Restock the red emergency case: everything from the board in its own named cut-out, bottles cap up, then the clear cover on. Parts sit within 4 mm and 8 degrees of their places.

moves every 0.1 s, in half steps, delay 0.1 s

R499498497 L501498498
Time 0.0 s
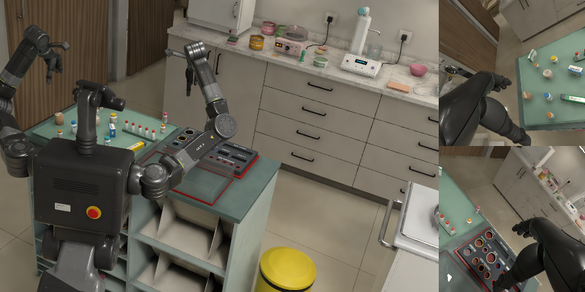C530 R499711719499600501511500599096t515488623i521606624m504606625r487607622l472604602e529716646 L360719723500600501488501401096t515512623i521394624m504394625r487393622l472396602e321731668

hold
R501498498 Li501500500r500511501l500502501
Li502500500m501500500r500542494l502524507
Li502500500m502500500r502563467l506554496
Lr503551448l507561468
Ll504538454
Ll502511463
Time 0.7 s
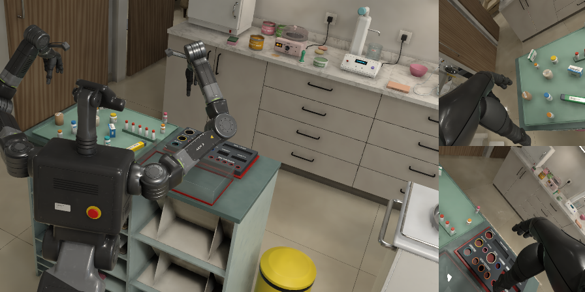C530 R499711719499600500511500599096t515488623i521606624m504606625r487607622l472604602e529716646 L360719723500600501488501401096t515512623i523394624m506394625r490459581l478458587e321730668

Ll500500484
Lr500500495l501500494
R500496496 Ll500500498
R500492496 L499500497r500499497
R500486496e501482494 Le496498495
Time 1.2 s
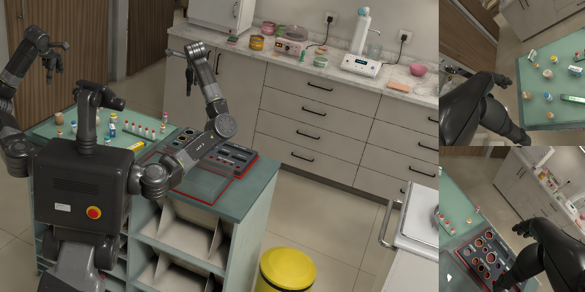C530 R499711718499600500511500599096t515488623i521606624m504606625r487607622l472604602e529716646 L360719723500600501488501401096t515512623i523394624m506394625r490460567l479461560e321731668

R499480497e501474489 Le495494493
R500474496e501470489 Le494492490
R500472496e498468490 Le492492489
R501468498e498464490 Le491490487
R501466498e497462492 Le491488487
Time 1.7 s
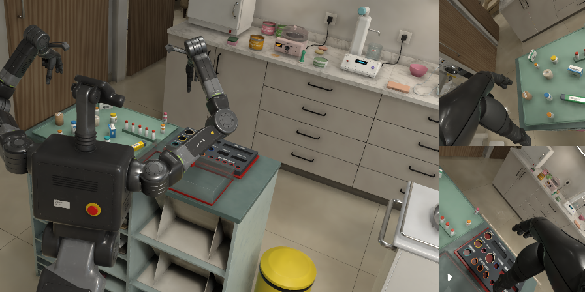C530 R499705718499600501511500599096t515488623i521606624m504606625r487607622l472604602e529707643 L360719723500600501488501401096t515512623i523394624m506394625r490459567l479461560e319728666

R499460497e496458489 Le489484486
R499460497e496456491 Le488486485
R501456498e496452491 Le488484483
R499454497e496450491 Le488480480
R501454498e497452492 Le487482482
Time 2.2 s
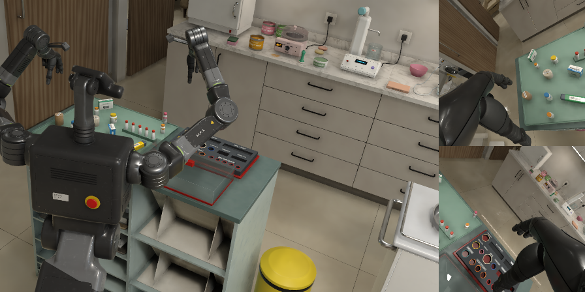C530 R499695718499600501511500599096t515488623i521606624m504606625r487607622l472604602e528695641 L360719723500600501488501401096t515512623i523394624m506394625r490459567l479461560e316724661

R501454498e496450494 Le488480483
R501452498e496448494 Le488478483
R500454500e496450494 Le488478483
R500454500e498452495 Le488478483
R501456498e500454496 Le488478483
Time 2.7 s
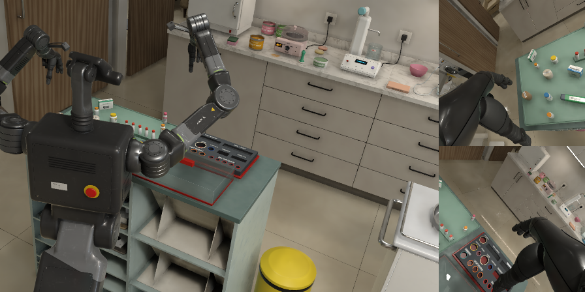C530 R499683718499600500511500599096t515488623i521606624m504606625r487607622l472604602e527682639 L360719723500600501488501401096t515512623i523394624m506394625r490459567l479461560e313718657

R500460496e500458496 Le489478486
R502464496e500462496 Le493480487
R501466498e499464497 L502496496e494484490
R501468498e498468499 Le494484490
R499472497e498474499 Le495486493
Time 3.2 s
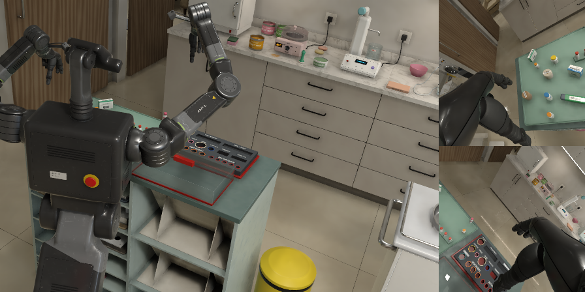C530 R499674719499600500511500599096t515488623i521606624m504606625r487607622l472604602e527672638 L360719723500600501488501401096t515512623i523394624m506394625r490459567l479461560e311713653

R499478497e498478499 Le496490494
R501482498e498480499 L499496497
R502488496
R502492496
hold
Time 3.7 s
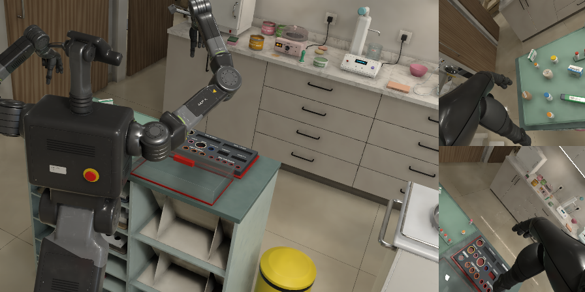C530 R499670719499600500511500599096t515488623i521606624m504606625r487607622l472604602e527668638 L360719723500600501488501401096t515512623i523394624m506394625r490459567l479461560e310712652

hold
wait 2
B500500498
B501499492
B501499483
B502498474
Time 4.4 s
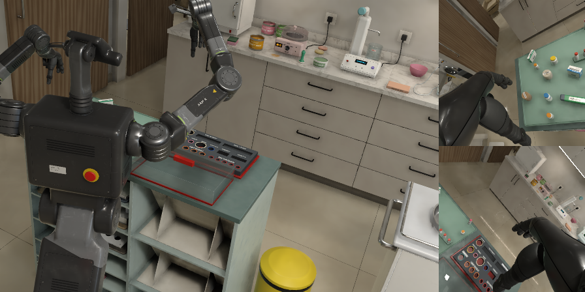C530 R501670717499600501513500599096t515488623i521606624m504606625r487607622l472604602e528668636 L362719724500600501487501401096t515512623i523394624m506394625r490459567l479461560e312712655

B503498464
B504497456
B504496448
B504496442
B505496435
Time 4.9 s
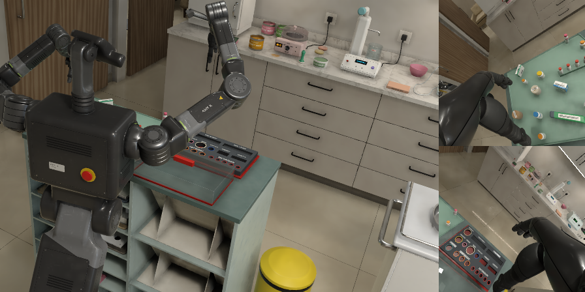C530 R527670702499600501531500595096t515488623i521606624m504606625r487607622l472604602e538668617 L392719734500600501468501405096t515512623i523394624m506394625r490459567l479461560e328712675

B505495430
B505494425
B506494422
B506494421
B506494420
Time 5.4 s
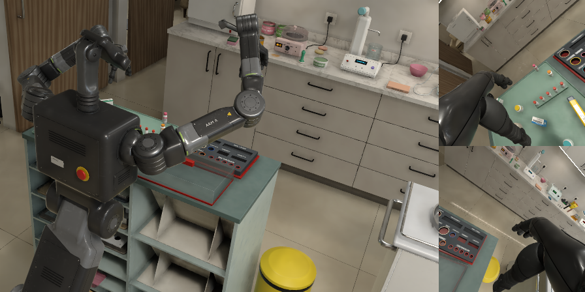C530 R557670673499600501554500584096t515488623i521606624m504606625r487607622l472604602e546668585 L434719738500600501445501416096t515512623i523394624m506394625r490459567l479461560e362711700

B506495422
B506495422
B505495425
B505495429
B505495433
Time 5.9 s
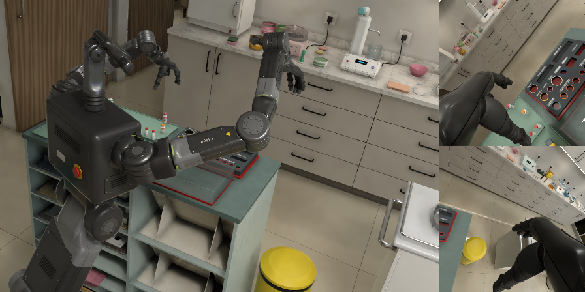C530 R580670631500600501577500564096t515488623i521606624m504606625r487607622l472604602e544668551 L482719730500600500423501436096t515512623i523394624m506394625r490459567l479461560e401711715

B505495440
B504496447
B503497454
B503498462
B502498471
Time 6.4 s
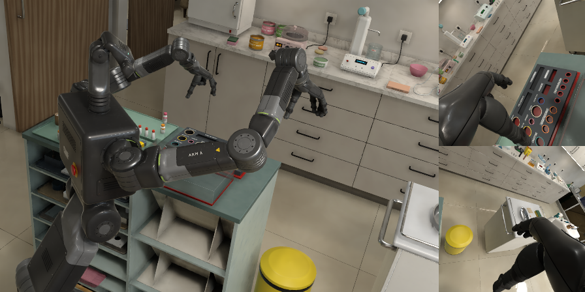C530 R589670598500600501588500547096t515488623i521606624m504606625r487607622l472604602e537668529 L514719715500600501411501454096t515512623i523394624m506394625r490459567l479461560e429711718

B501498481
B501499490
hold
hold
hold
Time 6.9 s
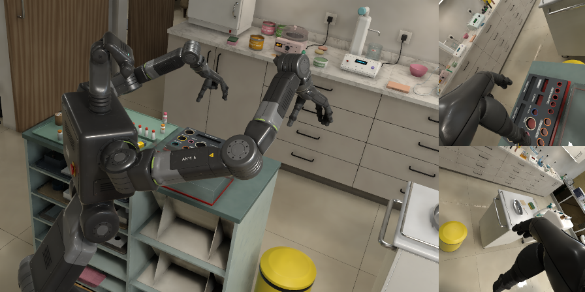C530 R590670590500600501591500542096t515488623i521606624m504606625r487607622l472604602e535668525 L521719711501600501409501458096t515512623i523394624m506394625r490459567l479461560e435711717

hold
hold
hold
hold
L498500499
L496506500498502499500e499514497
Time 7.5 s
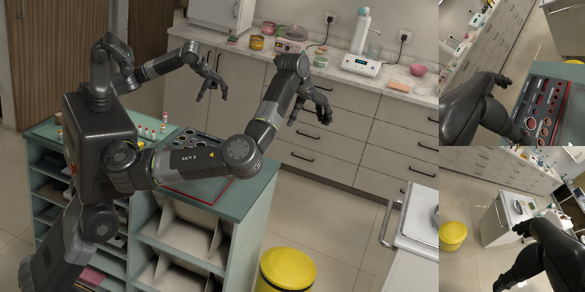C530 R590670590500600501591500542096t515488623i521606624m504606625r487607622l472604602e535668525 L521719711501600500409501458096t515512623i523394624m506394625r490459567l479461560e434712717

L493512501496504498500e495522497
L490516502496506498500e493526496
L487522504496508500500e489536495
L482528509494508499500e487544491
L478534513493508496500e481552488
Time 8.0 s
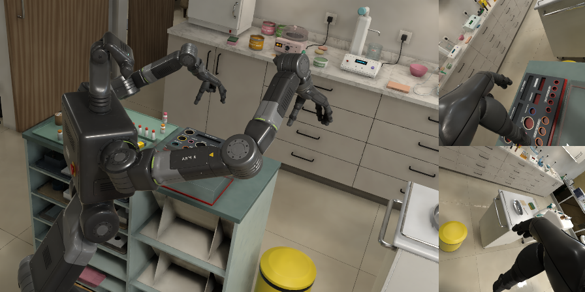C530 R590670590500600501591500542096t515488623i521606624m504606625r487607622l472604602e535668525 L518725713502600495407500464096t515512623i523394624m506394625r490459567l479461560e432720716

L471536517493508496500e472554488
L465542520493506496500e469554486
L457544527495504497500e462556483
L451546534496504495500e456556480
L444548539e453554478
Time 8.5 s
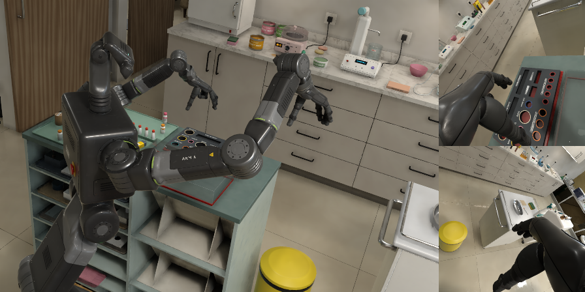C530 R590670590500600501591500542096t515488623i521606624m504606625r487607622l472604602e535668525 L509736719505599490405502468096t515512623i523394624m506394625r490459567l479461560e422734712

L436550542498500499500e447552476
L428550544500498500500e444546474
L422548543502496501500e439540474
L417544543504496502500e438536473
L416538542505494503500e439528474
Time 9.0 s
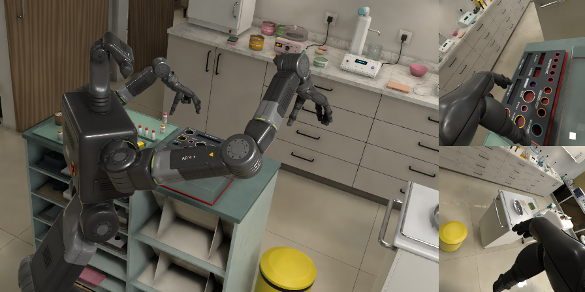C530 R590670590500600501591500542096t515488623i521606624m504606625r487607622l472604602e535668525 L491749730506599490406503466096t515512623i523394624m506394625r490459567l479461560e407746705

L417534541507494504500e441522475
L418530537509494505500e445516476
L424524531508494506500
L430516527508496506500
L442512522506496505500
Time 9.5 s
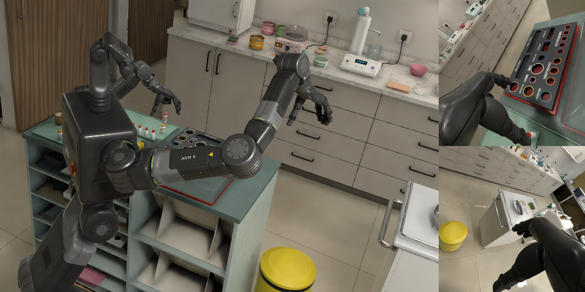C530 R590670590500600501591500542096t515488623i521606624m504606625r487607622l472604602e535668525 L471757740503600497408502462096t515512623i523394624m506394625r490459567l479461560e393750699

L453508517506496505500
L466504510
L479500505
L491500500502500501500
hold
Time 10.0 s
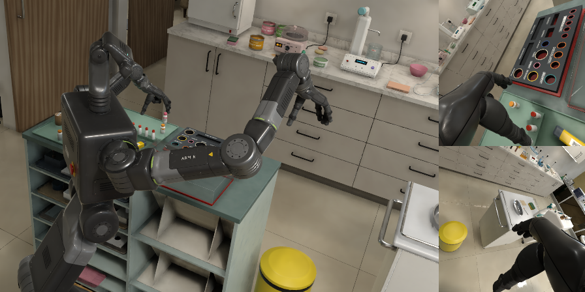C530 R590670590500600501591500542096t515488623i521606624m504606625r487607622l472604602e535668525 L463758744501600500408501460096t515512623i523394624m506394625r490459567l479461560e389751697

hold
L501496498
hold
L499506497t500495501i500509501m500506500
L497526496t500489501i500514501m500511500
L497548496t500489501i501514500m500512500
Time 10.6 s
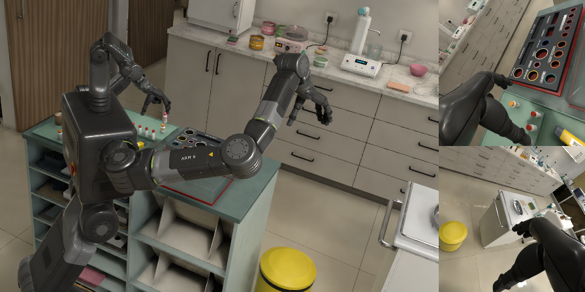C530 R590670590500600501591500542096t515488623i521606624m504606625r487607622l472604602e536668525 L463761744501600500408501460090t515507624i523403626m506399625r490459567l479461560e388752696

L499564497t500488500i501511500m500512500
L502562496t500488500i500512500m500512500
L499552497t500487500i500513500m500512500
L499532497t500487500i500512500m500512500
Lt500489500i500512500m500512500
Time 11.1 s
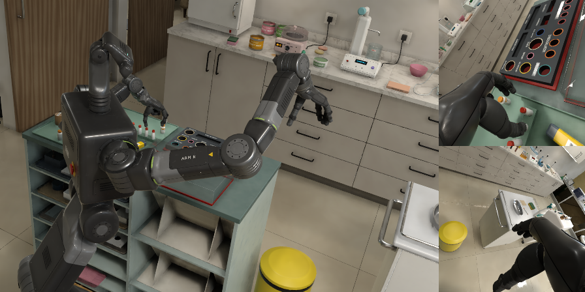C530 R590670590500600501591500542096t515488623i521606624m504606625r487607622l472604602e536668525 L463775743501600500408501460052t515488624i524423625m506419625r490459567l479461560e387757690

Lt500490500i500505500m500512500
Lt500491500i500505500m501505500
Lt500497500i500502500m501505500
Lt500497500m500502500
Lt500498499i500502499m500503499r500500499
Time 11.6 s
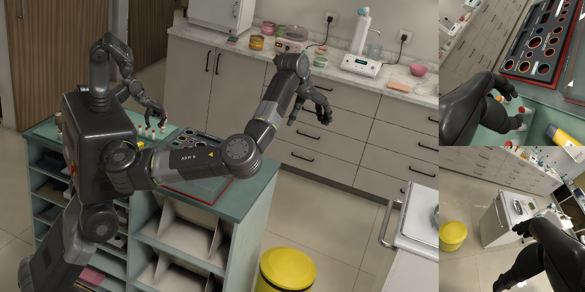C530 R590670590500600501591500542096t515488623i521606624m504606625r487607622l472604602e536668525 L463775743501600500408501460030t515476624i524431625m506431625r490459566l479461560e387757689

L499496497t500491498i499505499m500505498r500500497l500500498
Lt500499500i500501500m500501500r500500499l501500500
L499496497t500496500i500502500m500502500r500500499l500500499
L499496497t500504501i500497501m500497501r500500501l500500501
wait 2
L497508496t500499500i500501500m500502500
L495520497502500501500t500495499i500503499
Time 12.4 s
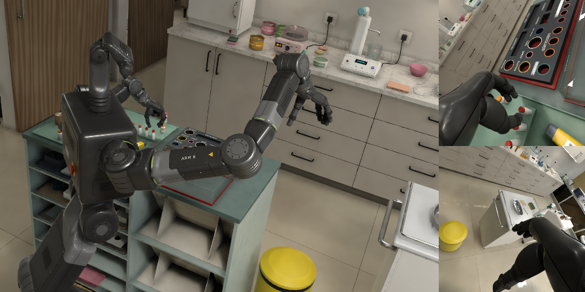C530 R590670590500600501591500542096t515488623i521606624m504606625r487607622l472604602e536668525 L463775743501600501408501460029t515475624i523431626m507431625r490459566l478461560e387757689

L495526497t500498500i500503500m500502500
L499522497t500496500i500505500m500504500
L501516498m500504500
L501510498i500505500m500505500
L499506497t500497500i500505500m500505500
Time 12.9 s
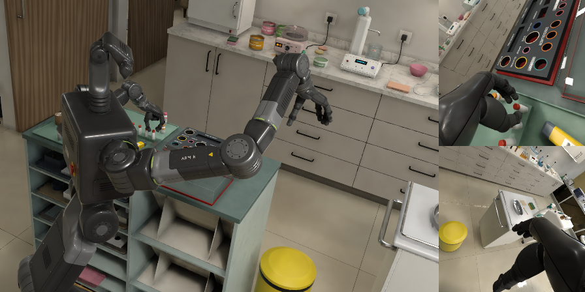C530 R590670590500600501591500542096t515488623i521606624m504606625r487607622l472604602e536668525 L462781743501600501408501460017t515470624i523438625m506437625r490459566l478461560e386759687

L499502497t500497500i500505500m500505500
Lt500497500i500505500m500505500
Lt500497500m500504500
Lt500497500
L500494500t500496500
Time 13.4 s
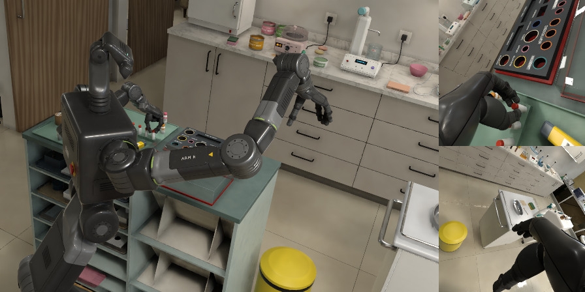C530 R590670590500600501591500542096t515488623i521606624m504606625r487607622l472604602e536668525 L462781743501600501408501460008t515467624i523444626m507443625r490459566l478461560e386759686

L500490500t500497499i500503499m500502499
L499484497t500492497i499506498m499505498r500500498l501499498
L499474497t501488495i499508497m499507496r500500497
L499470497t501488496m499506497l501500497
L499478497t501488496m500506497r500500497l500500498
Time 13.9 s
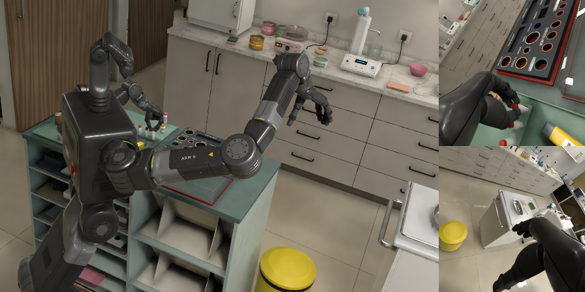C530 R590670590500600501591500542096t515488623i521606624m504606625r487607622l472604602e536668525 L462778743501600501408501460004t516464623i524446625m506445625r490459564l479460558e386757688

Lr500500497l500500498
Ll500500498
Lr500500497l501499498
hold
L505484496r500499497l500499498
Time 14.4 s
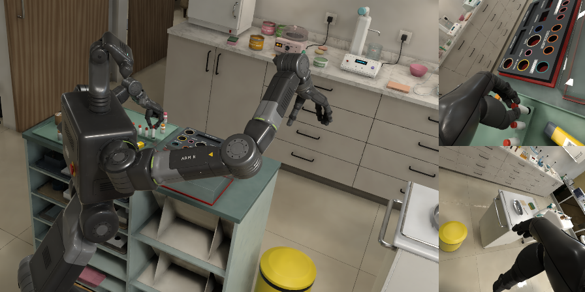C530 R590670590500600501591500542096t515488623i521606624m504606625r487607622l472604602e536668525 L462776743501600501408501460003t516464623i524446625m506445624r491459559l479460554e386757689

L514462489
L536446478
L561448464r499499498l500499498
L582458454
L592472450
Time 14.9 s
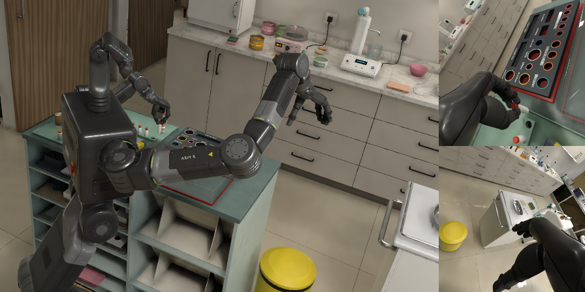C530 R590670590500600501591500542096t515488623i521606624m504606625r487607622l472604602e535668525 L474766737500600501408501460003t516464623i524446625m506445624r490458556l478458551e393754695

L595482450
L596490448501500498500
L596496448e581510499
L596496448
L596494448
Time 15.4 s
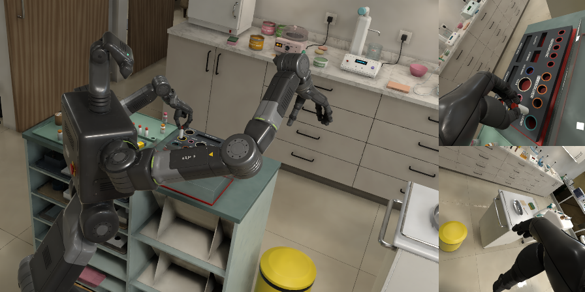C530 R590670590500600501591500542096t515488623i521606624m504606625r487607622l472604602e536668525 L499764724500600502408501460003t516464623i524446625m506445624r490458556l478458551e413755698

L596496448501500498500
L596496448
L596498448
L596498448
L596498448501500498500
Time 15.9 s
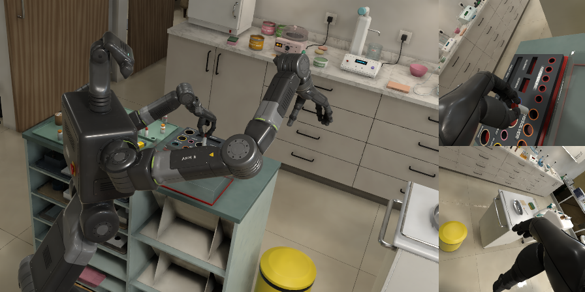C530 R590670590500600501591500542096t515488623i521606624m504606625r487607622l472604602e536668525 L527764710501600502408501460003t516464623i524446625m506445624r490458556l478458551e436754693

L595500450
L594502451
L592508450502500496500
L590518451
L575528458
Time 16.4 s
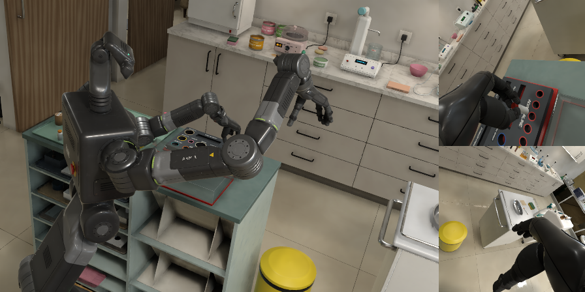C530 R590670590500600501591500542096t515488623i521606624m504606625r487607622l472604602e535668525 L552767697502600503408502460003t516464623i524446625m506445624r490458556l478458551e456751684

L553534471
L527530487t499489497i498506498r500499500
L507518495
L497504501
hold
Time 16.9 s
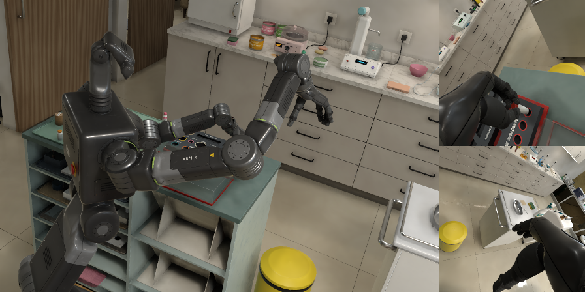C530 R590670590500600501591500542096t515488623i521606624m504606625r487607622l472604602e535668525 L557772694502600503408503460003t515464624i524446625m506445625r490457556l478458551e461750680

hold
hold
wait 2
L496498503
hold
hold
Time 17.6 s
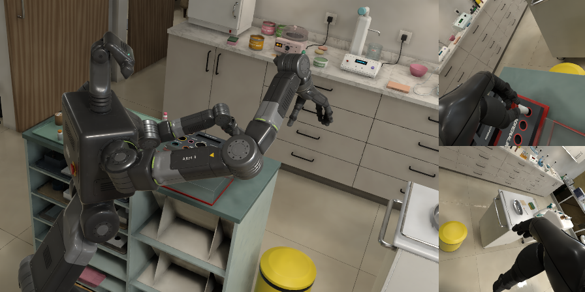C530 R590670590500600501591500542096t515488623i521606624m504606625r487607622l472604602e535668525 L557772695502600503408503460003t515464624i523446625m506445625r490457556l478458551e461750680

hold
L497504501
L497508501497500501500
L496512500
L497512501
L497514501
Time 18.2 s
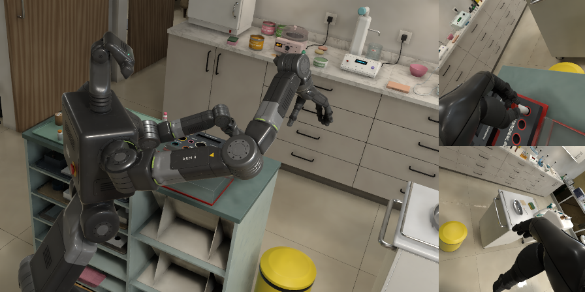C530 R590670590500600501591500542096t515488623i521606624m504606625r487607622l472604602e535668525 L557775695502600501408502460003t515464624i523446625m506445625r490457556l478458551e460751680

L497512501
L498508499
hold
hold
hold
L497506501
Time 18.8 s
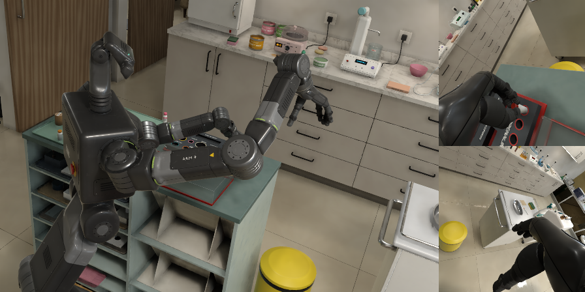C530 R590670590500600501591500542096t515488623i521606624m504606625r487607622l472604602e535668525 L557777695502600502408502460003t515464624i523446625m506445625r490457556l478458551e460751679

L497514501t500492497i499504498m500504498
L497516501t500497499i500501499m500502499
L498510499t500501500i500499500m500499500
Lt500501500i500499500m500499500
Lt500502500i500498500m500498500
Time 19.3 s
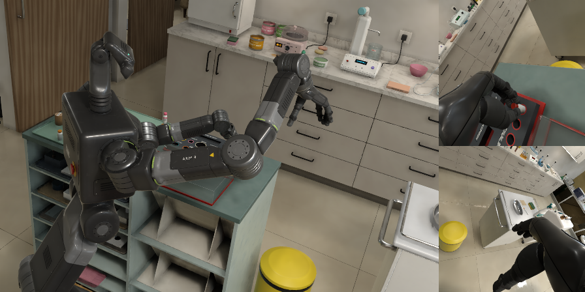C530 R590670590500600501591500542096t515488623i521606624m504606625r487607622l472604602e535668525 L557780695502600502408502460007t515466624i524445625m506443625r490457556l478458551e459752679

L497498501t500502500i500497500m500498500
L497494501t500506500i500492500m500493500r500501501l500501501
L497486501t500506500i500491500m500492500r500503503l500500503
L495474502t500504500m500494500r500502506l500501503
L484456505r500501504l501502506
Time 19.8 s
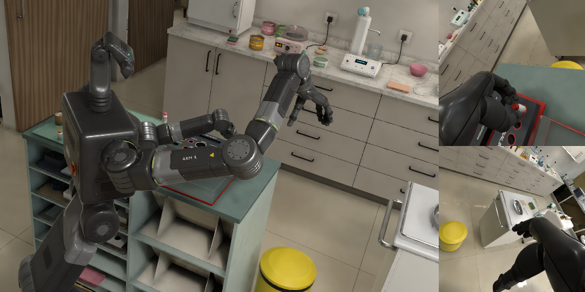C530 R590670590500600501591500542096t515488623i521606624m504606625r487607622l472604602e535668525 L557778695502600501408502460021t515472624i524436625m506435625r490460559l478459553e459752679

L466442510t500502501i500496501m500497501r500500503
L437440517500498500500t500506501i500494501m500494501r500500502l500500503
L409450525r500500502l500500502
L390462532499498502500r500500502
L384474533499496502500r500500502
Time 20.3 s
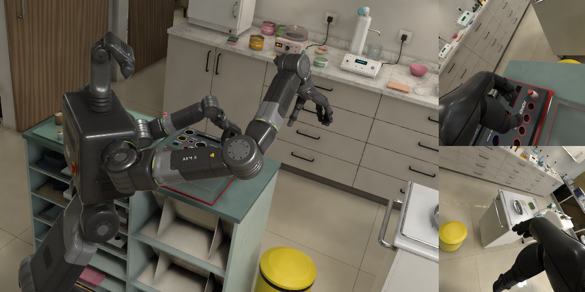C530 R590670590500600501591500542096t515488623i521606624m504606625r487607622l472604602e535668525 L540765700502600502409503459033t515477625i524429626m506429626r490460564l478460559e449754687

L384484533r500500502
L384490533499496502500r500500502
L385494531
L385498531499496502500
L384498531
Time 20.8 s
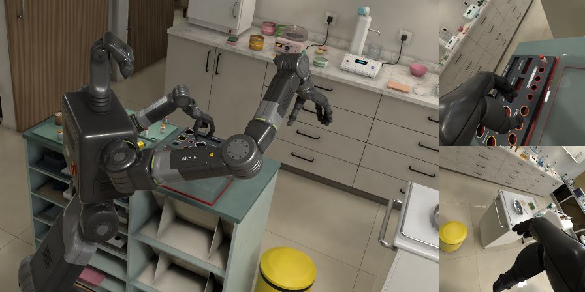C530 R590670590500600501591500542096t515488623i521606624m504606625r487607622l472604602e536668525 L511763708502600502410502456034t515478625i524429626m506429626r490460566l478461559e425758693

L384498529499496502500l500500501
L385498527
L384498526499498502500
L382498525500498500500e397502477
L383498523500496500500
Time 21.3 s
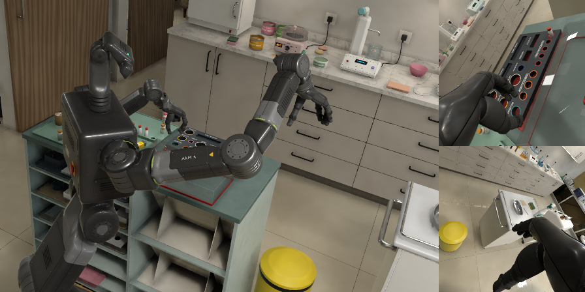C530 R590670590500600501591500542096t515488623i521606624m504606625r487607622l472604602e536668525 L481762715502600502411503454034t515478625i524429626m506429626r490460566l478461560e397758692

L384500522499496502500
L384500520
L383500519499496502500
L380500515
L381500514499496502500
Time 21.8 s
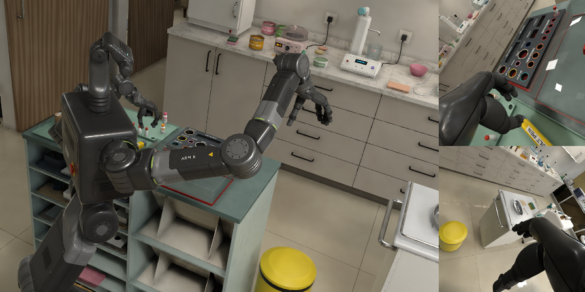C530 R590670590500600501591500542096t515488623i521606624m504606625r487607622l472604602e536668525 L451763720502600502413502451034t515478625i524429626m506429626r490460566l478461560e376759678

L381500514e452504435
L379500513499496502500
L380500511
L381500509499496502500
L379500508
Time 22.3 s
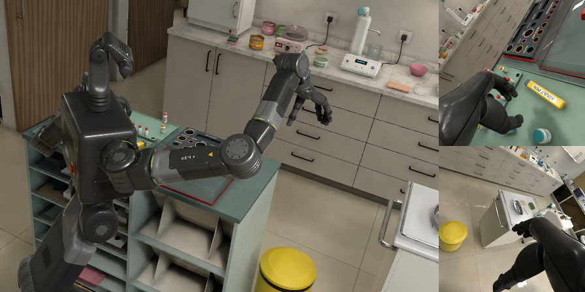C530 R590670590500600501591500542096t515488623i521606624m504606625r487607622l472604602e536668525 L421762723502600501414502449034t515478625i524429626m506429626r490460566l478461560e365759662

L383502506499496502500
L385504505
L385506505499496502500
L384508504e479488467
L385514502500496500500e481490470
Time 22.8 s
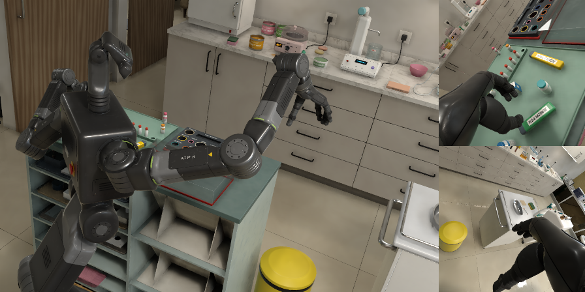C530 R590669590500600501591500542096t515488623i521606624m504606625r487607622l472604602e536668525 L390764725501600501416501446034t515478625i524429626m506429626r490460566l478461560e357756651

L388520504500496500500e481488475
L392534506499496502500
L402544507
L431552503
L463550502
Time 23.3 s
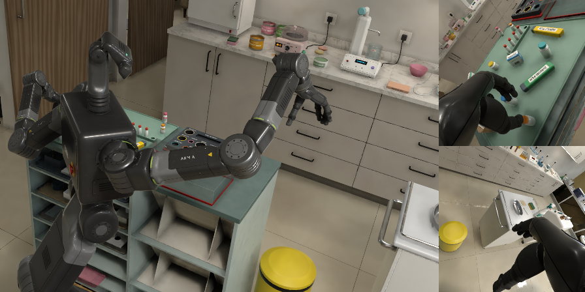C530 R589669590500600501591499542096t515488623i521606624m504606625r487607622l472604602e536668525 L363775726502600500417502444034t515478625i524429626m506429626r490460566l478461560e354753646

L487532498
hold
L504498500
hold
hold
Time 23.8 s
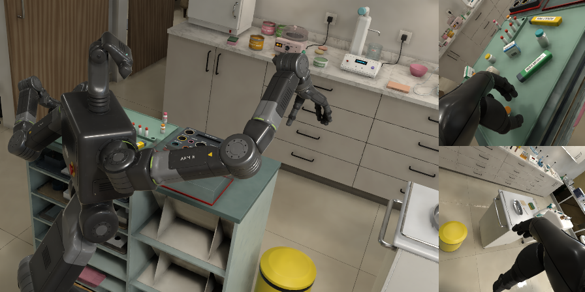C530 R589669590500600501591499542096t515488623i521606624m504606625r487607622l472604602e536668525 L362778726501600501417501444034t515478625i524429626m506429626r490460566l478461560e354754645

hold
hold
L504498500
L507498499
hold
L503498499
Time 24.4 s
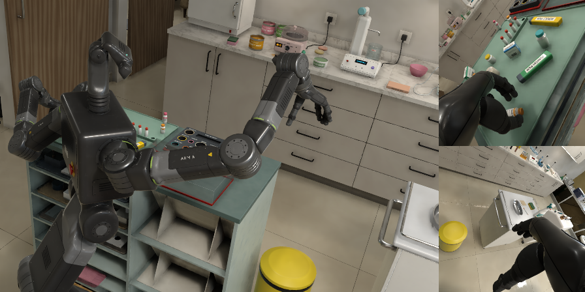C530 R589669590500600501591499542096t515488623i521606624m504606625r487607622l472604602e536668525 L363778726501600501417501444034t515478625i524429626m506429626r490460566l478461560e355754645

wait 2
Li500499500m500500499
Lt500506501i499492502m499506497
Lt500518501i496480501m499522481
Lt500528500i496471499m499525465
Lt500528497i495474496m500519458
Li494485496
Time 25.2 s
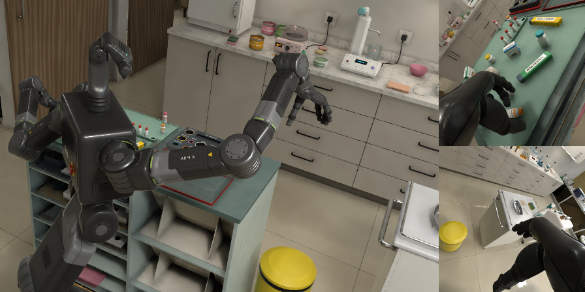C530 R589669590500600501591499542096t515488623i521606624m504606625r487607622l472604602e536668525 L363778726501600501417501444062t515504625i520399626m505455591r490460566l478461560e355754645

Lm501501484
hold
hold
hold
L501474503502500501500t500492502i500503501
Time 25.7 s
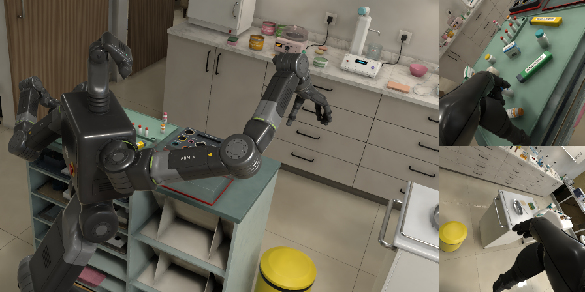C530 R589669590500600501591499542096t515488623i521606624m504606625r487607622l472604602e536668525 L363778726501600501417501444070t515512623i515398625m506456575r490460566l478461560e355754645

L499456506504502502500t500486502i500509501
L500460504514506507500t500484501i500511500
L501478503523510512500t500488500i500509499
L502488501529512513500t500491499i500508499
L504492502531514514500t500489500i500511500
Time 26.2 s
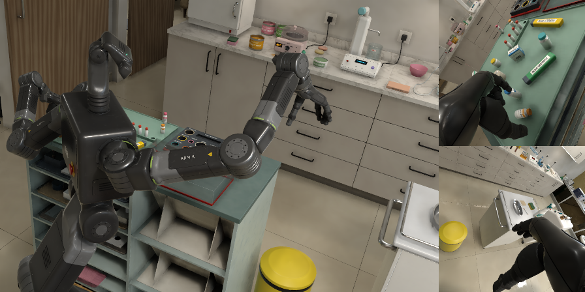C530 R589669590500600501591499542096t515488623i521606624m504606625r487607622l472604602e536668525 L362771728496599512414503449046t515495625i515411625m506456575r490460566l478461560e354754643

L503494504533514515500t500487500i500513500
L502496505531514514500t500498500i500504500
L500500504531514514500t500496500i500504500m500500499r500500499l501500499e523522476
L500502504530512515500t500501500r500499500l501500500
L500504504530512515500t500497500i500505500r500499500
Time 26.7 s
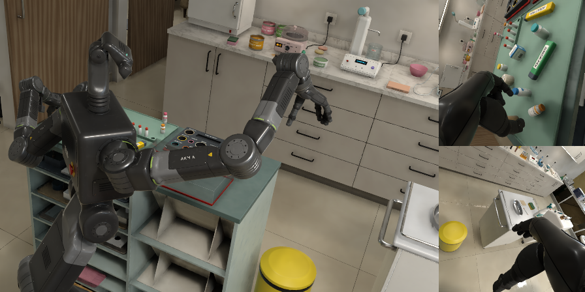C530 R589669590500600501591499542096t515488623i521606624m504606625r487607622l472604602e535668525 L362770730487590541408504461030t515485624i515422625m506456574r490460566l479461560e359759636

L500506504531514514500t500496500i500504500r500500501
L500508504531514514500t500499500i500501500
L500512504529512513500t500493499i500507499m500500499r500500499l500500499
L501532507522510509500t500498500i500501500m500500501r500500499l500501500
L502552510516508508500t500496500i500504500m500500501
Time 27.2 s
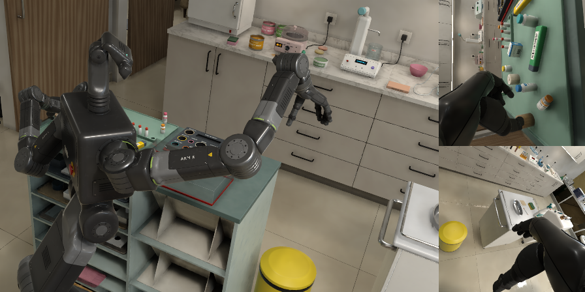C530 R589669590500600501591499542096t515488623i521606624m504606625r487607622l472604602e535668525 L361773733483573566404502473021t515479624i515429625m506456573r490460566l479461559e366764630

L501560507t500501500i500498500r500500501e535520493
L501552503i500499500
L502532501
hold
Ll500499500
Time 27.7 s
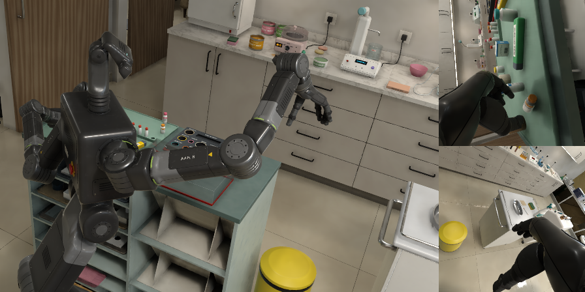C530 R590670590500600501591499542096t515488623i521606624m504606625r487607622l472604602e536668525 L361784734483571569403501475023t515480624i515427625m506456574r490460566l479462560e372767628

hold
hold
hold
L502508501500498500500
L500520500
L500528500t500496500i500504500m500500499r500500499l500500499
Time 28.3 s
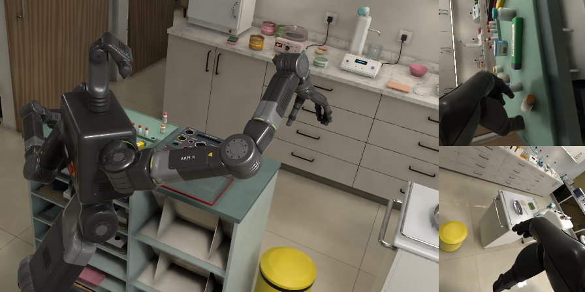C530 R590669590500600501591499542096t515488623i521606624m504606625r487607622l472604602e536668525 L361786734482571568403501474023t515480624i515427625m506456574r490460567l479461560e373767628

L500530500t500499500i500501500m500501500
L502524501t500498500i500502500
L503518499t500494499i500506499m500500498r500500498l500500499
L503510499t500497500i500503500m500499500r500500501l500500501
L503506499t500497500i500504500r499500500l501500500
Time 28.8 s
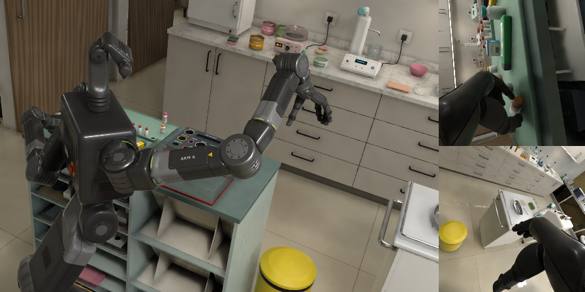C530 R590669590500600501591499542096t515488623i521606624m504606625r487607622l472604602e536668525 L361791734482571568403501474014t515474624i516432625m506457573r490460565l479461559e374768627

L502502501t500501501i500500501r500500501l500500501
Lt500498500i500502500
Lt501492498i501508498m500500498r500500498l500500498
Lt500498500i500503500m500501500r500500501l501500500
Lt500498501i500503501m500500501r500500501
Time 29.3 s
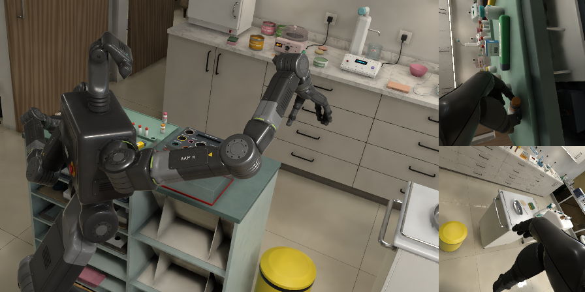C530 R590669590500600501591499542096t515488623i521606624m504606625r487607622l472604602e536668525 L361792734482571568403501474009t516471623i516436625m506456573r490460565l479461558e375768627

Lt499501500i499500500m500500501r500500501l500500501
Lt500492498i500508497m500500498r500500498l500500499
Lt501486496i502513495m500500497r500500497l500500497
Li502513496m500500497r500500497
Lm500500497r500500497l501500497
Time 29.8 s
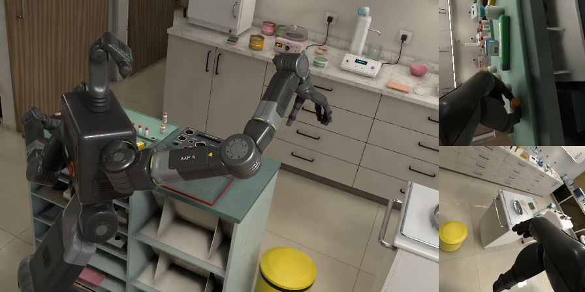C530 R590669590500600501591499542096t515488623i521606624m504606625r487607622l472604602e536668525 L361792734482571568403501474007t515470624i516438624m506456571r490460563l479461557e375768627

Lm500500497r500500497
Lm500500497r500500497l501499498
Lt501487496m500500497r500500497l500500498
hold
L500494500m500500497r500499497l500500498
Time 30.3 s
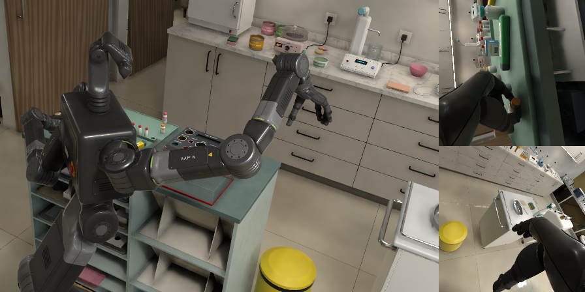C530 R590669590500600501591499542096t515488623i521606624m504606625r487607622l472604602e536668525 L361792734482571568403501474007t515469624i516438625m506456567r490460559l479460554e375768627

L500488500
L501478498m500500497l500499498
L503472499
L503466499m500499498r499499499l500499499
L503468499
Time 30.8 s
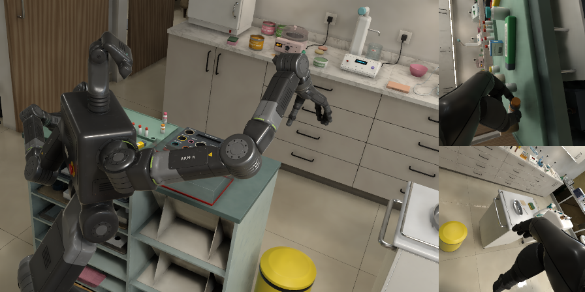C530 R590669590500600501591499542096t515488623i521606624m504606625r487607622l472604602e536668525 L361786734482571568403501474007t515469624i516438625m507455563r490459557l478459551e373767627

L502478501
Lr500498499l500499499
hold
hold
hold
L503468499e495498504
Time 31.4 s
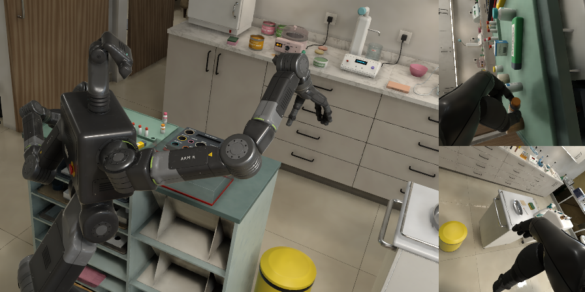C530 R590669590500600501591499542096t515488623i521606624m504606625r487607622l472604602e536668525 L361784734482571568403501474007t515469624i516438625m507455563r490457556l478458550e371767628

L503438499498498499500e483492512
L501432503494494495500
L500448504486490488500
L499466506480488481500
L499480506476484477500
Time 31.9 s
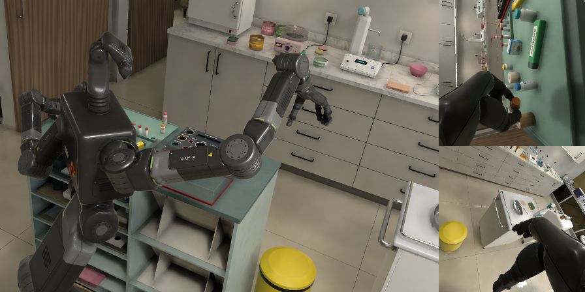C530 R590669590500600501591499542096t515488623i521606624m504606625r487607622l472604602e536668525 L361771734484578561405506468007t515469624i516438625m507455563r490457556l478458550e365763633

L499490506472482475500
L499492506472482477500
L499492506472484477500
L499492506473484477500
L499494506473482477500
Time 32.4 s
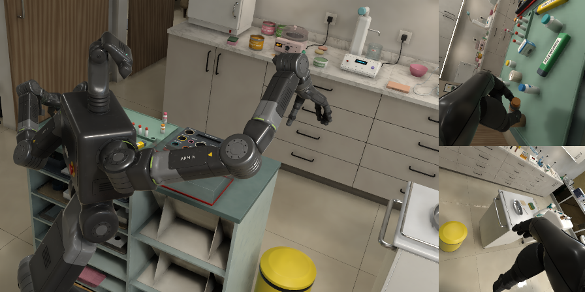C530 R589669590500600501591499542096t515488623i521606624m504606625r487607622l472604602e536668525 L360770734495592538414515451007t515469624i516438625m507455563r490457556l478458550e360759641

L499494506473482477500
L499494506472482475500
L499496506472482475500
L499498506473484477500
L499498506473484477500e496492529
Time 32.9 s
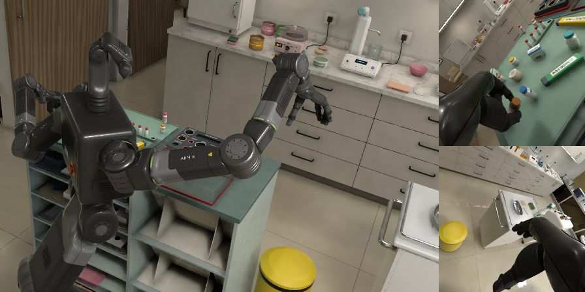C530 R589669590500600501591499542096t515488623i521606624m504606625r487607622l472604602e536668525 L361770735512598515427519434007t515469624i516438625m507455563r490457556l478458550e356756648

L499498506473482477500
L500498504473482477500
L500500504473482477500
L498500504473484477500
L497500505473484477500
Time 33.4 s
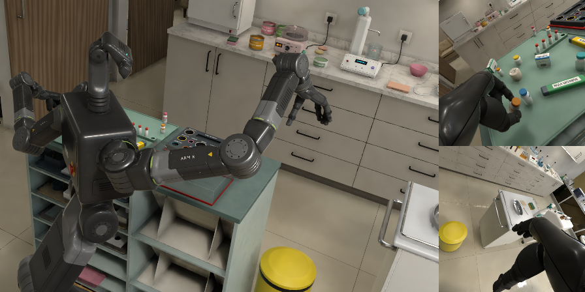C530 R589669590500600501591499542096t515488623i521606624m504606625r487607622l472604602e536668525 L361771735531595495442515420007t515469624i516438625m507455563r490457556l478458550e355754654

L497502505473482477500
L498504504472482475500
L499504502474482476500
L498504504473482477500
L498508504473484477500
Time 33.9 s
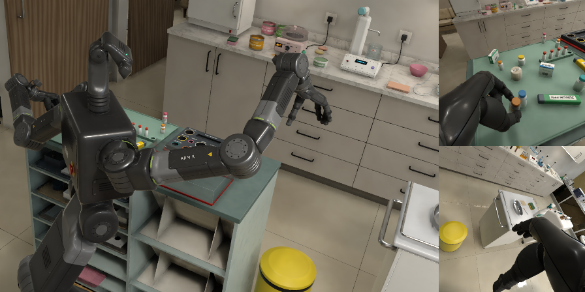C530 R589669590500600501591499542096t515488623i521606624m504606625r487607622l472604602e536668525 L361771736553582480458505409007t515469624i516438625m507455563r490457556l478458550e355752659

L499528502478486482500
L501548503484490487500
L502560501492494494500
L502558501
L503536499
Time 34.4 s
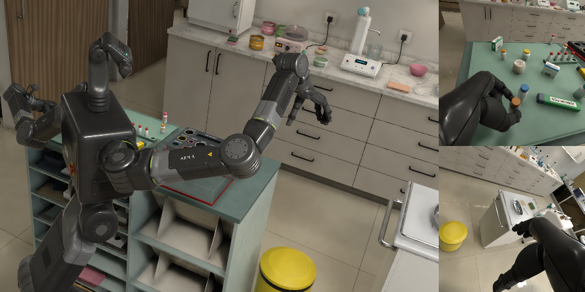C530 R589669590500600501591499542096t515488623i521606624m504606625r487607622l472604602e536668525 L361783736563573474465497406007t515469624i516438625m507455563r490457556l478458550e357753661

L503512499
hold
hold
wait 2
L501502498498500499500
L501508498
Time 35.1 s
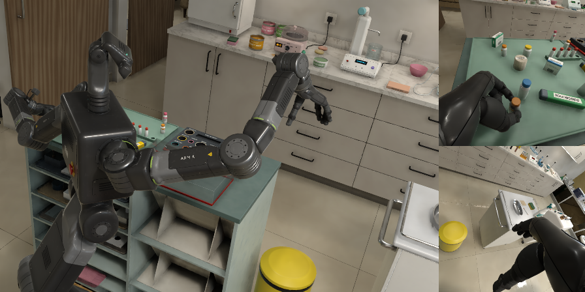C530 R589669590500600501591499542096t515488623i521606624m504606625r487607622l472604602e536668525 L361785736563573474465497406007t515469624i516438625m507455563r490457556l478458550e358753661

L500512500
L502510501
L503508499
L503506499500500500500
L501504498
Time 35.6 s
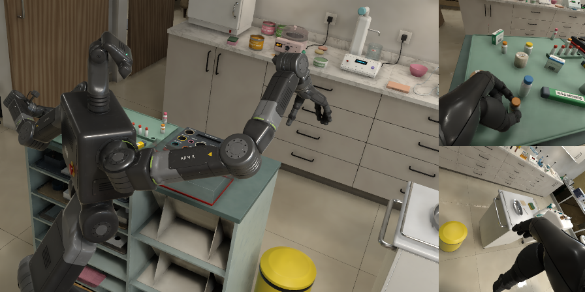C530 R589669590500600501591499542096t515488623i521606624m504606625r487607622l472604602e536668525 L361788736563573474465497406007t515469624i516438625m507455563r490457556l478458550e358754662

Lt501490498i501509498
L503500499t500497499i500503499
Lt500501500i500499500
Lt500502500
Lt500502500i500498500
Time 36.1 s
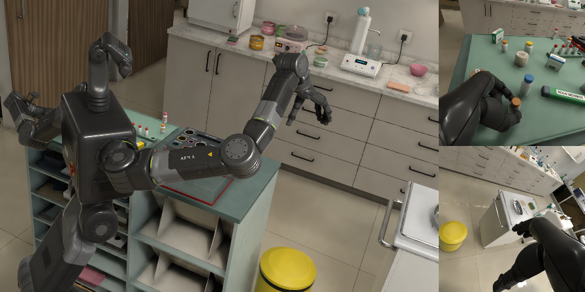C530 R589669590500600501591499542096t515488623i521606624m504606625r487607622l472604602e536668525 L361789736563573474465497406010t515471624i515437625m507455563r490457556l478458550e358754662

Lt500502500i500498500
Lt500505500i500494500m500500502r500501501l500501501
Lt500507500i500492500r500501502l501503503
Lm500502507r500502506l500501504
Li500496500m500502508r500501504l501502504
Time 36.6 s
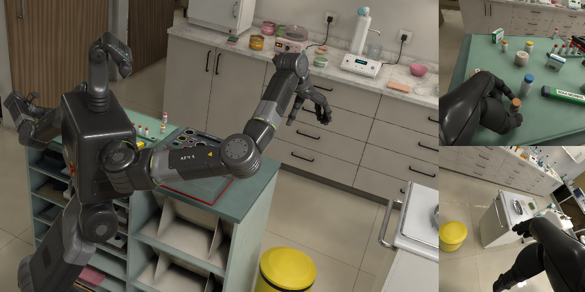C530 R589669590500600501591499542096t515488623i521606624m504606625r487607622l472604602e536668525 L361789736563573474465497406021t515478624i515429625m507456566r490458558l478460553e358754662

Lm500501507r500501507l501501505
Lm500499505r500501505
Lr500501503l500500503
L501496498r500500502
L501492498r500500501l500500501
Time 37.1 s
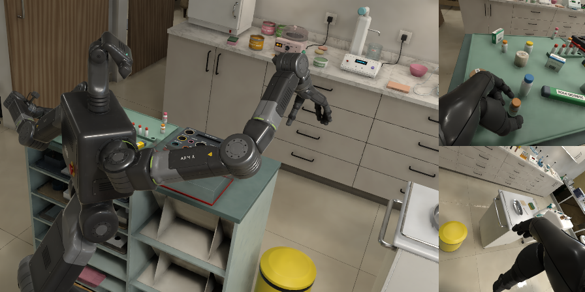C530 R589669590500600501591499542096t515488623i521606624m504606625r487607622l472604602e536668525 L361789736563573474465497406022t515479624i515427625m507456574r490460565l479461558e358754662

L492482503l500500501
L485472508
L480462508
L483454507
L488442505
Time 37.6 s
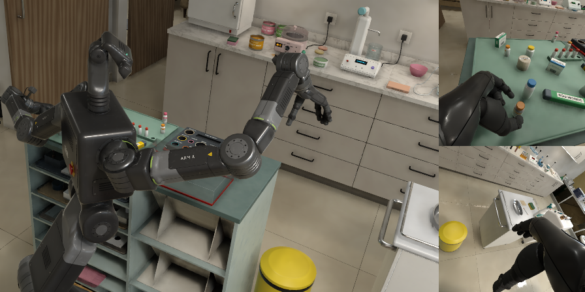C530 R589669590500600501591499542096t515488623i521606624m504606625r487607622l472604602e536668525 L357782738564573474465497406022t515479624i515427625m507456574r490460566l478461559e355750664

L494432504
L499436502
L500448500
L503470499
hold
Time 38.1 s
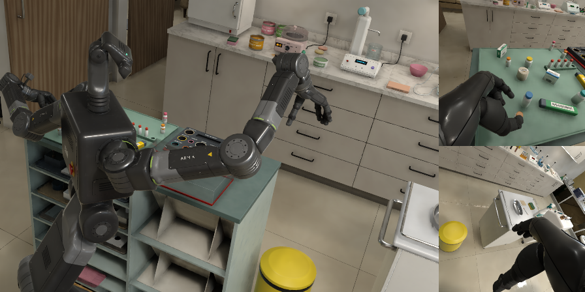C530 R589669590500600501591499542096t515488623i521606624m504606625r487607622l472604602e536668525 L355768738563573474465497406022t515479624i515427625m507456574r490460566l478461559e352746665

L503496499
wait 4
L504498497
hold
hold
hold
Lt500501501i500498501m500500501
Lt500508502i501490502m499500512
Lt500519502i504479502m498491532
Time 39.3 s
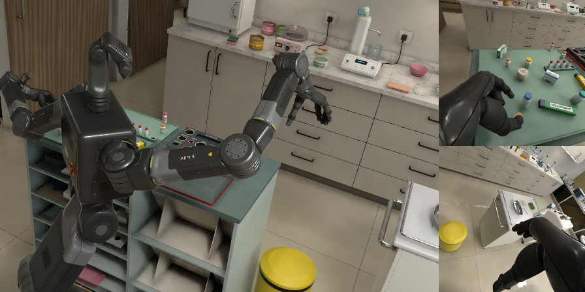C530 R589669590500600501591499542096t515488623i521606624m504606625r487607622l472604602e536668525 L355768738563573474465497406024t515480624i515426626m507456575r490460566l478461559e352746665

Lt500527499i506476499m499463546
Lt500524497i506480498m500440537
Li505487497m502454518
Lm502473502
Lm501489499
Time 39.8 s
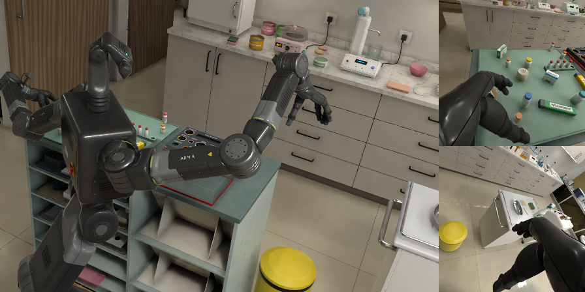C530 R589669590500600501591499542096t515488623i521606624m504606625r487607622l472604602e536668525 L355768738563573474465497406096t515511623i523396625m506402626r490460566l478461559e352746665

Lm500493500
hold
L504496497501502503500t500491501i500507501m500507500
L509492496505504507500t500485501i500513501m500512500
L512490495509506513500t500484501i500514501m500512500
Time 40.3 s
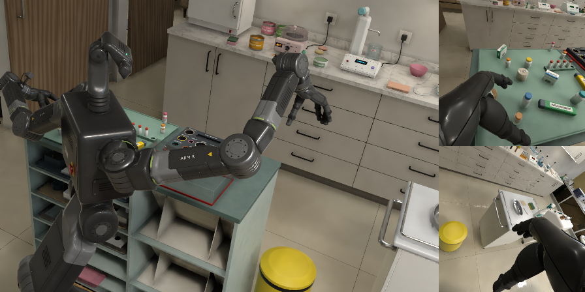C530 R589669590500600501591499542096t515488623i521606624m504606625r487607622l472604602e536668525 L356768738562574474464497407093t515507624i524399625m506398625r490460566l478461559e352746664

L514492494513508522500t500487500i500512500m500512500
L513492496515510528500t500487500i500512500m500512500
L514492494517512529500t500486500i500511500m500512500
L514494494518512527500t500487500i500511500m500512500
L516496495518512527500i500511500m500512500
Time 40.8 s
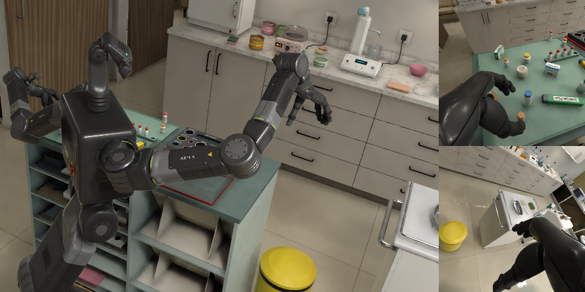C530 R589669590500600501591499542096t515488623i521606624m504606625r487607622l472604602e536668525 L357768737543588479457500410051t515484624i524419626m506417625r490460566l478461559e352748659

L516496495519512530500t500498500i500505500m500505500
L514498494519512530500t500498500i500504500m500505500
L513500493517512529500m500501500
L514504494518512527500t500501500
L514508494518512527500t501499500i500502500m500501500
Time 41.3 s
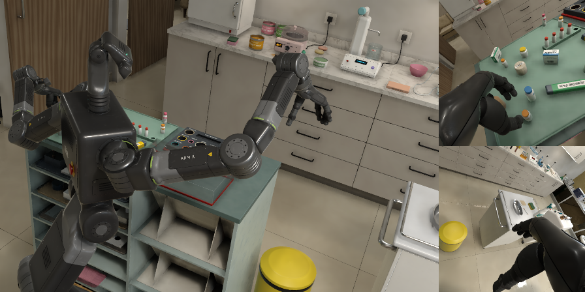C530 R589669590500600501591499542096t515488623i521606624m504606625r487607622l472604602e536668525 L359768737517598491447502415036t515478624i524428626m506427625r490460566l478461559e352750653

L514518494517510524500t501493499i500504499m500504499r500500498l501500499e513520475
L513528493512508520500t500499500i500501500m500501500r500501500l501500500
L509540496i500499500m500501500r500500501
L505540498503502504500r500500501l500500501
L503526499
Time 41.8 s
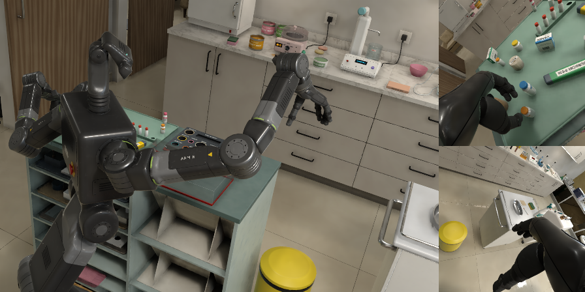C530 R590669590500600501591499542096t515488623i521606624m504606625r487607622l472604602e536668525 L361776736501600501441501419033t515477624i524429625m506429625r490460566l479461559e355754648

hold
hold
hold
L501506498t500498500i500501500
L499514497t500494499i500503499m500502499r500500499l500500499
L499520497t500498500i500502500m500502500r499500500l500499500
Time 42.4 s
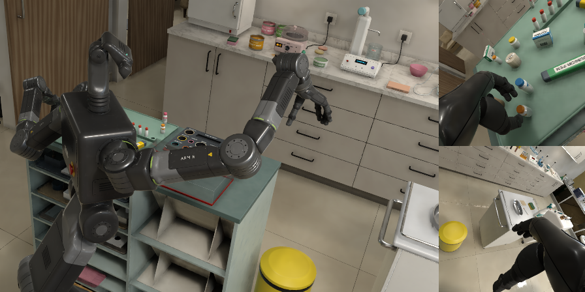C530 R589669590500600501591499542096t515488623i521606624m504606625r487607622l472604602e536668525 L360780736501600501441501420031t515476624i524430625m506429625r490460566l479461560e356755647

L501520498t500494500i500507500m500507500r499500500l501500500
L503518499t500491501i500510501m500511501r500500501l500500501
L502512501t500498500i500501500m500501500r501500500l501500500
L500506500t501492498i499503499m500503499r500500498l500500498
Lt500497500i500504500m500504500r500500499l501500500
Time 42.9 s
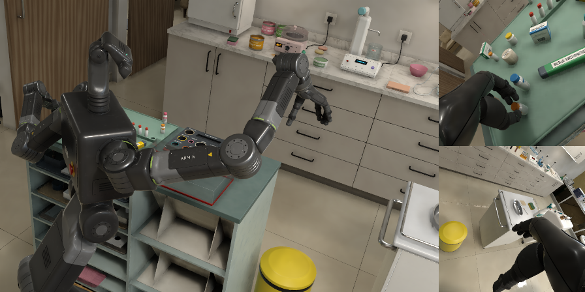C530 R589669590500600501591499542096t515488623i521606624m504606625r487607622l472604602e536668525 L360784736501600501441501419017t515469624i523436625m506436625r490460566l479461559e357756646

Lt500497499i500504499m500503499l500501500
Lt500493498i500505499m500504499r500499499l500500499
Lt501487495i499505498m500504497r500500497l500500497
L503496499
L503490499i499506498m499506498r500500497l501499497
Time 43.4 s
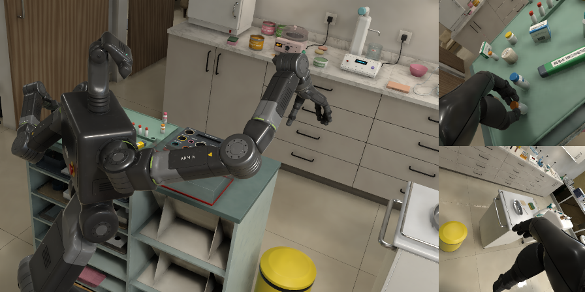C530 R589669590500600501591499542096t515488623i521606624m504606625r487607622l472604602e536668525 L360784736501600501441501419010t515464623i524440625m507439624r490460563l479461557e357756646

L503482499t501490497r500500497
L501474498t501494499i499504499m500504499l501499498
L501470498r500500497l500500498
L502478501l500500498
L502490501r500499497l500500498
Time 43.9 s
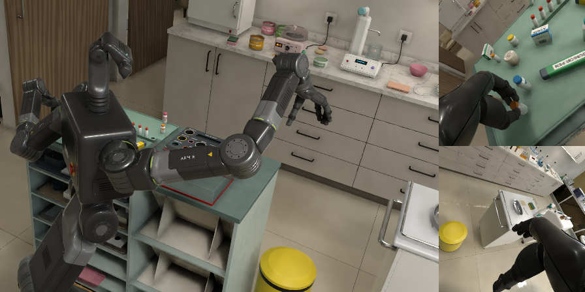C530 R589669590500600501591499542096t515488623i521606624m504606625r487607622l472604602e536668525 L360779736501600501441501419010t515465624i523440625m506439625r490460559l479460554e355755647

hold
hold
L508470497r500499499l500499499
L517442497
L541426494500502500500
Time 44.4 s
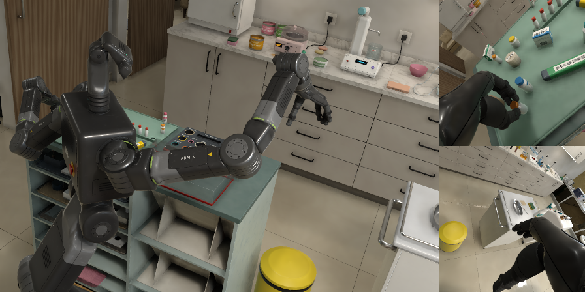C530 R589669590500600501591499542096t515488623i521606624m504606625r487607622l472604602e536668525 L361775736501600501441502419010t515465624i523440625m506439625r490459557l479459552e354753648

L568430490500504500500r499499499l500499499
L592452486500506500500e509506518
L607474485500508500500t501491497r499499499
L612490483500508500500t501489496i499505498m500504498
L615496482498508499500t502488496m500505498r500499500
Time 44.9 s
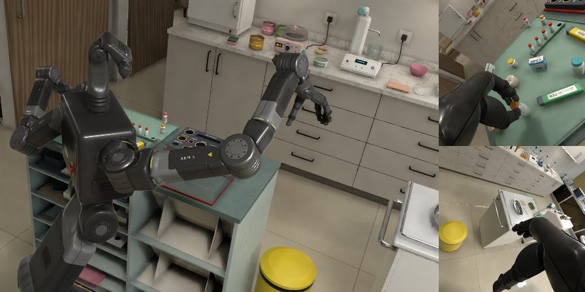C530 R589669590500600501591499542096t515488623i521606624m504606625r487607622l472604602e535668525 L381763733500600502437502422010t515465624i523440625m506439625r490458556l478458551e356754652

L614498484499506497500i499506498
L611498485501506498500
L611498485501508498500t501492497i499505498m499505498
L611498485500508500500t501494498i499504499m499504499
L608500485500508500500t501493498
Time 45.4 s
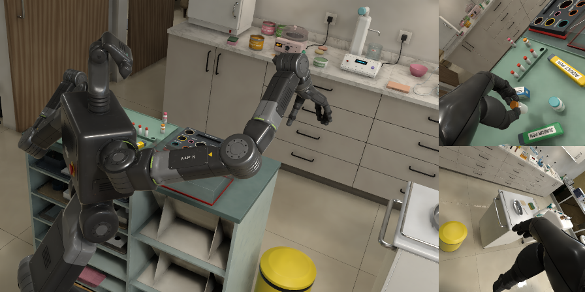C530 R590669590500600501591499542096t515488623i521606624m504606625r487607622l472604602e536668525 L410763729501600501432502426010t516465623i524440625m506439625r490457556l478458551e361758659

L611500485501506498500t501491497e535512545
L612498483501506498500t501489497i499506498m500505498e540512549
L610496482501508498500t501491497i499505498m500504498
L610496482501508498500t500493498i499504499
L612496483501508498500t500492497i499505498
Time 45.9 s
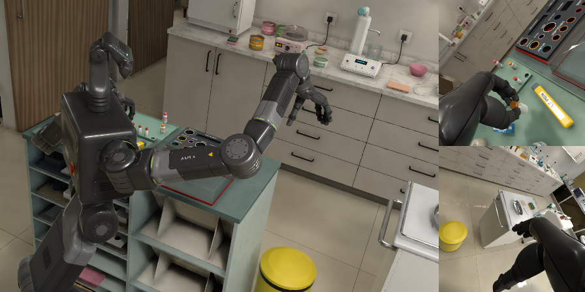C530 R590670590500600501591500542096t515488623i521606624m504606625r487607622l472604602e536668525 L438763725501600502428502431009t516464623i523440625m506440625r490457556l478458551e371759673

L609496484501506498500t501490497m500505498
L607498483501506498500t501489496i499506498
L608498481501508498500
L610498482501508498500
L609498484501506498500
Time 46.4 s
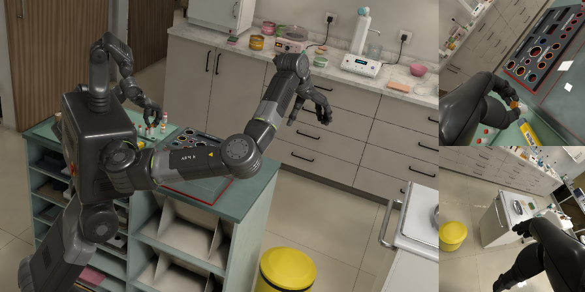C530 R590670590500600501591500542096t515488623i521606624m504606625r487607622l472604602e536668525 L467763721502600502423503436009t516464623i523440625m506440625r490457556l478458551e387757689

L609498484499506497500e594500536
L607498483499508497500e597502525
L610498482499508497500e600502515
L610500482501508498500
L607504483501508498500
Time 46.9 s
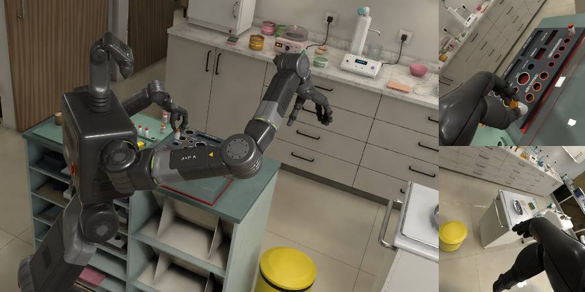C530 R590670590500600501591500542096t515488623i521606624m504606625r487607622l472604602e536668525 L495763717502600502420503440009t516464623i523440625m506440625r490457556l478458551e412756696

L603518483501508498500
L593534484501508498500
L564548488
L533550492
L509534496
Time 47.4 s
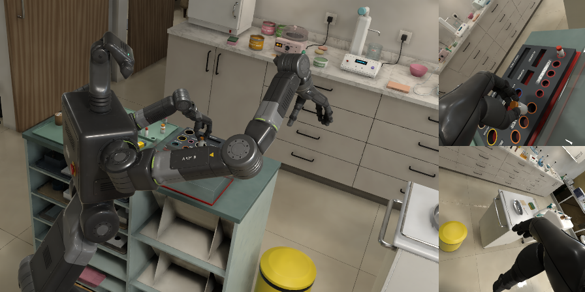C530 R590670590500600501591500542096t515488623i521606624m504606625r487607622l472604602e536668525 L518771714502600503417503445009t516464623i523440625m506440625r490457556l478458551e427758693

hold
Lt500490497
hold
hold
hold
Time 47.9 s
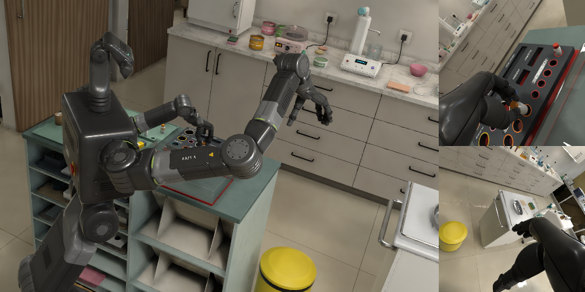C530 R590670590500600501591500542096t515488623i521606624m504606625r487607622l472604602e535668525 L518774714503600503417504445009t515464623i523440625m506440625r490457556l478458551e426759692

hold
L496498500
hold
hold
hold
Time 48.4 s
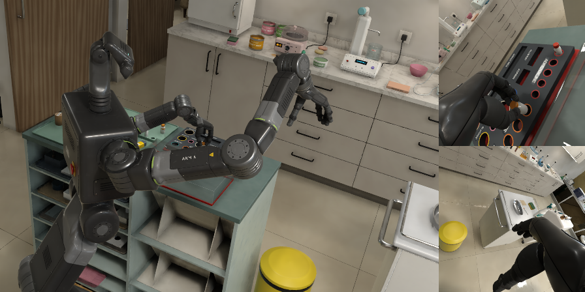C530 R590670590500600501591500542096t515488623i521606624m504606625r487607622l472604602e536668525 L518774714503600503417504445009t515464623i523440625m506440625r490457556l478458551e426759692

L499504497503500499500
L500510496507500499500
L498514495
L497514496
L498514499
L500512500
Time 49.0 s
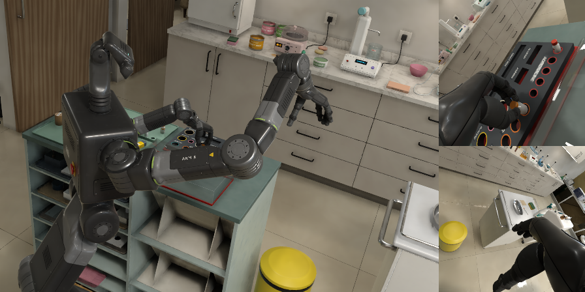C530 R590670590500600501591500542096t515488623i521606624m504606625r487607622l472604602e536668525 L518778713503600506417506445009t515464623i523440625m506440625r490457556l478458551e424760691

hold
L498502499
hold
hold
hold
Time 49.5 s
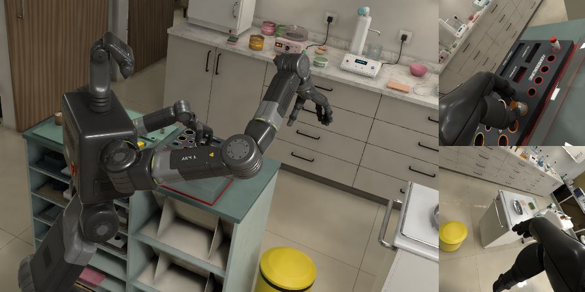C530 R590670590500600501591500542096t515488623i521606624m504606625r487607622l472604602e536668525 L518779714503600506417506445009t515464623i523440625m506440625r490457556l478458551e424760691

L498506499
L498514499t500492498i499504499m500504498
L499514497t500497499i500501499m500501499
L499508497t500501500i500499500m500499500
Lt500501500i500499500m500499500
L498500499t500502500i500498500m500498500
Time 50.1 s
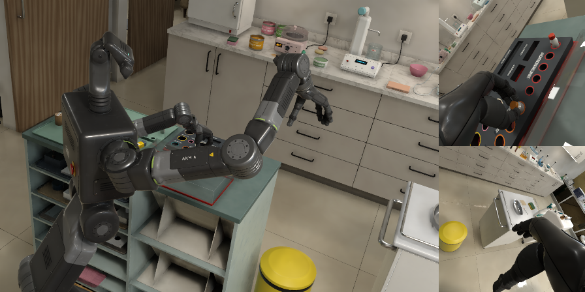C530 R590670590500600501591500542096t515488623i521606624m504606625r487607622l472604602e536668525 L518782713503600506417506445012t515466624i523439625m506438625r490457556l478458551e423761690

Lt500502500i500497500m500498500
L498494499t500506500i500494500m500495500r500501501l500501501
L498486499t500506500r500500503
L496476498r500501504l500501504
L487458503t500503500r500503505l501503505
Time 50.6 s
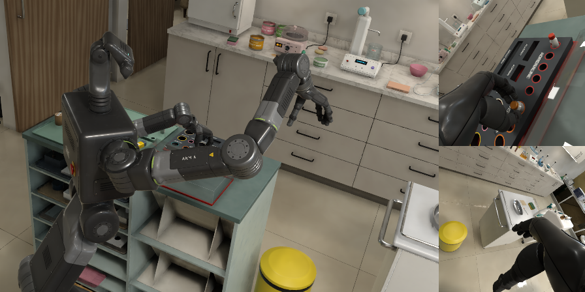C530 R590670590500600501591500542096t515488623i521606624m504606625r487607622l472604602e536668525 L518781713503600506417506445023t515472624i523433625m506433625r490457558l478459552e424761690

L474440507t500504501i500497501m501497501r500502506l501501506
L443434516t500509501i500492501m501491501
L415440522t500514500i500487500m500486500r500499503l500499503
L396454528t500513500i500488500m500488500r500500502
L391466530
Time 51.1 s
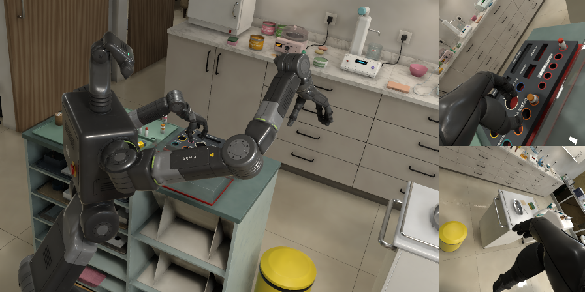C530 R590670590500600501591500542096t515488623i521606624m504606625r487607622l472604602e536668525 L505767717504600506417506445046t515483624i523423626m506422625r490459565l478460559e413756696

L386478530499500502500i500497500l501501501
L385486531
L388492531497500501500
L388496531e413496469
L388498531499500502500e422502458
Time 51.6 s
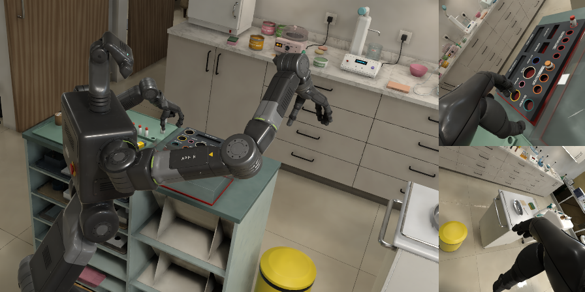C530 R590670590500600501591500542096t515488623i521606624m504606625r487607622l472604602e536668525 L474763726504600505417506445056t515489624i524418626m506418626r490460566l479461560e387753693

L385498531498500504500e430504453
L385498531
L387500532
L387500532
L385500531499500502500
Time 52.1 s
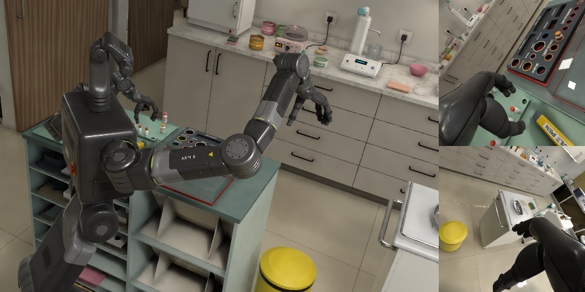C530 R590670590500600501591500542096t515488623i521606624m504606625r487607622l472604602e536668525 L448763733503600504417504445056t515489624i524418626m506418626r490460566l479461560e371754680

L386500530
L388498531
L388496531499500502500
L388498531
L389498529
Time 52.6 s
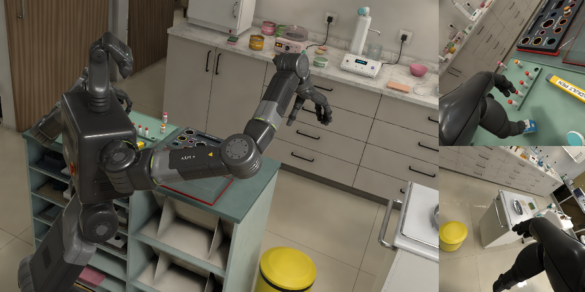C530 R590670590500600501591500542096t515488623i521606624m504606625r487607622l472604602e536668525 L418763741502600503417504445056t515489624i524418626m506418626r490460566l479461560e362753672

L388500531499500502500
L388500531
L391500530496500503500
L391502530
L390506532
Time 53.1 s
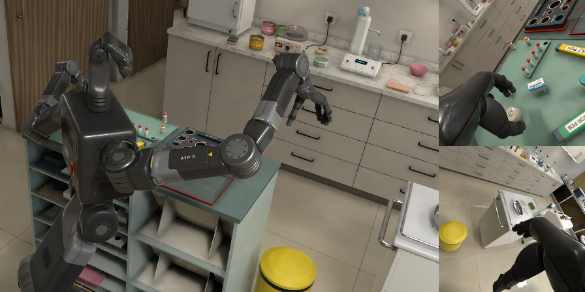C530 R590669590500600501591499542096t515488623i521606624m504606625r487607622l472604602e536668525 L389763749502600501416502445056t515489624i524418626m506418626r490460566l479461560e356747671

L391512530
L392518528499498502500
L397528526
L407540524
L433550517501500503500
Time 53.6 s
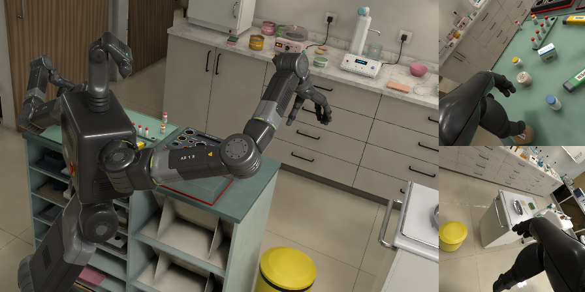C530 R589669590500600501591499542096t515488623i521606624m504606625r487607622l472604602e536668525 L358770758502600500417502444056t515489624i524418626m506418626r490460566l479461560e353740675

L461550511
L485532503
L497510501
hold
hold
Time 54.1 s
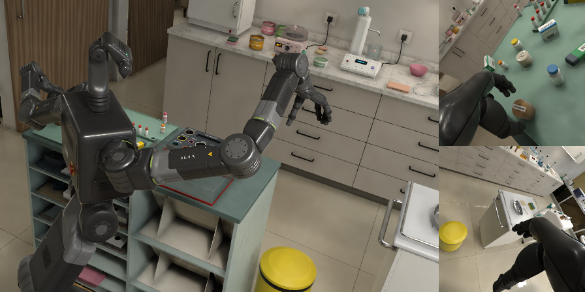C530 R589669590500600501591499542096t515488623i521606624m504606625r487607622l472604602e536668525 L353777759501600501417501445056t515489624i524418626m506418626r490460566l479461560e354739677

hold
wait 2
L505496498
hold
hold
L503498499
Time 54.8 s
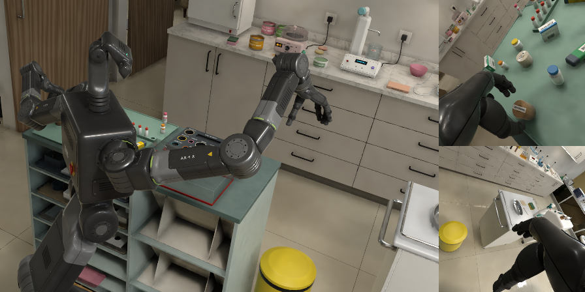C530 R589669590500600501591499542096t515488623i521606624m504606625r487607622l472604602e536668525 L353777759501600501417501444056t515489624i524418626m506418626r490460566l479461560e354740677

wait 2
L502510501t500497500m500501500
L499524502t501492500i500503500m500503500r500500499l500499499
L499528502t500495500i500505500m500505500r500500501l500499500
L500522500t500494500i500507500m500507500
L502514501r500500501
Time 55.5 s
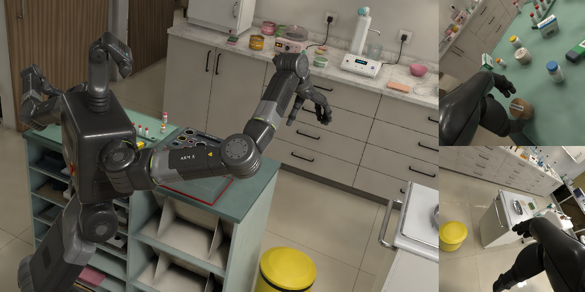C530 R589669590500600501591499542096t515488623i521606624m504606625r487607622l472604602e536668525 L353782760501600501417501445047t515484624i524421626m506421626r490460566l479460559e355741677

L503510499t500496500i500505500m500506500l500501500
Lt500497500i500506500m500505500
L501502498t500496500
Lt500498500i500502500
Lt500494499i500503499m500503499r500500498l501499499
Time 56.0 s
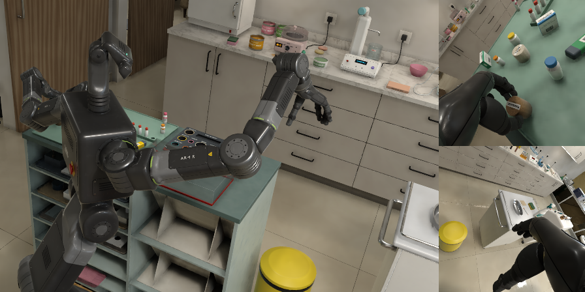C530 R590669590500600501591499542096t515488623i521606624m504606625r487607622l472604602e536668525 L353784760501600501417501444034t515479624i524429626m506430626r490460566l479461559e355741677

Lt501491498i500505499m500505498r500500497l501500497
L501494498
L501488498i499505499m500505499r500500497l501500497
L501480498m500504499r500500497
L503474499t500493499l501500498
L503470499r500500497l500500498
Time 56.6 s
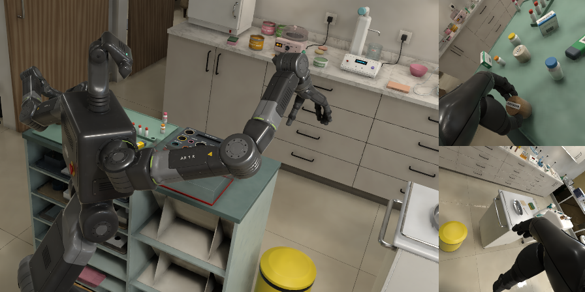C530 R589669590500600501591499542096t515488623i521606624m504606625r487607622l472604602e536668525 L353782760501600501417501444032t515478624i524430625m506431625r490460562l479461556e355740677

L503478499m500503499l500500498
Li500504499r500499497l500499498
Lt501493499
Lt501494499i500503499l500499499
Lr499498499l500499500
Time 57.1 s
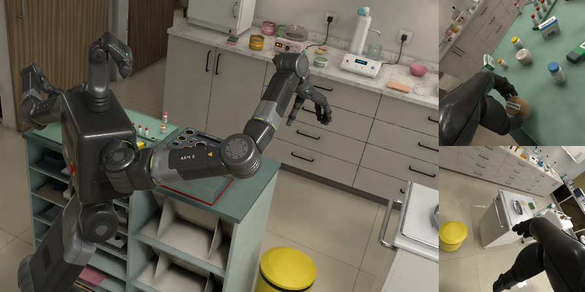C530 R589669590500600501591499542096t515488623i521606624m504606625r487607622l472604602e536668525 L353779760501600501417501444032t515478624i524430625m506431625r490459558l479460553e354740678

L508482497i499503500m500502500
L521458497
L546442498t500493499i499504500m500503499
L577444499
L604456499t500494499i500503499m500503499
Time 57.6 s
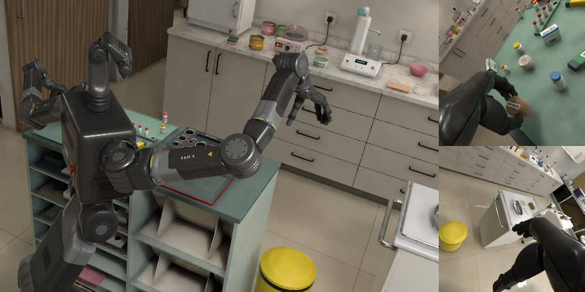C530 R589669590500600501591499542096t515488623i521606624m504606625r487607622l472604602e536668525 L359771760501600501417501444033t515478624i524430626m506431625r490458558l478459553e354740677

L615472498t500495499m500502499
L620486498r500500501l500500501
L618494497t501494499
L617496499t501493499
L617496499i499504500m500503500r500500499l501500499
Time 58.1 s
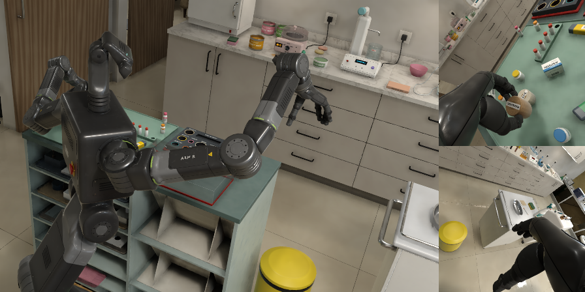C530 R590670590500600501591499542096t515488623i521606624m504606625r487607622l472604602e536668525 L391766760500600501417501444033t515478624i524430625m506431625r490458559l478459554e360745679

L618496497t501492499
L616496496i499504499
L616496496t500494499m500503499l500500499
L616498496t500495499i500503499
L616498496t500496499m500502499r500500501l500500501
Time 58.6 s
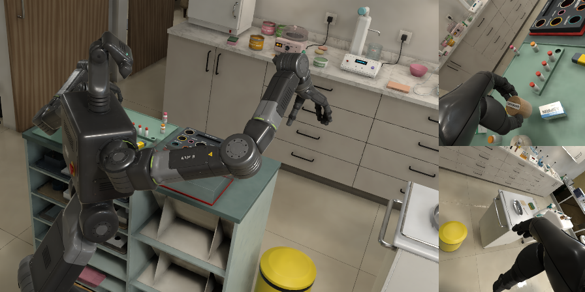C530 R590670590500600501591500542096t515488623i521606624m504606625r487607622l472604602e536668525 L418766760500600500417501444032t515478624i524430625m506431626r490458558l478459552e367747686

L618498497t500495499
L618496497t500494499
L616496496t501492499i499504499m500503499
L615498495t501491499m500504499r500500499l500500499
L615498495r500499498
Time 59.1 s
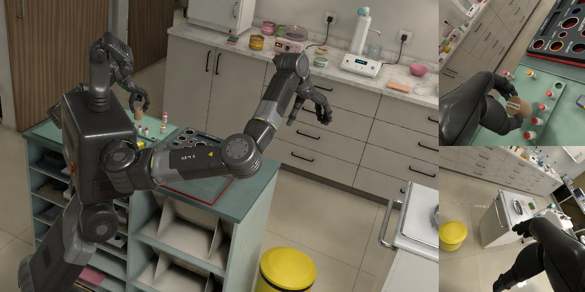C530 R590670591500600501591500542096t515488623i521606624m504606625r487607622l472604602e536668525 L448766759500600500417500445032t515478624i524430625m506431625r490458559l478459553e378743698

L616498496l500499498
L615496495t501493499
L615498495t501494499i499503500m500503499l501500500
L615500498t500495499m500502499r500501501l501501501
L614506497t500496499l501501502
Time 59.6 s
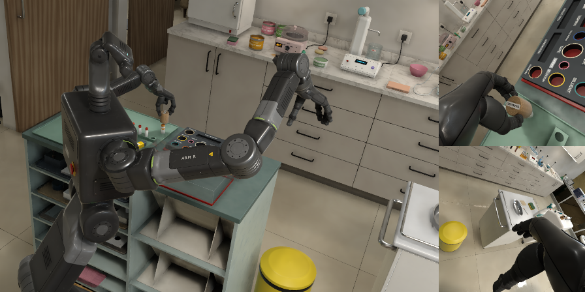C530 R590670591500600501591500542096t515488623i521606624m504606625r487607622l472604602e536668525 L478767759500600500417500444032t515478624i524429625m506431625r490457557l478458552e397739708

L612512496i500503499r500501502
L597522495t500496500m500501500r500501502l500501502
L569532497t500495499m500502500
L538530497t500492499i499504500m500503500
L513516496m500503499r500499499l500499499
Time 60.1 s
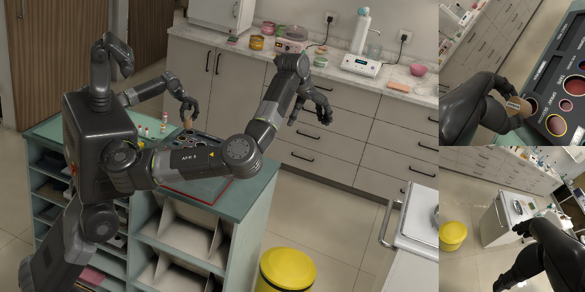C530 R590670590500600501591500542096t515488623i521606624m504606625r487607622l472604602e535668525 L502773759500600500417500444033t515478624i524430625m506431625r490459560l478460554e416742708

L502502496t500494499i499503500
Lt501496499m500502499l501500500
Li500502499r500500501
Lt501497499r500501502l501501501
Lt500497500m500501500l500500502
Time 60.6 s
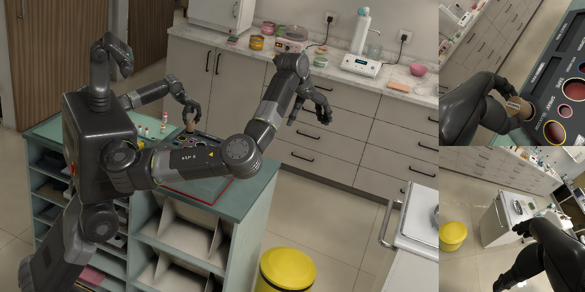C530 R590670590500600501591500542096t515488623i521606624m504606625r487607622l472604602e535668525 L503774759501600501417501444033t515478624i524429625m506431625r490458560l479460554e417742708

L496496498t500495500m500502500
Lt500492499i499504499m500503499l500499500
Lr500499498l500500498
L497498496t500494499i499503500m500502499
Lt500496499i500502500r500500499l500500499
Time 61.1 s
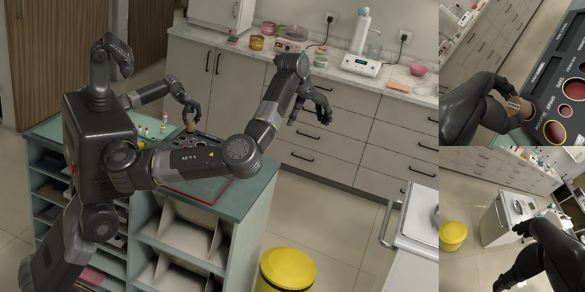C530 R590670590500600501591500542096t515488623i521606624m504606625r487607622l472604602e535668525 L503774759501600501417501444032t515478625i523430625m506431625r490458560l478460554e416742708

Ll501500501
Lr500500501
L498504499502500501500r500500501
L500510500501500503500
L501514498
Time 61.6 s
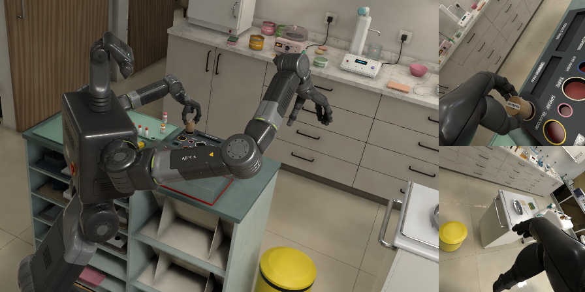C530 R590670590500600501591500542096t515488623i521606624m504606625r487607622l472604602e536668525 L502775759500600501417501444033t515478624i524429626m506431625r490458560l479460555e416742708

L499512497
L499512497
L498512499
hold
hold
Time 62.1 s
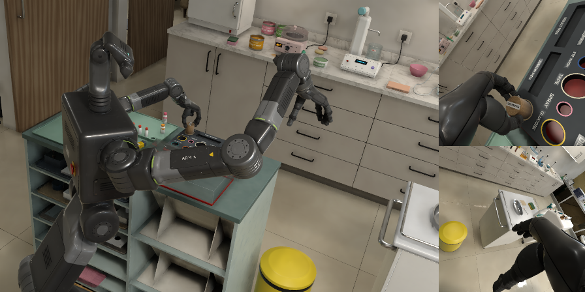C530 R590670590500600501591500542096t515488623i521606624m504606625r487607622l472604602e535668525 L503779759500600501417500444033t515478624i524429626m506431625r490459560l479460555e417743707

hold
L499506497t500495499
L499514497t500496500m500501500
L499516497t500499500i500501500
L499508497t500501500i500499500m500499500
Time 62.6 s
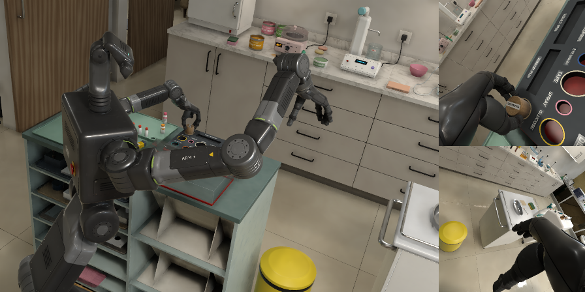C530 R590670590500600501591500542096t515488623i521606624m504606625r487607622l472604602e535668525 L503781759500600501417500445033t515479625i524429626m506430625r490459560l479460555e417744707

L499502497t500501500i500498500m500499500
Lt500502500i500498500m500498500
L499496497t500503500i500497500m500497500
L499492497t500506500i500494500m500493500r500500501l500500501
L499482497i500494500m500493500r500501503l500500502
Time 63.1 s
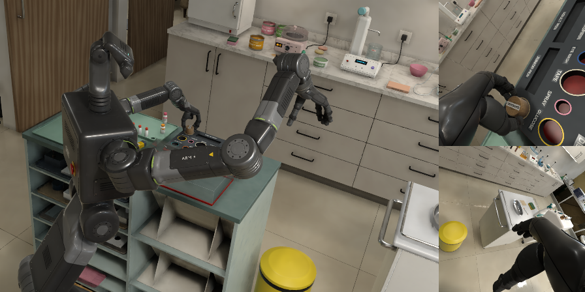C530 R590670590500600501591500542096t515488623i521606624m504606625r487607622l472604602e535668525 L503782759500600501417500444041t515482624i524425626m506426626r490459561l479460555e417744706

L496468498t500503500r500502503l500501503
L488452496r500501503
L474442494t500495500i500504500m500504500r500500503l500501503
L444438492t500494500i500505500m500505500
L416442489i500506500m500505500
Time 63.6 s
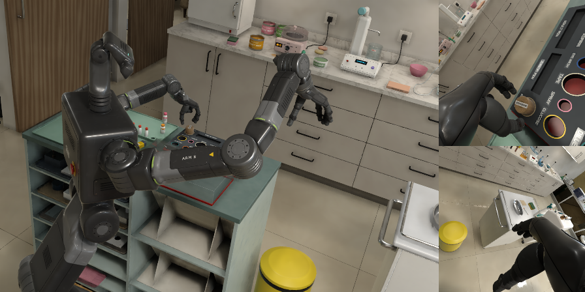C530 R590670590500600501591500542096t515488623i521606624m504606625r487607622l472604602e535668525 L497771758500600501417501444042t515482625i524424626m506425626r490460565l479461559e411741709

L397456486t500495499i499503499m500502499
L392470483t500499500i500501500m500501500e399484491
L390480482e404494478
L390486482e412504466
L392490483e422516456
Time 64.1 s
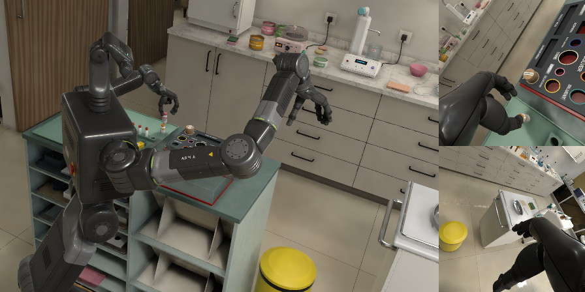C530 R590670591500600501591500542096t515488623i521606624m504606625r487607622l472604602e535668525 L467763754500600502417501445037t515479624i524427626m506427626r490460566l479461560e386738705

L389496484
L387498483
L386498482
L385498484
L383500483
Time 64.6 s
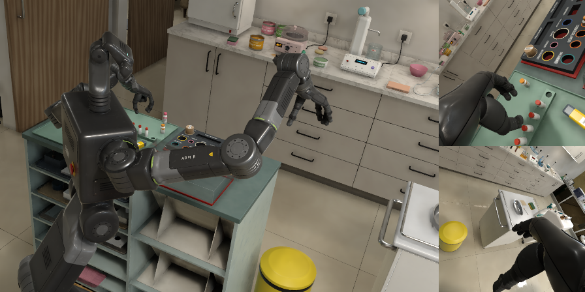C530 R590670590500600501591500542096t515488623i521606624m504606625r487607622l472604602e536668525 L442763751500600501417501445037t515479624i524427626m506427626r490460566l479461560e371745690

L384500486
L386500485
L388500486498500499500
L386502485
L387504483
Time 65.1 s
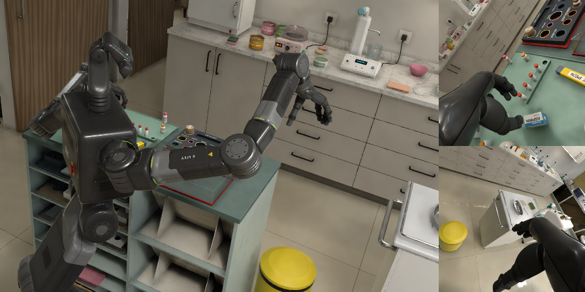C530 R590670590500600501591500542096t515488623i521606624m504606625r487607622l472604602e536668525 L413763747501600501417502444037t515479624i524427626m506427626r490460566l479461560e361749675

L390506482
L389508484
L391514485
L394522484
L404530485
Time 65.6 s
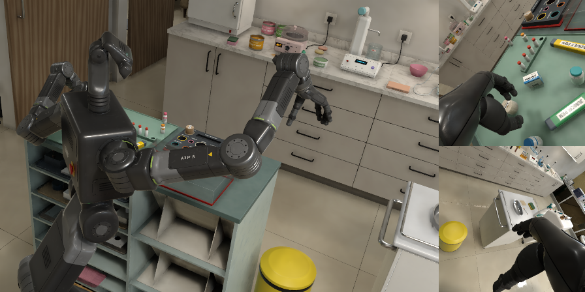C530 R589669590500600501591499542096t515488623i521606624m504606625r487607622l472604602e536668525 L382767743501600501417502445037t515479624i524427626m506427626r490460566l479461560e355749664

L429538489
L457540492
L482526495
hold
hold
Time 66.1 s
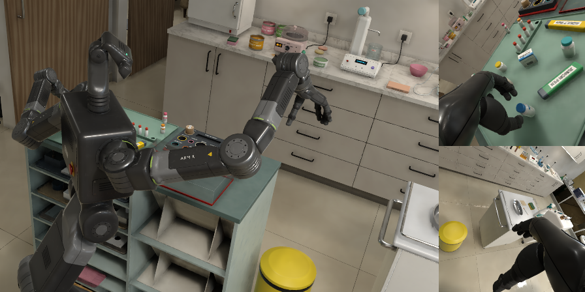C530 R589669590500600501591499542096t515488623i521606624m504606625r487607622l472604602e536668525 L373774742501600501417501445037t515479624i524427626m506427626r490460566l479461560e354750659

L503498499
hold
hold
L503498499
L504498500
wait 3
L503508499t500498500i500502500m500501500
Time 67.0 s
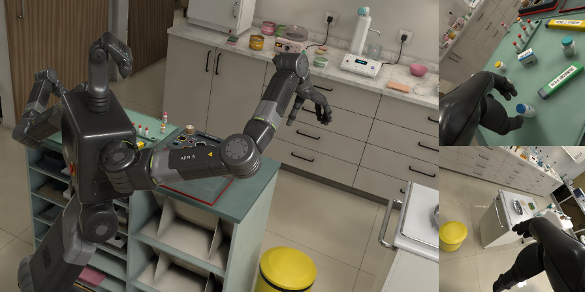C530 R589669590500600501591499542096t515488623i521606624m504606625r487607622l472604602e536668525 L374774742501600501417501444037t515479624i524427626m506427626r490460566l479461560e354750659

L501518498t501493499i499504499m500504499r500500499l500500499
L501524498t500495500i500505500m500505500r499500500l501500500
L501520498i500502500m500502500
L503516499t500494499i500504500m500503499r500500499l500500499
L503510499t500497500i500504500m500504500r500500501l500500501
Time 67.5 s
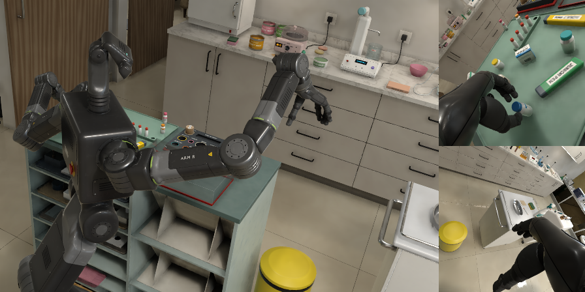C530 R589669590500600501591499542096t515488623i521606624m504606625r487607622l472604602e536668525 L374779742501600501417501445026t515473624i524432625m506431625r490460565l479461559e355752658

L503504499t500496500i500505500m500504500
L501500498i500505500m500504501r500500501l500500501
Lt500497500i500505500m500505500
Lt500497500m500505500
Lt500496499i500502499m500502499r500500499l500500499
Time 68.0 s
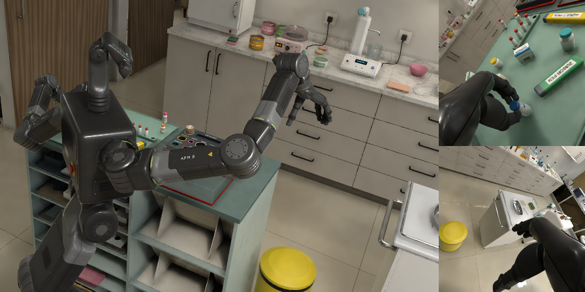C530 R589669590500600501591499542096t515488623i521606624m504606625r487607622l472604602e536668525 L374780742501600501417501445015t515469624i524439626m506438625r490460566l478461560e355752658

L503496499t501492497i499504498m500502498r500500497l501500497
L503490499t501490497m500502498
L503482499i499505499m500504499r500500497l501499497
L501474498m500504499r500500497l501499497
L501470498i499506499
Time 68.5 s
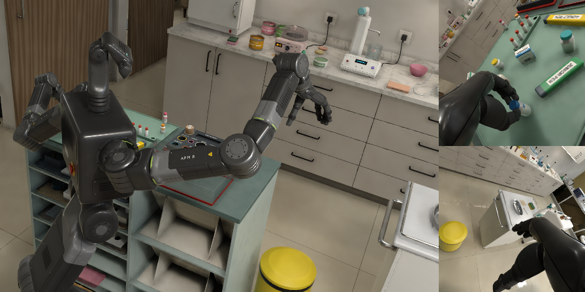C530 R589669590500600501591499542096t515488623i521606624m504606625r487607622l472604602e536668525 L373777742501600501417501444013t515467624i524439625m506439625r490460562l479460556e354751658

L503478499t501491498i499506498m500505498r500500497l500500498
Lr500500497l500500498
Lt501490497i499506498l500500498
L501498498t501489497r500499497l500499498
Ll500499498
L511486496i499506498
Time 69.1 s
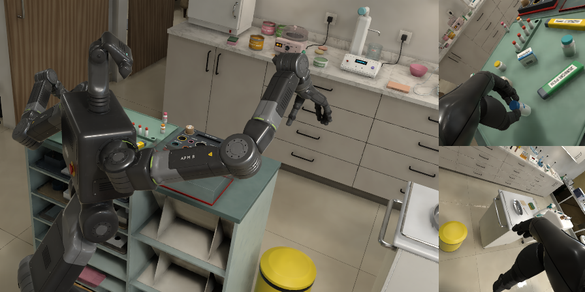C530 R589669590500600501591499542096t515488623i521606624m504606625r487607622l472604602e536668525 L374775742501600501417501445012t515467624i524440625m506439625r490459558l479460552e354750659

L527462496t502488496r500499499l500499499
L556448495i499507498
L588454491m500505498r499498499
L611468489
L619480486
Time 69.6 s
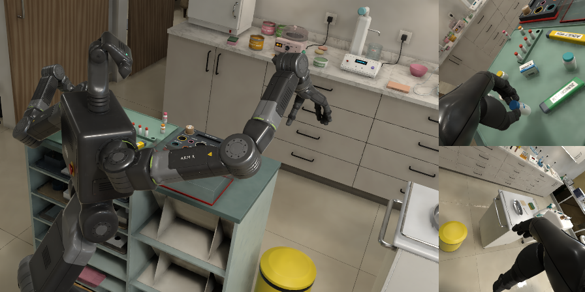C530 R589669590500600501591499542096t515488623i521606624m504606625r487607622l472604602e536668525 L387767741501600501417501444012t515467624i524439625m507439625r490458556l478458551e355750662

L619488486
L619494486
L619498486499500497500
L616498487
L615498489
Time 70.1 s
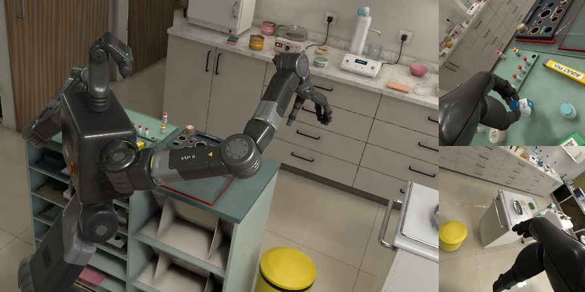C530 R590670590500600501591499542096t515488623i521606624m504606625r487607622l472604602e536668525 L417765738501600500417501444012t515467624i524440625m507439625r490457556l478458551e362753671

L616496487
L617498486501500498500
L615498485
L617498486e553500554
L617496486502500496500
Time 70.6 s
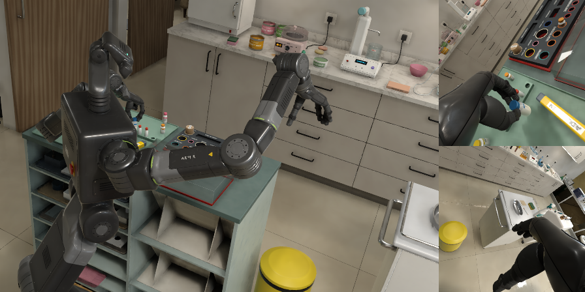C530 R590670590500600501591500542096t515488623i521606624m504606625r487607622l472604602e536668525 L447765735501600500417501444012t515467624i524440625m507439625r490457556l478458551e373752685

L619496486
L617498486
L617498486
L615498485
L615496486e600502533
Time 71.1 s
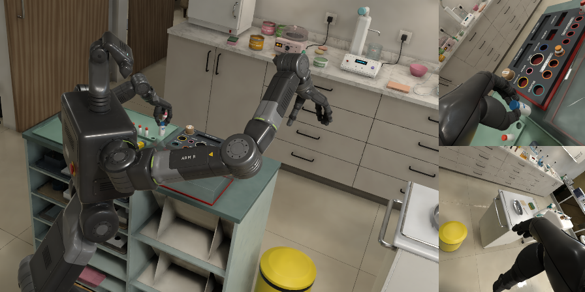C530 R590670590500600501591500542096t515488623i521606624m504606625r487607622l472604602e536668525 L481765731502600501417502444012t515467624i524440625m507439625r490457556l478458551e392749699

L616496487
L617496486
L617498486
L618504484
L615508485
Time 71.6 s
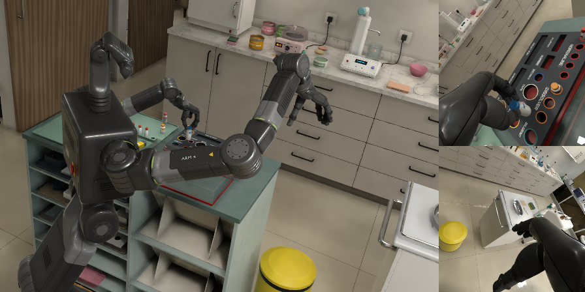C530 R590670590500600501591500542096t515488623i521606624m504606625r487607622l472604602e535668525 L511766728502600501417502444012t515467624i524440625m507439625r490457556l478458551e420750702

L601516486502502496500
L577524490
L545524491t503488496
L518512496
hold
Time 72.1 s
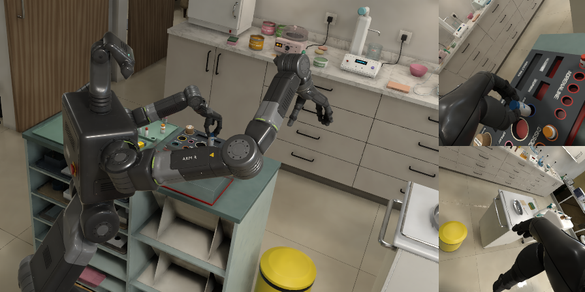C530 R590670590500600501591500542096t515488623i521606624m504606625r487607622l472604602e535668525 L528770726503600501417503445012t516467624i524439625m507439625r490457556l478458551e435750698

hold
hold
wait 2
L496498498
hold
L496498498
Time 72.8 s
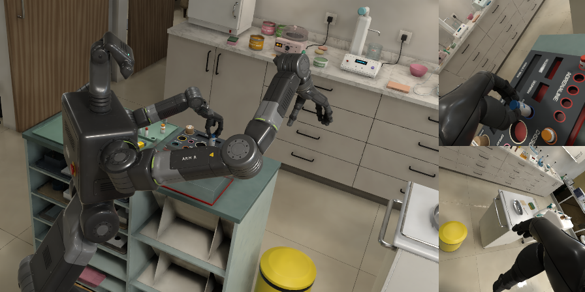C530 R590670590500600501591500542096t515488623i521606624m504606625r487607622l472604602e535668525 L528770726503600501417504445012t516467624i524439625m507439625r490457556l478458551e435750698

hold
hold
L498504499501500498500
L498510499
L498514499
L498516499
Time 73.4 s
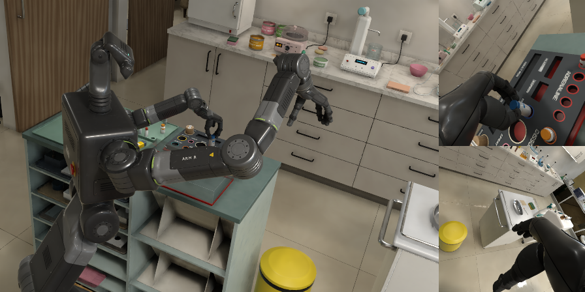C530 R590670590500600501591500542096t515488623i521606624m504606625r487607622l472604602e535668525 L528772727504600502417504445012t516467624i524439625m507439625r490457556l478458551e434751698

L498516499
L498512499501500498500
hold
hold
hold
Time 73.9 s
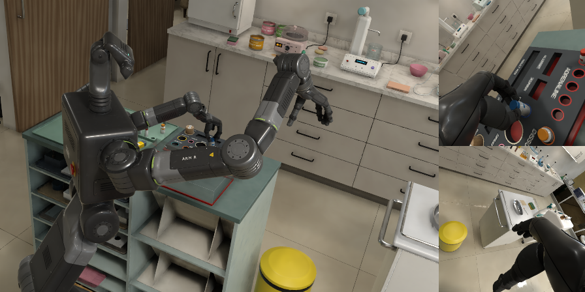C530 R590670590500600501591500542096t515488623i521606624m504606625r487607622l472604602e535668525 L528775727505600502417505445012t516467624i524439625m507439625r490457556l478458551e433752697

Lt501488496i498508497
L498500499
L498508499
L496514498t501491498i499506498m499504499
L497514496t501497500i500502500m500501500
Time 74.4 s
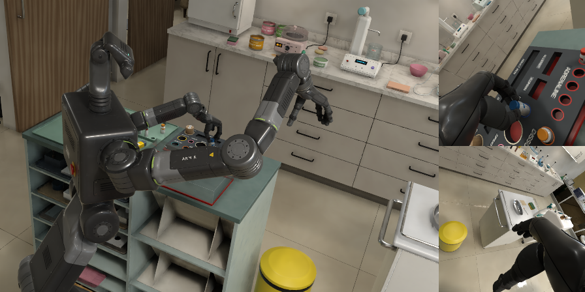C530 R590670590500600501591500542096t515488623i521606624m504606625r487607622l472604602e535668525 L528777727505600502417505445012t515467624i524440625m506439625r490457556l478458551e432753696

L498510499t500501500i500499500m500499500
Li500498500m501498500
Lt500502500i500498500m500498500
Lt500502500i500498500m500497500
L499494497t500506500i500494500m500494500r500501501l500501501
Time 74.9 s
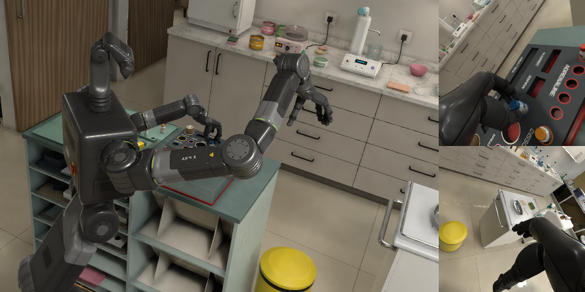C530 R590670590500600501591500542096t515488623i521606624m504606625r487607622l472604602e535668525 L528779727505600502417505445017t515469624i524437625m507437625r490457556l478458551e432753696

L498486499r500501502l500500503
L496474498t500502500i500498500m500498500r500502506l500501503
L480458499t500506500i500495500m500495500r500501504l501502506
L461450498t500508500i500492500m500492500r501503504
L425458498499498502500r501502503l500500503
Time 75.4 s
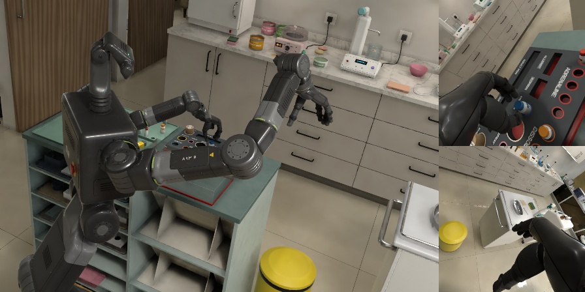C530 R590670590500600501591500542096t515488623i521606624m504606625r487607622l472604602e535668525 L524772727505600502417505445034t515477624i524428625m507428625r490460562l478461557e430752698

L397470495499496502500r500501503l500500502
L383486497499496502500
L381496496499496502500r500499502
L381498496l501500501
L381496496499498502500r500499501
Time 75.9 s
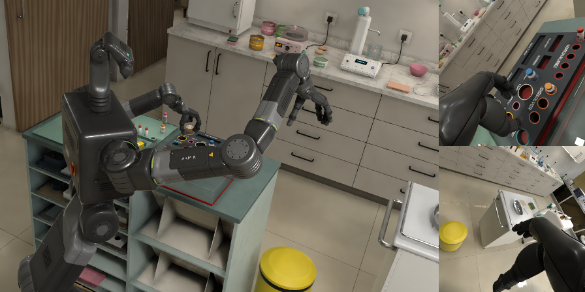C530 R590670590500600501591500542096t515488623i521606624m504606625r487607622l472604602e535668525 L496768726504600502418505442042t515482624i524424625m507424625r490460565l478461559e404752700

L382496498499496502500e391492476
L380498497e396496463
L381500496498496504500e399500451
L379500495e406502441
L379498495
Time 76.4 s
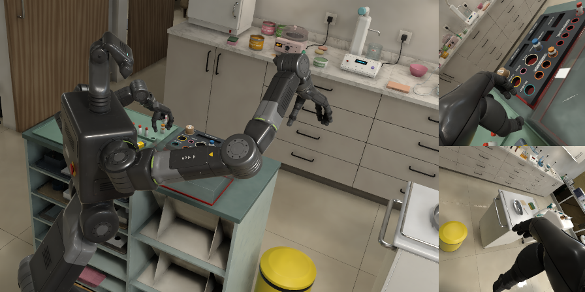C530 R590670590500600501591500542096t515488623i521606624m504606625r487607622l472604602e536668525 L466768725503600502420504440042t515482624i524424625m507424625r490460566l479461560e377751690

L380498497499496502500
L380498497
L380500497498496504500
L378500497
L378500497499496502500
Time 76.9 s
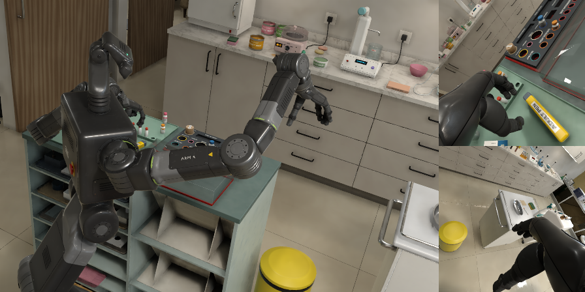C530 R590670590500600501591500542096t515488623i521606624m504606625r487607622l472604602e536668525 L435767724503600501421503438042t515482624i524424625m507424625r490460566l479461560e359752668

L380502497501496503500
L382502498501496503500
L383506497498496504500
L387514497
L401540497499498502500
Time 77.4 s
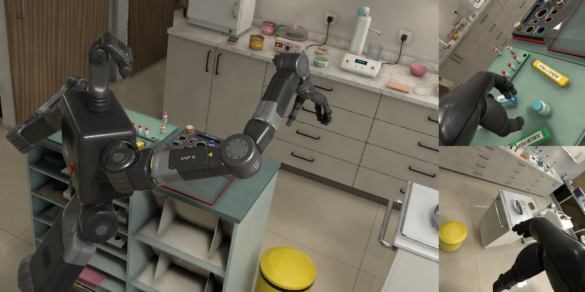C530 R590669590500600501591499542096t515488623i521606624m504606625r487607622l472604602e536668525 L402770723501600501423501436042t515482624i524424625m507424625r490460566l479461560e350749648

L419562497
L450570497499498502500
L476562499
L496536500
L500514500
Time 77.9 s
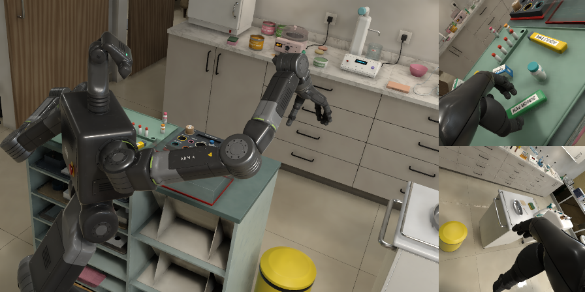C530 R589669590500600501591499542096t515488623i521606624m504606625r487607622l472604602e536668525 L392784723501600500424501435042t515482624i524424625m507424625r490460566l479461560e351751638

hold
hold
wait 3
L505498503
hold
hold
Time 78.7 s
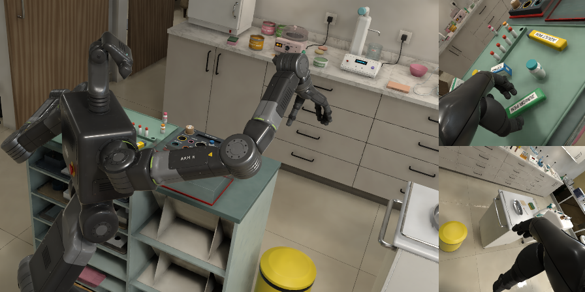C530 R590669590500600501591499542096t515488623i521606624m504606625r487607622l472604602e536668525 L393784723501600501424501435042t515482624i524424625m507424625r490460566l479461560e351751638

hold
L504508502500498500500t500498500i500502500m500503500
L504520505t500497500i499502500m499502500
L504526505500498500500t500499500
L504524502t500499500i500501500m500501500
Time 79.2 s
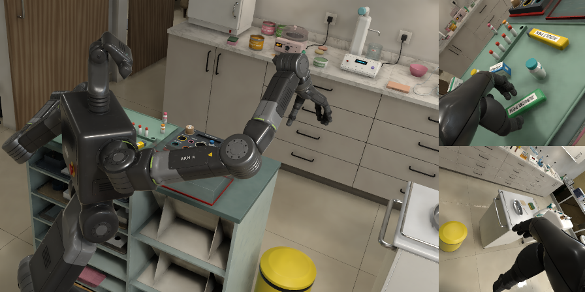C530 R590669590500600501591499542096t515488623i521606624m504606625r487607622l472604602e536668525 L393788724501600500425501434039t515480624i523426625m506426625r490460566l479461560e353752638

L503518499t500494499i500503499m500503499r500500499l500500499
L500512500t500496500i500505500m500504500r500500501l500501500
L500506500t500495500m500504500
Lt500498501i500503501m500504501r500500501
L503500499t500498500i500505500m500504500
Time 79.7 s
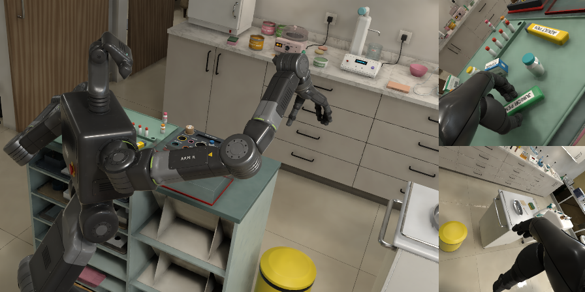C530 R590669590500600501591499542096t515488623i521606624m504606625r487607622l472604602e536668525 L393791724501600501425501434028t515474624i523431626m506431625r490460566l479462560e353753637

Lt500497500i500505500m500505500l500499500
L503498499t500499500i500502500m500501500
L502494501t500494499i500503499m500502499r500500498l500499499
L502490501t501488497i499505498m500504498r500500497l501500497e504504502
L503484499t501487497i499506498m500506498r500500497l501500497
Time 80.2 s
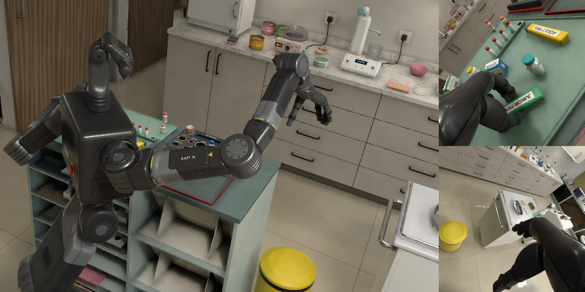C530 R590669590500600501591499542096t515488623i521606624m504606625r487607622l472604602e536668525 L394790724501600501425501434022t515472624i524435625m506434625r490460565l479461559e354754637

L503476499t501487497i499507498m500506498r500500497
L500472500r500500497l500500498
L500480500m500506498r500500497l500500498
Lr500500497l500500498
L503496499r500500497l500499498
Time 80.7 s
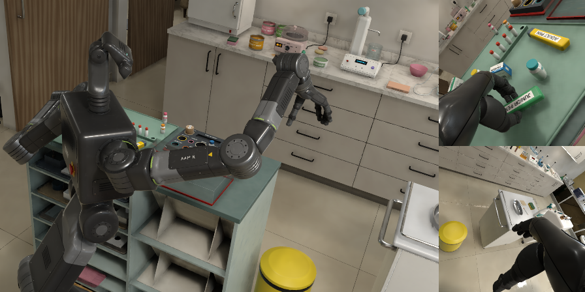C530 R590669590500600501591499542096t515488623i521606624m504606625r487607622l472604602e536668525 L394786724501600501425501434021t515471624i523435625m507434625r490460560l479460555e353753638

hold
Lr500499498l500499498
L502484501
L506456501
L521432504r499499499l500499498
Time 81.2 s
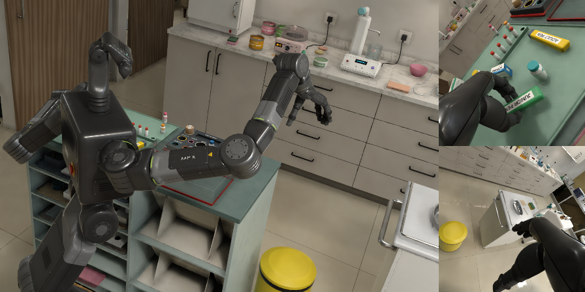C530 R590669590500600501591499542096t515488623i521606624m504606625r487607622l472604602e536668525 L394782724501600501425501434021t515471624i523435625m507434625r491459558l478459552e352751639

L543418508500498500500
L570428513502494501500
L593452516501490503500r500499499
L607476519499490502500
L609490519500490500500
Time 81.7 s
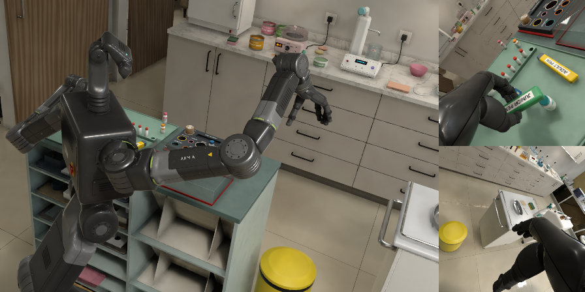C530 R590669590500600501591499542096t515488623i521606624m504606625r487607622l472604602e536668525 L412768728500600501429500430021t515471624i523435625m507435625r490458556l478458551e352750656

L612496519502492501500
L612496519502492501500
L610496518502490501500
L610496518502490501500
L610496518500490500500
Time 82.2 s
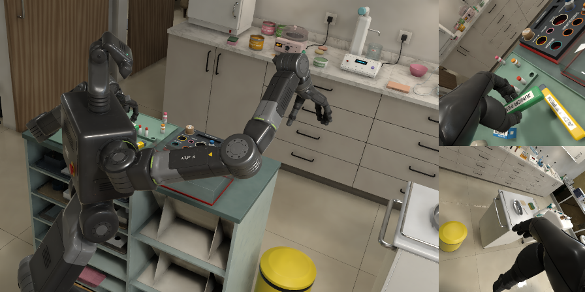C530 R590670590500600501591499542096t515488623i521606624m504606625r487607622l472604602e536668525 L441767733498600502435500424021t515471624i523435625m507435625r490458556l478458551e364750679

L610498518500490500500
L613498517502492501500e579488578
L611498516503492499500
L613496517503492499500
L610496518500490500500
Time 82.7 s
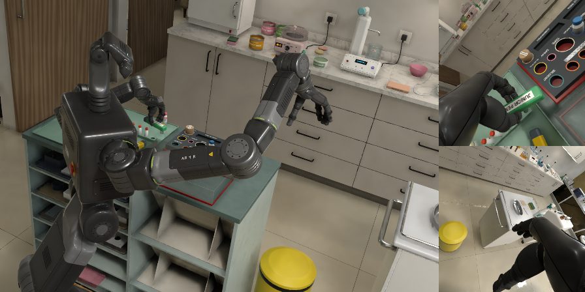C530 R590670590500600501591500542096t515488623i521606624m504606625r487607622l472604602e536668525 L469768738497600502441500419021t515471624i523435625m507435625r490458556l478458551e386746699

L610496518500490500500
L610496518501492498500
L613498517501492498500
L614498515501492498500
L613498512503492499500
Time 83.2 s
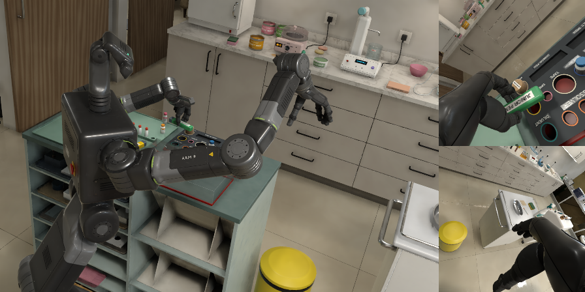C530 R590670591500600501591500542096t515488623i521606624m504606625r487607622l472604602e536668525 L501767744496600502450500414021t515471624i523435625m507435625r490458556l478458551e416746705

L613500512502492501500
L605516513500492500500
L597538511501492498500
L573556506
L542560501
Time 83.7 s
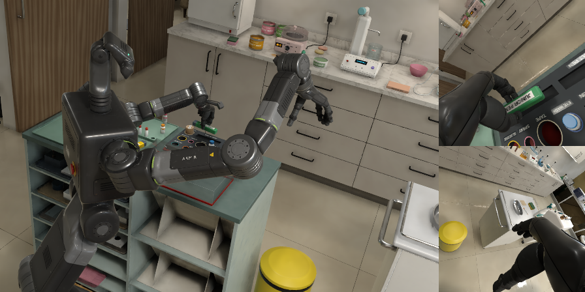C530 R590670590500600501591500542096t515488623i521606624m504606625r487607622l472604602e535668525 L523774748495600502455500410021t515471624i523435625m507435625r490458556l478458551e442744701

L517546497
L505524496
L500506496500500500500
hold
hold
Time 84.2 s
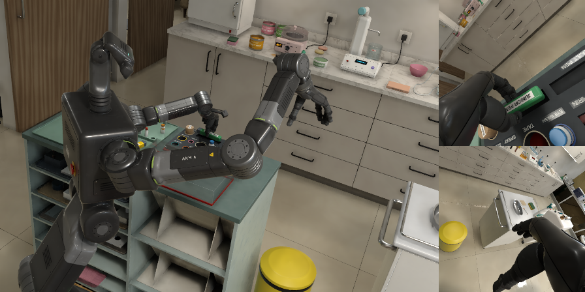C530 R590670590500600501591500542096t515488623i521606624m504606625r487607622l472604602e535668525 L525780748495600503455500411021t515471624i523435625m507435625r490458556l478458551e444745699

hold
hold
L496498495
hold
hold
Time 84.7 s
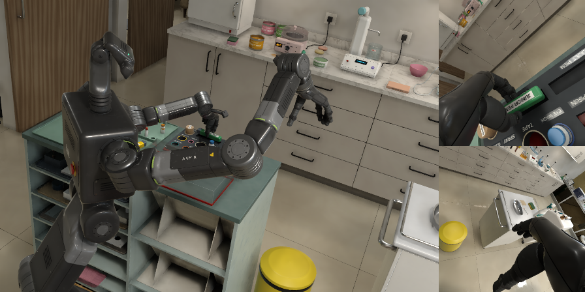C530 R590670590500600501591500542096t515488623i521606624m504606625r487607622l472604602e535668525 L525781748495600503455500411021t515471624i523435625m507435625r490458556l478458551e443745699

hold
L498500499504498502500
L496502498504496505500
L496506498
L496506498
L497508496t501487496m499506498r500499500
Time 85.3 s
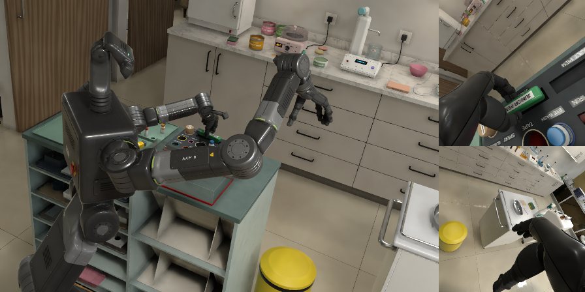C530 R590670590500600501591500542096t515488623i521606624m504606625r487607622l472604602e535668525 L524782748492600504457501410021t515471624i523435625m507435625r490458556l478458551e444746698

L499508497
L502506496
L502502496
L502500496
L502500496501500498500
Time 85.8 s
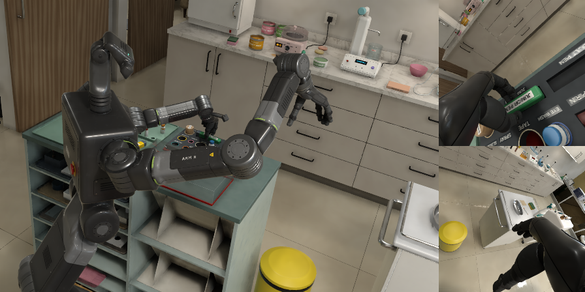C530 R590670590500600501591500542096t515488623i521606624m504606625r487607622l472604602e535668525 L525784747492600504457501410021t516471624i523435625m506435625r490457556l478458551e444746697

L501500498498500495500
L498502499497500492500
L496502500496500491500
L494502499496500491500
hold
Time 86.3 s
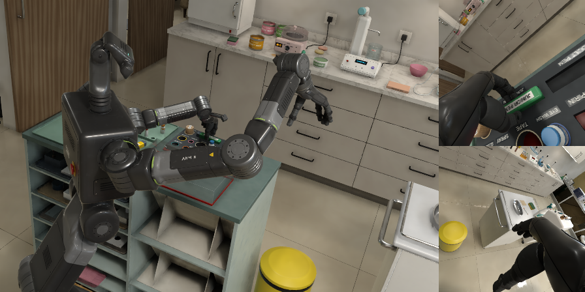C530 R590670590500600501591500542096t515488623i521606624m504606625r487607622l472604602e535668525 L525785747498600502457501410021t515471624i523435625m506435625r490457556l478458551e442748698

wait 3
L498500499
hold
L496500498
hold
hold
Lt501490498i500505499m500504499
L498498499t500497500i500502500m500502500
Lt500501500i500499500m500499500
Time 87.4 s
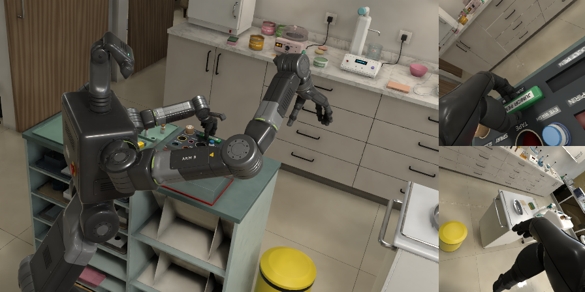C530 R590670590500600501591500542096t515488623i521606624m504606625r487607622l472604602e535668525 L525785747499600501457501410022t515472624i524434625m506434625r490457556l478458551e441748698

Lt500501500i500499500
L498498499t500502500i500498500m500498500
L498494499t500502500i500497500m500498500
L498486499t500505500i500495500m500496500
L497472501r500500501l500500501
L490450502m500497500r500501502l500501504
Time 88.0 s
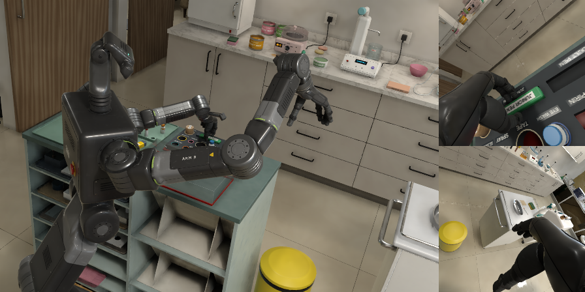C530 R590670590500600501591500542096t515488623i521606624m504606625r487607622l472604602e535668525 L525783748499600501457501410032t515477624i524429625m506429625r490457556l478458551e441747698

L477432502t500502500i500499500r500502506l501503504
L445428506i500499500r500501504l500501504
L418434508t500503500i500497500m500497500
L395448512500502500500t500508500i500492500m500492500r500500502l500500502
L386462512498506499500t500513500i500488500m500488500e395492530
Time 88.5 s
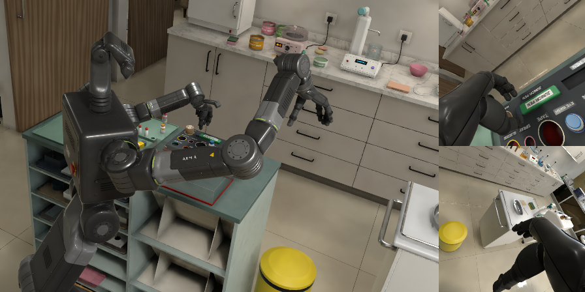C530 R590670590500600501591500542096t515488623i521606624m504606625r487607622l472604602e535668525 L513768749500600502457502410037t515479624i524427625m506427625r490459561l478460556e429746704

L382476516497508501500i500490500m500490500r500500502l501500502
L380482515499506502500t500506500r500500502
L380488515499506502500r500500502l500500502
L380492515500506500500r500500502
L383494514500506500500
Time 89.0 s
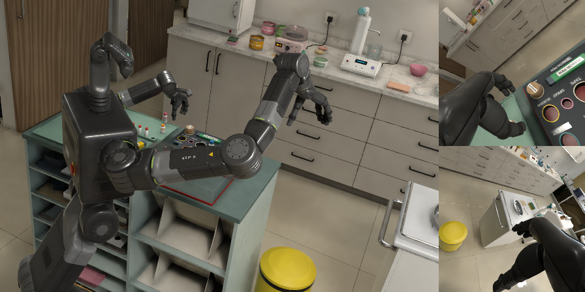C530 R590670591500600501591500542096t515488623i521606624m504606625r487607622l472604602e535668525 L479763754500600502451501413061t515491624i524415625m506415625r490459565l478460559e398742707

L382496512r500501501
L382496512499504502500l501501501
L381498514499506502500
L382498516
L382498516500504500500
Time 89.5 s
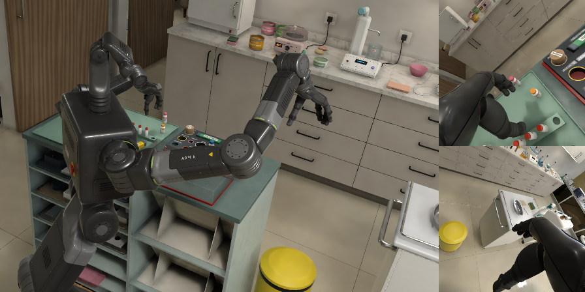C530 R590670590500600501591500542096t515488623i521606624m504606625r487607622l472604602e536668525 L449763758500600501447501415061t515491624i524415625m506415625r490460566l479461560e376743696

L383498514500504500500
L383500514499506502500
L381504514499506502500
L383508514499506502500
L385516514500506500500
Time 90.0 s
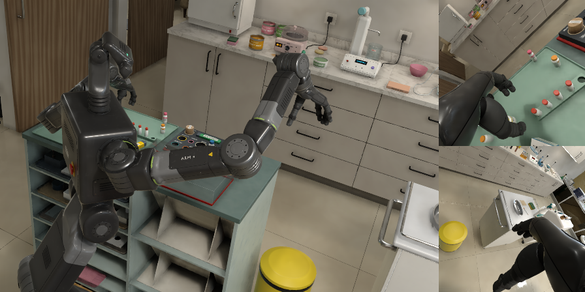C530 R590670590500600501591500542096t515488623i521606624m504606625r487607622l472604602e535668525 L419764762501600501443501418061t515491624i524415625m506415625r490460566l479461560e365747684

L388522513500506500500
L393538511
L405550510
L434558507
L467554503
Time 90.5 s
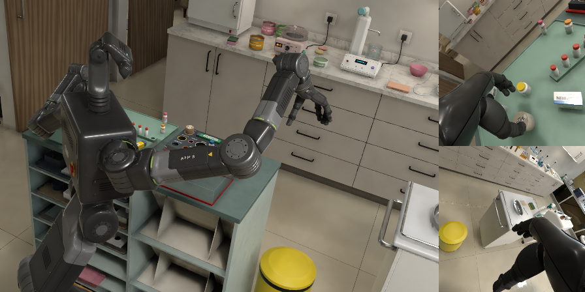C530 R589669590500600501591499542096t515488623i521606624m504606625r487607622l472604602e535668525 L395773765501600501441501419061t515491624i524415625m506415625r490460566l479461560e361749676

L488534501
L498512499
hold
hold
hold
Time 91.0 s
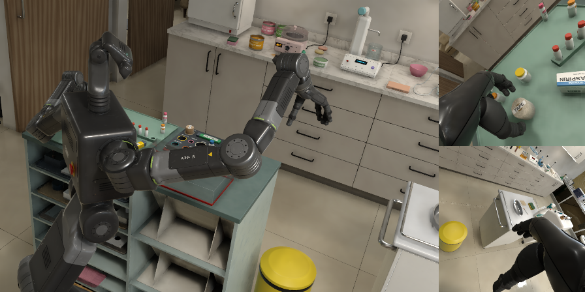C530 R590670590500600501591500542096t515488623i521606624m504606625r487607622l472604602e535668525 L392780765501600501441501419061t515491624i524415625m506415625r490460566l479461560e361751674

hold
hold
L504496500
hold
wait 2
L501508498t500498500i500501500m500501500
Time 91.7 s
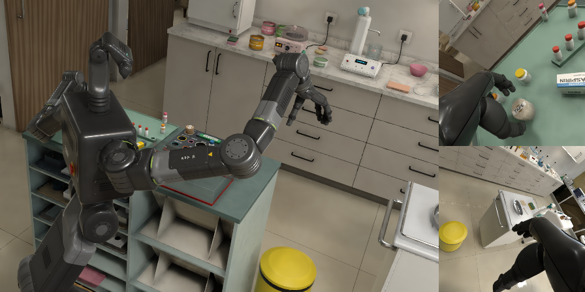C530 R590670590500600501591500542096t515488623i521606624m504606625r487607622l472604602e535668525 L392779765501600501441501419061t515491624i524415625m506415625r490460566l479461560e361750675

L501520498t500493500i500503500m500503500r500500499l500499499
L499526497t500495500i500505500m500505500r499500500l500499500
L499524497i500502500m500502500
L499518497t500493500i500504500m500504500r500500499l500500499
L501510498t500496500i500504500m500504500r501500500l500501500
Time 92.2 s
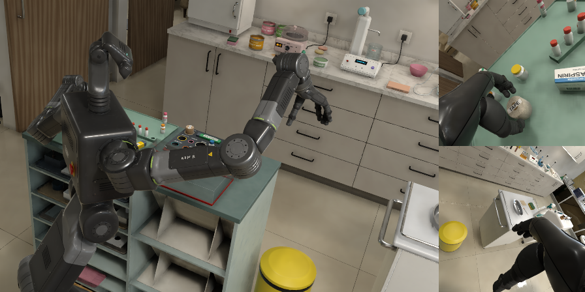C530 R590669590500600501591500542096t515488623i521606624m504606625r487607622l472604602e535668525 L392786765501600501441501419048t515483624i524420625m506420625r490460565l479461559e362752673

L503504499t500496500i500505500m500505500
Lt500497500i500505500m500505500r500500501
Lt500501500i500501500m500501500
Lt500495499i500503499m500503499r500500499l500499499
L501496498t501489498i500505499m500505498r500500497l501499498
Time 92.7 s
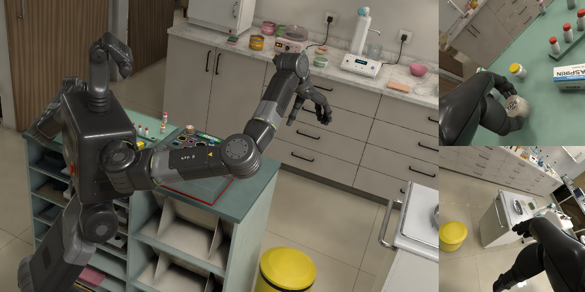C530 R590670590500600501591500542096t515488623i521606624m504606625r487607622l472604602e535668525 L392786765501600501441501419041t515481624i524425625m506425625r490460566l478461559e363752673

L501494498t501485497i499507499m500507498l501499497
L501488498t501487498m500506499r500500497
L501482498i499507499m500507499r500500497l501500498
L501474498r500500497l500500498
L501472498r500500497l500500498
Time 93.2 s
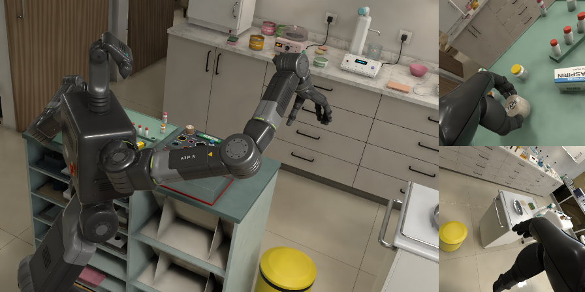C530 R590669590500600501591499542096t515488623i521606624m504606625r487607622l472604602e535668525 L392783765501600501441501419037t515478624i524426625m506426625r490460561l479460555e362752674

L501478498i499506499m500505499r500500497l500500498
Lt500490498i499505499l500499498
Lm500504499r500499498l500499498
Lt500491499i500504500l500499498
Lt500492499r499499499
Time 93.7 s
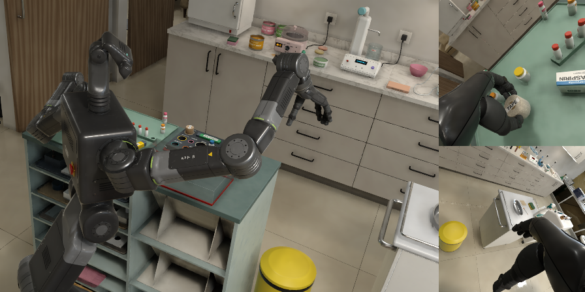C530 R590670590500600501591500542096t515488623i521606624m504606625r487607622l472604602e535668525 L392781765501600501441501419037t515479624i524426625m506426625r491459558l479459552e362751674

L509482496r499499499l500499499
L522458493t500493499m500504499l500499499
L547442488500502500500t500494499i499503499m500503499r500499499
L576444478500504500500t500495499i499502499m500502499r500498500
L601458473499504502500r500499500l501501501
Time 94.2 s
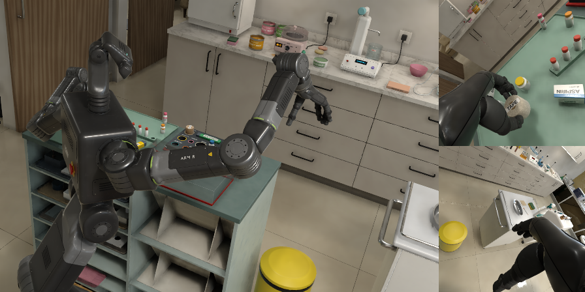C530 R590669590500600501591499542096t515488623i521606624m504606625r487607622l472604602e535668525 L403771762501600501440501420038t515479624i524426625m506426625r490458557l478458551e362749677

L614474470497504501500t500494499r500500501
L616486469498506499500t500491498i500504499m500504499
L615494469498506499500t501488498i499506500m500506499
L614496466500506500500t501487498r500499499l500499499
L614498466500504500500i499507499m500507498
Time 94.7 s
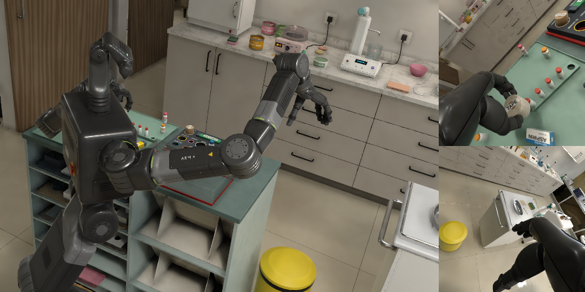C530 R590670590500600501591500542096t515488623i521606624m504606625r487607622l472604602e535668525 L430769755500600500436500423037t515478624i524426626m506426625r490458557l479459552e368750684

L614496466498504499500t501489498m500507499
L613496468499504497500t500491498i500505499m500505499
L616496467501506498500t500493499i500504500m500504500
L616496467500506500500t500494499i499503500m501503499
L615494469498504499500t500495499r500500501l500501501
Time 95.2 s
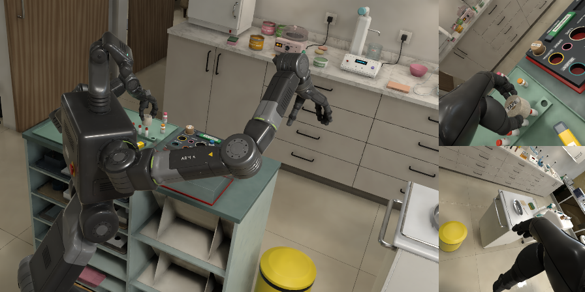C530 R590670590500600501591500542096t515488623i521606624m504606625r487607622l472604602e535668525 L460769747500600499433499426037t515479624i524426626m506426626r490457557l478458551e380748695

L614496470499504497500t500496499i499502499m500502499r500501502l500501502
L613498468499504497500t500497500r500501503l501501503
L614500466498506499500
L614500466498506499500t501492499i500504500m500503500
L613502468501506498500t501489498m500504499r500500499l500500499
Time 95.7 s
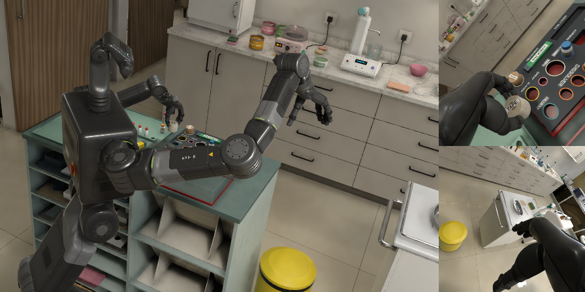C530 R590670590500600501591500542096t515488623i521606624m504606625r487607622l472604602e535668525 L489769740500600498430498428038t515480625i524427625m506426625r490458560l479459554e402747704

L611506467501506498500i500505499r500499497l500499498
L612514465t500492499i499504499
L597522468499504497500t500495499m501503499
L567532478i499503500r500500501l500500501
L538530488t500495499r500501502l500501501
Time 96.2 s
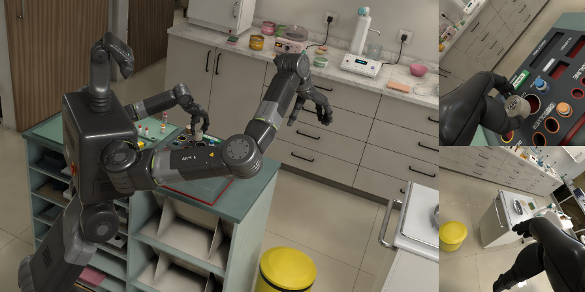C530 R590670590500600501591500542096t515488623i521606624m504606625r487607622l472604602e535668525 L515774733500600497428498431038t515480624i524427625m506426625r490457557l479458552e425750701

L513516496t500494499l500501502
L501502498t501493499
hold
Lt501494499
L498498499
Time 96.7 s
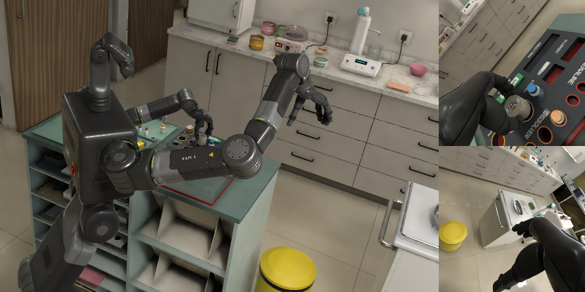C530 R590670590500600501591500542096t515488623i521606624m504606625r487607622l472604602e535668525 L517776732501600497428499431038t515479624i524427626m507426625r490458559l478459554e426751700

hold
L496498500
L494498499
hold
hold
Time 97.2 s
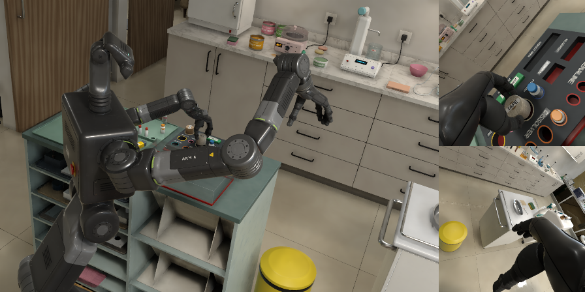C530 R590670590500600501591500542096t515488623i521606624m504606625r487607622l472604602e535668525 L516776732501600497428499431038t515479624i524427626m507426625r490458559l478459554e426751700

hold
L500504500
L499510502501500498500
L497514501
L496514498501500498500
L498514499
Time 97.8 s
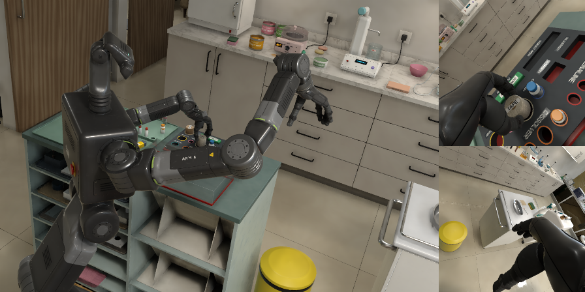C530 R590670590500600501591500542096t515488623i521606624m504606625r487607622l472604602e535668525 L516779733501600498428499431038t515479624i524427626m507426625r490458559l478459554e425752699

L498512499
L498510499t499493499
Lt498491499i499504499m499503500r500500499l500500499
Lt499491499r499499498l500499498
Lt500492499
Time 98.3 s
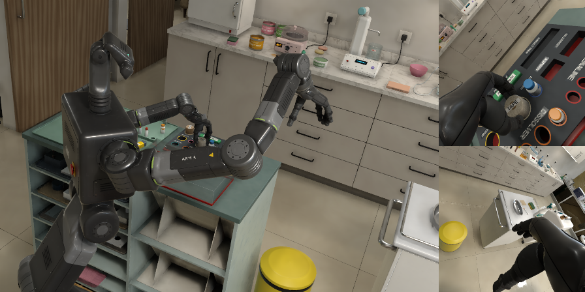C530 R590670590500600501591500542096t515488623i521606624m504606625r487607622l472604602e535668525 L516782733502600498428500431037t515479624i524427625m506426625r490458559l478459553e424753699

Lt501493499
Lt501495499i500503499m501503499l501500500
Lr500501501l501501501
Lt500496500m500502500r500501502l501501502
Lt500493499m500503500
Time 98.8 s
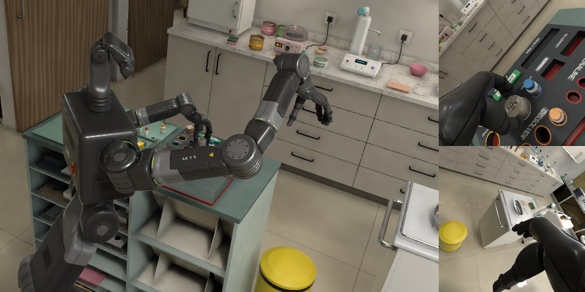C530 R590670590500600501591500542096t515488623i521606624m504606625r487607622l472604602e535668525 L516781733502600498428500431038t515480624i524427625m506426625r490458558l478459553e424753699

L499496497t500491499i499504500
Lt500492499m500503499r500500499l500500499
Lt500494499i499503500
Lt500496499m500502499
L498502499t500497500i500502500r500500502l501500501
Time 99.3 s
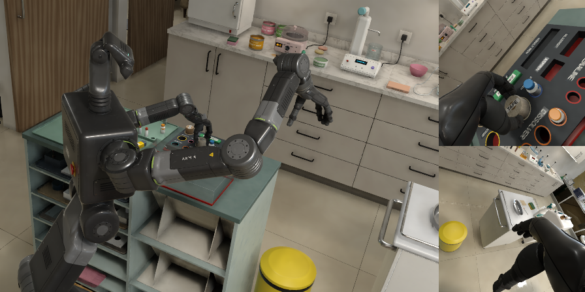C530 R590670590500600501591500542096t515488623i521606624m504606625r487607622l472604602e535668525 L516781733502600498428500431038t515479625i524426625m506426625r490458558l478460553e425753699

L498510499m500501500l501500502
L498514499t500498500i500501500r500500501l500500501
L498512499t500499500i499500500m500501500r500500498l500500499
L498506499t500501500i500499500m500499500r500500498
L498502499t500502500i500498500m500498500l500500499
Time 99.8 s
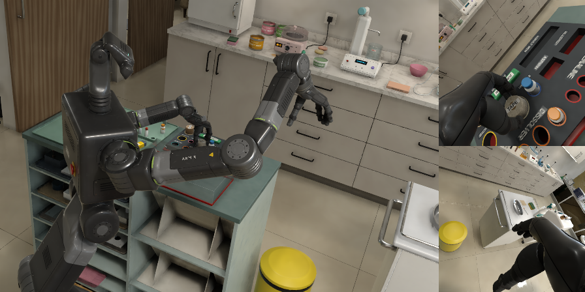C530 R590670590500600501591500542096t515488623i521606624m504606625r487607622l472604602e535668525 L517784733502600498428500431040t515481625i523426626m506426626r490458559l478460553e424754698

Lt500502500i500497500m500497500
L498496499t500503500i500497500m500497500
L498488499t500506500i500494500m500494500r500500502l500500502
L499478497r500501504l501502503
L496460498r500501504l501502503
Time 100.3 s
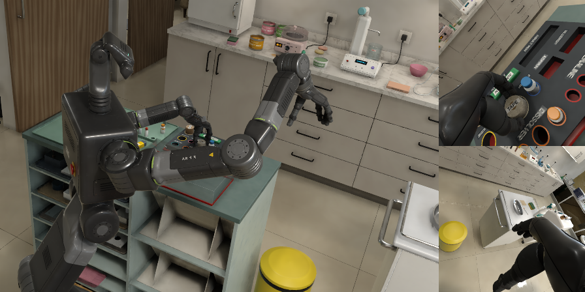C530 R590670590500600501591500542096t515488623i521606624m504606625r487607622l472604602e535668525 L517783733502600498428500431052t515486625i524420626m506419626r490459560l478460555e424753698

L491440500r500501505l501501503
L476422508r500501503
L453412517r500500502l501500502
L429416529t500494500i500506500m500506500r500500502l500500502
L411432538500502500500t500490500i500510500
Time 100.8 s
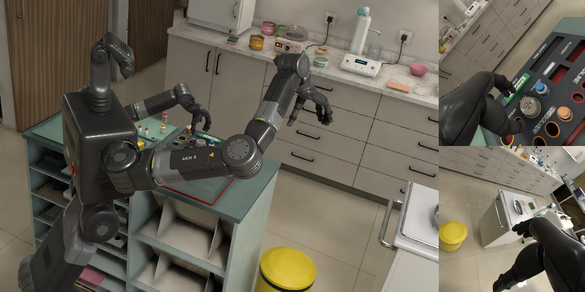C530 R590670590500600501591500542096t515488623i521606624m504606625r487607622l472604602e535668525 L510766735502600498428500431054t515488625i524419626m506418626r490460565l479462558e420747704

L400450543500504500500t500496500i500505500m500506500
L396464546500506500500t500495500i500505500m500506500
L393474547499506502500t500497499i500503499m500503499
L391484546499506502500t501491498i500506499m500504499r500500498l501499499e415484495
L391488543502506501500t500498499i500502499m500502499r500500499l501499500
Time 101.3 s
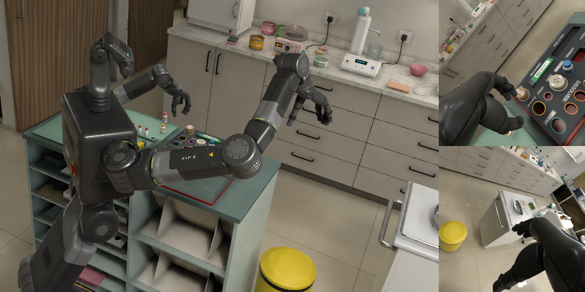C530 R590670590500600501591500542096t515488623i521606624m504606625r487607622l472604602e535668525 L484756747502600498425500434035t515478625i524429625m506427625r490460566l478461559e398741707

L390492545502504501500t500495499i500502500m500503500r500500499l500500499
L391494546502504501500t500503501i500498501m500500501r500500501l500500501
L391498546501504503500
L392498544501504503500
L391498543501504503500
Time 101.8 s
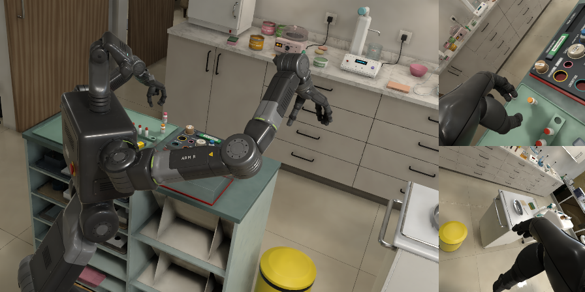C530 R590670590500600501591500542096t515488623i521606624m504606625r487607622l472604602e536668525 L456755759502600499422501437033t515477624i524429626m506429626r490460566l479461559e383742701

L391498543502504501500
L391500546500504500500
L392502544499504502500
L395502543501504503500
L395504543504506502500
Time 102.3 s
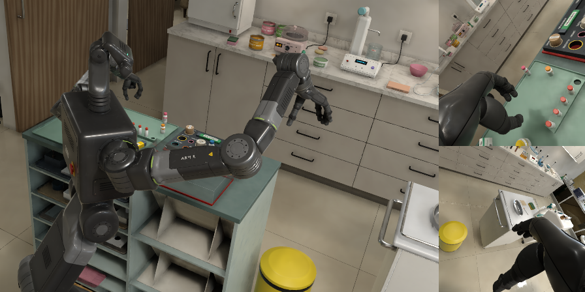C530 R590670590500600501591500542096t515488623i521606624m504606625r487607622l472604602e536668525 L428756771502600499420501440033t515478625i524429626m506429626r490460566l479461560e376741698

L392512544502506501500
L395520543501506503500
L400530543501504503500
L408544541502504501500
L417566536
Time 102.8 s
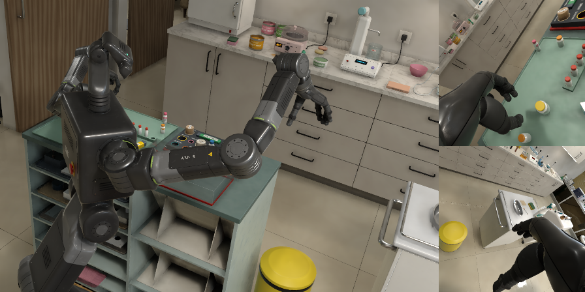C530 R590670590500600501591500542096t515488623i521606624m504606625r487607622l472604602e536668525 L401762783502600500417501444033t515478625i524429626m506429626r490460566l479461560e374736700

L438572525
L465570511
L487548503
L498522499
hold
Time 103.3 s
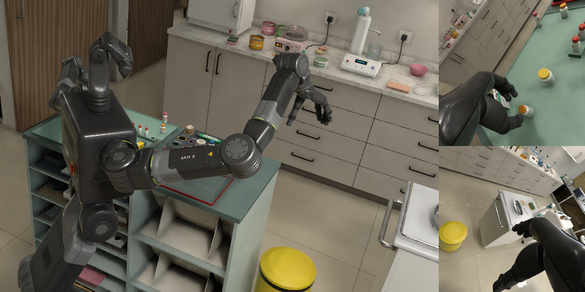C530 R590670590500600501591500542096t515488623i521606624m504606625r487607622l472604602e536668525 L390778788502600500417501445033t515478625i524429626m506429626r490460566l479461560e375735701

hold
hold
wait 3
L503498499
hold
hold
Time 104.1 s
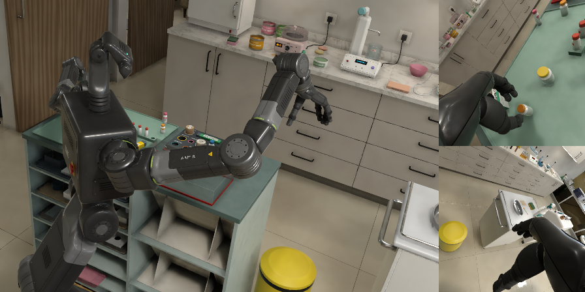C530 R590670590500600501591500542096t515488623i521606624m504606625r487607622l472604602e536668525 L390778788501600500417501445033t515478625i524429626m506429626r490460566l479461560e375735701

hold
L499506497t500496499i500503499m500502499
L497514496t500492499i500505499m500504499r500500498l500500498
L497522496t500495500i500505500m500505500r500499500l501500500
L499520497t500497500i500501500m500502500r500500499
L502516496t500501500i500501500m500501500r500500501l500500501
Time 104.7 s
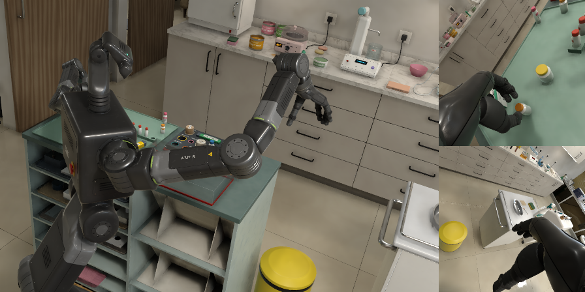C530 R590670590500600501591500542096t515488623i521606624m504606625r487607622l472604602e536668525 L389782788501600500417501445023t515472624i524434625m506433625r490459565l479461559e376736701

L502510496t500497500i500505500m500505500
Li500504500
L501500498i500504500
Lt500497500i500505500m500505500
L501498498t499497500
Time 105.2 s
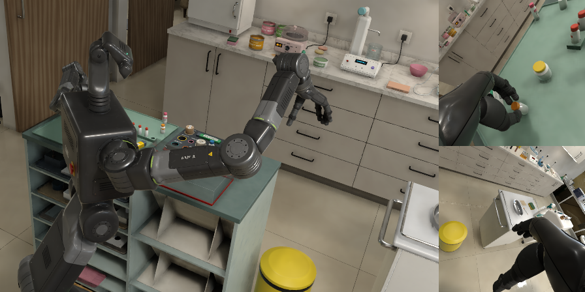C530 R590670590500600501591500542096t515488623i521606624m504606625r487607622l472604602e536668525 L390784788501600500417501445016t516469624i524438625m506438625r490460566l479461560e376737701

Lt499496500i500503500
L499494497t500497499i499501499m500501499
L500488496t501493498i499502499m500502498r500500498l500500498
L502482496t502491497i499504498m500504498r500500497l501500497
L501476498
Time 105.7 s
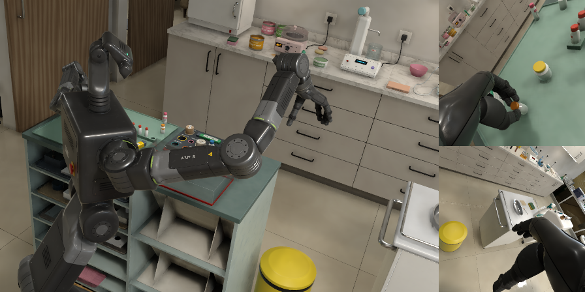C530 R590670590500600501591500542096t515488623i521606624m504606625r487607622l472604602e536668525 L390783787501600500417501445011t515467624i523440625m506441625r490460565l478461559e376737701

L500470500t501491497i499506498m500505498r500500497l501499497
L501478498r500500497
Ll500500498
Lt501490497r500500497l500500498
Ll500500498
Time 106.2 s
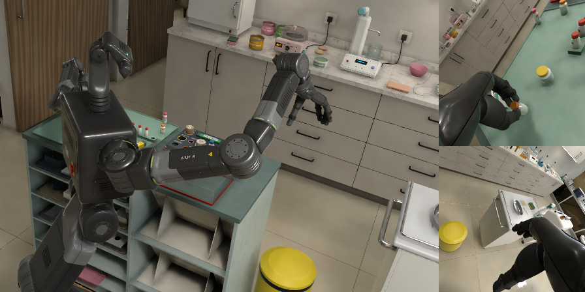C530 R590670590500600501591500542096t515488623i521606624m504606625r487607622l472604602e536668525 L390779788501600500417501445010t515466624i524441625m506442625r490460560l479460554e375736701

L501496498r500499497l500499498
L504482497m500505498l500499498
L508454493t501489497i499506498r500499498
L522434482r500499499
L546428467500502500500l500499499
L570442455t502488496i499507498m500506498r499499499
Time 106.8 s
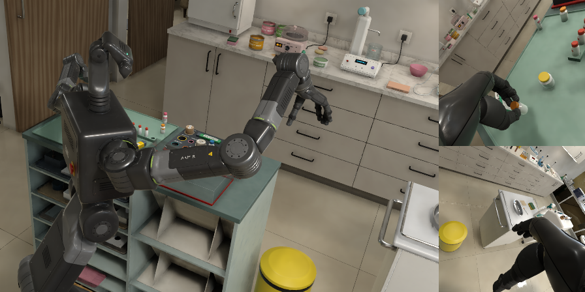C530 R590670590500600501591500542096t515488623i521606624m504606625r487607622l472604602e536668525 L393770786501600501417501445009t515466624i524441625m506442625r490459557l478459552e373737699

L587464448500504500500r499499499
L596484443r499499499
L596494443499504497500
L596498443499506497500e507528481
L596498443
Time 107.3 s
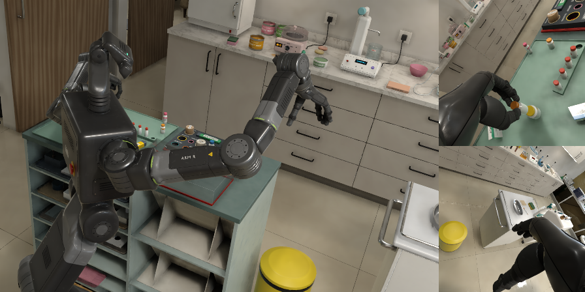C530 R590670590500600501591500542096t515488623i521606624m504606625r487607622l472604602e536668525 L416763772501600501415501447009t516466624i524441625m506442625r489458556l478458551e375745694

L596498443501504498500
L597498442501504498500
L597498442499504497500
L597498442499504497500
L595498441499504497500
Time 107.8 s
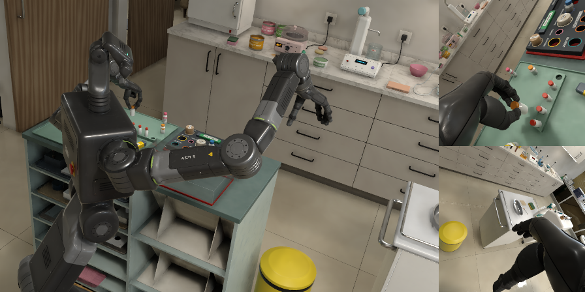C530 R590670590500600501591500542096t515488623i521606624m504606625r487607622l472604602e536668525 L441763758502600501413502451009t516466624i524441625m506442625r489458556l478458551e379750692

L595498441501506498500
L597498442
L597496442499504497500
L596496443499504497500
L597498442501504498500
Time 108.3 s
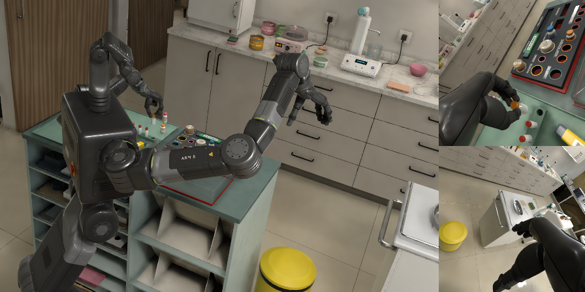C530 R590670590500600501591500542096t515488623i521606624m504606625r487607622l472604602e536668525 L466764743503600501411503454009t516466624i524441625m506442625r489458556l478458551e388751696

L597500442501504498500
L595498441501504498500
L594498442499504497500e571512507
L594498442499504497500e579516500
L592508443501504498500
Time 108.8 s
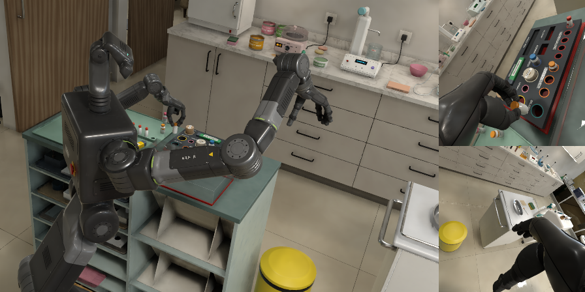C530 R590670590500600501591500542096t515488623i521606624m504606625r487607622l472604602e536668525 L491764729503600501410504457009t516466624i524441625m506442625r489458556l478458551e405753699

L589524444502504496500
L570538455501504498500
L541548472
L516540486
L503520495
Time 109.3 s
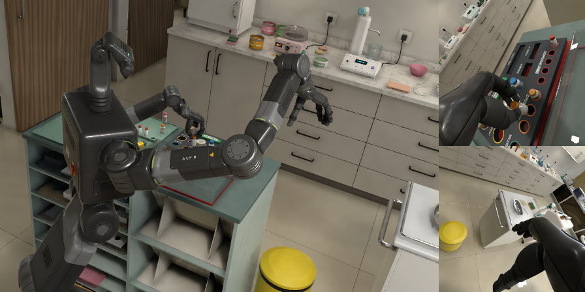C530 R590670590500600501591500542096t515488623i521606624m504606625r487607622l472604602e535668525 L509773718504600501409504460009t516466624i524441625m506442625r489458556l478458551e416758695

hold
L498498499501500498500
L498498499
hold
hold
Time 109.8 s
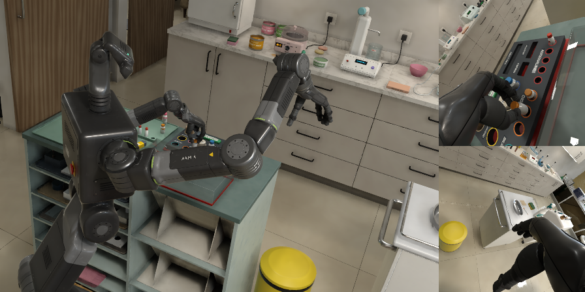C530 R590670590500600501591500542096t515488623i521606624m504606625r487607622l472604602e535668525 L509774718505600502409505460009t516466624i524441625m506442625r489458556l478458551e415758694

hold
L496496500
hold
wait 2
L499504497503500499500
L497510496505500498500
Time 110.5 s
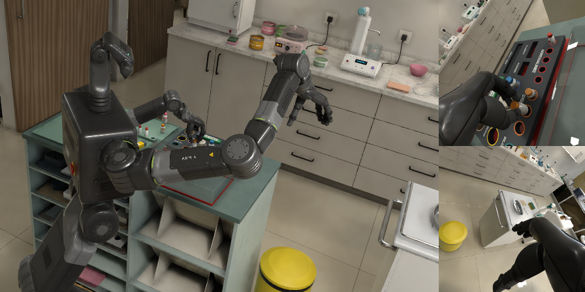C530 R590670590500600501591500542096t515488623i521606624m504606625r487607622l472604602e535668525 L509774718505600502409505460009t516466624i524441625m506442625r489458556l478458551e415758694

L497512496
L499512497503500499500
L498514499
L498514499
hold
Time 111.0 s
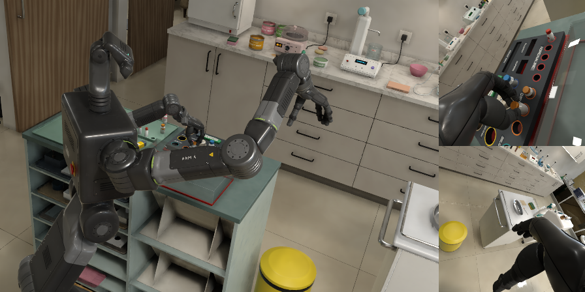C530 R590670590500600501591500542096t515488623i521606624m504606625r487607622l472604602e535668525 L509778718505600505409507460009t516466624i524441625m506442625r489458556l478458551e413760693

hold
hold
L499508497
L499516497t500491498i499505499m499505498
L498516499t500497499i500502499m500502499
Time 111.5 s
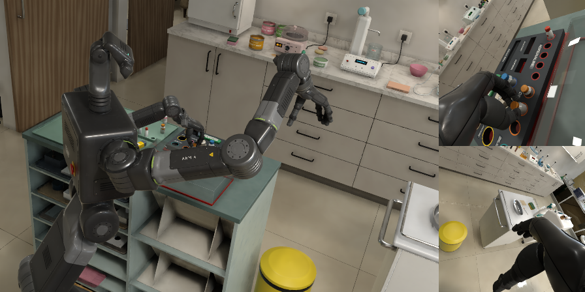C530 R590670590500600501591500542096t515488623i521606624m504606625r487607622l472604602e536668525 L509781718505600505409507460009t516466624i524441625m506442625r489458556l478458551e413760692

L498508499t500501500i500499500m500499500
Lt500501500i500498500
Lt500501500i500498500m500498500
Lt500502500i500497500m500497500
L498494499t500506500i500494500m500492500r500501501l500501501
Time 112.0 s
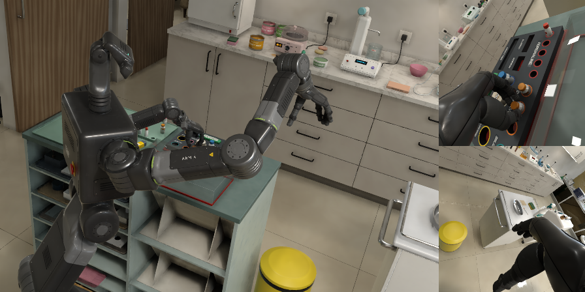C530 R590670590500600501591500542096t515488623i521606624m504606625r487607622l472604602e536668525 L509782718505600505409507460014t516468624i524438625m506439625r489458556l478458551e413761691

L498486499r501503503l500500503
L496476500i499496500r500502506l500501504
L492456503r500501505l501503504
L484434505t499501500l501502505
L463418519i500499500r500500502l500500503
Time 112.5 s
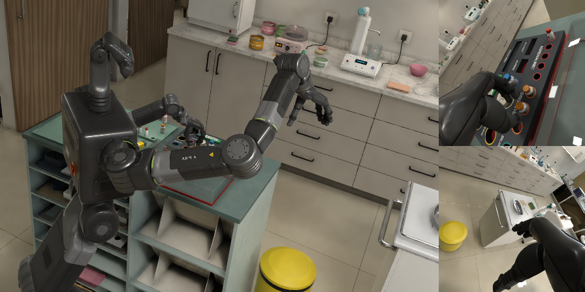C530 R590670590500600501591500542096t515488623i521606624m504606625r487607622l472604602e536668525 L507774719506600505409507460026t516474624i523433625m506432625r490460562l478461556e413758694

L443416534t500503500i500497500m500497500r500500502l500500503
L423428546499500502500t500508500i500491500m500492500r500500502
L411446551t500508500i500492500r500500502
L404462557r500500502l501500501e436478510
L403474558498500504500e438484502
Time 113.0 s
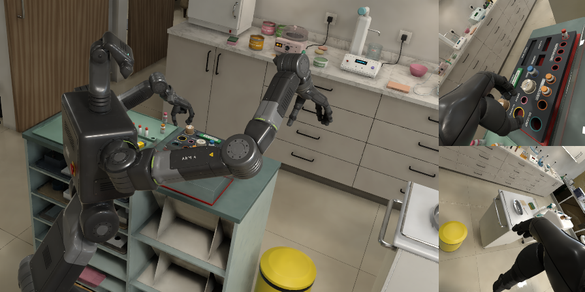C530 R590670590500600501591500542096t515488623i521606624m504606625r487607622l472604602e535668525 L488758731505600505409507460042t515482624i524424625m506425625r490460565l478461559e400750701

L400484559e442486495
L400488559498500504500
L399492558
L400494559499500502500
L399496558499500502500
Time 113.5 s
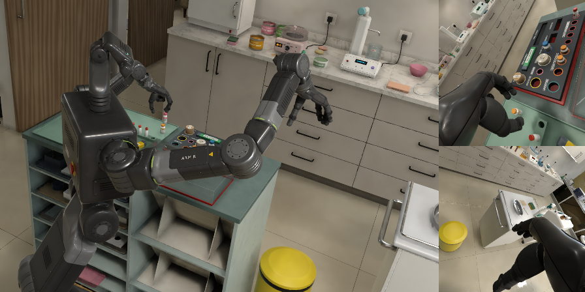C530 R590670590500600501591500542096t515488623i521606624m504606625r487607622l472604602e536668525 L460755748504600503409504460043t515482624i524424625m506424625r490460566l479461560e386748698

L399498557
L400502559498500504500
L400506559
L401512558
L402518556499500502500
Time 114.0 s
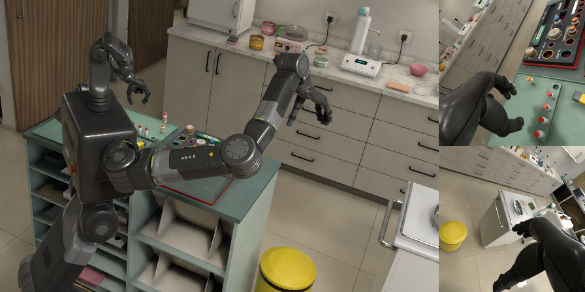C530 R590670590500600501591500542096t515488623i521606624m504606625r487607622l472604602e536668525 L436757762503600501408503460043t515482624i524424625m506424625r490460566l479461560e379745696

L405528555498500504500
L409538550
L418558546
L433572540
L457574523
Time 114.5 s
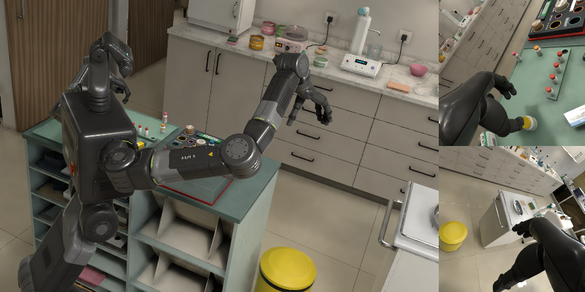C530 R590670590500600501591500542096t515488623i521606624m504606625r487607622l472604602e536668525 L413772776502600500408502460043t515482624i524424625m506424625r490460566l479461560e377743697

L479562510
L495536502
hold
hold
hold
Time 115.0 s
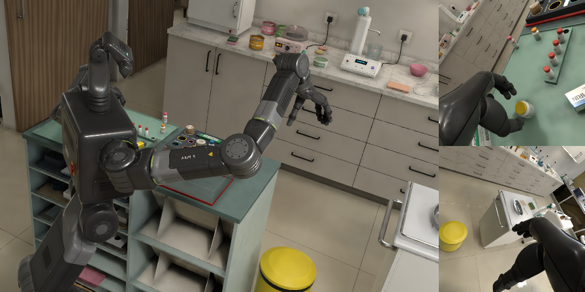C530 R590670590500600501591500542096t515488623i521606624m504606625r487607622l472604602e536668525 L411778777501600500408501460043t515482624i524424625m506424625r490460566l479461560e377745696

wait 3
L502498496
hold
L502498496
hold
hold
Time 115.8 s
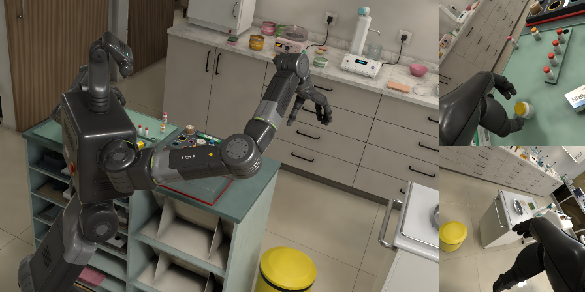C530 R590670590500600501591500542096t515488623i521606624m504606625r487607622l472604602e536668525 L412779776501600500408501460043t515482624i524424625m506424625r490460566l479461560e377745696

hold
L500506500t500498500m500501500
L500516500t500494500i500503500m500503500r500499499l500500499
L500520500t500495500i500505500m500505500r500500501l500500499
L501520498t500494500i500507500m500507500r500500501l501500500
L501514498i500510500r500500501l500500501
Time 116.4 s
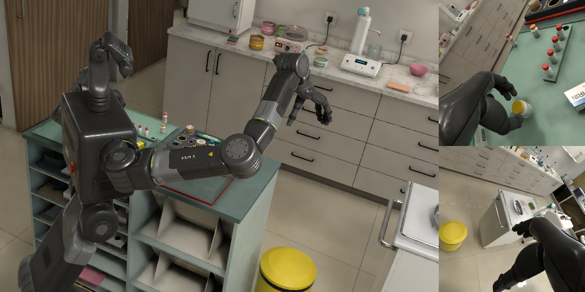C530 R590670590500600501591500542096t515488623i521606624m504606625r487607622l472604602e536668525 L412783777501600500408501460033t515477624i524429625m506429625r490460566l479461559e378746695

L501510498i500504500m500505500
Lt500497500i500505500m500505500
L499500497t500497500
Lt500497500
Lt500499500
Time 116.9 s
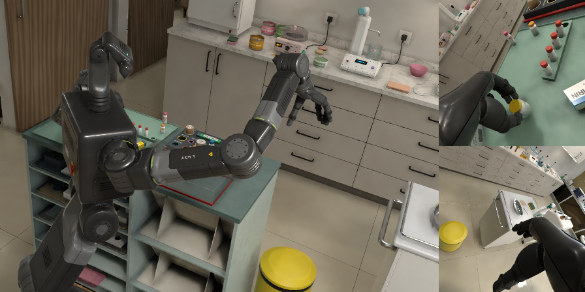C530 R590670590500600501591500542096t515488623i521606624m504606625r487607622l472604602e536668525 L412784777501600500408501460023t515473624i524435625m506436625r490460566l478461560e378746695

Lt500495499i500503499m500503499r500500499l501500499
L501496498t501490497i499505498m500505498r500500497l501500497
L501490498t501491498
L501482498t501491498i499505499r500500497l501500497
L501472498m500505499r500500497l501500497
L499468497t501491498r500500497
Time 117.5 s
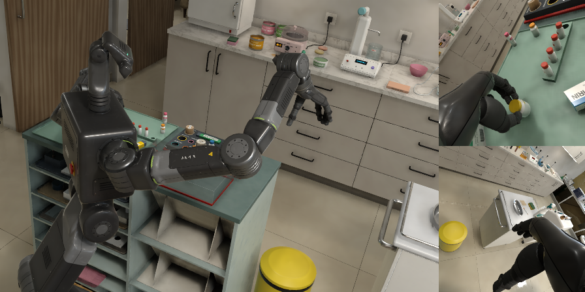C530 R590670590500600501591500542096t515488623i521606624m504606625r487607622l472604602e536668525 L412782777501600500408501460020t515472624i524436625m506437625r490460562l479461556e378746695

L499476497t501490498i499506499r500500497l500500498
Lr500500497l500500498
Lt500491498l500500498
Lt500492498i500504498m500504498r500499497l500499498
Lt500494499i500503499m500503499
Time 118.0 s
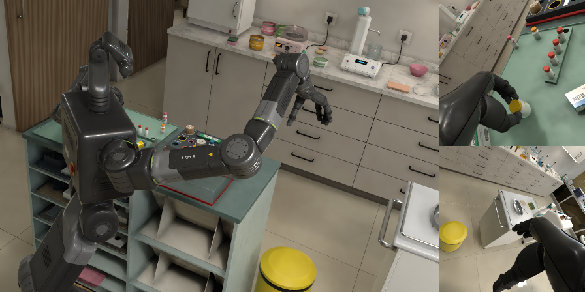C530 R590670590500600501591500542096t515488623i521606624m504606625r487607622l472604602e536668525 L412779777501600500408501460020t515472624i524437625m507437625r490460558l479460553e378745696

L506484496t500495499m500502499r500498499l500499499
L518458491l500499500
L540442482t501494498
L571444471
L594458460t501494499
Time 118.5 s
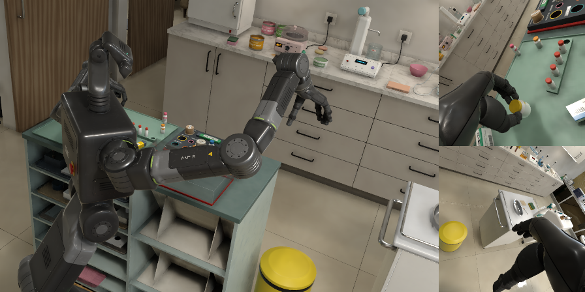C530 R590670590500600501591500542096t515488623i521606624m504606625r487607622l472604602e536668525 L420770774501600501408501460020t515472624i524436625m507437625r490458557l478459552e378745696

L603472456t501491498i499504498m499504498r499499500
L608484456501500498500t501488497i499506498m499506497r499499499
L608492456m500505498l500500499
L606496455t501487497i499507499m500506498
L607496453499500497500r500499499
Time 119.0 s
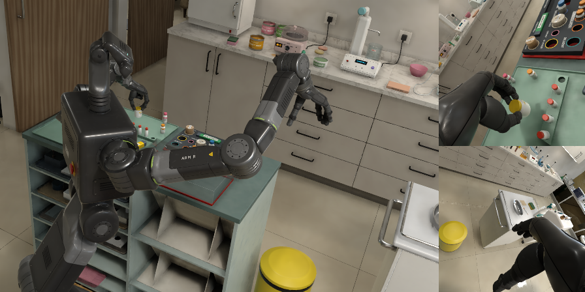C530 R590670590500600501591500542096t515488623i521606624m504606625r487607622l472604602e536668525 L447767763501600501408501460019t515472624i524437625m506438625r490458557l478459552e385748697

L609496452t501487497i499507498l500499499
L608496451t501488497m500505498
L605498452502500496500t501491498i499505499m500504499
L606500455t500492498i499504499m500503499
L606506455t500493499
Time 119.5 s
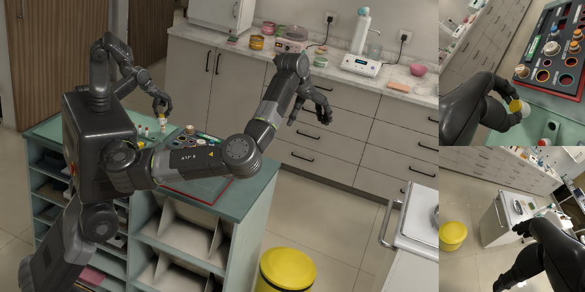C530 R590670591500600501591500542096t515488623i521606624m504606625r487607622l472604602e536668525 L475767752502600501408503460020t515472624i524437626m506437625r490457556l478458551e396750700

L606514455t500495499i499503499m500503499r500501501l501501501
L588524459m500502499l501501502
L562534471t501496499i499502499r500501502e546524485
L533530483m500501499r500501503l501501502
L512516490l501501502
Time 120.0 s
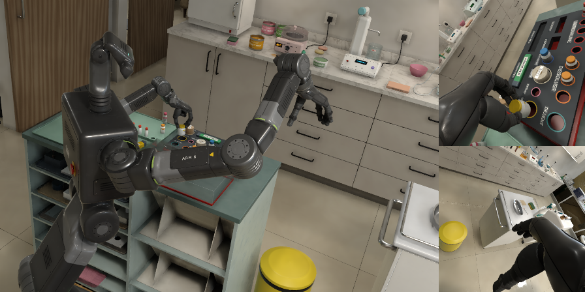C530 R590670590500600501591500542096t515488623i521606624m504606625r487607622l472604602e535668525 L495774743503600501408503460021t515473624i523436625m506437625r490458558l478459553e410754699

L499500497501500498500t500493498i500504499m500503499
Lt500490498i500505499m500504499r500500499l500499500
Lt501489497i499506498m500505498r500499498l500499498
L501498498t501489497r500499497
L499504497t501490497l500499498
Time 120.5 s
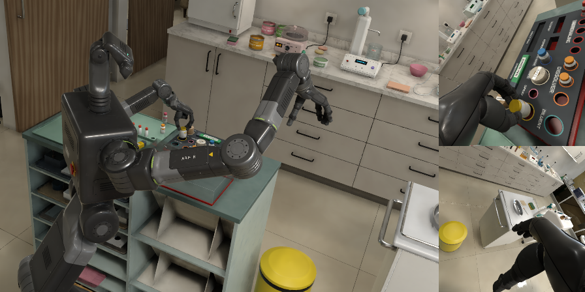C530 R590670590500600501591500542096t515488623i521606624m504606625r487607622l472604602e535668525 L495774743503600501408504460019t515472624i524437625m506437625r490458558l479459552e410754698

L498510499501500503500r500499498
L496514498
L499512497t501488497i499507498m500506498
L499514497t501487496
L498512499
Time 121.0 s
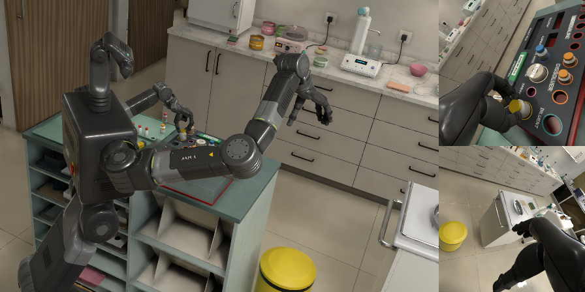C530 R590670590500600501591500542096t515488623i521606624m504606625r487607622l472604602e535668525 L495779743502600502408503460019t515472624i524437625m507438625r490457556l478458551e409755697

hold
L499500497
L499498497
Lt501487497m499506498
hold
hold
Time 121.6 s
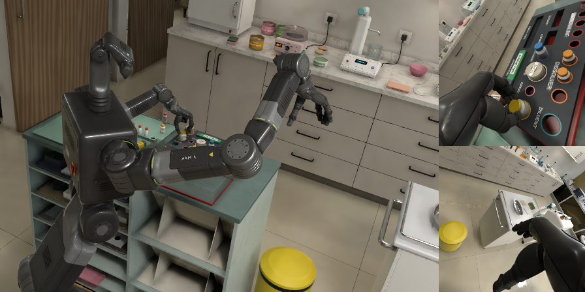C530 R590670590500600501591500542096t515488623i521606624m504606625r487607622l472604602e535668525 L495779743502600502408503460019t515472624i524437625m506438625r490457556l478458551e409756697

hold
L496496498
Lt501488497m500505498
Lt501489497
Li499506499
hold
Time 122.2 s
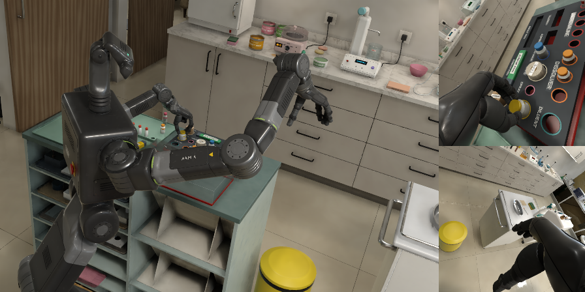C530 R590670590500600501591500542096t515488623i521606624m504606625r487607622l472604602e535668525 L495779743502600502408503460019t515472624i524437625m506438625r490457556l478458551e409755697

Lt501490498
L499502497m500504499
L498510499t501491498i499505498
L498516499t500495499i500502499m500502499
L498512499t500500499i500499500m500500499
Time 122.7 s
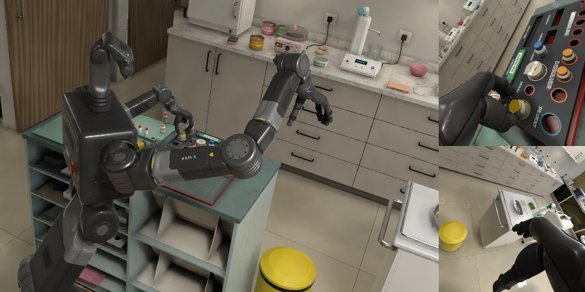C530 R590670590500600501591500542096t515488623i521606624m504606625r487607622l472604602e535668525 L495781744502600502408503460020t515472624i524437625m506437625r490457556l478458551e409756696

L499506497t500501500m500499500
Lt500501500i500498500m500498500
Lt500502500i500498500m500498500
L499496497t500502500i500497500m500497500
L499490497t500506500i500493500m500493500r500502503l501502502
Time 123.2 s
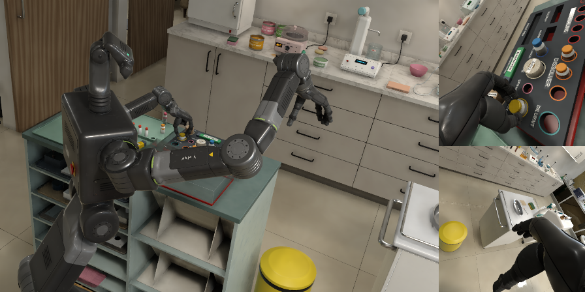C530 R590670590500600501591500542096t515488623i521606624m504606625r487607622l472604602e535668525 L495783743502600502408502460026t515475624i524433625m506434625r490457556l478458551e409756696

L498482499t500504500m500493500r500503504l500501503
L489468499i500495500r500502507l501502505
L473456500t500504500i500495500m500495500l500501504
L446456500r500500504
L414466501500502500500l500500502
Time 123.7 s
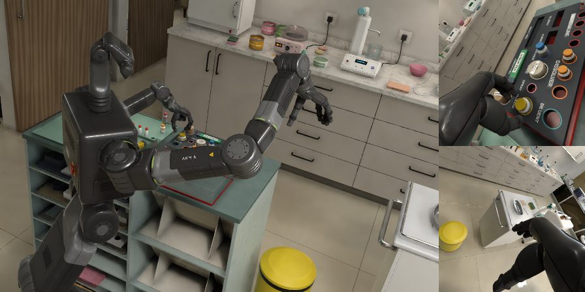C530 R590670590500600501591500542096t515488623i521606624m504606625r487607622l472604602e535668525 L490775744502600502408503460040t515481624i524425625m506425625r490460564l478460557e404754698

L394480502r500500502
L385490502499504502500r500500502l500500502e419498474
L382496503
L384500504
L385500505499502502500
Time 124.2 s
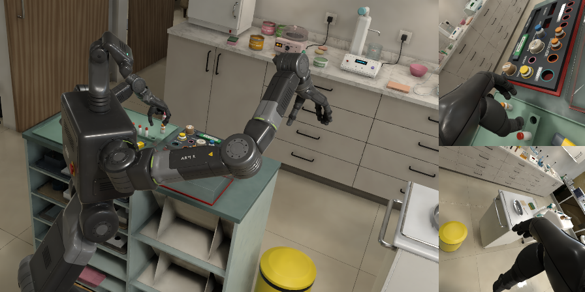C530 R590670590500600501591500542096t515488623i521606624m504606625r487607622l472604602e536668525 L461773745502600502408503462042t515482624i524424625m506425625r490460566l478460559e384754691

L386500503499504502500
L384500504
L384500504499504502500
L386504503
L388510504496502503500
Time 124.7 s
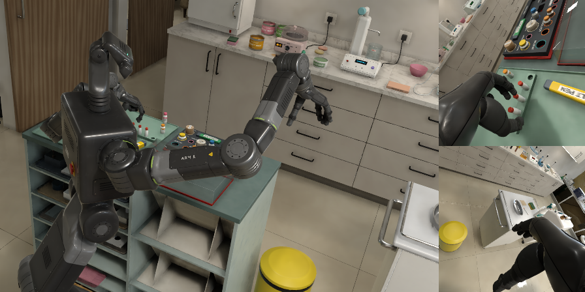C530 R590670590500600501591500542096t515488623i521606624m504606625r487607622l472604602e536668525 L431773746502600502407502465042t515482624i524424625m506425625r490460566l478460559e370754680

L402518502496502503500
L428524501499502502500
L458522499
L482512500
L496502498
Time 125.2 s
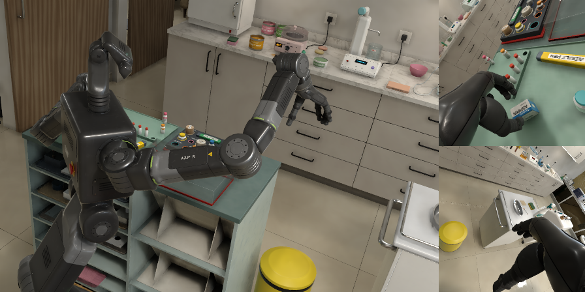C530 R590669590500600501591500542096t515488623i521606624m504606625r487607622l472604602e536668525 L415778747501600501406501466042t515482624i524424625m506425625r490460566l478460559e365754674

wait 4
L503498499
hold
L503498499
hold
hold
L500512500500498500500t500498500i500502500m500502500
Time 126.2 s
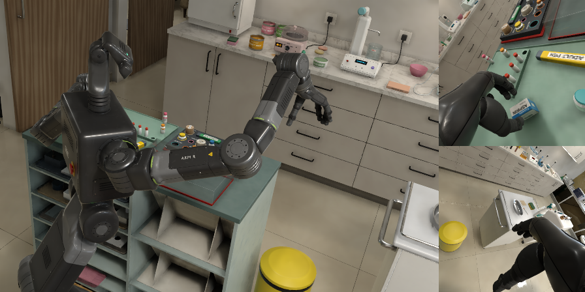C530 R590670590500600501591500542096t515488623i521606624m504606625r487607622l472604602e536668525 L415778747501600501406501466042t515482624i524424625m506425625r490460566l478460559e365754674

L498524499t500496500
L498530499t500498500i500502500
L501524498t500494500i500505500m500505500
L501516498t500496500i500505500
L501510498i500505500m500505500
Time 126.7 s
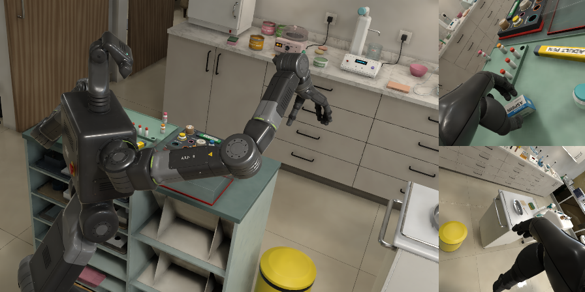C530 R590670590500600501591500542096t515488623i521606624m504606625r487607622l472604602e536668525 L415784747501600500406501465032t515476624i524429625m506430625r490460566l478460559e366755672

L501504498t500497500i500505500m500505500
L501502498t500497500i500505500m500505500
Lt500496500
Lt500501500i500501500m501500500
Lt500495499i499503499m500502499r500500499l501500500
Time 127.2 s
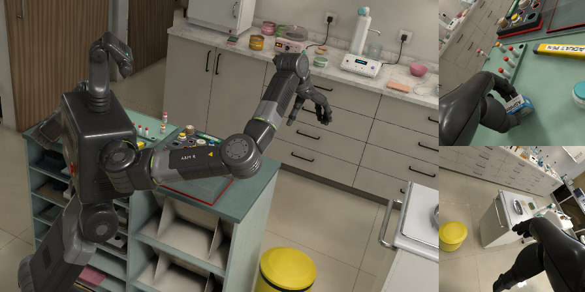C530 R590670590500600501591500542096t515488623i521606624m504606625r487607622l472604602e536668525 L415785747501600500406501465024t515474624i524435626m506435625r490460566l478460559e366756672

L501496498t501490497i499505498m500505498r500500497l501500498
L499490497t501486496i499506498m500506497
L499482497m500506498r500500497l501500497
L501474498t501488497i499507498m500506498r500500497
L501470498r500500497l500500498
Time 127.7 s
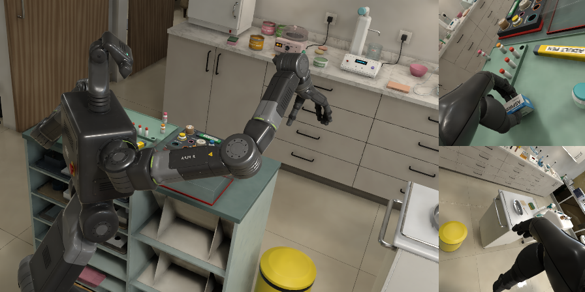C530 R590670590500600501591500542096t515488623i521606624m504606625r487607622l472604602e536668525 L415783747501600501406501465021t515472624i524436625m507435625r490460562l479460556e365755673

L501478498m499507498r500500497l500500498
Lr500500497l500500498
hold
Lm500506498r500499497l500499498
hold
L503482499e504502505
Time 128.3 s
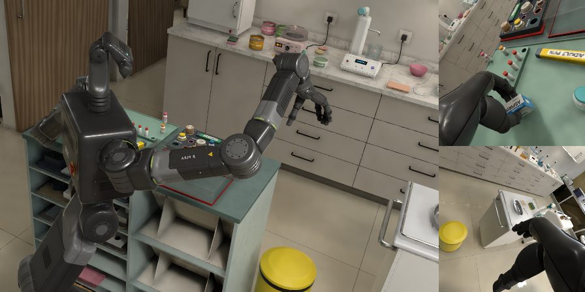C530 R590670590500600501591500542096t515488623i521606624m504606625r487607622l472604602e536668525 L415780747501600500406501465021t515472624i524436625m506436625r490459558l479460553e365754673

L505452498r499499499l500499499
L523426494502496501500
L549416487503492499500
L576430478505488498500i499506499r500498499
L599456472505482498500
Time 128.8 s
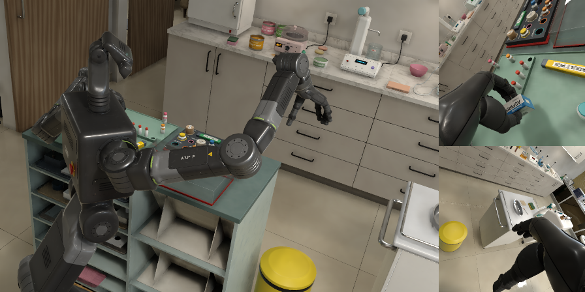C530 R590669590500600501591499542096t515488623i521606624m504606625r487607622l472604602e536668525 L421766746501600502408502461021t515472624i524436625m506436625r490458556l478459551e367752679

L613480472507480499500
L617492472508480497500
L616496469508480497500
L614496470506480496500
L614498470506480496500
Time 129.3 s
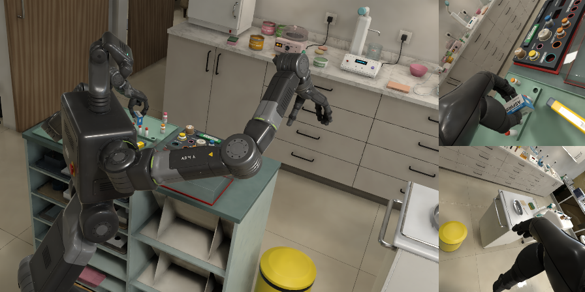C530 R590670590500600501591500542096t515488623i521606624m504606625r487607622l472604602e536668525 L450762739501600509416505446021t515472624i523436625m506436625r490457556l478458551e376753686

L616496471509482496500e570506538
L616498469509482496500e585508536
L616498469508480497500e595510533
L616500469506480496500
L614500470506482496500
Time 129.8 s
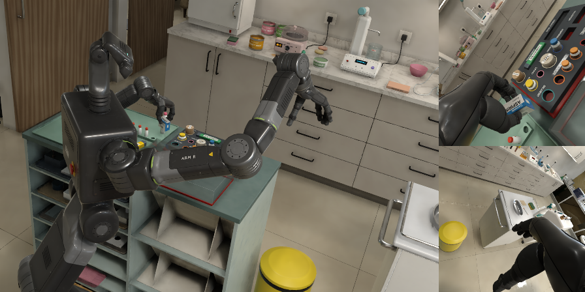C530 R590670590500600501591500542096t515488623i521606624m504606625r487607622l472604602e536668525 L480762732501599515427511432021t515472624i523436625m506436625r490457556l478458551e399755696

L614500470508482497500
L613498472508480497500
L614496470508480497500
L614498470508482497500
L614500470508482497500
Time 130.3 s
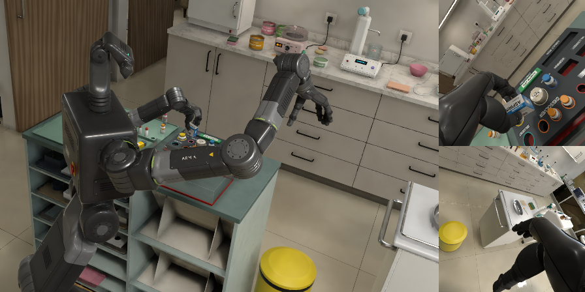C530 R590670590500600501591500542096t515488623i521606624m504606625r487607622l472604602e535668525 L510763726499598522440517422021t515472624i523436625m506436625r490457556l478458551e431757693

L613500472508480497500
L608512472508480497500
L601536473508482497500
L576556478505488498500
L542564488
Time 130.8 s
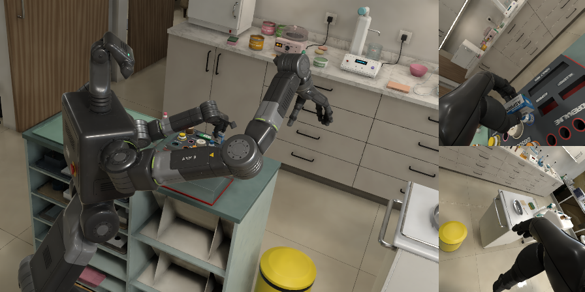C530 R590670590500600501591500542096t515488623i521606624m504606625r487607622l472604602e535668525 L538767719496596528454523414021t515472624i523436625m506436625r490457556l478458551e456753682

L513552496
L497528501
hold
Lt500489497i500506498
hold
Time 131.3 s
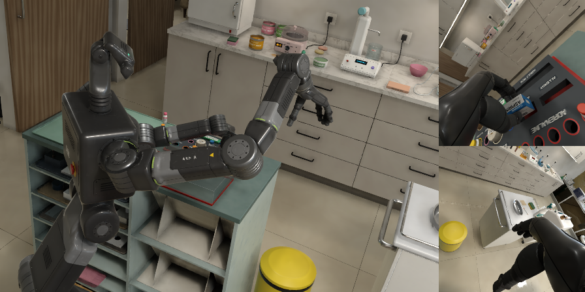C530 R590670590500600501591500542096t515488623i521606624m504606625r487607622l472604602e535668525 L542776718496596528455524414021t515472624i523436625m506436625r490457556l478458551e456754679

hold
hold
L496500500
L495500502
L495498502
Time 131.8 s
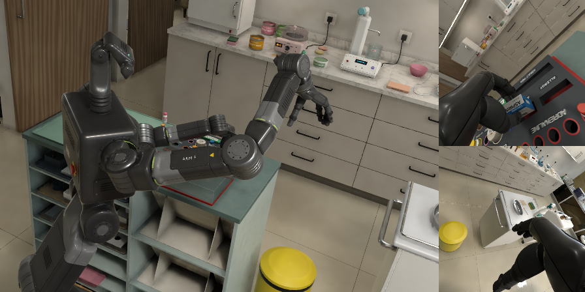C530 R590670590500600501591500542096t515488623i521606624m504606625r487607622l472604602e535668525 L542776718496596528455524414021t515472624i524436625m506436625r490457556l478458551e456755680

hold
hold
hold
L497500501500496496500
L495502502501494494500
L495504502
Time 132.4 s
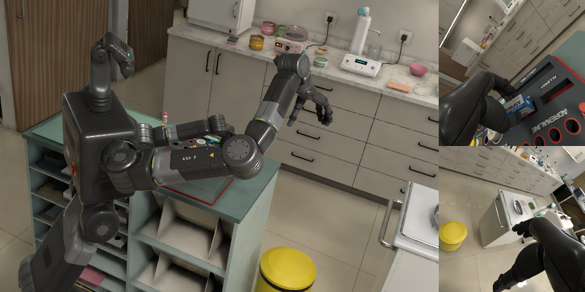C530 R590670590500600501591500542096t515488623i521606624m504606625r487607622l472604602e535668525 L542776719498596528457524413021t515472624i524436625m506436625r490457556l478458551e455755679

L497504501
L497506501t501488497m499507497
hold
L499502497
L500500496
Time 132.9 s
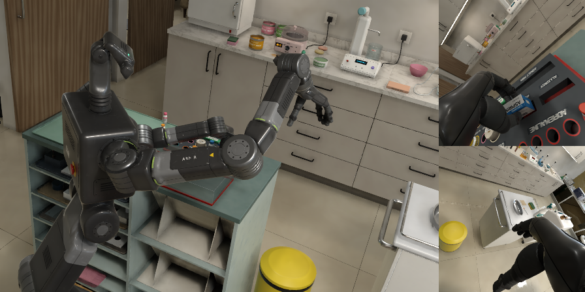C530 R590670590500600501591500542096t515488623i521606624m504606625r487607622l472604602e535668525 L541778719498596528458525413021t515472624i524436625m506436625r490457556l478458551e455756679

L501500494497500501500
L500500496493500501500
L499500502489500499500
L498502508485500499500
L496504512480502499500
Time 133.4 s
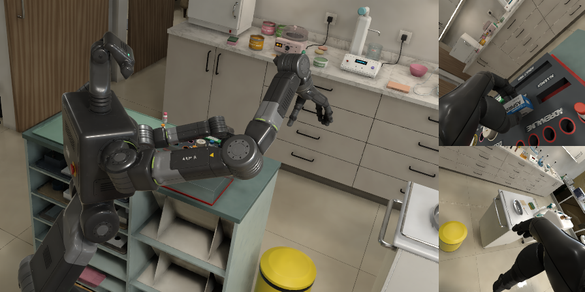C530 R590670590500600501591500542096t515488623i521606624m504606625r487607622l472604602e535668525 L542779718498597523458520412021t515472624i524436625m506436625r490457556l478458551e456755679

L495506513476502499500
L495506515476502499500
L497506514480500499500
L498502508487500500500
hold
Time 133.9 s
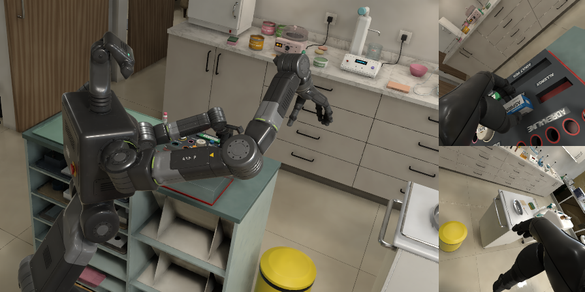C530 R590670590500600501591500542096t515488623i521606624m504606625r487607622l472604602e535668525 L542781721499600503457503410021t515472624i524436625m506436625r490457556l478458551e457753681

L497498501500500500500
hold
hold
L496506498
L496514498t502491498i499504499m500505498e495502504
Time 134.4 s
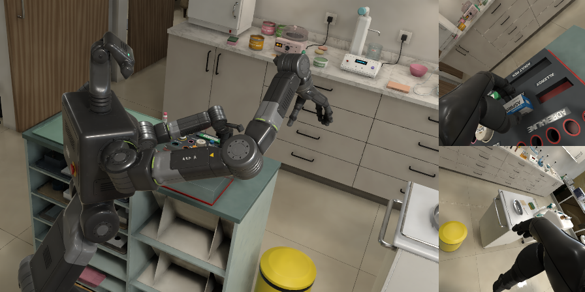C530 R590670590500600501591500542096t515488623i521606624m504606625r487607622l472604602e535668525 L542781721499600503457502410021t515472624i524436625m506436625r490457556l478458551e457753681

L498516499t501497500i500501500m500502500
L497510501t500501500i500499500m500499500
L497504501t499501500i500499500
Lt499502500i500498500m500498500
L498498499t500502500i500498500m500497500
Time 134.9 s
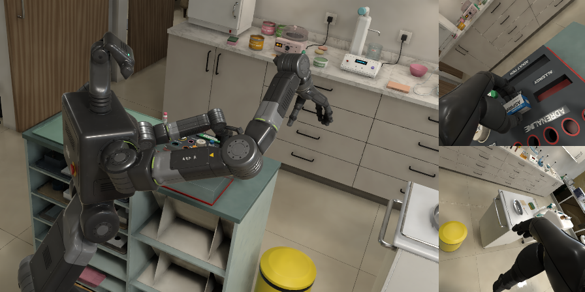C530 R590670590500600501591500542096t515488623i521606624m504606625r487607622l472604602e535668525 L542784721499600503457503410025t515475624i524435625m506435625r490457556l478458551e456753681

L498494499t500504500i500494500m500494500r500501501l500501501
L497482501r500501502l500501504
L496468500m500496500r500502506l500501503
L490450502i500498500r500501504l501502504
L481438502t500502500i500497500m501497500r500501507l501502503
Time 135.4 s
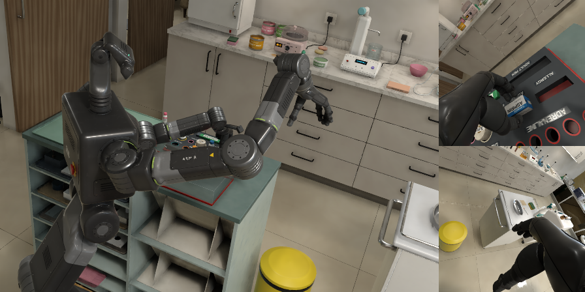C530 R590670590500600501591500542096t515488623i521606624m504606625r487607622l472604602e535668525 L541780721499600503457503410034t515478624i524429625m506428625r490459560l478460555e456752682

L454430506500502500500r500501505l501501503
L426432509500508500500r500501503
L402448511500514500500r500500502l500500502
L391466512498520499500r500500501
L388482513497522501500
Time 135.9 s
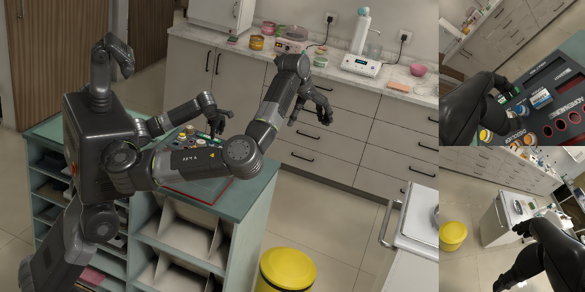C530 R590670590500600501591500542096t515488623i521606624m504606625r487607622l472604602e535668525 L525765722500600504451503413039t514480624i524426625m507426625r490460566l479461558e443755689

L387490514497522501500
L386496512499520502500
L388498508499520502500e388506517
L387498506499518502500
L385498505497518501500
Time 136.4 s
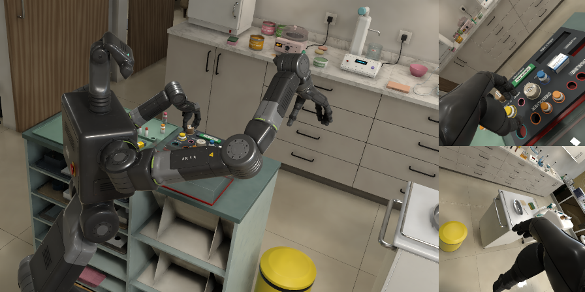C530 R590670590500600501591500542096t515488623i521606624m504606625r487607622l472604602e535668525 L497763725500600503436503423039t514480624i524426625m507426625r490460566l478461559e415759694

L387498501497518501500
L386498498500518500500
L386498494500518500500
L386498491499518502500
L387498488497518501500
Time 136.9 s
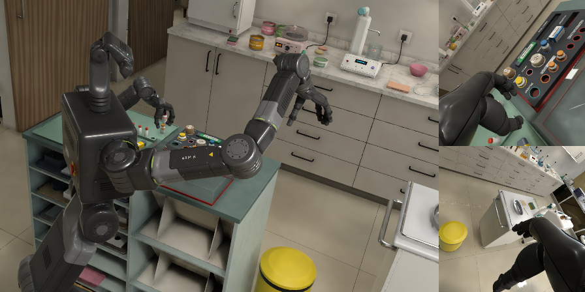C530 R590670590500600501591500542096t515488623i521606624m504606625r487607622l472604602e536668525 L465763725501600503423502436039t514480624i524426625m507426625r490460566l478461559e387759686

L388498486497518501500e426508438
L389500484499518502500e436508432
L387502483499520502500
L387506481499522502500
L389514480497522501500
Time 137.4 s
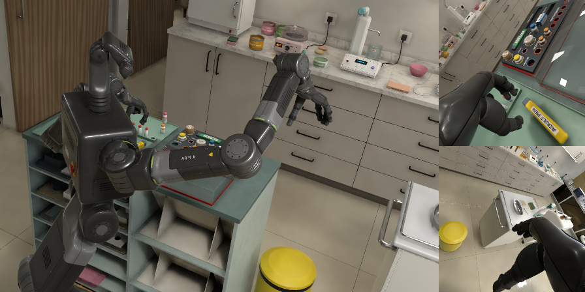C530 R590670590500600501591500542096t515488623i521606624m504606625r487607622l472604602e536668525 L439763722501600502414502449039t514480624i524426625m507426625r490460566l478461559e369760668

L395528482497518501500
L403540484497514501500
L432548488
L462548494
L487532498
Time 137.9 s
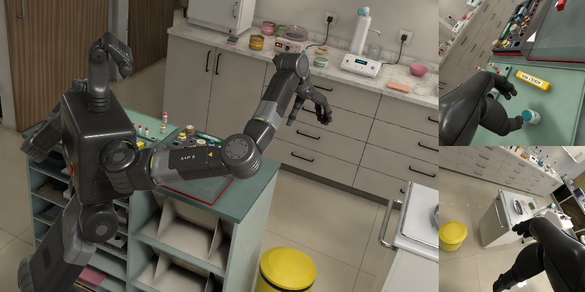C530 R589669590500600501591499542096t515488623i521606624m504606625r487607622l472604602e536668525 L416772718502600501409502459039t514480624i524426625m507426625r490460566l478461559e362760650

hold
L500500500
L500498500
hold
hold
L503498499
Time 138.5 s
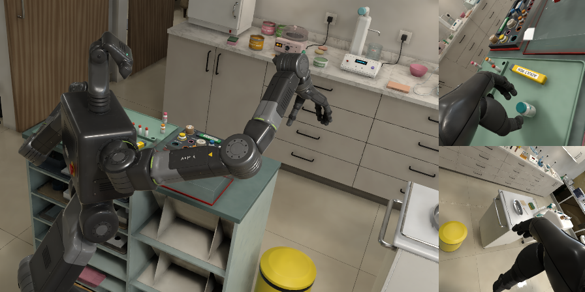C530 R590669590500600501591499542096t515488623i521606624m504606625r487607622l472604602e536668525 L415775718501600500409501459039t514480624i524426625m507426625r490460566l478461559e362760649

L504498500
L504498500500502500500
hold
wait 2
L501508498t501499500i500501500e508508493
L501520498t501494500i499503500m500503500r500500499l501499499
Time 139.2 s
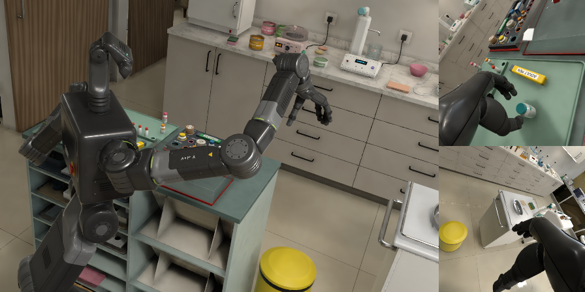C530 R590670590500600501591499542096t515488623i521606624m504606625r487607622l472604602e536668525 L415775718501600501408501460039t514480624i524426625m507426625r490460566l478461559e362761649

L503526499t500496500i500505500m500505500r499500500l500499501
L502522501t500494500i500507500m500507500r499500500l500500501
L500516500t500492500i500510500m500510500r500500501
L500512500t500497500i500501500m500501500r501500500l501500500
Lt500501500i500501500m500501500
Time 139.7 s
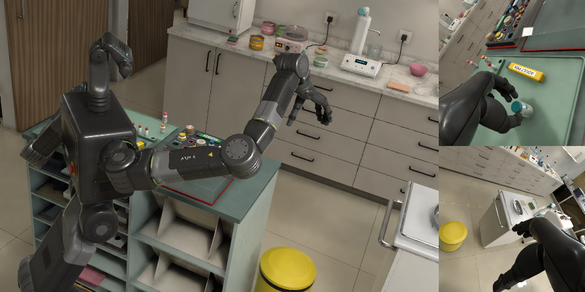C530 R590670590500600501591499542096t515488623i521606624m504606625r487607622l472604602e536668525 L415781718501600500408501460020t515471624i524436625m507435625r490460566l478461560e364762647

L501502498t500497500i500503500m500503500
L501500498t500496499i500504499m500504499
Lt500499500i500502500m500501500
Lt500499500i500501500m500501500
L500496500t501493498i499503499m499503499r499500498l500500499
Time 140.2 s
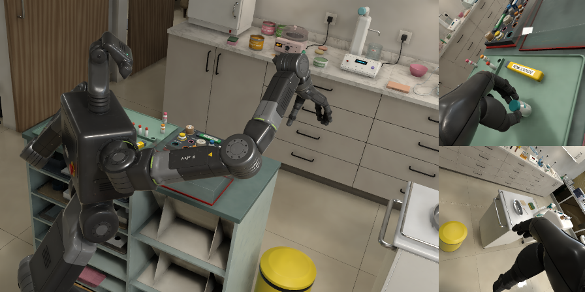C530 R590670590500600501591499542096t515488623i521606624m504606625r487607622l472604602e536668525 L415781718501600500408501460019t515471624i524437625m507436625r491460566l479461560e364762646

L500490500t501488497i499506498m499506498r500500497l500500497
L501482498t501486496i499507498m499506498
L503476499t501488497r500500497l501500497
L502472501i499507498m500506498r500500497
L500480500l501499498
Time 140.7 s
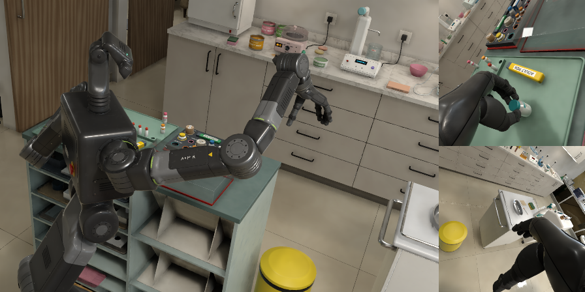C530 R590670590500600501591499542096t515488623i521606624m504606625r487607622l472604602e536668525 L415778717501600501408501460015t515468624i524438625m506438625r490460562l479461556e363761648

Lr500500497l500500498
hold
Lr500500497l500500498
hold
L504484500
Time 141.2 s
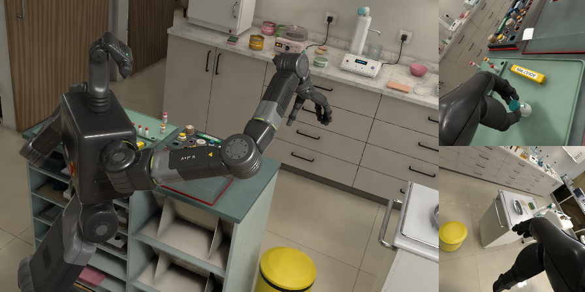C530 R590670590500600501591499542096t515488623i521606624m504606625r487607622l472604602e536668525 L415776717501600500408501460015t515469624i524438625m506438625r491460558l479460553e362761649

L509460500r499499499l500499499
L524438501
L546430506
L572440512t500488496r500499499l500499499
L591460515501500498500
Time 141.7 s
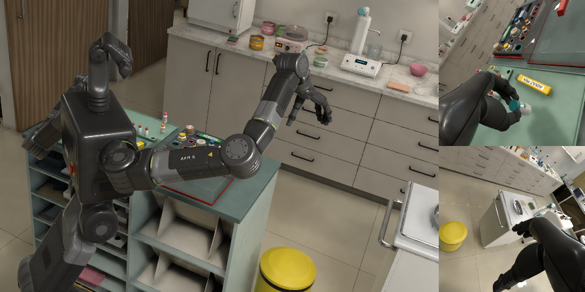C530 R589669590500600501591499542096t515488623i521606624m504606625r487607622l472604602e536668525 L424763719501600501408501460015t515469624i524438625m506438625r490459557l478459552e363758662

L602480516e540496576
L605492515r500498499e546498573
L604496517
L602498516
L603498514504500497500
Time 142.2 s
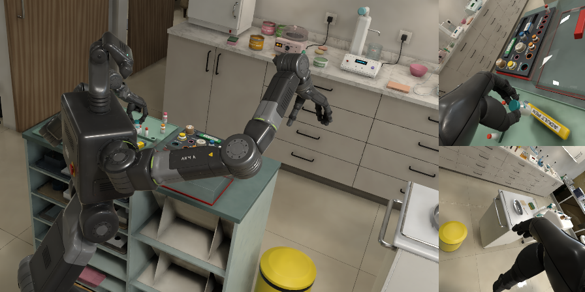C530 R590670590500600501591500542096t515488623i521606624m504606625r487607622l472604602e536668525 L450761723501600501408501460015t514468624i524438625m506438625r490457556l478458551e374755682

L604498512
L605498513
L605500515e570486551
L600512515502500496500
L595530512
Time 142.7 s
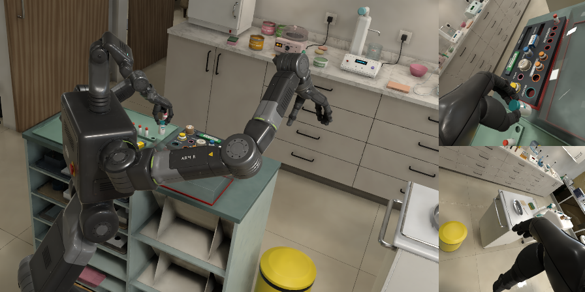C530 R590670590500600501591500542096t515488623i521606624m504606625r487607622l472604602e536668525 L477762728502600502408503460015t514468624i524438625m506438625r490457556l478458551e391751697

L574544509
L546550503
L518540500
L504520497
hold
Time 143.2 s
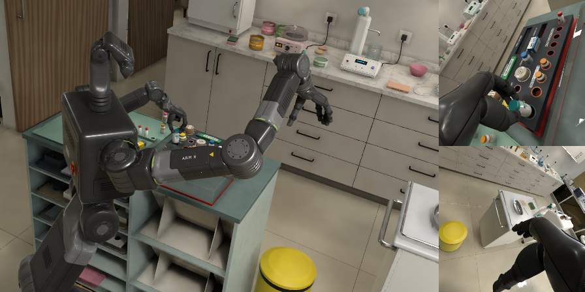C530 R590670590500600501591500542096t515488623i521606624m504606625r487607622l472604602e536668525 L488772729503600502408503460015t514468624i524438625m506438625r490457556l478458551e397754696

hold
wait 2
Lt502488497
L496496498
hold
hold
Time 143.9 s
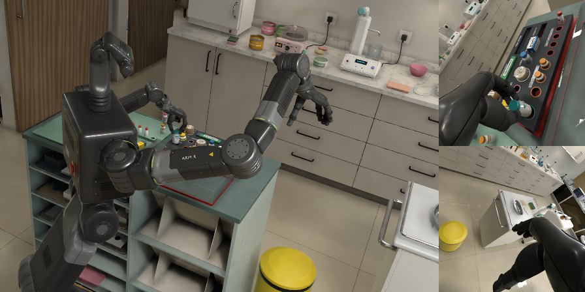C530 R590670590500600501591500542096t515488623i521606624m504606625r487607622l472604602e536668525 L488772729503600502408504460015t515468624i524438625m506438625r490457556l478458551e397754696

hold
L497504496503500499500
L496510495504500500500
L496514495
L497512496
L499512497
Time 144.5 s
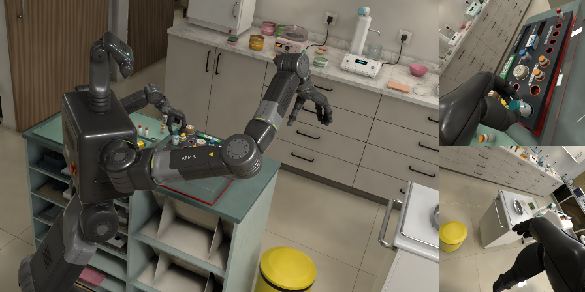C530 R590670590500600501591500542096t515488623i521606624m504606625r487607622l472604602e536668525 L487774729503600504408504460015t515468624i524438625m506438625r490457556l478458551e396755695

L499512497
L498508499
hold
hold
hold
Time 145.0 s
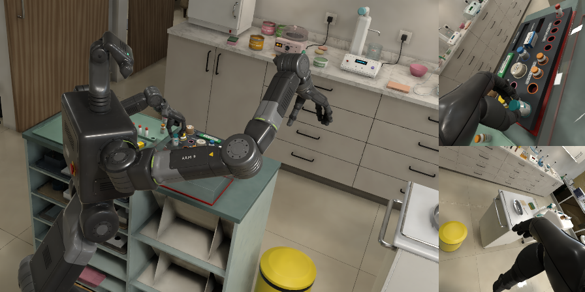C530 R590670590500600501591500542096t515488623i521606624m504606625r487607622l472604602e536668525 L487777729503600504408504460015t515468624i524438625m506438625r490457556l478458551e396756694

L499506497
L499514497t501491497i499505498m500504498
L499514497t500497499i500502499m500502499
L499508497t500501500i500499500m500499500
Lt500501500i500498500
Lt500501500i500498500m500498500
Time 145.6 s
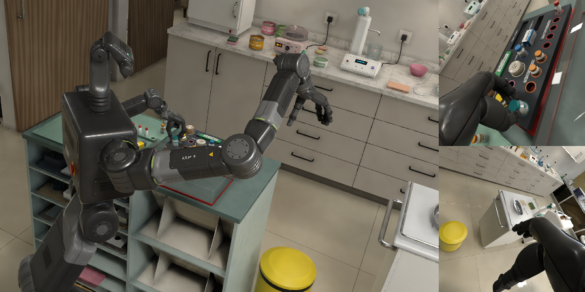C530 R590670590500600501591500542096t515488623i521606624m504606625r487607622l472604602e536668525 L488780729503600504408504460017t515470624i524437625m506437625r490457556l478458551e395757693

L498496499t500502500i500497500m500497500
L498494499t500506500i500495500m500493500r500501501l500501501
L498486499i500495500r500501502l501502503
L496474500i500496500r500502506l501502505
L486458511r500501504
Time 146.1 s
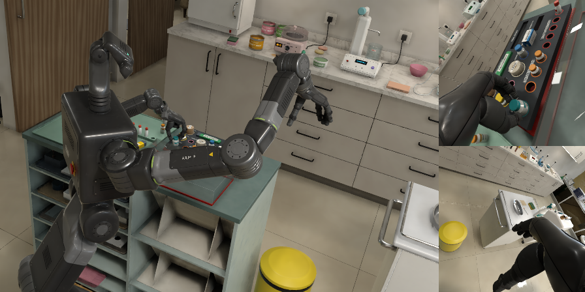C530 R590670590500600501591500542096t515488623i521606624m504606625r487607622l472604602e536668525 L487778729503600504408504460029t514476624i524431625m506430625r490458558l479460553e395756694

L473450522500496500500t501503500i500497500m500498500r500503504
L461458532500484500500m500497500r500502503l500500502
L452474541498470499500m500498500r500501503
L443486550498462499500l500500502
L436492555500460500500l500500502
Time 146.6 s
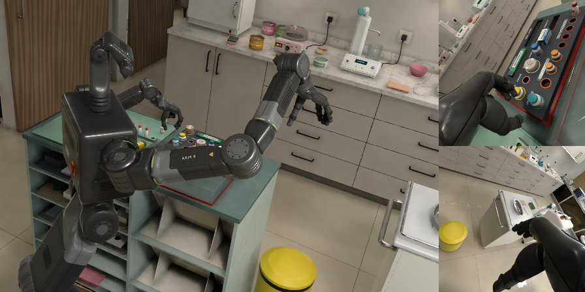C530 R590670590500600501591500542096t515488623i521606624m504606625r487607622l472604602e536668525 L477769738503600504417505445036t515479624i524428625m506427625r490461564l479461558e391753695

L430496559500460500500r500499501
L426498561500460500500r500499501
L424500565499460502500r500499501
L424498565499462502500
L424498565500462500500
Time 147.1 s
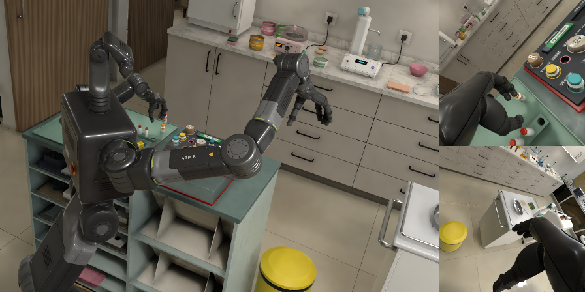C530 R590670590500600501591500542096t515488623i521606624m504606625r487607622l472604602e536668525 L461769753502600504439504421036t515479624i524428625m506427625r490460565l478461559e386753693

L425500563500460500500
L425500563500460500500
L427498564499460502500
L426496566499460502500
L426494566500462500500
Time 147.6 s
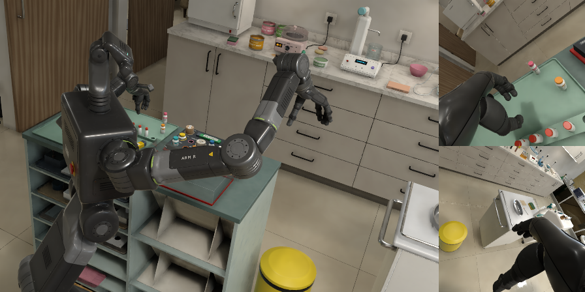C530 R590670590500600501591500542096t515488623i521606624m504606625r487607622l472604602e536668525 L441769770501600503470503405036t515479624i524428625m506427625r490460566l478461559e385752694

L424496567500462500500
L424496567500460500500
L425496563502460501500
L425496563502460501500
L425496563500460500500
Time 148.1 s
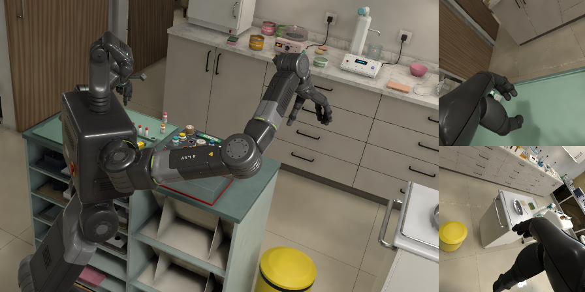C530 R590670591500600501591500542096t515488623i521606624m504606625r487607622l472604602e536668525 L420769789500600502508502400036t515479624i524428625m506427625r490460566l478461559e387747699

L425494563499460502500
L429498560499460502500
L435502557502462501500
L442512552502464501500
L449520544502468501500
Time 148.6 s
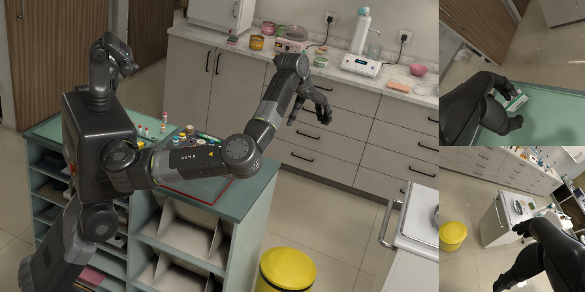C530 R590670591500600501591500542096t515488623i521606624m504606625r487607622l472604602e536668525 L404770803500600501538501408036t515479624i524428625m506427625r490460566l478461559e391737707

L462532530502480501500
L475540519
L489528508
L497510501
hold
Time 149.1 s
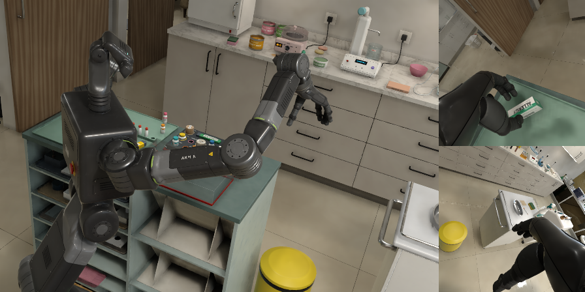C530 R590670591500600501591500542096t515488623i521606624m504606625r487607622l472604602e536668525 L396778810500600501549501413036t515479624i524428625m506427625r490460566l478461559e394735710

L500496496500500500500
L499496497
hold
hold
L502510496500502500500i499499500
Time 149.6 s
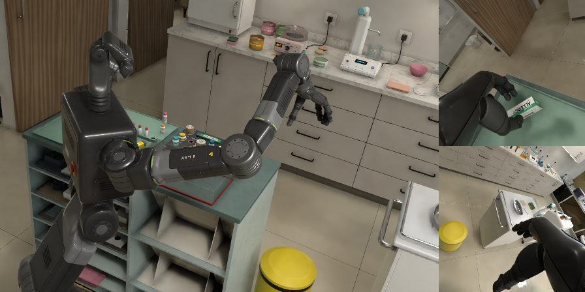C530 R590670590500600501591500542096t515488623i521606624m504606625r487607622l472604602e536668525 L396778810500600501549501413036t515479624i524428625m506427625r490460566l478461559e394734710

L502522496t500495499i499501500m500502499r500500499
L500528496t500499500m500502500r500500501
L499522497t500494501i500506501m500507501
L499516497t500492501i500510501m500510501
L499510497t500497500i500501500m500501500r499500500
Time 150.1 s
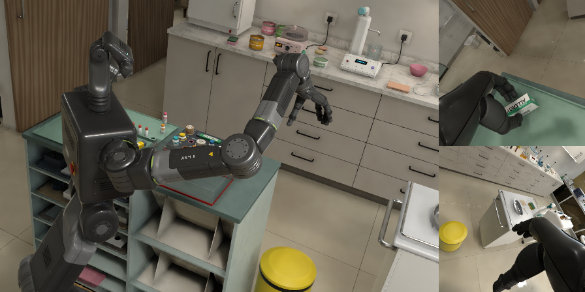C530 R590670590500600501591500542096t515488623i521606624m504606625r487607622l472604602e536668525 L397784809500600501548501413025t515473625i523433626m506434626r490460566l478461559e396736710

L499504497t500491498i500504499m500504498r500500498l500500499
L500500496t500497500i500504500m500503500r500500499l500500501
Lt500497500i500504500m500504500l501500500
L499498497t500494498i500505499m500504499r500500498l501500498
Lt501487496i499506498m500506498r500500497
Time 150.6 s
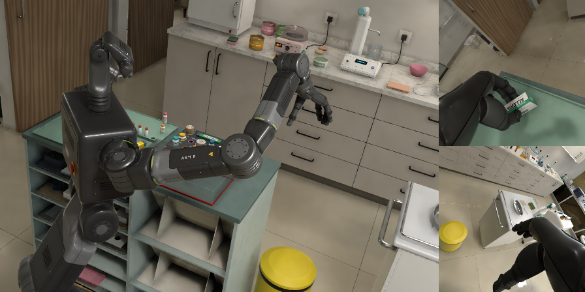C530 R590670590500600501591500542096t515488623i521606624m504606625r487607622l472604602e536668525 L397785809500600501549501413017t515469624i524437626m506437625r490460565l479461559e396736709

L501496498m500505498
L501488498t501487496i499507498m500507498r500500497l501500498
L499482497r500500497l501500498
L499472497l500500498
L501470498r500500497l500500498
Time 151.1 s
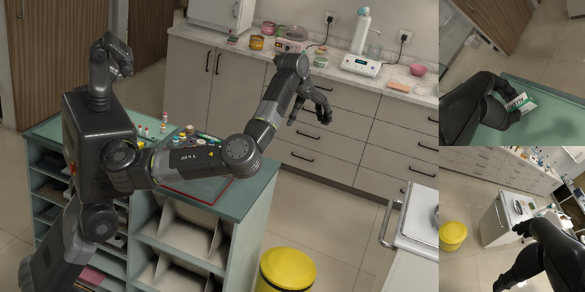C530 R590670591500600501591500542096t515488623i521606624m504606625r487607622l472604602e536668525 L397782810499600501548501413015t515468624i524438625m507438625r490460560l479461555e395736710

L501476498
Lm499507497r500499497l500499498
hold
hold
L501468494r499499499l500499499
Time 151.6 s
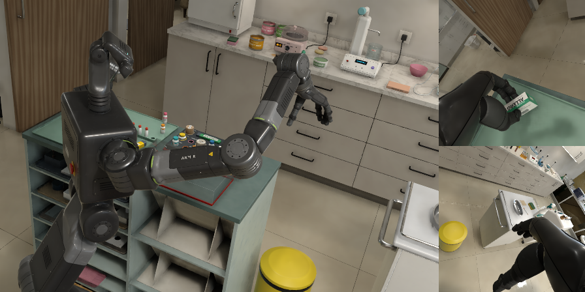C530 R590670590500600501591500542096t515488623i521606624m504606625r487607622l472604602e536668525 L397780810500600501548501413015t515468624i524438625m506438625r491459557l479460552e395735710

L509436491
L530416477502506501500
L553420462502512501500r500498499l500499499e481506493
L576444447503518504500
L592470439503522504500
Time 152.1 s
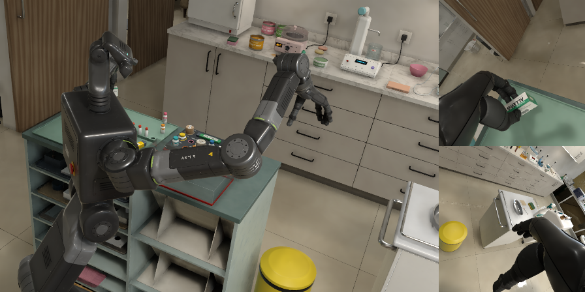C530 R590670590500600501591500542096t515488623i521606624m504606625r487607622l472604602e536668525 L407764803498600503542503409015t515468624i524438625m506438625r490457556l478458551e391736708

L599488434504524502500
L601496434504524502500
L601500434504522502500
L601500433504522502500
L601498433504522502500
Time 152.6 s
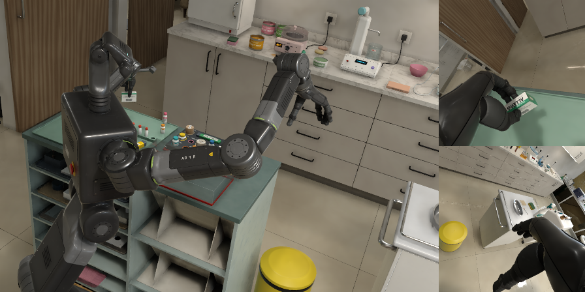C530 R590670590500600501591500542096t515488623i521606624m504606625r487607622l472604602e535668525 L432762787497600508523508403015t515468624i524438625m506438625r490457556l478458551e394746703

L601498433503524504500e522514493
L601498434504522502500e524512497
L601498434502522501500
L601498434502522501500
L599496434504522502500
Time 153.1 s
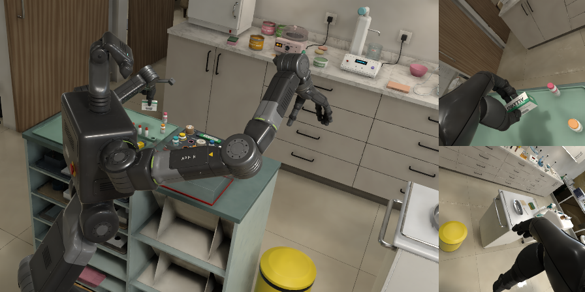C530 R590670591500600501591500542096t515488623i521606624m504606625r487607622l472604602e536668525 L458762771496599511503511401015t515468624i524438625m506438625r490457556l478458551e402749702

L599496434504522502500
L598498435504522502500
L597498437504520502500
L598498435504516500500
L598496435505514498500
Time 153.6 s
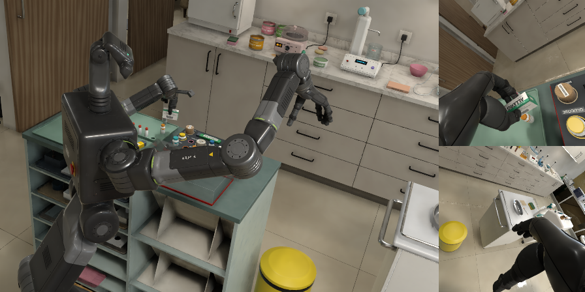C530 R590670590500600501591500542096t515488623i521606624m504606625r487607622l472604602e535668525 L487762754496599516485516402015t515468624i524438625m506438625r490457556l478458551e416752700

L600496436504512500500
L597498437504512500500
L598498435504512500500e570500482
L599498434505514498500
L598496435505514498500
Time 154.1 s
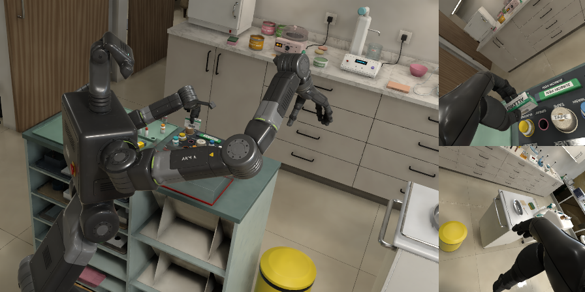C530 R590670590500600501591500542096t515488623i521606624m504606625r487607622l472604602e535668525 L510762739498598521475519405015t515468624i524438625m506438625r490457556l478458551e435753696

L597498437504512500500
L597498437504512500500
L597498437505512498500
L595498436505512498500
L598500435506514501500
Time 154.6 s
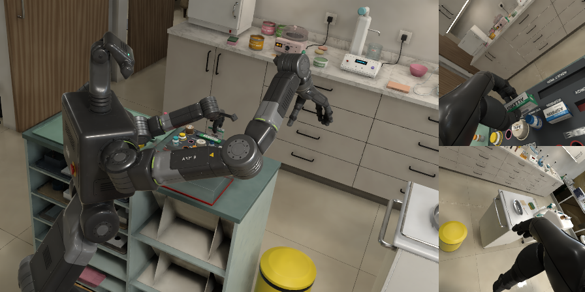C530 R590670590500600501591500542096t515488623i521606624m504606625r487607622l472604602e535668525 L536762723500597525465523409015t515468624i524438625m506438625r490457556l478458551e454751686

L594506438506514501500
L587526443505512498500e556480461
L575546450504510497500
L548558468
L522558484
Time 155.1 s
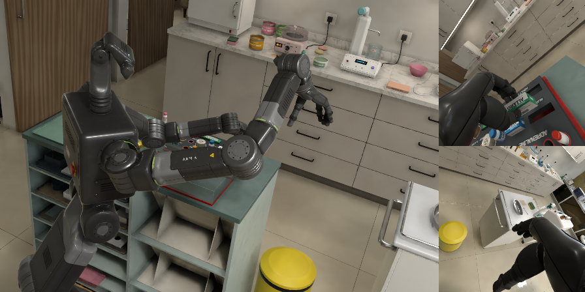C530 R590670590500600501591500542096t515488623i521606624m504606625r487607622l472604602e535668525 L557771710502596529456527414015t515468624i524438625m506438625r490457556l478458551e468747676

L504538497
hold
L495500502500502500500
hold
hold
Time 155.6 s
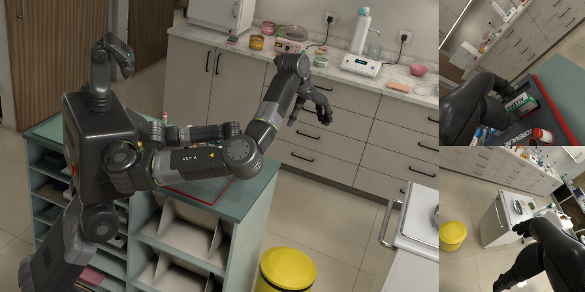C530 R590670590500600501591500542096t515488623i521606624m504606625r487607622l472604602e535668525 L558776710502596529456527414015t515468624i524438625m506438625r490457556l478458551e467748675

L496504503
L495508504501502498500
L495510504
L497506501
L499504497
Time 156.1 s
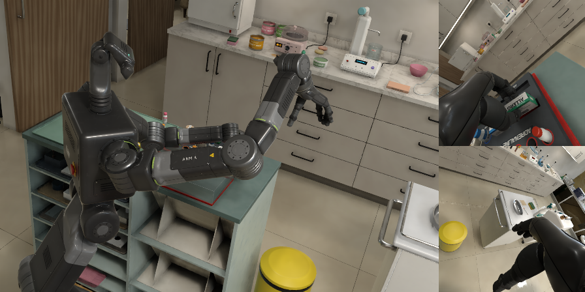C530 R590670590500600501591500542096t515488623i521606624m504606625r487607622l472604602e535668525 L558778710503596529455527415015t515468624i524438625m506438625r490457556l478458551e466749675

L501502494
L501500494497500501500
L501500498493500501500
L500500504487500503500
L501502507483502503500
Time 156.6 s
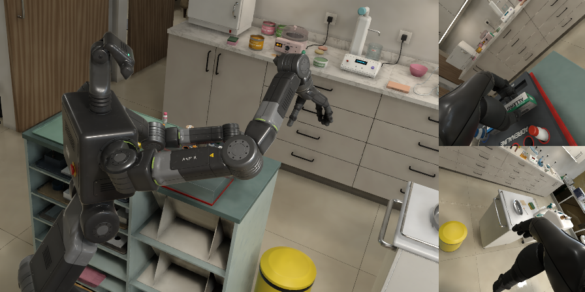C530 R590670590500600501591500542096t515488623i521606624m504606625r487607622l472604602e535668525 L559779710502597523455522414015t515468624i524438625m506438625r490457556l478458551e467748674

L500506509480502503500
L498508513478500504500
L500510513476500503500
L500504513479500501500
L496500507487500500500
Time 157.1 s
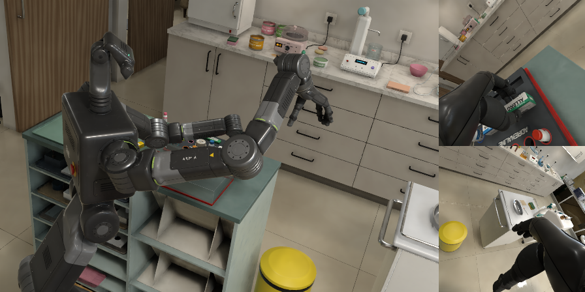C530 R591670590500600501591500542096t515488623i521606624m504606625r487607622l472604602e535668525 L559781712500600505454504411015t515468624i524438625m506438625r490457556l478458551e470744676

hold
hold
L497498501
hold
L497504501
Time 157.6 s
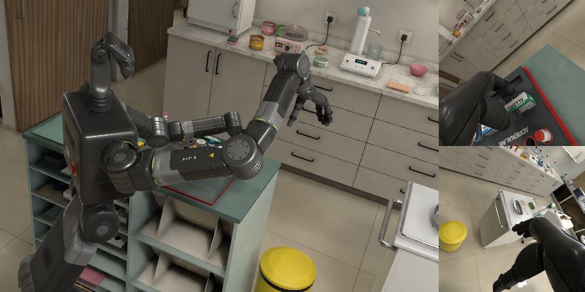C530 R590670590500600501591500542096t515488623i521606624m504606625r487607622l472604602e535668525 L559781712500600504454503411015t515468624i524438625m506438625r490457556l478458551e470744676

L497510501
L497516501t501493498i499503499m500503498
L497512501t500501500i500500501m500501500
L497506501i500499500m500499500
Lt500501500i500498500m500498500
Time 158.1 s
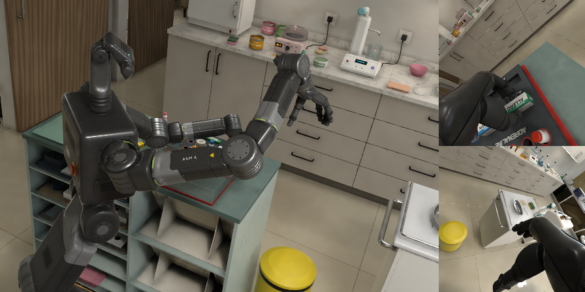C530 R590670590500600501591500542096t515488623i521606624m504606625r487607622l472604602e535668525 L559784712500600504454503411018t515470624i524437626m506437625r490457556l478458551e469745676

Lt500502500i500498499m500498500
L498498499t500503500i500497500m500497500
L498488499t500505500i500495500m500495500r500502504l501502502
L497476501i500496500r500501503l500501503
L491460504r500502507l501502506
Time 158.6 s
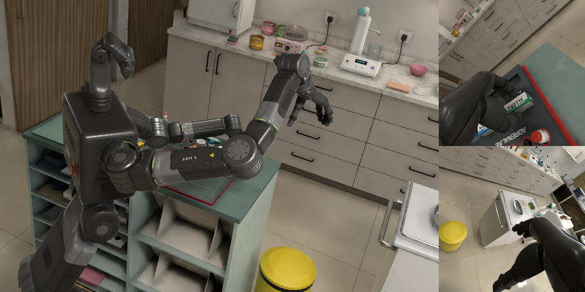C530 R590670590500600501591500542096t515488623i521606624m504606625r487607622l472604602e535668525 L559782712500600504454503411027t515474624i523432625m506432625r490458558l478459553e470744676

L484442510l500501504
L467432526t500502500i500499500m500499500r500500504
L443434545r500500502l500500502
L424448562499502502500i500499500r500500502e450504555
L414460573499506502500
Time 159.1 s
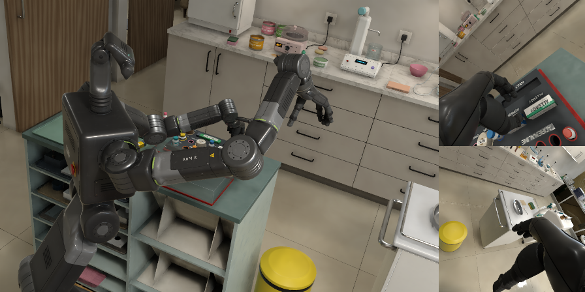C530 R590670590500600501591500542096t515488623i521606624m504606625r487607622l472604602e535668525 L549768720500600504453504412031t515477624i524430625m506430625r490459564l478460558e463744684

L409472577497506501500r500500502l500500501
L407482576498506499500r500501501
L408488575498506499500
L408492575500506500500l501500501
L408494575499506502500
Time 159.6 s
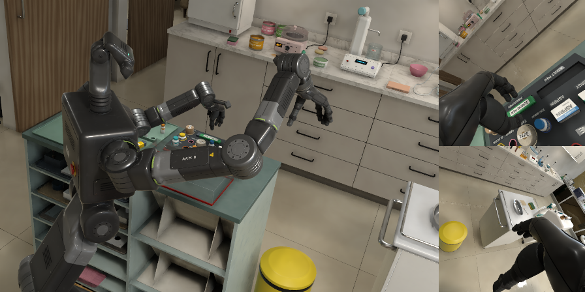C530 R590670590500600501591500542096t515488623i521606624m504606625r487607622l472604602e535668525 L523763742500600503448503415031t515477624i524430625m506430625r490460566l479460559e444747697

L408496575
L410496575498504499500
L410498575498504499500
L410498575500504500500
L408502575500506500500
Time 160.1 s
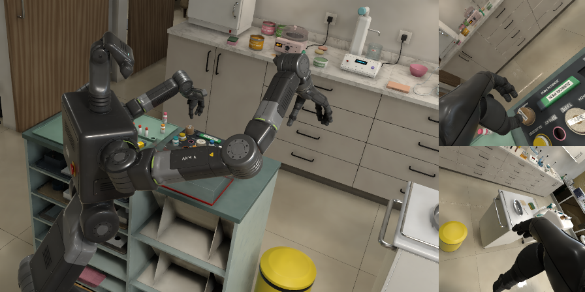C530 R590670590500600501591500542096t515488623i521606624m504606625r487607622l472604602e535668525 L502763760500600502445502416031t515477624i524430625m506430625r490460566l479460559e426746705

L407506574500506500500
L409510573498506499500
L412514572
L413522570500504500500
L426532557
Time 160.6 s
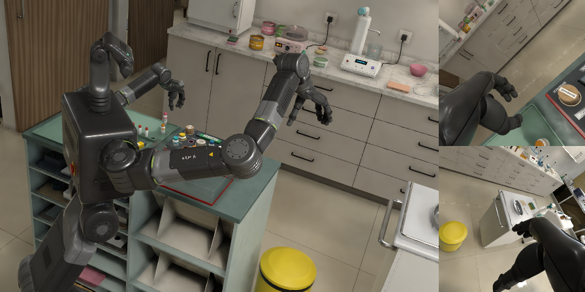C530 R590670591500600501591500542096t515488623i521606624m504606625r487607622l472604602e535668525 L479767779501600501441501419031t515477624i524430625m506430625r490460566l479460559e411742708

L449540539
L474534520
L489518508
hold
hold
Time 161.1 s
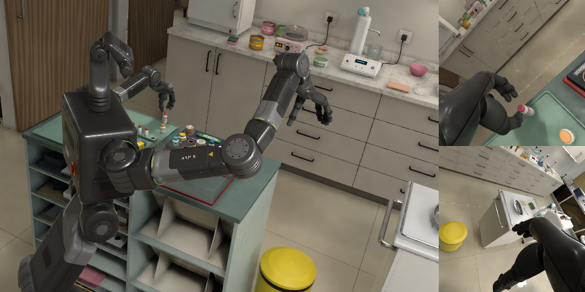C530 R590670591500600501591500542096t515488623i521606624m504606625r487607622l472604602e535668525 L472774785501600501441501419031t515477624i524430625m506430625r490460566l479460559e408742708

hold
hold
hold
L499508497
L498518499t501496500i500502500m500502500r500500499l500500499
L499522497t500499500r500499500l500501500
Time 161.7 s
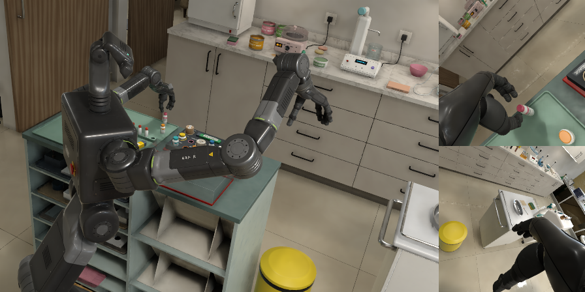C530 R590670590500600501591500542096t515488623i521606624m504606625r487607622l472604602e536668525 L472777785501600501441501419029t515475624i524431625m506431625r490460566l479460559e408743708

L499520497t500494500i500507500m500507500
L499516497t500490500i500511500m500511500r500500501
L499510497i500510500
L499502497t500497500i500505500m500505500
L499500497t500498500i500502500m500502500
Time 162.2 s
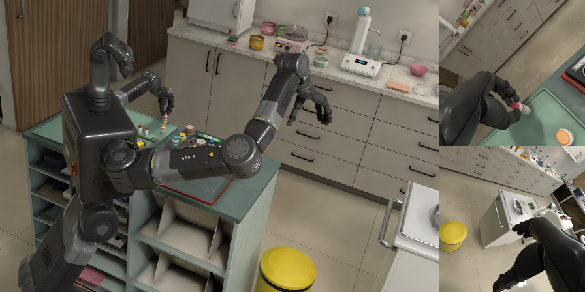C530 R590670590500600501591500542096t515488623i521606624m504606625r487607622l472604602e536668525 L472780785501600501441501419010t515467624i524441626m506442625r490460566l479461560e408744707

Lt500498499i500502499m500501499r500500499
Lt501492497i499504498m500503498r500500497l500499498
L499496497t501488496i499506498m500505498l501500497
L499494497m500505498r500500497l501500497
L499488497i499507498r500500497l501499497
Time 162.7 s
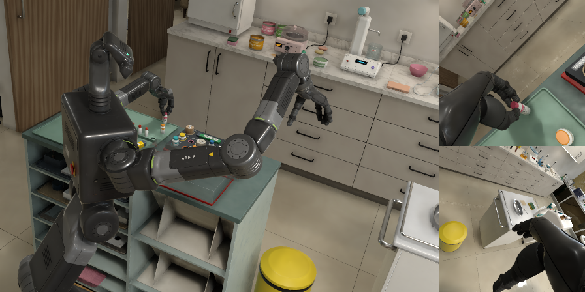C530 R590670591500600501591500542096t515488623i521606624m504606625r487607622l472604602e535668525 L472781785501600501441501419007t515465623i524442625m506443624r490460563l479461557e408744707

L498480499m500505498r500500497l501500497
L498472499t501489497r500500497l500500498
L497470496i498507498m500505498r500500497l500500498
L497480496
L499490497r500499497l500499498
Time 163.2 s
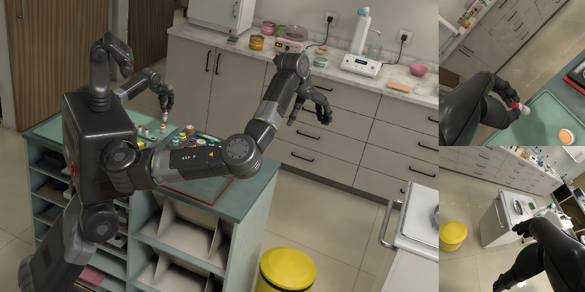C530 R590670590500600501591500542096t515488623i521606624m504606625r487607622l472604602e536668525 L472775785501600501441501419006t515465624i524443625m506444625r491460559l479460553e408742708

hold
hold
L502468492r499499499l500499499
L508440484
L523424463500502500500
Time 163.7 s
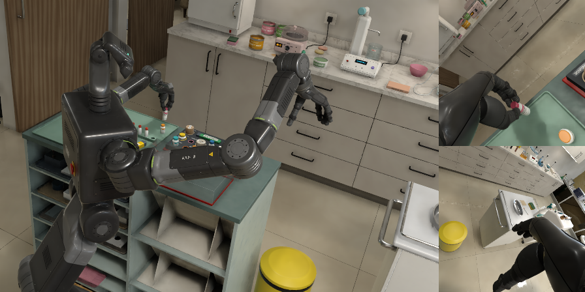C530 R590670591500600501591500542096t515488623i521606624m504606625r487607622l472604602e536668525 L473770784501600501441501419006t515465624i524443625m506444625r490459557l478459551e408741709

L540430439501506498500r500498499l500499499
L551452421501510498500
L559478411501510498500
L564492405499510497500
L562496404500510496500
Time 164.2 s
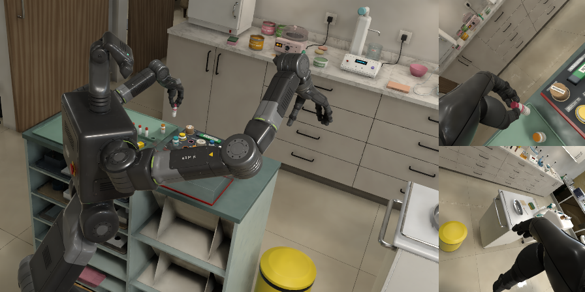C530 R590670590500600501591500542096t515488623i521606624m504606625r487607622l472604602e535668525 L486760765502600502435503424006t515465624i524443625m506444624r490457556l478458551e410744707

L562496404500510496500
L561502403499512497500
L560516409501512498500
L556534416502510496500
L539546441
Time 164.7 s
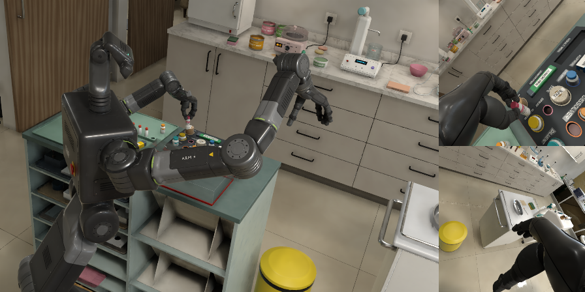C530 R590670590500600501591500542096t515488623i521606624m504606625r487607622l472604602e535668525 L502764742505600503429506430006t515465624i524442626m506444624r490457556l478458550e417751701

L521548468
L506530488
L500512496
hold
hold
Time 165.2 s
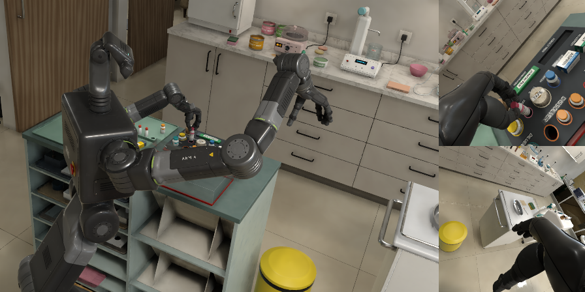C530 R590670590500600501591500542096t515488623i521606624m504606625r487607622l472604602e535668525 L505771738506600503428506431006t515465624i524442626m506444624r490457556l478458550e417755698

hold
L498504499
L498510499503500499500
L496514498
L496512498
L498512499e493498501
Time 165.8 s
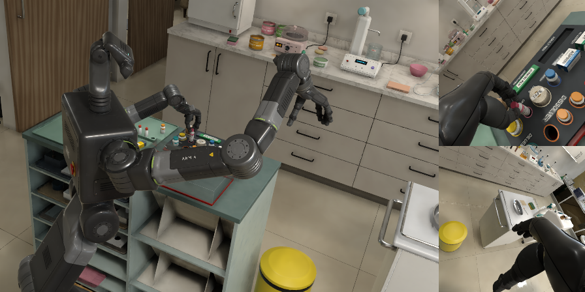C530 R590670590500600501591500542096t515488623i521606624m504606625r487607622l472604602e535668525 L505773738506600504428507431006t515465624i524442626m506444624r490457556l478458550e416756697

L500512500e495498502
L498506499e497500501
hold
L499498497
hold
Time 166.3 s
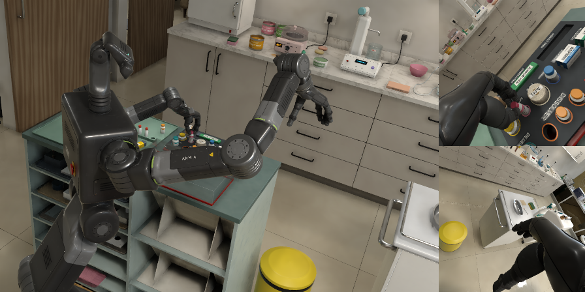C530 R590670590500600501591500542096t515488623i521606624m504606625r487607622l472604602e535668525 L505776738506600504428507431006t515465624i524442626m506444624r490457556l478458550e415756697

hold
L498506499
L498514499t502492498i499506498m500503499
L498514499t501497499i500502499m500501499
L499508497t500501500i500499500m500499500
Li500499500
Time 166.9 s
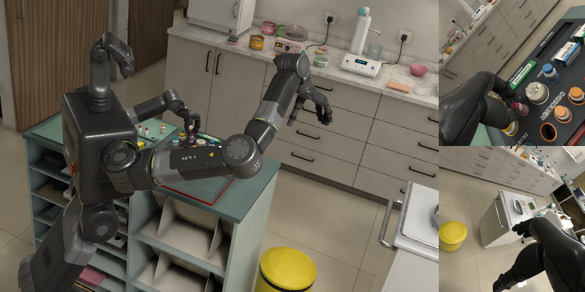C530 R590670590500600501591500542096t515488623i521606624m504606625r487607622l472604602e535668525 L505778738506600504428507431008t515466624i524442626m506443624r490457556l478458550e414756696

Lt500502500i499498500m500498500
Lt500502500i500498500m500497500
L498494499t500506500i500493500m500492500r500501501l500501501
L498486499t500506500i500493499m500492500r500501502l501503503
L495474502t500502501i500497500m500497501r500502506l500501504
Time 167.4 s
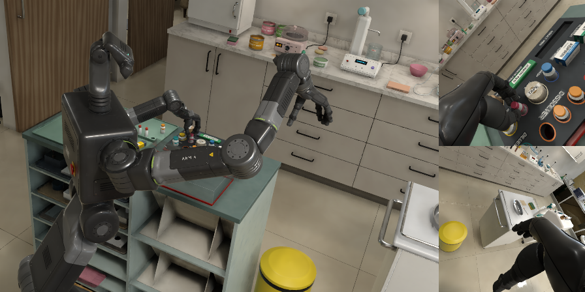C530 R590670590500600501591500542096t515488623i521606624m504606625r487607622l472604602e535668525 L505778738506600504428507431018t515470624i524437626m506437625r490458556l478459551e414756696

L481466511t500505501i500495500m500494501r500501504l501502504
L465464525t500505500i500495500m500494500l500501505
L441472542498500504500i500495500r500502503
L420482556497502505500t500503500r500502503l500500503
L412490563497500505500r500501503l501500502
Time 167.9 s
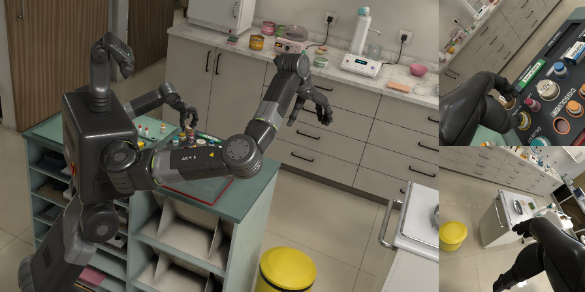C530 R590670590500600501591500542096t515488623i521606624m504606625r487607622l472604602e535668525 L496771745505600503428505431032t515477624i524429625m506429625r490460562l478461558e407751701

L412496563497500505500r500500502
L415508562
L421518559498500504500r500499501
L441532542r500499501
L462536526
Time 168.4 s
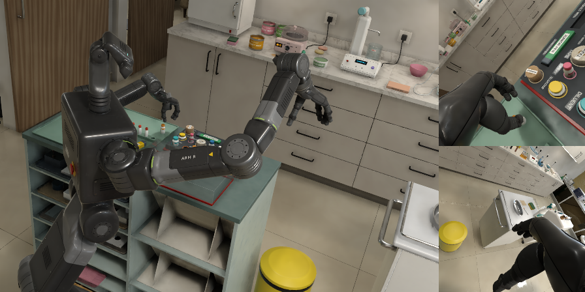C530 R590670591500600501591500542096t515488623i521606624m504606625r487607622l472604602e536668525 L474775761501600501428501431034t515478625i524429625m506428625r490460565l479461559e394747702

L482526509
hold
hold
hold
hold
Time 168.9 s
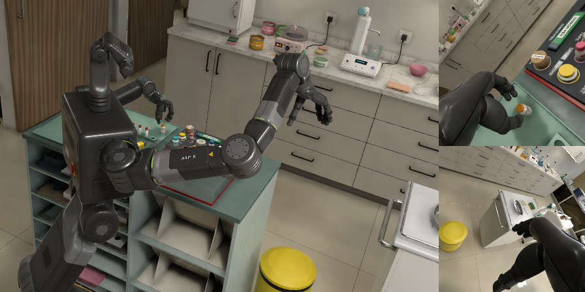C530 R590670590500600501591500542096t515488623i521606624m504606625r487607622l472604602e536668525 L471778763501600501428501431034t515478625i524429625m506428625r490460566l479461559e393748701

hold
L500496496
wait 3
L498506499t500498500i500501500
L497514501t501493499i500503500m500502500r500500499l500500499
L496520500t500497500i500502500r500500501l500500501
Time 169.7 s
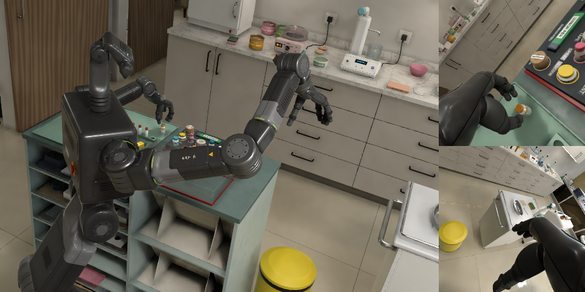C530 R590670590500600501591500542096t515488623i521606624m504606625r487607622l472604602e536668525 L471780763501600501428501431031t515476624i524430625m506429625r490460565l479461559e393748700

L496518498t500494500i500507500m500507501
L499514497t500491500i500510500m500511500r500500501l500500501
L499510497t500496500i500505500m500510500
Lt500496500i500506500
L498500499t500498499i500502499m500501499
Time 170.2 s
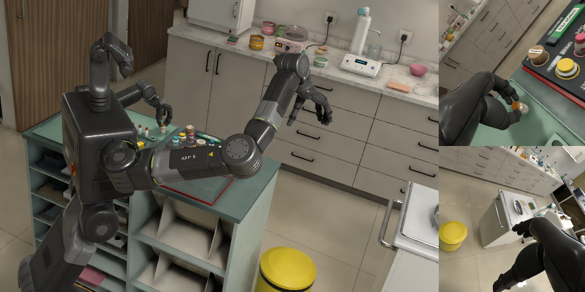C530 R590670590500600501591500542096t515488623i521606624m504606625r487607622l472604602e536668525 L471784763501600501428501431014t515468624i524439626m506440625r490460566l479461560e393750699

Lt500493498i499504499m500502499r500500498l500499498
L499498497t500492498i499503499r500500497l501500497
Lt501492498i499504499m500503499l501500497
L499494497i499505498r500500497l501499497
L499488497t501491497i499507498m500505498r500500497l501500497
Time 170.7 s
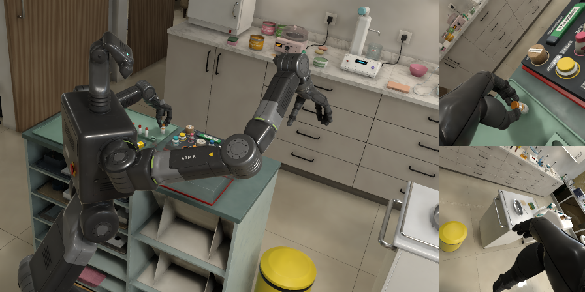C530 R590670590500600501591500542096t515488623i521606624m504606625r487607622l472604602e536668525 L471784763501600501428501431010t515466624i523440625m506440625r490460563l479461557e393750699

L499480497l500500498
L499474497r500500497l500500498
L499470497t501490497l500500498
L499478497r500500497l500499498
L499488497r499499498l500499498
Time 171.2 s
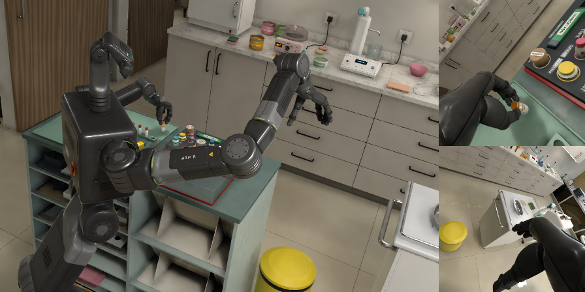C530 R590670590500600501591500542096t515488623i521606624m504606625r487607622l472604602e536668525 L471779763501600501428501431010t515466624i524441625m507441625r491460559l479460553e393748701

Lt501489497
Lm499505498r500499499l500499499
Lr500499499l500499499
L499482497i499507498
L501458494t501488496r500499499
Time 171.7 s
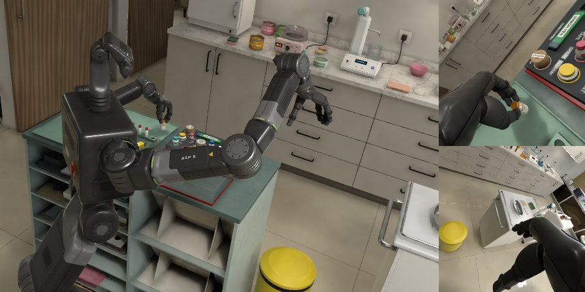C530 R590670591500600501591500542096t515488623i521606624m504606625r487607622l472604602e536668525 L471778763501600501428501431009t515466624i524441625m506442624r490459557l478459551e393748701

L509434482r500499499
L523422464
L537430445r499499499
L550452429
L558474417
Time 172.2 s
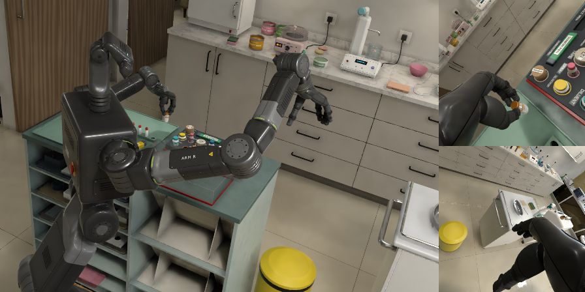C530 R590670590500600501591500542096t515488623i521606624m504606625r487607622l472604602e535668525 L477763755501600501428501431009t515465624i524441626m506442624r490458556l478458551e396744705

L561488410501500498500
L561498407
L559504411503500499500
L557518414
L551538423501502498500
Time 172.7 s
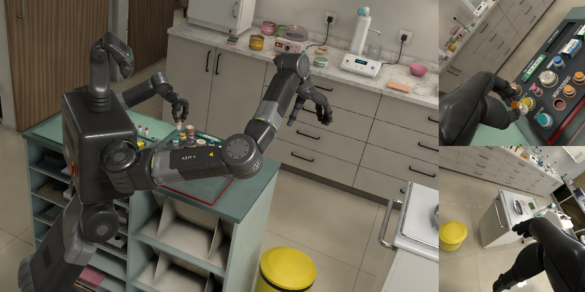C530 R590670590500600501591500542096t515488623i521606624m504606625r487607622l472604602e536668525 L493762733501600503428503431009t515465624i524440626m506442624r490457556l478458551e407750702

L539552441
L519554467
L506540488
L499520497
Lt501490497i498508497
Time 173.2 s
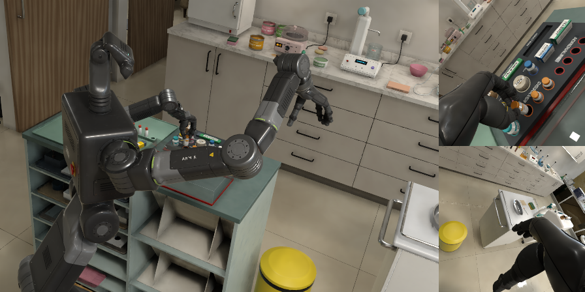C530 R590670590500600501591500542096t515488623i521606624m504606625r487607622l472604602e535668525 L500774723502600503427503431009t515465624i524440626m506442624r490457556l478458551e409755697

hold
L499496497
L499498497
L499502497501500498500
L498510499504500497500
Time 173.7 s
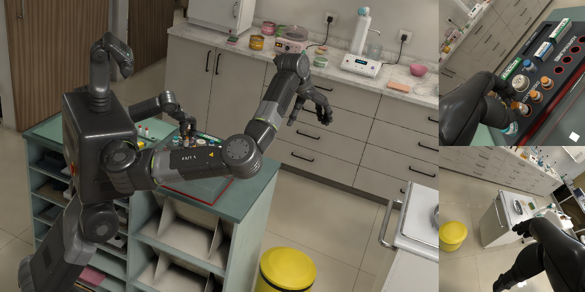C530 R590670590500600501591500542096t515488623i521606624m504606625r487607622l472604602e535668525 L500774723502600503427503431009t515465624i524441625m506442624r490457556l478458551e409756697

L498512499
L497512496
L497514496
L498512499
L500506500
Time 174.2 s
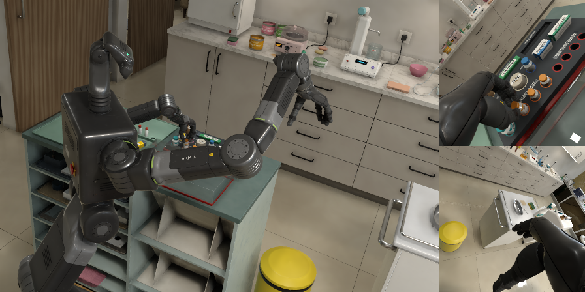C530 R590670590500600501591500542096t515488623i521606624m504606625r487607622l472604602e535668525 L500778723503600504427505431009t515465624i524441625m506442624r490457556l478458551e407757695

hold
hold
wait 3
L497498501
hold
hold
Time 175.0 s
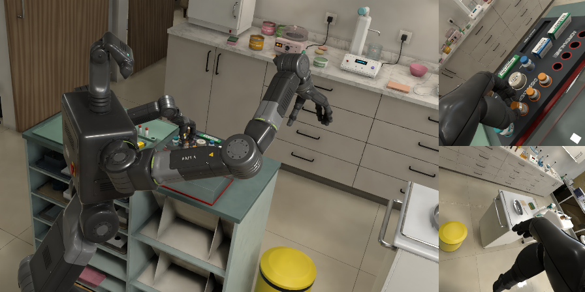C530 R590670590500600501591500542096t515488623i521606624m504606625r487607622l472604602e535668525 L500779723503600504427505431009t515465624i524441625m506442624r490457556l478458551e407757695

hold
L496506498
L496514498t501491497i499506498m500502499
L499516497t500497499i500502499m500501499
L499510497t500501500i500499500m500499500
Lt500501500i500499500m500499500
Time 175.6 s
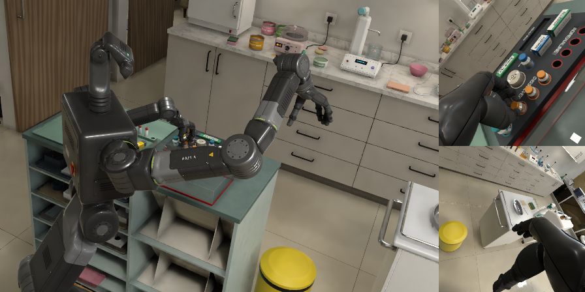C530 R590670590500600501591500542096t515488623i521606624m504606625r487607622l472604602e535668525 L500782723503600504427505431010t515466624i524440625m506442624r490457556l478458551e406758694

Lt500502500i500498500m500498500
Lt500502500i500498500m500497500
L498494499t500506500i499494500m500493500r500501501l500501501
L498486499i500494500r501503503l500501504
L498476499m500495501r500502506l500501503
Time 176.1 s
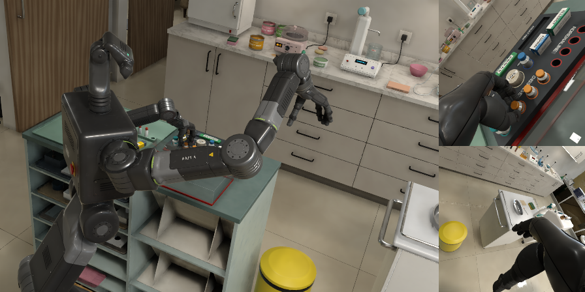C530 R590670590500600501591500542096t515488623i521606624m504606625r487607622l472604602e535668525 L499782723503600504427505431020t515471624i524435625m506436624r490458556l478459552e406758695

L493460501t500502500l501501505
L483444507t500503500i500498500m500497500r500500503l501501504
L458436521r500500502l501501504
L433438531r500500502
L415452540r500500502
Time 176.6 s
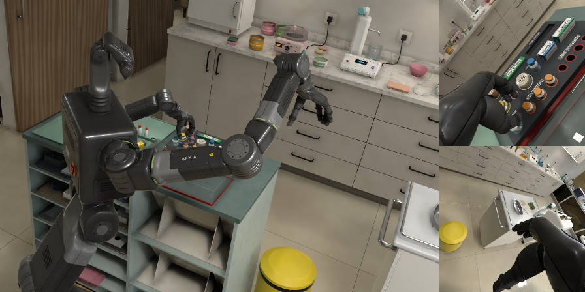C530 R590670590500600501591500542096t515488623i521606624m504606625r487607622l472604602e536668525 L494770726503600504428506431029t515475624i524431625m506431625r490460563l479461558e401752699

L408466545499500502500r500500502l500500501e428476501
L404478548r500500502
L405486546496500503500m501500501
L404492548
L405494550
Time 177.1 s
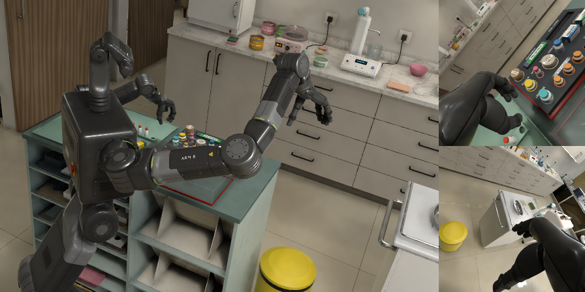C530 R590670590500600501591500542096t515488623i521606624m504606625r487607622l472604602e536668525 L467763739502600503427504431030t515476624i524431625m507430625r490460566l478461559e383748696

L405498550499498502500
L406502549
L405510546498500504500
L405516546
L410526544
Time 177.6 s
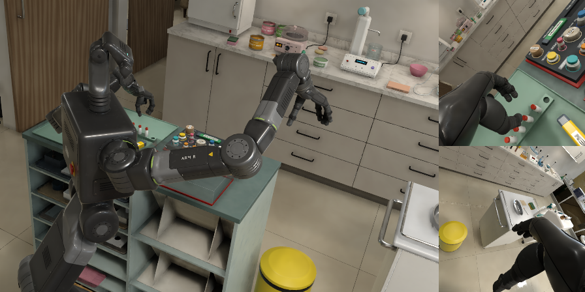C530 R590670590500600501591500542096t515488623i521606624m504606625r487607622l472604602e536668525 L445765751501600501428502431030t515476624i524431625m507431626r490460566l478461559e372748689

L419538540499500502500
L441546528
L466544514
L487528504
hold
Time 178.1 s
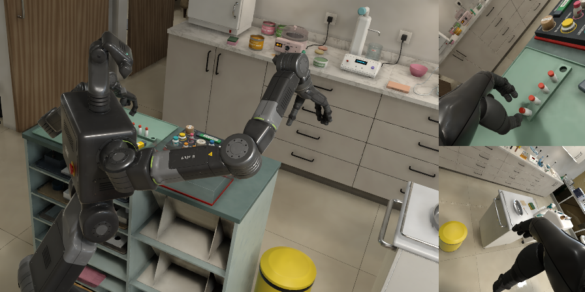C530 R590670590500600501591500542096t515488623i521606624m504606625r487607622l472604602e536668525 L430775759501600501427501431030t515476624i524431625m507431626r490460566l478461559e369751684

hold
hold
hold
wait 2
L504496497
hold
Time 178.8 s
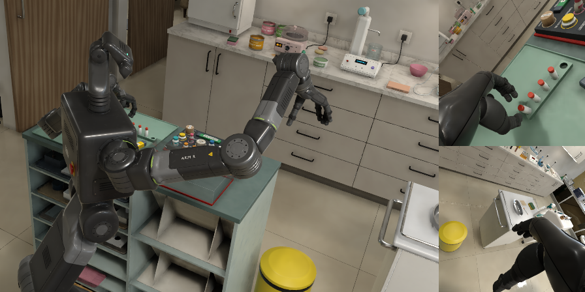C530 R590670590500600501591500542096t515488623i521606624m504606625r487607622l472604602e536668525 L430775759500600501427501431030t515476624i524431625m507431626r490460566l478461559e369751684

hold
hold
L501508498i500501500m500501499
L499518497t501495500i500503500m499504499r500500499l500500499
L499522497t500499501i500502500m500503500r500500501l501500500
L499520497t500496500i500505500m500504500
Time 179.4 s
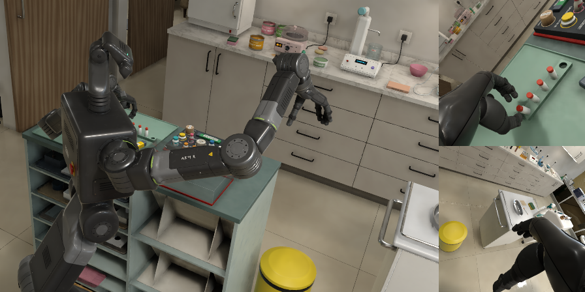C530 R590670590500600501591500542096t515488623i521606624m504606625r487607622l472604602e536668525 L430778759500600501428501431026t515474624i524433625m506433625r490460565l478461559e369751683

L499516497t500496500i500505500m500504500r500500501l500500501
L498510499t500495500i500505500m500505500
L500504500t500496500i500505500m500505500
L501502498t500496500i500505500m500505500
Lt500496500i500505500m500505500
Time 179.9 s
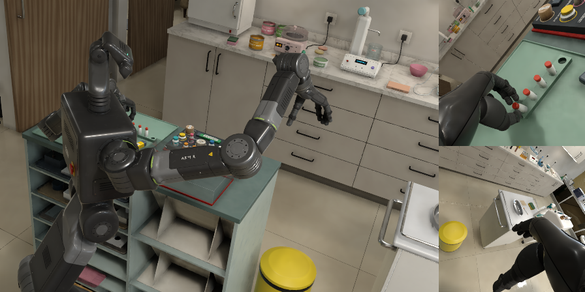C530 R590670590500600501591500542096t515488623i521606624m504606625r487607622l472604602e536668525 L430782759500600501428501431014t515468624i524439626m506440625r490460566l478461560e370752682

Lt500496500i500504500
L501496498i500501500m499500500
L501494498t501495499i499503499m500502499r500500499l501500499
L501488498t501493497i499504498m500503498r500500497l501500497
L501482498t501495498m500503499
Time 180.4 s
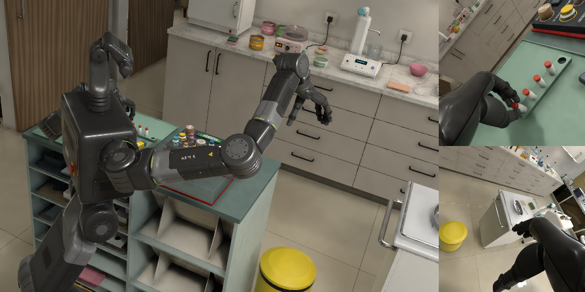C530 R590670590500600501591500542096t515488623i521606624m504606625r487607622l472604602e536668525 L430781759500600501428501431006t515464624i524443625m506443625r490460565l479461559e370752682

L501474498t501494498r500500497l501500497
L501470498t501493498i499505499m500503499r500500497l501500497
L501478498t501492498r500500497
Lr500500497l500500498
Lt501491498i499506498m500504499r500500497l500500498
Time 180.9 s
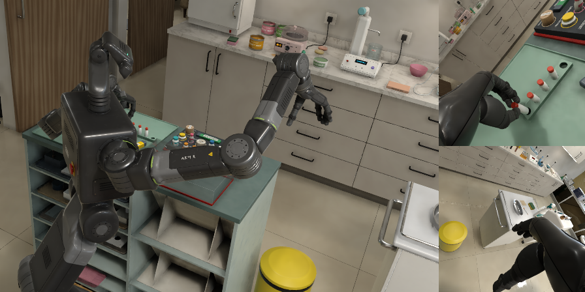C530 R590670590500600501591500542096t515488623i521606624m504606625r487607622l472604602e536668525 L430776759500600501428501431005t515464624i524444626m506444625r490460561l479461555e369751683

Ll500500498
hold
L502482496t501493497i499505498r500499498l500499498
L505456494t501494498i499504498m499503498l500499499
L520432488t501495499m499502499r500498499
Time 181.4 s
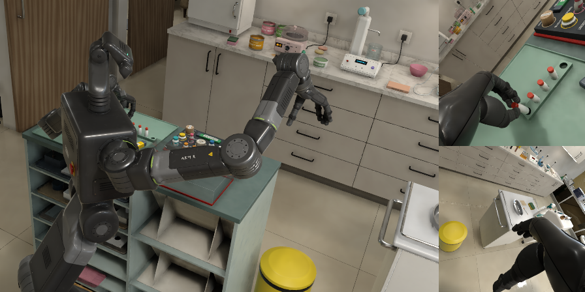C530 R590670590500600501591500542096t515488623i521606624m504606625r487607622l472604602e536668525 L430773759500600501428501431005t515464624i524444625m506445625r490460557l479460552e369750685

L541422476t501494498l500499500
L565430466t501491498i499505499m500502499r499498500
L583456457501500498500t501491497r499498499
L594480451t501490497i498506498m500503498l500499499
L598492449m500504498
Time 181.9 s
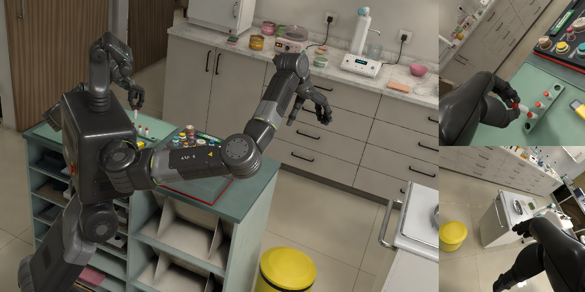C530 R590670590500600501591500542096t515488623i521606624m504606625r487607622l472604602e536668525 L445760751501600502428502431004t515463624i524444626m506444625r490457557l478459552e374746693

L601494448t502493498i498505498m500503499
L601496448i499506498m500503499
L601498448499500497500t502491497m500504498
L601498448
L599498447502500496500i498507497
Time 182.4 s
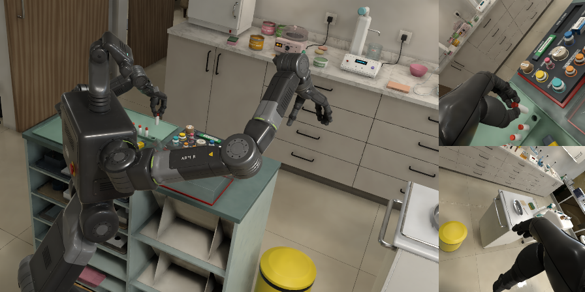C530 R590670590500600501591500542096t515488623i521606624m504606625r487607622l472604602e536668525 L471759739501600501428502431004t515463624i524444626m506445624r490457556l478458551e386741703

L599498447i498507498m500504499
L601498448
L600498450499500497500e602526502
L600498445t501492498i499506498m500503499
L598498444t501495498i499504498m500502499
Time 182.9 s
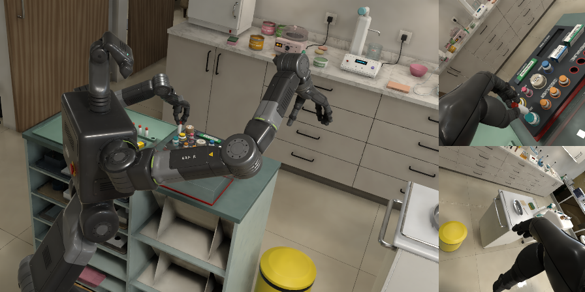C530 R590670590500600501591500542096t515488623i521606624m504606625r487607622l472604602e536668525 L497760726502600502428503431003t515463624i524444626m506445625r490457556l478458551e410745706

L598498444t501496499m500501499r500500501l501501501
L597496446502500496500t501496499i499503499r500501502l501501502
L597496446t501495499i499504499
L596496448t501492498i499505498m500502499
L596498448t501493498r500500499
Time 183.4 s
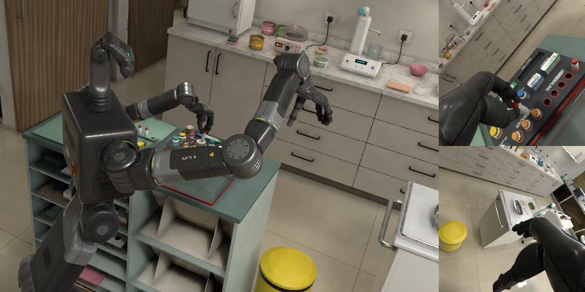C530 R590670590500600501591500542096t515488623i521606624m504606625r487607622l472604602e535668525 L522759712503600502428504431004t515464624i524444626m506445625r490458558l479459553e437748700

L595502450t501493498l500500499
L592516450502500496500t501492498m500503499
L586536454t501491497i498506498r500499499l500499499
L565550466r500499499l500499499
L537556481r500499499
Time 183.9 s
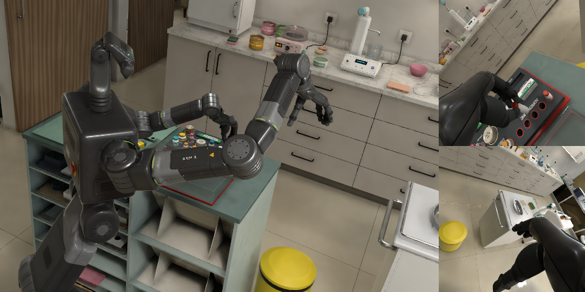C530 R590670590500600501591500542096t515488623i521606624m504606625r487607622l472604602e535668525 L548766699504600503428505431004t515463624i524444625m506445625r490457557l478458551e455747689

L513544493t501492498
L500524500t501494498i499506498
Lt501495499i499505499m500502499
Lr500501501l501501501
Lt501495499
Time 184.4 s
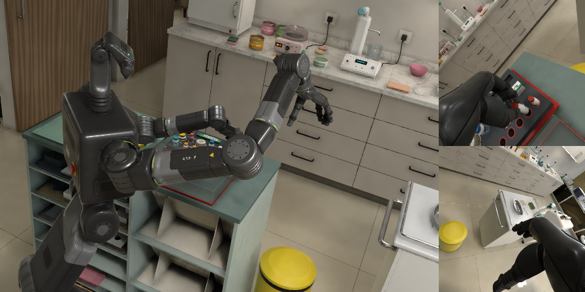C530 R590670590500600501591500542096t515488623i521606624m504606625r487607622l472604602e535668525 L550772699505600503428505431004t515464624i525444626m506445625r490457556l478458551e455749687

Lt501496499i499504499r500501502l501501502
Li499503499m500501500r500500502
L496498500r500500502l500500502
L493498501t501497499r500501502
L495498502i499503499m500500499r500501502l500501502
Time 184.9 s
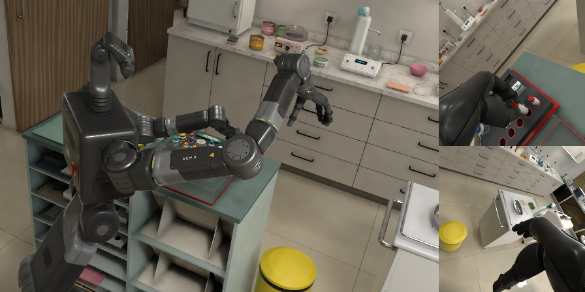C530 R590670590500600501591500542096t515488623i521606624m504606625r487607622l472604602e535668525 L550772699505600503428505431005t515464624i524444626m506445625r490458559l478459554e455749687

Lt501498500r500501502l501501502
Li499502499r500500502l501501502
Lt501496499i499503499m500501500
L498498499
L498504499492502498500t500497499m500500501
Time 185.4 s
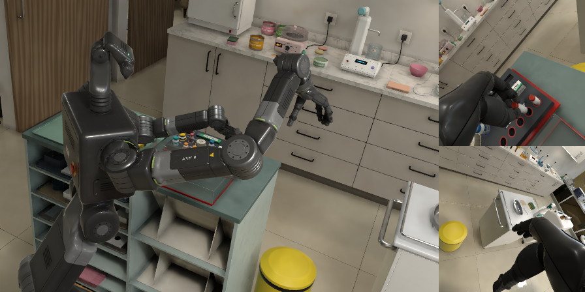C530 R590670590500600501591500542096t515488623i521606624m504606625r487607622l472604602e535668525 L550772699505600503428505431005t515464625i524444626m506445625r490459562l479461556e455749687

L498508499487502498500t500498499
L497512501490500497500i499503499
L497512501
L496514500r500500501
L497514501t501496499i499503499m500501499r500501500
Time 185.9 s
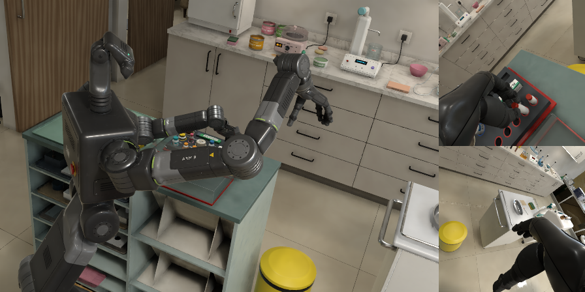C530 R590670590500600501591500542096t515488623i521606624m504606625r487607622l472604602e535668525 L550775699506600497428502431005t515465624i524444626m506444625r490459562l479461556e453750687

L498514499r500500499
Lt501494498i499504498m500502499r500500498l500499499
Lt501491497i499505498m500503499r500500497l500499498
Lt501490497i499506498m500504499r500500497
Lt502487496i498507497m500505498l500499498
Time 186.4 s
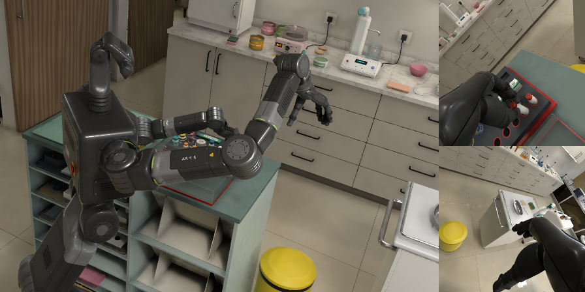C530 R590670590500600501591500542096t515488623i521606624m504606625r487607622l472604602e536668525 L550776699507600497428503431004t515464624i524445625m506445624r490459560l479460555e453751687

L496500495t502486496r500499497l500499498
L496490495t502487496l500499498
L496480498l500499498
L498474499t501490497i499507498m500504499r499499499
L496478498t501493498i499505498m500503499r499499499l500500499
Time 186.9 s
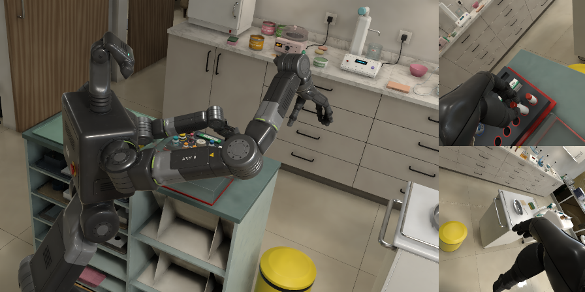C530 R590670590500600501591500542096t515488623i521606624m504606625r487607622l472604602e535668525 L550774698506600497428502431003t516463624i524444625m506445624r490458557l478458552e454750687

hold
L497494501t500494498
Li499504499m500502499
Lr500500501l501500501
L498494499
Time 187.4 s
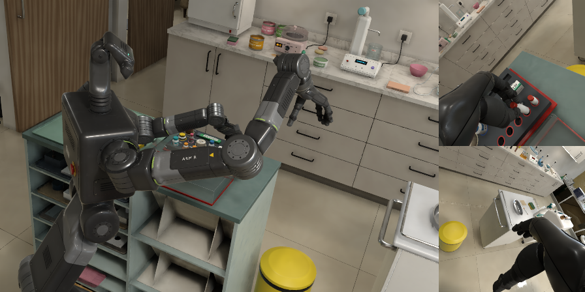C530 R590670590500600501591500542096t515488623i521606624m504606625r487607622l472604602e535668525 L549772698506600497428502431004t515464624i524444625m506445625r490458556l478458551e454750687

L498476499
L498458499502500501500
L499454497510500503500
L498466495517500506500
L499498493521500506500
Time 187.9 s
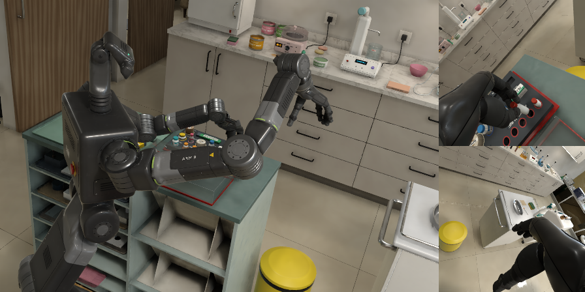C530 R590670590500600501591500542096t515488623i521606624m504606625r487607622l472604602e535668525 L549764698504600503428505431004t515464624i524444626m506444625r490458557l478458552e457746688

L498528495520500505500e499504497
L497546496
L498540499
L498526499t501495498r500500501l500501501
hold
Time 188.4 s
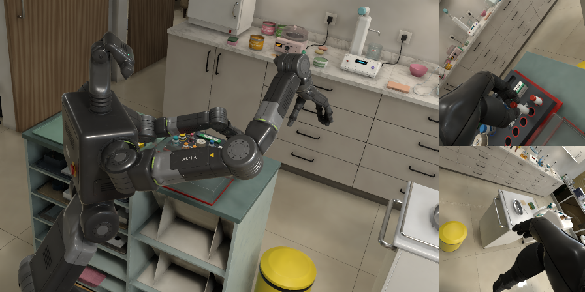C530 R590670590500600501591500542096t515488623i521606624m504606625r487607622l472604602e535668525 L550772698501599512427509432004t515464624i524444626m506444625r490458557l478458552e456749687

hold
Lt500492498i499505498m500503499l501500500
Lt501491498m500504499r500500499l501499499
L497500501502500496500i498506498r500499498l500499498
L495506502502500492500i498505498
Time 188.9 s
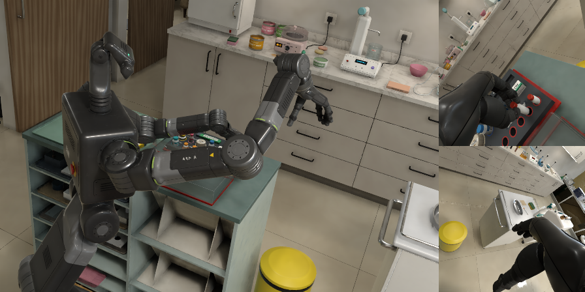C530 R590670590500600501591500542096t515488623i521606624m504606625r487607622l472604602e535668525 L550773698502599512427509432004t515464624i525445625m507445625r490458558l479459552e456749687

L495512502500500491500t500492498
L496512500t500494498i499504499m499502499
L498512499t500495498l501500501
L498514499t500495499i499503499r500501501l501501501
L498512499t500496499m500501499r500501502l501501502
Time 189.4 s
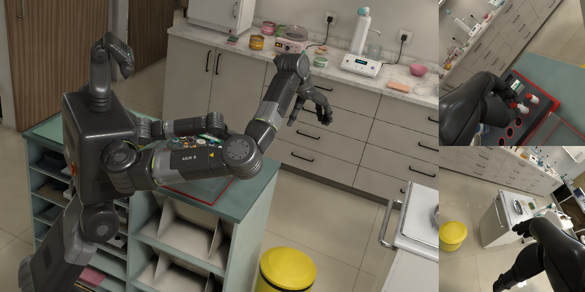C530 R590670590500600501591500542096t515488623i521606624m504606625r487607622l472604602e535668525 L550776698506599512428513432004t515464624i524445626m506445625r490457557l478458552e453751686

Lr500501502
Lr500501502l500501502
hold
hold
L497506501t500495499
L497514501t500496499
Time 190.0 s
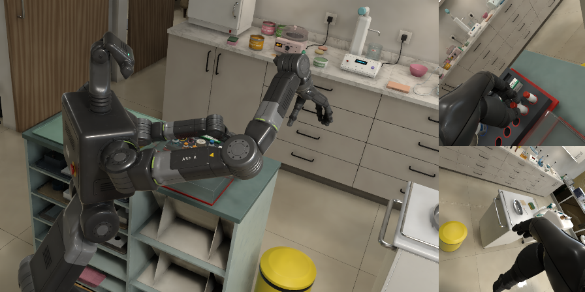C530 R590670590500600501591500542096t515488623i521606624m504606625r487607622l472604602e535668525 L550777698506599512428513432005t515464624i524444625m506445625r490459559l478460554e453752686

L497516501t500499500i500501500m500501500
L498510499t500501500i500499500m500499500
Lt500502500i500499500
Lt500502500i500498500m500498500
L497496501t500503500i500497500m500497500
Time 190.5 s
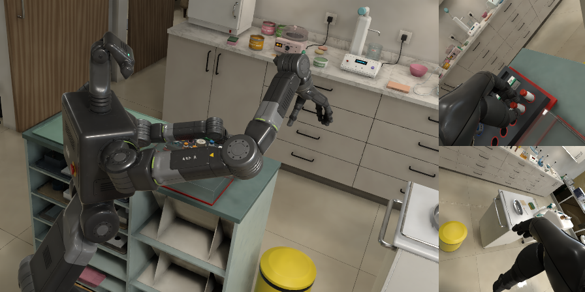C530 R590670590500600501591500542096t515488623i521606624m504606625r487607622l472604602e535668525 L550780698506599512428513432008t515466625i524443626m506444625r490459559l478460554e452752686

L497494501t500505500i500493500m500494500r500500501l500500501
L497486501t500505500i500492500m500493500r500500502l501501502
L497474501l501501504
L495452502m501497501r500500502
L491430504r500500502
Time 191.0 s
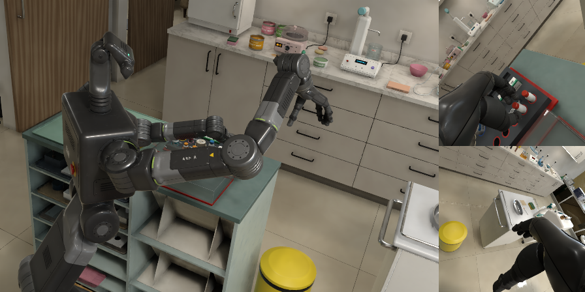C530 R590670590500600501591500542096t515488623i521606624m504606625r487607622l472604602e535668525 L549777698506599512428513432021t515472625i524434626m506436625r490459561l479461557e453751686

L479410510m500499500r500500502l500500502e507470526
L464400518t500502500i500499500m500498500r500500502
L443406527500504500500t500504500i500497500m500496500r500500502
L426420536497508501500
L409442546496510503500r500501501
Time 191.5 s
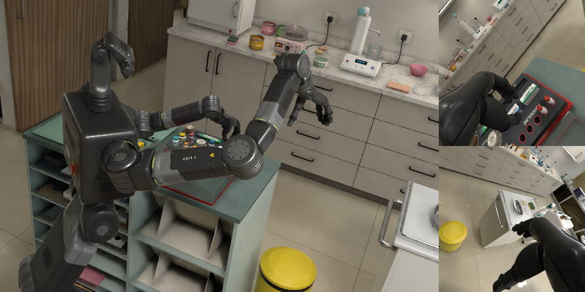C530 R590670590500600501591500542096t515488623i521606624m504606625r487607622l472604602e535668525 L539753703507599512426513434028t514475625i524432626m506432626r490459565l479461560e450745695

L401462553495510504500r500501501
L396482555495510504500
L394492554496510503500
L394496554496510503500
L394496554496510503500
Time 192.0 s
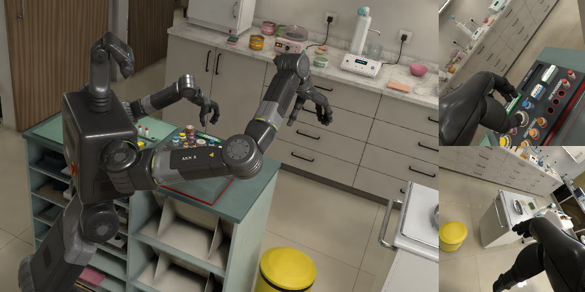C530 R590670590500600501591500542096t515488623i521606624m504606625r487607622l472604602e535668525 L515748716506599508421510440029t514476625i524431626m506431626r490460566l479461560e425743706

L395498552496510503500
L396498550496508503500
L395498552496502503500
L392496553496496503500
L393498551498492504500
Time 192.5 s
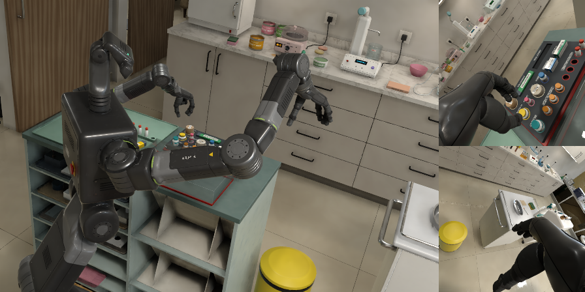C530 R590670590500600501591500542096t515488623i521606624m504606625r487607622l472604602e536668525 L488748729504600505418506444029t514476625i524431626m506431626r490460566l479461560e396738708

L398498551499490502500
L397498553496488503500
L396500555496488503500
L397510553498488504500
L398524551498488504500
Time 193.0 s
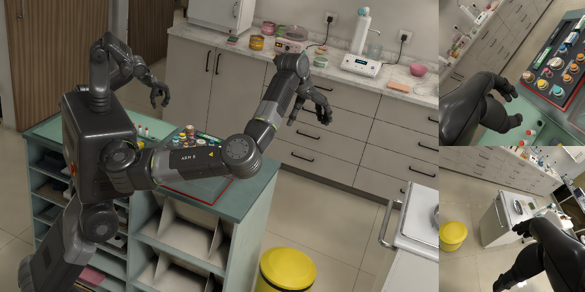C530 R590670590500600501591500542096t515488623i521606624m504606625r487607622l472604602e536668525 L462748743503600503423504437029t514476625i524431626m506431626r490460566l479461560e381742700

L404542548495488504500
L416560542495490504500
L435582532
L453594521
L474588511
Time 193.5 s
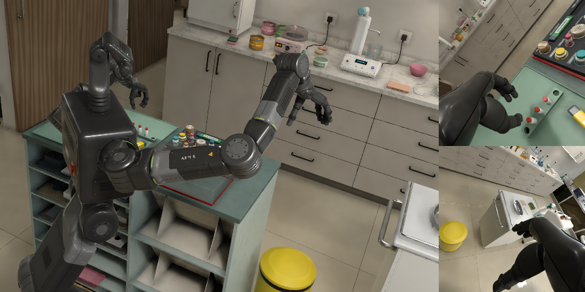C530 R590670590500600501591500542096t515488623i521606624m504606625r487607622l472604602e536668525 L440763754501600500427501431029t514476625i524431626m506431626r490460566l479461560e375751688

L489568504
L496538498
hold
hold
hold
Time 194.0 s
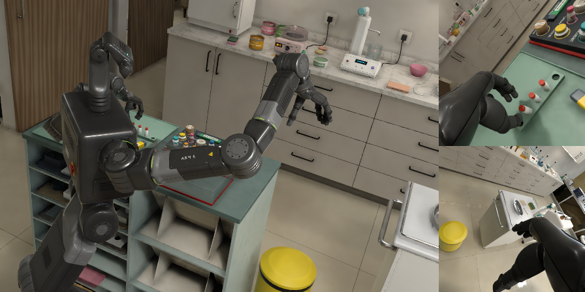C530 R590670590500600501591500542096t515488623i521606624m504606625r487607622l472604602e536668525 L438775755500600501427501431029t514476625i524431626m506431626r490460566l479461560e374754684

hold
hold
L504496497
L505496496
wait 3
L497508496t501496499i499503499m500502499
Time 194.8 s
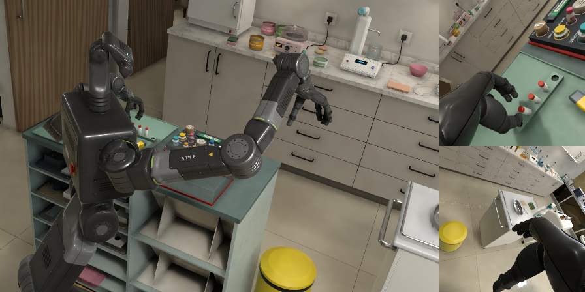C530 R590670590500600501591500542096t515488623i521606624m504606625r487607622l472604602e536668525 L438775755500600501427501431029t514476625i524431626m506431626r490460566l479461560e374754684

L496518495t501492499i499505499m500504499r500500499l500500499
L497524496t500495500i500505500m500505500r500500501l501500500
L499522497t500497500i500501500m500501500r499500500
L499516497t500501500i500500501m500501500r500500501l500500501
L499510497t500497500i500505500m500505500
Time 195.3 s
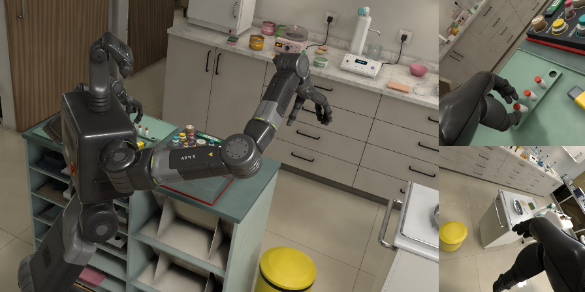C530 R590670590500600501591500542096t515488623i521606624m504606625r487607622l472604602e536668525 L438781755500600501427501431020t515470624i523435626m506435625r490460566l479461560e374756682

L500504500i500505500m500504500
L500502500i500506499m500505500
Lt500496500i500505500m500505500
hold
L501496498t500496500m500503500
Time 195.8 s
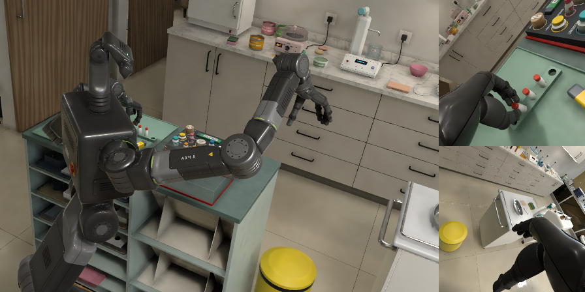C530 R590670590500600501591500542096t515488623i521606624m504606625r487607622l472604602e536668525 L437782755500600501427501431008t515466624i524443626m506443625r490460566l478461560e374756681

L501494498t500498499
L501490498t501494498i499503498m500502498r500500498l501499498
L501482498t501493497i499504498m500503498r500500497
L499474497t501492497i499505498l501500497
L499470497r500500497l501500497
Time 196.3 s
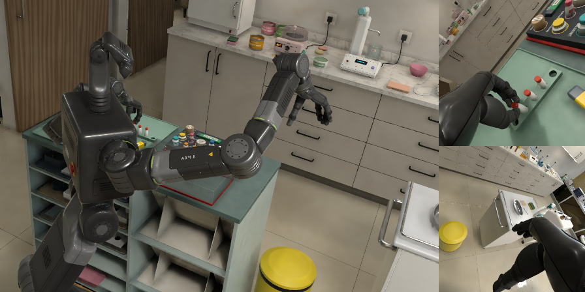C530 R590670590500600501591500542096t515488623i521606624m504606625r487607622l472604602e536668525 L438779755501600501428501431005t515464623i524443625m507444624r490460564l479460558e374755682

L499480497t501493498m499503499r500500497
Lr500500497l500500498
Lr500500497l500500498
hold
Lt501493498i499506498r500499497l500499498
L502480496
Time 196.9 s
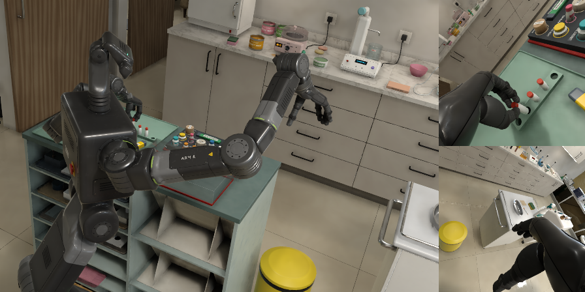C530 R590670590500600501591500542096t515488623i521606624m504606625r487607622l472604602e536668525 L437777755500600501427501431004t515464623i524443625m506445624r490460559l479460554e374754683

L505452494t501492498l500499498
L522428487r499499498l500499498
L547420474t502491498i498506498m500503499
L572434460501500498500t502491497i498507498r500499499l500499499
L592460452t502490497m500504499r500498499
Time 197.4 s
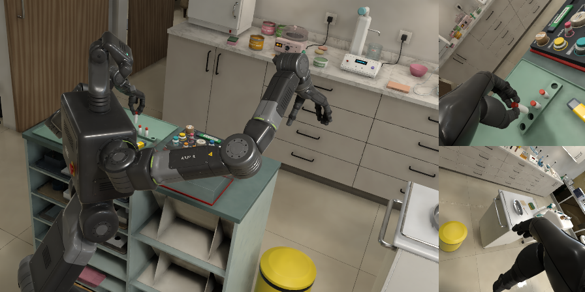C530 R590670590500600501591500542096t515488623i521606624m504606625r487607622l472604602e536668525 L446761750501600501428502431004t515463624i524443625m506445624r490458556l478458551e377750691

L602482449i498509497
L603492447t502489496m500504498
L601496446501500498500
L602496444
L603496447500500496500
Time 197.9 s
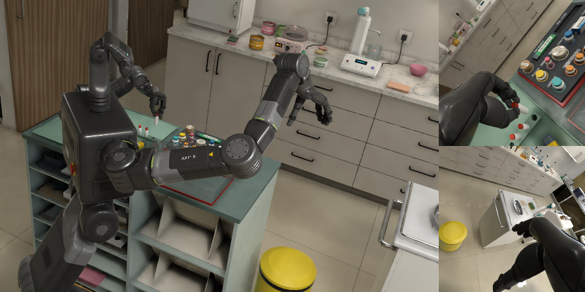C530 R590670590500600501591500542096t515488623i521606624m504606625r487607622l472604602e536668525 L470759739501600502428502431003t515463623i523444626m506445624r490457556l478458551e389747700

L604498445
L605498443
L602496444501500498500e600518502
L601496443
L601498443502500496500t502493498i499507497m500501500
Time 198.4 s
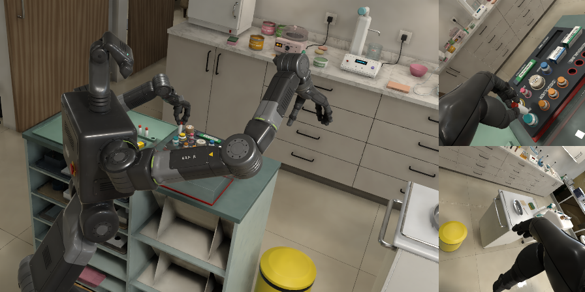C530 R590670590500600501591500542096t515488623i521606624m504606625r487607622l472604602e536668525 L497759725503600502428503431003t515463623i523444626m506445624r490457556l478458551e413750703

L602498444
L604498445
L604498445t502492498
L602500444502500496500t502491498m500502499
L597512446t502489496i498508497m500503498
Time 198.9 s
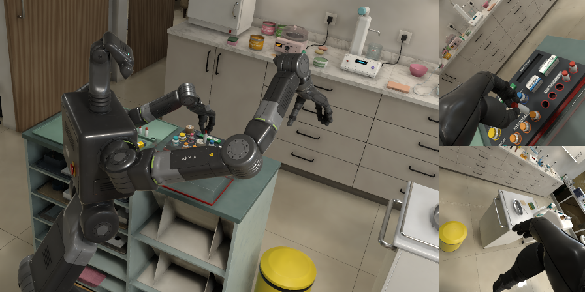C530 R590670590500600501591500542096t515488623i521606624m504606625r487607622l472604602e535668525 L527760710504600503428505431004t515463624i524444625m506445625r490457556l478458551e440751696

L590534451t502488496m500504498
L569550466t502489496
L539558480i498509497m500503499
L515548492
L501526498
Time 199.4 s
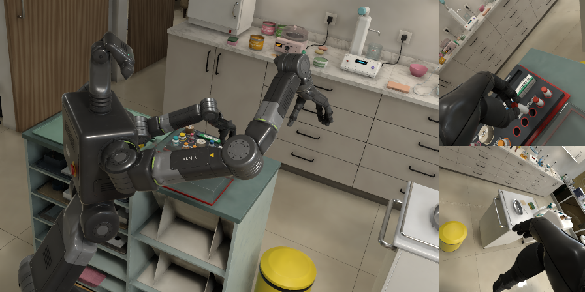C530 R590670590500600501591500542096t515488623i521606624m504606625r487607622l472604602e535668525 L543771702504600503428505431003t515463624i524444625m506445625r490457556l478458551e450753688

hold
L496498500499500497500
hold
L497498501
hold
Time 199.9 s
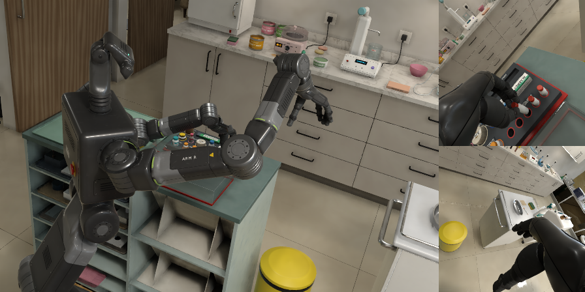C530 R590670590500600501591500542096t515488623i521606624m504606625r487607622l472604602e535668525 L543772702506600503428506431003t514463624i524444625m506445625r490457556l478458551e449753687

hold
L496498503
L495498502
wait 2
L497498501
hold
Lt503490497
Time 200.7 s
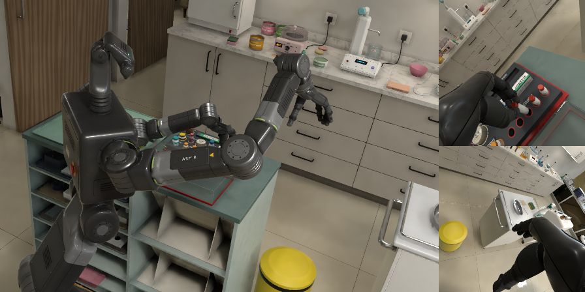C530 R590670590500600501591500542096t515488623i521606624m504606625r487607622l472604602e535668525 L542772702506600503428506431003t514463624i524444625m506445625r490457556l478458551e449753688

L498504499501500503500
L499510497
L499512497
L496514498
L496514498
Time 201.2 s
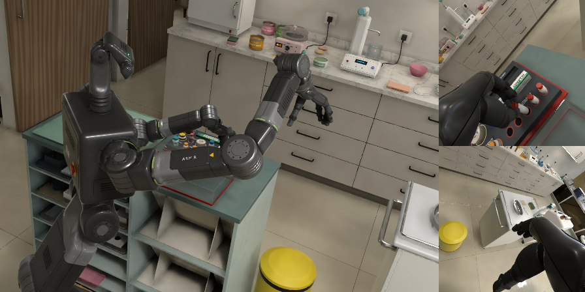C530 R590670590500600501591500542096t515488623i521606624m504606625r487607622l472604602e535668525 L542775702504600503428505431003t515463624i524444625m506445625r490457556l478458551e448754687

L496512498t502490497m500502499
L498508499
hold
hold
hold
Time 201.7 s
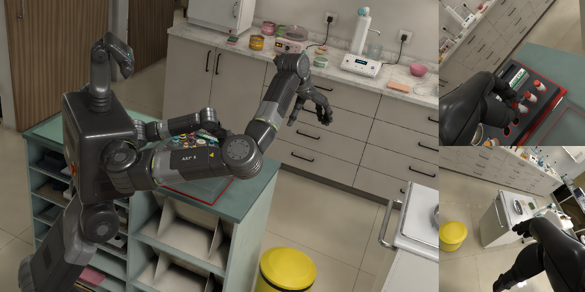C530 R590670590500600501591500542096t515488623i521606624m504606625r487607622l472604602e535668525 L542777702504600503428505431003t515463624i524444625m506445625r490457556l478458551e448755687

L497506501
L497514501t502493498i499506498m500501500
L497516501t501498499i500502499
L498508499t500501500i500499500m500499500
L498502499t500501500m500499500
Lt500502500i499498500m500498500
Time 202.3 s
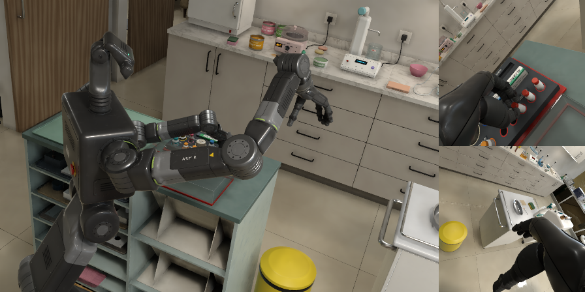C530 R590670590500600501591500542096t515488623i521606624m504606625r487607622l472604602e535668525 L542780702505600503428505431006t515465624i524443625m506445625r490457556l478458551e447756686

L498498499t500502500i500498500m500497500
L498494499t500506500i500493500m500492500r500501501l500501501
L498486499t500506500i500492500m500492500r500501502l500500503
L495474502i500494500r500502506l500501504
L486458506i500498500r500501504l501503504
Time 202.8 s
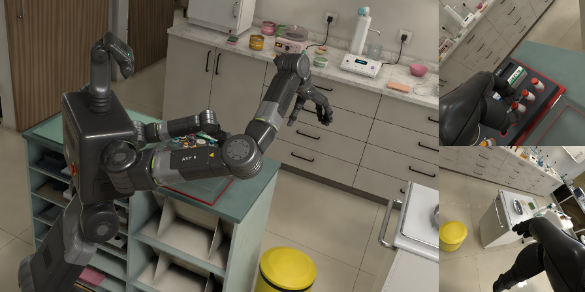C530 R590670590500600501591500542096t515488623i521606624m504606625r487607622l472604602e535668525 L542778702505600503428505431021t514471624i524435625m506436625r490458558l478459553e447755686

L473446513t501502500i500498500m500497500r500503504l501502505
L447444525t501504501i500497500m500496501r500502503l500500503
L420450538i500497500r500501503l500500503e446490544
L405464546499500502500r500500502
L398472551t500501500r500500502
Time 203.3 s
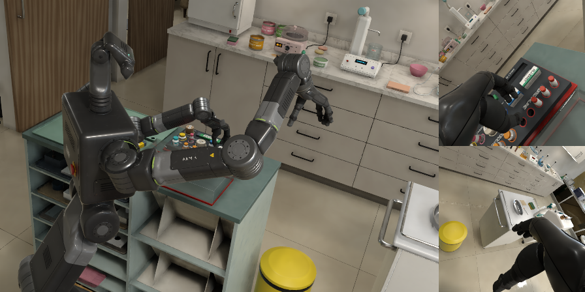C530 R590670590500600501591500542096t515488623i521606624m504606625r487607622l472604602e535668525 L527766709505600503428506431029t515475625i524431625m506431626r490461564l478461559e437753695

L398482551498502504500r500499502
L398486551
L400490550
L399494552
L398498551499500502500
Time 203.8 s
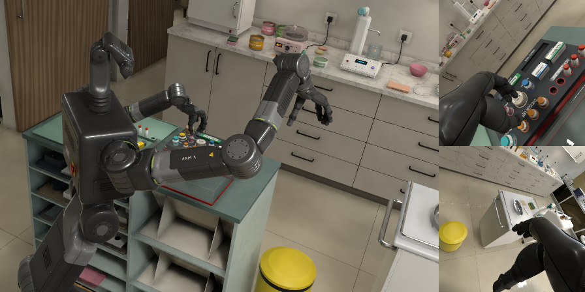C530 R590670590500600501591500542096t515488623i521606624m504606625r487607622l472604602e535668525 L504763721503600502427504431029t515476625i524431625m506431626r490460566l478461559e412750702

L399498549
L399498549499498502500
L401500549499498502500
L400504550498500504500
L400506550
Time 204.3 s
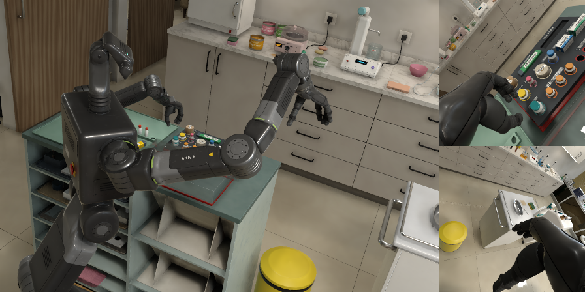C530 R590670590500600501591500542096t515488623i521606624m504606625r487607622l472604602e535668525 L478763735502600502428503431029t515476625i524431625m506431626r490460566l478461559e387745701

L400510550
L401514549
L404524548499500502500
L412536545
L436544533
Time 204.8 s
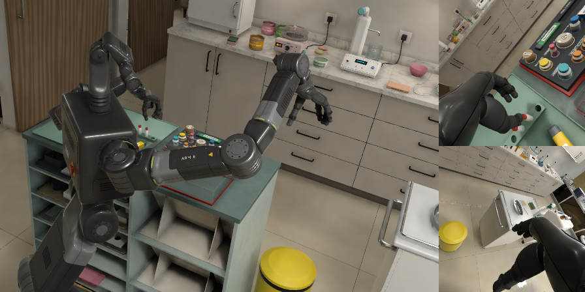C530 R590670590500600501591500542096t515488623i521606624m504606625r487607622l472604602e535668525 L451769749501600500427501431029t515476625i524431625m506431626r490460566l478461559e373747691

L462544517
L484528505
hold
hold
hold
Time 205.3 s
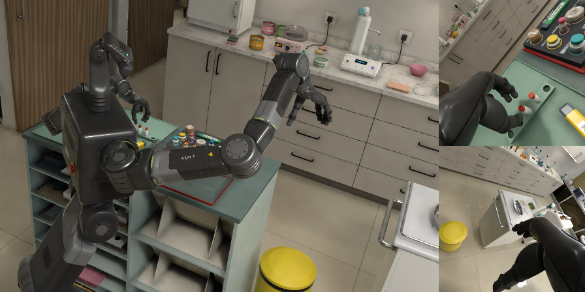C530 R590670590500600501591500542096t515488623i521606624m504606625r487607622l472604602e535668525 L446776751501600500427501431029t515476625i524431625m506431626r490460566l478461559e371749687

hold
hold
hold
L505496496
hold
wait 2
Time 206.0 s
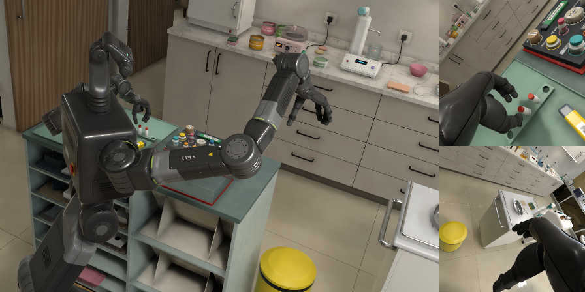C530 R590670590500600501591500542096t515488623i521606624m504606625r487607622l472604602e535668525 L446775751501600500427501431029t515476625i524431625m506431626r490460566l478461559e372749687

L499508497t500499500i500501500m500501500
L497518496t500494499i500503500m500503499r500500499
L497524496t500497500r499500500
L496522498t500498500i500501500r500500501
L498516499t500494499i499503499m500503499r500500499l501500499
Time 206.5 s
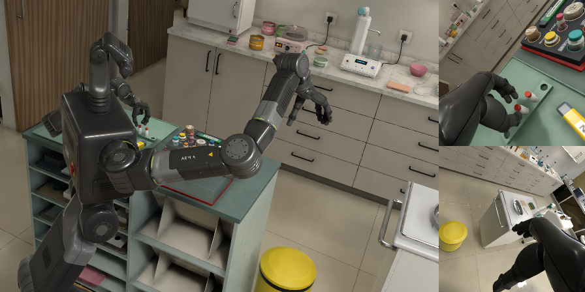C530 R590670590500600501591500542096t515488623i521606624m504606625r487607622l472604602e535668525 L446780751501600500428501431023t515472624i524434625m506434625r490460566l478461559e371751686

L501510498t500496500i500505500m500504500r500500501l501500500
Lt500496500
L501500498t500498501i500504501m501503501r500500501l500500501
Lt500497500i500505500m501504500
L499498497t500496500i500506500m500505500
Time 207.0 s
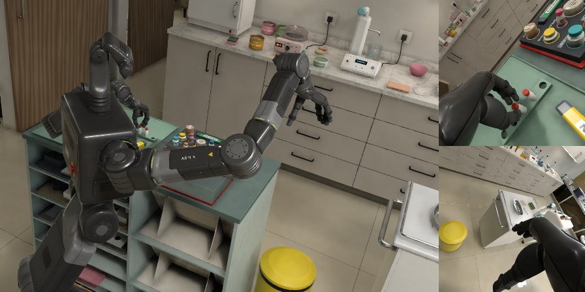C530 R590670590500600501591500542096t515488623i521606624m504606625r487607622l472604602e535668525 L446782751501600500427501431011t515466624i524441626m507440625r490460566l479461560e372751685

Lt500499500i500502500m500501500
L499496497t500494498i499504499m500502499r500500499l500500499
L501490498t501489496i499505498m500504498r500500497l501500497
L501482498t500492498i499504499m500503499
L501474498i499504498m499504499r500500497
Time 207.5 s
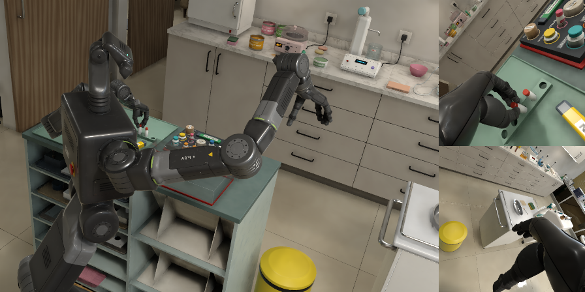C530 R590670590500600501591500542096t515488623i521606624m504606625r487607622l472604602e535668525 L446780751501600501428501431005t515463624i524443626m507442625r490460564l479461557e372751686

L499472497t500493498i499505498r500500497l501500497
L499478497t501492497m500505498r500500497
Lt501491497m500504498r500500497
Lr500500497l500500498
hold
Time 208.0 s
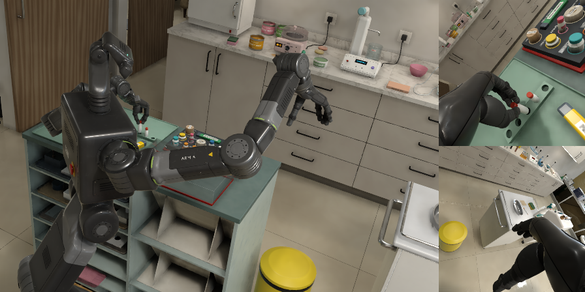C530 R590670590500600501591500542096t515488623i521606624m504606625r487607622l472604602e535668525 L446777751501600500428501431004t515463624i523444625m506442625r490460559l479461554e371750687

hold
L504470497r500499498l500499499
L510440494
L531422482502500501500
L556424470r499499499l500499499
L577444458
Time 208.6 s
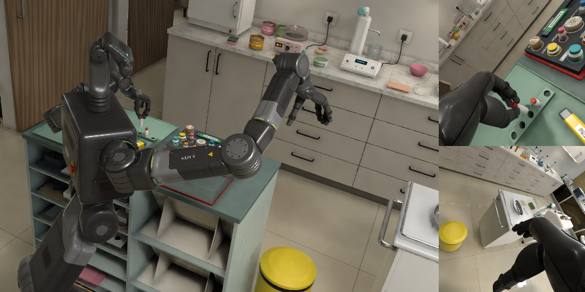C530 R590670590500600501591500542096t515488623i521606624m504606625r487607622l472604602e535668525 L450765749501600501428501431004t515463624i523444625m506442625r491460557l479460552e374745693

L592468452
L599488447503500499500r500498499l500499499
L601494448t501491497i499505498m500505498
L600496445t501489496i499506498e568492534
L600496445501500498500t501488496m500506497e583504526
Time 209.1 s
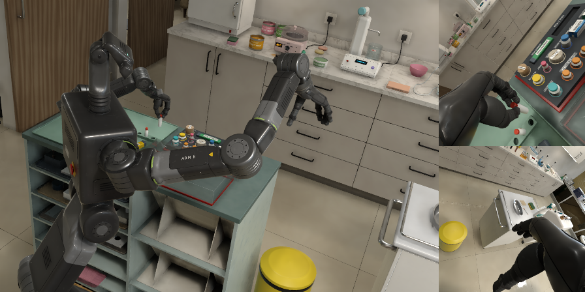C530 R590670590500600501591500542096t515488623i521606624m504606625r487607622l472604602e536668525 L474760737500600503428502431004t515463624i523444625m506443625r490457556l478458551e388740705

L601498443i499506498
L600498445501500498500
L600498445504500497500t501490497i499505498
L598498444t500492498i499504499m500504498
L601496443
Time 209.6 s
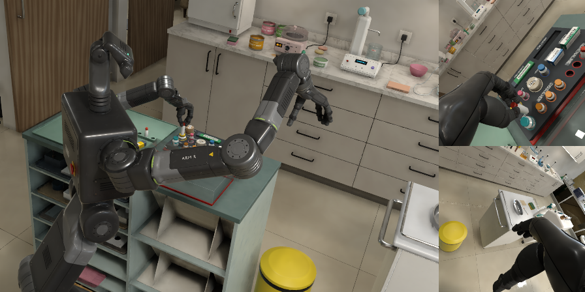C530 R590670590500600501591500542096t515488623i521606624m504606625r487607622l472604602e536668525 L500760723501600504428504431004t515463624i524445625m506443624r490457556l478458551e414745706

L600496445
L599498447503502499500
L596504448
L590522451504500497500
L578542457t501490497m499505498
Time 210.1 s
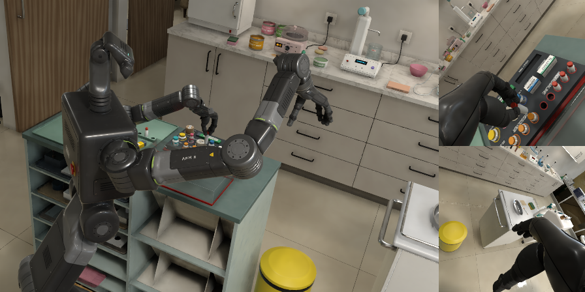C530 R590670590500600501591500542096t515488623i521606624m504606625r487607622l472604602e536668525 L526761710501600505427504431004t515463624i524444625m507442625r490457556l478458551e440748698

L550554472t501489496i499505498m499506497
L522552487
L504534497
Lt501493498i499504499m500504499
hold
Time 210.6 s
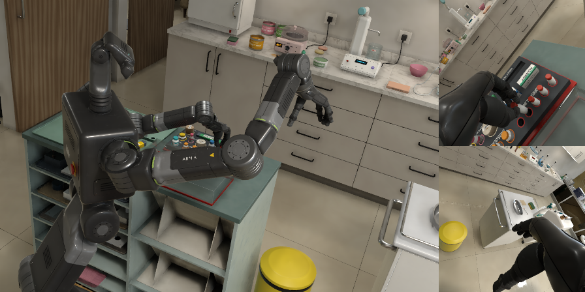C530 R590670590500600501591500542096t515488623i521606624m504606625r487607622l472604602e535668525 L536772705502600506428506431003t515462624i524445625m506443624r490457556l478458551e443751693

Lm500505498
L498498499
hold
Lt500493498m500503499
L496500500i499503499
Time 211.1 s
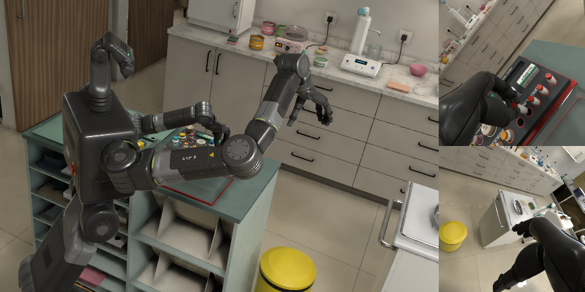C530 R590670590500600501591500542096t515488623i521606624m504606625r487607622l472604602e535668525 L536772705502600506428506431004t516463624i524445625m506443625r490457556l478458551e443751693

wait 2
L497496501t500494498
Ll500500501
hold
L498502499498500499500r500500501
L498508499495500497500
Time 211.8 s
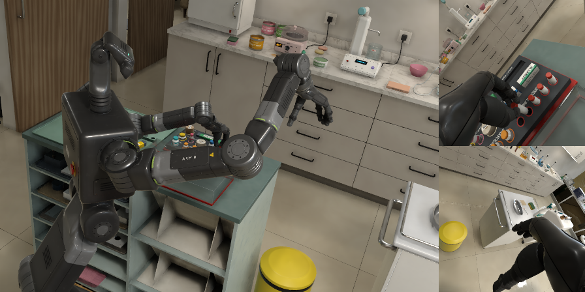C530 R590670590500600501591500542096t515488623i521606624m504606625r487607622l472604602e535668525 L535772705502600506428506431004t515463624i523444626m506443625r490457556l478458551e443751693

L497512501495500497500
L497514501
L496516498
L496514498
L498510499
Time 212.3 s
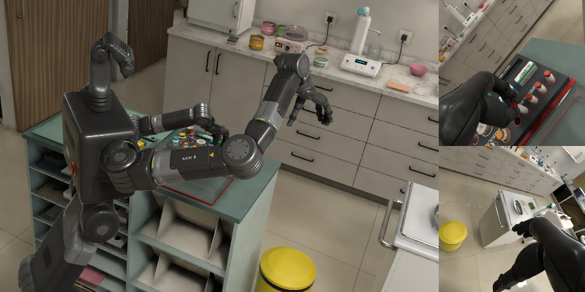C530 R590670590500600501591500542096t515488623i521606624m504606625r487607622l472604602e535668525 L535776705503600503428505431004t515463624i523444626m506443625r490457557l478458552e441753693

hold
hold
hold
L498506499
L498514499t500495499i500502499r500500499
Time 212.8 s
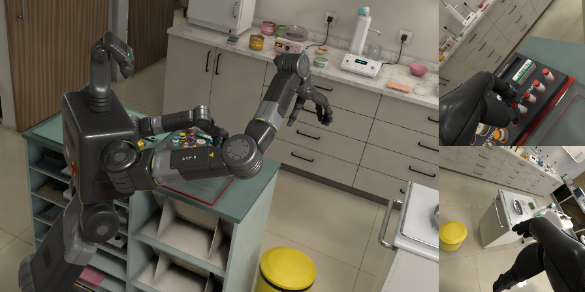C530 R590670590500600501591500542096t515488623i521606624m504606625r487607622l472604602e535668525 L535778705503600504428505431004t515463624i523444626m506443625r490457557l478458552e441753692

L498514499t500498500i500501500m500501500r500500499
L498510499t500501500i500499500m500499500r500500501
Lt500501500i500498500m500498500r500500501
Lt500502500i500498500m500498500
L498498499t500503500i500497500m500497500
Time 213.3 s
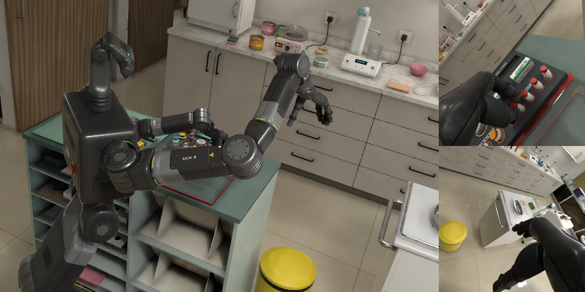C530 R590670590500600501591500542096t515488623i521606624m504606625r487607622l472604602e535668525 L535780705503600504428505431008t515465624i524443626m506441625r490457557l478458552e440754692

L498494499t500506500i500493500m500494500r500500501l500501501
L498486499t500506500i500492500r500500502l500500503
L498474499i500494500r500503504l501502504
L492452503r500502504l500500503
L481434506r500501502l501502504
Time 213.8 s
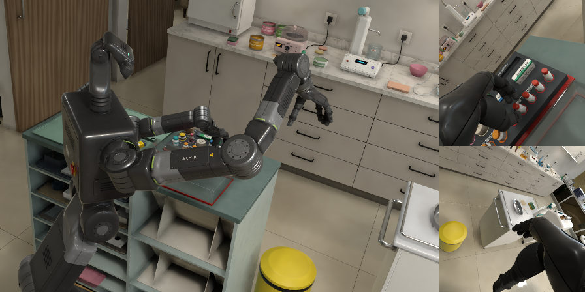C530 R590670590500600501591500542096t515488623i521606624m504606625r487607622l472604602e535668525 L535775705503600504428505431022t515471624i524434626m506435625r490460561l478460555e441753693

L459422519r500500502
L437424531t500503500i500498500m500498500r500500502l501501503e465474543
L415434544t500504500i500497500m500496500
L406452549497500501500r500500502
L399468552r500500502
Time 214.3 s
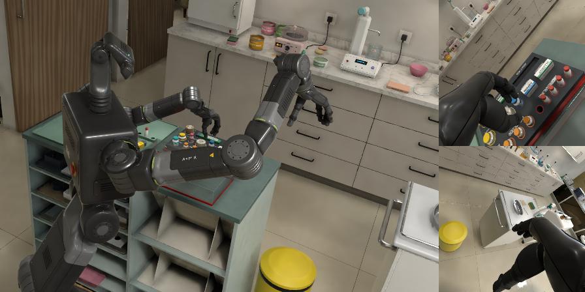C530 R590670590500600501591500542096t515488623i521606624m504606625r487607622l472604602e535668525 L519759714504600503428505431028t515475624i524432626m506431625r490460564l479461559e430747702

L397478553498500504500r500500502
L394486554
L394492554
L395498552497500501500
L396500550
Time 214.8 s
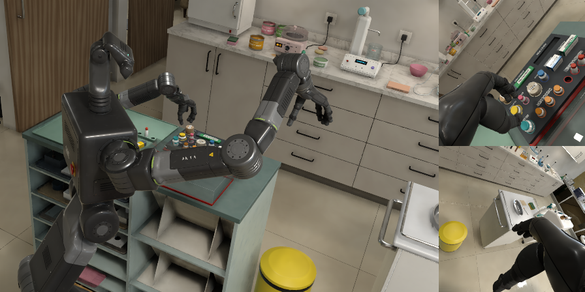C530 R590670590500600501591500542096t515488623i521606624m504606625r487607622l472604602e535668525 L489756729503600502428503431029t515475624i524431626m506431625r490460566l479461559e402741708

L396506550499500502500
L397512553e409494472
L398520551498500504500e427516458
L399530549
L408550545
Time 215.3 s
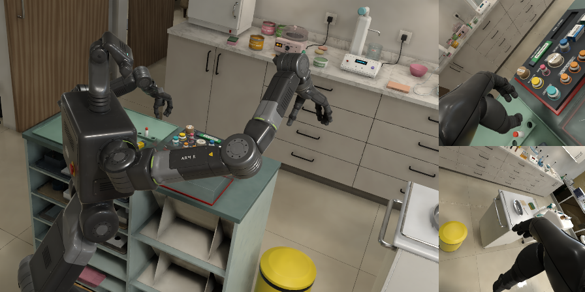C530 R590670590500600501591500542096t515488623i521606624m504606625r487607622l472604602e536668525 L466760741502600501427501431029t515475624i524431626m506431625r490460566l479461559e380742700

L422566539
L450568524
L474558511
L492534503
hold
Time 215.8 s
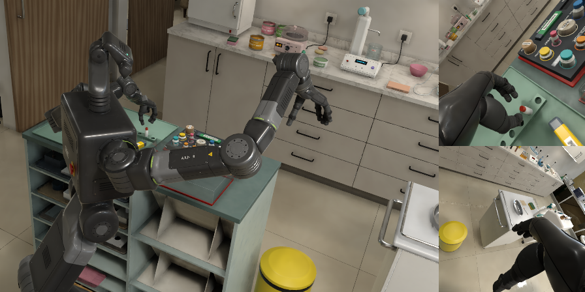C530 R590670590500600501591500542096t515488623i521606624m504606625r487607622l472604602e536668525 L453775747501600500428501431029t515475624i524431626m506431625r490460566l479461559e373748690

hold
hold
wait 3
L502496496
hold
L502498496
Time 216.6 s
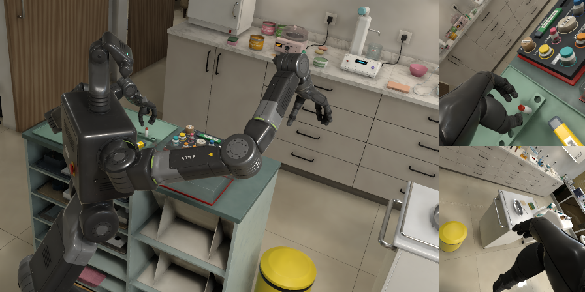C530 R590670590500600501591500542096t515488623i521606624m504606625r487607622l472604602e536668525 L454775747501600501428501431029t515475624i524431626m506431625r490460566l479461559e374748690

L501498498
hold
hold
L501508498t500498500i500502500m500501500
L501518498t501493499i500504499m500503499r500500499l500500499
L499524497t500495500i500505500m500505500r499500500l500500501
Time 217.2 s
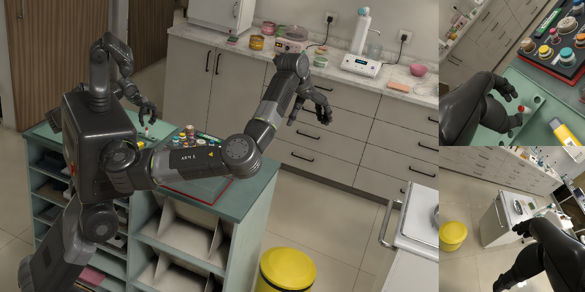C530 R590670590500600501591500542096t515488623i521606624m504606625r487607622l472604602e536668525 L454777747501600501428501431028t515475624i524432626m506431625r490460566l479461559e374749689

L499522497t500496500i500505500r500500501
L501516498t500497500i500504500m500504500r500500501l500500501
L500510500t500497500i500505500m500505500
Lt500497500i500505500
L499502497t500497500i500505500m500504500
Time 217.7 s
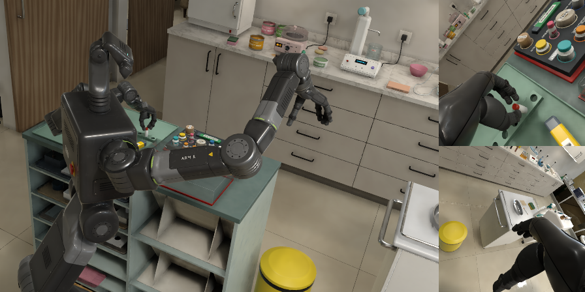C530 R590670590500600501591500542096t515488623i521606624m504606625r487607622l472604602e536668525 L454781747501600501428501431014t515468624i524440625m506438625r490460566l478461560e374750688

Lt500496500m500505500
Lt500496500
L501496498t500499500m500500499
L501494498t500495498i499504499m500501499r500500498l501500498
L501490498t501492497i499505498m500502498r500500497l501500497
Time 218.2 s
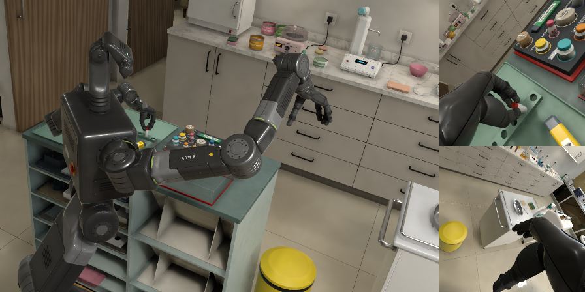C530 R590670590500600501591500542096t515488623i521606624m504606625r487607622l472604602e536668525 L454782747501600501428501431007t515465625i524443626m506442625r490460566l478461560e374750688

L499482497t501496499i499503499m500501500
L499474497t501495498i499504498m500502499r500500497l501500497
L498472499t501494498r500500497
L500478500t501493498l500500498
Lt501493498i499505499m500503499r500500497l500500498
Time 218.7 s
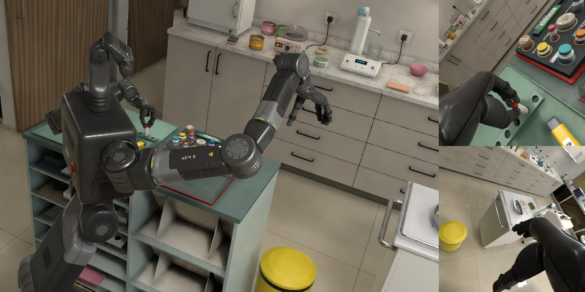C530 R590670590500600501591500542096t515488623i521606624m504606625r487607622l472604602e536668525 L454777747501600501428501431005t515464624i524444625m506443624r490460562l479461556e374749690

Ll500500498
Lr500499497l500499498
Lt501492498l500499498
L502484496
L505460494i499505498r500499498l500499498
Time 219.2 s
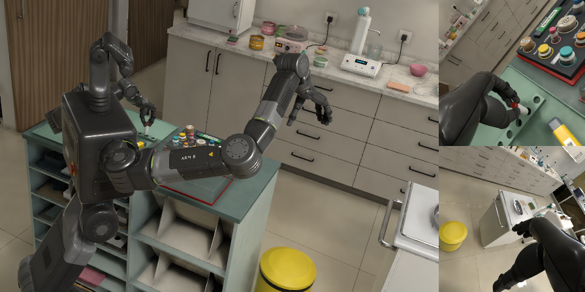C530 R590670590500600501591500542096t515488623i521606624m504606625r487607622l472604602e536668525 L454776747501600501428501431005t515464624i524444625m506443624r490459558l479460553e374748690

L518434487
L538422479
L559430467m500503499r499499499
L578454457501500498500
L590476451
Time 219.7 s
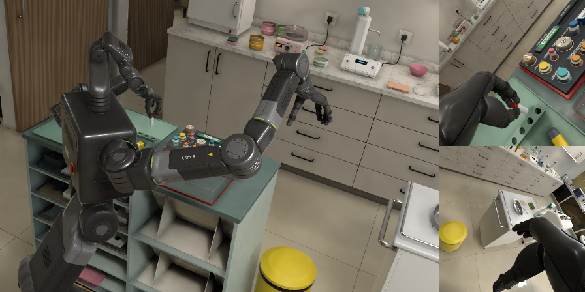C530 R590670590500600501591500542096t515488623i521606624m504606625r487607622l472604602e536668525 L464761742501600501428501431005t515463624i524444625m506443624r490458556l478459551e380742700

L593490449501500498500
L593496449502500496500t501490497i499506498m500504498r500499500
L593498449t501489497i498507498m499505498
L594498447t501489496
L592498448502500496500t502488496i498508497m499506497
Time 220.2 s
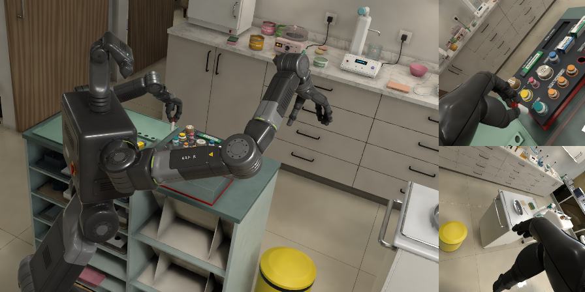C530 R590670590500600501591500542096t515488623i521606624m504606625r487607622l472604602e536668525 L488759730502600502428503431004t515463624i524444625m506444624r490457556l478459551e399741707

L592498446m500506498
L592496446
L592498446502500496500
L592504448
L588518450502502496500
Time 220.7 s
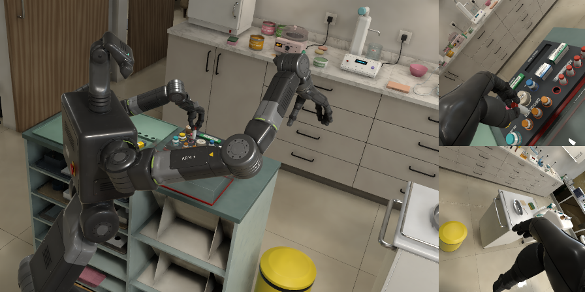C530 R590670590500600501591500542096t515488623i521606624m504606625r487607622l472604602e536668525 L512760717504600503428505431003t515463624i524445625m506444625r490457556l478459551e425747703

L579536455t501490497m500504498
L557550466i499507498
L532554481
L510542494t501490497i498506498
L500522500t501491497i498505498m500503499
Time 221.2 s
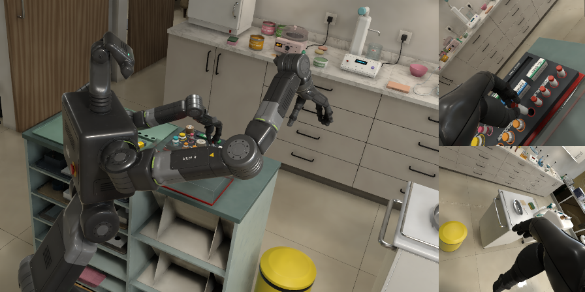C530 R590670590500600501591500542096t515488623i521606624m504606625r487607622l472604602e535668525 L528771709505600504427506431003t515463624i525445626m506444625r490457556l478459551e434752697

L497504501t501492497m500502499
Lt501492498i499505498
Lt501493498
Lt501491497m500503498
hold
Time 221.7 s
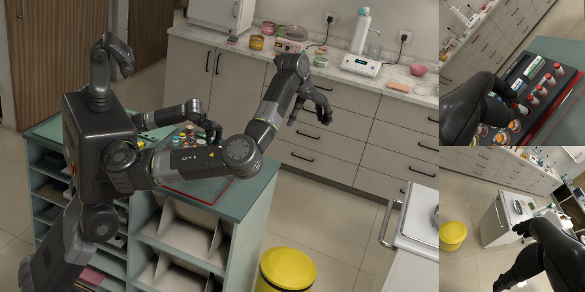C530 R590670590500600501591500542096t515488623i521606624m504606625r487607622l472604602e535668525 L528772709505600504428506431004t515464624i524445625m506444625r490457556l478459551e434752696

hold
L496498500t501491497i498506498m500504499
Lt501489496
Lt501488496i498507497m500505498
hold
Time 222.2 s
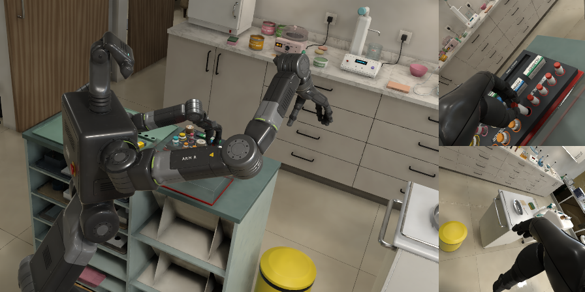C530 R590670590500600501591500542096t515488623i521606624m504606625r487607622l472604602e535668525 L528772709505600504428506431003t515463624i524444626m506444625r490457556l478459551e434752697

Lt501490497
L498498499501500498500i499507498
L498502499
L498508499502500496500
L498512499
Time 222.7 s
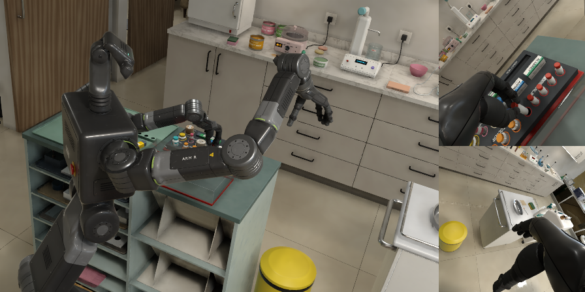C530 R590670590500600501591500542096t515488623i521606624m504606625r487607622l472604602e535668525 L528773709506600504428507431003t515463624i525445626m506444625r490457556l478459551e433753696

L498514499t501490497i498505498m500503498
L500514500t501491497
L498514499t501492498m500503499
L498508499
Lt501491497
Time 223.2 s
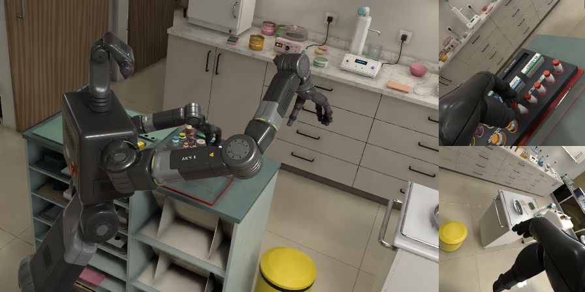C530 R590670590500600501591500542096t515488623i521606624m504606625r487607622l472604602e535668525 L528777709507600505428508431004t515463624i524445626m506444625r490457556l478459551e432754695

hold
Lt501492497i499505498
Lt501493498
L498502499
L498510499
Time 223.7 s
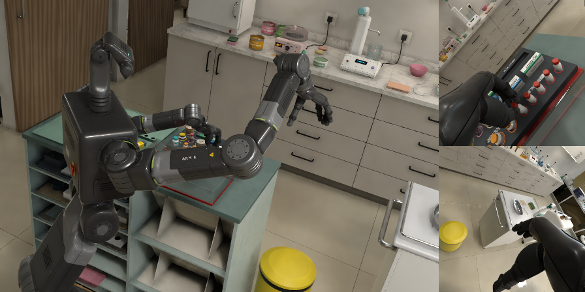C530 R590670590500600501591500542096t515488623i521606624m504606625r487607622l472604602e535668525 L528777709507600505428508431004t515463624i524445625m506444625r490457556l478459551e432754695

L498514499t501496499i499502499m500502499
L498512499t500499500i500499500m500499500
L498506499t500501500
Lt500502500i500499500m500498500
Lt500502500i500498500m500498500
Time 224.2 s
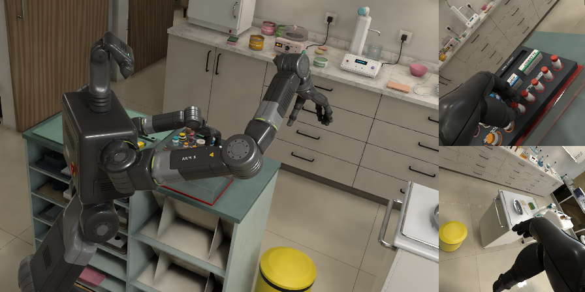C530 R590670590500600501591500542096t515488623i521606624m504606625r487607622l472604602e535668525 L528780709507600505428508431007t515465624i525443626m506442625r490457556l478459551e431755695

Lt500503500i500497500m500497500
L496490498t500507500i500491500m500493500r500501502l500500502
L496480498t500505500r500502506l500501503
L491466500t500504500i499495500r500501505l501502506
L481450502r500501503
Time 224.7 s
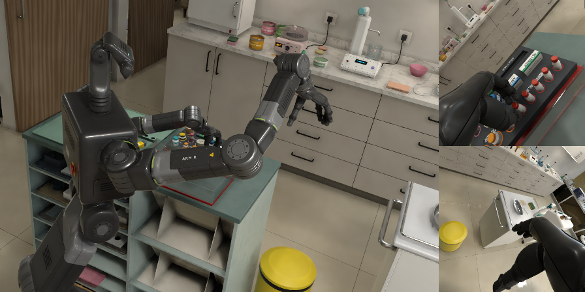C530 R590670590500600501591500542096t515488623i521606624m504606625r487607622l472604602e535668525 L528778709507600505428508432020t515471624i524435626m506435625r490459560l478459553e431754695

L462442505t500505500i499496500m500496500r500500502l500500503
L437444509500504500500t500510500i500491500m500490500r500500502l500500502
L428460508499516502500t500510500i500491500m500490500r500500502l500500502
L436474508501528503500r500500502
L444486508501536503500r500500502
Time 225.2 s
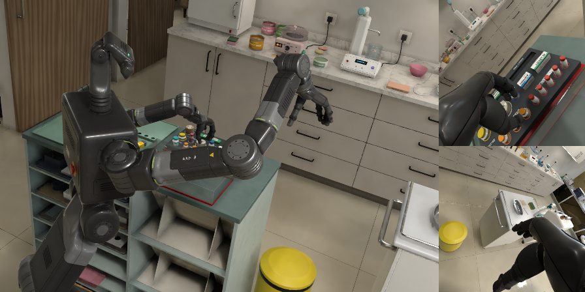C530 R590670590500600501591500542096t515488623i521606624m504606625r487607622l472604602e535668525 L515766710507600504423508437040t515480624i524426626m506425625r490459564l478461558e420750702

L447490507499538502500i500499500l501500501
L445490506499540502500r500501501e422458530
L441492506501540503500r500501501
L434492507501538503500
L428494508498538504500
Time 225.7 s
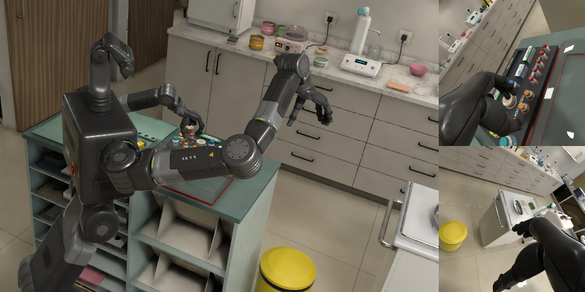C530 R590670590500600501591500542096t515488623i521606624m504606625r487607622l472604602e535668525 L501764712506600503406507467043t515482624i524424626m506424625r490460566l479461560e399739709

L427494508498538504500
L425496507499538502500e420444499
L425496507499538502500e428464488
L425498507501538503500e439488478
L427502508501538503500
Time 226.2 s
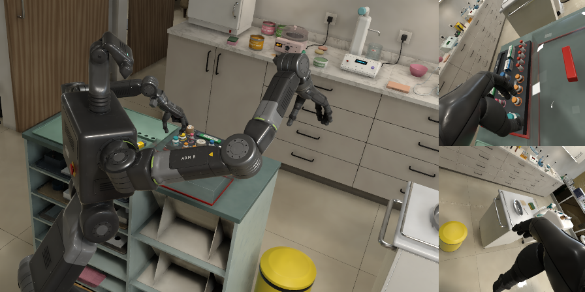C530 R590670590500600501591500542096t515488623i521606624m504606625r487607622l472604602e535668525 L480763715505600501400505504043t515482624i524424626m506424625r490460566l479461560e379728707

L428504508500538504500
L431508508500540504500
L436510506500540504500
L442512504500540504500
L446512504500538504500
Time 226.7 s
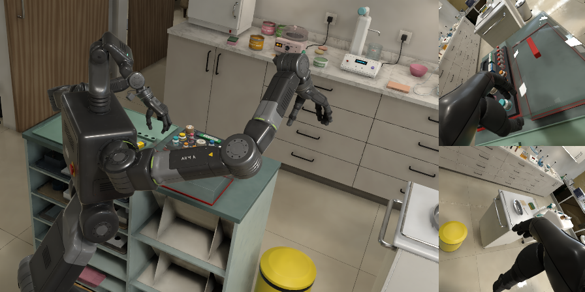C530 R590670590500600501591500542096t515488623i521606624m504606625r487607622l472604602e535668525 L463765717503600500408503538043t515482624i524424626m506424625r490460566l479461560e372732701

L446516504500536504500
L446520504500534504500
L442536504499526502500
L434560507
L442574504499504502500
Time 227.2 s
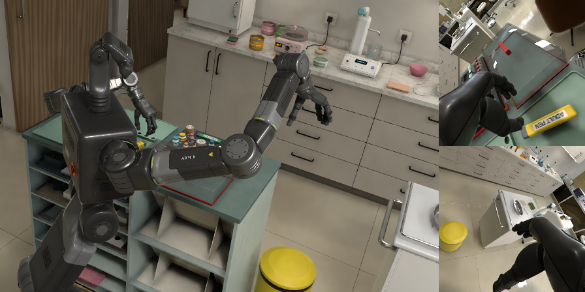C530 R590670590500600501591500542096t515488623i521606624m504606625r487607622l472604602e535668525 L449774719502600499420502559043t515482624i524424626m506424625r490460566l479461560e367736695

L463568502
L485546499
L496520498
L501504498
hold
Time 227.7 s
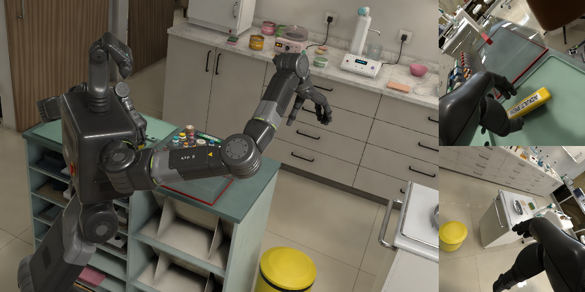C530 R590670590500600501591500542096t515488623i521606624m504606625r487607622l472604602e535668525 L444784719501600499420501560043t515482624i524424626m506424625r490460566l479461560e365739691

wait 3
L501496498
hold
L502498496
L502498496
L501498498
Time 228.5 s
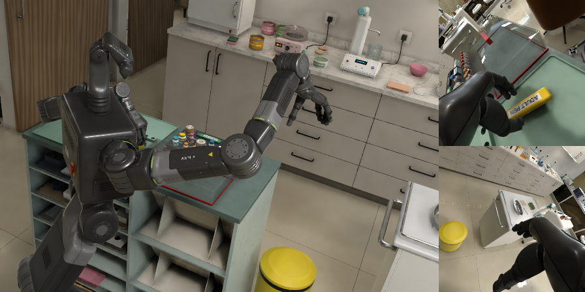C530 R590670590500600501591500542096t515488623i521606624m504606625r487607622l472604602e535668525 L444784719501600499420501560043t515482624i524424626m506424625r490460566l479461560e365739691

hold
L501500498t500498500i500502500m500502500
L499508497t500496500m500501500e498496499
L498518499502498501500t500498500i500503500m500502500
L498524499t500498500
L499524497t500494499i500504499m500503499r500500499l500500499
L501516498t500496500i500505500m500504500r500500501l500501500
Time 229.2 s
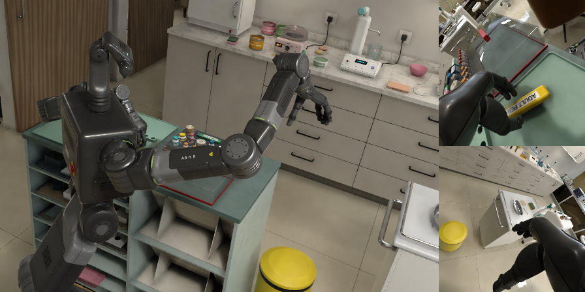C530 R590670590500600501591500542096t515488623i521606624m504606625r487607622l472604602e536668525 L444788719500600500419500559037t515479624i524428626m506426625r490460566l479461560e365740691

L500510500t500497500i500505500m500509500r500500501
Lt500498501i500504501m500503501r500500501
L499502497t500497500i500504500m500504500
Lt500496500m500503500l500499500
Lt500498499m500501499r500500499
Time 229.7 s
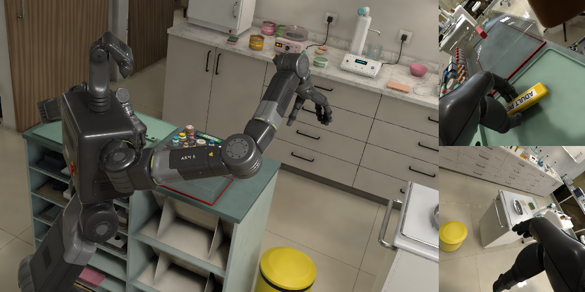C530 R590670590500600501591500542096t515488623i521606624m504606625r487607622l472604602e536668525 L444791719501600500419501559024t515473624i524434626m506434625r490460566l479461560e365740690

Lt500494499i499504499m500502499r500499498l500499498
L501496498t501488497i499507498m500505498r500500497l501500497
L501490498t501487497i499507498r500500497l501500497
L501482498t501487497i499508498m500506499r500500497l501500497
L501474498i499508498r500500497
L501470498m500506498r500500497l500500498
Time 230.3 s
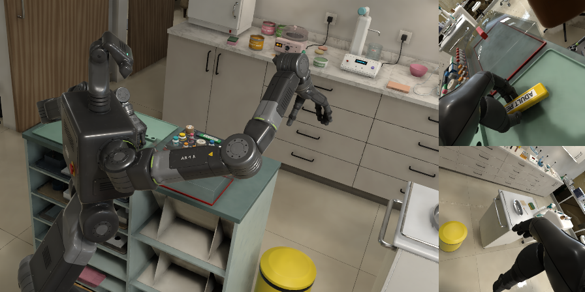C530 R590670590500600501591500542096t515488623i521606624m504606625r487607622l472604602e536668525 L444789719501600500419501559021t515472624i523435625m506435625r490460562l479461556e365740691

L501478498r500500497l500500498
Lt501489497l500500498
Lt501490497i500506498m500504498r500499497l500499498
Ll500499498
Lt501491498m500504499
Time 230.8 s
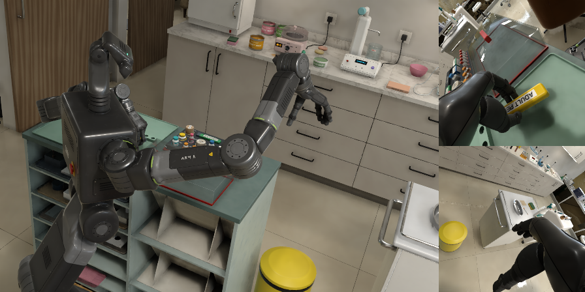C530 R590670590500600501591500542096t515488623i521606624m504606625r487607622l472604602e536668525 L444786719501600500419501559021t515472624i524436625m507435625r490459558l479460553e365739691

L504484500t502488497r499499499l500499499
L512458499t502487496i499507498m499506498
L529438501500498500500t502486497r500499499l500499499
L552438504500494500500r500499499
L563450503500484500500
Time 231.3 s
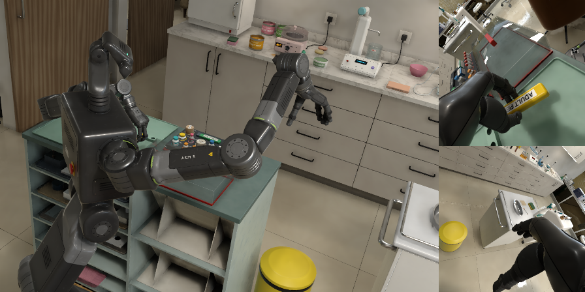C530 R590670590500600501591500542096t515488623i521606624m504606625r487607622l472604602e536668525 L448777720501600500419501558021t515472624i524436625m506436625r490458556l478458551e368736696

L563464505500472500500
L559478503502464501500t502488497i499507499r500499500e514486521
L561484504503462499500t501489497i499506499m500505498e516484522
L565488504503462499500t501490498m500504499
L572490505503462499500t501492498i499505499
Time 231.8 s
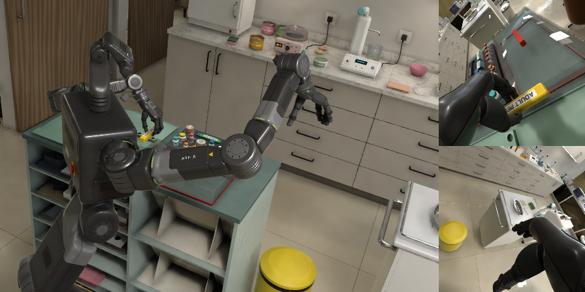C530 R590670590500600501591500542096t515488623i521606624m504606625r487607622l472604602e536668525 L464771722500600501406500534021t515472624i524436626m506435625r490457556l478458551e374731703

L579494504503462499500t501493498m500503499
L582496506503462499500t501494499i499504499l500500501
L583496509503462499500t501495499i499503499m500502499r500501501
L585496509503462499500r500501502l501501502e571522518
L589496507503460499500r500501502l501501502e582548506
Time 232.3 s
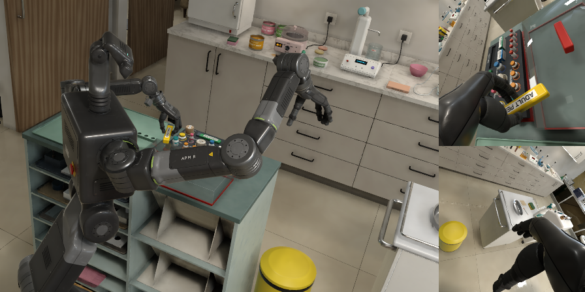C530 R590670590500600501591500542096t515488623i521606624m504606625r487607622l472604602e536668525 L484770724498600502400498501022t516473625i524436626m506436625r490458557l478458551e388728711

L589498505503462499500t500494498r500500502e593556498
L588496504503462499500t500493498i500504499e598552492
L588496504504462500500t500492498m500503499r500500499
L587496506504462500500t501489498i499506499m500504499l500500499
L587498506504462500500t501487497i499507498m500506498r500499498l500499498
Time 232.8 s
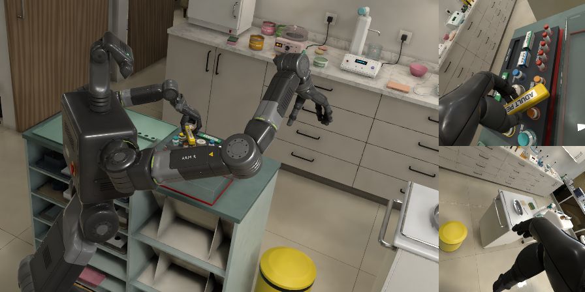C530 R590670591500600501591500542096t515488623i521606624m504606625r487607622l472604602e535668525 L507770726497600503405498467022t515473624i524436626m506435625r490458559l479459553e413740709

L587498506503462499500
L588498504503462499500t501490497i499506498m499505498r499499498
L585498505504462502500t501491498i499505498m499504498
L582498506504462502500t501492499i499504499
L579500504504462500500t501492498m500503499
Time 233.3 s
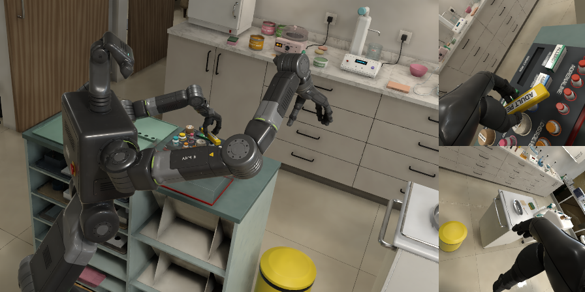C530 R590670590500600501591500542096t515488623i521606624m504606625r487607622l472604602e535668525 L529770729495600503422498438022t515473624i524436625m506436625r490457556l478458551e440742703

L571502502504462500500t501489498i500505499m500504499
L563504503502462501500t501490498
L559506503502462501500t501492498m500504499
L561514504502466501500t501493498i499505499m500503499
L565524504504474500500t501494499i499504499r500500501
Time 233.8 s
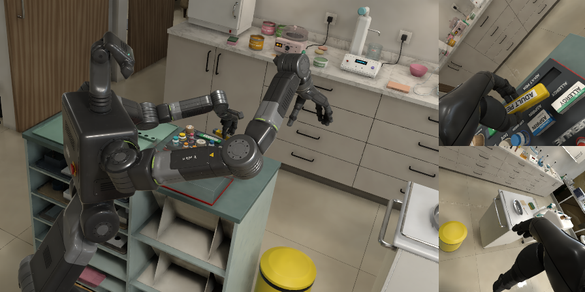C530 R590670590500600501591500542096t515488623i521606624m504606625r487607622l472604602e535668525 L547771730493600503447499415022t515473625i524436626m506435625r489457556l478458551e463735692

L559534503503484499500t501495499i499503499m500502499l501501501
L542544501r500501502l501501502
L521538499r500501502
L505522498502500501500
Lt500493498
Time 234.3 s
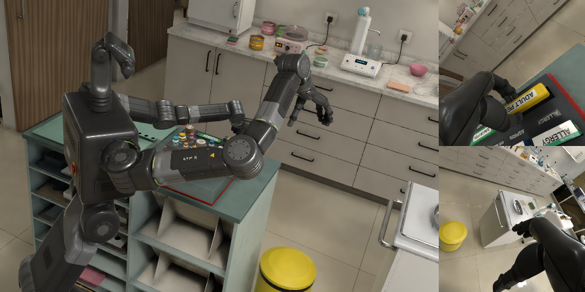C530 R590670590500600501591500542096t515488623i521606624m504606625r487607622l472604602e535668525 L558780731493600503456500410022t516473625i524436626m506435625r490458559l479459553e475728684

L496498498t500492498i500504499m500503499
Lr500500499
Lt501491498i499505499m500504499r500499498l500499499
Lt501490498
L496498500r500499498l500499498
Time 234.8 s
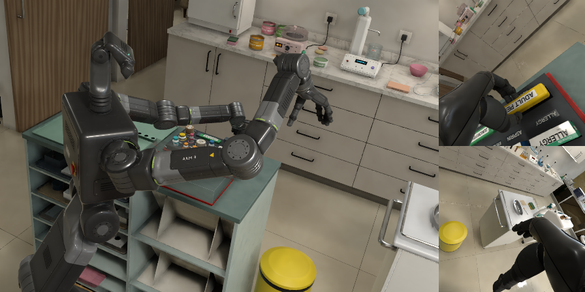C530 R590670590500600501591500542096t515488623i521606624m504606625r487607622l472604602e535668525 L558780731493600504456500410022t515473624i524436626m506435625r490458558l478459552e475728683

L494498499t501491498
L494498499t501492498
Lt500494499i500504499
Lm500503499r500500501l500501501
Lt500495499
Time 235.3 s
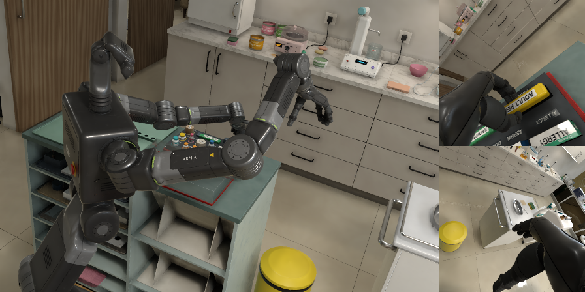C530 R590670590500600501591500542096t515488623i521606624m504606625r487607622l472604602e535668525 L558781731493600503456500410022t515473624i524435626m506435625r490457556l478458551e475728684

Lt500495499i500503499m500502499r500501502l501501502
L498500499502500501500t500496499i500502499r500501502
L498502499505500503500r500501502l501500502
L498504499t501495499
L497506501t501492498i499503499m499503499
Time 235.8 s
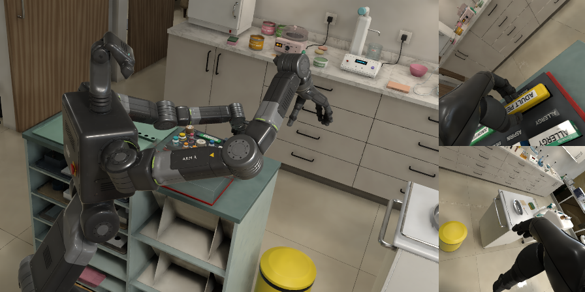C530 R590670590500600501591500542096t515488623i521606624m504606625r487607622l472604602e535668525 L558782732491599506456501410023t515473625i524436625m507435625r490458559l479459554e476728683

L496508500t501490497i499504499m499504498r500500499l500500499
L496508498i499505499r500499498l500499498
L499506497t501489497i499506499m500505498r500499497
L502502496t501487497i499507499m500506498l500499498
L502500496t501486497i499507498
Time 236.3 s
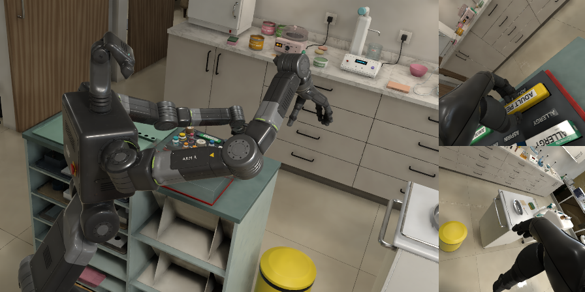C530 R590670590500600501591500542096t515488623i521606624m504606625r487607622l472604602e535668525 L558784732491599506456501410021t515472624i524436626m506436625r490457557l478458552e477728682

L499500497
L499502497497500496500t502488497
L496502498496500494500t502489497i499505498m500505498r500499499
L494504499496500491500t502491498i500505499
L494502499497500492500i500504499m500504499
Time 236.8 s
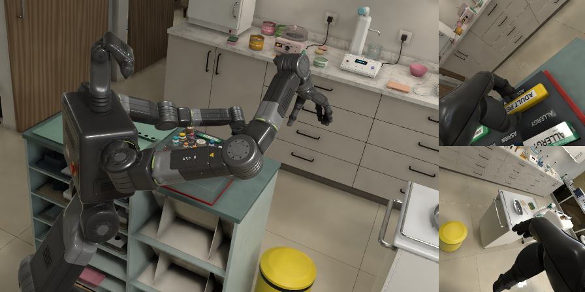C530 R590670590500600501591500542096t515488623i521606624m504606625r487607622l472604602e535668525 L559785731494600504456501410021t515472624i523436625m506436625r490457556l478458551e475729683

Li500505499
L496500498498500499500t501492498i499504499
hold
hold
hold
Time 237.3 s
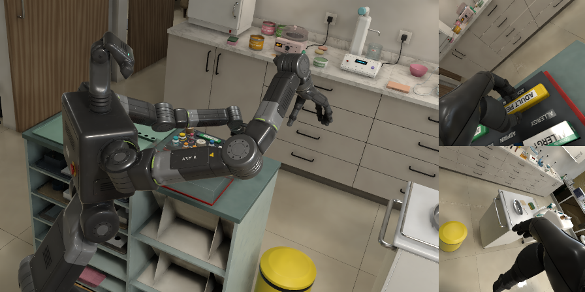C530 R590670590500600501591500542096t515488623i521606624m504606625r487607622l472604602e535668525 L559785731497600503456501410022t515473624i523436625m506435625r490457556l478458551e474731683

Lt501496499i500502499m500502499
Lt501500500i501500500m500501500
L498500499t500501500i500499500m500499500
Lt500502500i500498500m500498500
L498498499t500502500i500497500m500497500
L497496501t500503500i500496500m500497500
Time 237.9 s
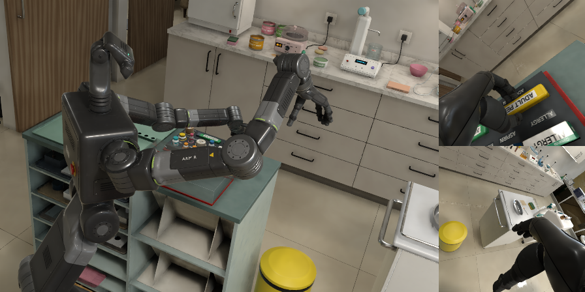C530 R590670590500600501591500542096t515488623i521606624m504606625r487607622l472604602e535668525 L559785731497600503456501410025t515475624i524435625m506434625r490457556l478458551e474730683

L496486500t500506500i500492500m500495500r500502503l501502502
L496474500t500504500i500492500r500501503l500501503
L496460500t500502500i500496500m500497500r500502507l501502506
L496448498r500500504l500500504
L496434498i500501500r500501502l500500502
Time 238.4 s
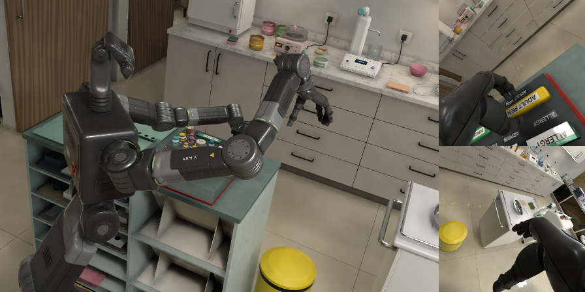C530 R590670590500600501591500542096t515488623i521606624m504606625r487607622l472604602e535668525 L559778731497600503456501410037t514479624i524426625m506428625r490459562l479460556e473730685

L496426498i500501500r500500502l500500502
L498432499
L498450499
L497472501r500500502l500500501
Ll500500501
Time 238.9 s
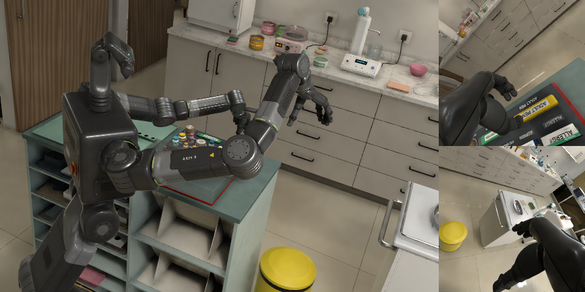C530 R590670590500600501591500542096t515488623i521606624m504606625r487607622l472604602e535668525 L559764731497600503456501410036t514479624i524427625m506428625r490459564l478460558e473726687

hold
Lr500501501
Ll501501501
B498497498
B494488493
B487475486
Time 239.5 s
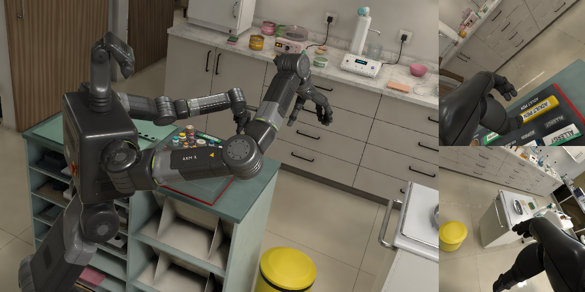C530 R590670588500600501591500542096t515488623i521606624m504606625r487607622l472604602e535668521 L560765729497600502455500411036t514479624i524427625m506428625r490460566l479461560e474726684

B481464479
B476455473
L497490485 B473449469
B472448469
B473451471
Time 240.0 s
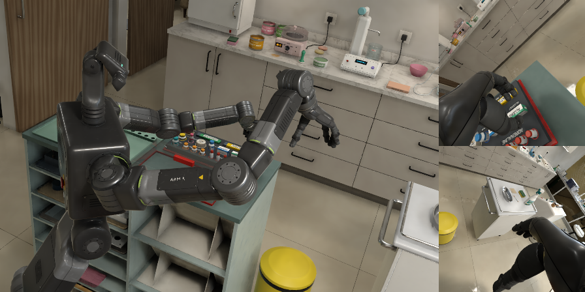C530 R587670546500600502594500533096t515488623i521606624m504606625r487607622l472604602e525668483 L570764690497600503447501415036t514479624i524427625m506428625r490460566l479461560e481726652

B477457475
B482466479
B487477486
B494489493
hold
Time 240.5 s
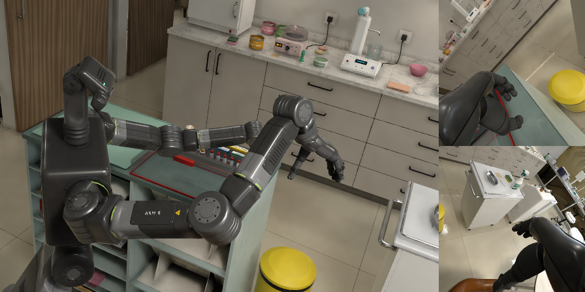C530 R582670513500600502597499526096t515488623i521606624m504606625r487607622l472604602e517668460 L575764658497600504441501419036t514479624i524427625m506428625r490460566l479461560e484726630

hold
hold
hold
hold
hold
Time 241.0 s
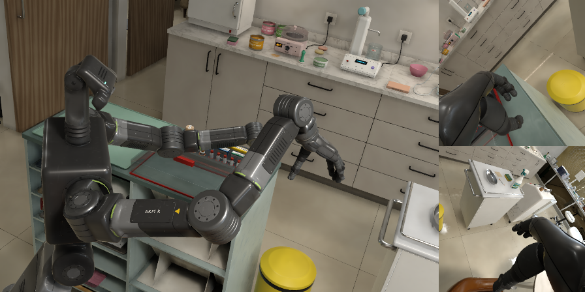C530 R582670515500600501597500526096t515488623i521606624m504606625r487607622l472604602e517668460 L576764659497600503441501419036t514479624i524427625m506428625r490460566l479461560e484726631

hold
hold
hold
hold
L472486506i500499500m500498500
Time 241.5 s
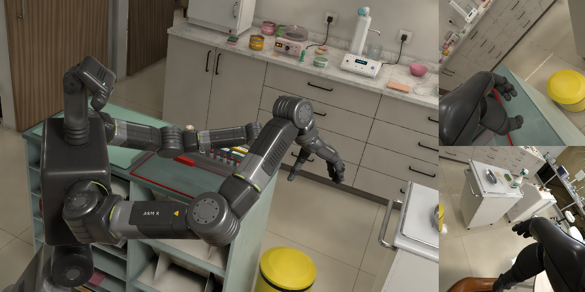C530 R582670514500600501597500526096t515488623i521606624m504606625r487607622l472604602e517668460 L576764659497600503441501419036t514479624i524427625m506428625r490460566l479461560e484726630

L445476515500502500500
L416478525498506499500m500499500
L399486527498510499500
L388492531498510499500
L390496532498510499500
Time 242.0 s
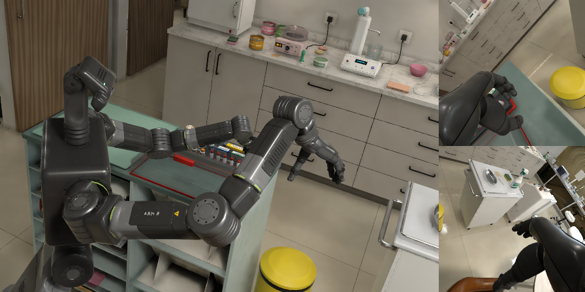C530 R582670514500600501597500526096t515488623i521606624m504606625r487607622l472604602e517668460 L559760663498600503437502422037t514479624i524426625m506427625r490460566l479461560e467738644

L388498531498508499500
L386498530e399522554
L384498529497492501500
L386500530497482501500
L386500530497476501500
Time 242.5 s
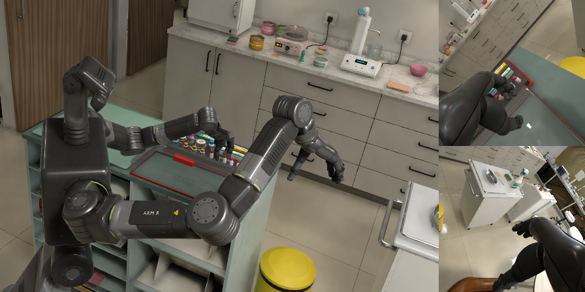C530 R582670514500600501597500526096t515488623i521606624m504606625r487607622l472604602e517668460 L530760671500600502437502422037t514479624i524426625m506427625r490460566l479461560e441745656

L389500529498474499500
L391506530498472499500
L396516528497472501500
L422528521499482502500
L450534510
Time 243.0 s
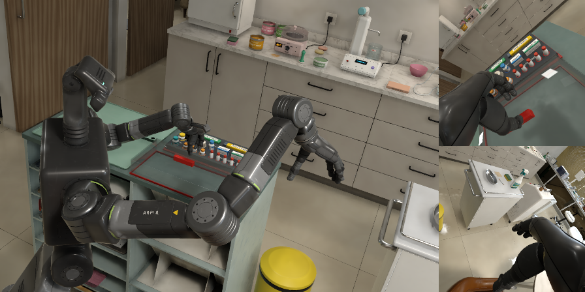C530 R582670515500600501597500526096t515488623i521606624m504606625r487607622l472604602e517668460 L502764679501600501457501410037t514479624i524426625m506427625r490460566l479461560e419747660

L476524503
hold
hold
hold
L498498499
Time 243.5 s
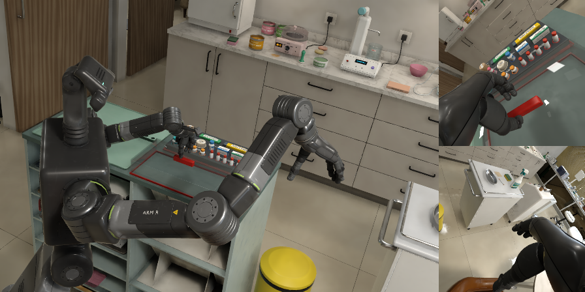C530 R582670515500600501597500526096t515488623i521606624m504606625r487607622l472604602e517668460 L499767679500600501457501410037t514479624i524426625m506427625r490460566l479461560e415747659

L496508498t501499500
L496524495t501493499i500503500m500503500r500500499l500500499
L496534494t500498500i500502500m500502500r499500500l500499500
L498530495t500496500i500504500m500504500l500499500
L499520497t500493500i500509500m500509500l500500501
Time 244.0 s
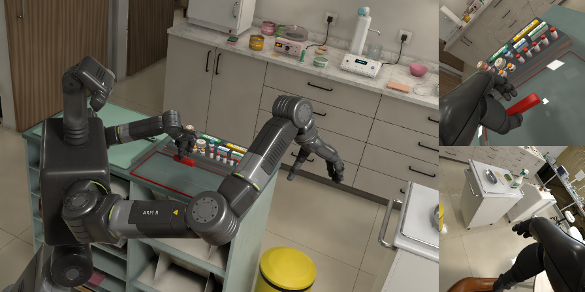C530 R582670514500600501597500526096t515488623i521606624m504606625r487607622l472604602e517668460 L499773679500600501457501410032t515476624i524429625m506429625r490460566l479461559e414749658

L499512497t500490500i500511500m500511500
L499506497t500499500i500501500m500501500
L496502498t500493498i499503499m500503499r501500498l500500498
L496500498t501486495i499506498m500505497r501500497l501500497
Lt502481494i499510498m500510497
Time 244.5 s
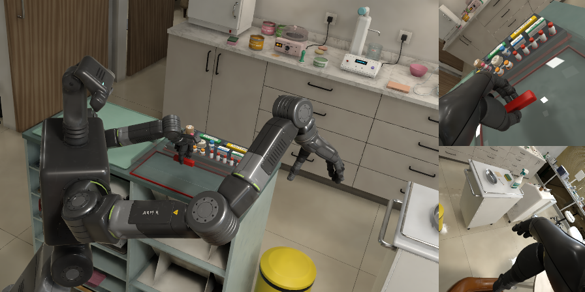C530 R582670514500600501597500526096t515488623i521606624m504606625r487607622l472604602e517668460 L499776679500600501457501410016t515468623i523437625m506437625r490460565l478461559e413750657

Li499508498r500500497l501499497
Lr500500497
Ll500500498
L499490497r500500497l500500498
L499482497l500500498e501490507
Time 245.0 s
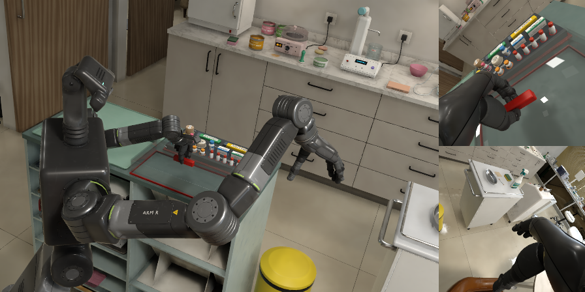C530 R582670514500600501597500526096t515488623i521606624m504606625r487607622l472604602e517668460 L499776679500600501457501410013t515466623i523438625m507438625r491460561l479460555e413750657

L499472497
L498472499m499508496r499499498l500499498
L498478499
hold
Li499508497r500499498l500499499
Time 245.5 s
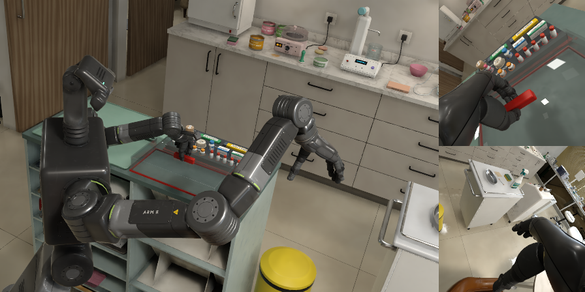C530 R582670515500600501597500526096t515488623i521606624m504606625r487607622l472604602e517668460 L499772679500600501457501410013t515466623i523438625m506438625r490459558l479459552e414748658

L499494497
hold
Lr500498499l500500499
L500494496
hold
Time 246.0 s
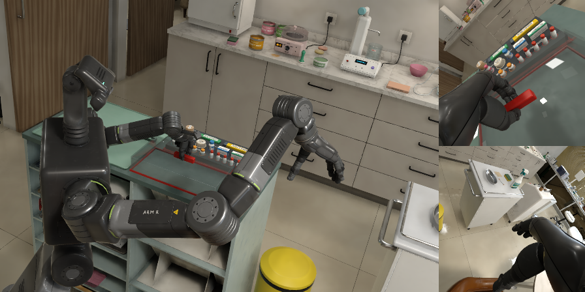C530 R582670515500600501597500526096t515488623i521606624m504606625r487607622l472604602e517668460 L499771679500600501457501410013t516466623i523438625m506438625r490457556l478458551e414748658

L500492496
hold
L499494497
hold
L499490497
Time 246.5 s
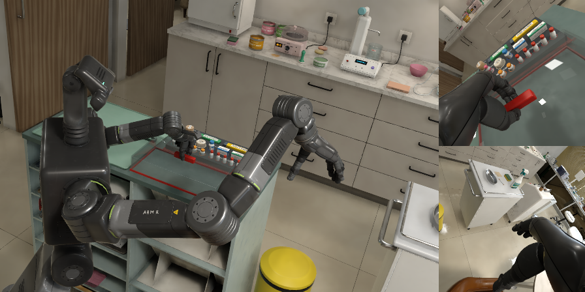C530 R582670515500600501597500526096t515488623i521606624m504606625r487607622l472604602e517668460 L499771678500600501457501410013t516466623i523438625m506438625r490457556l478458551e414748658

L498470499
L499446502
L508424515
L520418528
L534432549503500499500
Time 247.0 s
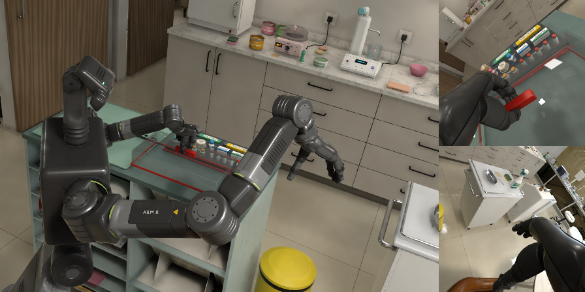C530 R582670515500600501597500526096t515488623i521606624m504606625r487607622l472604602e517668460 L501761681500600501457501410013t516466623i523438625m506438625r490457556l478458551e420744662

L544456563
L548478574505500498500
L549490576505500498500
L549494576505502498500
L550496575505502498500t500484494m500507497
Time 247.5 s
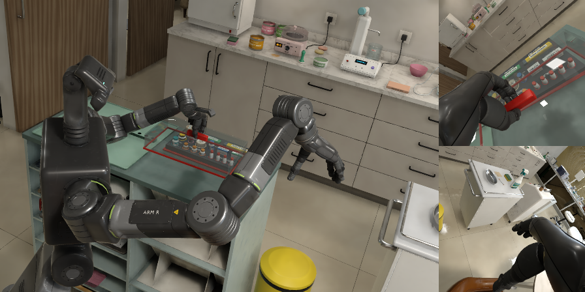C530 R582670515500600501597500526096t515488623i521606624m504606625r487607622l472604602e517668460 L513754699500600504457503410013t516466623i523438625m506438625r490457556l478458551e433737664

L550498577507500499500
L551502575507500499500
L546508568508500497500
L540518558
L527528540
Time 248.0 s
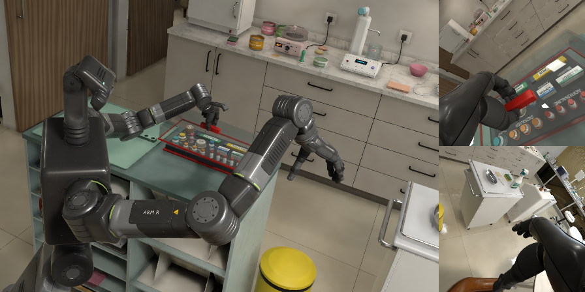C530 R582670515500600501597500526096t515488623i521606624m504606625r487607622l472604602e517668460 L525756719500600508456507410013t515466623i523438625m506438625r490457556l478458551e447731662

L516530522
L505520507
hold
hold
hold
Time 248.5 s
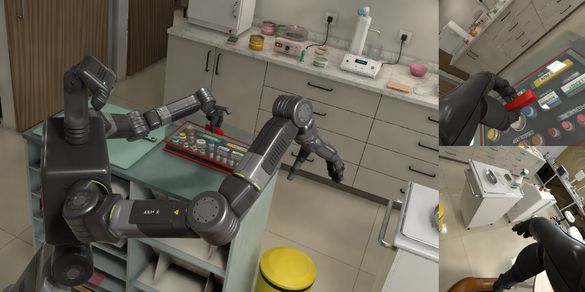C530 R582670515500600501597500526096t515488623i521606624m504606625r487607622l472604602e517668460 L529762724501600508456508410013t515466623i523438625m506438625r490457556l478458551e449731661

hold
L501492498504496500500
L501494498507492499500
L502498496
L499504497
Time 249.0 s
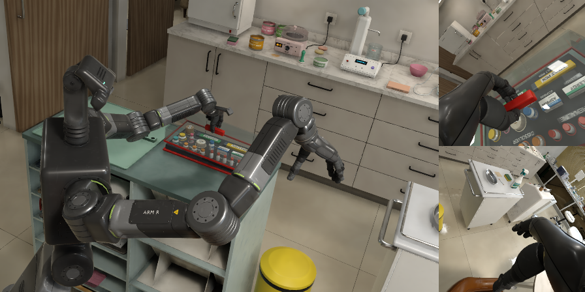C530 R582670515500600501597500526096t515488623i521606624m504606625r487607622l472604602e517668460 L529762724501599511459511409013t514466623i523438625m506438625r490457556l478458551e450732661

L498508499
L497508501
L496506507t502484495
L495502511
L493500510499500497500
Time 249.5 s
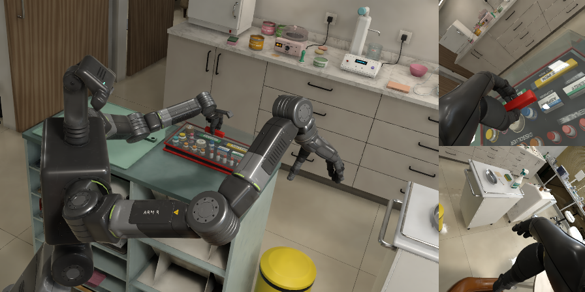C530 R582670515500600501597500526096t515488623i521606624m504606625r487607622l472604602e517668460 L529765726501599512460511409013t515466623i523438625m506438625r490457556l478458551e450732660

L494500508498500495500
L493500505498500495500
L494500504
L498500504499502497500
L502498505496504498500
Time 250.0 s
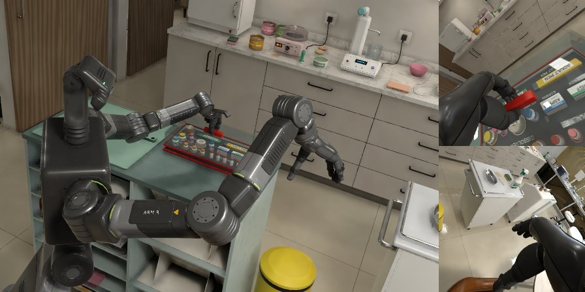C530 R582670515500600501597500526096t515488623i521606624m504606625r487607622l472604602e517668460 L528767728504599510460511409013t515466624i523438625m506438625r490457556l478458551e449733661

L504498505496504500500
L503500504495502502500
L504500502495500502500
L503500499496500503500
L504500497496500503500
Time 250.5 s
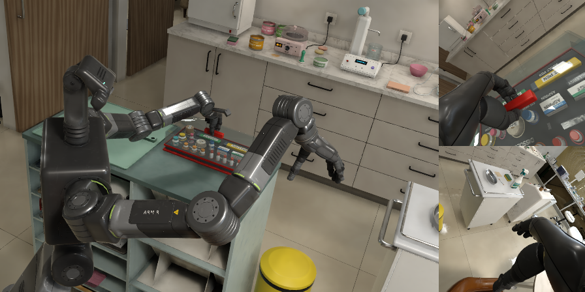C530 R582670515500600501597500526096t515488623i521606624m504606625r487607622l472604602e517668460 L529768729503600505458506410013t515466624i523438625m506438625r490457556l478458551e453730660

L500500496
L500496496497500501500
hold
Lt503484494m499509496
hold
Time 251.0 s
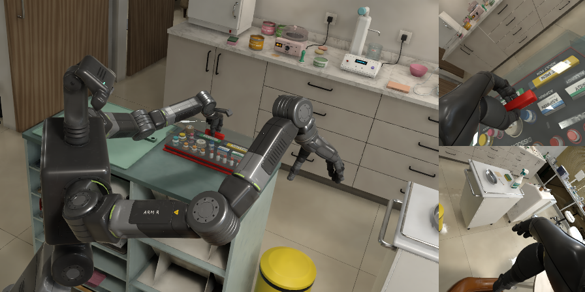C530 R582670515500600501597500526096t515488623i521606624m504606625r487607622l472604602e517668460 L530770729501600503458503409013t515466624i523438625m506438625r490457556l478458551e455728660

hold
hold
hold
L496492498
hold
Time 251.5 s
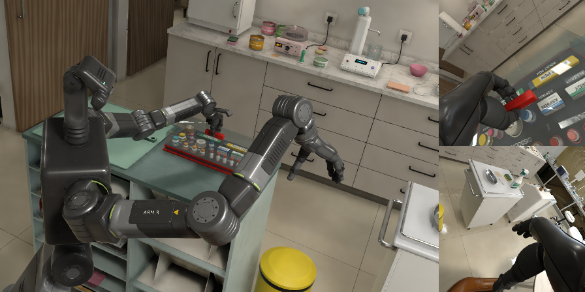C530 R582670515500600501597500526096t515488623i521606624m504606625r487607622l472604602e517668460 L530770729501600503458503410013t515466623i523438625m506438625r490457556l478458551e455728660

hold
hold
L497480496
L496468494
L497462487507498499500
L497468480511496501500
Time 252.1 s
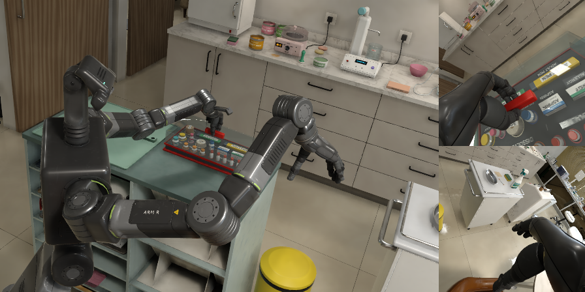C530 R582670515500600501597500526096t515488623i521606624m504606625r487607622l472604602e517668460 L530765729502600504458505409013t515466623i523438625m506438625r490457556l478458551e453728660

L497474474513496502500
L497478476511496501500
L497486483507498499500
L497492492
L498494495
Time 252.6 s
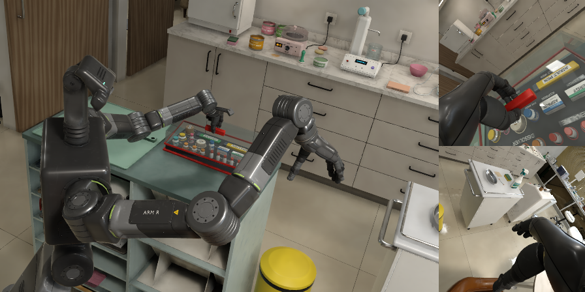C530 R582670515500600501597500526096t515488623i521606624m504606625r487607622l472604602e517668460 L529762725501599512460511409013t516466624i523438625m506439625r490457556l478458551e450732660

hold
hold
L498490495497510501500
L496488494497516501500
L496494495497514501500
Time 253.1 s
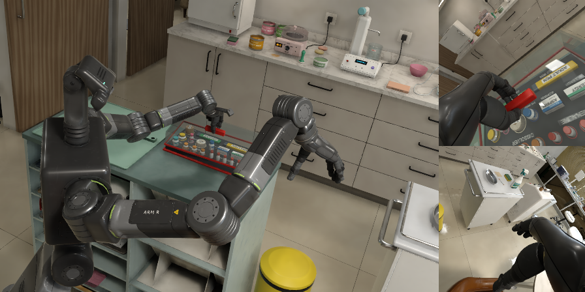C530 R582670515500600501597500526096t515488623i521606624m504606625r487607622l472604602e517668460 L529762724501599511456510411013t517466624i523438625m506439624r490457556l478458551e449732661

L495502497t500484494m500507497
L496508498
L497508501
L497506505
L495502511
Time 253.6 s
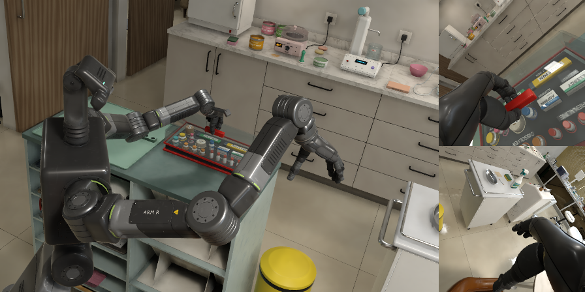C530 R582670515500600501597500526096t515488623i521606624m504606625r487607622l472604602e517668460 L529764725501600509453509412013t516466624i523438625m506438625r490457556l478458551e449732661

L493500510499500497500
L492500507498500495500
L491502504498500495500
L494502504498502495500
L500498504
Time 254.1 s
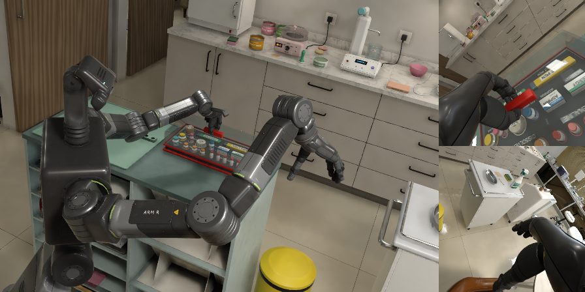C530 R582670515500600501597500526096t515488623i521606624m504606625r487607622l472604602e517668460 L528767727504600508453509412013t516466624i523438625m506438625r490457556l478458551e447733661

L504498506498504499500
L506498505497504501500
L505500503495502502500
L502500501495500502500t499484494
L500500500495500502500
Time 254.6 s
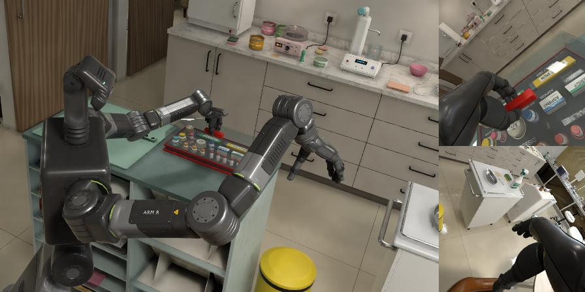C530 R582670515500600501597500526096t515488623i521606624m504606625r487607622l472604602e517668460 L529768729504600504451506413013t516466623i523438625m506438625r490457556l478458551e451730661

L501500498496500503500
L500500496496500503500
L500498496
hold
hold
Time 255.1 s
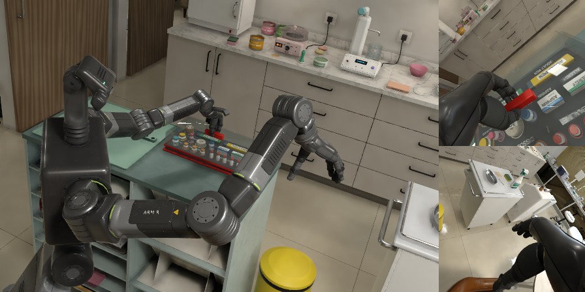C530 R582670515500600501597500526096t515488623i521606624m504606625r487607622l472604602e517668460 L529770729502600501451502413013t515466623i523438625m506438625r490457556l478458551e453728661

hold
L497498496
L497504496
L497506496
L499504497
L499502497
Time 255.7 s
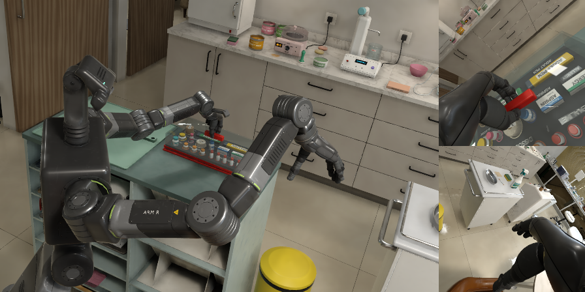C530 R582670515500600501597500526096t515488623i521606624m504606625r487607622l472604602e517668460 L529772729502600501451502413013t515466623i523438625m506438625r490457556l478458551e453729660

hold
L497498496
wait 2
L497500496t500492498i500504499m500504499
Lt500501500i500501500m500501500
Li500499500m500499500
Lt500501500i500498500m500498500
Lt500502500i500498500m500498500
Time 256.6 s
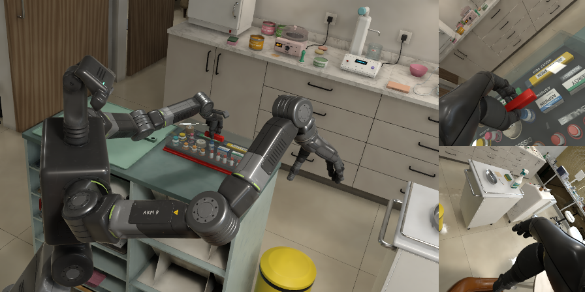C530 R582670515500600501597500526096t515488623i521606624m504606625r487607622l472604602e517668460 L529772729502600501451502413016t516468624i523436625m506437625r490457556l478458551e454729660

Lt500503500i500497500m500497500
Lt500508500i500493500m500493500r500502504l500501503
Lt499508500i500494500
Lr500502507l501502506
Ll501501503
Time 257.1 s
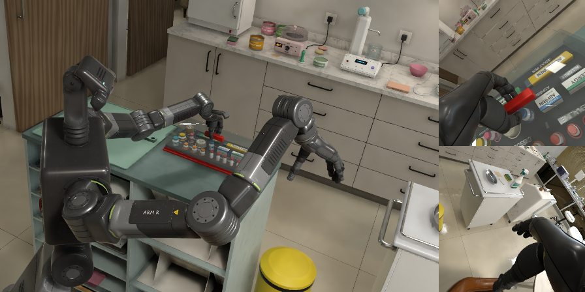C530 R582670515500600501597500526096t515488623i521606624m504606625r487607622l472604602e517668460 L529773729502600501451502413031t515476624i523429625m506430625r490459559l478459553e454729660

Lm500499500r500500503
Lr500500502l500500502
Lr500500502
L498494499
L496482498r500500502l500500502
L497464496
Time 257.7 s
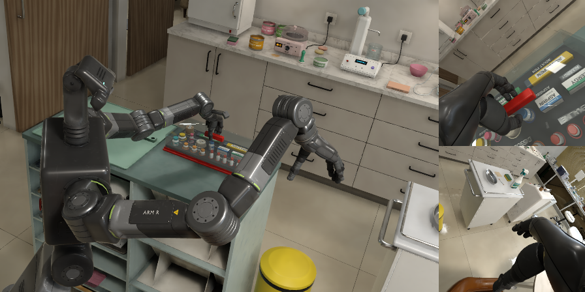C530 R582670515500600501597500526096t515488623i521606624m504606625r487607622l472604602e517668460 L529772729502600501451502413033t515477624i523429625m506429625r490459565l478461558e454729660

L494442490t500507500i500494500m500494500
L490424479t500513500i500488500m500488500l501500501e483486516
L483424467i500488500m500488500
L475432452
L474448446
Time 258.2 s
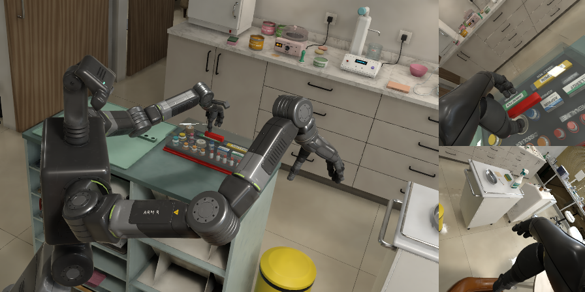C530 R582670515500600501597500526096t515488623i521606624m504606625r487607622l472604602e517668460 L527757725502600502451503413056t515489624i523417625m506417625r490459566l479461560e447728664

L477462452
L484476469
L493488483
hold
hold
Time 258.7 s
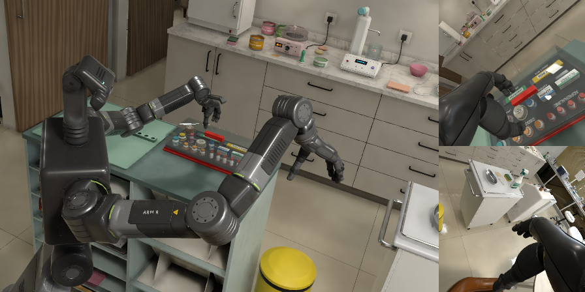C530 R582670515500600501597500526096t515488623i521606624m504606625r487607622l472604602e517668460 L523750717502600502451503413059t515490624i523416625m506416625r490459566l479461560e443729665

hold
hold
hold
hold
hold
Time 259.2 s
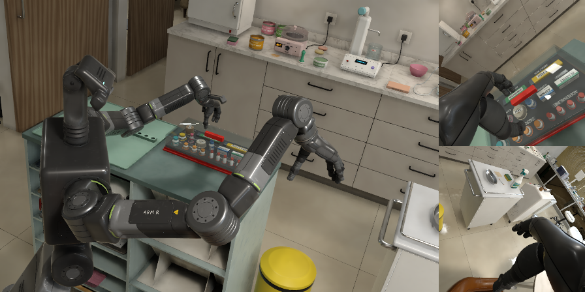C530 R582670515500600501597500526096t515488623i521606624m504606625r487607622l472604602e517668460 L523750717502600501451502413059t515490624i523416625m506416625r490459566l479461560e443729665

hold
hold
hold
hold
hold
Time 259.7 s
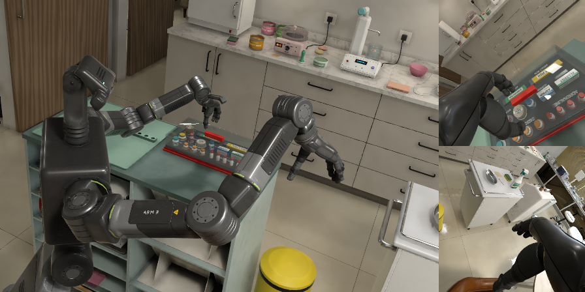C530 R582670515500600501597500526096t515488623i521606624m504606625r487607622l472604602e517668460 L523750717502600501451502413059t515490624i523416625m506416625r490459566l479461560e443729665

done
